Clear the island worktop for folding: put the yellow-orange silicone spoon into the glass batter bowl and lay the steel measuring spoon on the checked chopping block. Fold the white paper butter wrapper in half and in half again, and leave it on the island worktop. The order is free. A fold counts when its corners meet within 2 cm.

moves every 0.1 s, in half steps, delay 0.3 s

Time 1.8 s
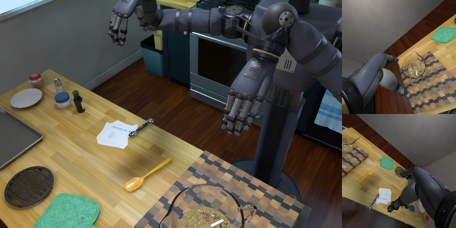C542 R460609483500600500438500422096t515488623i521606624m504606625r487607622l472604602e473625549 L532613386500600500562500578096t515512623i521394624m504394625r487393622l472396602e610612387

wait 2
Ri501500500r500489501l500498501
Ri502500500m501500500r500458494l502476507
Ri502500500m502500500r502437467l506446496
Rr503450448l507439468
Rl505462455
Rl501489465
Rl500500486
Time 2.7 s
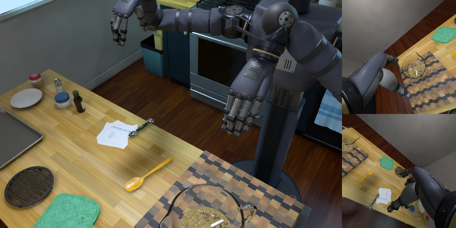C542 R460609484500600500438500422096t515488623i523605624m505606625r488550602l476562605e473625549 L532613386500600500562500578096t515512623i521394624m504394625r487393622l472396602e610612387

R500500500t500501500i500498501m500499500r500501495l500501494
R499512502500496500500t500509501i500488501m500491500
R498530503500488500500t500511501i500486501m500488500r500500497e510506544
R496550507500478500500t500515501i501489500m500488500
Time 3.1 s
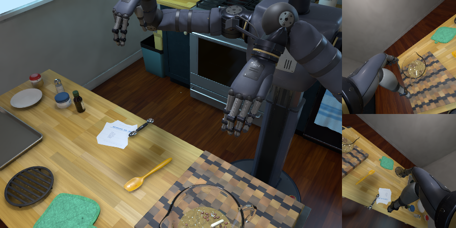C542 R460609484500600500438500422096t515488623i523606624m506606625r490540571l478538563e473625549 L532613386500600500562500578096t515512623i521394624m504394625r487393622l472396602e610612387

R495568509500472500500t500513500i501490499m500488500
R494578510500468500500t500513500i500489500m500488500
R495580509498466499500t500514500i500488500m500488500
R495580509498466499500t500513500i500488500m500488500
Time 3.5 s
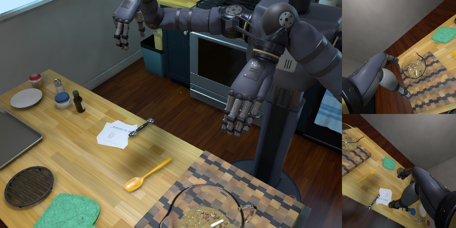C542 R459615484500600500445500416078t515500624i523591626m506595625r490540567l478539560e475626557 L532613385500600500562500578096t515512623i521394624m504394625r487393622l472396602e610612386

R495582509500468500500i500495500m501490500
R493582507500468500500t500502500i500496500m501495500
R493582507498468499500t500498500i500499500m500499500
R493580507497468501500t500507499i499494499m500496499r500500498l500500498
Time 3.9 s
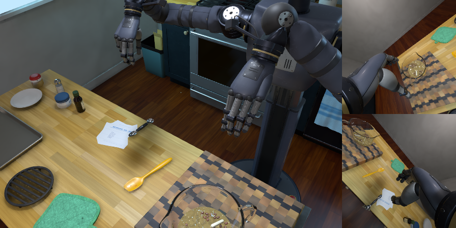C542 R458632486500600500468500405047t515516624i524577625m506579625r490540566l478539560e482627573 L532613386500600500562500578096t515512623i521394624m504394625r487393622l472396602e610612386

R492580509499466502500t500500499i500499500m500499500r500500499l501500500
R494580510500466500500t500508499i500496500m500495499r500500499l501500499
R495582509500468500500t500498500i500502500m500501500r500500501l500500501
R496582510500468500500t500498501
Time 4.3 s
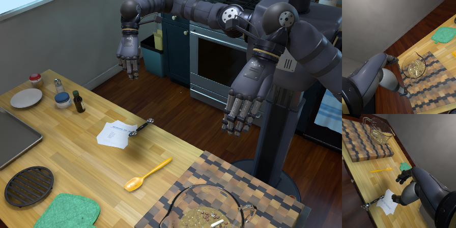C542 R457650488500600500492500400038t515520624i524573625m506574625r490540566l478539560e488620582 L532613386500600500562500578096t515512623i521394624m504394625r487393622l472396602e610612386

R495582511500466500500i500502500
R495580511500466500500
R496580510500466500500
R495578509500466500500
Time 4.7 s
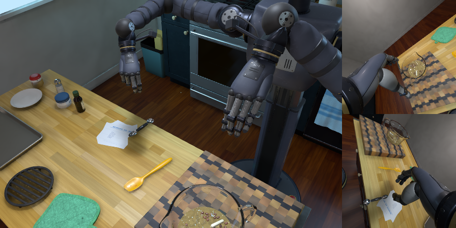C542 R455668490500600500517500401035t515522624i523572625m506572625r490540566l479539560e487621581 L532613386500600500562500578096t515512623i521394624m504394625r487393622l472396602e610612386

R493578507500468500500
R493578507500468500500
R495580509502466501500
R495578509501468503500
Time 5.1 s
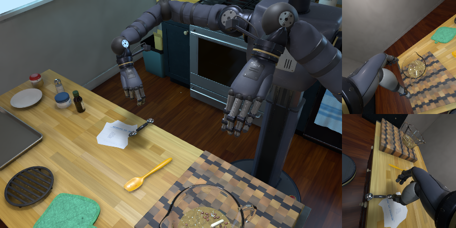C542 R454688492500600500544500410038t515520625i523573625m507573625r490540566l478539560e484631576 L532613386500600500562500578096t515512623i521394624m504394625r487393622l472396602e610612386

R495570509500472500500e492538471
R496556507500478500500
R498538503500484500500
R501522503500490500500
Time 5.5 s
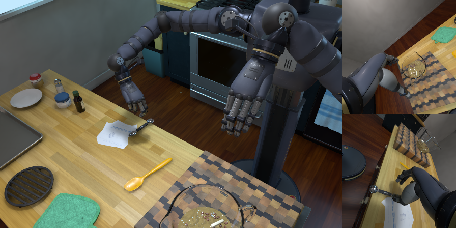C542 R453703494500600500562500422038t515520625i524573625m507573625r490540566l478539560e482640571 L532613386500600500562500578096t515512623i521394624m504394625r487393622l472396602e610612386

hold
hold
hold
hold
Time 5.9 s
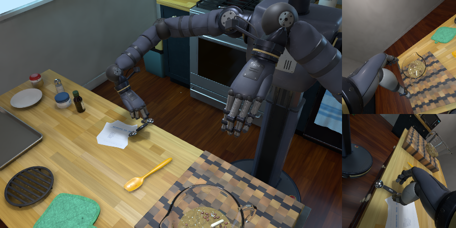C542 R452713495501600500572499430038t515520625i524573625m507573625r490540566l478539560e481645566 L532613385500600500562500578096t515512623i521394624m504394625r487393622l472396602e610612387

R501510498
R501522498
R502534497
R502540497
R502542497
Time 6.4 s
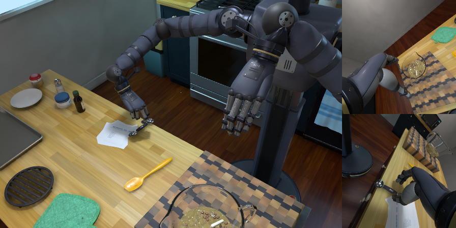C542 R452713495500600500572500431038t515520625i524573625m507573625r490540566l478539560e481645566 L532613386500600500562500578096t515512623i521394624m504394625r487393622l472396602e610612387

R501538498
R501528498
R501518498
hold
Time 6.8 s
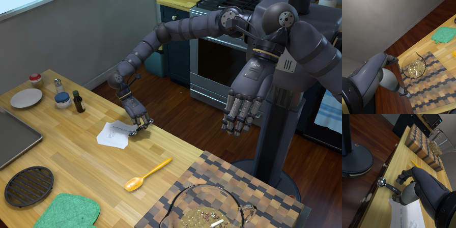C542 R453722494501600500572499431038t515520625i524573625m507573625r490540566l478539560e481650564 L532613386500600500562500578096t515512623i521394624m504394625r487393622l472396602e610612387

R502502501
hold
hold
Rt500506500i500497501m500497501
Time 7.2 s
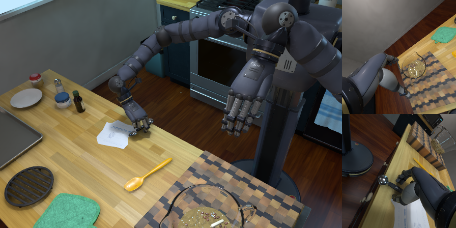C542 R453726494500600500572500431038t515520625i524573625m507573625r490540566l478539560e481652563 L532613386500600500562500578096t515512623i521394624m504394625r487393622l472396602e610612387

Ri500496500m500496500
Rt500506500i500495500m500495500
Rt500506500i500494500m500495500
Rt500506500i500495500m500495500
R501502498500500500500t501506500i500494500m500495500
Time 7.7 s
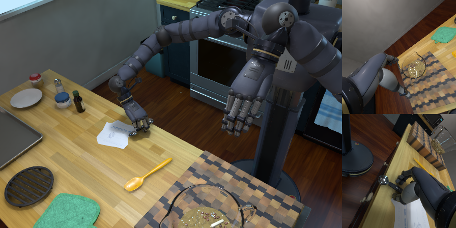C542 R453726494500600500572500431031t515524625i524570626m506570625r490540566l478539560e481652563 L532613386500600500562500578096t515512623i521394624m504394625r487393622l472396602e610612387

Rt501506500i500494500m500495500
Rt500507499i500494500m500495500
R500502500t500507499i500494500m500495500
Rt500507499m500495500
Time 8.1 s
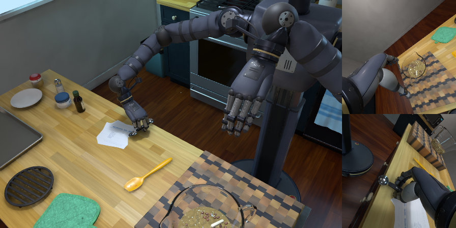C542 R453726494500600500572500431020t515529625i524563626m506564625r490540566l478539560e481652563 L532613386500600500562500578096t515512623i521394624m504394625r487393622l472396602e610612387

Rt500502499i500498499m500499499
R500502500t501509497i499495498m499497498r500500499l501500499
Rt502517494i498491496m499494496r500500497l501500497
Rt502522492i498489496m499491496
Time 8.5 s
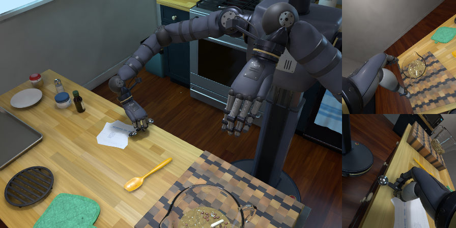C542 R453726494500600500572500431012t515532625i524559626m507559626r490540566l478539560e481652563 L532613386500600500562500578096t515512623i521394624m504394625r487393622l472396602e610612387

Rr500500497l501500497
R500498500r500500497l501500497
R500486500t503520493r500500497
R500474500r500500497l500500498
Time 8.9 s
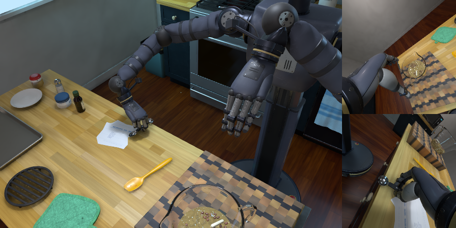C542 R453726494500600500572500431010t515533624i524558625m506559625r490540563l479539557e481652563 L532613386500600500562500578096t515512623i521394624m504394625r487393622l472396602e610612387

R499468502r500500497l500500498
R500464500
R507458493
R516452482r499501498l500501499
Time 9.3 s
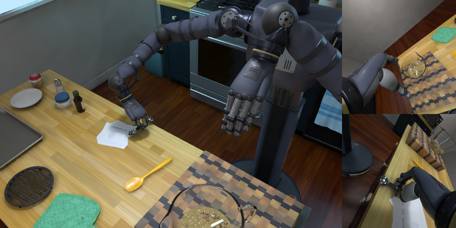C542 R453723494500600500572500431010t514533624i524558626m506559625r491540560l479539554e481650563 L532613386500600500562500578096t515512623i521394624m504394625r487393622l472396602e610612387

R529446468
R543444456500498500500
R555454442r500502499l500501499
R562470433500496500500
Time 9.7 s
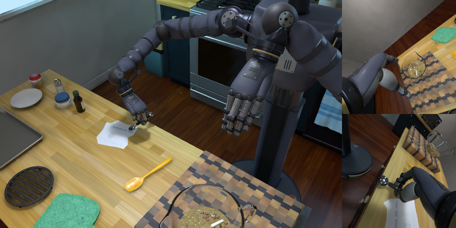C542 R456711490500600500572500431010t514533624i524558626m506559625r490540557l479540552e481646566 L532613386500600500562500578096t515512623i521394624m504394625r487393622l472396602e610612387

R567480426e490514466
R569484425500496500500
R570484428498496499500r500501499l500501499
R570486428498496499500
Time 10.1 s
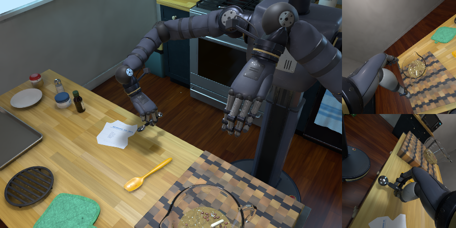C542 R467704478500600500574500432010t514533624i524558626m506559625r490542556l478541551e480647563 L532613386500600500562500578096t515512623i521394624m504394625r487393622l472396602e610612387

R570488428500496500500
R571492426500494500500
R571496426
R571500426498494499500
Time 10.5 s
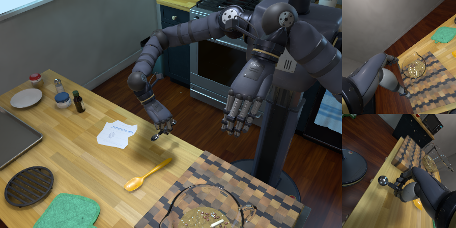C542 R482701462500600500575500434010t514533624i524558626m506559625r490543556l478542550e478651554 L532613386500600500562500578096t515512623i521394624m504394625r487393622l472396602e610612387

R568502427498494499500e504520425
R568500427500494500500
R570500428500494500500
R573502427500494500500
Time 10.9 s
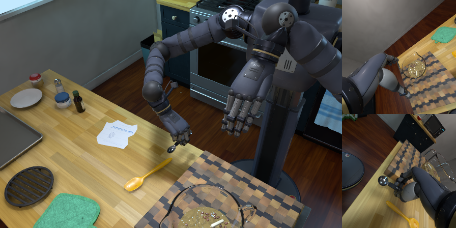C542 R498701446500600500578500438010t514533624i524558626m506559625r490543556l478542550e478658539 L532613385500600500562500578096t515512623i521394624m504394625r487393622l472396602e610612387

R571502426
R571502426498496499500i497488495m500491496
R570504428497494501500
R566508430499494502500
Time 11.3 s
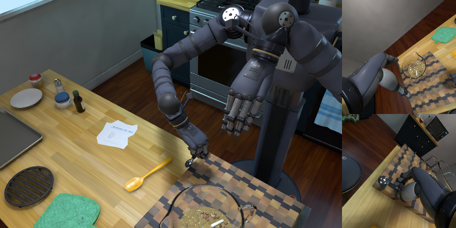C542 R513701430500600501581500441010t514533624i524558626m506559625r490543556l478542550e481662521 L532613386500600500562500578096t515512623i521394624m504394625r487393622l472396602e610612387

R559514438
R551524447498498499500
R536526461
R524522477e516502477
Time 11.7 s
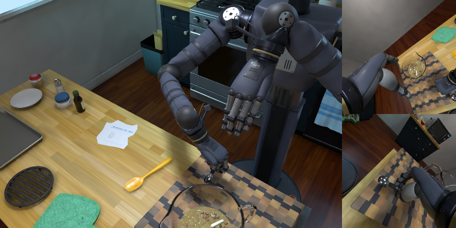C542 R528703414500600501583500444010t514533624i523558625m506559625r490543556l478542550e488665502 L532613386500600500562500578096t515512623i521394624m504394625r487393622l472396602e610612387

R511512490
hold
hold
hold
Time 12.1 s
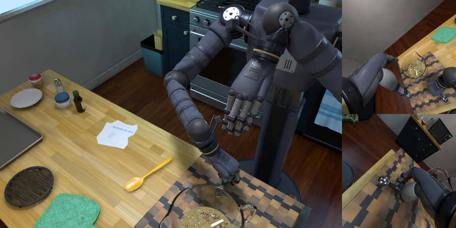C542 R535708406500600500583500445010t514533624i523558625m506559625r490543556l478542550e494666493 L532613385500600500562500578096t515512623i521394624m504394625r487393622l472396602e610612387

R498506499
R498512499
R499514502
R499514502
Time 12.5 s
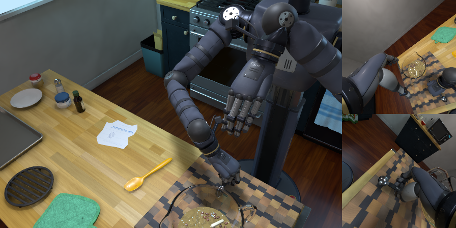C542 R535708406500600500583499445010t514533624i523558625m506559625r490543556l478542550e494666493 L532613386500600500562500578096t515512623i521394624m504394625r487393622l472396602e610612386

R499512502
R500510500
Ri499489496
hold
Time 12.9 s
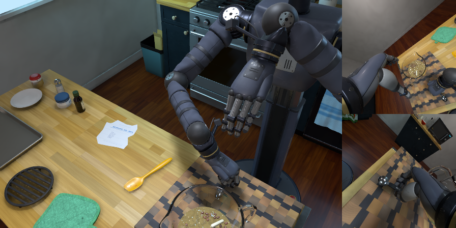C542 R535711406500600500583499445010t514533624i523558625m506559625r490543556l478542550e494667494 L532613386500600500562500578096t515512623i521394624m504394625r487393622l472396602e610612387

hold
R502508501502500501500t502515495i498492497m500494497
Rt500505499i499497499m500498499
Rt500499500i500501500m500501500
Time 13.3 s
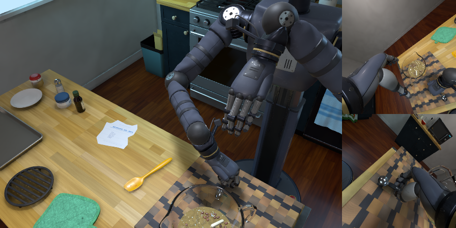C542 R534711406500600499583499445010t515533624i524558625m506559625r490543556l478542550e494667493 L532613386500600500562500578096t515512623i521394624m504394625r487393622l472396602e610612386

Rt500498500i500502500m500502500
R499508502t500497500i500504500m500503500
Rt500495500i500505500m500504500
Rt501486500i501515500m500512500r500500503l500499503
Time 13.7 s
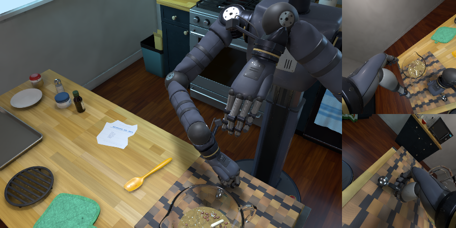C542 R535711406500600500583500445012t514532624i524559625m507560625r490543556l478542550e495667493 L532613386500600500562500578096t515512623i521394624m504394625r487393622l472396602e610612386

Rt501482500i501519500m500512500r500499503
Rt501482500i500519499m500511500r500498507l501498506
Rt500486500i499513499m500507500r500499503l501499503
Ri498508500m500505501r500500502l501498503
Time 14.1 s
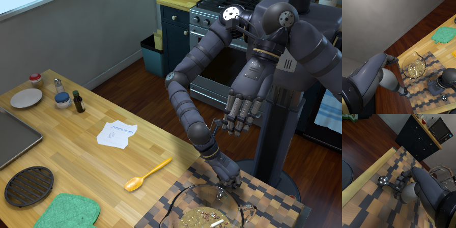C542 R535711406500600500583500445027t515526624i524567625m507568625r490542557l478541552e495667493 L532613386500600500562500578096t515512623i521394624m504394625r487393622l472396602e610612386

Rt500499501i499500501m500503501r500499505l500499504
Rt500505501i500495501m500500501
Rt500506501
Rt500506500
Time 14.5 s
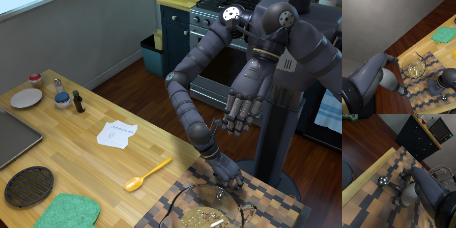C542 R535711406500600500583500445052t515512624i523584624m506575624r490541562l479539557e495667493 L532613386500600500562500578096t515512623i521394624m504394625r487393622l472396602e610612386

R499504502t500504500i500499500 L503504499
R499484502t500511499i500496500m500495499r500501498l501501498 L514520504500504500500e528502489
R495462504t501518497i500492499m500492498r500500497 L528540508500510500500e556502481
R478452512500502500500t501519496i499490499m500492498r500500497l501500497 L547560515500516500500e584506474
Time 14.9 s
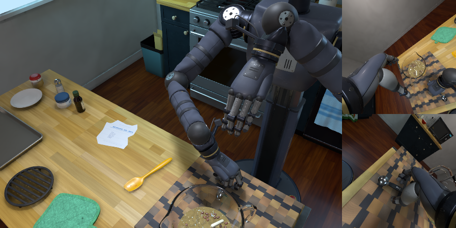C542 R535711406500600500583500445048t515514625i523579625m506576625r490540566l478539560e494667493 L532613386500600500562500578096t515512623i521394624m504394625r487393622l472396602e610612386

R457458525500506500500t500494501i500501501m500505501r500500501l500500501 L560576521500520500500e593522475
R435472537498510499500 L563584524502522501500
R419492548501512498500l500500502 L561584523503520499500
R410500550501512498500 L557582521501520498500
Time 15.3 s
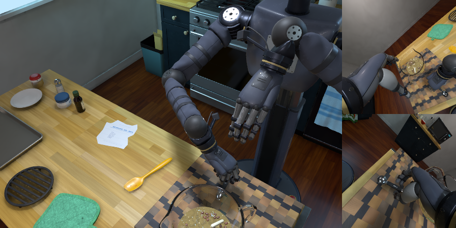C542 R531704408499600500583500444022t516532622i523570624m506568623r490540564l479539557e492665494 L540624388500600499569501572096t515512623i521394624m504394625r487393622l472396602e621613383

R411502549500512500500 L557584521501522498500
R413500550500512500500e476484563 L560582521500522500500
R413502550502512501500 L564582518500520500500
R411502549502512501500 L563584520501520498500
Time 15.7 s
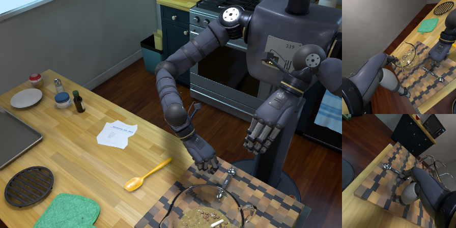C542 R513702418500600499577499437043t515518625i523576626m506576625r490540566l479539559e485664507 L553642393500600500580500560096t515512623i521394624m504394625r487393622l472396602e640624379

R414506548500512500500 L560586521501520498500
R420524542500510500500 L558584520500520500500
R426542537500510500500 L558582520502520501500
R439554531500510500500 L555574517502520501500
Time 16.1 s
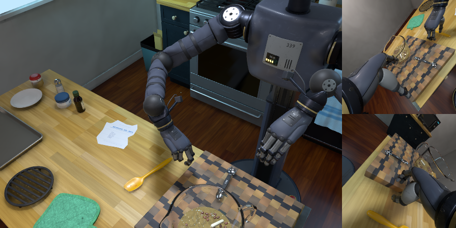C542 R494702429500600500571500430043t515518625i523576626m506576625r490540566l479539559e480661520 L566661397500600499588500547096t515512623i521394624m504394625r487393622l472396602e659634382

R449556522502508501500 L551564517500518500500
R463546515502506501500 L538550514501512498500
R476532509 L525536509501508498500
R487516506500502500500 L511518505
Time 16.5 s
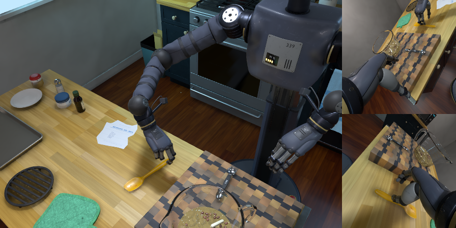C542 R479711437500600500566500424043t515518625i523576626m506576625r490540566l479539559e480661529 L579677401500600500594501533096t515512623i521394624m504394625r487393622l472396602e678638389

hold
R500500500
hold
hold
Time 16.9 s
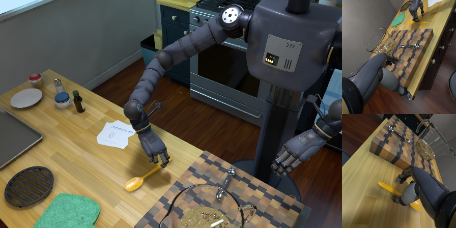C542 R474717439500600500564500423043t515518625i523576626m506576625r490540566l479539559e481663529 L583684403500600500596500528096t515512623i521394624m504394625r487393622l472396602e686638394

hold
R500514500
R500528500
R502532501
R502530501e501506498
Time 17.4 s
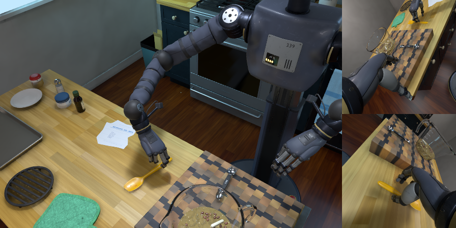C542 R475717439500600500564500423043t515518625i523576626m506576625r490540566l479539559e481663529 L583684403500600500596500529096t515512623i521394624m504394625r487393622l472396602e686638394

R502526501
R500520500
hold
hold
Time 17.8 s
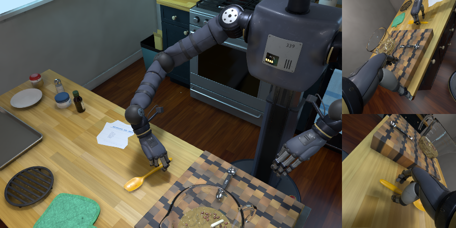C542 R475724439500600500564500423043t515518625i523576626m506576625r490540566l479539559e482665529 L583684403500600500596500529096t515512623i521394624m504394625r487393622l472396602e686638394

R500502500
Ri500501499
Rt500506499i500495499m500496500
Rt500506500i500495500m500495500
hold
Rt500504500i500496500m500495500
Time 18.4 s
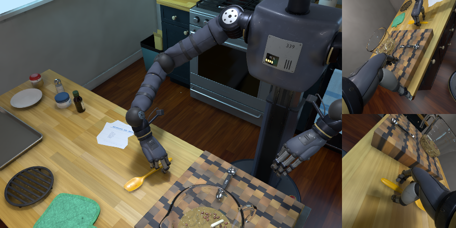C542 R475726439500600500564500423043t515518625i523576626m506576625r490540566l479539559e482666528 L583684403500600500596500529096t515512623i521394624m504394625r487393622l472396602e686638394

Rt500505500i500495500m500495500
Rt500505500i500495500m500495500
Rt500505500i500495500m500495500
Rt500506500i500495500m500495500
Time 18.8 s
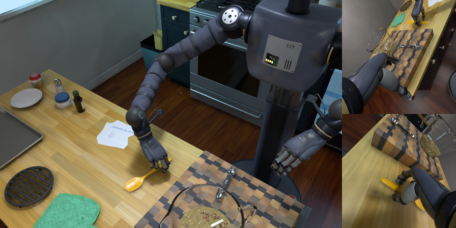C542 R475726439500600500564500423034t515522625i523570625m506571625r490540566l479539559e482666528 L583684403500600500596500529096t515512623i521394624m504394625r487393622l472396602e686638394

Rt500507499i500495500m500495500
Rt500507499i500495500m500495500
Rt500506500i500495500m500495500
Rt499500500m500495500
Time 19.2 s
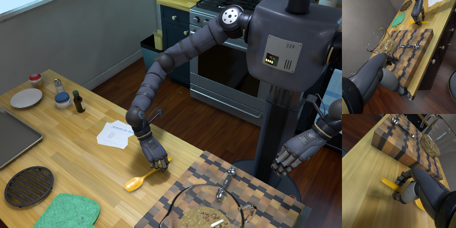C542 R475726439500600500564500423024t515525625i523564625m506564625r490540566l479539559e482666528 L583684403500600500596500529096t515512623i521394624m504394625r487393622l472396602e686638394

Rt500506498i500497499m500498499
R499500502t500508497i499497498m500498498r500500499l500500499
R499498502t501511498i499496499m500497499r500500498l500500498
Rt501509498i499495499m499496499r500500497
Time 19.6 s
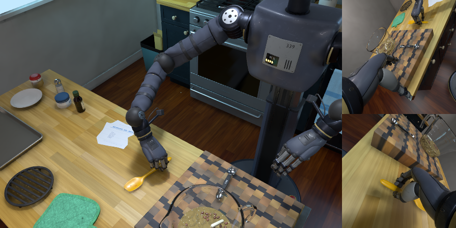C542 R475726438500600500564500423015t515529625i524559626m507559626r490540566l479539559e482666528 L583684403500600500596500529096t515512623i521394624m504394625r487393622l472396602e686638394

hold
Rm500495498l500500499
hold
hold
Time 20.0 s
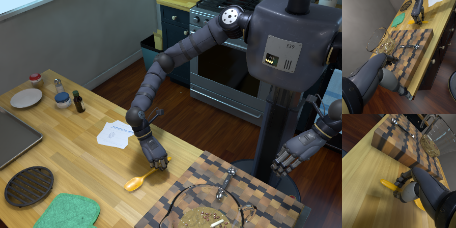C542 R475726439500600500564500423013t515531624i523559626m507560626r490540564l479539558e482666528 L583684403500600500596500529096t515512623i521394624m504394625r487393622l472396602e686638394

hold
R500496500 L500500500
R500490500
R500486500t500505499i500497499
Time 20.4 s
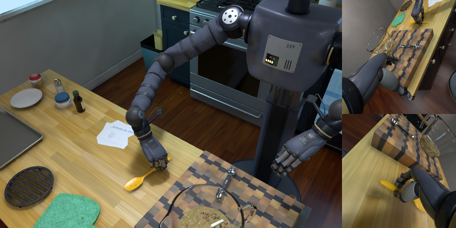C542 R475725439500600500564500423010t516533624i523558626m507558625r490540563l479539557e482666528 L583684403500600500596500529096t515512623i521394624m504394625r487393622l472396602e686638394

R500482500
R500480500t500503500i500498500m499499500r499501499l500501499
R500482500t499497502i501500501m500499502r500500503l500500503
R500486500t499499502i501498501m500498502
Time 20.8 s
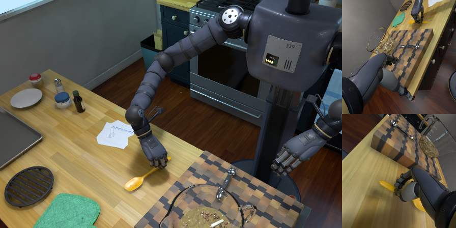C542 R475723439500600500564500423001t516539622i523554624m507555624r490540563l479539557e481665529 L583684403500600500596500529096t515512623i521394624m504394625r487393622l472396602e686638394

R500490500t499500502i500497501m500497501
Rt500504500m500496500
Rt500505500
Rt501512496i499493497m500494497r500500499l500500499
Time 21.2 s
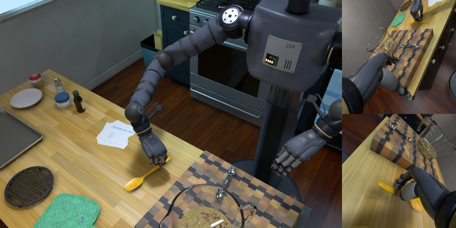C542 R475720439500600500564500423001t515538624i524553626m506553626r490540565l479539559e481664529 L583684403500600500596500529096t515512623i521394624m504394625r487393622l472396602e686638394

Rt502520492i498490496m499491495r500500497l501500497
Rt502523490i497489495m499489494
Rt503524488i496488494m498488493r500500497l501500497
Rt502522490i496489495m498490494r500500497l500500498
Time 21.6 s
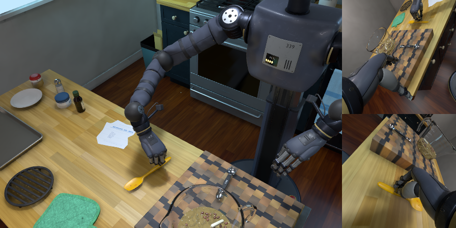C542 R475719439500600500564500423000t515542624i524550625m507550625r490540565l479539559e481664529 L583684403500600500596500529096t515512623i521394624m504394625r487393622l472396602e686638394

Rt501517493i497492497m497493496l500500498
Rt501520491i496490496m497491495r499500497l500500498
Ri497489495r499501498l500501498
Rt502520491r500501498
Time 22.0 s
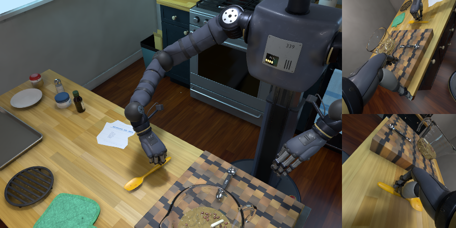C542 R475719439500600500564500423000t516544624i524550625m508549625r491540561l479539555e481664529 L583684403500600500596500529096t515512623i521394624m504394625r487393622l472396602e686638394

Ri497489495l500501499
Rt503521490i496489495m499490494r500501499l500501499
Rr499501499l500501499
Rl500501499
Rr500501499
Rr500501499
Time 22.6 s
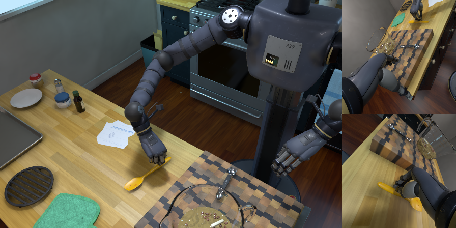C542 R475719439500600500564500423000t516545623i524550625m506549624r490542558l478541552e481664529 L583684403500600500596500529096t515512623i521394624m504394625r487393622l472396602e686638394

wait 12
R493500493t502519491i496490496m499492495
R482500487498498499500t501506496i498500499m500501498r500499502l501500501
R472502480498496499500t500489500i500511500m500513500r500499504l501498505
R465504476498494499500t499481501i500516500m501516501r500498508l501498507
R465504474498494499500m500515501
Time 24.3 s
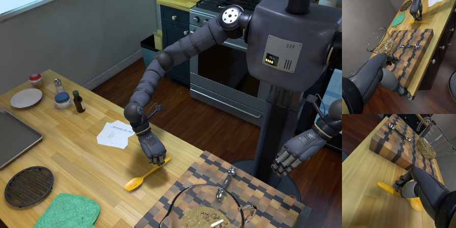C542 R474719438500600500564500423000t516545623i524550626m506549624r490543557l478542552e481664529 L583684403500600500596500529096t515512623i521394624m504394625r487393622l472396602e686638394

R469506474498494499500i500509500m500508501r500499505l500499503
R478516482r500500502
R487526490
R496526495
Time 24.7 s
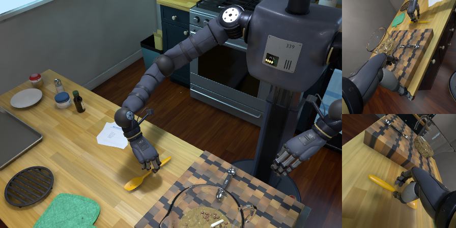C542 R467720432502600499567498426023t515528624i524566626m507566625r490540565l479540559e482664520 L583684403500600500596500529096t515512623i521394624m504394625r487393622l472396602e686638394

R498518499
R500510500
hold
hold
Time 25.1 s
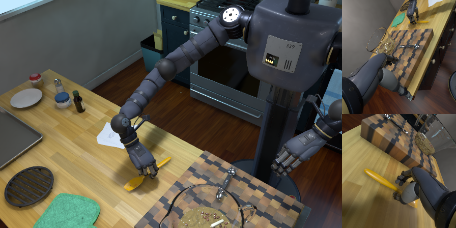C542 R464725430502600498568498427027t515526624i524568625m507567625r490540566l479539559e483664513 L583684403500600500596500529096t515512623i521394624m504394625r487393622l472396602e686638394

R499502502t500504500i500495500m500495500
hold
R499502502t500504500i500495500m500495500
Rt500504500i500495500m500495500
Rt500504500i500495500m500495500
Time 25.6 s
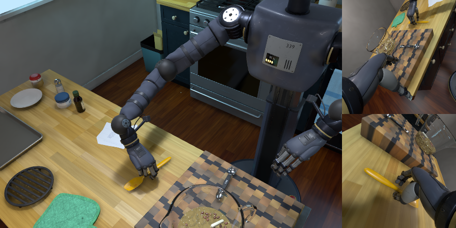C542 R464726430502600498568498426025t515526624i524567625m507567625r490540566l479539559e484665512 L583684403500600500596500529096t515512623i521394624m504394625r487393622l472396602e686638394

R500502500t500505500i500495500m499500500
Rt500502500i500499500m499498499
Rt501508498i499497499m500495498r500500499l500500499
Rr500500497l500501498
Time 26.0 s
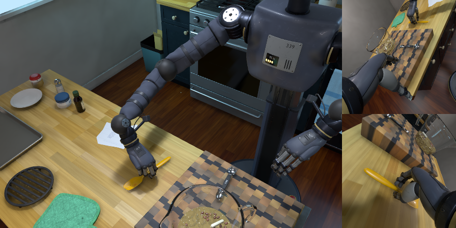C542 R464726430501600498568498426017t515529625i524561626m507561626r490540566l479539559e484664512 L583684403500600500596500529096t515512623i521394624m504394625r487393622l472396602e686638394

Rt501509497i499495498m500494498
Rl500500498
hold
R497500501r500501499
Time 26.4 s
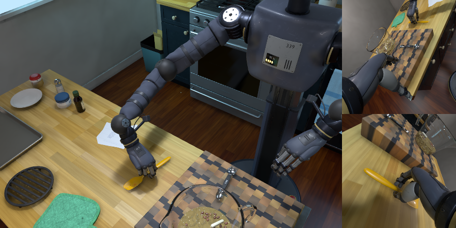C542 R464726430501600498568498426015t515530625i524560626m507560626r490540564l479539558e484664512 L583684403500600500596500529096t515512623i521394624m504394625r487393622l472396602e686638394

hold
Ri499496499
hold
hold
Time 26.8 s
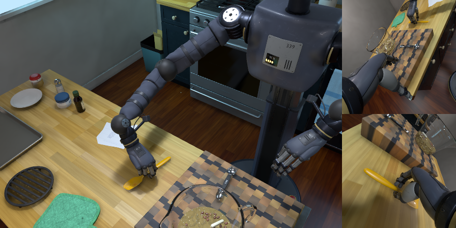C542 R464726430502600498568498427014t515530624i524559625m507560625r490541563l479539557e484664512 L583684403500600500596500529096t515512623i521394624m504394625r487393622l472396602e686638394

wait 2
Rt500508499
R500500500
hold
Rl500501500
hold
Rr500500499
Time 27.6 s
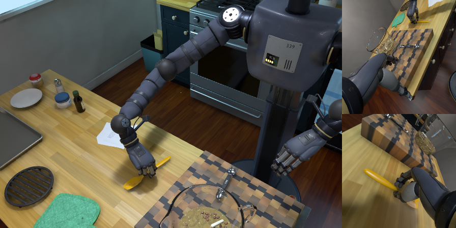C542 R464725430501600498568498426013t515531625i523559625m506559625r490541562l479539556e484664512 L583684403500600500596500529096t515512623i521394624m504394625r487393622l472396602e686638394

hold
Rl501500499
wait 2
R500496500
R500490500
R498484499
R500480500t501505498i500497499m500496499
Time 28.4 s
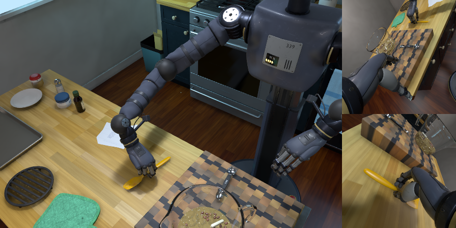C542 R464725430502600498568498426013t515531625i523558625m506559625r490541561l479540556e484664512 L583684403500600500596500529096t515512623i521394624m504394625r487393622l472396602e686638394

R500480500t501503499i500498500
R500482500t501503499i500498500m500498500
R500486500t499497502i501501501m500500501r500499505l500499504
R500490500t499498502i501498501m500498501
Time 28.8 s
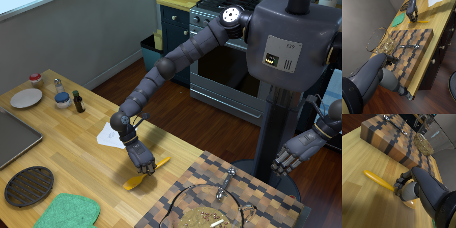C542 R464722430501600498568498426000t515539622i523555624m506554624r490541561l479540556e483663513 L583684403500600500596500529096t515512623i521394624m504394625r487393622l472396602e686638394

Rt499499502m500497501
Rt500503501i500496501r500500501
Rt500505500
Rt500504499i499498499m500499500
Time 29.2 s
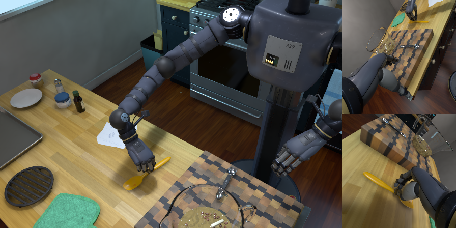C542 R464719430502600498568498426001t515538624i524554625m506553625r490540566l479539559e482663514 L583684403500600500596500529096t515512623i521394624m504394625r487393622l472396602e686638394

Rt501507497i499496498m500497499r500500499
Rt500500499i500505501m499496498
Rt500482503i502522504m498488483
Rt499466503i496542502m498487466
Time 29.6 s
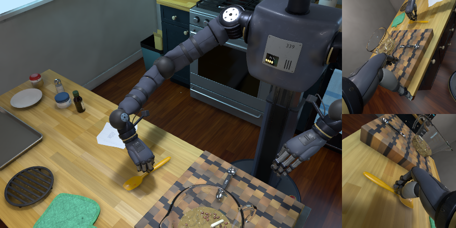C542 R464719430502600498568498426000t515541624i524551625m506551625r490540566l479539560e482662514 L583684403500600500596500529096t515512623i521394624m504394625r487393622l472396602e686638394

Rt498460500i494544498m500495457
Rt501463496i494531496m501504469r500500501
Rt501477496i494516496m502505487
Rm501502497
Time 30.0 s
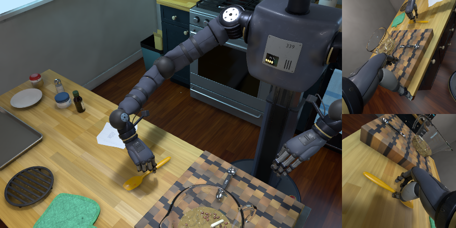C542 R464719430502600498568498426027t514518627i523582629m504537598r490540565l479539560e482662514 L583684403500600500596500529096t515512623i521394624m504394625r487393622l472396602e686638394

Rt500496499m501502497
hold
Rm500501498
hold
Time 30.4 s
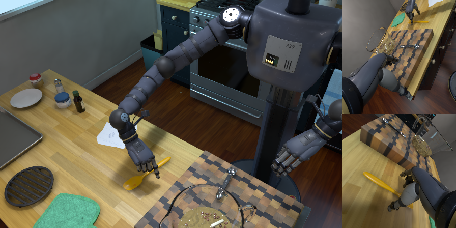C542 R464719430502600498568498426070t515489623i516605624m506542577r490540566l479539560e482662514 L583684403500600500596500529096t515512623i521394624m504394625r487393622l472396602e686638394

hold
R500502500t500503501i499492502
R502506501t500511501i499484500
R503512502502500501500t500511501i500485498
R503514502t500512500i500489492
R503514502502500501500t500509496i501488483
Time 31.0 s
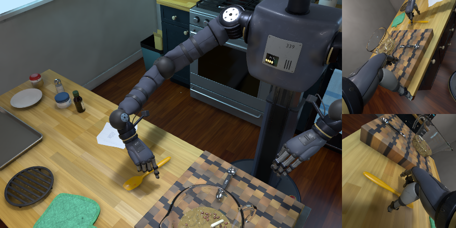C542 R464720430502600498568498426068t515489624i515600625m506544574r490540566l479539560e482663514 L583684403500600500596500529096t515512623i521394624m504394625r487393622l472396602e686638394

R503512502t500511490i501489486
R502508501501500503500t501512483i502490491
R502506501t501510486i502490498
Rt501511492i501495500
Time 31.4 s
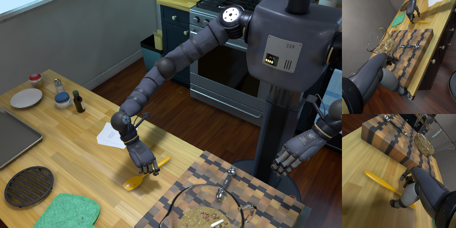C542 R464722431501600500568499426041t515505623i515579612m506544574r490540566l479539560e483663514 L583684403500600500596500529096t515512623i521394624m504394625r487393622l472396602e686638394

Rt501510497i501495500
Rt500505499i500497500
hold
hold
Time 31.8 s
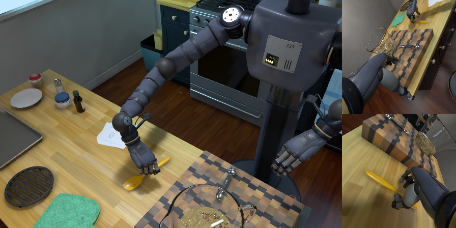C542 R465724431500600500568500426022t517520607i517570608m506544574r490540566l479539560e483664514 L583684403500600500596500529096t515512623i521394624m504394625r487393622l472396602e686638394

Rt501503500
hold
Rt501503500
R500502500t500500499i500497499r500500499
R500508500t500501500i500499500r500501500e499494497
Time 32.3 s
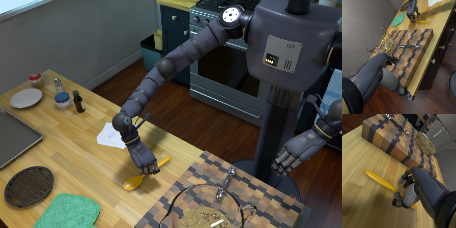C542 R465723431500600500568500426017t517524606i517567608m506544574r490540566l479539560e483664514 L583684403500600500596500529096t515512623i521394624m504394625r487393622l472396602e686638394

R500514500t500502499i501497499r500500499
R498518499t500501500i500501500r500500501
R500522500r500499500
R501520498r500500501
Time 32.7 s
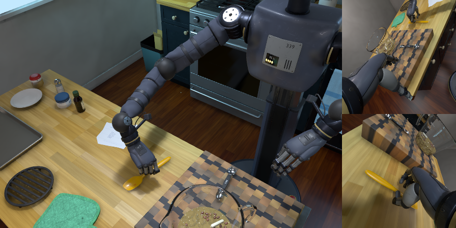C542 R465724431500600500568500427013t517526606i517565607m506544574r490540566l479539560e483664514 L583684403500600500596500529096t515512623i521394624m504394625r487393622l472396602e686638394

R501516498
R500510500
R500506500t500500501
Rr500500499
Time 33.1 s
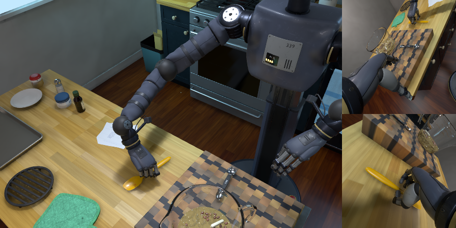C542 R464729431500600500568500426012t517528606i518566607m506544574r490540566l479539560e484665512 L583684403500600500596500529096t515512623i521394624m504394625r487393622l472396602e686638394

hold
hold
R500502500
R500502500
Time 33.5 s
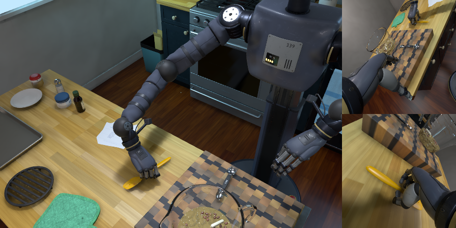C542 R464730431500600500568500426013t517527606i518566607m506544574r490540567l479539560e485665512 L583684403500600500596500529096t515512623i521394624m504394625r487393622l472396602e686638394

hold
hold
hold
hold
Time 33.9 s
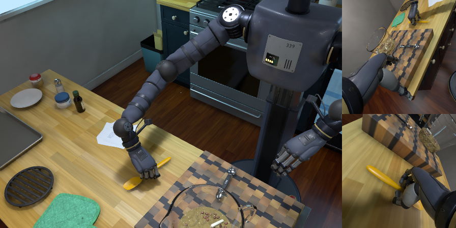C542 R464730430500600500568500426013t517527607i518566607m506544574r490540566l479539560e485665512 L583684403500600500596500529096t515512623i521394624m504394625r487393622l472396602e686638394

Ri500496501
hold
Ri500495500
Ri501494500
Ri501494500
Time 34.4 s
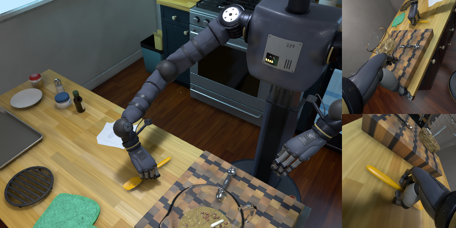C542 R465730430500600500568500426012t517527607i518566608m506544574r490540566l479539560e485665511 L583684403500600500596500529096t515512623i521394624m504394625r487393622l472396602e686638394

Ri501495500
Rt500503499i500499499
Rt500505498i500497497m500500498r500500498l500500498
Rt500505498m500500497r500500497
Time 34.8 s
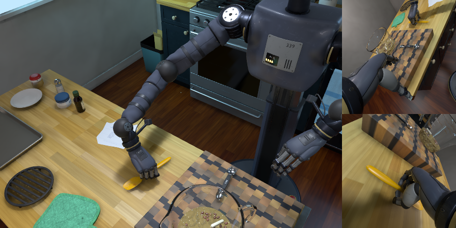C542 R465730430500600500568500426009t517527607i518559609m506544574r490540566l479539560e485665511 L583684403500600500596500529096t515512623i521394624m504394625r487393622l472396602e686638394

Rt500504498i501495497m500500497r500500497l501500497
R500500500i501495498m500500497r500500497
Rm500500497r500500497l501500498
Rm500500497r500500497l500500498
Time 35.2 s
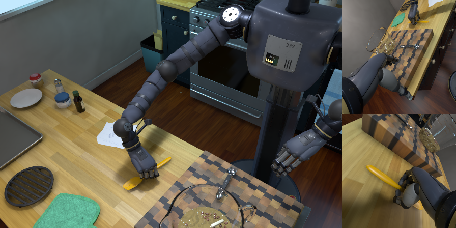C542 R464730430500600500568500426007t518530607i518560608m506544572r490540564l479539558e485665511 L583684403500600500596500529096t515512623i521394624m504394625r487393622l472396602e686638394

hold
Rm500500497r500501498l500501498
hold
hold
Rm500501498r499501499l500501499
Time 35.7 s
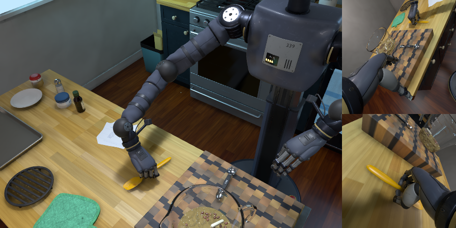C542 R464730431500600500568500426006t518530607i518560608m506544568r490540560l479539555e485665511 L583684403500600500596500529096t515512623i521394624m504394625r487393622l472396602e686638394

hold
hold
Rr500501499
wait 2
R500498500
R500494500
R500490500
R500486500
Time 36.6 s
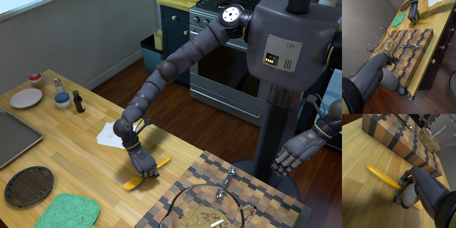C542 R464730430500600500568500426007t518530607i518560608m506545564r490542558l479541553e485665511 L583684403500600500596500529096t515512623i521394624m504394625r487393622l472396602e686638394

R500484500
R499482502
R499480502
R500482500
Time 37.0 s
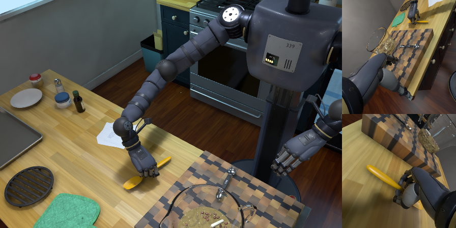C542 R465729430500600500568500426007t518530607i518560608m506545564r490542558l479541553e484665512 L583684403500600500596500529096t515512623i521394624m504394625r487393622l472396602e686638394

R501488498
R500496500
hold
hold
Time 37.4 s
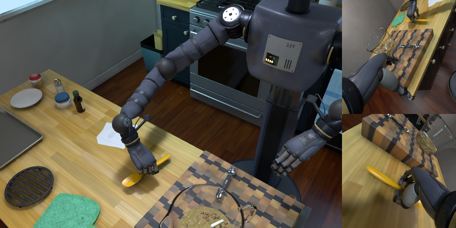C542 R464725430500600500568500426007t518530607i518560608m506545564r490542558l479541553e483664513 L583684403500600500596500529096t515512623i521394624m504394625r487393622l472396602e686638394

R500490500
R502480501
R501470498500502500500
R502464497
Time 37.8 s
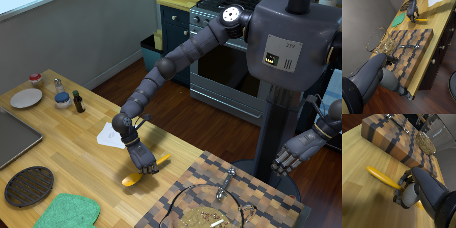C542 R464724430500600500568500426007t518530607i518560608m506545564r490542558l479541553e483663513 L583684403500600500596500529096t515512623i521394624m504394625r487393622l472396602e686638394

R503450495500504500500
R504440493500506500500
R504434493500506500500
R506434494501506498500
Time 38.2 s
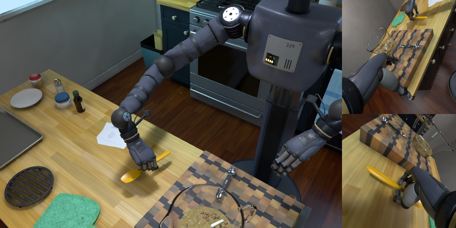C542 R465717430500600500567500426007t518530607i518560608m506545564r490542558l479541553e482662515 L583684403500600500596500529096t515512623i521394624m504394625r487393622l472396602e686638394

R508436491501504498500e487472502
R508440486500506500500
R512444481500508500500
R515448476500510500500
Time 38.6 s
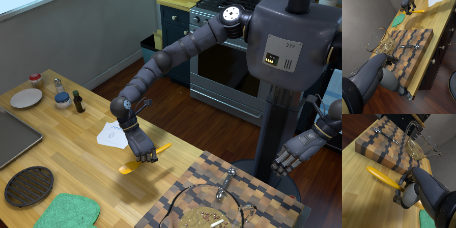C542 R466703428500600500563500423007t518530607i518560608m506545564r490542558l479541553e479658517 L583684403500600500596500529096t515512623i521394624m504394625r487393622l472396602e686638394

R520454472500516500500
R523458467500522500500
R525464464500526500500
R527466460500526500500
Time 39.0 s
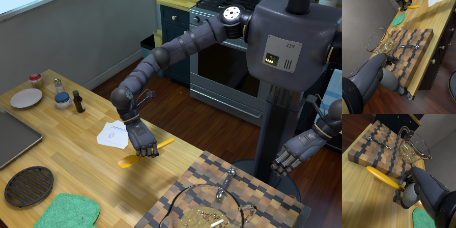C542 R468691424500600500558500418007t518530607i518560608m506545564r490542558l479541553e478653516 L583684403500600500596500529096t515512623i521394624m504394625r487393622l472396602e686638394

R531468458498526499500
R533468457500524500500
R532466456500524500500
R532466456499524502500
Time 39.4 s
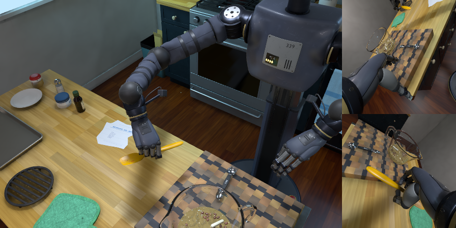C542 R474683416500600500541500409007t518530607i518560608m506545564r490542558l479541553e477650512 L583684403500600500596500529096t515512623i521394624m504394625r487393622l472396602e686638394

R530470460499524502500
R526474465500520500500
R518482474500516500500e504484479
R512488484500510500500
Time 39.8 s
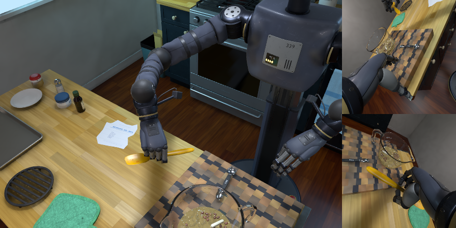C542 R481676406500600500524500403007t518530607i518560608m506545564r490542558l479541553e479648506 L583684403500600500596500529096t515512623i521394624m504394625r487393622l472396602e686638394

R507494493498506499500
hold
hold
hold
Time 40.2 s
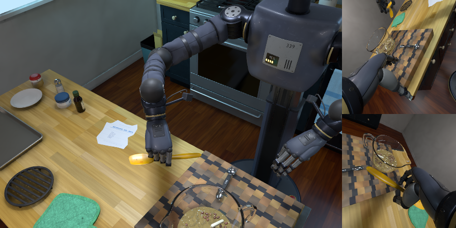C542 R485673401500600500514500401007t518530607i518560608m506545564r490542558l479541553e480645501 L583684403500600500596500529096t515512623i521394624m504394625r487393622l472396602e686638394

R507500488500504500500
R517500473500510500500
R528500458500516500500
R533500450500520500500
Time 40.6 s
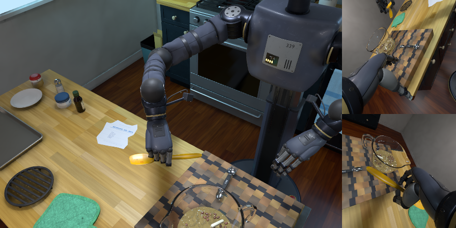C542 R485673401500600500512500401007t518530607i518560608m506545564r490542558l479541553e480645501 L583684403500600500596500529096t515512623i521394624m504394625r487393622l472396602e686638394

R535500447500522500500
R535500447500522500500
R535500447500522500500
R537500448498522499500
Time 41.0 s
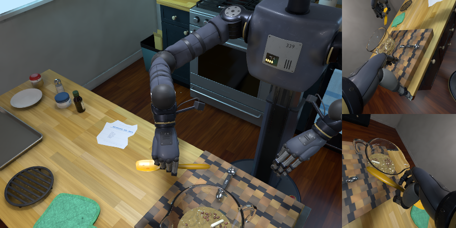C542 R491673391501600500500500400007t518530607i518560608m506545564r490542558l479541553e483645494 L583684403500600500596500529096t515512623i521394624m504394625r487393622l472396602e686638394

R537500448498522499500
R535500447500522500500
R535500447500522500500
R534500448498520499500
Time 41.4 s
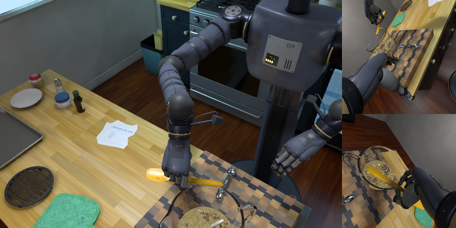C542 R499673379502600499483500401007t518530607i518560608m506545564r490542558l479541553e490643482 L583684403500600500596500529096t515512623i521394624m504394625r487393622l472396602e686638394

R536500449498520499500e549478450
R536500449500522500500
R533500454500522500500e558472456
R530504460498520499500e551472466
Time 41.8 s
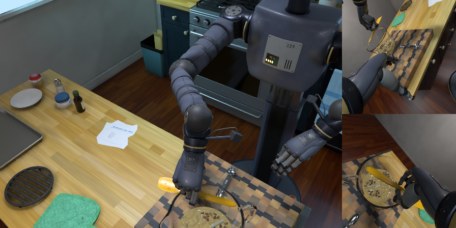C542 R506673368503600499468500405007t518530607i518560608m506545564r490542558l479541553e500641471 L583684403500600500596500529096t515512623i521394624m504394625r487393622l472396602e686638394

R521506470494514491500e528482482
R514510481489506484500e502496497
R506512490488500478500
R502514497488500478500e477508514
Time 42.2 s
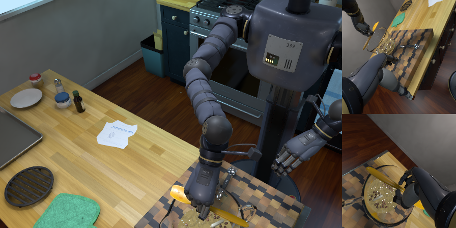C542 R514674358504600498453501411007t518530607i518560608m506545564r490542558l479541553e512634461 L584684403500600500596500529096t515512623i521394624m504394625r487393622l472396602e686638394

R503516499488500478500e472506518
R504516500488500478500
R504520500488500478500e478522517
R503522499488500478500
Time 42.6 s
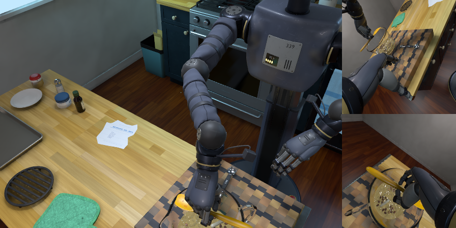C542 R515677355519598489452500412007t518530607i518560608m506545564r490542558l479541553e511635462 L583684403500600500596500529096t515512623i521394624m504394625r487393622l472396602e686638394

R497522501489500477500
R499522502489500477500
R497520501488500481500
R500518500489500484500
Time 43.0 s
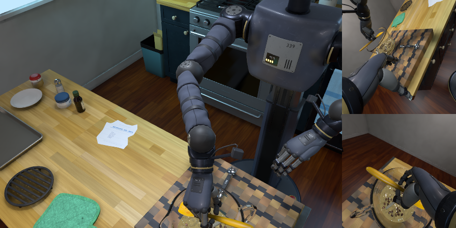C542 R517681355535592481452500412007t518530607i518560608m506545564r490542558l479541553e506639466 L583684403500600500596500529096t515512623i521394624m504394625r487393622l472396602e686638394

R502514501492500486500
R500510500495500490500
hold
hold
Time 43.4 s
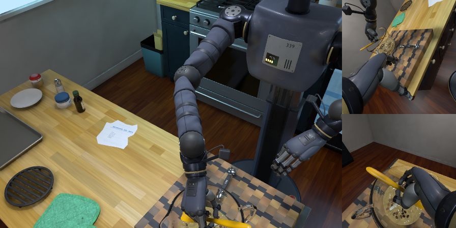C542 R517685355548584474452500412007t518530607i518560608m506545564r490542558l479541553e505646469 L583684403500600500596500529096t515512623i521394624m504394625r487393622l472396602e686638394

hold
R502504501
R502510501499500497500
R502516501
R500518500498500496500
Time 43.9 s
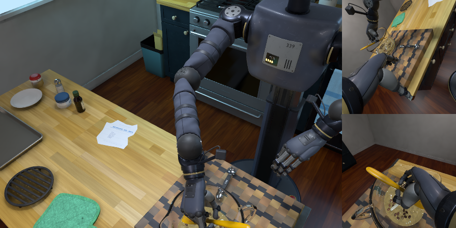C542 R517686354550582472452500412007t518530607i518560608m506545564r490542558l479541553e505648470 L583684403500600500596500529096t515512623i521394624m504394625r487393622l472396602e686638394

R500518500496500495500
R500518500498500496500
R500516500498500496500
R502514501498500496500
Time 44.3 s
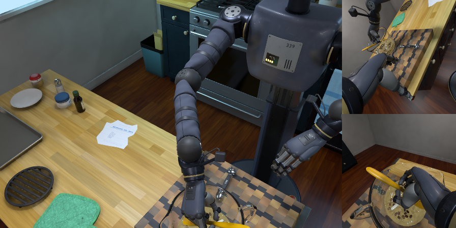C542 R518689354552581472452500412007t518530607i518560608m506545564r490542558l479541553e505650470 L583684403500600500596500529096t515512623i521394624m504394625r487393622l472396602e686638394

R502512501499500497500
R500508500
hold
hold
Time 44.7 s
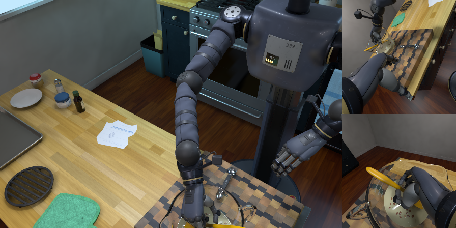C542 R518693354554578470452500412007t518530607i518560608m506545564r490542558l479541553e506653471 L583684403500600500596500529096t515512623i521394624m504394625r487393622l472396602e686638394

hold
hold
hold
hold
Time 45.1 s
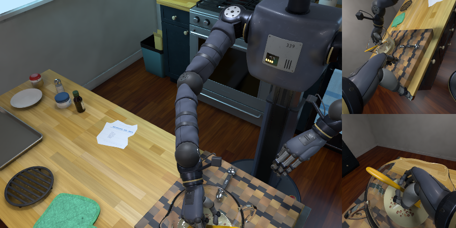C542 R518694354555578470452500412007t518530607i518560608m506545564r490542558l479541553e507653470 L583684403500600500596500529096t515512623i521394624m504394625r487393622l472396602e686638394

hold
hold
hold
Rt499502498i500497499
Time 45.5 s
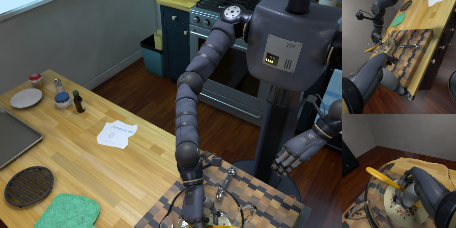C542 R518694354555578470452500412007t518530607i518560608m506545564r490542558l479541553e507653470 L583684403500600500596500529096t515512623i521394624m504394625r487393622l472396602e686638394

Rt500501500i500499500
Rt500499500i500501500
Rt500497500i500502499
Rt500495499i500504499
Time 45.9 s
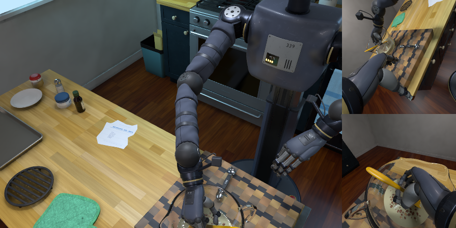C542 R518694354555578470452500412007t518530607i518560608m506545564r490542558l479541553e507653470 L583684403500600500596500529096t515512623i521394624m504394625r487393622l472396602e686638394

Rt500493501i499508500m500500502r500500501l500500501
Rt499492500i499511500m500499505r500500503l500499504
Rt499495500m500500506r500499504
Rm500500506r500500504l500500503
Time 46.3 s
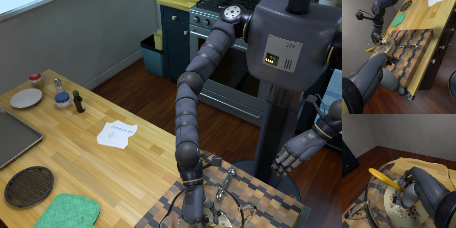C542 R518694354555578470452500412011t517528607i518562608m506545564r490542558l479541553e507653470 L583684403500600500596500529096t515512623i521394624m504394625r487393622l472396602e686638394

Rm500499505r500500503l500500502
Rr500500502
Rr500500502l500500501
Rm500500501l500500501
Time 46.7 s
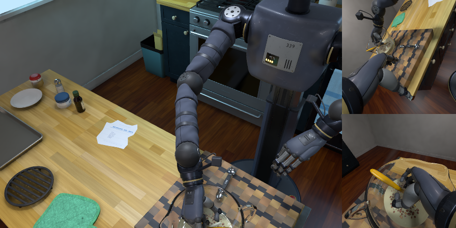C542 R518694354555578470452500412023t517520607i517573608m506544570r490541562l478540556e507653470 L583684403500600500596500529096t515512623i521394624m504394625r487393622l472396602e686638394

Rr500499501
Rr500499502l501499502
hold
hold
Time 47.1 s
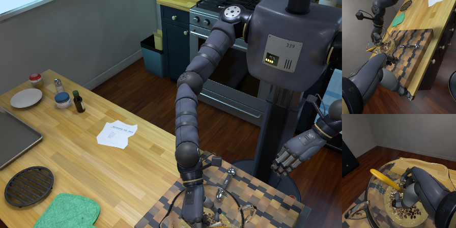C542 R518694354555578470452500412023t516520607i517573608m506543574r490542564l478540558e507653470 L583684403500600500596500529096t515512623i521394624m504394625r487393622l472396602e686638394

R497466501505500510500
R495434504511500521500e479444492
R493424507513500525500
R490434513515500526500
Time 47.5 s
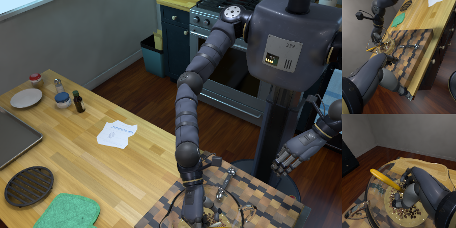C542 R518694354555578470452500412023t516520607i517573608m506543574r490541566l479539560e507653470 L583684403500600500596500529096t515512623i521394624m504394625r487393622l472396602e686638394

R487442518515500526500
R485448521513500525500
R484452523513500524500
R485454521514500523500
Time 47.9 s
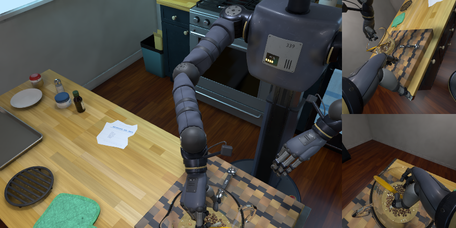C542 R515678356538590479452500412023t516520607i517573608m506543574r490541566l479539560e502639469 L583684403500600500596500529096t515512623i521394624m504394625r487393622l472396602e686638394

R492472514509500515500
hold
hold
hold
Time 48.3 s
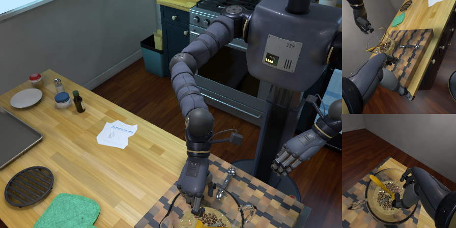C542 R512670361524596487452500412023t516520607i517573608m506543574r490541566l479539560e501632469 L583684403500600500596500529096t515512623i521394624m504394625r487393622l472396602e686638394

R487502518502498504500t500497500i499504500
R473502540503498507500t499490507i498512510
R458504561505498510500t499487515i498517518e449496548
R449506575507498511500t499486516
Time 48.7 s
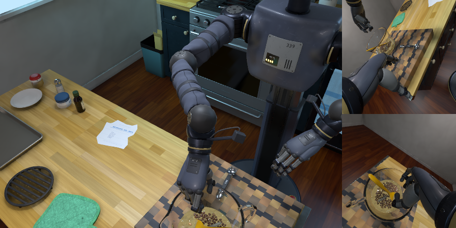C542 R511669361521597488452500412023t516520607i517573608m506543574r490541566l479539560e501631469 L583684403500600500596500529096t515512623i521394624m504394625r487393622l472396602e686638394

R445508579507498511500t501492510
R445510579509498512500
R446508577508496514500t500499501e454492563
R447508575508496514500t500499500
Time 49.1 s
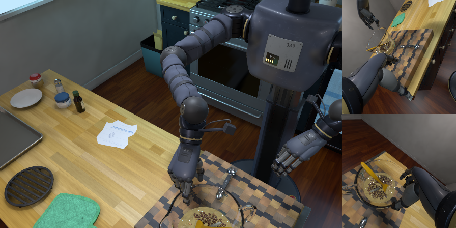C542 R503669373514599492453499412046t516507621i514591625m506543574r490541566l479539560e491630478 L583684403500600500596500529096t515512623i521394624m504394625r487393622l472396602e686637394

R447512575507498511500t498499500
R445516574505498508500
R445526574
R447528575502500501500e474508576
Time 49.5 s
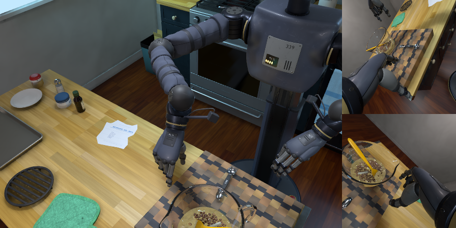C542 R491672391504600497455499411049t516503625i515591626m506543574r490541566l479539560e481630493 L583684403500600500596500529096t515512623i521394624m504394625r487393622l472396602e686639394

R449534575
R450536573
R450538573
R449536572
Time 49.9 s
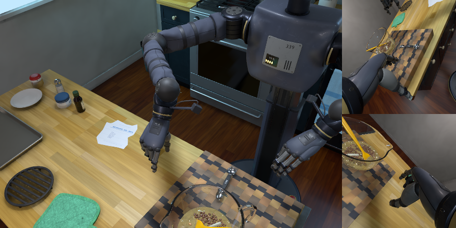C542 R479677407500600500456500410050t515503625i515591626m506543574r490541566l479539560e475632509 L583684403500600500596500529096t515512623i521394624m504394625r487393622l472396602e686638394

R450536573500498500500
R451538576e498500572
R449536575
R449536572
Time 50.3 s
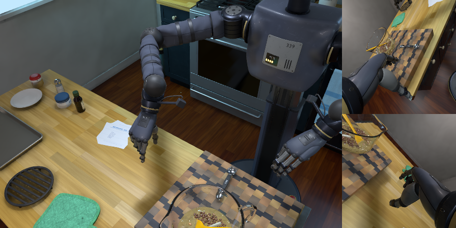C542 R468685423500600500456500410050t515503625i515591626m506543574r490541566l479539560e472635526 L583684403500600500596500529096t515512623i521394624m504394625r487393622l472396602e686638394

R449538572
R449538575
R448538576
R447540575
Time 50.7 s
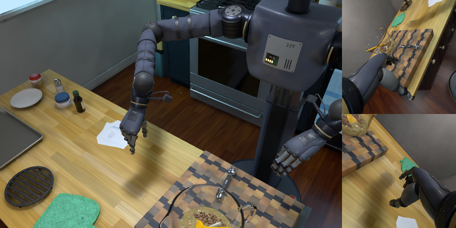C542 R457693439500600500457499410050t515503625i515591626m506543574r490541566l479539560e472636541 L583684403500600500596500529096t515512623i521394624m504394625r487393622l472396602e686638394

R450542573500498500500
R453546572
R457550570
R458550568
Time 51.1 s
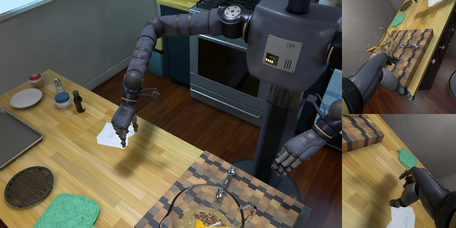C542 R445701456500600500457500410050t515503625i515591626m506543574r490541566l479539560e475636554 L583684403500600500596500529096t515512623i521394624m504394625r487393622l472396602e686638394

R462548561
R468544553
R476534539
R483524527
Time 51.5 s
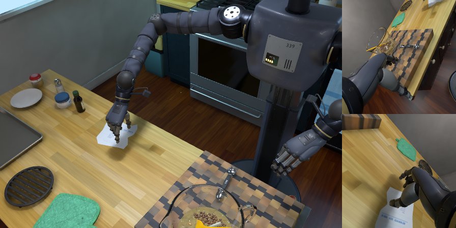C542 R436712471500600500457500410050t515503625i515591626m506543574r490541566l479539560e477636561 L583684403500600500596500529096t515512623i521394624m504394625r487393622l472396602e686638394

R492512514
hold
hold
hold
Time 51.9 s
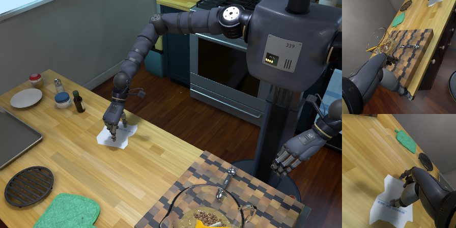C542 R430720480500600500457500410050t515503625i515591626m506543574r490541566l479539560e478638563 L583684403500600500596500529096t515512623i521394624m504394625r487393622l472396602e686638394

R502508501
R502518501
R502524501e496502491
R502522501
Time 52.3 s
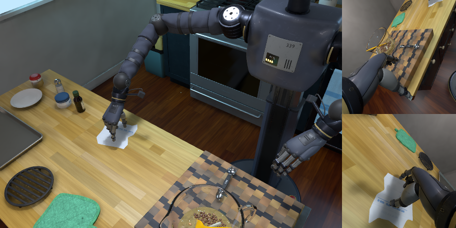C542 R430720481500600500457500410050t515503625i515591626m506543574r490541566l479539560e478638563 L583684403500600500596500529096t515512623i521394624m504394625r487393622l472396602e686638394

R500516500
R500514500
R500508500
hold
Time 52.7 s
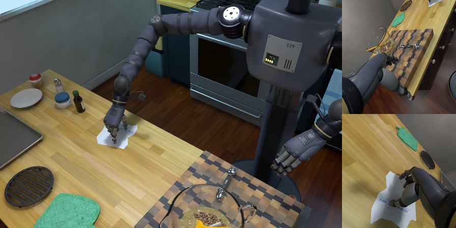C542 R430724481500600500457500410050t515503625i515591626m506543574r490541566l479539560e478639562 L583684403500600500596500529096t515512623i521394624m504394625r487393622l472396602e686638394

Rt500502500i500498500r500500499l500500499
Rt501506500i501494500m500500497r500500497l500500497
hold
R507502500t501506500i501494500m500500497r500500497l501500497
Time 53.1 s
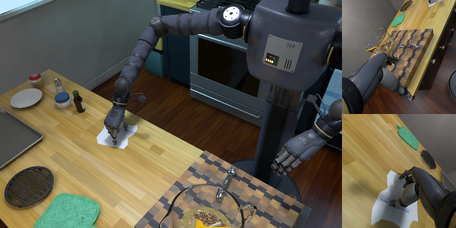C542 R430726481500600500457500410050t515502625i515591626m506543574r490541566l479539560e478639561 L583684403500600500596500529096t515512623i521394624m504394625r487393622l472396602e686638394

R513502498500502500500i500496500m500500497r500500497l501500498
R518502497500504500500t500501500i500499500m500500497l500500498
R524502496t500499500i500501500r500501498l500501499
R526502495500502500500t500498500i500502500r500501499
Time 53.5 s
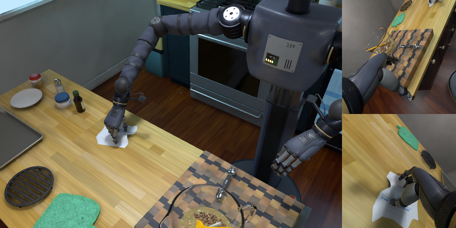C542 R431726481500600500457500410043t515507625i515586626m506543571r490540563l479539557e478639561 L583684403500600500596500529096t515512623i521394624m504394625r487393622l472396602e686638394

R524502496498502499500i500502500m500500501r500500501l500500501
R518502497498502499500t501498500i500502500m500500502
R510502499500502500500r500500502l500500502
R506502499t501496500i500504500m500500505r500500502l500500502
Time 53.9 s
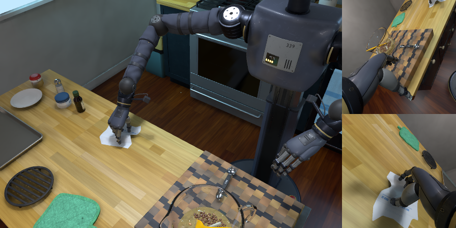C542 R435726480500600500455500411042t514508625i515586626m506543568r490541561l479540555e478638563 L583684403500600500596500529096t515512623i521394624m504394625r487393622l472396602e686638394

Rt501496500r500500502
Rt501496500r500500502l500500502
Rr500500502
hold
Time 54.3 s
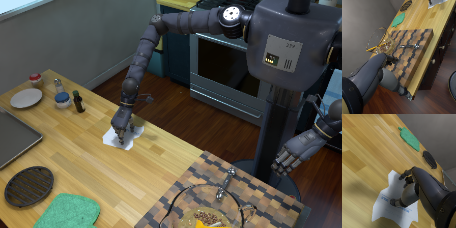C542 R438726479500600500454500411045t515505625i515588626m506543571r490541563l479540557e478638563 L583684403500600500596500529096t515512623i521394624m504394625r487393622l472396602e686638394

hold
R512502500500502500500l500499501
R524502496500504500500
R536502494500504500500
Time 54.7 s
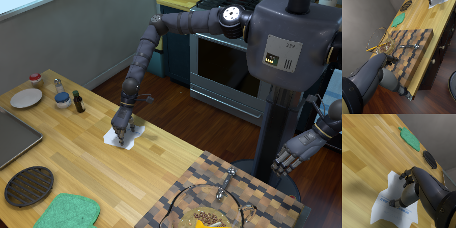C542 R438726479500600500454500411050t515502625i515591626m506543574r490541565l479540559e478638563 L583684403500600500596500529096t515512623i521394624m504394625r487393622l472396602e686638394

R543502491500506500500
R547502492500506500500
R548502490500506500500t500501499
R548502490500506500500
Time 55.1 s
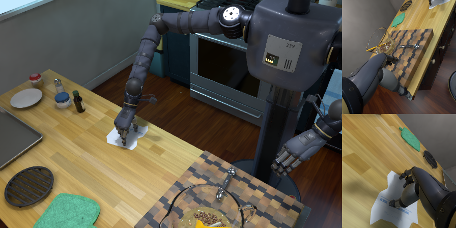C542 R442726479500600500452500412050t515502625i515591626m506543574r490541565l478539560e479638565 L583684403500600500596500529096t515512623i521394624m504394625r487393622l472396602e686638394

R548502490500508500500
R547502492500508500500i500499499
R547502492500506500500t500500501i500498500
R549502493500506500500
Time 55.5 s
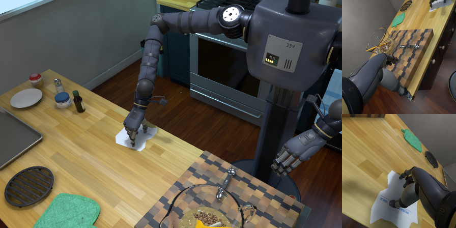C542 R452726477500600500448500415050t515502624i515592626m506543574r490541565l478539560e479639566 L583684403500600500596500529096t515512623i521394624m504394625r487393622l472396602e686638394

R549502493500506500500
R547502492500506500500t501501500i500501500
R548502490498506499500i500501500
R546502491498506499500t501501500
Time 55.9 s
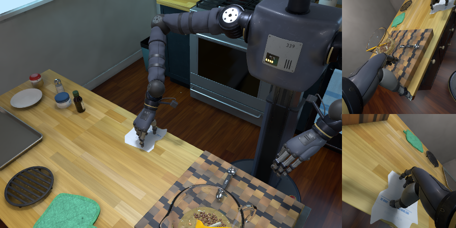C542 R463726475499600500443499418050t514502624i515590625m506543574r490541565l478539560e480640567 L583684403500600500596500529096t515512623i521394624m504394625r487393622l472396602e686638394

R539502491500506500500e496508488
R529502494t501501500
R519502495500502500500
R511502497t502501501
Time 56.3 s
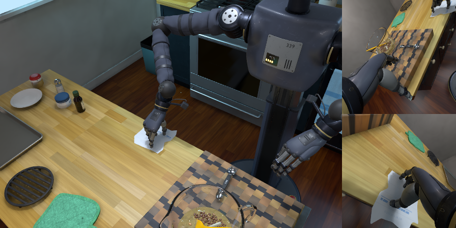C542 R473726473500600499440499420049t514503624i515591625m506543574r490541565l478539560e480643566 L583684403500600500596500529096t515512623i521394624m504394625r487393622l472396602e686638394

hold
hold
hold
Rt501500500 Lt514507497i501491496m500490498r499490497l498495497
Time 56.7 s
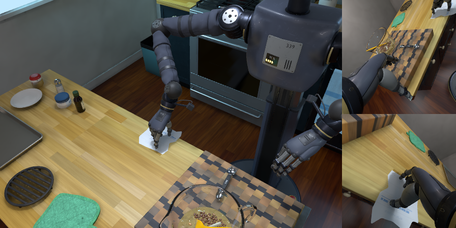C542 R477726472500600500438499422049t515503624i515591625m506543574r490541565l478539560e480644564 L583684403500600500596500529096t515512623i521394624m504394625r487393622l472396602e686638394

Lt519517492i502491496m500481494r498482492l496494496
Rt501500499 Lt517516492i502492496m500481494r498482492l495495497
Lt515510493i501492496m500485494r498488493l496495496
Lt518504494m500490496l497495496
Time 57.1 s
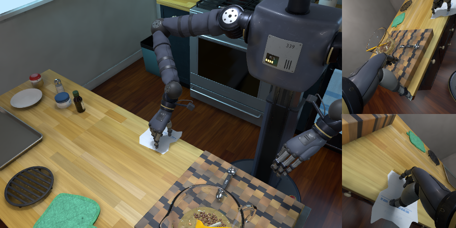C542 R477726472500600500438500422049t515503625i515591625m506543574r490541565l478539560e480644564 L583684403500600500596500529096t518514623i521393624m504391625r487391621l471395602e686638394

Lt519503493i500492496m500492497l498495496
Lt519502492i501493496m500494497l499495496
Lt519502490i501492495m500494497l499495495
Lt518500490i501492495l499495495
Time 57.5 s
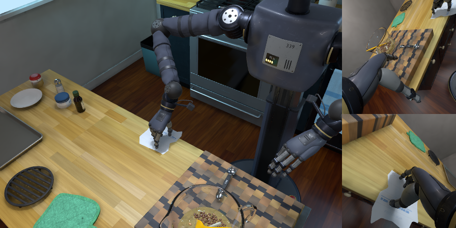C542 R477726472500600500438500422049t515503624i515591625m506543574r490541565l478539560e480644564 L583684403500600500596500529096t543527615i523385620m504369618r485372612l467389598e686638394

Lt518498490l498495495
Lt515497491i500494496
Lt514497490i500497498l498496495
R500498500 L497500501500502500500t514498488
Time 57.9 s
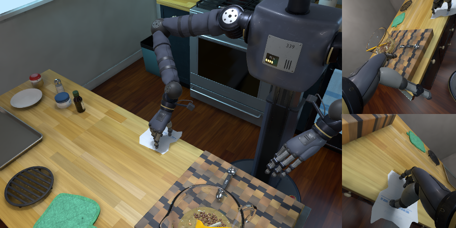C542 R477726472500600500438499422049t515503624i515591625m506543574r490541565l478539560e480644564 L583684403500600500596500529096t568527604i523378616m504361614r485371611l465384594e686638394

R500482504496500502500t500501501 L482504510500506500500t513497489
R502466508491500506500t500500501 L463508522500510500500t512496489l499497497
R504462517485500512500 L445512536500514500500t512496485
R508468521482500515500t499500500 L432512545500520500500t512498483
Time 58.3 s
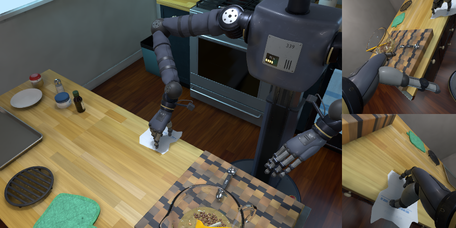C542 R478726472500600500438500422049t516503624i515591625m506543574r490541565l478539560e480644564 L583684403500600500596500528096t587523592i524372612m504361614r485371611l464380590e686638393

R510478525480500518500 L426512548500522500500t510497484l500500499
R510484525478500517500 L424512547499522502500t508496487
R513486525478500517500 L426514548499520502500t508495485e408528486
R513488524478500517500 L427514549500520500500t507494487l499498497
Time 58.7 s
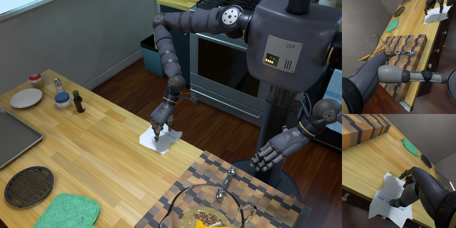C542 R478719475492599490438487422049t515503625i515591625m506543574r490541565l478539560e482639571 L572686410501600500598499517096t604515576i524372612m504361614r485371611l463378587e672645388

R513488524478500517500 L427514549500522500500t507493486
R511490523477500519500 L426516548500522500500t506492484
R513496525477500519500 L426514548501520503500t505493481
R517502527478500517500 L426514548501520503500t503496483
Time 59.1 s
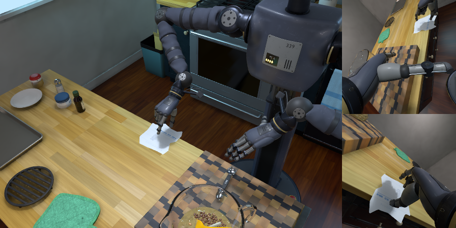C542 R481715480479594474441466426049t515503625i515591625m506543574r490541565l478539560e485636576 L556689421500600500600500502096t615508558i524372612m504361614r485371611l464381590e651652385

R515508528478500517500 L425516545499522502500
R517514529477500519500 L424518543500522500500
R517518529477500519500 L424522540500520500500
R517518529480500518500 L425524538501518503500e428504526
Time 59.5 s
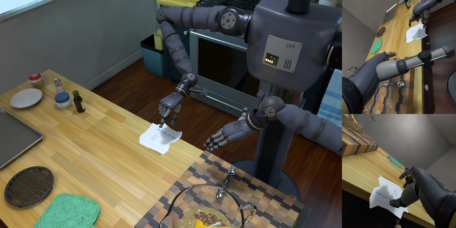C542 R483714485467585459447447434049t515503625i515591625m506543574r490541565l478539560e486636579 L539692431500600500599500485096t622498537i524372612m504361614r485371611l463380589e632657387

R517518529480500518500 L426528537501518503500
R518518528477500519500 L425532534499518502500
R518522525477500519500 L430540530500518500500
R512528522478500517500 L436546524502516501500
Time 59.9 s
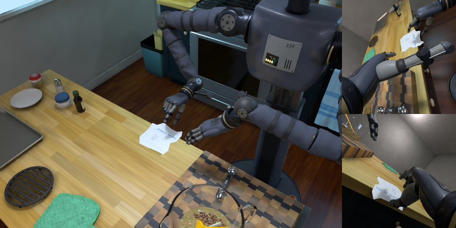C542 R486716491456572446455430444049t515503625i515591625m506543574r490541565l478539560e487643578 L523697441501600500595499470096t622496533i524372612m504361614r485371611l463379589e614659392

R508536514481500516500 L445558520501510503500
R503540507483500513500 L455566517499506502500
R502536501487500510500e511550474 L462568512499506502500l500499499
R501528498491500506500 L469564509
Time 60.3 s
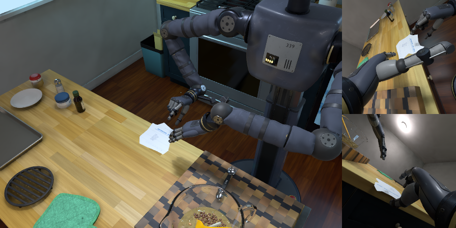C542 R489721496448555435466416457049t515503625i515591625m506543574r490541565l478539560e490654576 L507706447501600500590499457096t622496533i524372612m504361614r485371611l463379588e600661401

R499514497495500504500 L480550506501504503500
L486532503
R500500500 L493516500
L499506502500500500500
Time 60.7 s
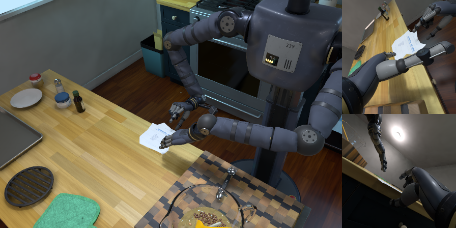C542 R490728497444543429473410467049t515503625i515591625m506543574r490541565l478539560e492664571 L498720450501600500589499453096t622496533i524372612m504361614r485371611l463379588e593666410

hold
hold
hold
Rt500498500i500502500
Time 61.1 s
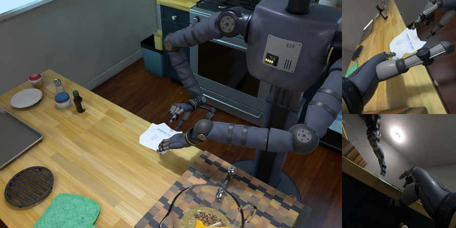C542 R490728497444542429474409467049t515503625i515591625m506543574r490541565l478539560e493665571 L496725451500600500588500452096t622496533i524372612m504361614r485371611l463378587e591668412

Rt500494500i500505500
Rt500490499i500512499
Rt500489499i500512498
Rt501492499
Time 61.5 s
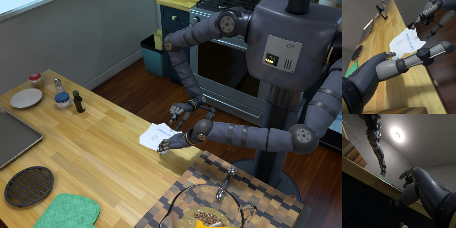C542 R490728497444542429474409467049t515503625i515591625m506543574r490541565l478539560e493665571 L496725451500600500588500452096t622496533i524372612m504361614r485371611l463378587e591668412

Rt500494499
hold
hold
hold
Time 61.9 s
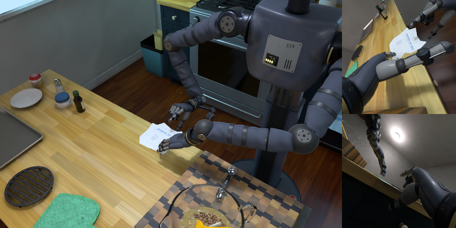C542 R490728497444542429474409467068t515490624i515604624m506543574r490541565l478539560e493665571 L496725451500600500588500452096t622496533i524372612m504361614r485371611l463378587e591668412

hold
hold
hold
hold
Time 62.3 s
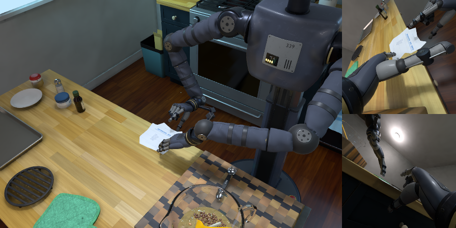C542 R490728497444542429474409467072t515487623i515605623m506543574r490541565l478539560e493665571 L496725451500600500588500452096t622496533i524372612m504361614r485371611l463378587e591668412

hold
hold
hold
hold
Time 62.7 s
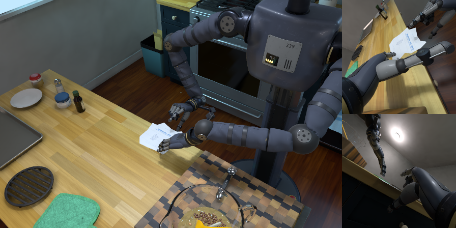C542 R490728497444542429474409467072t515487623i515605623m506543574r490541565l478539560e493665571 L496725451500600500588500452096t622496533i524372612m504361614r485371611l463378587e591668412

hold
hold
hold
hold
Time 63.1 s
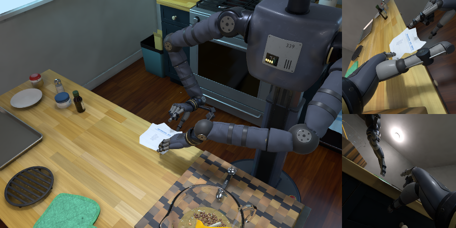C542 R490728497444542429474409467072t515487623i515605623m506543574r490541565l478539560e493665571 L496725451500600500588500452096t622496533i524372612m504361614r485371611l463378587e591668412

hold
hold
hold
hold
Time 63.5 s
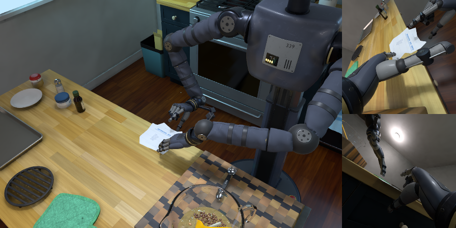C542 R490728497444542429474409467072t515487623i515605623m506543574r490541565l478539560e493665571 L496725451500600500588500452096t622496533i524372612m504361614r485371611l463378587e591668412

hold
hold
hold
hold
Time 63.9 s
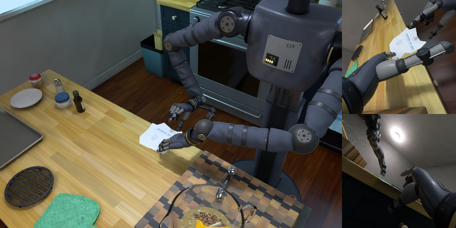C542 R490728497444542429474409467072t515487623i515605623m506543574r490541565l478539560e493665571 L496725451500600500588500452096t622496533i524372612m504361614r485371611l463378587e591668412

hold
hold
hold
hold
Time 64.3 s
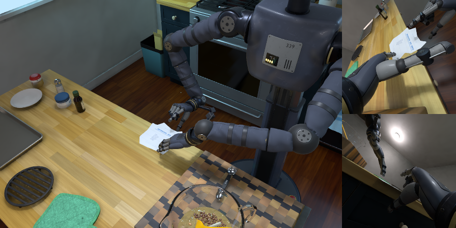C542 R490728497444542429474409467072t515487623i515605623m506543574r490541565l478539560e493665571 L496725451500600500588500452096t622496533i524372612m504361614r485371611l463378587e591668412

hold
R498500496t500509502i500486502 L500502500
R495500492t500514502i500482502 L501504498
R491498488t500514501i500484501 L501508498
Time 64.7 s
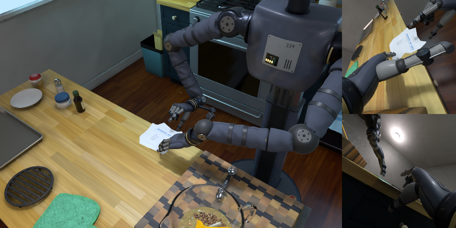C542 R490728497444542429474409467072t515487623i515605623m506543574r490541565l478539560e493665571 L496725451500600500588500452096t622496533i524372612m504361614r485371611l463378587e591668412

R491498485i500488500 L501512498
R489498484i500488500 L500512500
R489500484t500503498i500488500 L500512500
R490498487t500509500i500488500 L501510498
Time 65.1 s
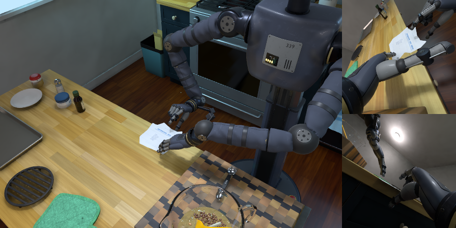C542 R488728495443542429474409467051t515500626i515588625m506543574r490541565l478539560e492665570 L496726451500600500588500452096t622496533i524372612m504361614r485371611l463378587e591668413

R491498488t500511500i500495500 L501510498
R493500489t500511500i500495500 L501508498
R495500492t500510500
Rt500510500 L500502500
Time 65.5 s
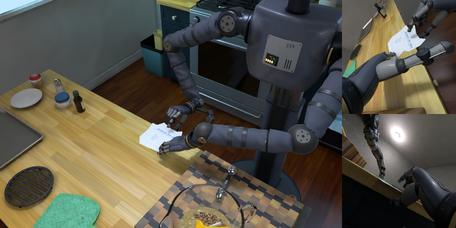C542 R486728491443542429474409467034t515509625i515572626m506543574r490541565l478539560e492665569 L496729451500600500588500452096t622496533i524372612m504361614r485371611l463378587e592669414

Rt500502499i500495499
Rt500502500i500499500
Rt500501500i500498500
Ri500498500 Lt501499499i500498499l500498498
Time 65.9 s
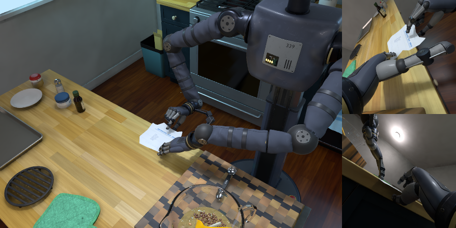C542 R485728490444542429474409467021t515520625i515569626m506543574r490541565l478539560e491665569 L496729450500600500588500452096t622496533i524372612m504360613r485371611l463378587e592670414

Rt500505500i500495500 L500502500
Rt500505500i500495500
Rt500505500i500495500 Lt499504499
Rt500505500i501495500 L500502500
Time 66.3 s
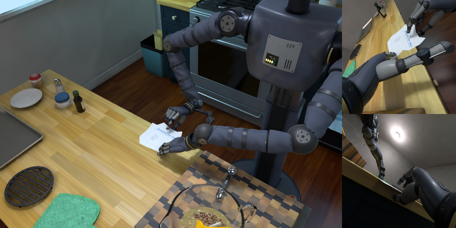C542 R485728490444542429474409467018t515522624i515567625m506543574r490541565l478539560e491665569 L496729450500600500588500452096t623495534i524372612m504360613r485371611l463378587e592670414

Rt500505500i501495500
Rt500505500i501495500 Lt500501498
Rt500505500i500495500
Rt500505500i500495500 Lt500499499
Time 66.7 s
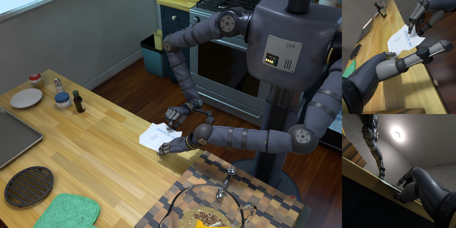C542 R485728490444542429474409467009t515528624i515561625m506543574r490541565l478539560e491665569 L496730450499600500588501452096t623495534i524372612m504360613r485371611l463377586e592670414

Rt500505500i501495500 Lt500499500
Rt500505500i501496500
Rt500505500i501494499 Lt501499499
Rt499505500
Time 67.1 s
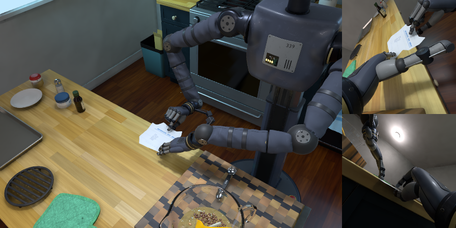C542 R485728490444542429474409467000t515534624i516555626m506543574r490541565l478539560e491665569 L496730450499600500588501452096t623495532i524372612m504360613r485371611l463377586e592670414

Rt499506500 Lt500501499
Rt500506498 Lt499505500
Rt501511496i501492497m500500499r500500499l501500499
Rt502515494i502487495m500500497r500500497l501500497
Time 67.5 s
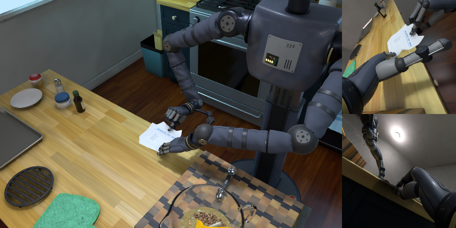C542 R485728490444542429474409467000t515537625i517551626m506543574r490541565l478539560e491665569 L496730450499600500588501452096t624491533i524372612m504360613r485371611l463377586e592670414

Rt501518495i502487495 Lm500501501
Rm500500497r500500497l501500497
Rm500500497r500500497l501500497
Rt502518494i503486494m500500497
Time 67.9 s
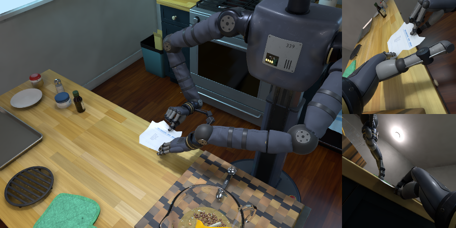C542 R485728490444542429474409467000t515537625i517549625m506543573r490541564l479539559e491665569 L496730450499600500588501452096t623496533i524372612m504359613r485371611l463377586e592670414

Rm500500497r500500497l500500498
R500498500503500499500m500500497l500500498
R499492497505500496500m500500497r499501497
R498484496510500492500m500500497l500501498
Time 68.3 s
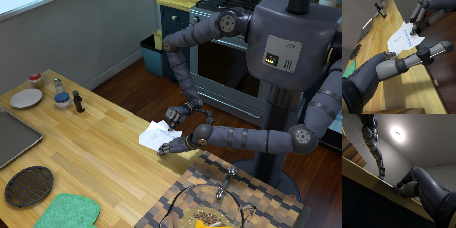C542 R485728490443542429474409467000t514538626i517550625m506543569r491540561l480539555e491665569 L496730450499600500588501452096t623496533i524372612m504359613r485371611l463377586e592670414

R494480494515500488500m500500497
R494478494518500485500i502488495m500501498r500501499l500501499
R494480494519500484500l500501499
R494484494520500482500m500501499r500501499
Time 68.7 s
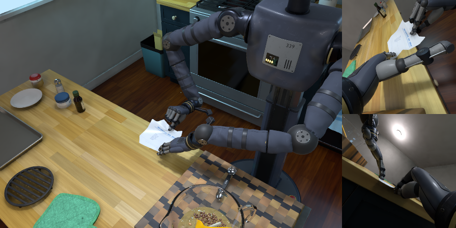C542 R485726490445546431471411464000t514537626i517548624m507543565r490541558l479539553e490662570 L496730450499600500588501452096t623496533i524372612m504359613r485371611l463377586e592670414

R493486493521500480500r500501499l500501499
R494486494521500480500
R495486492520500482500l500501500
R495486492520500482500
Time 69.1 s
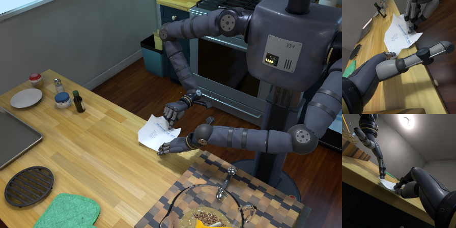C542 R484723489451562439461422452000t510540625i522545624m506544563r490542557l478541551e488652574 L496730451499600500588501452096t623496533i524372612m504359613r485371611l463377586e592670414

R494486494521500480500i498494497
R493486493521500480500
R494488491520500482500
R492488490520498482500
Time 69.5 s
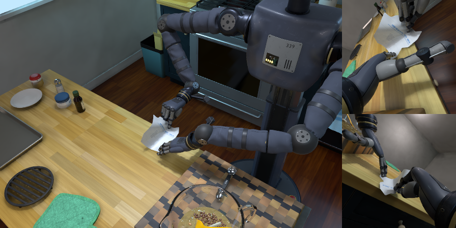C542 R483721488461578450450437440000t508545623i521542623m506545563r490543556l478542551e486643577 L496730451499600500588501452096t623496533i524372612m504359613r485371611l463377586e592670414

R492488490521500480500
R492490490521500480500
R490492489522500483500
R490490489522500483500
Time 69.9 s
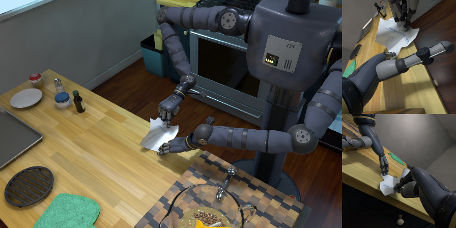C542 R482719486473589463443455431000t508546623i521542622m506545563r490543556l478542551e486635579 L496730451499600500588501452096t623496533i524372612m504359613r485371611l463377586e592670414

R490490489521500480500
R492492490521500480500
R492494490520500482500
R490494489520500482500
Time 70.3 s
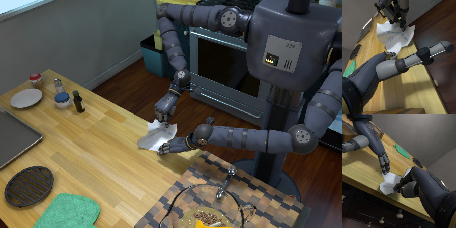C542 R480717485486597479438475426000t508546623i521542622m506545563r490543556l478542551e486632579 L496730451499600500588501452096t623496533i524372612m504359613r485371611l463377586e592670414

R491494488521500480500
R491494488521500480500
R490496489523500481500
R488498488523500481500
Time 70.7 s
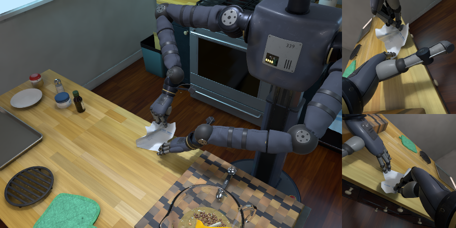C542 R479715483500600494436495423000t508546623i521542622m506545563r490543556l478542551e484633577 L496730451499600500588501452096t623496533i524372612m504359613r485371611l463377586e592670414

R490498487521500480500
R490498487520500482500
R491498488520500482500e483512459
R491498488520500482500
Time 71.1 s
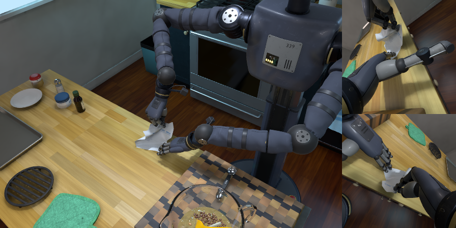C542 R477714481514598511437517424000t508546623i521541622m506545563r490543556l478542551e481636571 L496730450499600500588501452096t623496533i524372612m504359613r485371611l463377586e592670414

R490498487519500484500 L501502498
R492500490518500485500
R495500492513500490500
R498500496509500494500
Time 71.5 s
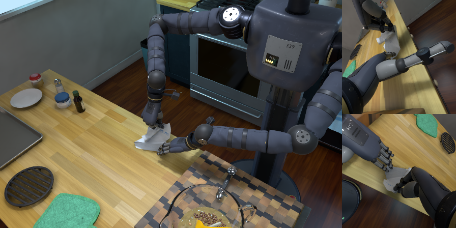C542 R475714479528593525441537428000t508546622i521541622m506545563r490543556l478542551e478639563 L496730451499600500588501452096t623496533i524372612m504359613r485371611l463377586e592670414

hold
R498498499501500498500
hold
hold
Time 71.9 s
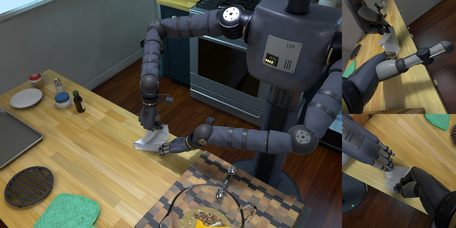C542 R474714478536587535445549433000t508547622i521541622m506545563r490543556l478542551e476641556 L496730450499600500588501452096t623496533i524372612m504359612r485371611l463377586e592670414

Li500498499
R502502501499500502500t508507498i498496498m500500501
R502502504494500506500t507500500i497502500m500500504r500499502l500499501
R505502508490500508500t508493502i496512503m500499509r500498505l500499505 Li500502501
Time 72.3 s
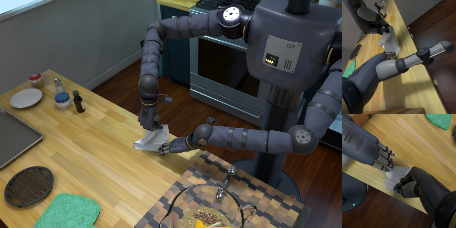C542 R474713477536586535445550433000t508547622i521541622m506545563r490543556l478542551e476641556 L496730450499600500588501452096t623496533i524372612m504359612r485371611l463377586e592670414

R508500510488500512500t509491502i497515503m500499509r500498509l501498505
R508502510485500512500t511490503i497517503m500499507 Li500501501
R508502510485502512500t513491503i497518502l500500502 Li500501501
R507500507489502510500i498509500r500500502l500500502 Li500500501
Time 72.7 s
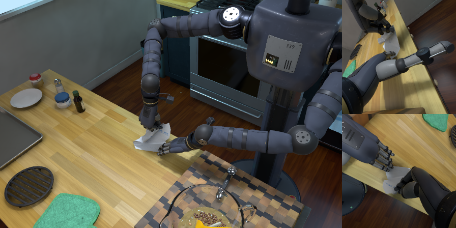C542 R474714478533589532443546431000t506545622i519542622m507544567r490541558l478541553e477641558 L496730450499600500588501452096t623496533i524371611m504359612r485371611l463377586e592670414

R507500504491500506500t500501500i500500501
Rt498506498i501496499l501499502
Rt498507498i501494499m500500498r500500498l501500500 Li500498499
Rt499506498m500500497r500500497l500500498
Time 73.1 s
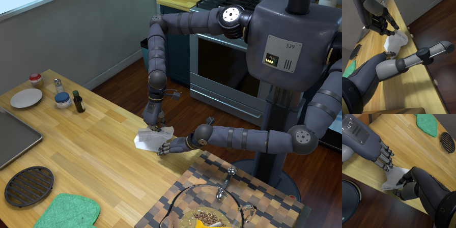C542 R476714480525594523439534428002t518535625i516560625m507543574r490540565l478540557e479639564 L496730450499600500588501452096t623496533i524372612m504359612r485371611l463377586e592670414

Rm500500497
Rm500500497r500500497l500500498 Li500500501
Rr500501498
Rm500500498
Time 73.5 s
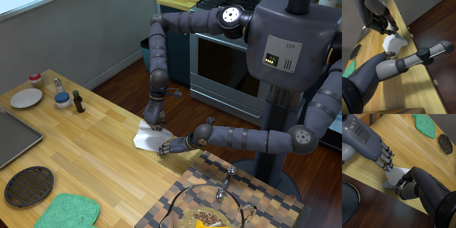C542 R476714480524595521439531427000t516541623i516556625m507543572r490540564l479540557e479638566 L496730450499600500588501452096t623496533i524371612m504359612r485371611l463377586e592670414

Rr500501499 Li500498499
hold
hold
Li500502501
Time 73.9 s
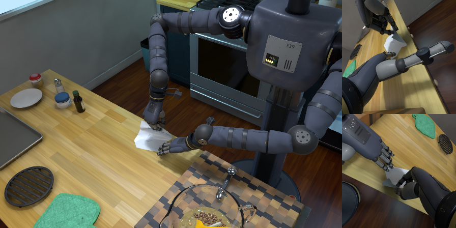C542 R476714480524595521439531427000t516541623i516556625m507543569r490541562l479540556e479638566 L496730450499600500588501452096t623496533i524372612m504359612r485371611l463377586e592670414

hold
hold
Li500501501
Li500502502
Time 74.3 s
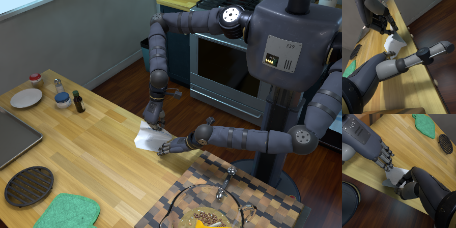C542 R476714480524595521439531427000t516541623i516556625m507544569r490541561l479540555e479638566 L496730450499600500588501452096t623496533i524371611m504359612r485371611l463377586e592670414

Li500501501
Li500499500
hold
hold
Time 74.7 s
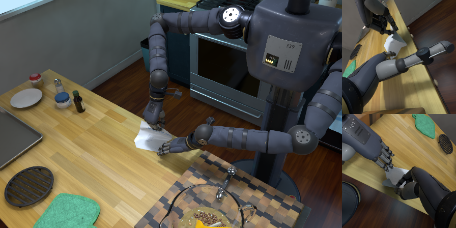C542 R476714480524595521439531427000t516541623i516556625m507544569r490541561l479540555e479638566 L496730450499600500588501452096t623496533i524372612m504359612r485371611l463377586e592670414

Li500498499
hold
hold
Li500501501
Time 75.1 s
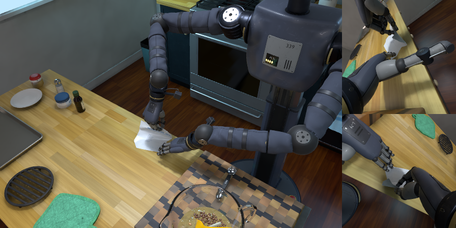C542 R476714480524595521439531427000t516541623i516556625m507544569r490541561l479540555e479638566 L496730450499600500588501452096t623496533i524372612m504359612r485371611l463377586e592670414

hold
hold
R497500498504500498500 Li500499500
R494500494509500494500 Li500499499
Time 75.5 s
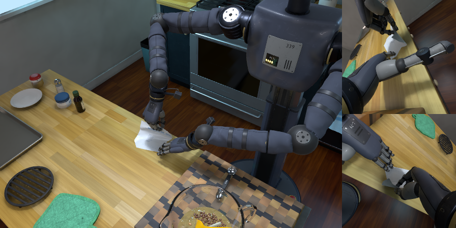C542 R476714480524595521439531427000t516541623i516556625m507544569r490541561l479540555e479638566 L496730450499600500588501452096t623496533i524371611m504359612r485371611l463377586e592670414

R490500489513500490500 Li500498499
R488500485517500484500
R488500485518500483500
R488502485518500485500 Li500501501
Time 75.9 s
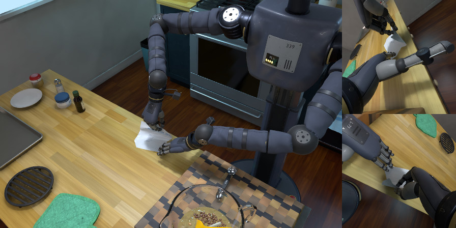C542 R476714480526594524440535428000t516541623i516556625m507544569r490541561l479540555e478639564 L496730450499600500588501452096t623496533i524372612m504359612r485371611l463377586e592670414

R486506484517500487500
R487508483515500488500
R485510482512500488500 Li501500500
R485514482511500490500 Li500499499
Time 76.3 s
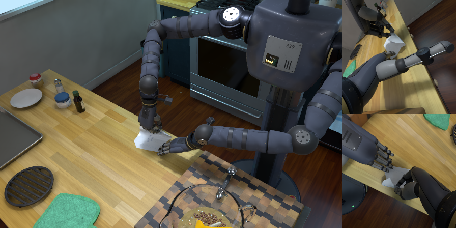C542 R473714477537586535445551434000t516541623i516556625m507544569r490541561l479540555e476642555 L496730450499600500588501452096t623496533i524370611m504359612r485371611l463377586e592670414

R484516483509500494500
R486514484507498497500 Li500498499
R488514488
R490514489500500500500
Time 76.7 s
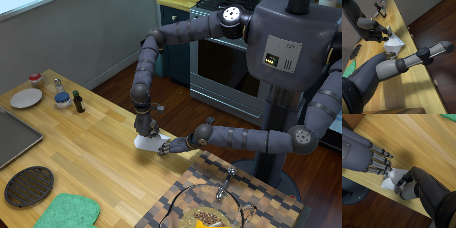C542 R471716473544579543450562439000t516541623i516556625m507544569r490541561l479540555e475646545 L496730450499600500588501452096t623496533i524372612m504359612r485371611l463377586e592670414

R494510491 Li500501501
R496506495
R497504498
Li500499500
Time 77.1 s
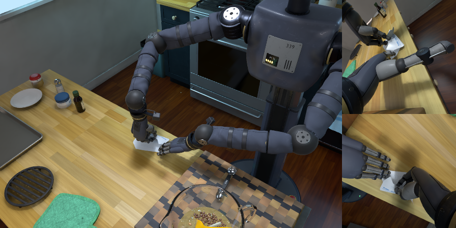C542 R468719471545576546451564441000t516541623i516556625m507544569r490541561l479540555e474648540 L496730450499600500588501452096t623496533i524370611m504359612r485371611l463377586e592670414

hold
hold
Li500498499
hold
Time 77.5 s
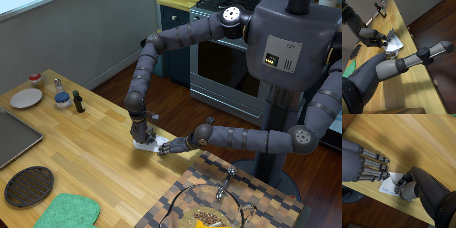C542 R467720470545577546451564441000t516541623i516556625m507544569r490541561l479540555e475649539 L496730450499600500588501452096t623496533i524371612m504359612r485371611l463377586e592670414

L502502501496500500500
L502504501492500502500i500502502
L500504500492500502500e499494497
L502504501493500503500i500502501m501503503
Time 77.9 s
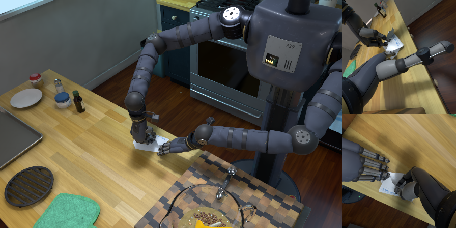C542 R467720470545577546451564441000t516541623i516556625m507544569r490541561l479540555e475649539 L496730450499600500588501452096t623496533i524370611m504359612r485371611l463377586e592670414

Li500498499
Lm500502502
R501500498
Lm500502501
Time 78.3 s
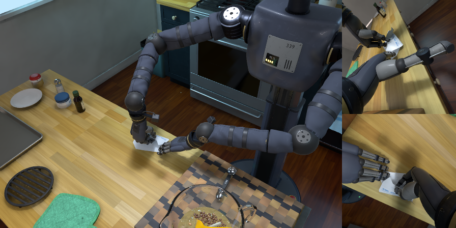C542 R467720470545577546451564441000t516541623i516556625m507544569r490541561l479540555e475649539 L496730451496600495588501452096t623496533i524372612m504359613r485371611l463377586e592669413

L500504500m501502501
hold
R499500497502496501500 Lm501503502
R499500497502494501500 Lm501505503
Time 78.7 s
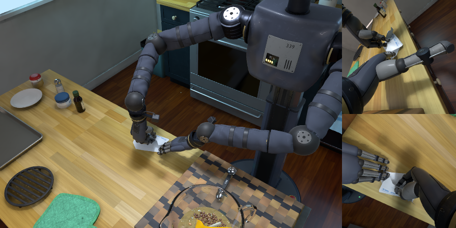C542 R467720470545577546451564441000t516541623i516556625m507544569r490541561l479540555e475649539 L496730450496600495588501452096t623496533i524371611m504359613r485371611l463377586e592670413

R499498494502490501500
R498498492502486504500e498492485 Lm501504503
R496498491502484504500 Lm501502502
R496498491502486504500
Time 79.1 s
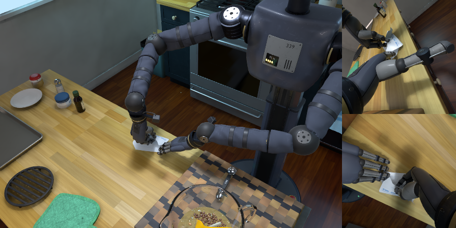C542 R467720470544576547452564440000t516541623i516556625m507544569r490541561l479540555e475649538 L496730450496600495588501452096t623496533i524370611m504359613r485371611l463377586e592670413

R497500489501486503500 Lm500502502
R497502489502484501500 Lm500502502
R497504489500486500500
R497504489500488500500 Lm500503502
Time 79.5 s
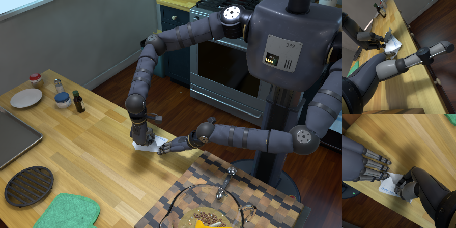C542 R466720468537577553457564436000t516541623i516556625m507544569r490541561l479540555e474648534 L496730450496600495588501452096t623496533i524370611m504360613r485371611l463377586e592669413

R496502491500490500500 Lm500504503
R496502495500494500500
Lm500505503
R500500500
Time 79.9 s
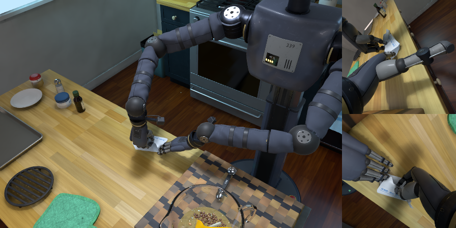C542 R466720466530577557464564432000t516541623i516556625m507544569r490541561l479540555e474648531 L496730450496600495588501452096t623496533i524370611m504360613r485371611l463377586e592669413

hold
Lm500503503
Lm500502502
R499502497503498499500 Lm500502502
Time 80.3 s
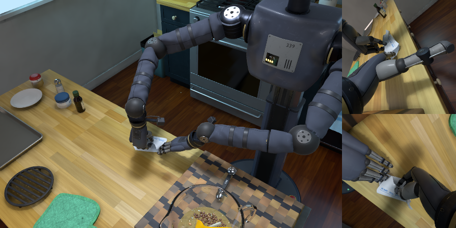C542 R465721465529577557466564431000t516541623i516556625m507544569r490541561l479540555e474649530 L496730451496600495588502452096t623496533i524370611m504360613r485371611l463377586e592669413

R499504494507496497500
R498506492508496495500 Lm501503502
R498506492510496495500 Lm501504503
R498506492512494496500
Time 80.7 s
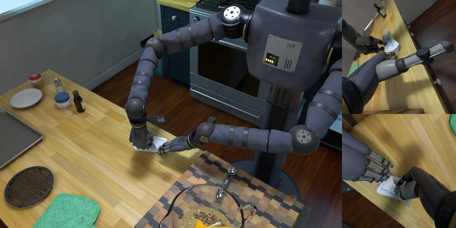C542 R465721465529576558466565432000t516541623i516556625m507544569r490541561l479540555e475649530 L496730451496600495588501452096t623496533i524370611m504360613r485371611l463377586e592669413

R497508493512494496500 Lm501505503
R497508493512496496500
R498508492510496495500
R498508492509496496500 Lm501504503
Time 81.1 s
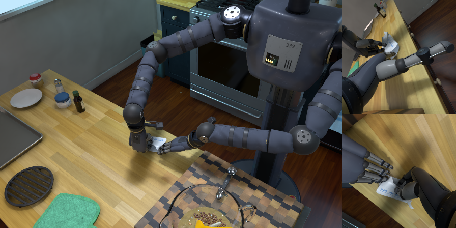C542 R465722464529570565471571436000t516541623i516556625m507544569r490541561l479540555e475650523 L496730451496600495588501452096t623496533i524370611m504360613r485371611l463377586e592669413

R500508493509496496500 Lm501502502
R499506494508496498500
R499504497506498499500 Lm500502502
hold
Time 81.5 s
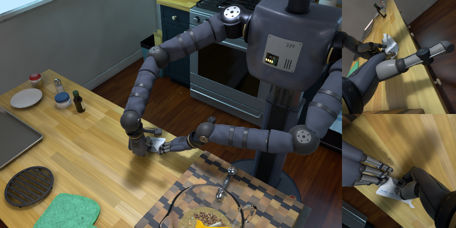C542 R464723462530564571476577441000t516541623i516556625m507544569r490541561l479540555e477651515 L496730451496600495588502452096t623496533i524370611m504360613r485371611l463377586e592669413

hold
Lm499504503
hold
hold
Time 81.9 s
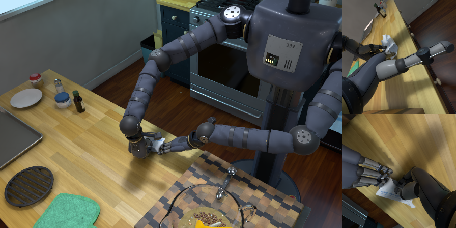C542 R464724462530560574478580444000t516541623i516556625m507544569r490541561l479540555e478652511 L496730450496600495588501452096t623496533i524370611m504359613r485371611l463377586e592669413

hold
R498502499 Lm500504503
R499504497
R499504497 Lm501503502
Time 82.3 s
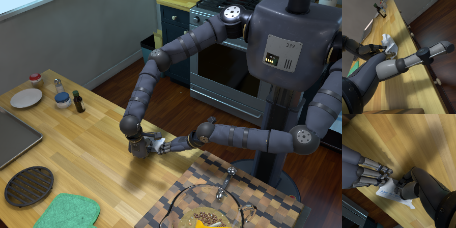C542 R464724462529560574478580444000t516541623i516556625m507544569r490541561l479540555e478652512 L496730451496600495588502452096t623496533i524370611m504360614r485371611l463377586e592669413

R499504497
hold
Lm501503502
hold
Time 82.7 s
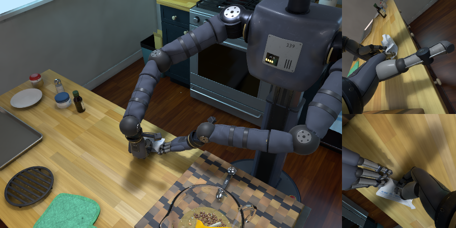C542 R464725462529560574478580444000t516541623i516556625m507544569r490541561l479540555e479652511 L496730451496600495588502452096t623496533i524370611m504360614r485371611l463377586e592669413

Lm501504503
Lm501505503
hold
R499502502
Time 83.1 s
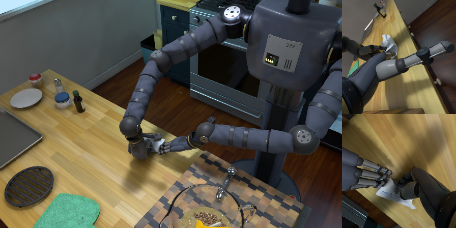C542 R464725461529560574478580444000t516541623i516556625m507544569r490541561l479540555e479652511 L496730450496600495588501452096t623496533i524370611m504360613r485371611l463377586e592669413

Lm500503502
R500502500 Lm500502502
hold
Lm500502502
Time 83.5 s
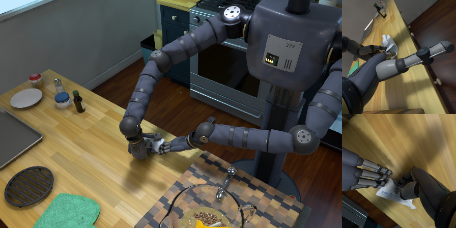C542 R464725461529560574478580444000t516541623i516556625m507544569r490541561l479540555e479652511 L496730451496600495588501452096t623496533i524370611m504360613r485371611l463377586e592669413

R500502500
hold
Lm499502502
hold
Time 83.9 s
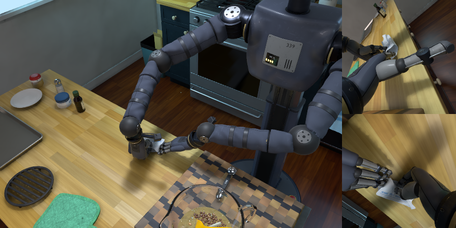C542 R464725461529560574478580444000t516541623i516556625m507543569r490541561l479540555e479652511 L496730450496600495588501452096t623496533i524370611m504360613r485371611l463377586e592669413

L501500498m500503502
L504496498m500504503
L510492495
L517488492m501503502
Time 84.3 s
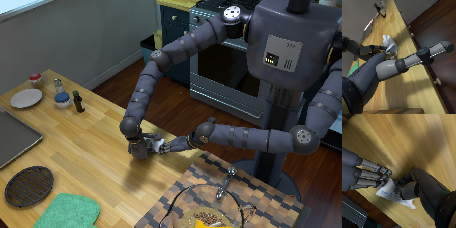C542 R464725461529560574478580444000t516541623i516556625m507543569r490541561l479540555e479653511 L496730451496600495588501452096t623496533i524370611m504359613r485371611l463377586e592669413

L521488489m501500500
L522488490m500498498
L520490498500496500500
L515490509498490499500
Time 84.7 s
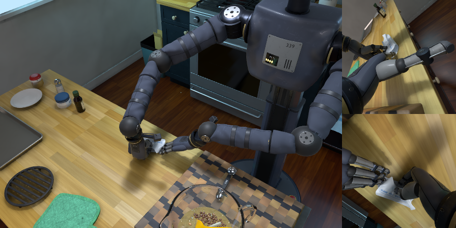C542 R464725461530560574478580444000t516541623i516555625m507543569r490541561l479540555e479653511 L499729449497600495588501452096t623496533i524371611m504363616r485371611l463377586e594669411

L509488520501486498500
L506486525500484500500
L506488525500482500500
L508488526500482500500
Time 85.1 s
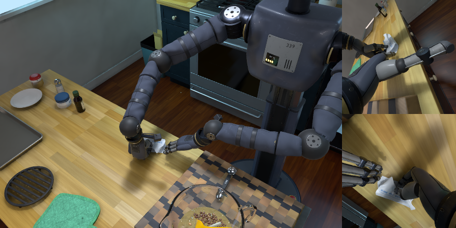C542 R464725461529560574478580444000t516541623i516555625m507543569r490541561l479540555e479653511 L503726449497600494589500455096t623496533i524371611m504361614r485371611l463377586e598669408

L508488526500484500500
L506488525500486500500e493504507
L505492519500490500500
L502494513500492500500
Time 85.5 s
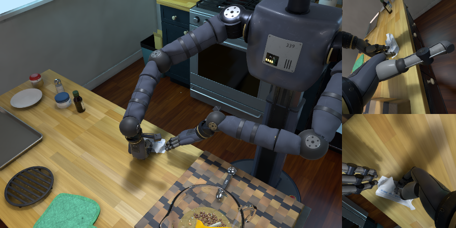C542 R464725461529560574478580444000t516541623i516555625m507543569r490541561l479540555e479653511 L504723454498600494595500467096t623496533i524371611m504361614r485371611l463377586e598672410

L502496508
hold
hold
hold
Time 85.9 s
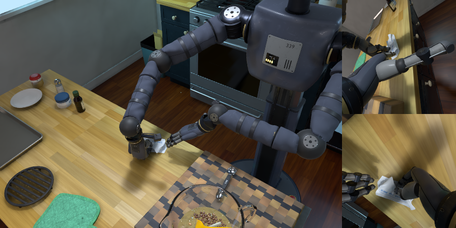C542 R464725461529560574478580444000t516541623i516555625m507543569r490541561l479540555e479653511 L505721459498600494597500476096t623496533i524371611m504361614r485371611l463377586e597673411

L488500509
L475500518501500498500
L470500522
L469500521
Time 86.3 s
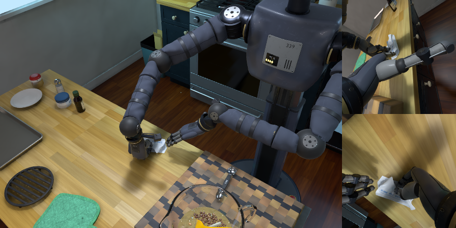C542 R464725461529560574478580444000t516541623i516555625m507543569r490541561l479540555e479653511 L506721459498600494597500476096t623496533i524371611m504361614r485371611l463377586e597673411

L469500521502500501500
L472500518
L484504511
L495506504
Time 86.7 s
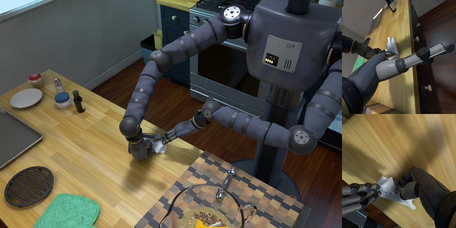C542 R464725461529560574478580444000t516541623i516555625m507543569r490541561l479540555e479653511 L500721463499600495597499476096t623496533i524371611m504361614r485371611l463377586e592672416

L500510500
L500514496
L500516496
L500514496
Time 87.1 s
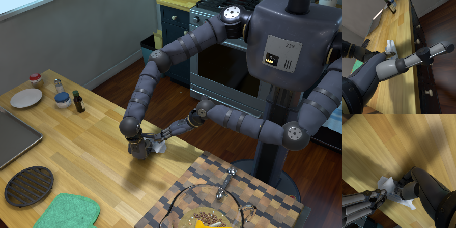C542 R464725461529560574478580444000t516541623i516555625m507543569r490541561l479540555e479653511 L496722466499600495597500476096t623496533i524371611m504361614r485371611l463377586e588672420

L499512494
L499514494
L499514497
L499514497
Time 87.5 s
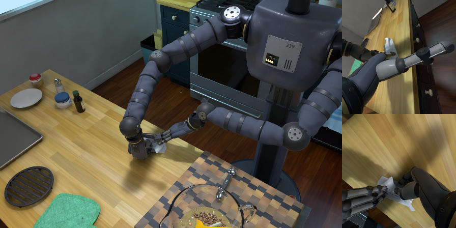C542 R464725461529560574478580444000t516541623i516555625m507543569r490541561l479540555e479653511 L496725465499600495597500476096t623496533i524371611m504361614r485371611l463377586e589673420

L499512497
L500512500
L500510500
L500506500
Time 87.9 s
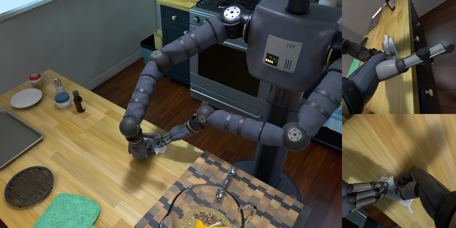C542 R464725461529560574478580444000t516541623i516555625m507543569r490541561l479540555e479653511 L496728464499600495597500476096t623496533i524371611m504361614r485371611l463377586e589674421

hold
hold
L501504498
R500500500t500501500 Li500502501l500502502
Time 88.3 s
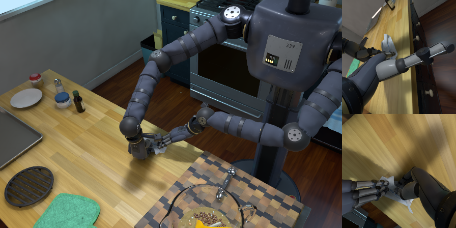C542 R464725461529560574478580444000t516541623i516555625m507543569r490541561l479540555e479653511 L495730464498600495597501476096t623496533i524370611m504360613r485371611l463377586e590675421

R500498500t500497500i500502500m500500502r500500502l500500501
R500496500t499493501i499505501r500498503l500500503 L500506500l500500501
R500494500t499492501i499506501m500500502r500499505 Ll500498497
R500494500m500500502r500500502 Li501499499l500498498
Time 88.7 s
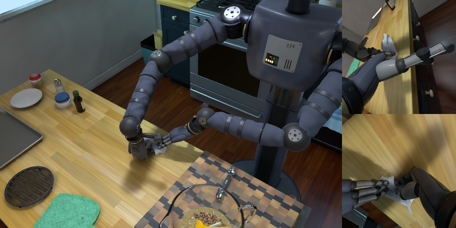C542 R464725461529560574478580444000t516541623i516555625m507543569r490541561l479540555e479653511 L495730464498600495597501476096t623496533i523371611m504360613r485371611l463378587e590675421

R498496499i499504500m500500502r500500502l500500501 Ll500500501
R498498499m500500502
Ri500501500m499500502
Rl501500501
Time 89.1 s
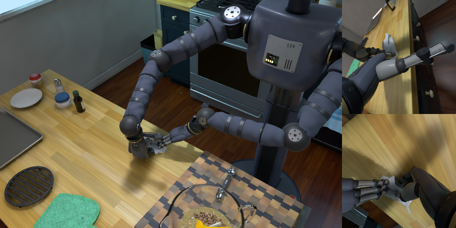C542 R464724462529560574478580444003t515533624i516560625m507543571r490540565l478540558e478652511 L495730464497600496597502476096t623496533i523372612m504360613r485371611l463378587e590675421

hold
hold
R498500492
R496498483
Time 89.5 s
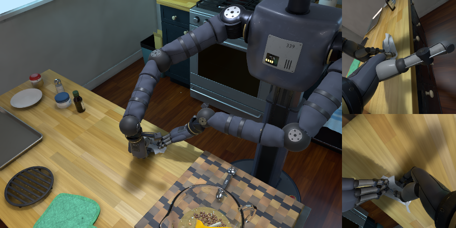C542 R464724461529560574478580444005t515532624i516562625m506543574r491540566l479539559e478652511 L495730464497600496597502476096t623496533i523372612m504360613r485371611l463379588e590675421

R494494475497498501500
R493490472494498501500
R494480480485498505500
R497470486475496510500
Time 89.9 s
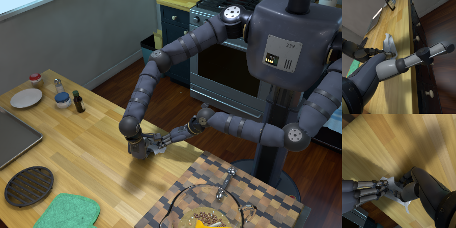C542 R464724460530560574478580444005t515532624i516562625m506544574r491540566l479540560e479652509 L495730464497600496597502476096t623496533i523372612m504360613r485371611l463379588e590675421

R495466497469496512500
R492470505469494509500e478478571
R487476513469494509500
R484478518469494509500
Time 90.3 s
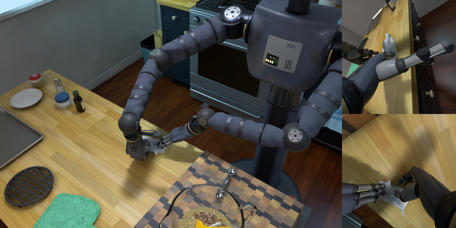C542 R462720455525569568476572435005t515532624i516562625m506544574r491540566l479540560e478650512 L495730464497600496597502476096t623496533i523372612m504360613r485371611l463379588e590675421

R483480525469492509500
R482482526469492509500
R483484525471494508500
R486486519475494506500
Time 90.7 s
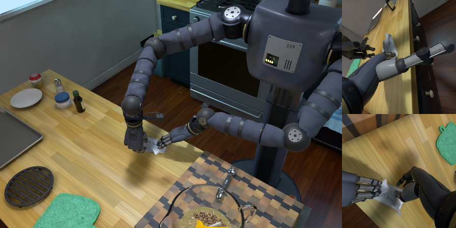C542 R460714456516585550475553419005t515532624i516562625m506544574r491540566l479540560e474646528 L495730464497600496597502476096t623496533i523372612m504360613r485371611l463379588e590675421

R489490514481494505500
R491494511486496503500
hold
hold
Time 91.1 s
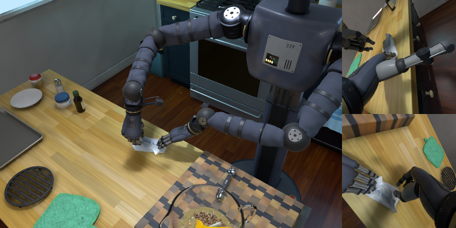C542 R456711461508595531477532408005t515532624i516562625m506544574r491540566l479540560e474644544 L495730464497600496597502476096t623496533i523372612m504360613r485371611l463379588e590675421

hold
hold
hold
hold
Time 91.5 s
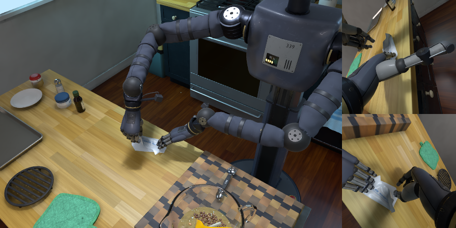C542 R455710462506597525478526406005t515532624i516562625m506544574r491540566l479540560e475643548 L495730464497600496597502476096t623496533i523372612m504360613r485371611l463379588e590675421

R497502501
hold
hold
hold
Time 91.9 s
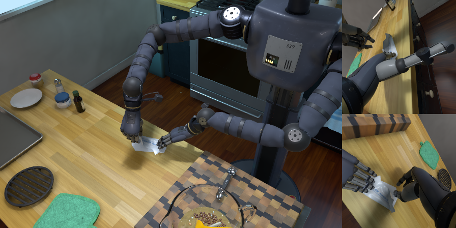C542 R455710462506596526478526406005t515532624i516562625m506544574r491540566l479540560e475643548 L495730464497600496597502476096t623496533i523372612m504360613r485371611l463379588e590675421

Rt516482500i504509500m500497504r499498506l501499505
Rt515466500i505515502m500502509r499502510l500501508
Rt514465499i504519502m499504510r498502510l498501508
Rt514472496i502519501m499505511r499504510l498502509
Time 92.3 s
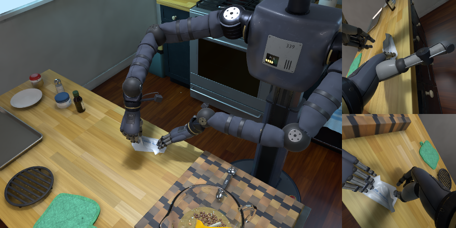C542 R454710462506596526478526406005t515532624i516562625m506544574r491540566l479540560e475643548 L495730464497600496597502476096t623496533i523372612m504360613r485371611l463379588e590675421

Rt515479494i501519499m499506510r499505510l498503509
Rt515483491i500517498m500507510r500506510l499504508
Rt517489491i500512498m500508510r500507510l499505508
Rt517495493i500508499m500509509r500508509l500506508
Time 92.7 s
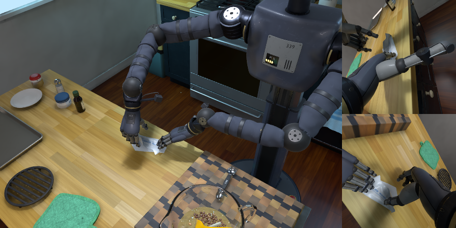C542 R454710462506596526478526406054t533495624i520582627m505546585r489541578l478540569e475643548 L495730464497600496597502476096t623496533i523372612m504360613r485371611l463379588e590675421

R500500500t514499494i500505499m500510509r500509509l500507507
Rt515501494i500505499m500511508r500510508l500508507
Rt515502492i500507498m500512507r500511508l500509507
Rt513502493m500513507r500512507l500509506
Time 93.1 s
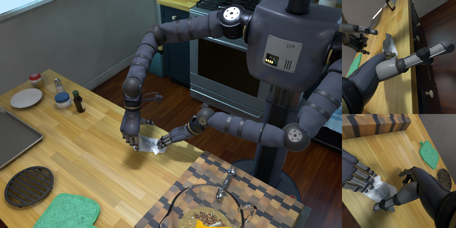C542 R454710462506596526478526406084t555479614i521601625m505555599r489549592l477546581e475643548 L495730464497600496597502476096t623496533i523372612m504360613r485371611l463379588e590675421

R499500502497500501500t512502493m500514506r500512506l500507505
R499502509492500502500t509502495m500514505r500510505l500505504
R502504520486500503500t511503493m500513504r500507505l500503504
R504506528478502505500t513504490m500510503r500505504l500503504
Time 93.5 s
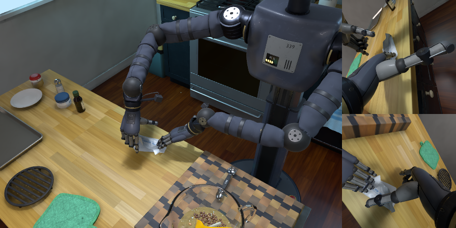C542 R454710462506597525478526406094t575481604i521608624m505573610r489565603l477558591e475643549 L495730464497600496597502476096t623496533i523372612m504360613r485371611l463379588e590675421

R505506538472502507500t514505488m500507503r500504504l500503503
R505506541470502507500t514505487m500505503r500505504l500504503
R505508538470500507500t512505488m500505503r500505504l500504503
R505510538470500507500t510505488m500505503r500505503l500503503
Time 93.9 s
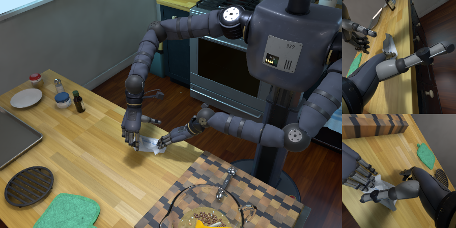C542 R455711465503599515477516404096t588484596i521608624m505587615r489574609l477562595e476642556 L495730464497600496597502476096t623496533i523372612m504360613r485371611l463379588e590675421

R504510540470502507500t511507485m500505503r500505503l500503503
R505510538468502506500t510507485m499505502r499505503l500503503
R506512536471500506500t508506487m499505502r499504503l500504502
R503514525482500503500t507506486m500505502r500505503l500505502
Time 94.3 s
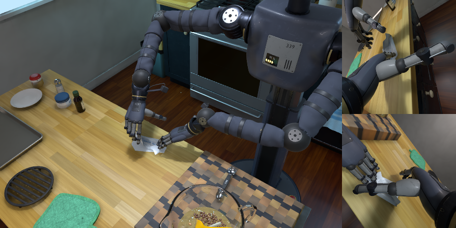C542 R456713473497600493476492403095t604491580i521608624m505594619r489580614l476567599e481636571 L495730464497600496597502476096t623496533i523372612m504360613r485371611l463379588e590675421

R501514514492500502500t507507484m500505502r500505502l500505502
R499512509496500500500t506508483m500505502r500506502l501504502e507510507 Le495498504
R499514506t505509483m500506501r500506502l503505502e508518510 Le495498504
R499514509496498500500t503507487m500506501r500505502l503505501e512526512 Le496498502
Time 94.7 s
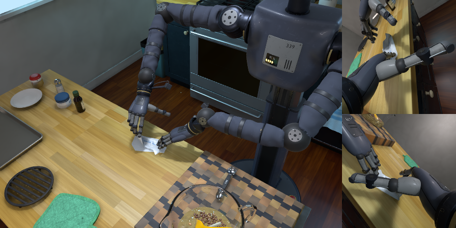C542 R457715480493596474476473407090t616499562i521608624m504601622r488587618l475572603e485631578 L495730464497600496597502476096t623496533i523372612m504360613r485371611l463379588e590675421

R499514513m500506501r500505501l503506501e517528518 Le495498504
R499524521m500505500r500506501l503506500e542574538
R498538527t500500499r500506501l503506500e528552524 Le496492500
R493540534m500501500r500506500l502506500
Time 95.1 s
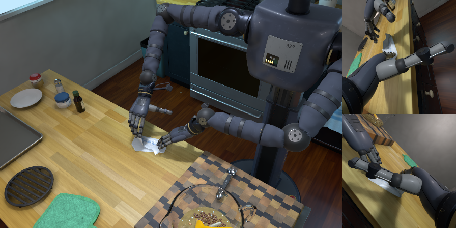C542 R457718481491596472475470408083t623510540i521608624m504608624r488595621l473579606e486633579 L495730464497600496597502476096t623496533i523372612m504360613r485371611l463379588e590675421

R491534530r500505500l502505500
R497524517l502505500
Rl502506499
Rl502506499
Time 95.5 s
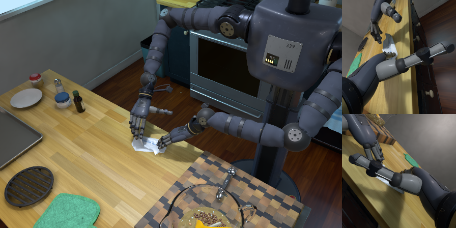C542 R457723484493595471476470408084t623511537i521608624m504613624r488602622l472587607e489640582 L495730464497600496597502476096t623496533i523372612m504360613r485371611l463379588e590674421

Rl501507498
R500500500l501508497
Rl500507496
hold
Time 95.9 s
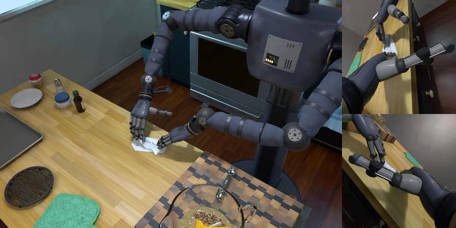C542 R456726486492595470476469408084t623511537i521608624m504613625r488605622l472595606e491643583 L495730464497600496597502476096t623496533i523372612m504360613r485371611l463379588e590674421

R500498500
hold
hold
Li501500500
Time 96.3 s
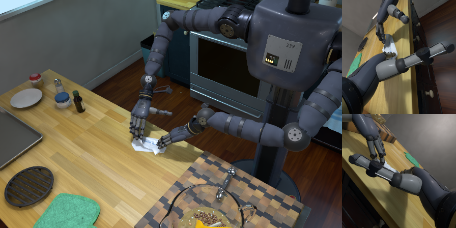C542 R456726487492595470476469408084t623511537i521608624m504613625r488605622l471601604e491643583 L495730464497600496597502476096t623496533i523372612m504360613r485371611l463379588e590674421

hold
R498496499
R499488497
R500480496503500499500
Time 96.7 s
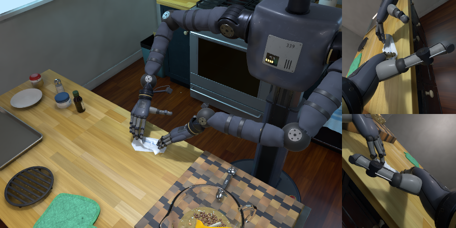C542 R457725487492595470476469408084t623511537i521608624m504613625r488605622l471601604e491643583 L495730464497600496597502476096t623496533i523372612m504360613r485371611l463379588e590674421

R500476496508500498500
R499474494508500498500
R499476497508500498500
R505484503509500496500
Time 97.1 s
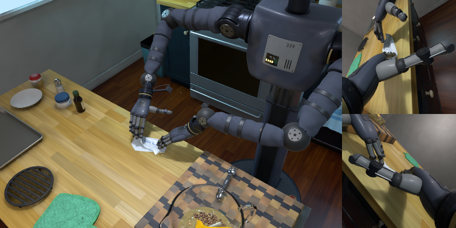C542 R457723486493595471476470408084t623511537i521608624m504613625r488605622l471601604e490640583 L495730464497600496597502476096t623496533i523372612m504360613r485371611l463379588e590674421

R502486508511500497500
R502486508514502497500
R500486504513502498500
R502486508514502497500
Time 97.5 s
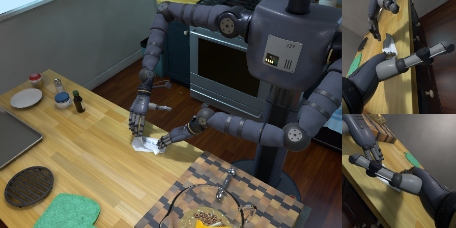C542 R457718486494597477476476406084t623511537i521608624m504613625r488605622l471601604e486631580 L495730464497600496597502476096t623496533i523372612m504360613r485371611l463379588e590674421

R508484517520500494500
R510484525525500494500
R513490529525500494500e505488508 Le496498502
R515498528521500492500
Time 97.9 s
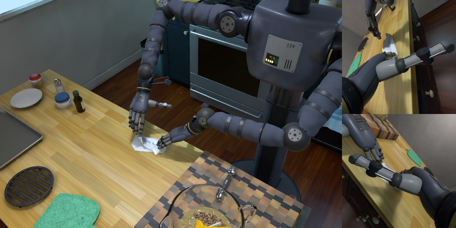C542 R458715488496599487475486404084t623511537i521608624m504613625r488605622l471601604e486627580 L495730464497600496597502476096t623496533i523372612m504360613r485371611l463379588e590674421

R515498528520500494500
R513500525518500494500
R507500516512500496500
R505500508
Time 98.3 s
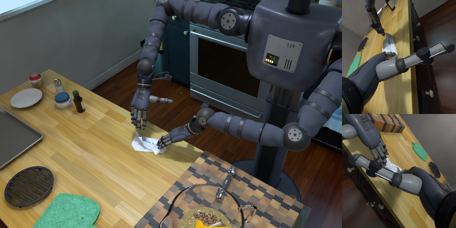C542 R460713495501600504474504403084t623511537i521608624m504613625r488605622l471601604e487624582 L495730464497600496597502476096t623496533i523372612m504360613r485371611l463379588e590674421

R502500501503500499500
R500500500
hold
hold
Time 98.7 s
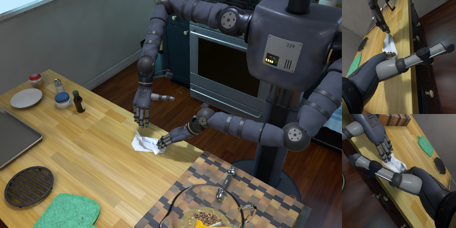C542 R463713499504599513474513404084t623511537i521608624m504613625r488605622l471601604e488623582 L495730464497600496597502476096t623496533i523372612m504360613r485371611l463379588e590674421

Rm500493501r499506499
hold
hold
hold
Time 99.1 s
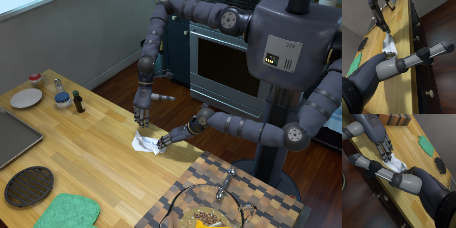C542 R463713499504599514474514404084t623511537i521608624m504613625r488605622l471602604e487623582 L495730464497600496597502476096t623496533i523372612m504360613r485371611l463379588e590674421

hold
hold
hold
hold
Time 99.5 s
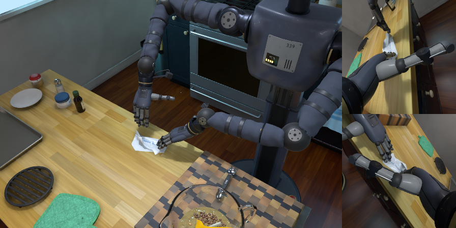C542 R463713499504599514474514404081t623511537i521608624m504606625r487611621l471602603e488623582 L495730464497600496597502476096t623496533i523372612m504360613r485371611l463379588e590674421

hold
R496504495508500498500
R491506492517500496500
R487506490522500495500
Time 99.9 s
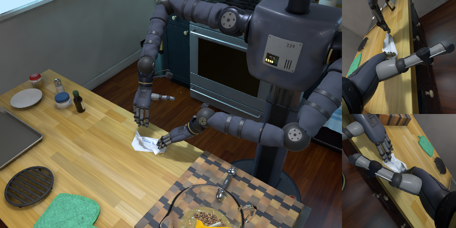C542 R463713499504599513474514404081t623511537i521608624m504606626r487611621l471602603e487623582 L495730464497600496597502476096t623496533i523372612m504360613r485371611l463379588e590674421

R487506490522500495500
R490508489522500495500
R492506490519500495500
R493506493511500497500
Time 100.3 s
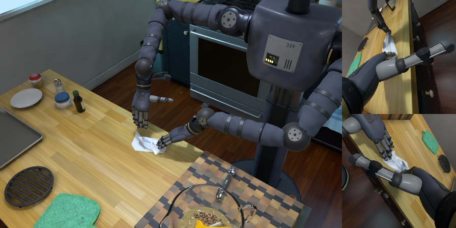C542 R461714498506597524475524406081t623511537i521608624m504606626r487611621l471602603e485629579 L495730464497600496597502476096t623496533i523371612m504360613r485371611l463379588e590674421

R494508494
R497510493l501502499
R497510493
R496510491
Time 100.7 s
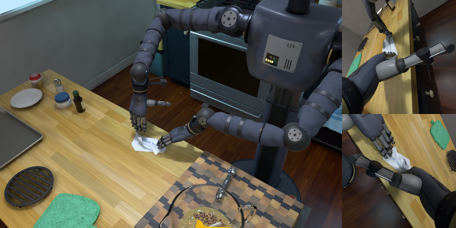C542 R459715497510593536476537410081t623511537i521608624m504606626r487611621l471602603e483637573 L495730464497600496597502476096t623496533i523371612m504360613r485371611l463379588e590674421

R497508489
R497508489
R496508488
R496510488
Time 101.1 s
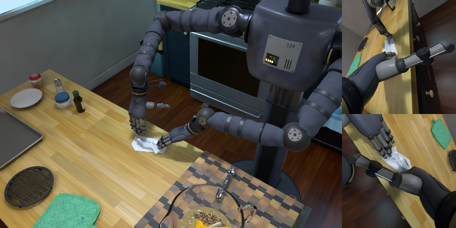C542 R459717495510593536476537410081t623511537i521608624m504606626r487611621l471604602e482640571 L495730464497600496597502476096t623496533i523371612m504360613r485371611l463379588e590674421

R497510489
R497506489
R497504486
R495504485
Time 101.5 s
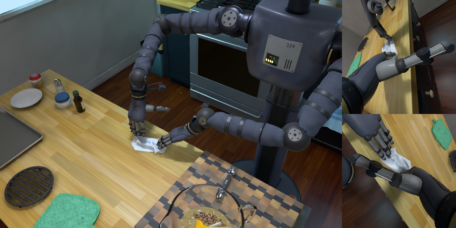C542 R458719493510593536476537410081t623511537i521608624m504606626r487611621l471604602e482642569 L495730464497600496597502476096t623496533i523371612m504360613r485371611l463379588e590674421

R495502485
R495502485
R495502485
R495500485
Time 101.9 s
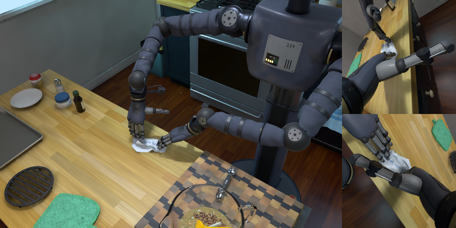C542 R457720490510593536476537410081t623511537i521608624m504606626r487611621l471604602e481644567 L495730464497600496597502476096t623496533i523371612m504360613r485372611l463379588e590674421

R495500485
R497500486
R496500488
R496500491
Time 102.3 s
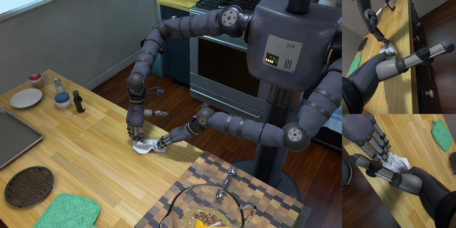C542 R456720487510593536476537410081t623511537i521607624m504606626r487611621l471604602e481646564 L495730464497600496597502476096t623496533i524371612m504360613r485372611l463379588e590674421

hold
R499500497
hold
hold
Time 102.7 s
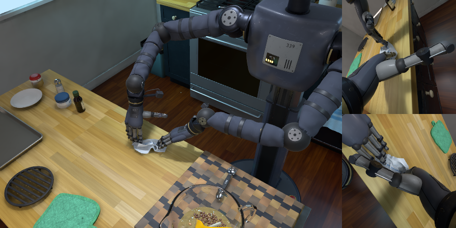C542 R456720484510593536476537410080t623511537i521607624m504606626r487611621l471604602e480648562 L495730464497600496597502476096t623496533i524371612m504360613r485372611l463379588e590674421

hold
R500502504
R499502509
R499502513
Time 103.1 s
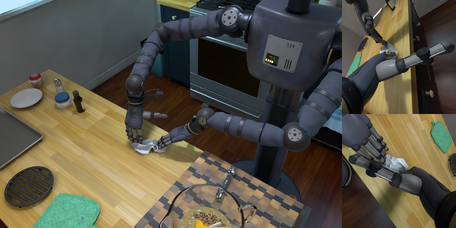C542 R456720484510593536476537410080t623511537i521607624m504606626r487611621l471604602e480648562 L495730464497600496597502476096t623496533i524371612m504360613r485372611l463379588e590674421

R500500519
R501500522
R502500520
R500500519
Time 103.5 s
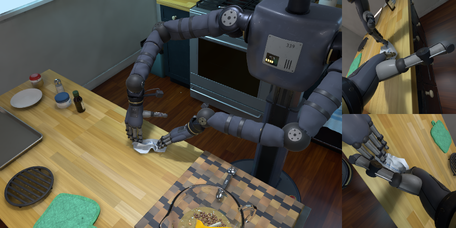C542 R455720486509593536476537410081t623511537i521608623m504606626r487611621l471604602e480647563 L495730464497600496597502476096t623496533i524371612m504360613r485372611l463379588e590674421

R502498520
R505494519
R506492518
R505490515
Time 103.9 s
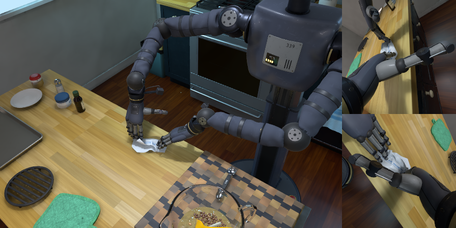C542 R456720491509593536476537410081t623511537i521608623m504606626r487611621l471604602e481644568 L495730464497600496597502476096t623496533i524371612m504360613r485372611l463379588e590674421

R506486513
R507484511
R507484511
R505486510
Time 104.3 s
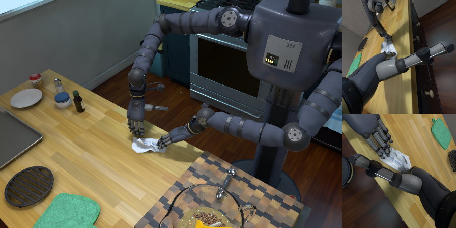C542 R457718494509593536476537410081t623511537i521608623m504606626r487611621l471604602e482641570 L495730464497600496597502476096t623496533i524371612m504360613r485372611l463379588e590674421

R505488508
R503492507
R502494504
hold
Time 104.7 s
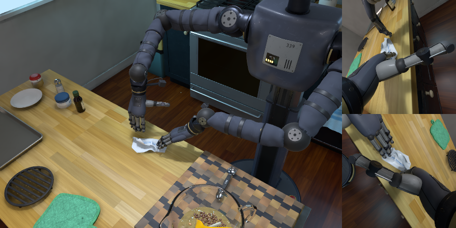C542 R458715497509593536476537410081t623511537i521608623m504606626r487611621l471604602e483637573 L495730464497600496597502476096t623496533i524371612m504360613r485372611l463379588e590674421

hold
hold
Rt499498504
Rt490487530i501500500r500491501l501499501
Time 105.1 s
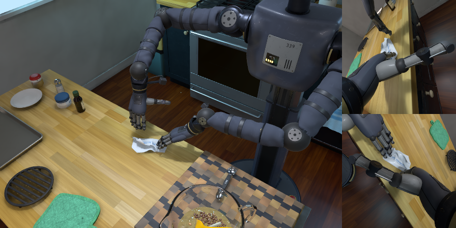C542 R459713498510593536476537410081t623511537i521608623m504606626r487611621l471604602e483636574 L495730464497600496597502476096t623496533i524371612m504360613r485372611l463379588e590674421

Rt469478556i502499501m501500500r501460498l503480507
Rt441478567m502500500r502434473l506449499
Rt415488555i502499501r503444452l508438473
Rt428498530r502472451l505459450
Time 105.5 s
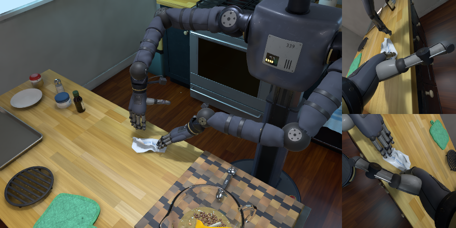C542 R459713498510593536476537410085t621507546i521607624m504606626r487609621l471604602e483636574 L495730464497600496597502476096t623496533i524371612m504360613r485372611l463379588e590674421

Rt457503511l506488460
Rl502503483
Rt490502501r500500497l501501495
R498500496497498501500t493506502i500495501m500495500
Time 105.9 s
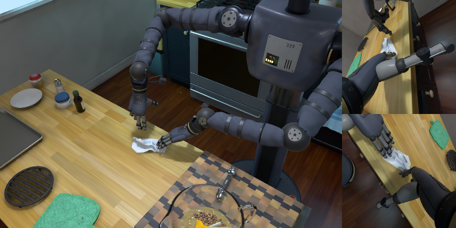C542 R459713497510593536476537410096t536484621i524605624m506606626r490540577l477537578e483636574 L495730464497600496597502476096t623496533i524371612m504360613r485372611l463379588e590674421

R496500488492496502500t495505501i500495500r500500499
R493498477486494503500t499504501i500497500
R492498467479492504500t500505501i500502499m500496500
R493500463476492504500i500504498m500496500
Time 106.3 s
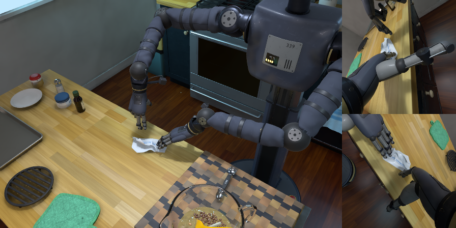C542 R459713497509593535476536410096t516489623i524602626m506605626r490540567l479539560e483636574 L495730464497600496597502476096t623496533i524371612m504360613r485372611l463379588e590674421

R490502463475490506500t500503500i501507498m500496500
R492504467474490505500i501509498m500495500
R494506471475492503500m500495500
R496512479475492503500m500495500
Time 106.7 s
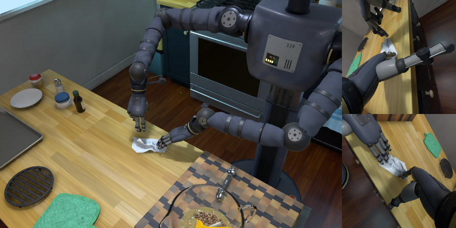C542 R457713490505597522481523405087t515495625i523595627m506599626r490540566l479539560e483636574 L495730464497600496597502476096t623496533i524371612m504360613r485372611l463379588e590674421

R498518487473492502500t500502500m501495500
R499520494475494503500t500504500m501495500
R498518496476494504500m500495500
R498516496482496503500t500503500m500495500
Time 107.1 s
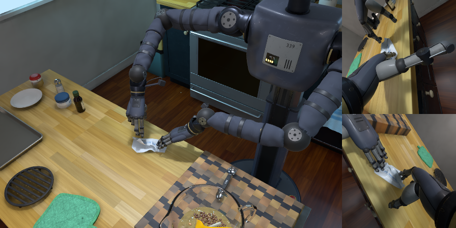C542 R456715483501600504487504401086t515497625i524603625m506593625r490540566l479539560e484637574 L495730464497600496597502476096t623496533i524371612m504360613r485372611l463379588e590674421

R498512496487496502500t500503500m500495500
R499506497492498502500m500495500
R500504500496500500500t500503500m500495500
Rt500503500m500495500
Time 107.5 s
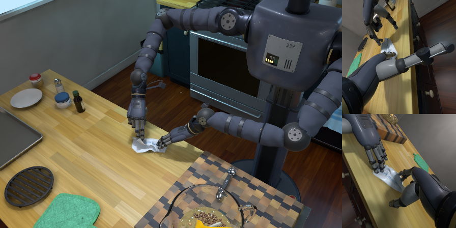C542 R455719482499599487491487401079t515501625i524604625m506587626r490540566l479539560e485638576 L495730464497600496597502476096t623496533i524371612m504360613r485372611l463379588e590674421

Rm500495500
Rt500503500m500495500
Rm500494500
Rt500503500m500495500
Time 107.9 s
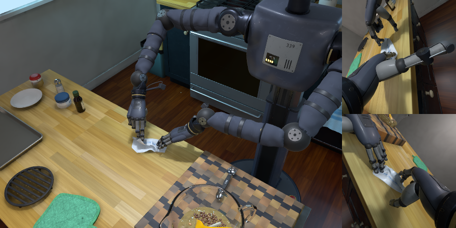C542 R455720481499598483492483402072t515504625i524604625m506580626r490540566l479539560e485639576 L495730464497600496597502476096t623496533i524371612m504360613r485372611l463379588e590674421

Rm500494500
Rt500503500m500494500
Rm500494500
Rt500503500m500494500
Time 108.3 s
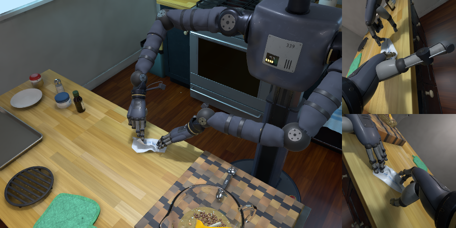C542 R455719481499598483492483402067t515507625i524604625m506574626r490540566l479539560e485639576 L495730464497600496597502476096t623496533i524371612m504360613r485372611l463379588e590674421

Rm500494500
Rt500503500m500494500
Rt500503500m500494500
Rt500503500m500494500
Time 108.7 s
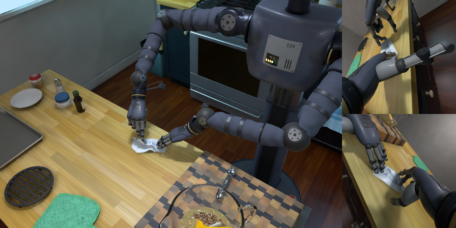C542 R455719481499598483492483402060t515510625i524604625m506566626r490540566l479539560e485639576 L495730464497600496597502476096t623496533i524371612m504360613r485372611l463379588e590674421

Rt500503500
Rt499504500
hold
Rt500504500
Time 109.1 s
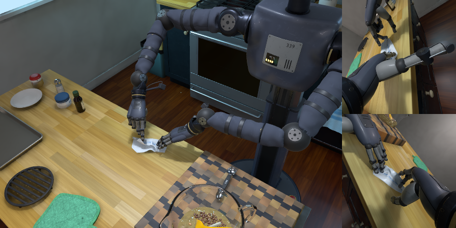C542 R455719481499598483492483402053t516513625i524604625m506559626r490540566l479539560e485639576 L495730464497600496597502476096t623496533i524371612m504360613r485372611l463379588e590674421

Rt500505500
hold
Rt500505500
Rt500505500
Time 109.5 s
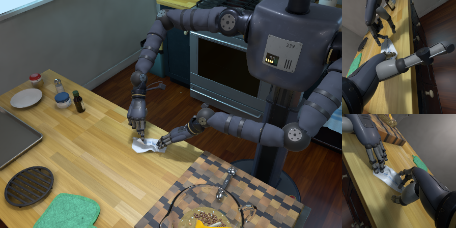C542 R455719481499598483492483402048t515517625i524604625m506556626r490540566l479539560e485639576 L495730464497600496597502476096t623496533i524371612m504360613r485372611l463379588e590674421

Rt500505500
Rt500505500
Rt500505500
Rt500505500
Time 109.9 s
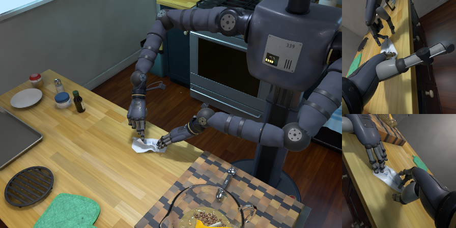C542 R455719481499598483492483402042t515523625i524604625m506556626r490540566l479539560e485639576 L495730464497600496597502476096t623496533i524371612m504360613r485372611l463379588e590674421

Rt500505500
R500496500t500504500
R499490502t500505500
R499488502t500505500
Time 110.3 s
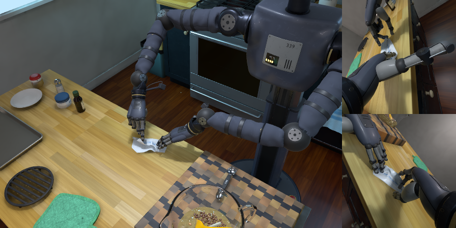C542 R455719481499598483492483402036t515529625i524604625m506556626r490540566l479539560e485639576 L495730464497600496597502476096t623496533i524371612m504360613r485372611l463379588e590674421

R499490502t500505500
R499492502t500507497i499494502m500496498r500500499
R499494502t500501500i500497501m500499500r500501500
R500496500i500496500
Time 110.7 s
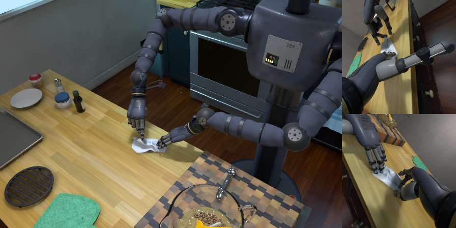C542 R455718481499598483492483402030t515535625i524604625m506556626r490540566l479539560e485637577 L495730464497600496597502476096t623496533i524371612m504360613r485372611l463379588e590674421

Ri500499499m500502501
Ri500500499m500501500
hold
Ri500504498r500499500
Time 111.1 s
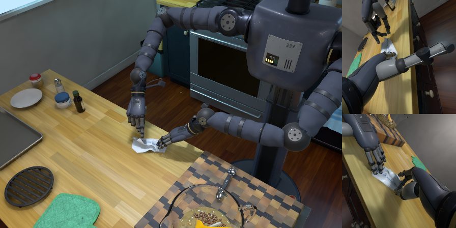C542 R455716482499598483492483402024t515538624i524599626m506555625r490541566l479539560e485636577 L495730464497600496597502476096t623496533i524371612m504360613r485372611l463379588e590674421

Rt500505498i500506498m500498499
Rt502521491i500498500m499490495r500500498l500501498
Rt504535482i499488502m499484491r500500497l501500497
Rt505534478i499484501m499483489r500500497l501500497
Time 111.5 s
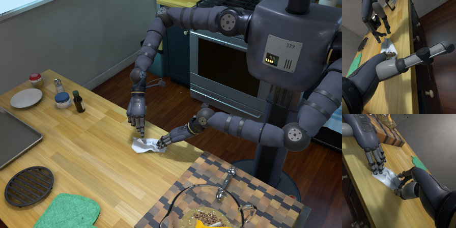C542 R455716482499598483492483402023t515537625i523595627m506556625r490541566l479539560e485636577 L495730464497600496597502476096t623496533i524371612m504360613r485372611l463379588e590674421

Rt503521485i499488500m500488492r500500497l501501497
Rt501504498i500494500m500497499r500500497l501500497
Rt496466518i501515497m501518511r500500503l500500504
hold
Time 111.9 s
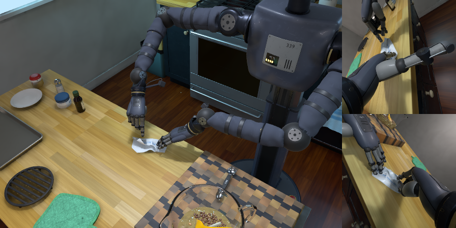C542 R455716482499598483492483402000t519568610i522583629m505541617r490540564l479539557e485636577 L495730464497600496597502476096t623496533i524371612m504360613r485372611l463379588e590674421

Ri501513497
Ri501502499l500500501
hold
Ri500497499m500501500
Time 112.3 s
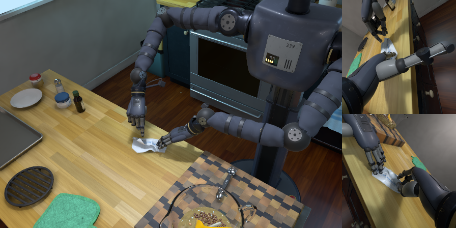C542 R455716482499598483492483402005t518550621i523591627m506549623r490540565l479539559e485636577 L495730464497600496597502476096t623496533i524371612m504360613r485372611l463379588e590674421

hold
Ri500497500
Ri500494500
Ri500494500
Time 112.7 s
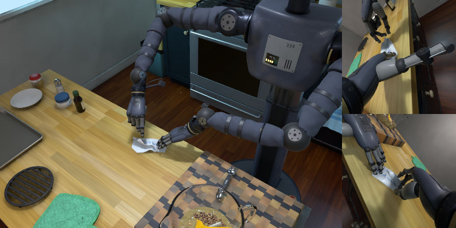C542 R455716482499598483492483402021t515538625i524593626m506555625r490540566l479539560e485636577 L495730464497600496597502476096t623496533i524371612m504360613r485372611l463379588e590674421

Ri500495500
Ri500494500
hold
Ri500495500
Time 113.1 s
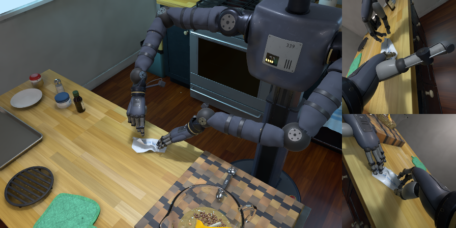C542 R455716482499598483492483402019t515538625i524587625m506556625r490540566l479539560e485636577 L495730464497600496597502476096t623496533i524371612m504360613r485372611l463379588e590674421

Ri500495500
Ri500495500
Ri497496500
Ri498492501
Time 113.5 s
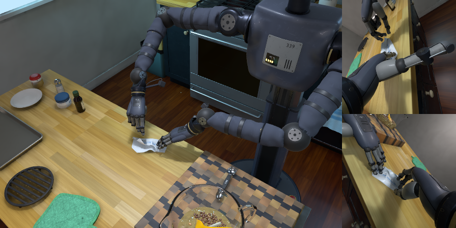C542 R455716482499598483492483402016t515538625i524581625m506556625r490540566l479539560e485636577 L495730464497600496597502476096t623496533i524371612m504360613r485372611l463379588e590674421

Ri499492501
Ri500492501
Ri500491500
Ri499490499
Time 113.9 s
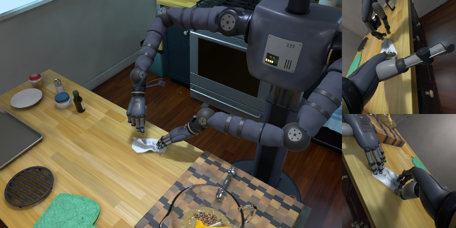C542 R455716482499598483492483402012t515538625i522575626m506556625r490540566l479539560e485636577 L495730464497600496597502476096t623496533i524371612m504360613r485372611l463379588e590674421

Ri499491499
hold
Ri500497500
hold
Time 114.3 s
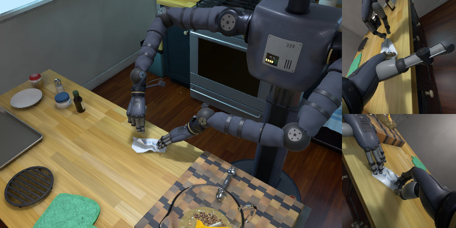C542 R455716482499598483492483402006t515538625i521563626m506556625r490540566l479539560e485636577 L495730464497600496597502476096t623496533i524371612m504360613r485372611l463379588e590674421

hold
R501504498497500501500
R504508498492500502500
R503512495487498502500
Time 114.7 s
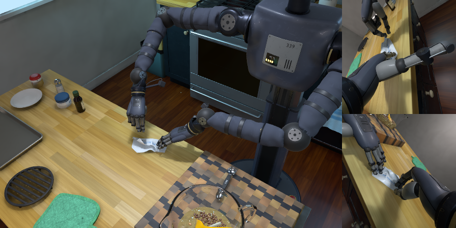C542 R455716482499598483492483402004t515538625i521557626m506556625r490540566l479539560e485636577 L495730464497600496597502476096t623496533i524371612m504360613r485372611l463379588e590674421

R500514493486500501500
R497516489484500499500
R497514489485500502500
R497514489487500502500
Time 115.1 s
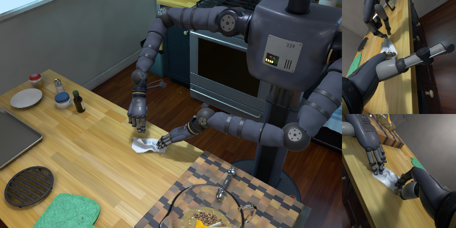C542 R456718481498597477493477403003t515538625i521557626m506556625r490540566l479539560e485637577 L495730464497600496597502476096t623496533i524371612m504360613r485372611l463379588e590674421

R497514489490500501500
R498514487493500500500
R498514487494500501500e511536497
R497512489
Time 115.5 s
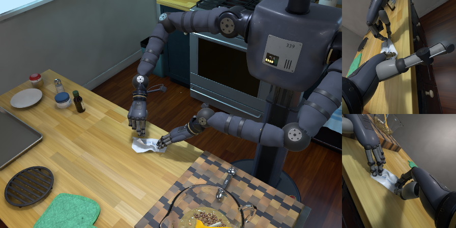C542 R455721478497594467493467406003t515538625i521557626m506556625r490540566l479539560e487644578 L495730464497600496597502476096t623496533i524371612m504360613r485372611l463379588e590674421

R500514493
R499510494
R499508497
hold
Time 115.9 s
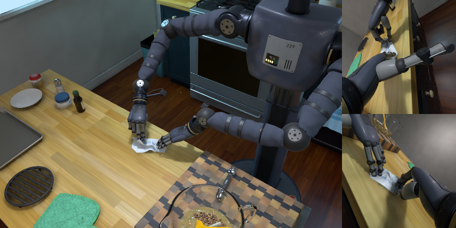C542 R455724476497593463493463407003t515538625i521557626m506556625r490540566l479539560e489651577 L495730464497600496597502476096t623496533i524371612m504360613r485372611l463379588e590674421

hold
hold
R498504499
hold
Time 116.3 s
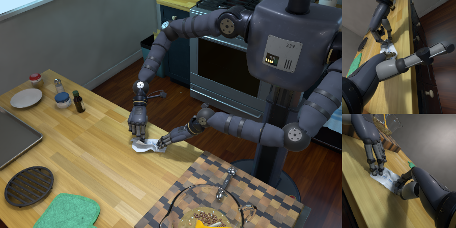C542 R455725475497593463493463407003t515538625i521557626m506556625r490540566l479539560e489653576 L495730464497600496597502476096t623496533i524371612m504360613r485372611l463379588e590674421

hold
hold
R500504500501502498500
R500504500504506498500
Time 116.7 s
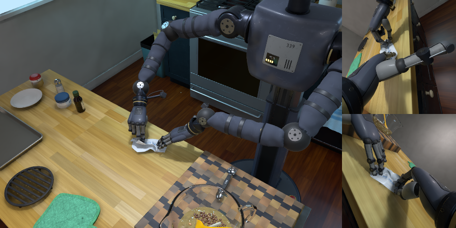C542 R455725475497593463493463407002t515539624i521557626m506556625r490540566l479539560e489653576 L495730464497600496597502476096t623496533i524371612m504360613r485372611l463379588e590674421

R500504500507508500500
R501504503508508498500
R501504503508510498500
R501504503510510499500
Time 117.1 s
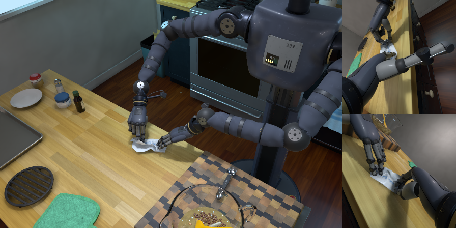C542 R455725475497593464491464407002t515540624i521557626m506556625r490540566l479539560e489652576 L495730464497600496597502476096t623496533i524371612m504360613r485372611l463379588e590674421

R501502503510510499500
R500502504508510498500
R500502504508508498500
R499502506507508500500
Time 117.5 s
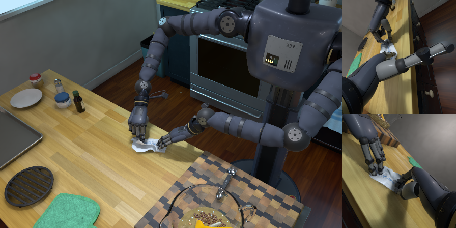C542 R455726476495595471484470406000t515542624i521557626m506556625r490540566l479539560e486646575 L495730464497600496597502476096t623496533i524371612m504360613r485372611l463379588e590674421

R500502504506506499500
R501502503504504498500
R501504503503502499500
hold
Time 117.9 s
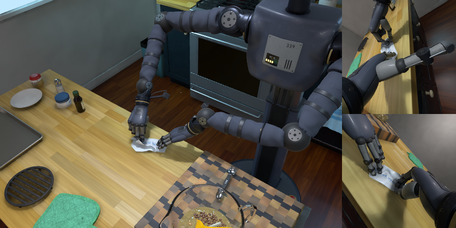C542 R455726477494597476478476406000t516541624i521557626m506556625r490540566l479539560e483640573 L495730464497600496597502476096t623496533i524371612m504360613r485372611l463379588e590674421

R500502500
Lm500501501
hold
hold
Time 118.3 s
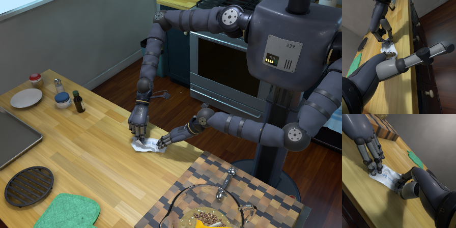C542 R455726477494597478476477406000t516541624i521557626m506556625r490540566l479539560e482638572 L495730464497600496597502476096t623496533i524371612m504360613r485372611l463379588e590674421

Ri500508500m498510500
Rm498509499
Ri500508500m498510500
Ri500509500m499511501
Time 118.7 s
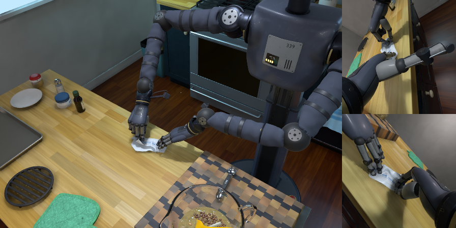C542 R455726477494597478476477406001t516541624i521557626m506556625r490540566l479539560e482638572 L495730464497600496597502476096t623496533i524371612m504359613r485372611l463379588e590674421

Ri500509500m500509501
hold
hold
hold
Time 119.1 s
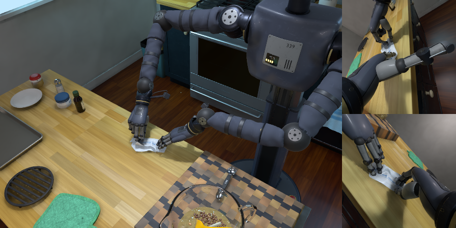C542 R455726477494597478476477406012t516541624i521567626m504568625r490540566l479539560e482638572 L495730464497600496597502476096t623496533i524371612m504359613r485372611l463379588e590674421

hold
R501504498507500497500
R500504496514500497500
R498504496515500498500
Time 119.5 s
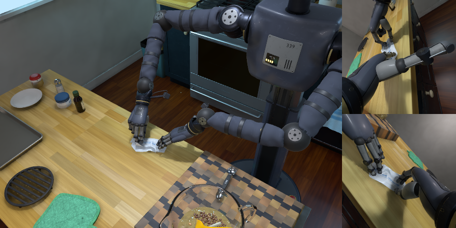C542 R455726477494597478476478406018t515541624i521573626m504574626r490540566l479539560e482638572 L495730464497600496597502476096t623496533i524371612m504359613r485372611l463379588e590674421

R498504496511500497500
hold
R500504500503500499500
hold
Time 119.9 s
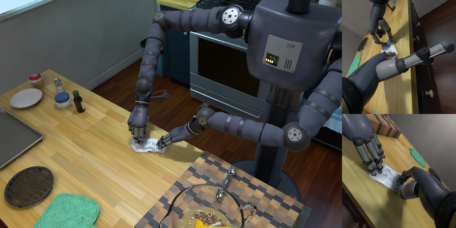C542 R455726477496599486476485404018t515541624i521573626m504574626r490540566l479539560e482638571 L495730464497600496597502476096t623496533i524371612m504359613r485372611l463379588e590674421

hold
Ri500508500m500509500
Ri500519500m500515501
Ri500519500m500515501
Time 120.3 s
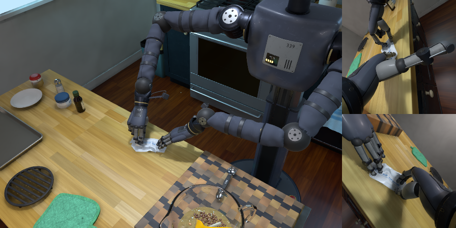C542 R455726477497599488476488404018t515541624i521573626m504574626r490540566l479539560e481638570 L495730464497600496597502476096t623496533i524371612m504359613r485372611l463379588e590674421

Rm500513499
hold
hold
Rm500501500
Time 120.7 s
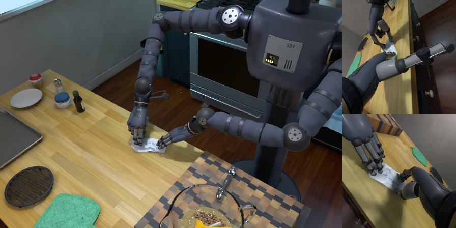C542 R455726477497599488476488404033t515541624i521590626m504588627r490540566l479539560e481638570 L495730464497600496597502476096t623496533i524371612m504359613r485371611l463379588e590674421

hold
hold
R498504499504500498500
R498504499508500498500
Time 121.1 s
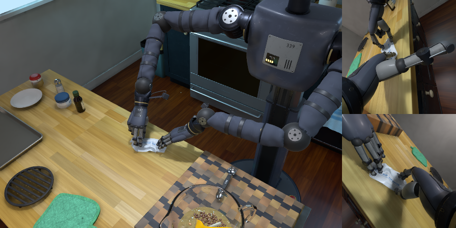C542 R455726477497599488476488404038t515541624i521594626m504595625r490540566l479539560e481638570 L495730464497600496597502476096t623496533i524371612m504359613r485371611l463379588e590674421

R499502497510500499500
R499504497508500498500
hold
hold
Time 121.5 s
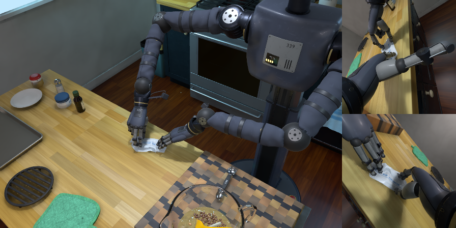C542 R455726477498600491476491403038t516541624i521594626m504595625r490540566l479539560e481639569 L495730464497600496597502476096t623496533i524371612m504359613r485371611l463379588e590674421

Ri500501501m500509500
Rm500512500
Ri500502501
Ri500505499
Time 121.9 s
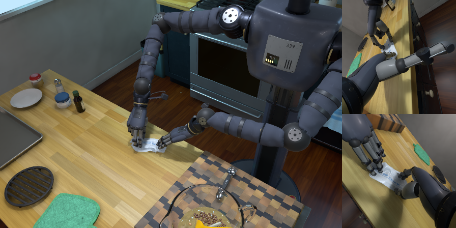C542 R455726477498600495475495403039t516541624i521594626m504595625r490540566l479539560e481639568 L495730464497600496597502476096t623496533i524371612m504359613r485371611l463379588e590674421

Ri500508498
Ri500507498
hold
hold
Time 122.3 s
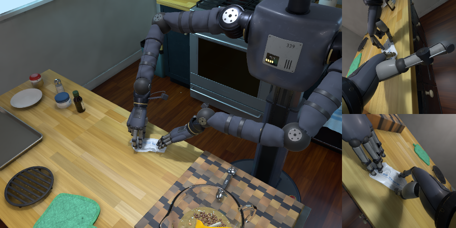C542 R455726477498600495475495403046t516541624i521598627m504606625r490540566l479539560e481639568 L495730464497600496597502476096t623496533i524371612m504359613r485371611l463379588e590674421

hold
R500504500507500497500
R499504497512500496500
R498504496514500497500e492500483
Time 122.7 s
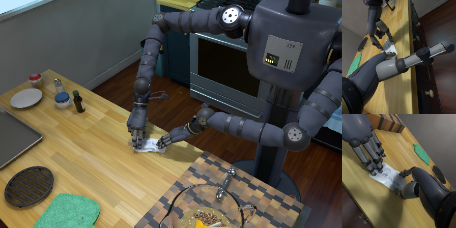C542 R455726477498600495475495403050t516541624i521605625m504607625r490540566l479539560e481639568 L495730464497600496597502476096t623496533i524371612m504359613r485371611l463379588e590674421

R499504497511500497500
L501504498
L501504498
Rm500499501
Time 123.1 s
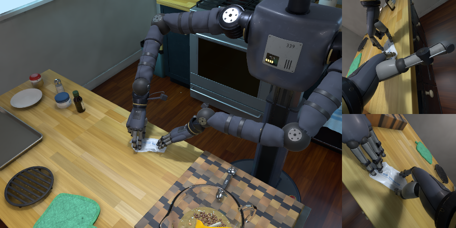C542 R455726477500600502475502403051t515539624i521605625m504607625r490540566l479539560e480639566 L495730464497600496597502476096t623496533i524371612m504359613r485371611l463379588e590675421

hold
Rm499498502
hold
hold
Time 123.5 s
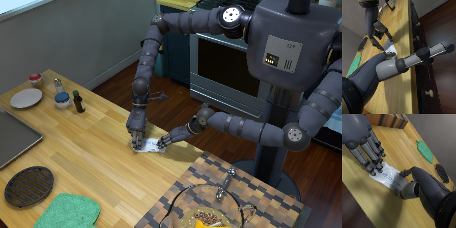C542 R455726477500600503475503403053t515538625i521605625m504607625r490540566l479539560e479639566 L495730464497600495597501476096t623496533i524371612m504359613r485371611l463379588e590675421

Rm500498501
Rm500498500
Rm500499499
hold
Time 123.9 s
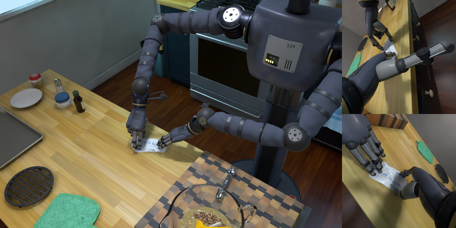C542 R455725477500600503475503403053t515538625i521605625m504606626r490540566l479539560e479639566 L495730464497600495597501476096t623496533i524371612m504359613r485371611l463379588e590675421

R499500502m501499499
R501490503m501499500
R503480507m500500501
R505474510500500500500
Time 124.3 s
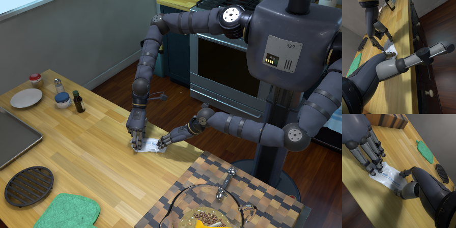C542 R455726477500600503475503403053t515538625i521605625m504606625r490540566l479539560e479639566 L495730464497600496597501476096t623496533i524371612m504359613r485371611l463379588e590675421

R509476515497500501500
R513478520496500500500
R512482522496500500500
R511484521497500501500
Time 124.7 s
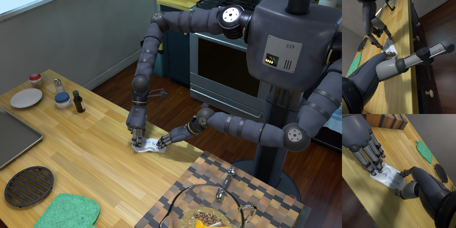C542 R455722478501600504475504403053t515538625i521605625m504606625r490540566l479539560e480637568 L495730464497600496597502476096t623496533i524371612m504359613r485371611l463379588e590675421

R508488514497500501500
R505492508
R502496504
hold
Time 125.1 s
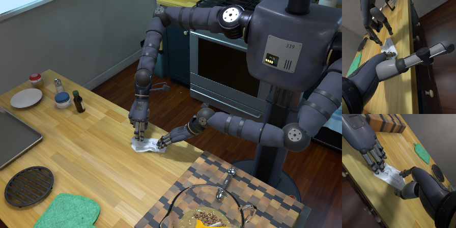C542 R458718483500600501475501403053t515538625i521605625m504606625r490540566l479539560e482633574 L495730464497600496597501476096t623496533i524371612m504359613r485371611l463379588e590675421

R500500500
hold
R499502502
R491504511503496502500
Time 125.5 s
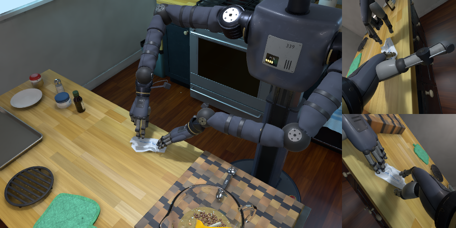C542 R459717484500600500475500403053t515538625i521605625m504606625r490540566l479539560e483632575 L495730464497600496597501476096t623496533i524371612m504359613r485371611l463379588e590675421

R482508522508492502500
R479510527508490502500
R479508527508490502500
R479508527508492502500
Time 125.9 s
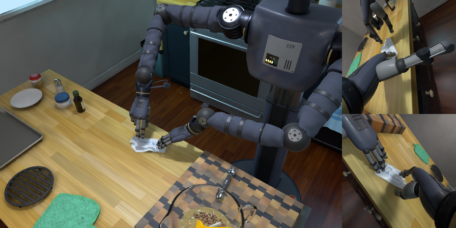C542 R458717485500600501476501403053t515538625i521605625m504606625r490540566l479539560e483632575 L495730464497600496597502476096t623496533i524371612m504359613r485371611l463379588e590675421

R483510525508492502500
R488518516
R497524505503498499500
R500524500
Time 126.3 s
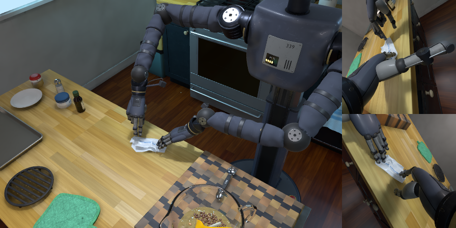C542 R453719491497600507483507402053t515538625i521605625m504606625r490540566l479539560e484631576 L495730464497600496597502476096t623496533i524371612m504359613r485371611l463379588e590675421

R499522497
R498516499
R500510500
hold
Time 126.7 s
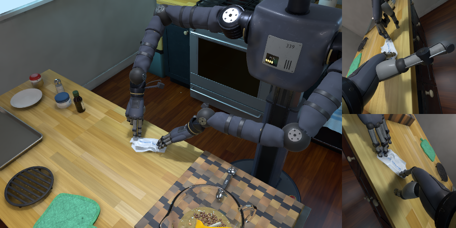C542 R452723493497599510486509401053t515538625i521605625m504606625r490540566l479539560e483633575 L495730464497600496597502476096t623496533i524371612m504359613r485371611l463379588e590675421

Rm500501500
hold
Rm500502500
hold
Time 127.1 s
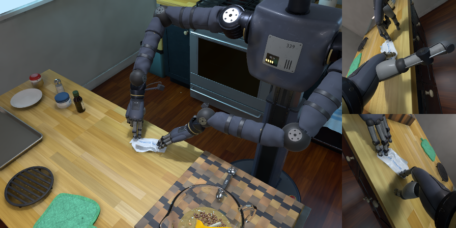C542 R452725493497600509486508401052t515538625i521605625m504606625r490540566l479539560e483634574 L495730464497600495597501476096t623496533i524371612m504359613r485371611l463379588e590675421

Rm499502501
Rm499502501
R500498500
R502492501503502499500
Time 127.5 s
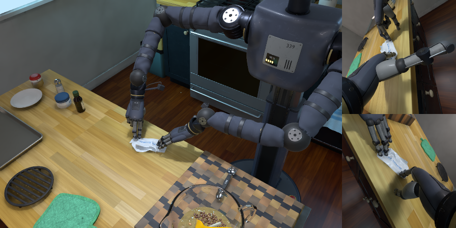C542 R452725493496600509486508401053t515538625i521605625m504606625r490540566l479539560e483634574 L495730464497600496597501476096t623496533i524371612m504359613r485371611l463379588e590675421

R513484498503512499500m500499500
R528480496501522498500m501498500
R539486494500520500500
R541494495500516500500
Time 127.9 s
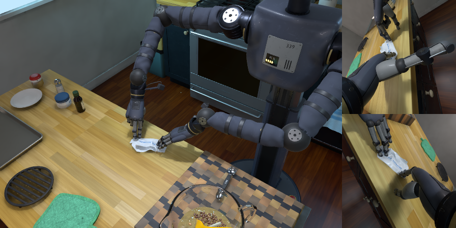C542 R452724493497600509485508401054t515538625i521605625m503608626r490540566l479539560e483633574 L495730464497600496597501476096t623496533i524371612m504359613r485371611l463379588e590675421

R534504495500512500500
R522512495
R512516496
R506516499
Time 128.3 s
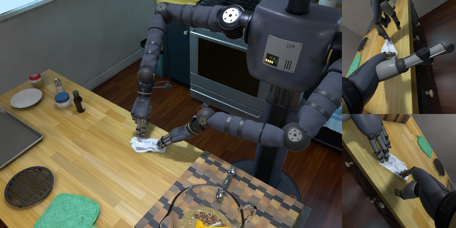C542 R460721492498600510471509405053t515538625i521605625m504607626r490540566l479539560e484631577 L495730464497600496597502476096t623496533i524371612m504359613r485371611l463379588e590675421

R500516500
R500512500
R499508502m500500499
Rm500501499
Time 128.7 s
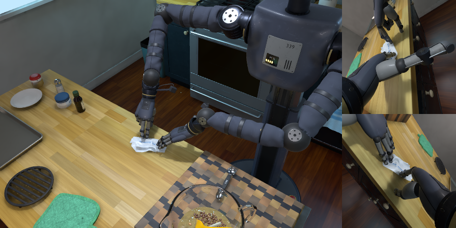C542 R463724491498600510469509405053t515538625i521605625m504607626r490540566l479539560e484632576 L495730464497600496597502476096t623496533i524371612m504359613r485371611l463379588e590675421

hold
hold
R499496502m499501501
R502486501m499501502
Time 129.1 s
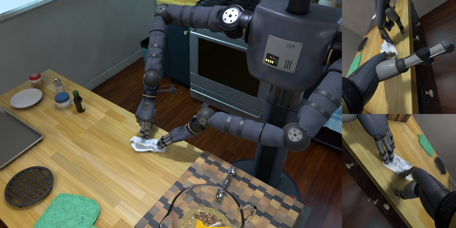C542 R463725491498600509469508405053t515538625i521605625m504606625r490540566l479539560e484632576 L495730464497600496597501476096t623496533i524371612m504359613r485371611l463379588e590675421

R507478497
R515476495m500499500
R528482493
R536490491
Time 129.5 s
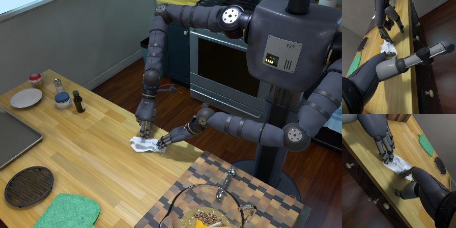C542 R463724491498600509469508405053t515538625i521605624m504607625r490540566l479539560e484632577 L495730464497600496597502476096t623496533i524371612m504359613r485371611l463379588e590675421

R530502493
R520512494
R512520496
R506522499
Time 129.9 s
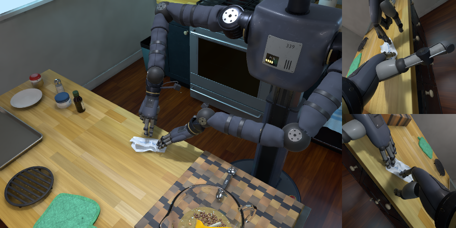C542 R468720490498600510469509405053t515538625i521605624m503606625r490540566l479539560e485631578 L495730464497600496597502476096t623496533i524371612m504359613r485371611l463379588e590675421

R501520498
R498516499
R500510500
Rm501501500
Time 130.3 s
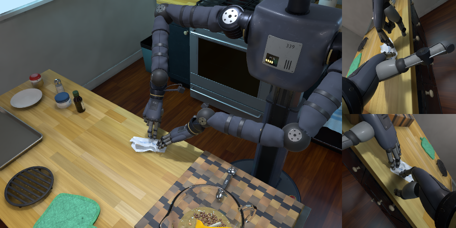C542 R471723489498600510469509405053t515538625i521605624m503606625r490540566l479539560e484632576 L495730464497600496597502476096t623496533i524371612m504359613r485371611l463379588e590675421

hold
Rm502501501
hold
Rm502502501
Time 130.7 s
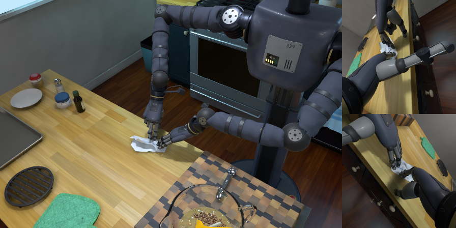C542 R471725489498600509469508405053t515538625i521605625m504606625r490540566l479539560e484633576 L495730464497600495597501476096t623496533i524371612m504359613r485371611l463379588e590675421

hold
Rm501502500
Rm500501500
Rm499501499
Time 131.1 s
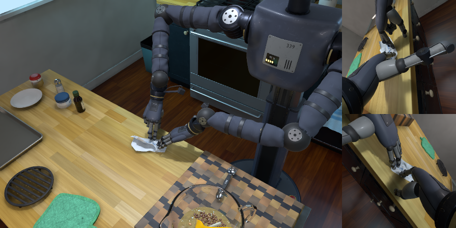C542 R471725489498600509469507405053t515538625i521605625m505606626r490540566l479539560e484633576 L495730464497600495597501476096t623496533i524371612m504359613r485371611l463379588e590675421

Rm498500499
Rm498499499
hold
Rm499498501
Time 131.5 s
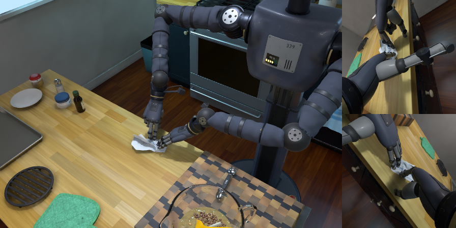C542 R471725489498600509469507405053t515538625i521605625m504607625r490540566l479539560e484633576 L495730464497600495597501476096t623496533i524371612m504359613r485371611l463379588e590675421

Rm500497502
Rm501497503
Rm502497504 L501502498
Rm503497503 L501496498
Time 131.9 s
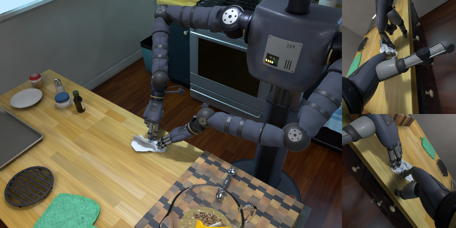C542 R471725489498600509469508405053t515538625i521605625m503607624r490540566l479539560e484633576 L495730464497600496597501476096t623496533i524371612m504359613r485371611l463379588e590675421

R501508503504502498500m503498502 L500490500
Rm502499499 L500482500
R502510501504500498500m501500497 L499478502
Rm500503496 L501478503
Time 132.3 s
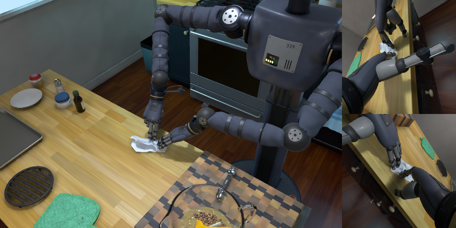C542 R471725489497600508469507405052t515538625i521605625m504606627r490540566l479539560e484633576 L496729464498600495597501476096t623496533i524372612m504360613r485371611l463379588e590674421

Rm498502497 L501482503
Rm497502499 L500490500
Rm498500501 L500496500
Rm500499502
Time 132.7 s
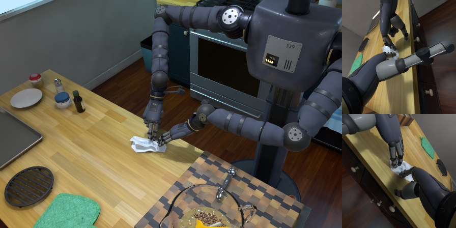C542 R471725489498600509468507405053t515538625i521605625m505606624r490540566l479539560e484633576 L496725465499600495597500476096t623496533i524373613m504360614r485371611l463379588e589673420

hold
Rm502497503
Rm503496504
Rm503495504 L495500497505500503500
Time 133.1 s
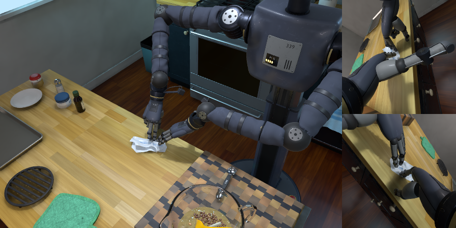C542 R471725489498600509469508405054t515538625i521605624m503608624r490540566l479539560e484633576 L496724465499600495597500476096t623496533i524373613m504360614r485371611l463379588e589673420

Rm503496503 L487498494512500507500e505496491
Rm503496501 L481502493515498509500e503488488
Rm502497499 L475508491517498510500
Rm501501497 L479516496512500507500
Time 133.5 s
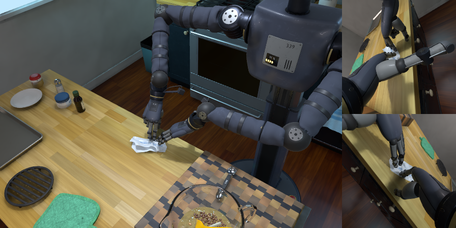C542 R471725489498600508468507405053t515538625i521605624m504606627r490540566l479539560e484633576 L496724465498600497597502476096t623496533i524373613m504360614r485371611l463379588e589673419

Rm500503496 L488518500
Rm498503496 L496518502
Rm497502498 L502518501502500501500
Rm498500502 L503518499
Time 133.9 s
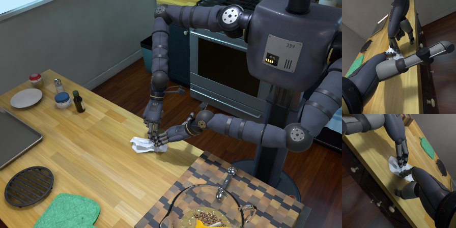C542 R471725489498600508468507405052t515538625i521605624m505606625r490540566l479539560e484633576 L491725464491599507597510477096t623496533i524373613m504360614r485371611l463379588e590672419

Rm500498503 L504518498500500500500
R502504501 L504516498
Rm502497502 L504514500
Rm503496503 L503510499
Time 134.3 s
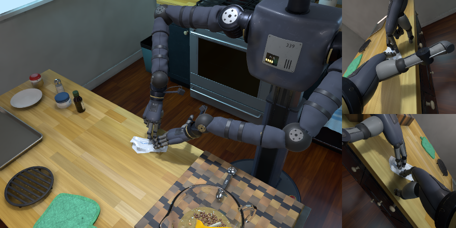C542 R471725489498600509469508405054t515538625i521606624m503609623r490540566l479539560e484633576 L491729464491599508597511477096t623496533i524373613m504360614r485371611l463379588e590674420

Rm503494503
Rm503493503 L501504498
Rm503492502
hold
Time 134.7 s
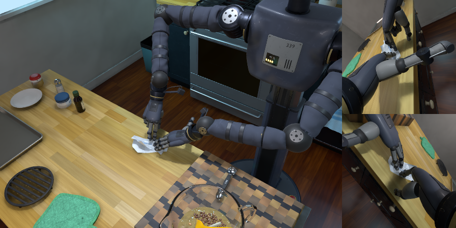C542 R471725489498600509468507405054t515538625i521605624m504608625r490540566l479539560e484633576 L491732464490599508597511477096t623496533i524373613m504360613r485371611l463379588e591675420

Rm502493500
Rm500495499
Rm499497498
Rm497500498
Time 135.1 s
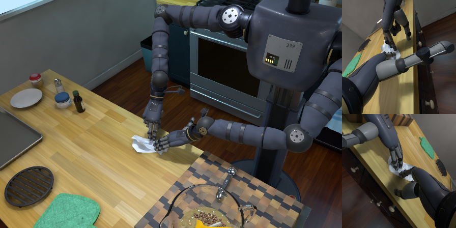C542 R471725489498600508468507405052t515538625i521605624m505606627r490540566l479539560e484633576 L491732464490599508597512477096t623496533i524373613m504360613r485371611l463379588e591675420

R501504503m497501499
R501496503m497503500
R499486502m498503502
R490474501501502498500m501502502
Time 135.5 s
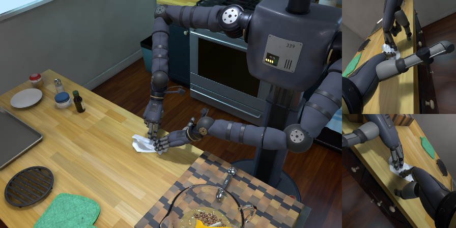C542 R471725489498600509469508405052t515538625i521605624m504604624r490540566l479539560e484633576 L491732464490599508597512477096t623496533i524373613m504360613r485371611l463379588e591675420

R480470502500504500500m502500501
R470474503500508500500m502499500
R464480501500512500500
R464490501500514500500
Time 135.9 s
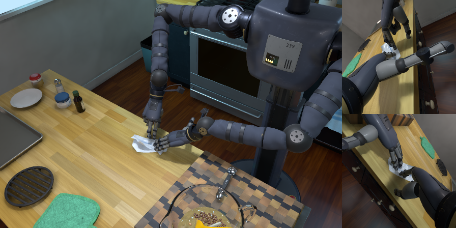C542 R470722489499600510468509406054t515538625i521605624m502608625r490540566l479539560e484632576 L491732464490599508597512477096t623496533i524373613m504360613r485371611l463379588e591675420

R468496499500512500500
R482500498500508500500
R494500499
hold
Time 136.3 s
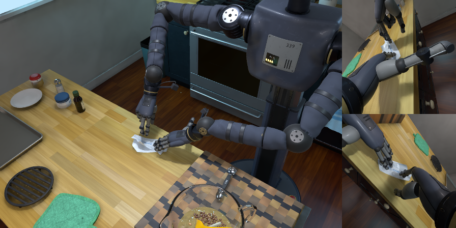C542 R463718490500600510460509409053t515538625i521605624m504607625r490540566l479539560e484630577 L491732464490599508597512477096t623496533i524373613m504360613r485371611l463379588e591675420

R500500500
R500502500
R501510498
R499518497
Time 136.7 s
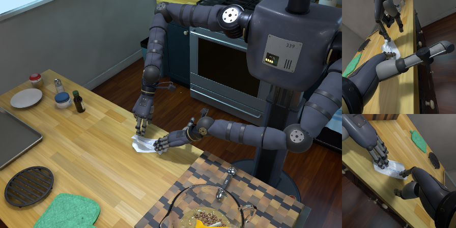C542 R461718490500600510457509410053t515538625i521605624m504607625r490540566l479539560e484631577 L491732464490599508597512477096t623496533i524373613m504360613r485371611l463379588e591675420

R498522496
R497522498
R497518501
R497514501
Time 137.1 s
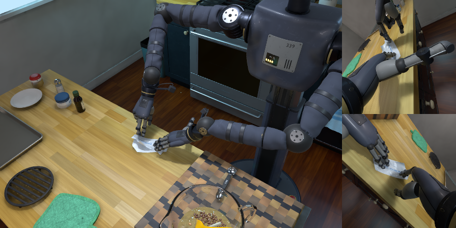C542 R461720489500600510457509410053t515538625i521605624m504607625r490540566l479539560e484632576 L491732464490599508597512477096t623496533i524373613m504360613r485371611l463379588e591675420

R497512501
R498510499
R500506500
hold
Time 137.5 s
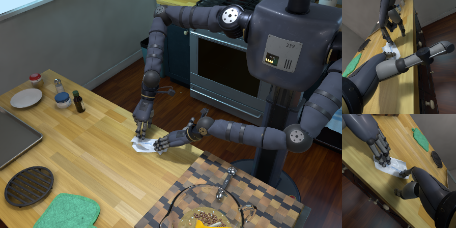C542 R460724489500600510457509410053t515538625i521605624m504607625r490540566l479539560e483633575 L491732464490599508597512477096t623496533i524373613m504360613r485371611l463379588e591675420

hold
Rm501499500 L500496500e494492494
L500488500
Rm501498501 L501476498
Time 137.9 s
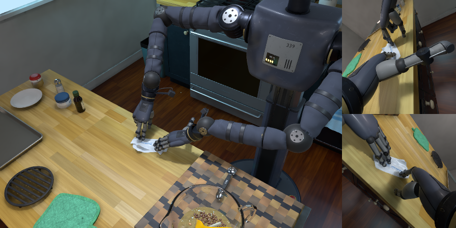C542 R460725489500600509457508410053t515538625i521605624m504607625r490540566l479539560e483634574 L491732464490599508597512477096t623496533i524373613m504359613r485371611l463379588e591675420

L504468498
L512470491500506500500
Rm500499501 L520474482500514500500
L530472474500522500500
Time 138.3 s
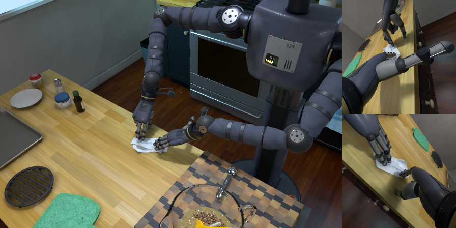C542 R460725489500600509457508410053t515538625i521605624m504606625r490540566l479539560e483634575 L492729464491599508597511477096t623496533i524373613m504360614r485371611l463379588e591674419

Rm499499501 L537466471500526500500
Rm499499500 L538472469501530498500
Rm499500500 L534484472501532498500
Rm500500499 L529490476501530498500
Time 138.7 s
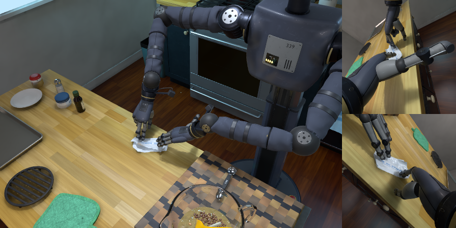C542 R460725489499600509457508410053t515538625i521605624m504606626r490540566l479539560e483634575 L496723460491599508594511468096t623496533i524373613m504360614r485371611l463379588e594670412

R499504502m500501499 L524494480501528498500
Rm501501499 L518494483500520500500
L512496488500514500500
Rm501500501 L509498494
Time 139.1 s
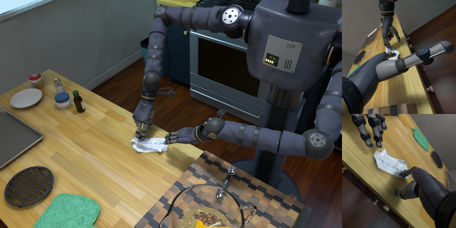C542 R460725489500600509457508410053t515538625i521605624m503606625r490540566l479539560e483634574 L504719454494599510585511448096t623496533i524373613m504360614r485371611l463379588e599665404

hold
Rm501499502
Rm501499502
Rm500499502
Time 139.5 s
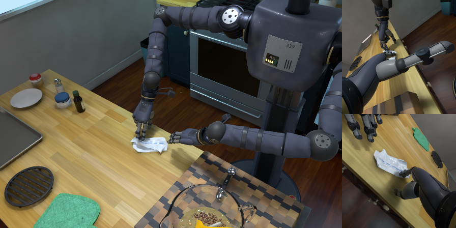C542 R460725489500600509457508410053t515538625i521605624m504607624r490540566l479539560e483634574 L507718452495599511578511438096t623496533i524373613m504360614r485371611l463379588e600664402

R502504501503494499500
R502506501503488499500m499500500 L498502499
R502506501501482498500m500500498
R504506500502478497500m501501497
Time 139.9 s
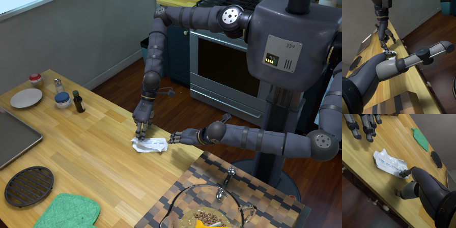C542 R460725489499600509457508410053t515538625i521605624m504606626r490540566l479539560e483634575 L507718452495599511578511439096t623496533i524373613m504360614r485371611l463379588e600664402

R506504499503474499500m503501497
R506502499503472499500
R504500498501472498500m503500501
R502500497501470498500m500500502
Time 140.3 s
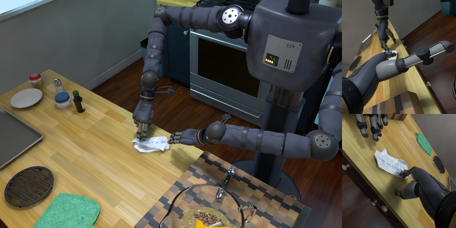C542 R460725489498600509468508405053t515538625i521605624m503606624r490540566l479539560e483634575 L507718452495599511578511439096t623496533i524373613m504360614r485371611l463379588e600664402

R500502496500470500500m499499502
R502502497500472500500m498499501
R502502497503472499500m499499501e492502486
R503502495503472499500m499499501
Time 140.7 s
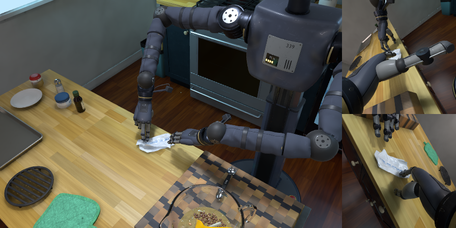C542 R461725489496600509489508401053t515538625i521605624m506607624r490540566l479539560e483634574 L507718452495599511578511439096t623496533i524373613m504360614r485371611l463379588e600664402

R504504493501470498500m500499502 L500500500
R501504494501470498500
R502504492503472499500m502501501
R502504492503472499500m503502500
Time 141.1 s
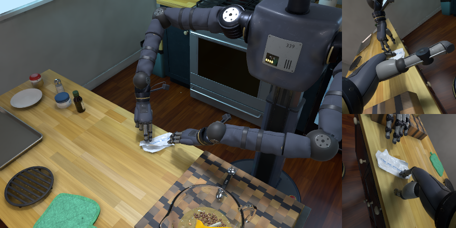C542 R461725488494600508510508401053t515538625i521605624m503606625r490540566l479539560e482635572 L507718452495599511578511439096t623496533i524373613m504360614r485371611l463379588e600664402

R504504493503474499500m505502499
R504506493503476499500m504502498
R502504497503482499500m502501498
R501504498502488501500m499500499
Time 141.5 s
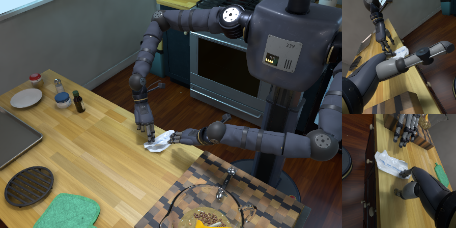C542 R461725486493600506531508405053t515538625i521605624m504606626r490540566l479539560e480637569 L507718452495599511578511439096t623496533i524373613m504360614r485371611l463379588e600664402

R501502498502494501500m498499501
Rm497499501
Rm498499501
hold
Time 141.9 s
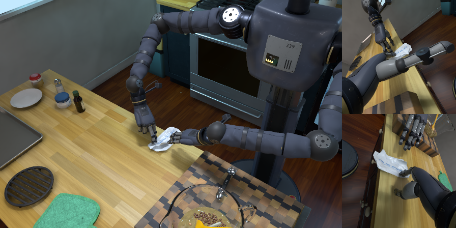C542 R462725485492600505544508410053t515538625i521605624m507608624r490540566l479539560e480638566 L507718452495599511578511439096t623496533i524373613m504360614r485371611l463379588e600664402

Rm499499501
R497498501 L501500498
R497488501m499499502 L507500497
R501476498m500499501 L511500493
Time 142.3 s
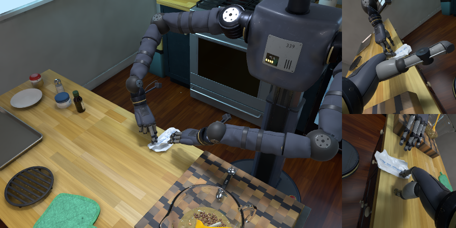C542 R462725485492600505545508411053t515538625i521605624m504607625r490540566l479539560e479639566 L507718452495599511578511439096t623496533i524373613m504360614r485371611l463379588e600664402

R509464494 L517500492e515494488
R518462490m500500499 L519500493
R524466484 L516500493
R522474483m500501499 L510500495
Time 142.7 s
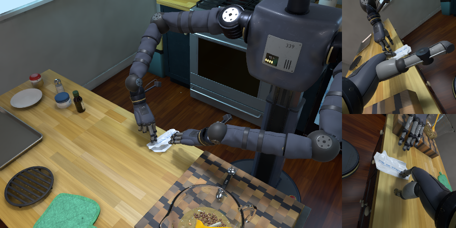C542 R462723485492600506544508411053t515538625i521605624m504606626r490540566l479539560e480638567 L508718451495599511578511439096t623496533i524373613m504360614r485371611l463379588e602664401

R512488491
hold
hold
R508504491
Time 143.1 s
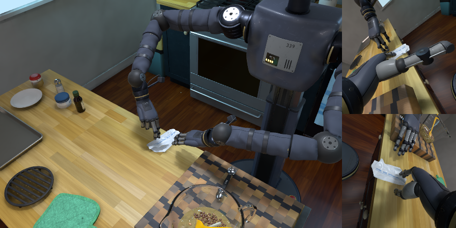C542 R466715482492600506544509411053t515538625i521605624m504606625r490540566l479539560e480635568 L511718449495599511578511439096t623496533i524373613m504360614r485371611l463379588e604663399

R516508482 L502500501
R519518477
R515526479
R510528483
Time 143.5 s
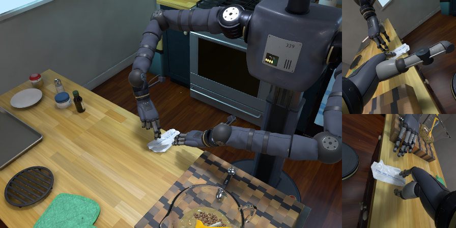C542 R467715481492600506544509411053t515538625i521605624m504606625r490540566l479539560e480636568 L511718449495599511578511439096t623496533i524373613m504360614r485371611l463379588e604663399

R507526488
R508524491
R507520493
R503516495
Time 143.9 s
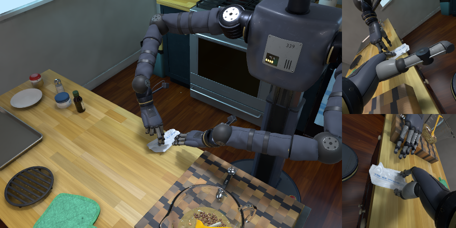C542 R470720476492600506544509411053t515538625i521605624m504606625r490540566l479539560e478639564 L511718449495599511578511439096t623496533i524373613m504360614r485371611l463379588e604663399

R499512497
hold
hold
Rm500501501
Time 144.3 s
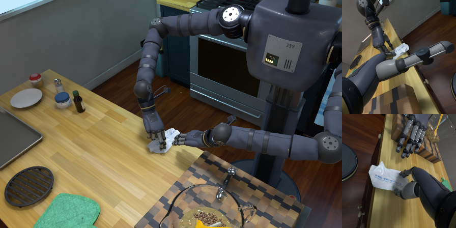C542 R471725475492600506544509411053t515538625i521605624m504607625r490540566l479539560e478641561 L511718449495599511578511439096t623496533i524373613m504360614r485371611l463379588e604663399

hold
Rm500502502
Rm499502502
Rm499503501
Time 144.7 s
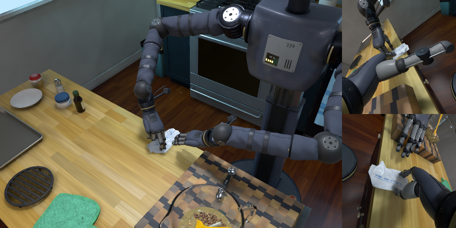C542 R471725474492600505544508411053t515538625i521605624m504606625r490540566l479539560e478642561 L511718450495599511578511439096t623496533i524373613m504360614r485371611l463379588e604663399

Rm498503499
R500508500m498504498
Rm498503497e501510498
Rm499501497e505520503
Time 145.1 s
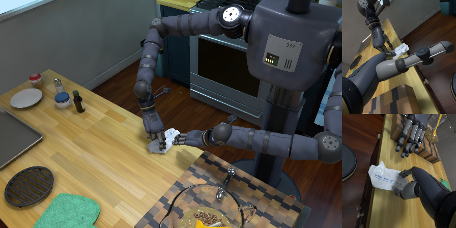C542 R471725474492600504544507411053t515538625i521605624m504606627r490540566l479539560e478641562 L511718450495599511578511439096t623496533i524373613m504360614r485371611l463379588e604663399

Rm501499498e509526505
Rm502497500e510528506
Rm501498502e511528505
Re513530506
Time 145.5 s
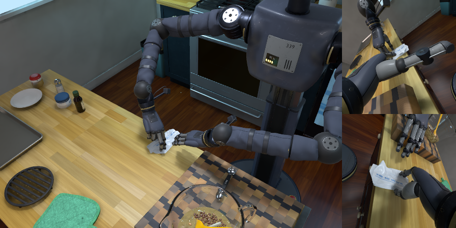C542 R471725474492600505544508411054t515538625i521605624m503609624r490540566l479539560e479643562 L511718449495599511578511439096t623496533i524373613m504360614r485371611l463379588e604664399

Re513532506
Rm500500502e514534504
Re517536503
Rm500500503e518540502
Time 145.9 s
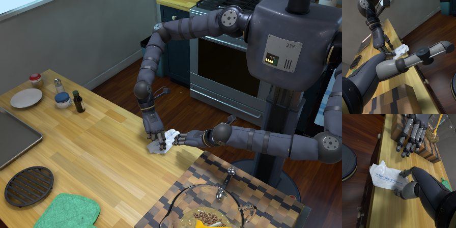C542 R471725474493600505544508411053t515538625i521605624m504607624r490540566l479539560e481649564 L511718449495599511578511439096t623496533i524373613m504360614r485371611l463379588e604663399

Re521544501
R502506501m500500501e523546498
Rm500500499e525550494
R499504502m500501497e525546494
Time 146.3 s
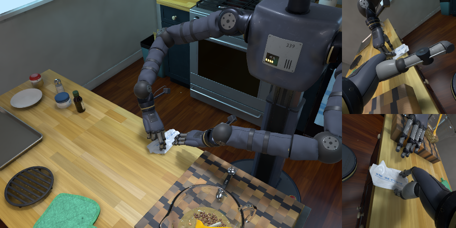C542 R471725474492600504544507411053t515538625i521605624m504606626r490540566l479539560e485656565 L511718450495599511578511439096t623496533i524373613m504360614r485371611l463379588e604664399

R499496502m500502496e516530493
R498482503m500501498
R494464510m500500501
R491460518500500500500
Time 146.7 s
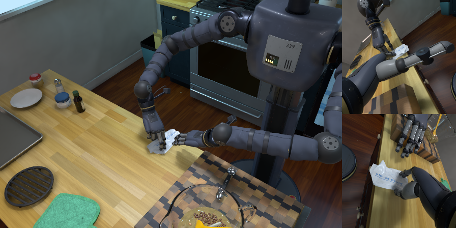C542 R471725474493600504544507411053t515538625i521605624m504606625r490540566l479539560e490666565 L511718449495599511578511439096t623496533i524373613m504360614r485371611l463379588e605664399

R496470521494504499500
R501480524486510496500e514478546
R503480533477514495500
R504478540473516495500
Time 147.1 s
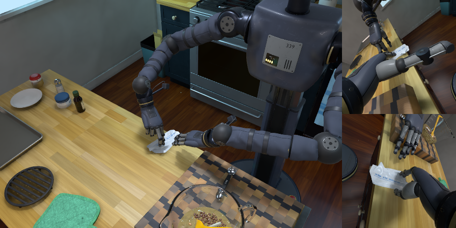C542 R470719476492600505544508411053t515538625i521605624m504607625r490540566l479539560e490664567 L511718449495599511578511439096t623496533i524373613m504360614r485371611l463379588e605664399

R506478539471516494500
R510480537472516492500 L499500502
R511488535472516492500 L493502503
R514496534473516495500 L489502507
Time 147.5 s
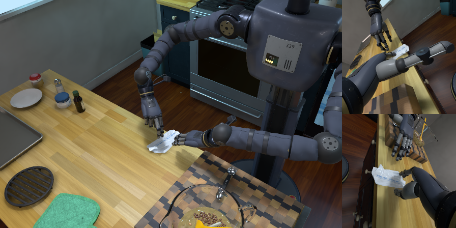C542 R470714483495599490536493407053t515538625i521605624m504607625r490540566l479539560e494657580 L511718449495599511578511439096t623496533i524373613m504360614r485371611l463379588e604664399

R518502532473516495500 L483502513
R522504530472518492500 L479502515
R523506528472518492500 L478504517
R524508526473516495500 L478504517
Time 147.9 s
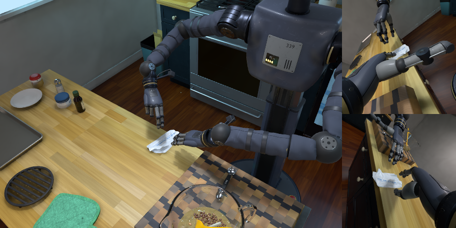C542 R473711489497595470524471407053t515538625i521605624m504607625r490540566l479539560e508660591 L510718450495599511578511439096t623496533i524373613m504360614r485371611l463379588e603664400

R525510525473516495500 L477504514
R525512520471516494500e591544493 L477504514
R526516516471516494500 L477506514
R529522511472516492500 L479506515
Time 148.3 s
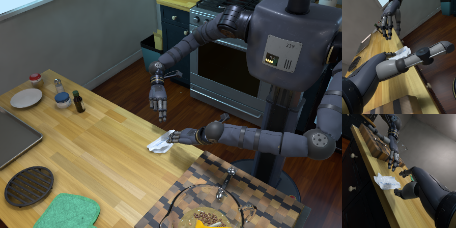C542 R478712495496587450510451413053t515538625i521605624m504607625r490540566l479539560e529672595 L505719454495599511578511439096t623496533i524373613m504360614r485371611l463379588e598664404

R529524506472518492500 L482508515
R528528501471516494500 L482510515
R528528496473516495500 L483510513
R529530494473516495500e565530451 L485510509
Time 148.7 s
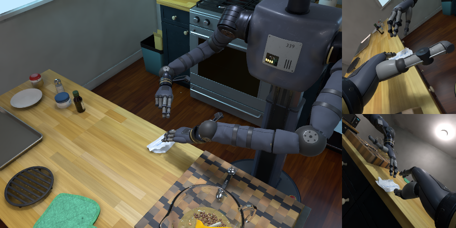C542 R483715498493574433497433426053t515538625i521605624m504607625r490540566l479539560e548682592 L500720457495599511578511439096t623496533i524373613m504360614r485371611l463379588e594665408

R528530493471516494500e556524455 L489506510
R525530494472516492500 L494504506
R520526491475516494500 L496502502
R515522491479514496500
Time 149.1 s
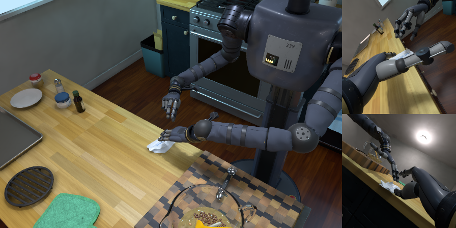C542 R489720498486559420485419443053t515538625i521605624m504607625r490540566l479539560e565690581 L496722460495599511578511439096t623496533i524373613m504360614r485371611l463379588e590666412

R510516492484508495500
R505510496490504496500
R501504498496502500500
hold
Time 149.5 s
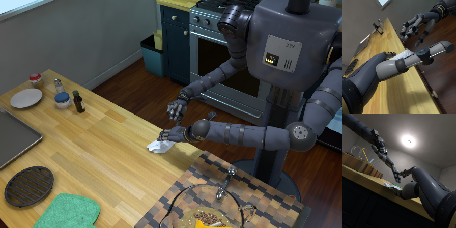C542 R493725496478543412476411462053t515538625i521605624m504607625r490540566l479539560e574695570 L495723461495599511578511439096t623496533i524373613m504360614r485371611l463379588e589666413

hold
hold
Rt500498500m500497500
Rt499485503i498500500m500480498
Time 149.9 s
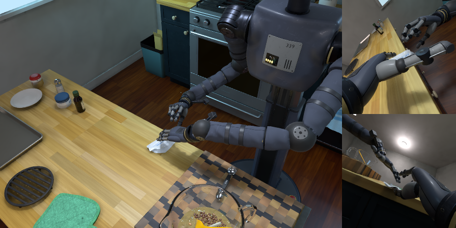C542 R494726495477539411474409467053t515538625i521605624m504607625r490540566l479539560e575696567 L495723461495599511578511439096t623496533i524373613m504360614r485371611l463379588e589666413

Rt500468502i496500499m501452483
Rt501464500i495501499m502444459
R500500500t501467496i496501499m502462455
Rt500478496m501486468
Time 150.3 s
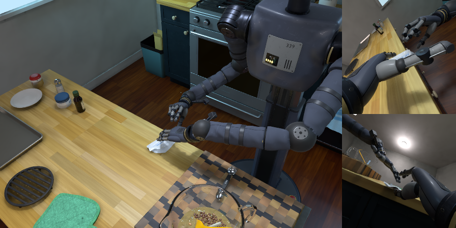C542 R494726495477539411474409467054t515534626i521605624m504600625r490540566l479539560e575696567 L495723461495599511578511439096t623496533i524373613m504360614r485371611l463379588e589666413

hold
Rm500499496
hold
R500500500
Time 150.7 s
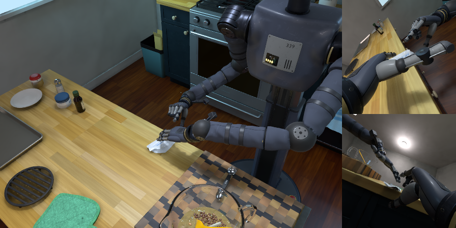C542 R494726495477539411474409467065t515493624i515602625m506544578r490540566l479539560e575696567 L495723461495599511578511439096t623496533i524373613m504360614r485371611l463379588e589666413

L500502500
L498510499503498502500
L498520499505496503500
L497524498503494502500
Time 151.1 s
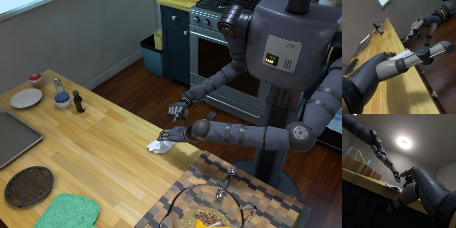C542 R494726495477539411474409467069t515488623i515602625m506543574r490540566l479539560e575696567 L495723461495599511578511439096t623496533i524373613m504360614r485371611l463379588e589666413

L496524500502492501500
L497522501500492500500e500504504
L500520500
L500518500
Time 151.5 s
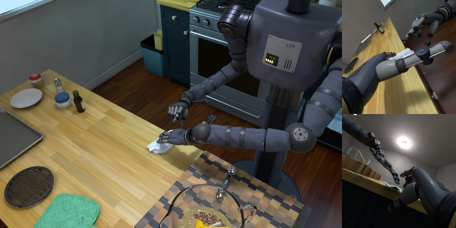C542 R494726495477539411474409467069t515488623i515602625m506543574r490540566l479539560e575696567 L495726461493599513580513441096t623496533i524373613m504360614r485371611l463379588e590668415

L503516499500498500500
L503512499
L503510499
hold
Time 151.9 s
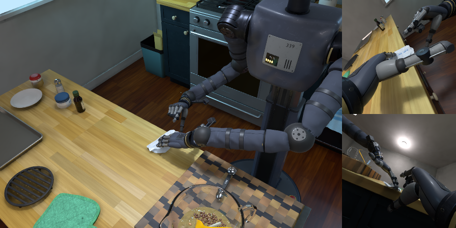C542 R494726495477539411474409467069t515488623i515602625m506543574r490540566l479539560e575696567 L494731461493599513582513444096t623496533i524373613m504360614r485371611l463379588e590670416

hold
hold
Ll504506507
Ll505505505
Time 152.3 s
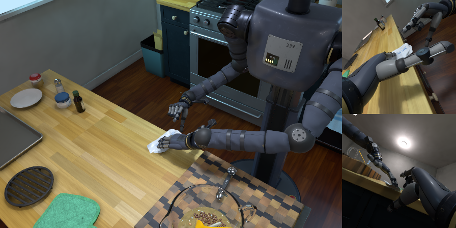C542 R494726495477539411474409467069t515488623i515602625m506543574r490540566l479539560e575696567 L495732461492599513582514445096t623496533i524373613m504360613r484370611l463379588e591671416

Ll504504505
Ll503504504
Ll502506505
Ll503508507
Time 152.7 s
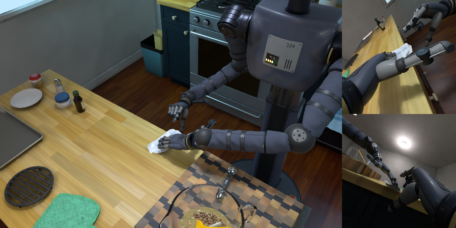C542 R494726495477539411474409467069t515488623i515602625m506543574r490540566l479539560e575696567 L495732461492599513582515445096t623496533i524372613m504360613r484370611l467384593e591671416

Ll502508506
Ll502507505
hold
Ll501503502
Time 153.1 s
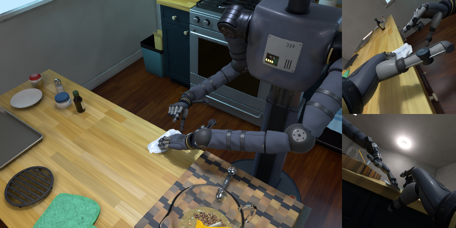C542 R494726495477539411474409467069t515488623i515602625m506543574r490540566l479539560e575696567 L495732461492599514582515445096t623496533i524372613m504360613r484370611l470390599e591671416

hold
hold
R496500495t500507501i500492500
R493500489t500511501i500488500
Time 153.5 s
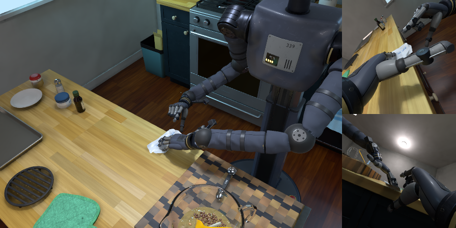C542 R494726495477539411474409467069t515488623i515602625m506543574r490540566l479539560e575696567 L495732461492599514582515445096t623496533i524372613m504360613r484370611l471399604e591671416

R489498484t500514501i500489500
R487498480t500512500i500489500
R485498474t500512500i500487500
R483498473t500512500i500488500e485508493
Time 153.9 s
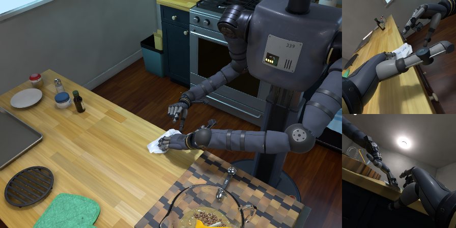C542 R493726494477539411474409467059t515495624i515594626m506543574r490540566l479539560e574697567 L495732461492599513582515445096t623496533i524372613m504360613r484370611l471398604e591671416

R485500479t500512500i500488500
R488500485t500510500i500490500
R492500490t500509500i500495500
Rt500498500
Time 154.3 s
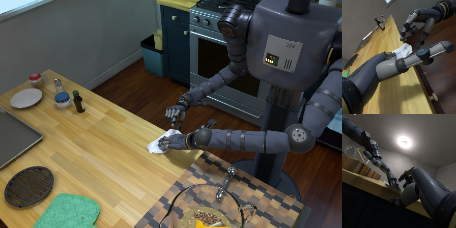C542 R490726489477539411474409467036t515510624i515579625m506543574r490540566l479539560e571699564 L495732461492599514582515445096t623496533i524372613m504360613r484370611l471398604e591671416

R499500497t501509498i501487497m500500499r500500499l500500499
Rt500502500i500498500m500501500r499500500l501500500
Rt500504500l500500501
Rt500506499i500496499l500500499
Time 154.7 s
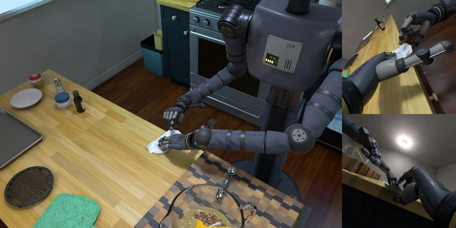C542 R488726486477539411474409467022t515520625i515571625m506543574r490540566l479539560e570700563 L495732461492599514582515445096t623496533i524372613m504360613r484370611l471398604e591671416

Rt501520495i502481494m500500497r500501498l500500498
Rt499500500i499502500m500499500r501500500l501500500
Rt499497502i499505503l500500501
Rt499501503i499505504m500500502
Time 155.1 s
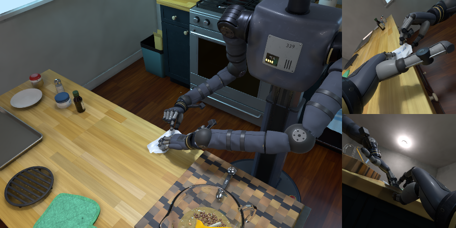C542 R488726486477539411474409467016t515525624i516567625m506544574r490540566l479539560e570700563 L495732461492599514582515445096t623496533i524372613m504360613r484370611l471398604e591671416

Rt500506501i500495501
Rt501506499i501493498m500500499r499500499l500500499
Rt500504500i500495500m500501500r499500500l501500500
Rt500504499i500497499m500500499
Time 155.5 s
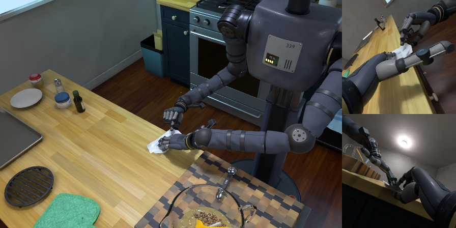C542 R488726486477539411474409467009t515529624i515564626m506543574r491540566l479539559e570700563 L495732461492599514582515445096t623496533i524372613m504360613r484370611l471398604e591671416

Rt500504499i500497499m500500498r500501498l500500498
Rt500501500i500498500m500500501r500500501l500500501
Rt500502500i500497500m500500499r500500499l500500499
Rm500500498r500500498l500501498
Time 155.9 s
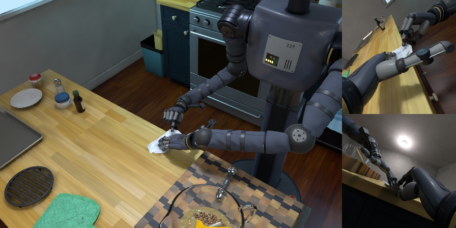C542 R488726486477539411474409467000t515537624i516557626m506544574r490540565l479539559e570700563 L495732461492599514582515445096t623496533i524372613m504360613r484370611l471398604e591671416

Ri500497499m500500497l501500497
Rm500500497r500501498l501500498
Rt500501500i500499500
Rt500500499m500499500
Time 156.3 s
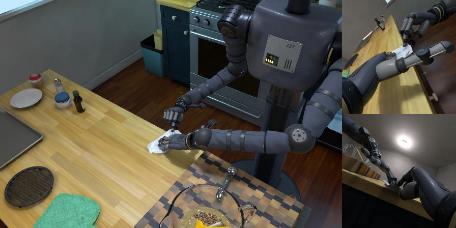C542 R488726486477539411474409467000t515539624i516554625m506544572r490540564l478539558e570700563 L495732461492599514582515445096t623496533i524372613m504360613r484370611l471398604e591671416

R498496499502500497500t500500499m500500501r500500501l500500501
R498492499506500494500t500501500
R497488498511500493500t500500501m500500501
R496486495513500490500m500500501r500500501l500500501
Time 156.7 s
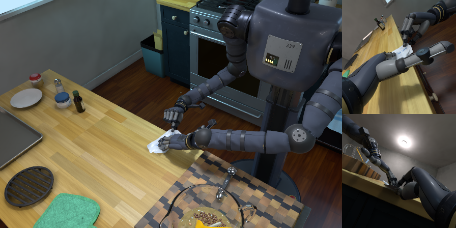C542 R488726486477539411474409467000t515539624i516554625m506544570r490541562l479539556e570700563 L495732461492599514582515445096t623496533i524372613m504360613r484370611l471398604e591671416

R494484494516502486500
R494484494518502485500m500500501r500500501e482478548
R493482493521500485500m500500501
R491482492523500481500
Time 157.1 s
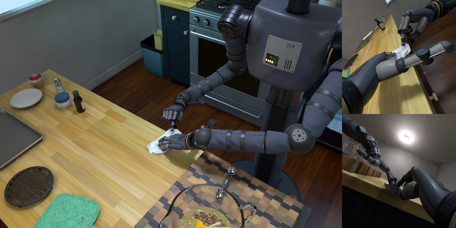C542 R488724486480547414469414460000t515539624i516554625m506543571r490541563l479539557e569698568 L495732461492599514582515445096t623496533i524372613m504360613r484370611l471398604e591671416

R490482489524500480500
R491482488526500481500
R490484489525500482500
R490486489523500481500
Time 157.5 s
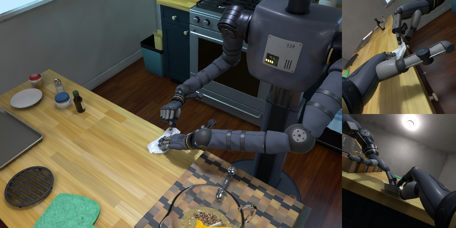C542 R486720484487564424457428446000t515538625i516554625m506543572r490541564l478539558e558689584 L495732461492599514582515445096t623496533i524372613m504360613r484370611l471398604e591671416

R490488489520500482500
R491488488519500484500
R493490489518500485500
R494492491516500489500e388398464
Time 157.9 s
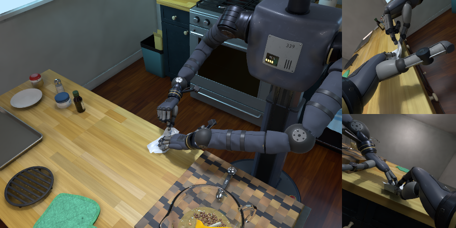C542 R485718482498578437449445434000t515538625i516553625m506544572r490541564l478539558e525667597 L495732461492599513582514445096t623496533i524372613m504360613r484370611l471398604e591671416

R496496495511500493500
R497498498507500497500
Rm500500501
R500500500500500500500
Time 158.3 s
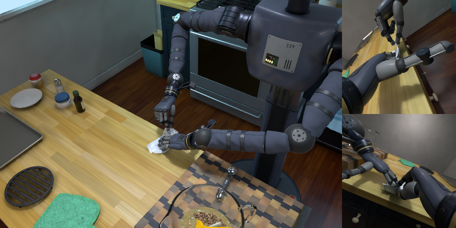C542 R484716481505584446444458429000t515538625i516553625m506544572r490541564l478539558e503648593 L494732461492599514582515445096t623496533i524372613m504360613r485370611l471398604e591671416

hold
hold
hold
L499496497
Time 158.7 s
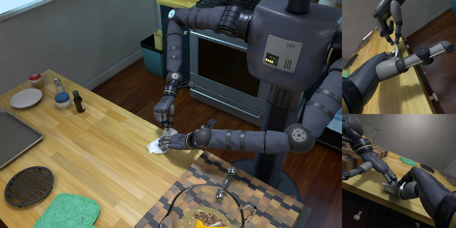C542 R484716481507585449443461428000t515538625i516553625m506543573r490541564l478539558e499644591 L494732461492599514582514445096t623496533i524372612m504360613r485370611l471398604e591671416

L500486496
L496476491
L492472483
L487476468500502500500
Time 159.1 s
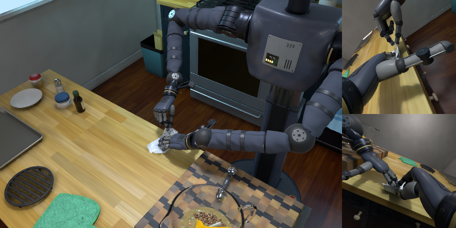C542 R483716480507585449443461428000t515538625i516553625m506543573r490541564l478539558e499644591 L495732461492599513582514445096t623496533i524373613m504360613r485370611l471398604e591671416

L480482457500504500500
L473492453500506500500
L470500453
L475506461500502500500e472484518
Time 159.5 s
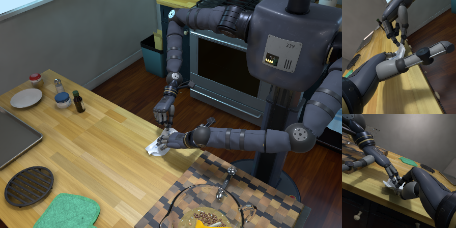C542 R483716480507585448443461428000t515538625i516553625m506543573r490541564l478539558e499644591 L493727456492599513582514444096t623496533i524373613m504360614r485371611l471398604e590668414

L480510471
L488510481
L494508491e489494507
L498504496
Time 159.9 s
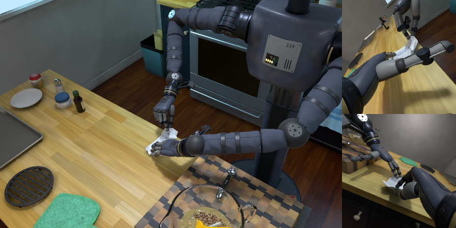C542 R483716480507585449443461428000t515538625i516553625m506543573r490541564l478539558e499644591 L487727447493599514580514442096t623496533i524373613m504360614r485371611l471398604e585665418

hold
hold
L501494506500502500500
L501488514500504500500
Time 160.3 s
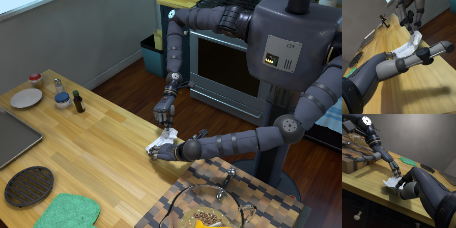C542 R483716480507585448443461428000t515538625i516553625m506543573r490541564l478539558e499644591 L485728444493599513580513442096t623496533i524373613m504360614r485371611l471398604e582664420

L501488529500506500500
L504492540500508500500
L508500545500508500500
L508508540500506500500
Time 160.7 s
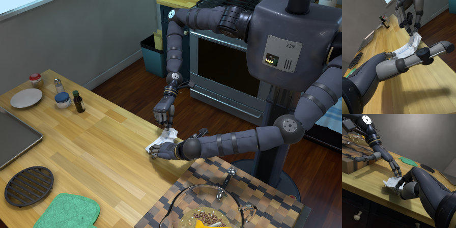C542 R483716480507585449443461428000t515538625i516553625m506543573r490541564l478539558e499644591 L485727446493599514579514441096t623496533i524373613m504360614r485371611l471398604e582664420

L506514529
L505518519
L505518510
R500502500 L506514506
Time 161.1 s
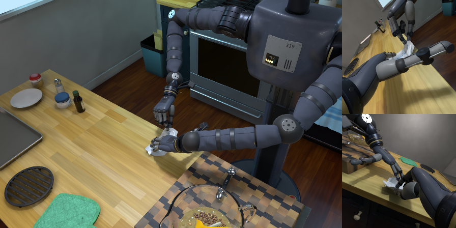C542 R483716481507585448443461428000t515538625i516553625m506543573r490541564l478539558e499644591 L486727454494599514576513436096t623496533i524373613m504360614r485371611l471398604e582665421

L506512506
R501502498 L506510506
L504508505
R498500499 L503508502
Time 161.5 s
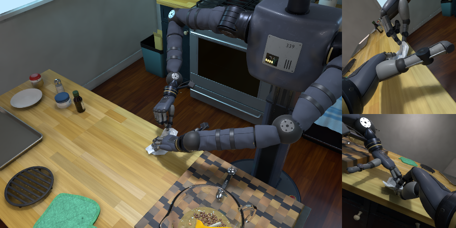C542 R483716480507585449443461428000t515538625i516553625m506543573r490541564l478539558e499644591 L487731457494599514576513436096t623496533i524373613m504360614r485371611l471398603e582667423

L502506501
hold
hold
R499500497
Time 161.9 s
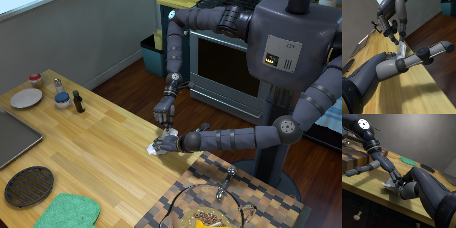C542 R483717480507585449443461428000t515538625i516553625m506543573r490541564l478539558e499645591 L488732459494599514576514436096t623496533i524373613m504360613r485371611l471398603e583668423

R499498494
R497494493
R496492491
R496492488501500498500
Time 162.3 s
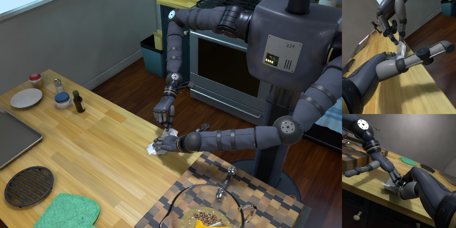C542 R483717480507585448443461428000t515538625i516553625m506543573r490541564l478539558e499645591 L488732459493599514576515436096t623496533i524373613m504360613r485371611l471398603e583668423

R496492488502500497500
R493492489504500498500
R492494490504500498500
R493496493504500498500
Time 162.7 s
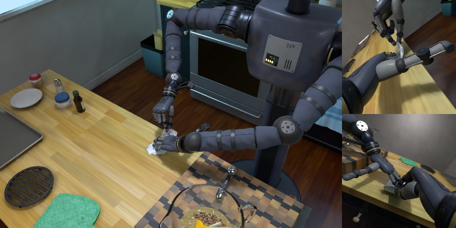C542 R483715478507586449443461428000t515538625i516553625m506543573r490541564l478539558e496643589 L488732459493599514576515436096t623496533i524373613m504360613r484371611l471398603e583668423

R496498495504500498500
R498498496
hold
hold
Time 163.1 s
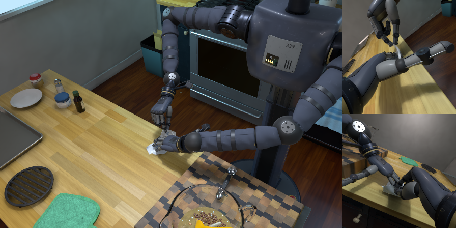C542 R481714476509587451442464427000t515538625i516553625m506543573r490541564l478539558e492639585 L488732459493599514576515436096t623496533i524373613m504360613r485370611l471398603e583668423

L501496498
L500488496
L497480489498498499500
L494474482500496500500e497478482
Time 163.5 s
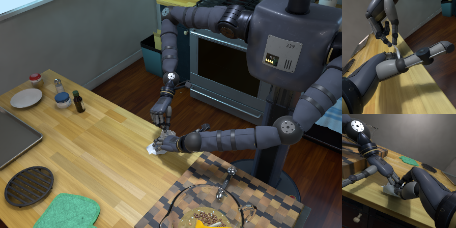C542 R481714476509587452442465426000t515538625i516553625m506543573r490541564l478539558e491638585 L488732459493599514576515436096t623496533i524373613m504360613r485370611l471398603e583668423

L494474468500496500500
L492478455500496500500
L492490448501494498500
L490498447500492500500
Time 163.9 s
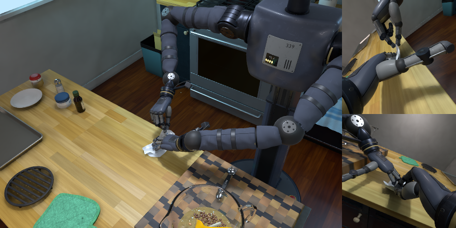C542 R481714476509587452442465426000t515538625i516553625m506543573r490541564l478539558e491638585 L487729457493599514577514437096t623496533i524373613m504360614r485371611l471398603e583666420

L490504456
L488508467500498500500
L491512480
L495510492
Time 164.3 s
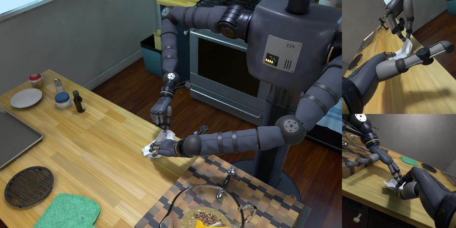C542 R481714476509587452442465426000t515538625i516553625m506543573r490541564l478539558e491638585 L486726446493599514579514441096t623496533i524373613m504360614r485371611l471398603e583663419

L499506497
hold
hold
L500500500
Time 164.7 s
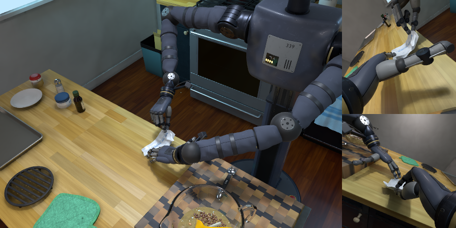C542 R481714476509587452442465426000t515538625i516553625m506543573r490541564l478539558e491638585 L484728441493599514580514442096t623496533i524373613m504360614r485371611l471398603e580663422

hold
hold
R503500502496500502500
R508500502491500506500
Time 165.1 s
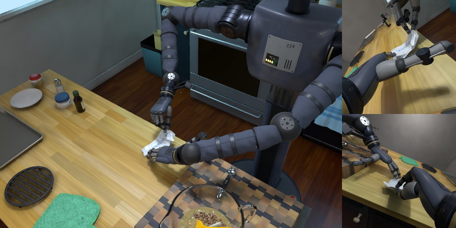C542 R481714476509587452442465426000t515538625i516553625m506543573r490541564l478539558e491638585 L484728441493599514580514441096t623496533i524373613m504360614r485371611l471398603e580663422

R513502506487500510500
R515504509482500515500
R514506511479500515500
R513504510480500513500
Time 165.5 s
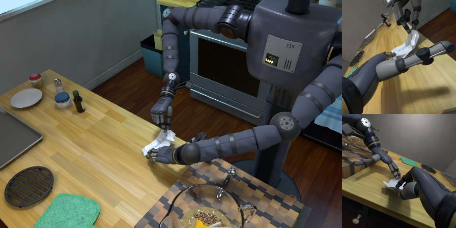C542 R481714476508586449443462427000t515538625i516553625m506543573r490541564l478539558e493641586 L483728441493599514580514441096t623496533i524373613m504360614r485371611l471398603e580663422

R509502508484500514500
R507504507488500512500e669628482
R507506507490502508500
R509506505489502507500
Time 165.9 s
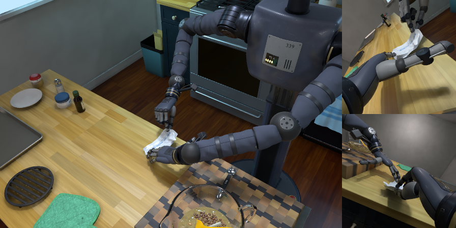C542 R484714477499578437448446434000t515538625i516553625m506543573r490541564l478539558e515662595 L483728441493599514580514441096t623496533i524373613m504360614r485371611l471398603e580663422

R509504505488500509500
R509502505488500509500
R507502504491500506500
hold
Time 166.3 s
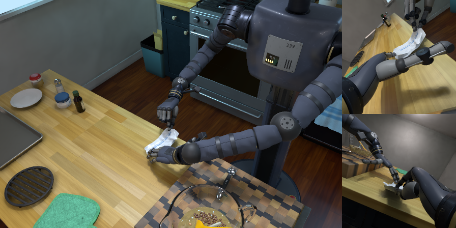C542 R485715479493572431452437439000t515538625i516553625m506543573r490541564l478539558e546684590 L484728441493599514580514441096t623496533i524373613m504360614r485371611l471398603e580663422

hold
hold
hold
L500500500
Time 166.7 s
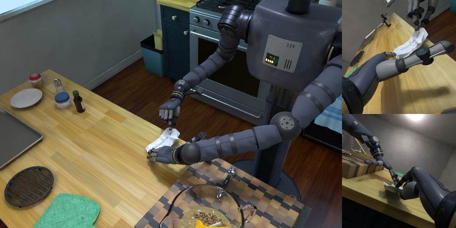C542 R487715480489568427455431443000t515538625i516553625m506543573r490541564l478539558e557690583 L484728441493599514580514441096t623496533i524373613m504360614r485371611l471398603e580663422

L497506501
L494514501
L495518504
R500500500 L497516505
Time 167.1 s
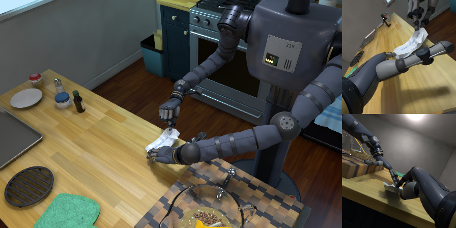C542 R486716480489568427455431443000t515538625i516553625m506543573r490541564l478539558e557690583 L483728441493599513580514441096t623496533i524373613m504360614r485371611l471398603e580663422

L499512502
L500508500
hold
Lr501500501
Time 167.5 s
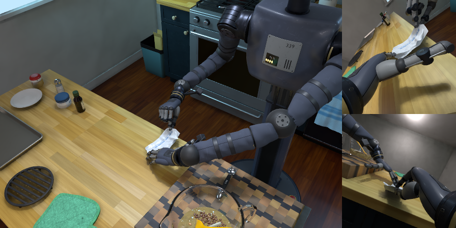C542 R486716480489568427455431443000t515538625i516553625m506543573r490541564l478539558e557690583 L482732441493599514580514441096t623496533i524373613m504360614r485371611l471398603e578663427

L500504500m501501501r501501501
Lr501502502
Li500499499m500502502
Lm500502502r500503502
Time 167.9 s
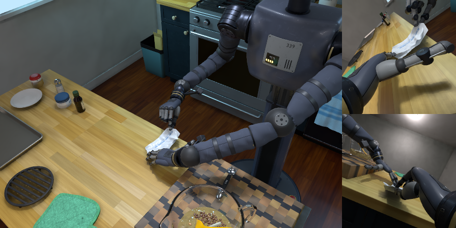C542 R487715480489568427455431443000t515538625i516553625m506543573r490541564l478539558e557690583 L482732442493599514580514442096t623496533i524373613m504360613r485371611l471398603e577664428

R498500499 Li500499499
R497498498505500496500 Lm499502501r500503501
R496494495511500490500 Lm499502500r499503501
R493492493515500488500e410448550 Lr499502500
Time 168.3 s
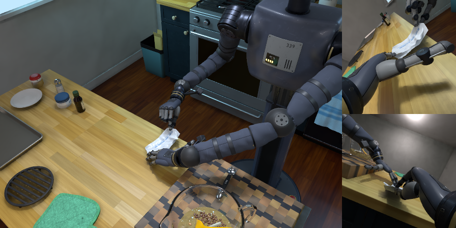C542 R487715480489568427455431443000t515538625i516553625m506543573r490541564l478539558e557690583 L482732442492599514580515442096t623496533i524373613m504361614r485371612l471398603e577664428

R495488490515498488500e423458533 Li500495496m499500499r499501500
R495488490515500488500e466492502 Li500493494m500499499r500499500
R491488488518502485500 Lm501498500
R488488485523502481500 Li500497497m501499501r501500502
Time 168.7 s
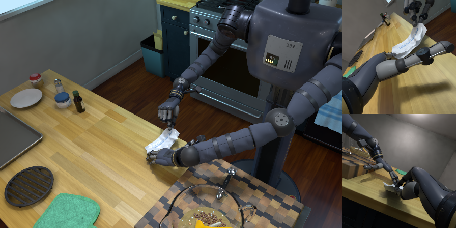C542 R486715479494573432451438438000t515538625i516553625m506543573r490541564l478539558e545683590 L482732442492599514580515442096t623496533i524374613m504362614r485372612l471398603e577664428

R482488484527502479500 Li501500500m501501503
R482490484527502479500 Li500501500r501503503
R482492484526502481500 Lm501504503r500504502
R484494483524502480500 Li500499499m500502500r500501500
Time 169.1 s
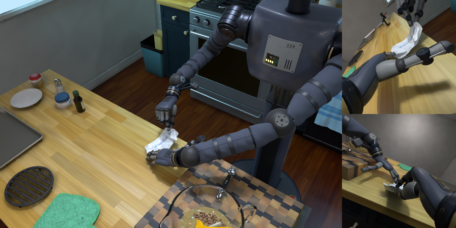C542 R485712476502582442445453431000t515538625i516553625m506543573r490541564l478539558e540685587 L483733441492599514580515442096t623496533i524371611m504359613r485370611l471398603e577664428

R483494482525502478500 Lm499497496r499497497
R483494482525502478500 Li501496497m499496495r498497496
R483496482524502480500 Li501493495m499499497r498497496
R484498481526502481500e436492451 Lm500502501r500501500
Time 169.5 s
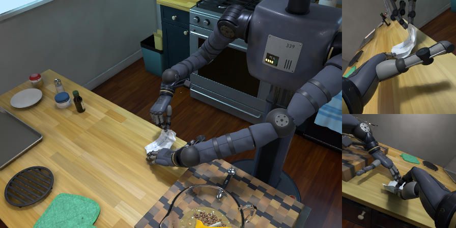C542 R481711474515590459439476425000t515538625i516553625m506543573r490541564l478539558e530689578 L482732442492599514580515442096t623496533i524374613m505360615r485371612l471398603e577664428

R484498481526500481500 Li501495496m500503503r501502502
R484500481524500480500 Li500503502m500503504r501503503
R484502483523502481500 Li499505504m501504505r502505505
R486502484520502482500 Lm501505506r502506506
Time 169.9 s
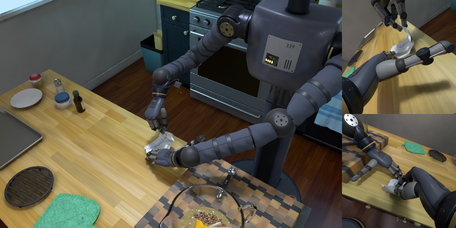C542 R478710470529593476435501424000t515538625i516553625m506543573r490541564l478539558e515688569 L482733442493599514580514442096t623496533i524368609m504358611r484368608l471398603e577664428

R488502485517502484500 Lm501506506r502508506
R490502489515500488500 Lm501506504r502508505
R494502494510500492500 Lm501501499r501505503
R498502496 Lm500494493r500501499
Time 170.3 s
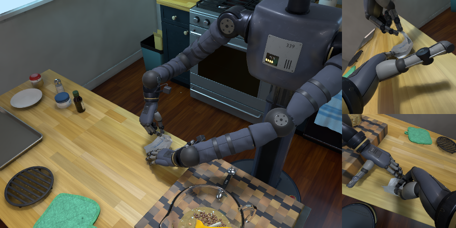C542 R475711467543590492436523426000t515538625i516553625m506543573r490541564l478539558e503685558 L482732442492599514580514442096t623496533i524371611m504360615r485370612l471398603e577664428

Lm500494493r499496496
Lm499496495r498495494
Lm499502501r497497496
Lm500504504r498500499
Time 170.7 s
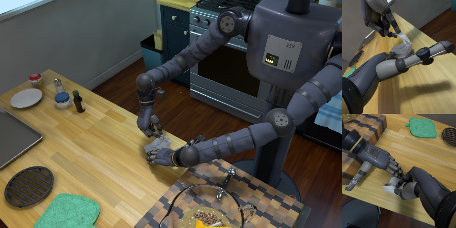C542 R474711466549587498438533429000t515538625i516553625m506543573r490541564l478539558e500684553 L482732442492599514580515442096t623496533i524372612m505360614r486372613l471398603e577664428

L500500500498500499500r500502503
R500498500 L500502500494500501500r501503504
R498496499 L500502500492500505500m500503503r502502503
R495496497503502499500 Lm500504504r502503503
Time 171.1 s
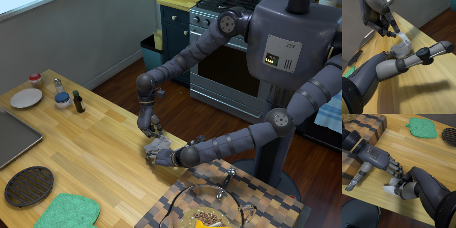C542 R474711466548588498438533429000t515538625i516553625m506543573r490541564l478539558e500684553 L482733442493599514580514442096t623496533i524371611m504359611r483368608l471398603e577664428

R493496496505500496500 L503504499m499505505r502504503
R490496494507500493500 Lm499505505r502505503
R487498490511500490500 Lm500505504
R486500489511500490500 Lm500506503r501503501
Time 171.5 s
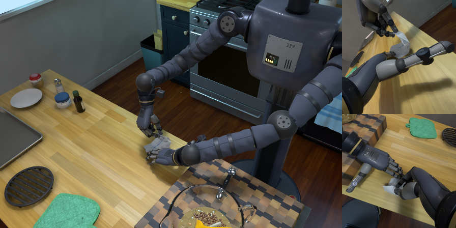C542 R474710466548587499438533429000t515538625i516553625m506543573r490541564l478539558e499684553 L482733442490599510580514441096t623496533i524371611m504360614r485370611l471398603e579665426

R486502489511500490500 Lm500501499r499502500
R484504488512500491500 Lm500498497r498500499
R485506486513500490500 Lm501499497r497498499
R487508487512500488500 Lr497497499
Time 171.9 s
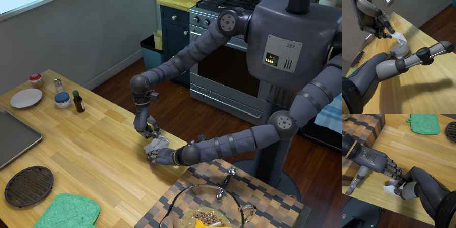C542 R471710464554584504440542432000t515538625i516553625m506543573r490541564l478539558e496682547 L482733442489599511579515441096t623496533i524372612m504361615r486373613l471398603e579665425

R488508488511500490500 L500502500m501501501r497499501
R490510489510500492500 Lm500501502r499500501
R490510489510500492500 Lr501502502
R491512492509500494500 Lm499501502r504504502
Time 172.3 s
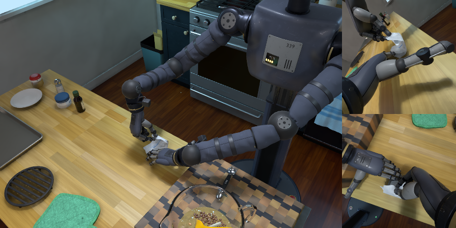C542 R468711462561578512444553436000t515538625i516553625m506543573r490541564l478539558e492680538 L482733441490599511579515441096t623496533i524370611m505360612r484370611l471398603e579665425

R493512493508500495500 Lm498502503r505505502
R496510495507500497500 Lm498503504r506504501
R497506498505500496500 Li500501501r504504501
R498504499 Lr501502501
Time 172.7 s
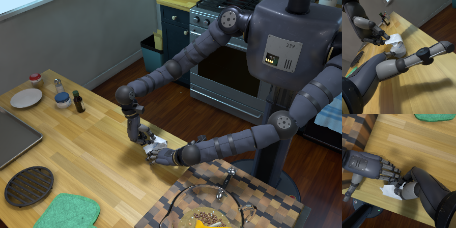C542 R467713460566573517448561440000t515538625i516553625m506543573r490541564l478539558e490678532 L482733441490599511580514441096t623496533i524371611m505360613r484370612l471398603e579665426

Lm499503501r497500500
Lm500498497r493498500
Lm500495494r491500501
Lm501496494r491501502
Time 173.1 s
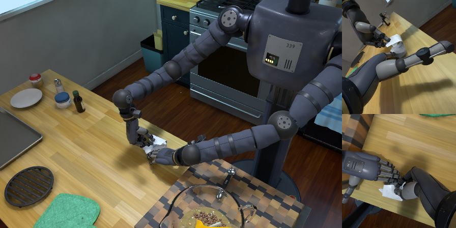C542 R466714459568571520450565442000t515538625i516553625m506543573r490541564l478539558e490677529 L482733442489599511579515441096t623496533i524372612m504360615r489374612l471398603e579665426

Lm501500499r495501501
Lm501503503r501501501
Lm500503504r508501501
Lm500503503r513502500
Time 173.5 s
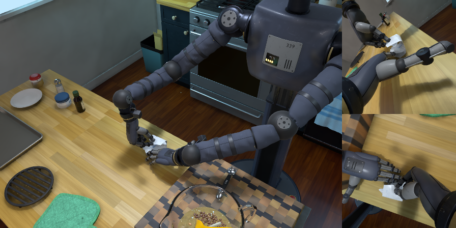C542 R466715459568571520450564442000t515538625i516553625m506543573r490541564l478539558e490677529 L482733442490599511579515441096t623496533i524371612m504357610r480371612l471398603e579665426

Lr513501499
R500504500501500498500 Lr511500497
R497508501504500498500 Lm499502502r503500499
R497510501505500496500 Lm499503503r495500500
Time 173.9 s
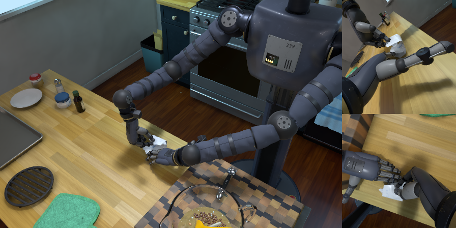C542 R466715459568571520450564442000t515538625i516553625m506543573r490541564l478539558e490677529 L482733442490599511579515441096t623496533i524371612m504359613r486371612l471398603e579665426

R498512499506500494500 Lm498504504r492499501
R498512499506500494500 Lm498504504r493500501
R497512501508500495500 Lm498504504r496500501
R497510501507500497500 Lm499505502
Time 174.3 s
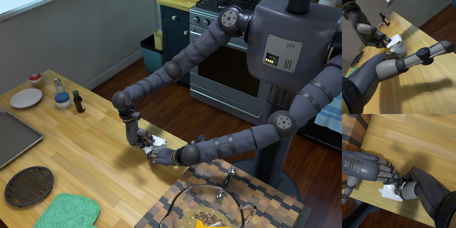C542 R466716459569569521451567444000t515538625i516553625m506543573r490541564l478539558e490677527 L482733442490599511580514441096t623496533i524371611m504360613r492372611l471398603e579665426

R498508499504500498500 Lm499503500
Lm500500498
Lm501501499
Lm502500500
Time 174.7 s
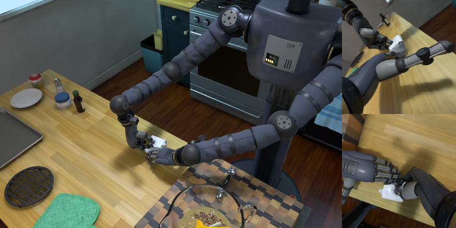C542 R465718460572565525453571447000t515538625i516553625m506543573r490541564l478539558e489676524 L482733442490599511579515441096t623496533i524372612m503361615r485371611l471398603e579665426

Lm502500501r499501501
Lm501502503r499502501
Lm500504505
Lr499503501
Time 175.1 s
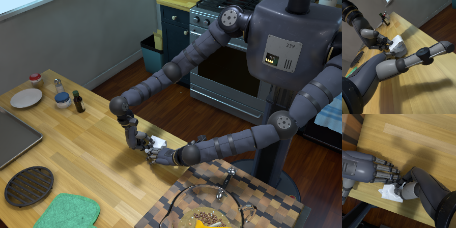C542 R465719460572565525454572448000t515538625i516553625m506543573r490541564l478539558e489676524 L482733442490599511579515441096t623496533i524371612m504361613r485371611l471398603e579665426

L499496497m499504504
L500490496500500496500m498504502
L502484489m497503501r501499500
L508476484502500497500m497498496r501498499
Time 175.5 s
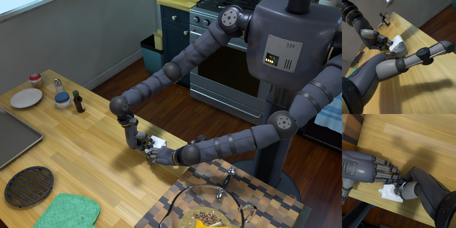C542 R465719460572565525454572448000t515538625i516553625m506543573r490541564l478539558e489676524 L482733442490599511579515441096t623496533i524372612m505361615r484372612l471398603e579665426

L516466482504498498500m500497497
L523460481504494498500m501497498
L531456484502492497500m502499500e539484437
L533456492501490498500
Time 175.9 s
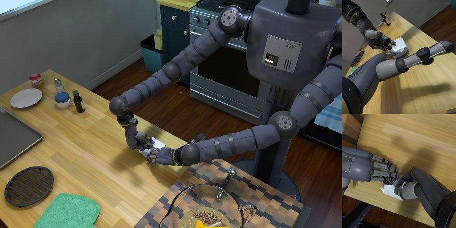C542 R465719460572565525454572448000t515538625i516553625m506543573r490541564l478539558e489676524 L483729440492599511580513441096t623496533i524372612m502364616r485372612l471398603e580663423

L535460508500486500500
L536466522502482501500
L529476529502482501500
L521486527503486499500
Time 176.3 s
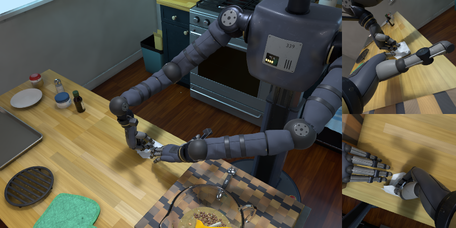C542 R465719459572565525454572448000t515538625i516553625m506543573r490541564l478539558e489676524 L489720436493599512583513446096t623496533i524372612m504361614r485372611l471398603e588660410

L509494515501492498500
hold
hold
L502500501
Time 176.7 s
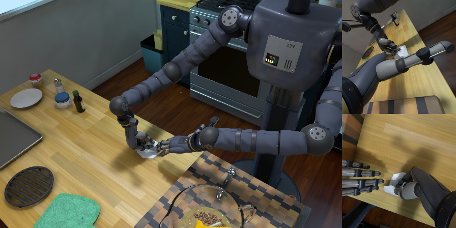C542 R465719460572565525454572448000t515538625i516553625m506543573r490541564l478539558e489676524 L495715442490599512589514457096t623496533i524372612m504361614r485372611l471398603e595657402

hold
hold
Lm500511506
Lm500518510
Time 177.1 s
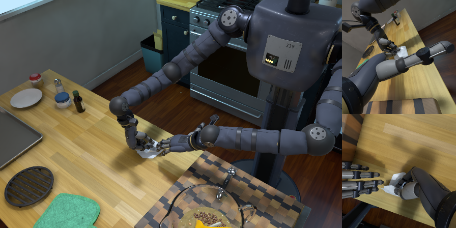C542 R465719459572565525454572448000t515538625i516553625m506543573r490541564l478539558e489676524 L495715442491599512590513458096t623496533i524372612m504361614r485372611l471398603e595657402

Lm500518509
Lm499519507
Lm498519505
Lm498519504
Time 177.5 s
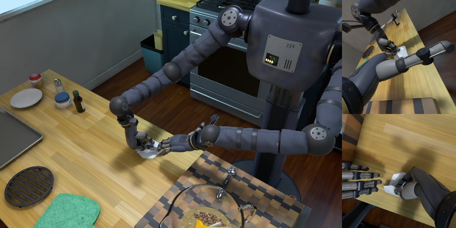C542 R465719460572565525454572448000t515538625i516553625m506543573r490541564l478539558e489676524 L495715442491599512590513458096t623496533i524372612m504371620r485372611l471398603e596657402

Lm500519502
Lm502519501
Lm502519499
Lm501519498
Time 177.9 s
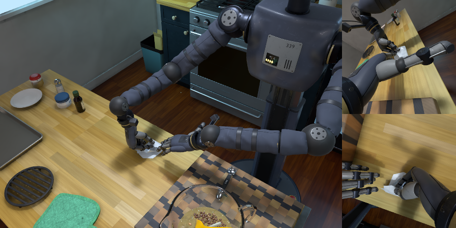C542 R465719460572565525454572448000t515538625i516553625m506543573r490541564l478539558e489676524 L495715442491599512590513458096t623496533i524372612m502395628r485372611l471398603e596657402

Lm500518496
Lm500518495
R502500501 Lm501517494
R506500501 L498500496500502500500m501516492
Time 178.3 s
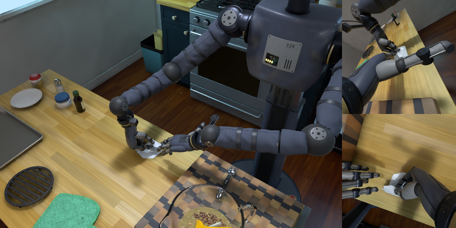C542 R465719460572565525454572448000t515538625i516553625m506543573r490541564l478539558e489676524 L495715442491599512590513458085t623496533i524372612m504420628r485372611l471398603e595657402

R510498504 L498502492500506500500m501515491
R514498504 L497504489499508502500m500515490
R518500504 L494504487499510502500m500513489
R522500506 L492506483497514501500m500512488
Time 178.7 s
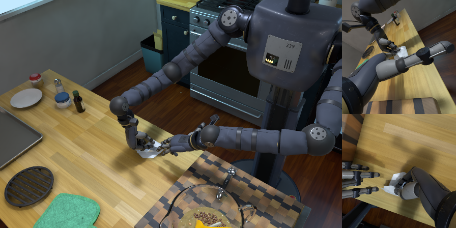C542 R466719460572565525454572448000t515538625i516553625m506543573r490541564l478539558e490676524 L495715442491599512589513457073t623496533i524372612m505443620r485372611l471398603e595657402

R524500507 L492506483497516501500m500511488e487498510
R524500507 L492506483498514499500m501510487
R524500510501500498500 L492506483500514500500m500507488
R521500508 L494504487499512502500m500504491
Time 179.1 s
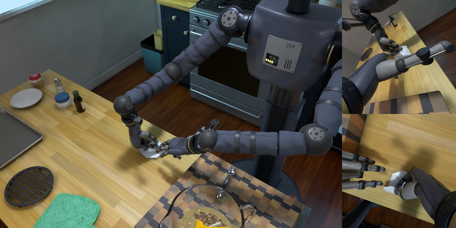C542 R470719461572565525454572448000t515538625i516553625m506543573r490541564l478539558e491678527 L494716439491599511586513450064t623496533i524372612m505461606r485372611l471398603e594658403

R516500505 L496504488499510502500m500501493
R512498503 L495502492m500500494
R508500502 L498502496500504500500m500499495
Lm500498495
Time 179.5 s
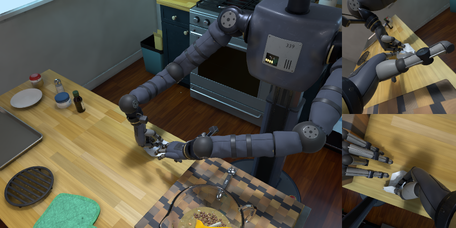C542 R474719462572564525454572448000t515538625i516553625m506543573r490541564l478539558e493680531 L492717435492599511580513441059t623496533i524372612m505471591r485372611l471398603e591659406

Lm500498495
Lm500498495
Lm500498495
Lm500498495
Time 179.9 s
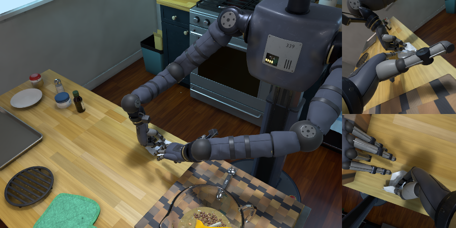C542 R476719463572564525454572448000t515538625i516553625m506543573r490541564l478539558e493681532 L492717434492599512578513438060t623496533i524372612m505470584r485372611l471398603e590659408

Lm500498495
L498502499m500497495
L493510503
L488520509
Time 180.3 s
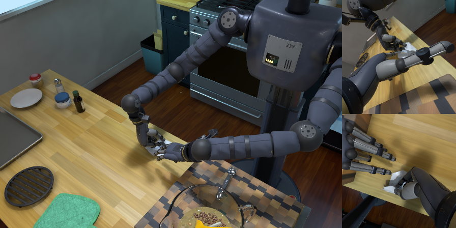C542 R476719463572564525454572448000t515538625i516553625m506543573r490541564l478539558e493681532 L492717434492599512578513438061t623496533i524372612m505467577r485372611l471398603e590659408

L480530513497500501500
L473536517
L474538519
L478534517
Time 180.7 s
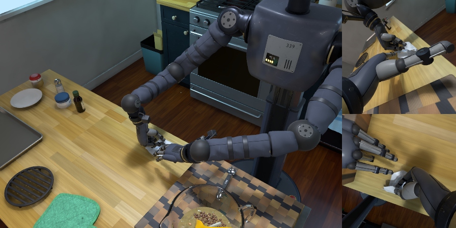C542 R476719463572564525454572448000t515538625i516553625m506543573r490541564l478539558e493681531 L490720435492599512578513438063t623496533i524372612m505464572r485372611l471398603e588660410

L485530509
L492524505
L497518501
L500514500
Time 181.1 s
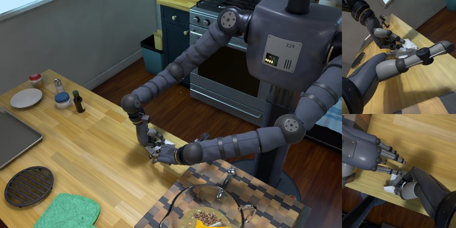C542 R476719463572564525454572448000t515538625i516553625m506543573r490541564l478539558e493681531 L484728439492599511578513438063t623496533i524372612m505464572r485372611l471398603e580663422

L502512501
L502508501
L500506500r500499500
hold
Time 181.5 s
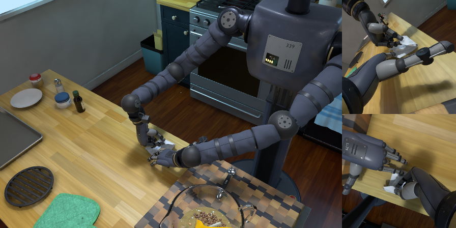C542 R476719463572564525454572448000t515538625i516553625m506543573r490541564l478539558e493681531 L484732439492599511578513438063t623496533i524372612m505464572r485372611l471399603e579664425

Lr500500501
Lr500502502
Lr500503502
Lr500504502
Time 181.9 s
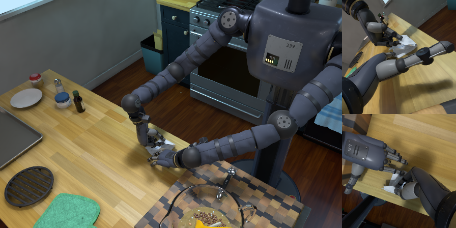C542 R476719463572564525454572448000t515538625i516553625m506543573r490541564l478539558e493681531 L484733439491599511577514438063t623496533i524371611m505464572r485370611l471398603e579664425

Lr500504502
R498496499 Lr500504502
R495492497
R494488494499500502500 Lr501504502
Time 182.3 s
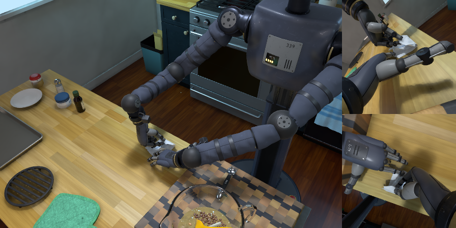C542 R476719463572564525454572448000t515538625i516553625m506543573r490541564l478539558e493681531 L484733440491599511577514438063t623496533i524371611m505464572r485371612l471399603e579664425

R491484495496502502500e490488505 Lr501503502
R488482497496502502500 Lr501502501
R485484498496502502500e485484509
R486486496496502502500 Lr500501501
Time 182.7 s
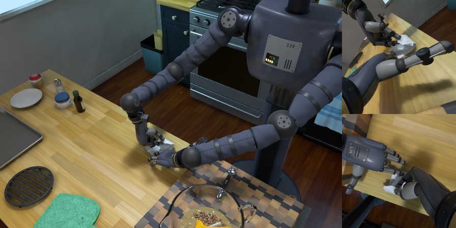C542 R475717462572565525454572448000t515538625i516553625m506543573r490541564l478539558e493680531 L483733440491599511577514438063t623496533i524371611m505464572r485372612l471399603e579664425

R486486492498502503500
R487492490 Lr499501502
R487498490499502502500 Lr499501502
R487502490500502500500
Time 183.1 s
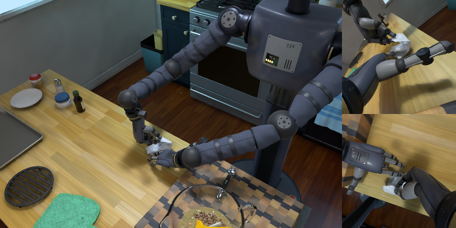C542 R473714462571567522452569446000t515538625i516553625m506543573r490541564l478539558e490677532 L484733440491599511577514438063t623496533i524371611m505464572r485372611l471399603e579664425

R489506491502502497500 Lr499502501
R492510490503502495500 Lr499500499
R493512493504502498500 Lr499497496
R493512496504502498500
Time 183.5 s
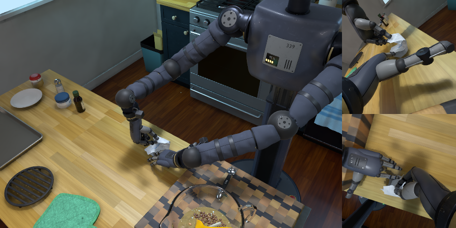C542 R469713459571567521450569447000t515538625i516553625m506543573r490541564l478539558e489676529 L484733440491599511577514438063t623496533i524371611m505464572r485371612l471399603e579664425

R497510498 Lr500499498
R498506499501500498500 Lr501502501
Lr501503503
R501500498500502500500
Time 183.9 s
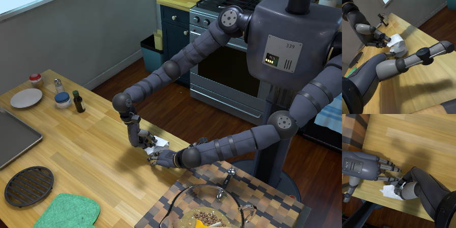C542 R468715458573565522451571449000t515538625i516553625m506543573r490541564l478539558e489676526 L484733439491599511577514438063t623496533i524370611m505464572r484369609l471399603e579664425

hold
R500500500 Lr500502502
hold
Lr501503503
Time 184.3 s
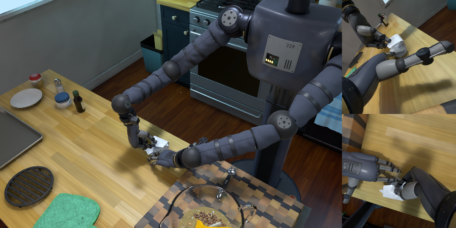C542 R468716458573564521452572450000t515538625i516553625m506543573r490541564l478539558e489676526 L484733440491599511577514438063t623496533i524370611m505464572r485370611l471399603e579664425

R500504500503500499500 Lr501504502
R497508501504500498500 Lr501504502
R497512501505500496500 Lr501503501
R497514501506502494500 Lr501504501
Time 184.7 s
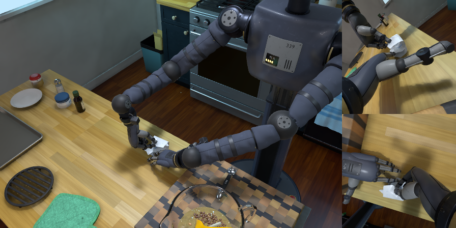C542 R468716458574564521451572450000t515538625i516553625m506543573r490541564l478539558e489676526 L484733440491599511577514438063t623496533i524371611m505464572r485371612l471399603e579664425

R497516501507502493500 Lr500503501
R497516501506502494500
R497516501506502494500 Lr499500501
R497516501505502496500 Lr499501503
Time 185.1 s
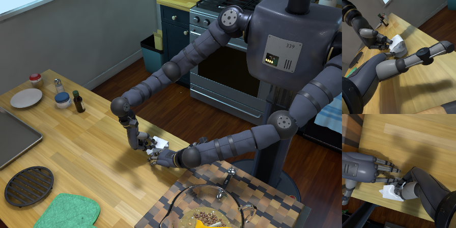C542 R468718458576561523453575453000t515538625i516553625m506543573r490541564l478539558e489675524 L483733440491599511577514438063t623496533i524371611m505464572r485372612l471399603e579664425

R497512501504502498500 Lr499503504
R497508501 Lr499502503
R500504500501502498500 Lr499502501
Lr498499498
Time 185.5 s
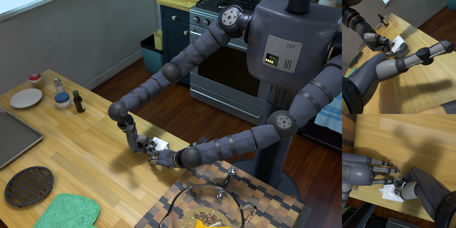C542 R467721458579557524456579457000t515538625i516553625m506543573r490541564l478539558e489675520 L484733440491599511577514438063t623496533i524371611m505464572r485371612l471399603e579664425

Lr498494494
R498500499 Lr498494494
Lr500498497
Lr501503502
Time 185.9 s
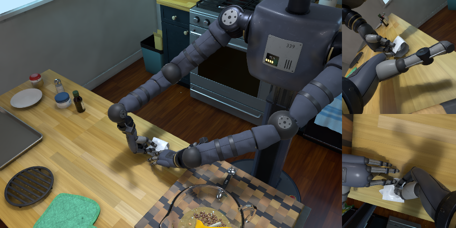C542 R467722458580556524457580459000t515538625i516554625m506543573r490541564l478539558e489675520 L484733439491599511577514438063t623496533i524371612m505464572r485371612l471399603e579664425

Lr502505504
R500504500
R500508500501500498500 Lr501502502
R502510501 Lr500502502
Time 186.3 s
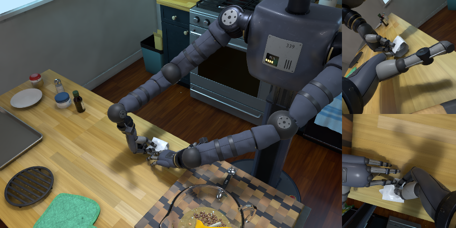C542 R467722458580556524457580459000t515538625i516554625m506543573r490541564l478539558e489674519 L484733439491599511577514438063t623496533i524370611m505464572r484367608l471399603e579664425

R501510498501500498500 Lr500502503
R500510500 Lr501503503
R500508500 Lr501504503
Lr501503501
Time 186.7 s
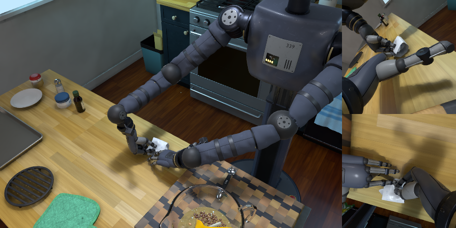C542 R467724458580555524457581459000t515538625i516554625m506543573r490541564l478539558e489675519 L484733440491599511577514438063t623496533i524370611m505464572r485370611l471399603e579664425

Lr500500499
Lr500499497
Lr500500498
Lr500501500
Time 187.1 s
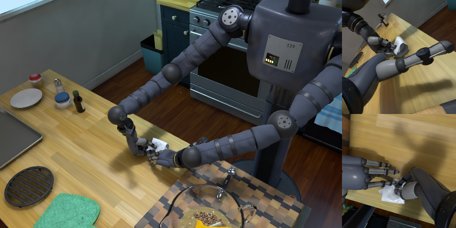C542 R467725458580555524457580459000t515538625i516554625m506543572r490541564l478539558e489675518 L484733440491599511577514438063t623496533i524371612m505464572r485371612l471399603e579664425

hold
Lr500500502
R502506501500500500500
R501506503495500504500 Lr500502503
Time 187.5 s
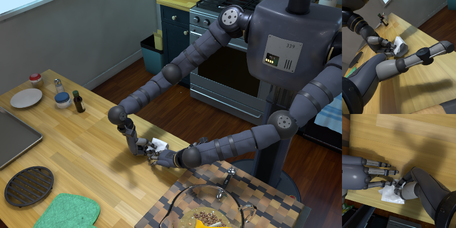C542 R467725458580555524457580459000t515538625i516554625m506543572r490541564l478539558e489675518 L484733440491599511578514438063t623496533i523370611m505464572r485371610l471399603e579664425

R502504504491500506500
R502504501494500506500 Lr500504503
Lr500504502
R500502500 Lr500502501
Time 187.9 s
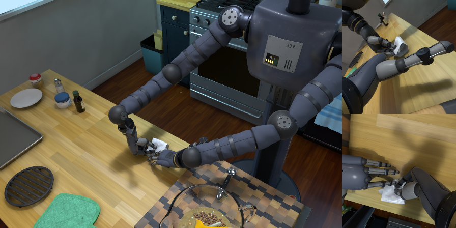C542 R467725458579557523455579458000t515538625i516554625m506542572r490541564l478539558e489675520 L484733439491599511578514438063t623496533i523371611m505464572r485370611l471399603e579664425

Lr500500499
Lr500500498
Lr500499498
Lr500500499
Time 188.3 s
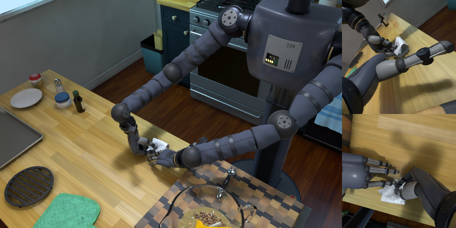C542 R467725458577560522453576455000t515538625i516554625m506543572r490541564l478539558e490677523 L484733440491599511577514438063t623496533i523371612m505464572r485371612l471399603e579664425

R500504500497500501500 Lr500500501
R500506500495500504500
hold
Lr500502502
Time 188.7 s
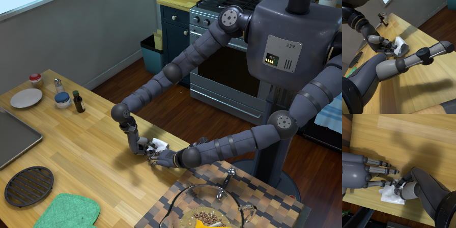C542 R467725458577560522453576455000t515538625i516554625m506543572r490541564l478539558e490677523 L484733439491599511577514438063t623496533i524370611m505464572r485370610l471399603e579664425

Lr500503503
Lr500504503
Lr501504503
Lr501504502
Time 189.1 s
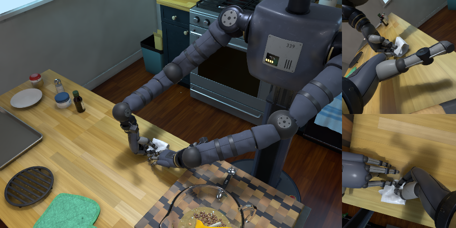C542 R467726458576562520451574454000t515538625i516554625m506543572r490541564l478539558e490677524 L484733440491599511578514438063t623496533i523370611m505464572r485370611l471399603e579664425

L501502498r501504502
L506498499502496497500r500503501
L509492494505494496500r500503501
L510484487505496496500r500501500
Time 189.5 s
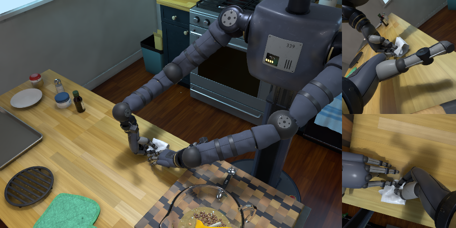C542 R467726458576562520451574454000t515538625i516554625m506543572r490541564l478539558e490677524 L484733440491599511577514438063t623496533i523371612m505464572r485371612l471399603e579664425

L512476481502496497500r500499499
L515472483r500497499e524488456
L520472487500496500500
L522474490500494500500
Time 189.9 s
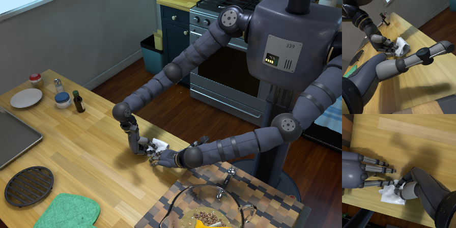C542 R467726458576562520451574454000t515538625i516554625m506542572r490541564l478539558e490677524 L485731438493599513580514441063t623496533i524372612m505464572r485374613l471399603e581664421

L526476495500494500500
L527478502500490500500
L526482511501488498500
L523486516501486498500
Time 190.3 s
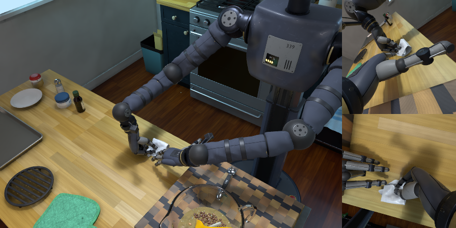C542 R467726458576562520451574454000t515538625i516554625m506542572r490541564l478539558e490678524 L490725436493599513582513444063t623496533i524372612m505464572r485371612l471399603e588662412

L518490516502486501500
L515494514502490501500
L510496511501494498500
hold
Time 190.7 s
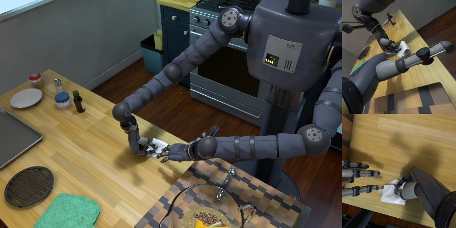C542 R467726458576562520451574454000t515538625i516554625m506542572r490541564l478539558e490678524 L495720437492599512586513451063t623496533i524372612m505464572r485371612l471399603e595660404

L499500502
Le498494499
hold
hold
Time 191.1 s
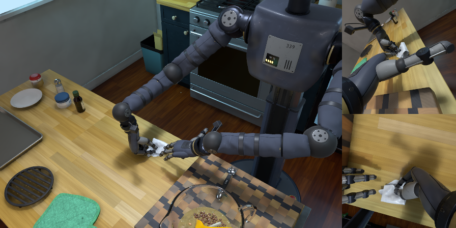C542 R467726458576562520451574454000t515538625i516554625m506542572r490541564l478539558e490678524 L498719440491599512589513456063t623496533i524372612m505464572r485371612l471399603e597659401

hold
hold
hold
L497502498
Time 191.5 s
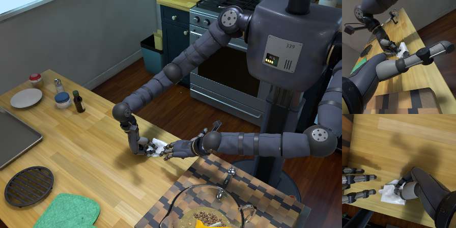C542 R467726458576562520451574454000t515538625i516554625m506542572r490541564l478539558e490678524 L498719440491599512589513456063t623496533i524372612m505464572r485371612l471399603e597658401

hold
hold
L500500500m500502506l501501501
Lm500497511l501504503
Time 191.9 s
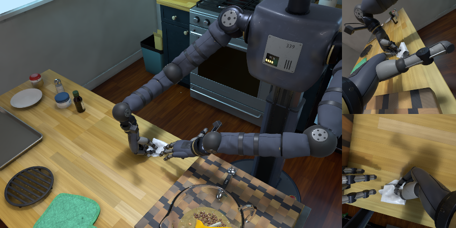C542 R467726458576562520451574454000t515538625i516554625m506542572r490541564l478539558e490678524 L497720440491599512589513456063t623496533i524372612m505464572r485371612l471399603e597658401

Lm500496511
Lm500495512
Lm500494511
Lm500493511
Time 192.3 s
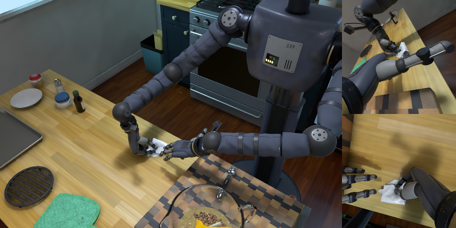C542 R467726458576562520451574454000t515538625i516554625m506542572r490541564l478539558e490678524 L497720440491599512589513456062t623496533i524372612m505465578r485371612l471400604e597658401

Lm500492511
Lm500491510
Lm499490510
Lm499489509
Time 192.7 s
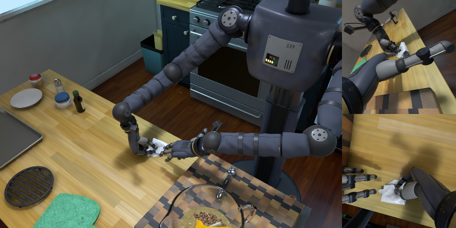C542 R467726458576562520451574454000t515538625i516554625m506542572r490541564l478539558e490678524 L497720440491599512589513456066t623496533i524372612m505457593r485371612l472404606e597658401

Lm500488509
Lm500487508
L500500500500498500500m500486507
L502500508500494500500m500485506
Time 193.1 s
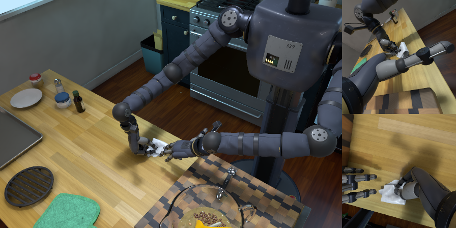C542 R467726458576562520451574454000t515538625i516554625m506542572r490541564l478539558e490678524 L497720440491599512589513456072t623496533i524372612m505445606r485371612l472404606e597658401

L506500518500492500500m500484505
L510498530500488500500m500484504
L512498538500484500500m500483502
L509498543500482500500m500483501
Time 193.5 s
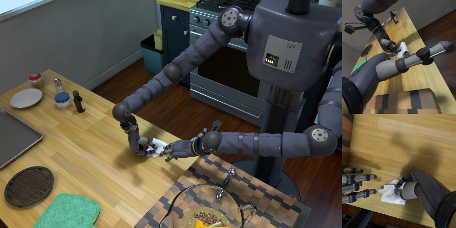C542 R467726458576562520451574454000t515538625i516554625m506542572r490541564l478539558e490678524 L498719440491599512590513458081t623496533i524372612m505427616r485371612l472404606e597658401

L503502544500482500500m500482500
L499502544500482500500m500482498
L498500546500480500500m500485498
L493500545500480500500m500489499
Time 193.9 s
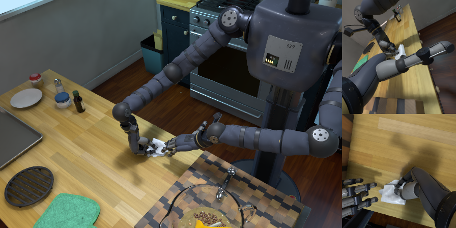C542 R467726458576562520451574454000t515538625i516554625m506542572r490541564l478539558e490678524 L500719448490599510594513468092t623496533i524372612m505406620r485371612l472404606e597658400

L490502543500482500500m500493500e484522530
L487500541500484500500m500494500
L487500541500484500500m500494500
L486504538500486500500m500494500
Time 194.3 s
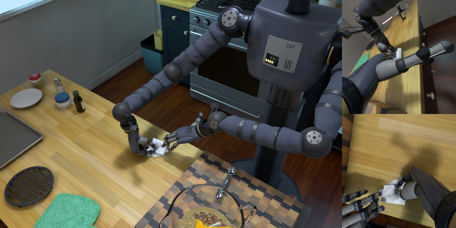C542 R467726458576562520451574454000t515538625i516554625m506542572r490541564l478539558e490678524 L499719458488599509597513482096t623496533i524372612m505386619r485371612l472404606e596665406

L484506537500488500500m500494499
L483508534500490500500m500494499
L484508530500492500500m500494499
L490512517m500495499
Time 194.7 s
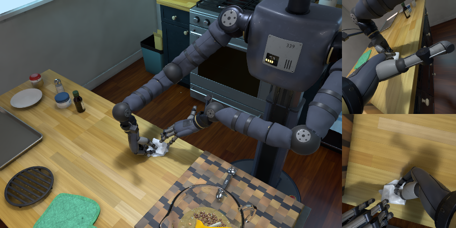C542 R467726458576562520451574454000t515538625i516554625m506542572r490541564l478539558e490677524 L496719467487599508599513494096t623496533i524372612m504377619r485371612l472404606e592669413

L495512504m500494498
L501508498m500494498
L501504498m500495498
Lm500495498
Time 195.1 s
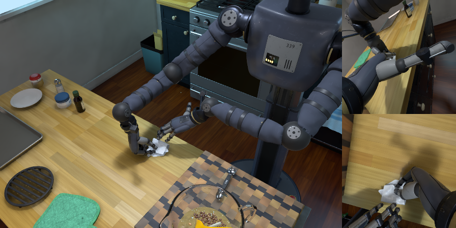C542 R467726458576562520451574454000t515538625i516554625m506542572r490541564l478539558e490677524 L493721473487599507599513500096t623496533i524372612m504370617r485371612l472404606e588672420

hold
hold
L500502500
L500506500
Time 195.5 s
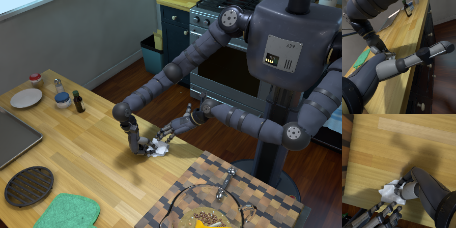C542 R467726458576562520451574454000t515538625i516554625m506542572r490541564l478539558e490677524 L494722473487599507599513499096t623496533i524372612m504363615r485371612l472404606e589672420

L499510502
L501512503
L502514504
L502514501
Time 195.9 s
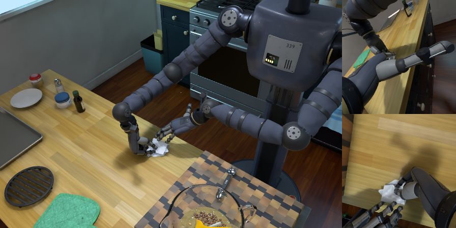C542 R467726458576562520451574454000t515538625i516554625m506542572r490541564l478539558e490677524 L494723473487599507599513499096t623496533i524372612m504360614r485371612l472404606e589673420

L502514501
L501512503
L501508503
L500506500
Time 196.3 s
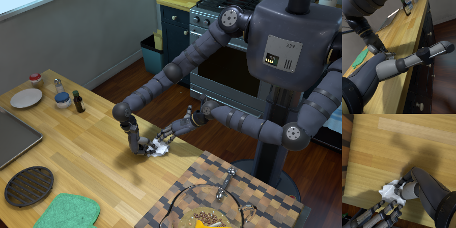C542 R467726458576562520451574454000t515538625i516553625m506542572r490541564l478539558e490677524 L494726473487599507599513499096t623496533i524372612m504361614r485371612l472404606e589674421

hold
hold
hold
Rt500499499m500501501
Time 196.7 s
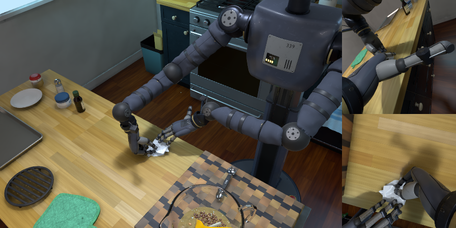C542 R467726458576562520451574454000t515538625i516553625m506542572r490541564l478539558e490677524 L494727474487599507599513499096t623496533i524372612m504360614r485371612l472404606e590675422

Rt500499500
hold
Rt500498500
hold
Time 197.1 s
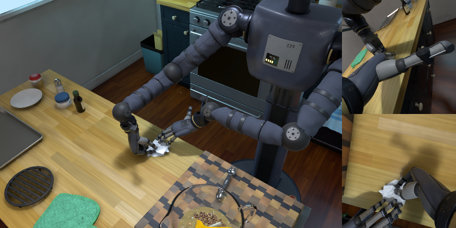C542 R467726458576562520451574454000t515538624i516553625m506542572r490541564l478539558e490677524 L494728474487599507599513499096t623496533i524372612m504360614r485371612l472404606e590675422

hold
Rt500498500l501500501
Rt500497500
hold
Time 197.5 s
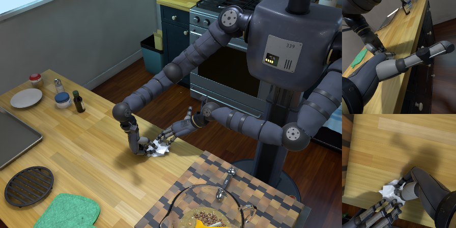C542 R467726458576562520451574454000t515536624i516553625m506542572r490541564l478539558e490677524 L494728474487599507599513499096t623496533i524372612m504360614r485371612l472404606e590675422

Rt500497500
Rt499496500m500500501
hold
L500500500500498500500
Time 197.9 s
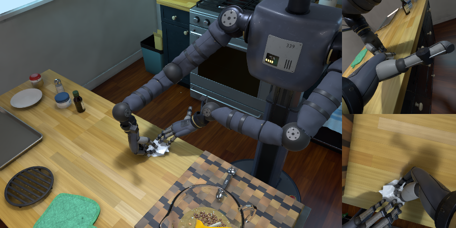C542 R467726458576562520451574454000t515533624i516553625m506542572r490541564l479539559e490677524 L494728474487599507599513499096t623496533i524372612m504360614r485371612l472404606e590675422

Rm500501500 L499502502
L499504506500496500500
Rt500501500 L500504507500494500500
Rm500500501 L500504507500492500500
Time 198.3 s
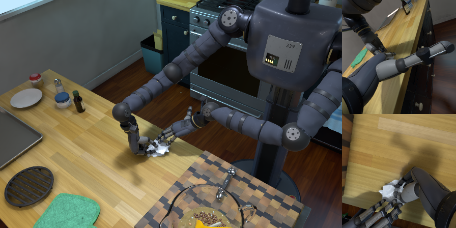C542 R467726458576562520451574454002t514530624i517553625m506542572r490541564l479539559e490677524 L494728474487599507599513500096t623496533i524372612m504360614r485371612l472404606e590675422

L499508509500492500500e495504511
L499510509500492500500
L500510507500492500500
L500510507
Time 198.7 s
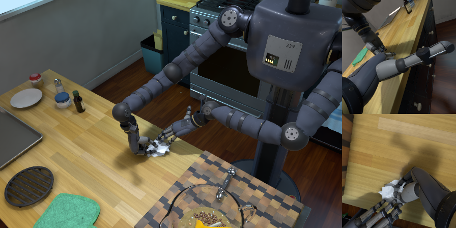C542 R467726458576562520451574454002t514530624i517552625m506542572r490541564l479539559e490677524 L494728475486599506599514505096t623496533i524372612m504360614r485371612l472404606e589677425

L500508504500498500500
L499508502499498497500
hold
hold
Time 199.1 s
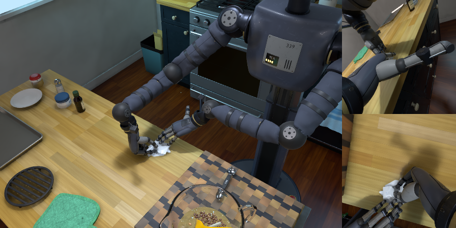C542 R467726458576562520451574454002t514530624i517552625m506542572r490541564l479539559e490677524 L494730477485599506599514509096t623496533i524372612m504360614r485370611l472404606e589678426

hold
L502504497501504498500
L503504495501506498500
L501504494501508498500
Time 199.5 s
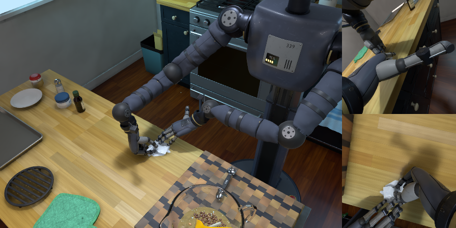C542 R467726458576562520451574454002t514530624i517552625m506542572r490541564l479539559e490677524 L494731477486599505599514510096t623496533i524372612m504360613r485370611l472404606e589678427

L500504493501508498500e508504495
L501504491501508498500
L501504494501508498500e509506496
L501502494500508500500
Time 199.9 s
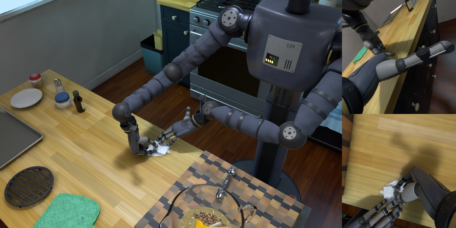C542 R467726458576562520451574454002t514530624i517552625m506542572r490541564l479539559e490677524 L494731476486599506599514506096t623496533i524372612m504360613r485370611l472404606e589678426

L500502496
L500502496501502498500
L499502497
hold
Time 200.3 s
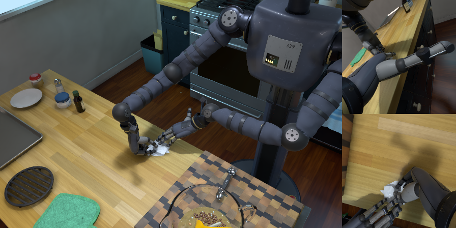C542 R467726458576562520451574454002t514530624i517552625m506542572r490541564l479539559e490677524 L495731475486599506599514501096t623496533i524372612m504360613r485370611l472404606e591679425

hold
L500504500
L500508500
L500510500
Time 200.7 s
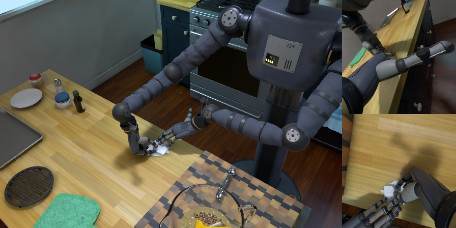C542 R467726458576562520451574454002t514530624i517552625m506542572r490541564l479539559e490677524 L495731475486599507599514500096t623496533i524372612m504360613r485370611l472404606e591679425

L500510500
L500510500
hold
hold
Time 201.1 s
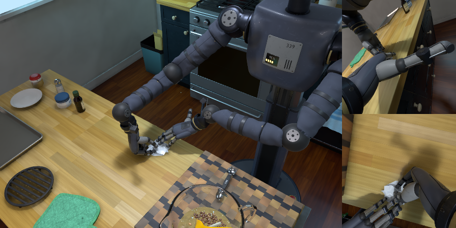C542 R467726458576562520451574454002t514530624i517553625m506542572r490541564l479539559e490677524 L494732474485599507599515500096t623496533i524372612m504360613r485370611l472404606e592679425

hold
L500502500
L502494501
L502490501
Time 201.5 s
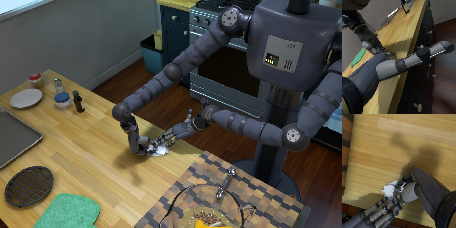C542 R467726458576562520451574454002t514530624i517553625m506542572r490541564l479539559e490677524 L494732474485599506599515500096t623496533i524372612m505360613r485369610l472403606e592679425

L501490503
L501492506
R501502503 L504496509
L502504508
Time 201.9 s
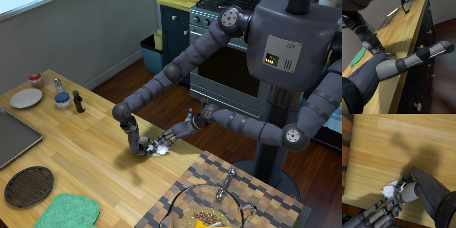C542 R467726458576562520451574454002t514530624i517553625m507542572r490541564l479539559e490677524 L495731475486599507599514500096t623496533i524372612m504360614r485371611l472404606e592679425

L500510504
L500512500
L502510501
L502510501
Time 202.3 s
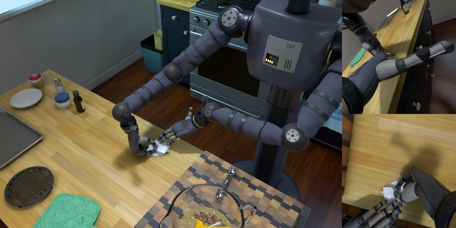C542 R467726458576562520451574454002t514530624i517553625m506542572r490541564l479539559e490677524 L495730476486599507599514500096t623496533i524372612m504360614r485371612l472404606e591679425

L500512500
hold
hold
hold
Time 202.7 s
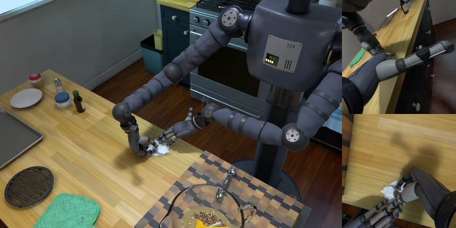C542 R467726458576562520451574454002t514530624i517553625m506542572r490541564l479539559e490677524 L495732476486599506599515500096t623496533i524372612m504360614r485370611l472403606e592680426

hold
hold
L501502498
L501498498
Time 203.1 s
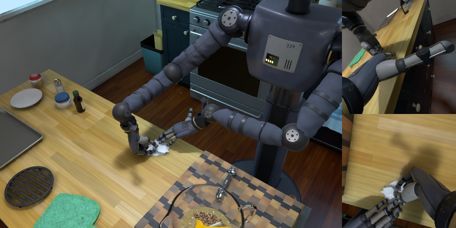C542 R467726458576562520451574454002t514530624i517553625m506542572r490541564l479539559e490677524 L495732476485599506599515500096t623496533i524372612m504360614r485370611l472403606e592680426

L499496497
L499496497501502498500
L499498494501504498500
L497498493
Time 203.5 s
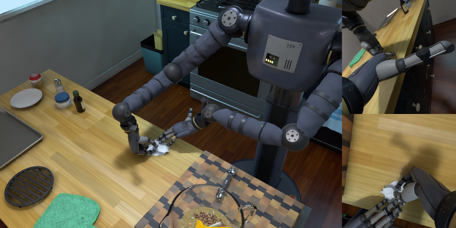C542 R467726458576562520451574454002t514530624i517553625m506542572r490541564l479539559e490677524 L495732476486599507599514500096t623496533i524372612m504360614r485370611l472404606e592680426

L497500493500502500500
L497500493500504500500
L498500492
L497500493500502500500
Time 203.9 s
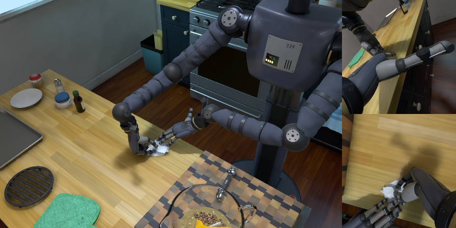C542 R467726458576562520451574454002t514530624i517553625m506542572r490541564l479539559e490677524 L495731475487599507599513498096t623496533i524372612m504360614r485371612l472404606e591679425

L498502496500502500500
hold
L500504500
L500508500
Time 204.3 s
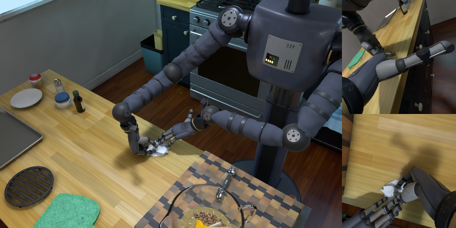C542 R467726458576562520451574454002t514530624i517553625m506542572r490541564l479539559e490677524 L494731474487599507599514496096t623496533i524372612m505360614r485371612l472404606e591678424

L500508500
L500510500
hold
hold
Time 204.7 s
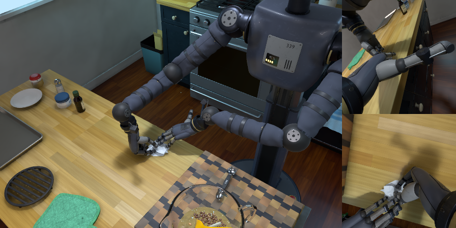C542 R467726458576562520451574454002t514530624i517553625m506542572r490541564l479539559e490677524 L494732474486599507599514495096t623496533i524372612m505360614r485371611l472404606e591678424

hold
hold
L500500500
L500492500
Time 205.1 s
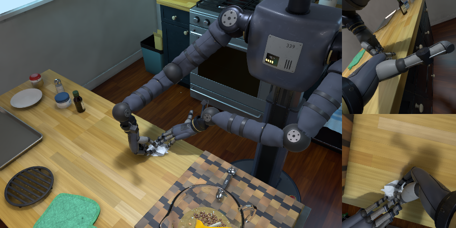C542 R467726458576562520451574454002t514530624i517553625m506542572r490541564l479539559e490677524 L494732474485599507599515495096t623496533i524372612m505360613r485370611l472404606e592679424

L500486500
L500482500
L500480500
L500480500
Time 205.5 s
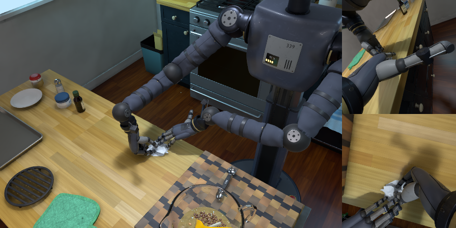C542 R467726458576562520451574454002t514530624i517553625m506542572r490541564l479539559e490677524 L494732474486599507599514495096t623496533i524372612m505360614r485371611l472404606e592678424

L502482501
L503486502
L502490504
hold
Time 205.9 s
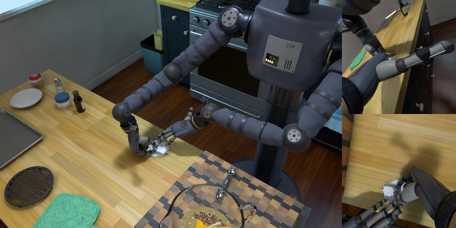C542 R467726458576562520451574454002t514530624i517553625m506542572r490541564l479539559e490677524 L494727474487599507599514496096t623496533i524372612m505360614r485371612l472404606e591677422

hold
L500500500
hold
hold
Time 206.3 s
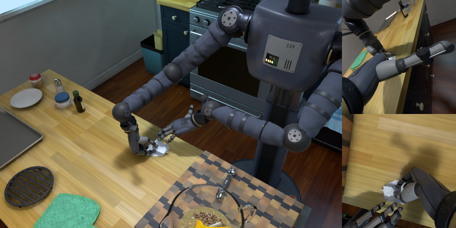C542 R467726458576562520451574454002t514530624i517553625m506542572r490541564l479539559e490677524 L495725474487599507599514496096t623496533i524372612m505360614r485371612l472404606e591676422

hold
hold
L502500501
hold
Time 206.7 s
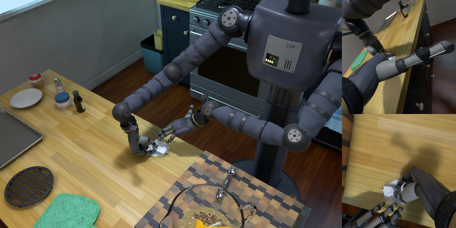C542 R467726458576562520451574454002t514530624i517553625m506542572r490541564l479539559e490677524 L495725474487599507599514495096t623496533i524372612m505360614r485371612l472404606e591676422

hold
hold
L496504507500498500500e494496506
L493508512500494500500
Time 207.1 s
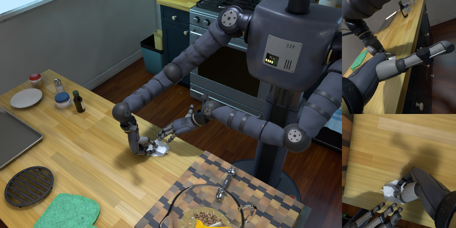C542 R467726458576562520451574454002t514530624i517553625m506542572r490541564l479539559e490677524 L495725474487599507599514495096t623496533i524372612m505360614r485371612l472404606e591676422

L493510512500494500500
L495516509500496500500
L498522503
L499526502500498500500
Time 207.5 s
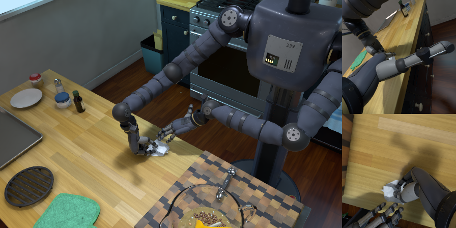C542 R467726458576562520451574454002t514530624i517553625m506542572r490541564l479539559e490677524 L494726476487599507599514497096t623496533i524372612m504360614r485371612l472404606e590676423

L500524500
L500518500
Rm500500499 L501514498
Rm500500499
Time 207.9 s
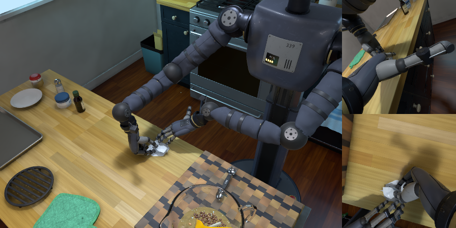C542 R467726458576562520451574454002t514530624i517553625m506542572r490541564l479539559e490677524 L494730477487599507599513500096t623496533i524372612m505360614r485371612l472404606e590678426

Rm500499500 L500508500
R500502500m500500501
L500496500
L500486500
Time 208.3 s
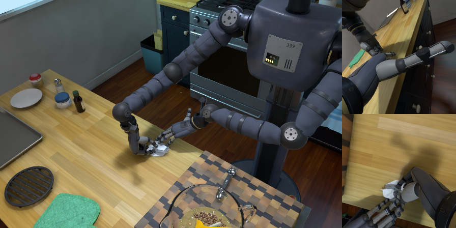C542 R467726458576562520451574454002t514530624i517553625m506542571r490541564l479539559e490677524 L494732477485599506599515500096t623496533i524372612m505360613r485370611l472403606e591680427

L500476500
L501470498
L507478493
L513490487
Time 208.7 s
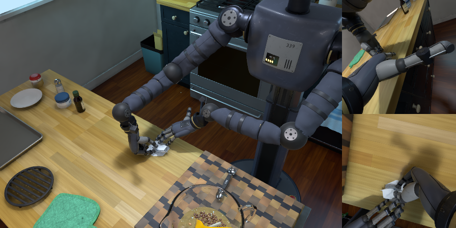C542 R467726458576562520451574454001t514530624i517553625m506541571r490541564l479539559e490677524 L494731477486599507599514500096t623496533i524372612m505360614r485371612l472404606e590679427

L517500484e511496479
L517510484
L510520492
L502526497
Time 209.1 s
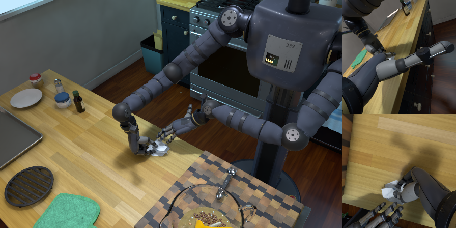C542 R467726458576562520451574454001t514530624i517553625m507541571r490541564l479539559e490677524 L495727475486599507599514500096t623496533i524372612m505360614r485371612l472404606e591678424

L500524500
L500518500
L500512500
L500510500
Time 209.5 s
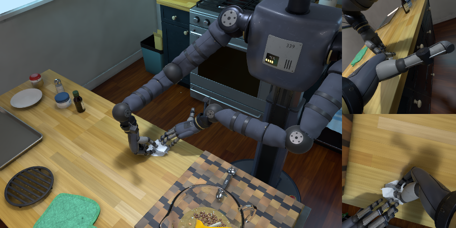C542 R467726458576562520451574454001t514530624i517553625m507541571r490541564l479539559e490677524 L497730473487599507599513500096t623496533i524372612m505360614r485371612l472404606e593679422

hold
hold
L500496500l497499500
L500486500l496500500
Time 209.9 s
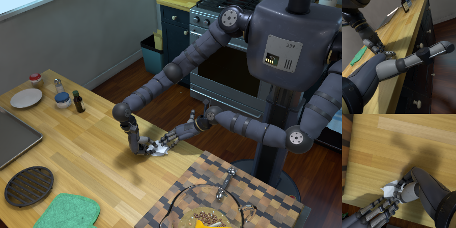C542 R467726458576562520451574454001t514530624i517553625m507541571r490541564l479539559e490677524 L497732473485599507599515500096t623496533i524372612m504360613r485370611l472404606e594680423

L498476499l497500500
L500470500l502499500
L506478494
L511490490l503499500
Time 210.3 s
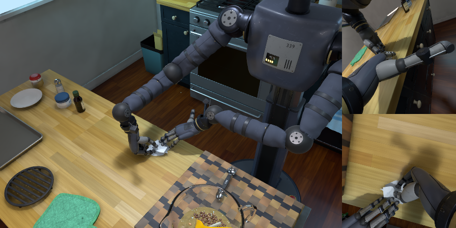C542 R467726458576562520451574454001t514530624i517553625m507541571r490541564l479539559e490677524 L497731473486599507599514500096t623496533i524372612m504360614r485371612l469404606e594680423

L515502488
L515510488l501499500
L510520495
L503526499
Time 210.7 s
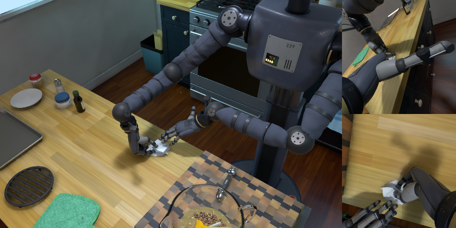C542 R467726458576562520451574454001t514530624i517553625m507541571r490541564l479539559e490677524 L498727472486599507599514500096t623496533i524372612m504360614r485371612l471404606e594678421

L500524500
L499516502e499500502
L500512500
hold
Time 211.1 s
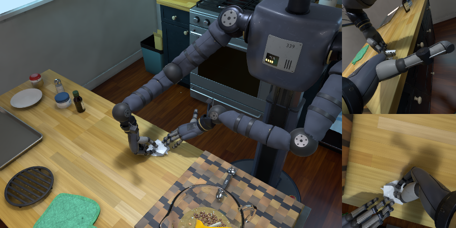C542 R467726458576562520451574454001t514530624i517553625m507541571r490541564l479539559e490677524 L500730471487599507599513500096t623496533i524372612m504360614r485371612l472405607e597680420

L500508500
L500504500l496498500
L500496500l495498499
L498486499l495498499
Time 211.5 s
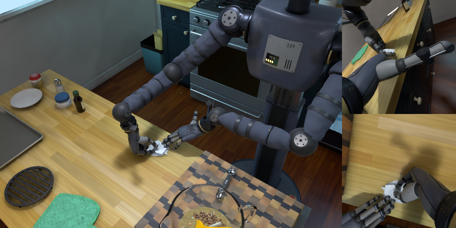C542 R467726458576562520451574454001t514530624i517553625m506541571r490541564l479539559e490677524 L500732471486599507599514500096t623496533i524372612m505360613r485370611l472405607e597680420

L498476499l500499500
L501472498l504500501
L506478494l505501501
L512490491
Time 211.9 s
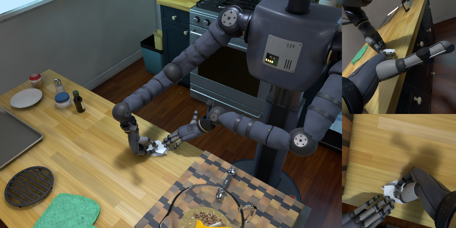C542 R467726458576562520451574454001t514530624i517553625m507541571r490541564l479539559e490677524 L500731471486599507599514500096t623496533i524372612m505360614r485371612l467403606e596680420

L515502491
L512510491l501499500
L508518495
L504526498
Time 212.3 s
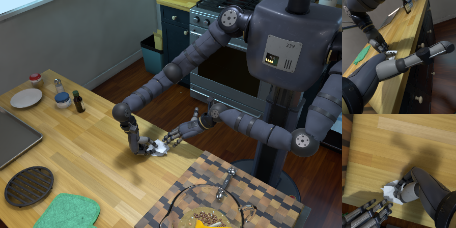C542 R467726458576562520451574454001t514530624i517553625m507541571r490541564l479539559e490677524 L502727470486599507599514500096t623496533i524372612m505360614r485371612l472404606e597678418

L501524498
L498518499
L500510500
L500508500l500498500
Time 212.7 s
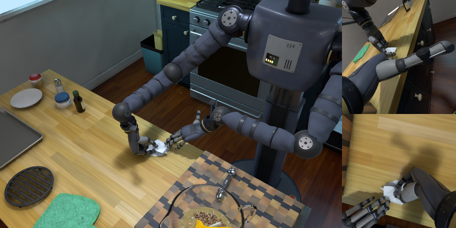C542 R467726458576562520451574454001t514530624i517553625m507541571r490541564l479539559e490677524 L504730469487599507599513500096t623496533i524372612m505360614r485371612l472404606e599680418

Ll496499500
L500504500
L500494500l496500501
L500484500l497503502
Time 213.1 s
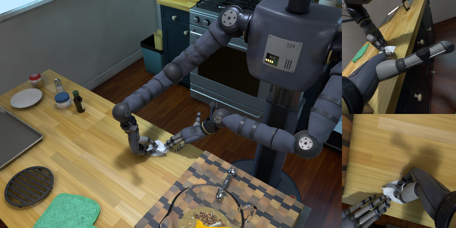C542 R467726458576562520451574454001t514530624i517553625m507541571r490541564l479539559e490677524 L503732469486599507599514500096t623496533i524372612m505359613r485370611l472404606e600681418

L500474500l500501501e491484488
L500472500l504499500
L499476502l505498499
L501482503
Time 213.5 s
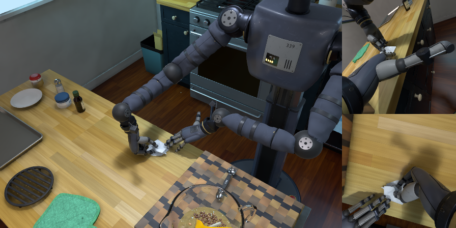C542 R467726458576562520451574454001t514530624i517553625m507541571r490541564l479539559e490677524 L503731469486599507599514500096t623496533i524372612m505360614r485371612l467405607e600681418

L502488501l502499500
L500494500
hold
hold
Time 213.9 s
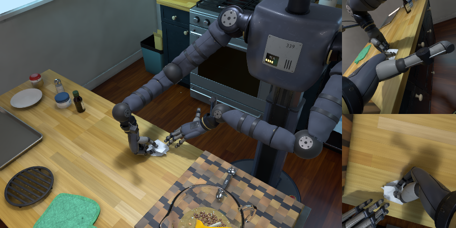C542 R467726458576562520451574454001t514530624i517553625m507541571r490541564l479539559e490677524 L504726469487599507599513500096t623496533i524372612m505360614r485371612l471403606e598678416

hold
L502496489500506500500
L502492478500510500500
L499490467500514500500
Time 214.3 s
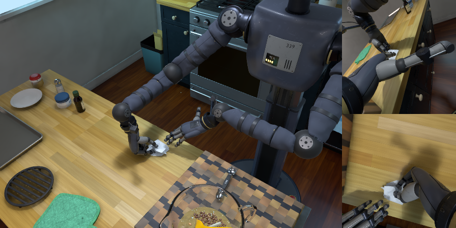C542 R467726458576562520451574454001t514530624i517553625m507541571r490541564l479539559e490677524 L504725469487599507599513500096t623496533i524372612m505360614r485371612l472403606e598678416

L498490461500518500500
L494492456500522500500
L491494454500524500500
L488492455500522500500
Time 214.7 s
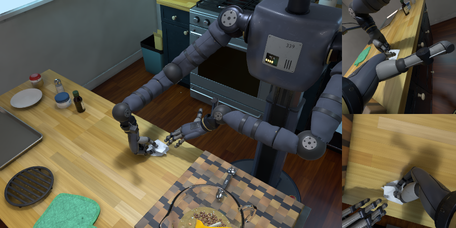C542 R467726458576562520451574454001t514530624i517553625m507541571r490541564l479539559e490677524 L504724465487599508599513493096t623496533i524372612m504360614r485371612l472403606e599675412

L487492457501522498500
L486494458501522498500e485450479
L483496459500522500500
L480498460500522500500
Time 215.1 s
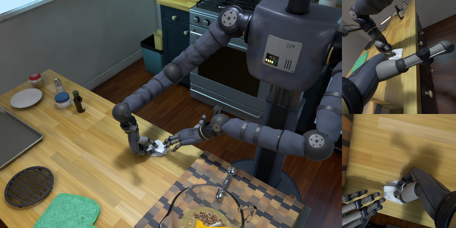C542 R467726458576562520451574454001t514530624i517553625m507541571r490541564l479539559e490677524 L502722456488599509596513476096t623496533i524372612m504360614r485371612l472403606e599666404

L476498462500524500500
L475498464502524501500
L477500465502524501500
L478502468500522500500
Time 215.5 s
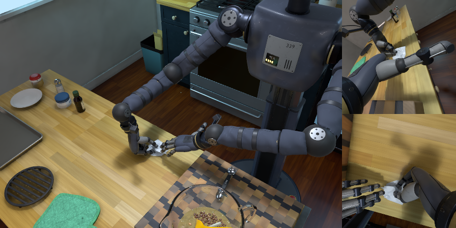C542 R467726458576562520451574454001t514530624i517553625m507541571r490541564l479539559e490677524 L498721447491599511591513461096t623496533i524372612m504360614r485371612l472403606e596657402

L480500471500520500500
L485500479500514500500
L488500485499510502500
hold
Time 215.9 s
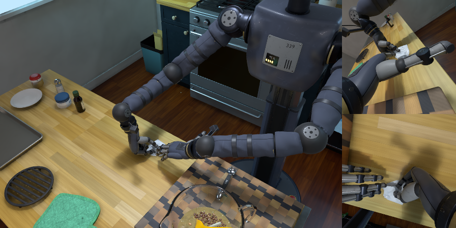C542 R467726458576562520451574454001t514530624i517553625m507541571r490541564l479539559e490677524 L493721439493599513583513445096t623496533i524372612m504360614r485371612l472403606e591659406

L499500497
hold
hold
hold
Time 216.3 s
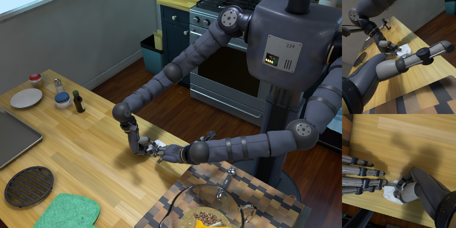C542 R467726458576562520451574454001t514530624i517553625m507541571r490541564l479539559e490677524 L491721436493599514578514439096t623496533i524372612m504360614r485371612l472403606e588660410

Rt500495500
hold
Rt499495501
Rt499494501
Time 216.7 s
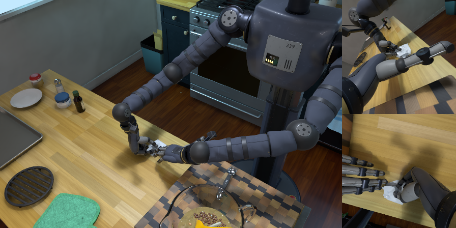C542 R467726458576562520451574454001t514530624i517553625m507541571r490541564l479539559e490677524 L491721436493599514578514439096t623496533i524372612m504360614r485371612l472403606e588660410

hold
Rt499495500
Rt499495500
Rt499495500
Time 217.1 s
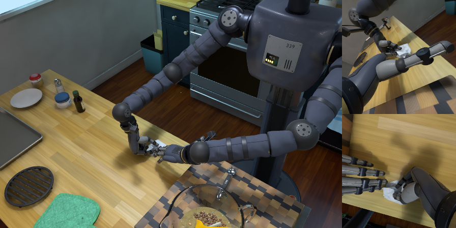C542 R467726458576562520451574454008t513524625i517553625m507541571r490541564l479539559e490677524 L491721436493599514578514439096t623496533i524372612m504360614r485371612l472403606e588660410

Rt499494500
Rt499494500
Rt499494500
Rt499494500
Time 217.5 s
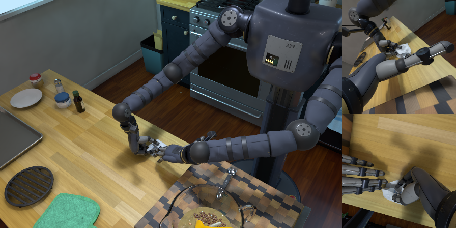C542 R467726458576562520451574454014t512518625i517553625m507541571r490541564l479539559e490677524 L491721436493599514578514439096t623496533i524372612m504360614r485371612l472403606e588660410

Rt499495500
Rt499496500
Rt500496500
Rt500497500
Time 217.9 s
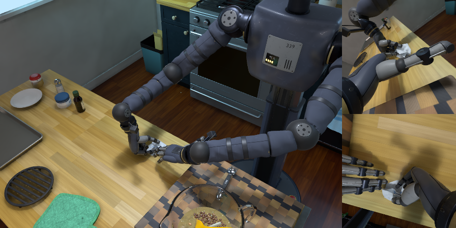C542 R467726458576562520451574454021t511511625i517553625m507541571r490541564l479539559e490677524 L491721436493599514578514439096t623496533i524372612m504360614r485371612l472403606e588660410

Rt500497500
Rt499497500
Rt499497500
Rt499497500
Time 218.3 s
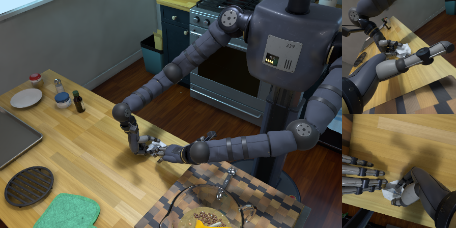C542 R467726458576562520451574454026t511506625i517553625m507541571r490541564l479539559e490677524 L491721436493599514578514439096t623496533i524372612m504360614r485371612l472403606e588660410

Rt500497499
Rt500496499
hold
Rt500499500
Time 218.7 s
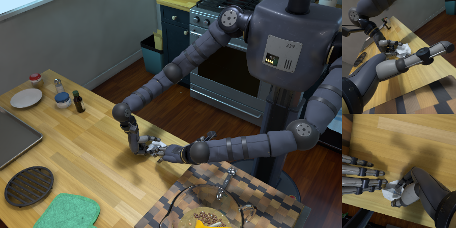C542 R467726458576562520451574454030t510502625i517553625m507541571r490541564l479539559e490677524 L491721436493599514578514439096t623496533i524372612m504360614r485371612l472403606e588660410

hold
hold
Rt500499500
Rt499495499
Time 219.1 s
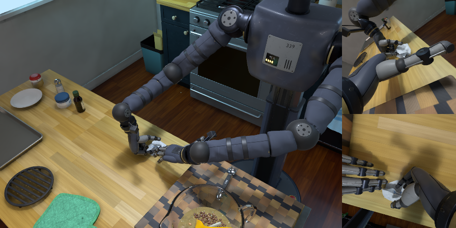C542 R467726458576562520451574454033t509499624i517553625m507541571r490541564l479539559e490677524 L491721436493599514578514439096t623496533i524372612m504360614r485371612l472403606e588660410

R497496498
R493488496
R486482489
R481480486m500500499
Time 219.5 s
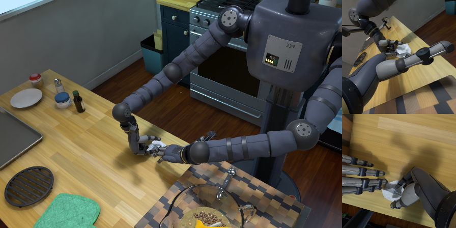C542 R467726458576562520451574454034t509498624i517553625m507541571r490541564l479539559e490677524 L491721436493599514578514439096t623496533i524372612m504360614r485371612l472403606e588660410

R477478484
R476480485
R476480485
R479480485
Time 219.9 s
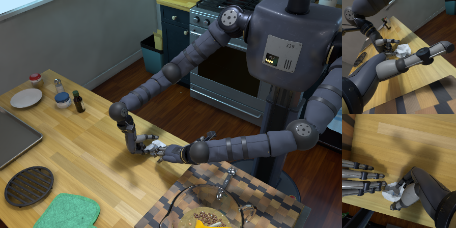C542 R465723456576562520452574454038t509494624i517553625m506542572r490541564l479539559e489675521 L491721436493599514578514439096t623496533i524372612m504360614r485371612l472403606e588660410

R479478485
R479478485
R480478487
R483482490
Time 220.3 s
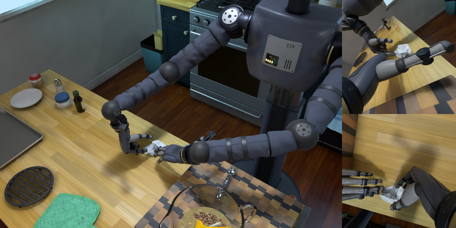C542 R459718453576562520452575454038t509494624i517553625m506542571r490541564l479539559e487670515 L491721436493599514578514439096t623496533i524372612m504360614r485371612l472403606e588660410

R486486492
R491490495
hold
hold
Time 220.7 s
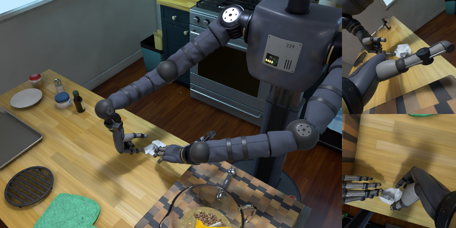C542 R455714450576562520452575454038t509494624i517553625m506542571r490541564l479539559e485665509 L491721436493599514578514439096t623496533i524372612m504360614r485371612l472403606e588660410

R500500500
hold
hold
hold
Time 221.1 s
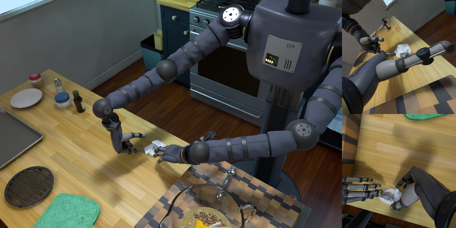C542 R454713449576562520452574454038t509494624i517553625m506542571r490541564l479539559e485663508 L491721436493599514578514439096t623496533i524372612m504360614r485371612l472403606e588660410

Li502494495m500489491r497485487l499489494
Ll497489494
Li502494494m500491491l496492496
Li501494494m500496496l496493495
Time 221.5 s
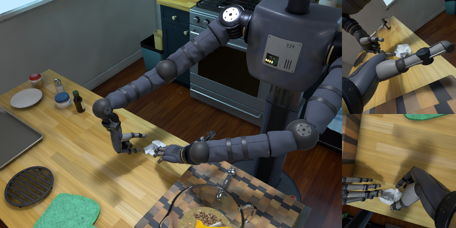C542 R454713449576562520452574454038t509494624i517553625m506542571r490541564l479539559e485663508 L491721436493599514578514439096t623496533i524372612m504360614r485371612l472403606e588660410

Li501494494l497494496
Li501494494l498494496
Li501494494l498495496
Li500494494l498495495
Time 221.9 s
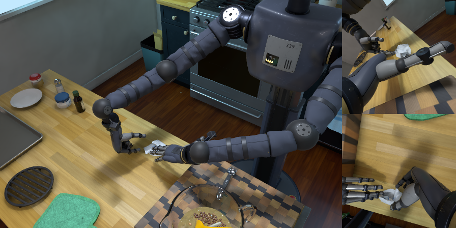C542 R454713449576562520452574454038t509494624i517553625m506542571r490541564l479539559e485663508 L491721436493599514578514439096t623496533i526367608m504349604r482357599l468392600e588660410

Li500494494l498495495
Li500494493l498495495
Li501496495l498495495
Li501497496l499495495
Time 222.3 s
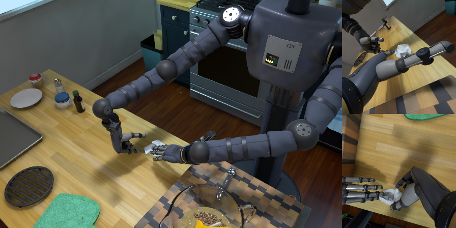C542 R454713449576562520452574454038t509494624i517553625m506542571r490541564l479539559e485663508 L491721436493599514578514439096t623496533i526362604m504348603r482356599l465386595e588660410

Li501497496l499495495
L505500508500494500500l499495495
L508502517499488502500l498496495e518494478
L515504526498480503500i500497496
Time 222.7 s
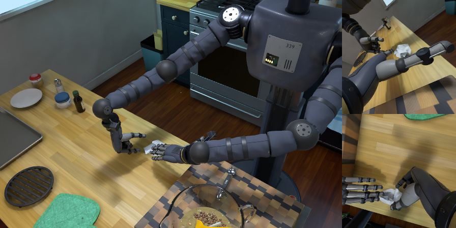C542 R454713449576562520452574454038t509494624i517553625m506542571r490541564l479539559e485663508 L491721436493599514578514439096t623496533i527359600m504348603r482356599l463382591e588660410

L518504535497476505500l499497497
L519504538497474505500
L521504539499474506500
L521506539499474506500l500501501
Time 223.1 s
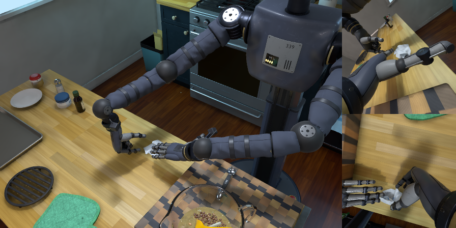C542 R454713449576562520452574454038t509494624i517553625m506542571r490541564l479539559e485664508 L492721439491599512583514446096t623496533i527358599m504348603r482356599l462378587e591659406

L520506540500476504500
L513508541500476507500
L505510541501474510500
L498510541500474512500
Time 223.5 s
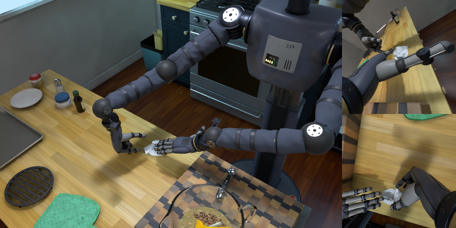C542 R454713449576562520452574454038t509494624i517553625m506542571r490541564l479539559e484664508 L497723447485599507591517462096t623496533i526358599m504348603r482356599l462376584e595655401

L494510544500476512500
L493512545502476513500
L492514544502476513500
L493516542499476513500
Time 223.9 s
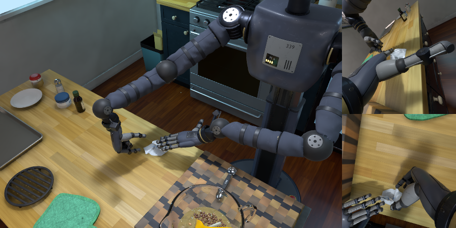C542 R454713449576562520452574454038t509494624i517553625m506542571r490541564l479539559e484664508 L498724456477597504595523480096t623496533i526358599m504348603r482356599l462377586e599670407

L491518541499478513500e507550568
L490522536499482513500
L489524529499484513500
L489524521498488511500
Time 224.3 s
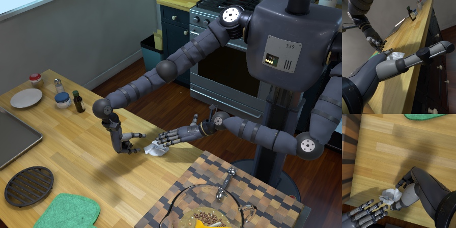C542 R454713449576562520452574454038t509494624i517553625m506542571r490541564l479539559e485663508 L496728466467594500594533500096t623496533i526358599m504348603r482356599l462377586e603687424

L492522516499494509500
L496520507
L497518501
L498516496
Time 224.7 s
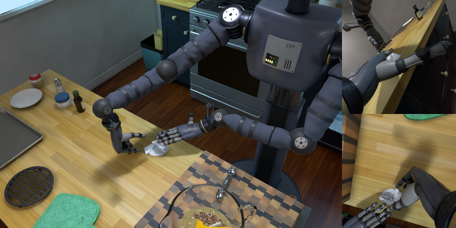C542 R454713449576562520452574454038t509494624i517553625m506542571r490541564l479539559e485663508 L493732472460591496591540509096t623496533i526358599m504348603r482356599l462377586e604692433

L497514493
L497514493
L496514495
L498514496
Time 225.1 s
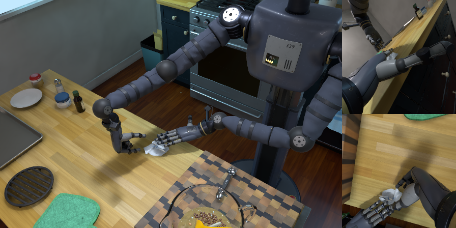C542 R454713449576562520452574454038t509494624i517553625m506542571r490541564l479539559e485663508 L492736472458591496590542510096t623496533i526358599m504348603r482356599l462377586e604694436

L499514497
L498510499
L500506500
L501504498
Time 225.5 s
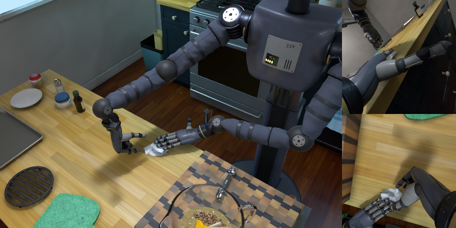C542 R454713449576562520452574454038t509494624i517553625m506542571r490541564l479539559e485663508 L491739471458591496590542510096t623496533i526357598m504348603r482356599l462377586e604694437

hold
hold
hold
L500502500
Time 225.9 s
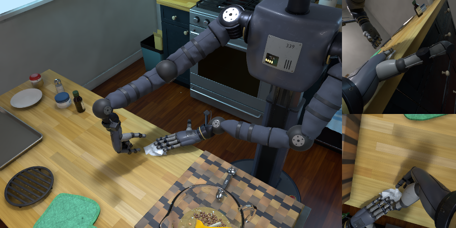C542 R454713449576562520452574454038t509494624i517553625m506542571r490541564l479539559e485663508 L491741471458591496590542510096t623496533i526357598m504347603r482356599l462377586e604694438

L500506500
L500510500e497498501
L500510500
L501510498
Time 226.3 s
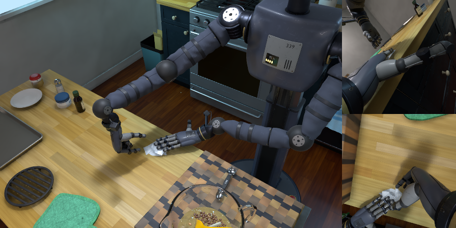C542 R454713449576562520452574454038t509494624i517553625m506542571r490541564l479539559e485663508 L491741471458591496590542510096t623496533i526357598m504347603r482356599l462377586e604694438

L501510498
L501510498
hold
L500508500499498497500
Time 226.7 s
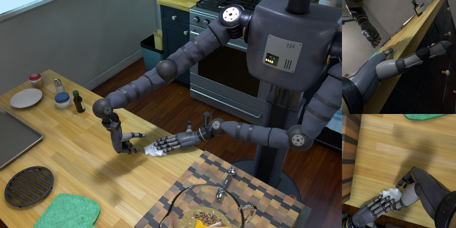C542 R454712449576562520452574454038t509494624i517553625m506542571r490541564l479539559e485663508 L491743471457590495590543510096t623496533i526357597m504346602r482355598l462377586e604694438

hold
L501506498
hold
hold
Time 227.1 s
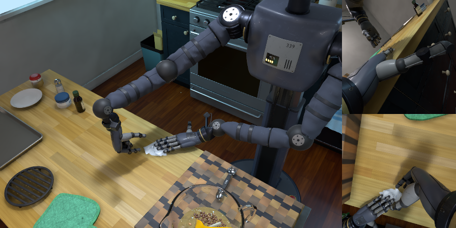C542 R454713449576562520452574454038t509494624i517553625m506542571r490541564l479539559e485663508 L491743471457590495589544510096t623496533i526356596m504346601r482355597l462377586e604695439

hold
hold
hold
hold
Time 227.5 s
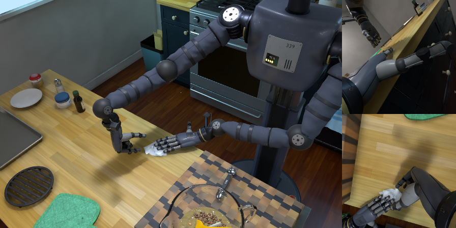C542 R454713449576562520452574454038t509494624i517553625m506542571r490541564l479539559e485663508 L491743471457590495589544510096t623496533i526356596m504346601r482355597l462377586e604695439

L501496498
L502488501
L501476503
L501466506
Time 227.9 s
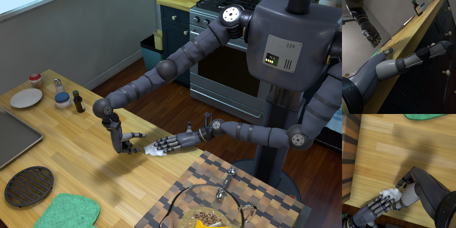C542 R454713449576562520452574454038t509494624i517553625m506542571r490541564l479539559e485663508 L491743471457590495589544510096t623496533i526356596m504346601r482355597l462377586e604695439

L507464507
L514468508e503494483
L518474509501502498500
L522476506502504497500
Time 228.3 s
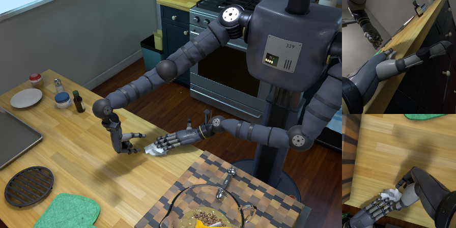C542 R454713449576562520452574454038t509494624i517553625m506542571r490541564l479539559e485663508 L491739471458590495590543510096t623496533i526357598m504347603r482356599l462377586e604694437

L528482501500504496500
L532484498500504496500
L532484501500506496500
L533486499501506494500
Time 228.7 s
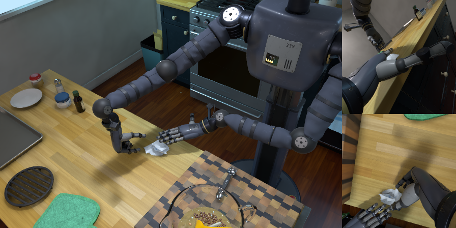C542 R454713449576562520452574454038t509494624i517553625m506542571r490541564l479539559e485663508 L495733473459591496591541509096t623496533i526357598m504347603r482356599l462377586e606693434

L533490497500504493500
L532492494500504496500
L530494493500504496500
L528494493500504496500
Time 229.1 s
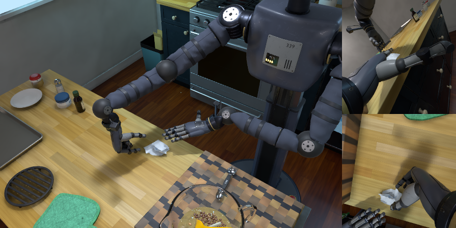C542 R454713449576562520452574454038t509494624i517553625m506542571r490541564l479539559e485663508 L502729473462592498592538506096t623496533i526357598m504347603r482356599l462377586e609693428

L521496496
L514498497
L507498500
Le495494492
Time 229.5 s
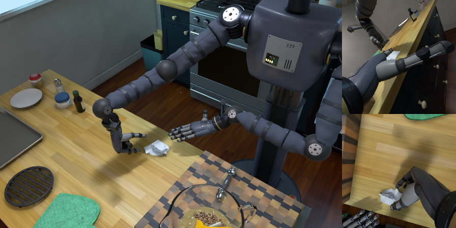C542 R454713449576562520452574454038t509494624i517553625m506542571r490541564l479539559e485663508 L509728472465594499594535503096t623496533i526357597m504347603r482356599l462377586e613692424

hold
hold
hold
L499498494500506496500i500499499
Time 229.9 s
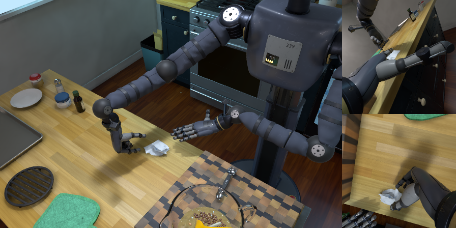C542 R454713449576562520452574454038t509494624i517553625m506542571r490541564l479539559e485663508 L511728471465594499594535503096t623496533i526356597m504347603r482356599l462377586e615692422

L497496489502514492500
L496494483503520488500
L496494479504522486500
L496492479504524486500i500501500
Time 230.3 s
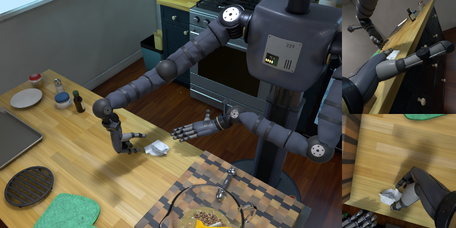C542 R454713449576562520452574454038t509494624i517553625m506542571r490541564l479539559e485663508 L511728471467594500594533501096t623496533i526356597m504347603r482356599l462377586e614691421

L495492481504524486500
L494490480505524484500i500501501
L494492480505524484500
L492494479504526486500i500501501
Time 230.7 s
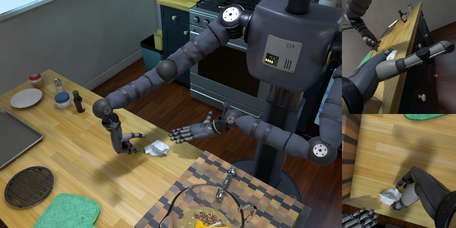C542 R454713449576562520452574454038t509494624i517553625m506542571r490541564l479539559e485663508 L510727467476597506596524486096t623496533i526356597m504347603r482356599l462377586e609681411

L490498478506526487500i500501501
L489496477507526488500
L488496474507524488500
L485496474506524487500
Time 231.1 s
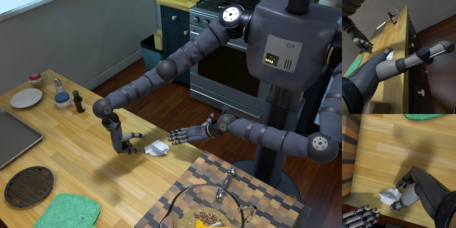C542 R454713449576562520452574454038t509494624i517553625m506542571r490541564l479539559e485663508 L509725463489599512594514469096t623496533i526357598m504347603r482356599l462377586e602667403

L486498477506524487500
L490502482506522490500
L494508487505518491500
L495512492
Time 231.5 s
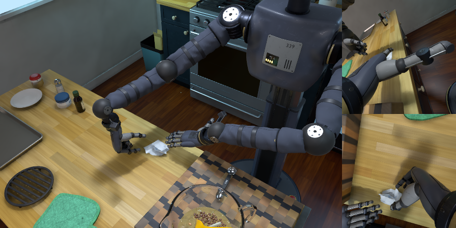C542 R454713449576562520452574454038t509494624i517553625m506542571r490541564l479539559e485663508 L507725458501599517587508452096t623496533i526358598m504347603r482356599l462377586e594656402

L497516498
L498514499500500500500
L500510500e498502503
L499510497
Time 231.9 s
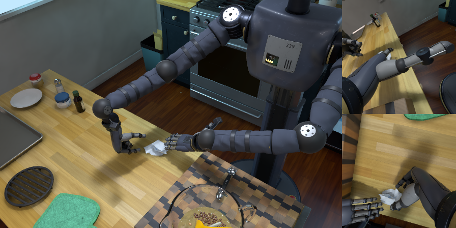C542 R454713449576562520452574454038t509494624i517553625m506542571r490541564l479539559e485663508 L505726455509598520581504442096t623496533i526358598m504347603r482356599l462377586e591659406

L497512493
L497514493
L497512493
L498510496
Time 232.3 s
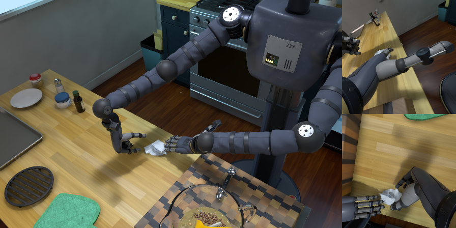C542 R454713449576562520452574454038t509494624i517553625m506542571r490541564l479539559e485663508 L505729454509598520581504442096t623496533i526358598m504347603r482356599l462377586e591660407

L498510499
hold
L500502500
hold
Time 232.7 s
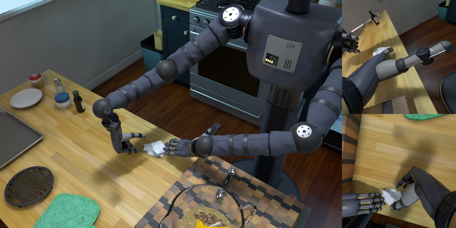C542 R454713449576562520452574454038t509494624i517553625m506542571r490541564l479539559e485663508 L504731453509598520581504442096t623496533i526358598m504347603r482356599l462377586e591662409

hold
hold
R510502504499500502500
R519504507495500504500
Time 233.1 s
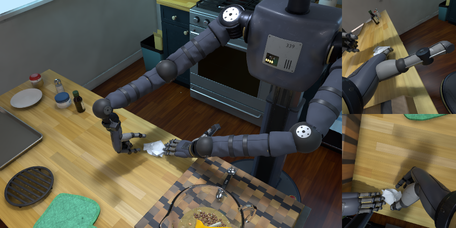C542 R454713449576562520452574454038t509494624i517553625m506542571r490541564l479539559e485663508 L504732453509598520581505442096t623496533i526358598m504347603r483356598l462377586e590662409

R529504513494500506500
R536506515493500507500
R539508517493500507500
R542508516493500507500
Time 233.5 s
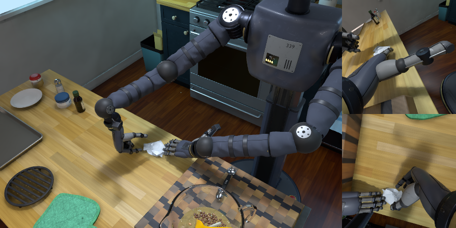C542 R456713450575563520451573453038t509494624i517553625m506542571r490541564l479539559e485666511 L504732453509598520581505442096t623496533i526358598m504347603r483355598l462377586e591662409

R540508515491500506500
R540510515492500505500
R537514516495500504500
R534520514495500504500
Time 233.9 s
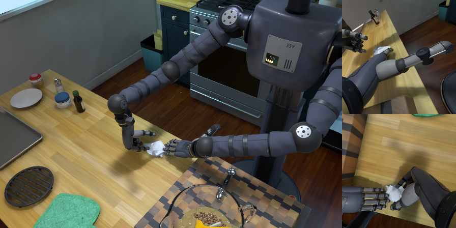C542 R464715453571569516446567449038t509494624i517553625m506542571r490541564l479539559e488675523 L504732453509598520581505442096t623496533i526358598m504347603r482356598l462377586e591662409

R526522511
R520522510499500502500
R512520507
R505516503
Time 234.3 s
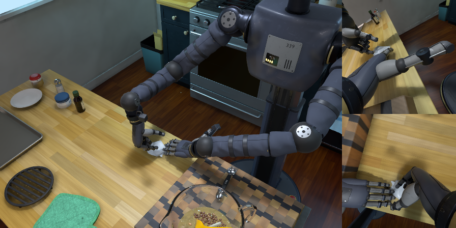C542 R472718456568573513443562446038t509494624i517553625m506542571r490541564l479539559e492680533 L504732453509598520581505442096t623496533i526358598m504347603r482356598l462377586e591662409

R502514501
R501514498
R501512498
R498510499
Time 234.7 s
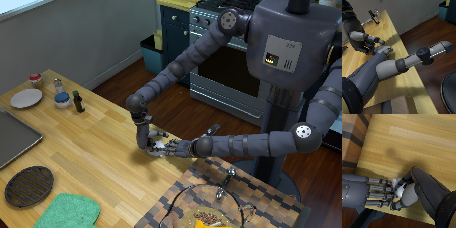C542 R475722458567573512443561446038t509494624i517553625m506542571r490541564l479539559e494682536 L504732453509598520581505442096t623496533i526358598m504347603r482356598l462377586e591662409

R498508499
R498506499
R498506499
hold
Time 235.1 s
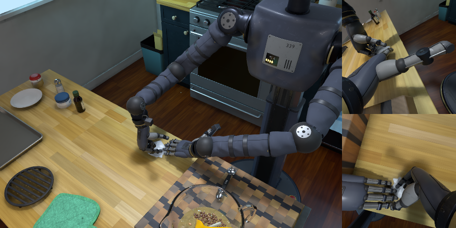C542 R475725458567573512443562446038t509494624i517553625m506542571r490541564l479539559e495683535 L504732453509598520581505442096t623496533i526358598m504347603r482356598l462377586e591662409

hold
hold
hold
R503500502 L502500504501500498500
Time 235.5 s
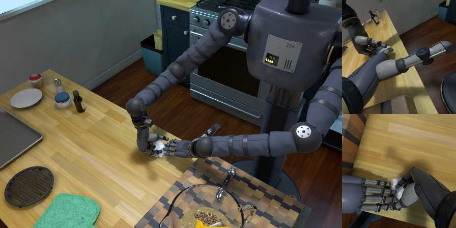C542 R474726458567573512443562446037t509494624i517551624m507542571r490541564l479539559e495683535 L504732453509598520581505442096t623496533i526358598m504347603r482356598l462377586e591662409

R507500507 L505500508504500498500
R512500512 L509498512505500496500
R514500516 L514498516506500494500
R517500518 L516500519
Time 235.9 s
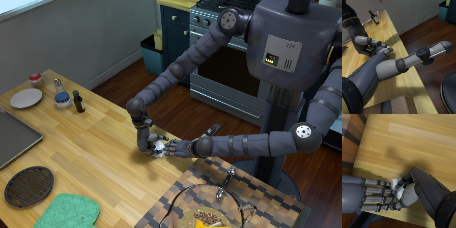C542 R475726458567573512443562446037t509494624i517551624m507542571r490541564l479539559e495683535 L504732453509597520581504442096t623496533i526358598m504347603r482356598l462377586e591662409

R519500519e501498529 L516500519
R518500520 L518500520
R518500520 L518500520e502492492
R519500519 L517500522
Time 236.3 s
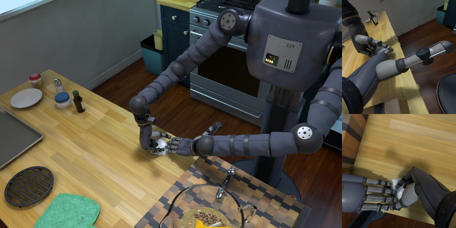C542 R478726461567573512443562446037t509494624i517552625m507542571r490541564l479539559e496683541 L507732457512596524581505442096t623496533i526358598m504347603r482355598l462377586e592663408

R518500520 L515500521
R518502520 L518502520
R518502520 L518502520
R518500520 L517500522
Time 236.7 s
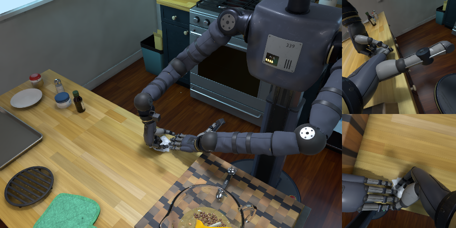C542 R481726465567573512443561446037t509494624i517552625m507542571r490541564l479539559e497683545 L510732461512596524581504442096t623496533i526358598m504347603r482356598l462377586e593662407

R518500520 L517500522
R518502520 L517502522497502501500
R516502519 L516502519495502504500e495486492
R516500517 L515504518492500505500
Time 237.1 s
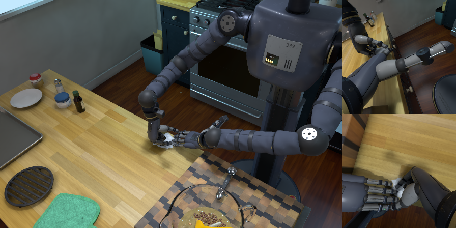C542 R485726470567573512443561446037t509494624i517552625m507542571r490541564l479539559e498683551 L514732466512596524581505442096t623496533i526358598m504347603r482355598l462377586e594662405

R514500516 L512504515492500505500
R510500511 L509502512495500504500
R507500507 L506502509496500502500
R505500503
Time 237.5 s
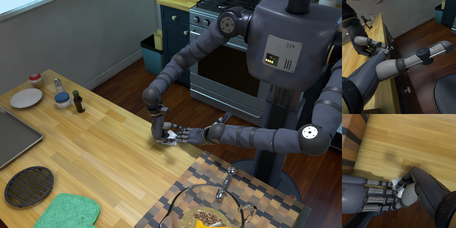C542 R489726474567573512443561446037t509494624i517551625m507542571r490541564l479539559e500683556 L517732470509597521581505442096t623496533i526358598m504347603r482355598l462377586e594659404

L502500501
hold
hold
R502502501 L503502502496500502500
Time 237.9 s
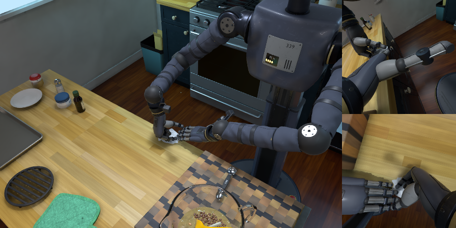C542 R491726476567573512443561446037t509494624i517552625m507542571r490541564l479539559e501683558 L519733472507598518581505441096t623496533i526358598m504347603r482356598l462377586e594658404

R502504501 L504504505492500505500
L506506506489500507500
L506508506488500509500e497496501
L506512506487500510500
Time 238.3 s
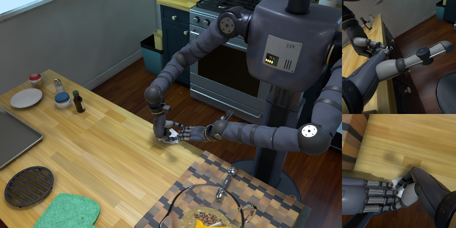C542 R491726476567573512443562446037t509494624i517551625m507542571r490541564l479539559e501683558 L519733472506598517581505441096t623496533i526358598m504347603r482356598l462377586e594658403

L504512505487500510500
L503512502487500510500
L502510501488500509500
L500510500491500506500
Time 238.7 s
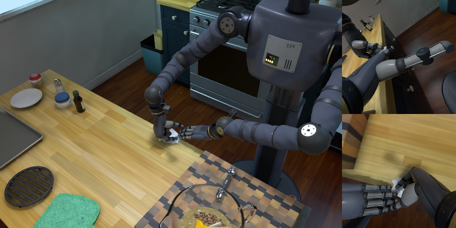C542 R491726476567573512443562446037t509494624i517550624m507542571r490541564l479539559e501683558 L520735473499600508581505441096t623496533i526358598m504347603r482355598l462377586e594658404

hold
L500504500497500501500
hold
L500502500
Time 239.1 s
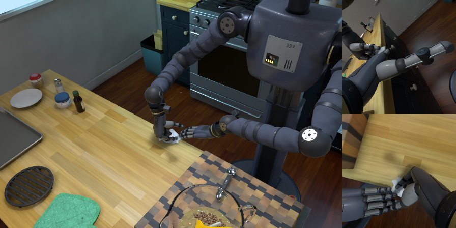C542 R491726476567573512443562446036t509494624i517550624m507542571r490541564l479539559e501683558 L520737473492600499580506440096t623496533i526358598m504347603r482356598l462377586e596663405

hold
hold
L499500497
R498502499
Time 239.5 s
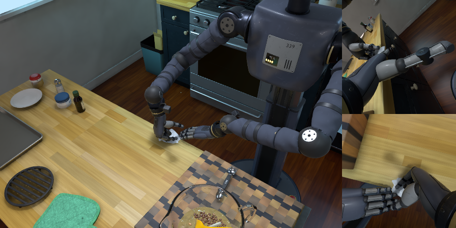C542 R491726476567573512443562446036t509494624i517550624m507542571r490541564l479539559e501683558 L520737473491600498580506440096t623496533i526358598m504347603r483356598l462377586e596664405

R498502496 L498500496
R496502495 L496502495
hold
R499500497 L499502497
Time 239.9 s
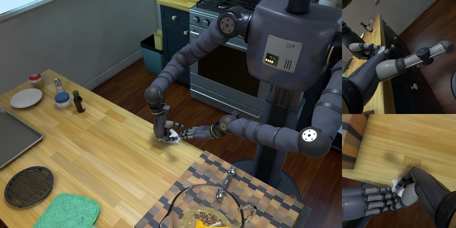C542 R491726476567573512443562446036t509494624i517550624m507542571r490541564l479539559e501683558 L520737472492600498580506440096t623496533i526358598m504347603r483356598l462377586e596663405

hold
hold
hold
hold
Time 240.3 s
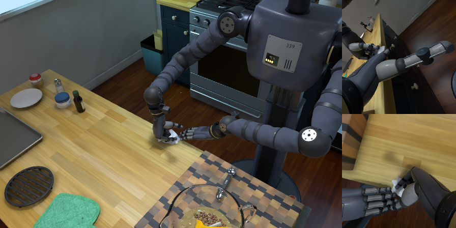C542 R490727475567573512443562446036t509494624i517550624m507542571r490541564l479539559e500683557 L520738472492600498580506440096t623496533i526358598m504347603r483356598l462377586e596663405

hold
L502496501
L505488503
L511482502501500498500
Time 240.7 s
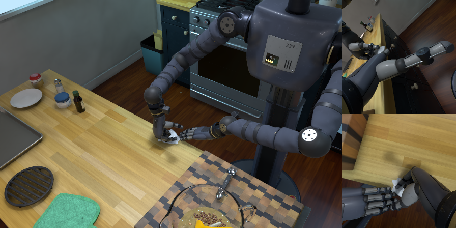C542 R490726475567573512443562446036t509494624i517550624m507542571r490541564l479539559e500683557 L520738472492600498580506440096t623496533i526358598m504347603r483356598l462377586e596663405

L514478499504500498500e501480487
R499500497 L514476497504500498500
R496500495 L515476495504500498500
R492498490 L517480492504500498500
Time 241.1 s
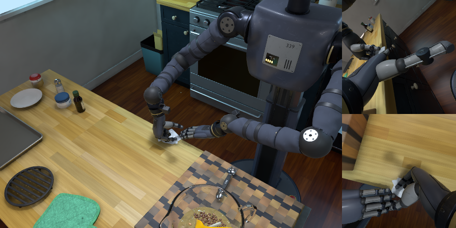C542 R490726475567573512443562446036t509494624i517550624m507542571r490541564l479539559e500683557 L521735472492600498580505440096t623496533i526358598m504347603r482356599l462377586e596662404

R490498487 L520482491505500496500
R487500483 L522484490
R485500482 L521484489502500497500
R485500482 L521484489505500496500
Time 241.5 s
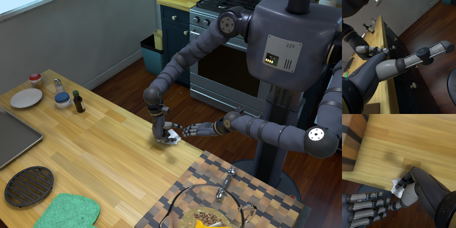C542 R489726474567573512443562446037t509494624i517551624m507542571r490541564l479539559e500683556 L524730471494600501580506441096t623496533i526358598m504347603r482356599l462377586e598658400

R487500480 L522486490
R485500479 L521488489502500497500
R485500482 L518488490502500497500
R488500485 L514490492
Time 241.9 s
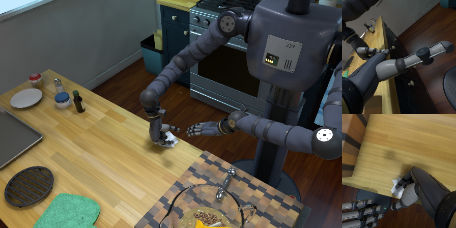C542 R486726470567573513443562446037t509494624i517551625m507542571r490541564l479539559e499683551 L529727469496600504580506441096t623496533i526358598m504347603r482356599l462377586e602655396

R490502489 L509494496503502499500
R494500494
R498500496 L501500498
R499496497
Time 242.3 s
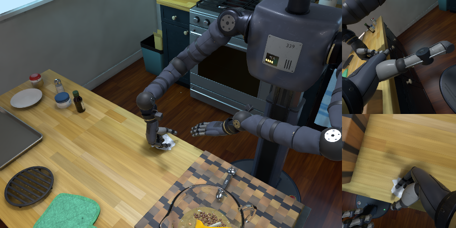C542 R483726466567573513443562446037t509494624i517551625m507542571r490541564l479539559e497683547 L533724467498600506581505441096t623496533i526358598m504347603r482356599l462377586e605653394

R498490499
R500482500
R502478501
R502474501501500498500
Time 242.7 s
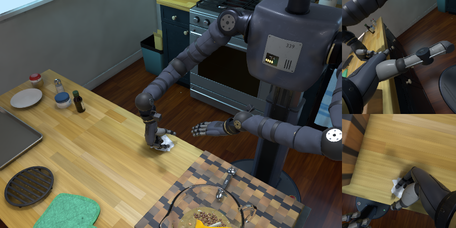C542 R482726465567573513443562446037t509494624i517552625m507542571r490541564l479539559e497683545 L533724467498600507580506440096t623496533i526358598m504347603r482356599l462377586e605652393

R496470500502500497500
R489474498502500497500
R483478494502500497500
R473480490505500496500
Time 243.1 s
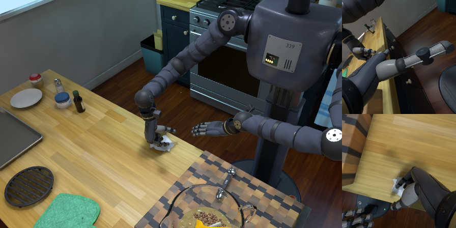C542 R482721465567573513443562446038t509494624i517553625m507542571r490541564l479539559e496682545 L533724467498600507580506440096t623496533i526358598m504347603r482356599l462377586e605652393

R466480486506500494500
R461484483507500493500
R458488481507500493500
R456490480506500494500
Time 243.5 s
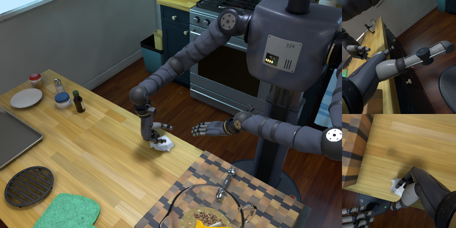C542 R478716464569571514445565447038t509494624i517553625m507542571r490541564l479539559e493680541 L533724467498600507580506440096t623496533i526358598m504347603r482356599l462377586e605652393

R456490480506500494500
R459492482506500494500
R466492483505500496500
R474496489504500498500
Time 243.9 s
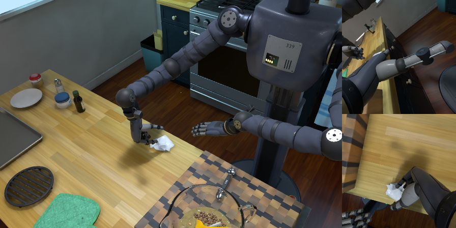C542 R469713460573566517449570451038t509494624i517553625m507542571r490541564l479539559e489676531 L533724467498600507580506440096t623496533i526358598m504347603r482356599l462377586e605652393

R484498492503500499500
R493498496
hold
hold
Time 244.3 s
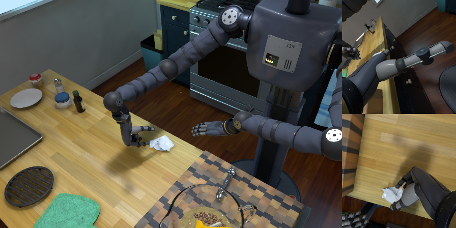C542 R462711457576562520452574453038t509494624i517553625m507542571r490541564l479539559e486671522 L533724467498600507580506440096t623496533i526358598m504347603r482356599l462377586e605652393

R498484503496500502500t505514502i499513502m500501502r500500502l500500501 L505482496t496506516i498511511m500523516r504522517l505508509
R498466503494500506500t506510501i498533501 L512464491t480516547i495532524m499538521r505531521l510519517
R499448506490500508500t506499500i498542500 L518448485t455520567i495529521m499535517l509517515
R496438510488500509500t503485498i500539497m500501502 L523438481500498500500t427514566i497519512m500522507r502518508
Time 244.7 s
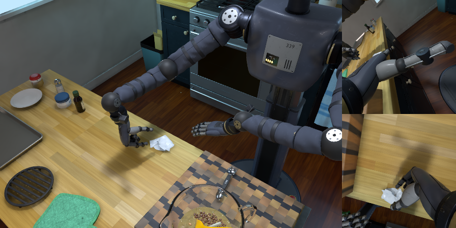C542 R461711456576562520452574454038t509495624i516553625m507542571r490541565l479539559e485670521 L534724467498600507580506440096t623496534i526358598m504348604r482357599l462377586e606651393

R492436521485500512500t501485498e485482552 L526434476500492500500t413500544i499511505m500512502
R493442531482500515500 L531438472501488498500l501499500
R491446541479500515500 L533442469501482498500e545464476
R489448545479500515500e498488576 L535444465499478497500t490498501
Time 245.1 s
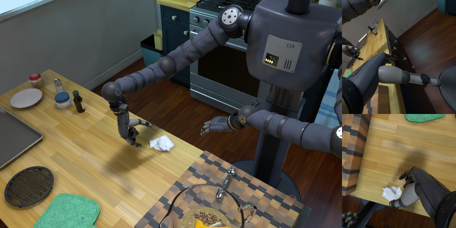C542 R460701457572567516448568449057t515497624i514596626m507543573r490541566l479539560e484669525 L537714464498600506580506441096t579518603i521387621m504387624r487388620l471396602e609645389

R490450548479500515500 L535444463498476499500
R490450548479500515500 L533444462500476500500
R490456543480500513500 L531450465500478500500
R491460537483500513500 L528456470500480500500
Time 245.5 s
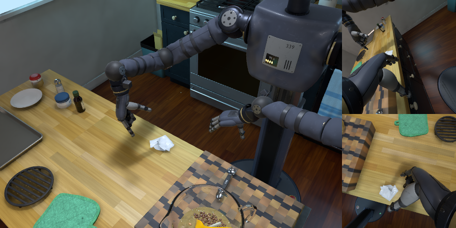C542 R457690465563577505440553440071t515488623i515605624m507543574r490541566l479539560e482666541 L544701457498600506587505452096t517512623i521394624m504394625r488393622l472397603e620638383

R493470526487500510500 L521468478500486500500
R496480518491500506500 L512478484500490500500
R498490508496498502500 L505490491
R499496502 L502498497
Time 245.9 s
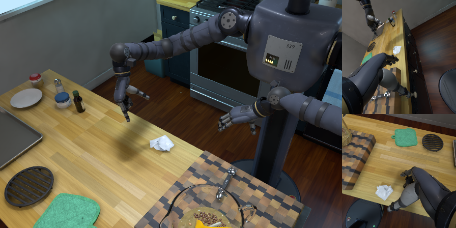C542 R455680474554584493435536433071t515488623i515605624m507543574r490541566l479539560e484663556 L551689449496600506594506468096t515512623i521394624m504394625r488393622l472396603e631633380

R500500500500500500500
hold
hold
hold
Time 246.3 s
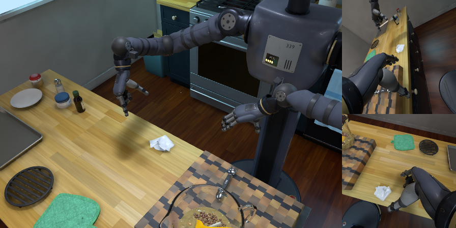C542 R454677476551585490434531431071t515488623i515605624m507543574r490541566l479539560e485662559 L552686447495600506596506472096t515512623i521394624m504394625r488393622l472396603e635631380

hold
hold
hold
hold
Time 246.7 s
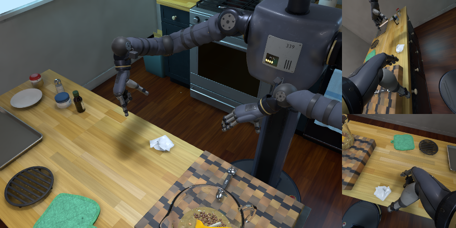C542 R454677476551585490434531432071t515488623i515605624m507543574r490541566l479539560e485662559 L552687447496600506596506472096t515512623i521394624m504394625r488393622l472396603e635631380

hold
hold
hold
hold
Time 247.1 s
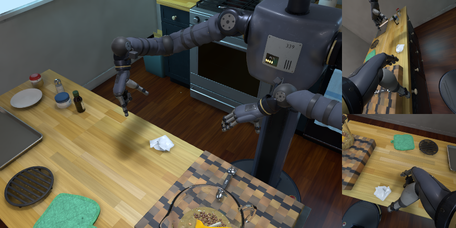C542 R454677476551585490434531432071t515488623i515605624m507543574r490541566l479539560e485662559 L552687447496600506596506472096t515512623i521394624m504394625r488393622l472396603e635631380

hold
hold
hold
hold
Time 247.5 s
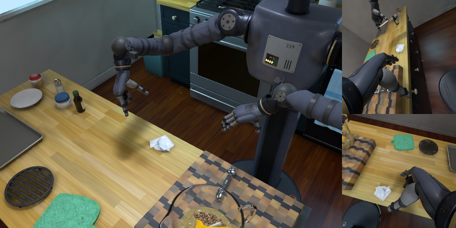C542 R454677476551585490434531432071t515488623i515605624m507543574r490541566l479539560e485662559 L552687447496600506596506472096t515512623i521394624m504394625r488393622l472396603e635631380

hold
hold
hold
hold
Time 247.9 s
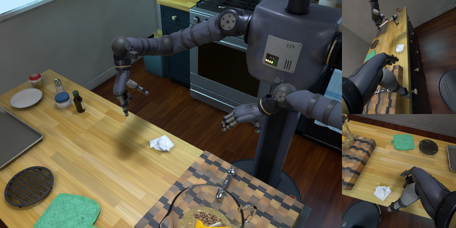C542 R454677476551585490434531432071t515488623i515605624m507543574r490541566l479539560e485662559 L552687447496600506596506472096t515512623i521394624m504394625r488393622l472396603e635631380

hold
hold
hold
hold
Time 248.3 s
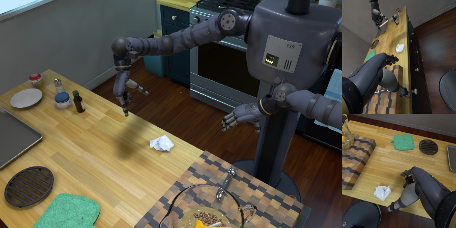C542 R454677476551585490434531432071t515488623i515605624m507543574r490541566l479539560e485662559 L552687447496600506596506472096t515512623i521394624m504394625r488393622l472396603e635631380

hold
hold
hold
hold
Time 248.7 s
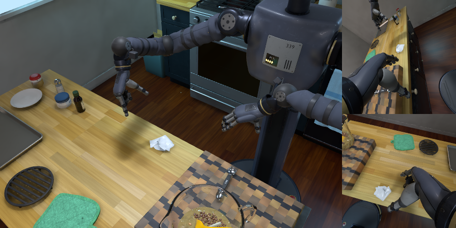C542 R454677476551585490434531432071t515488623i515605624m507543574r490541566l479539560e485662559 L552687447496600506596506472096t515512623i521394624m504394625r488393622l472396603e635631380

hold
hold
hold
hold
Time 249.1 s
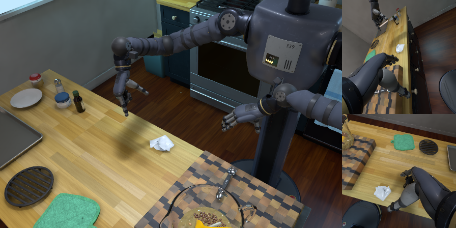C542 R454677476551585490434531432071t515488623i515605624m507543574r490541566l479539560e485662559 L552687447496600506596506472096t515512623i521394624m504394625r488393622l472396603e635631380

hold
hold
hold
hold
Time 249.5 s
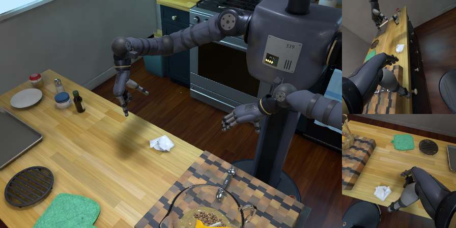C542 R454677476551585490434531432071t515488623i515605624m507543574r490541566l479539560e485662559 L552687447496600506596506472096t515512623i521394624m504394625r488393622l472396603e635631380

hold
hold
hold
hold
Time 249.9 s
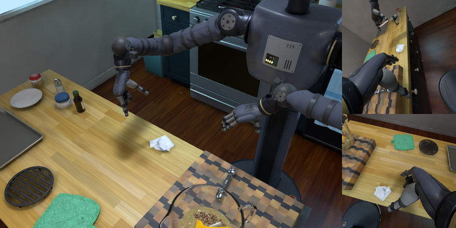C542 R454677476551585490434531432071t515488623i515605624m507543574r490541566l479539560e485662559 L552687447496600506596506472096t515512623i521394624m504394625r488393622l472396603e635631380

hold
hold
hold
hold
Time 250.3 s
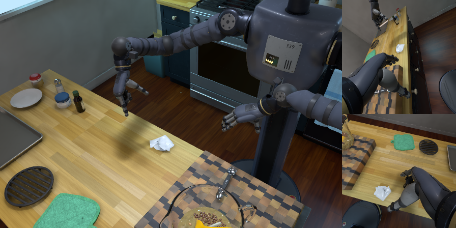C542 R454677476551585490434531432071t515488623i515605624m507543574r490541566l479539560e485662559 L552687447496600506596506472096t515512623i521394624m504394625r488393622l472396603e635631380

done
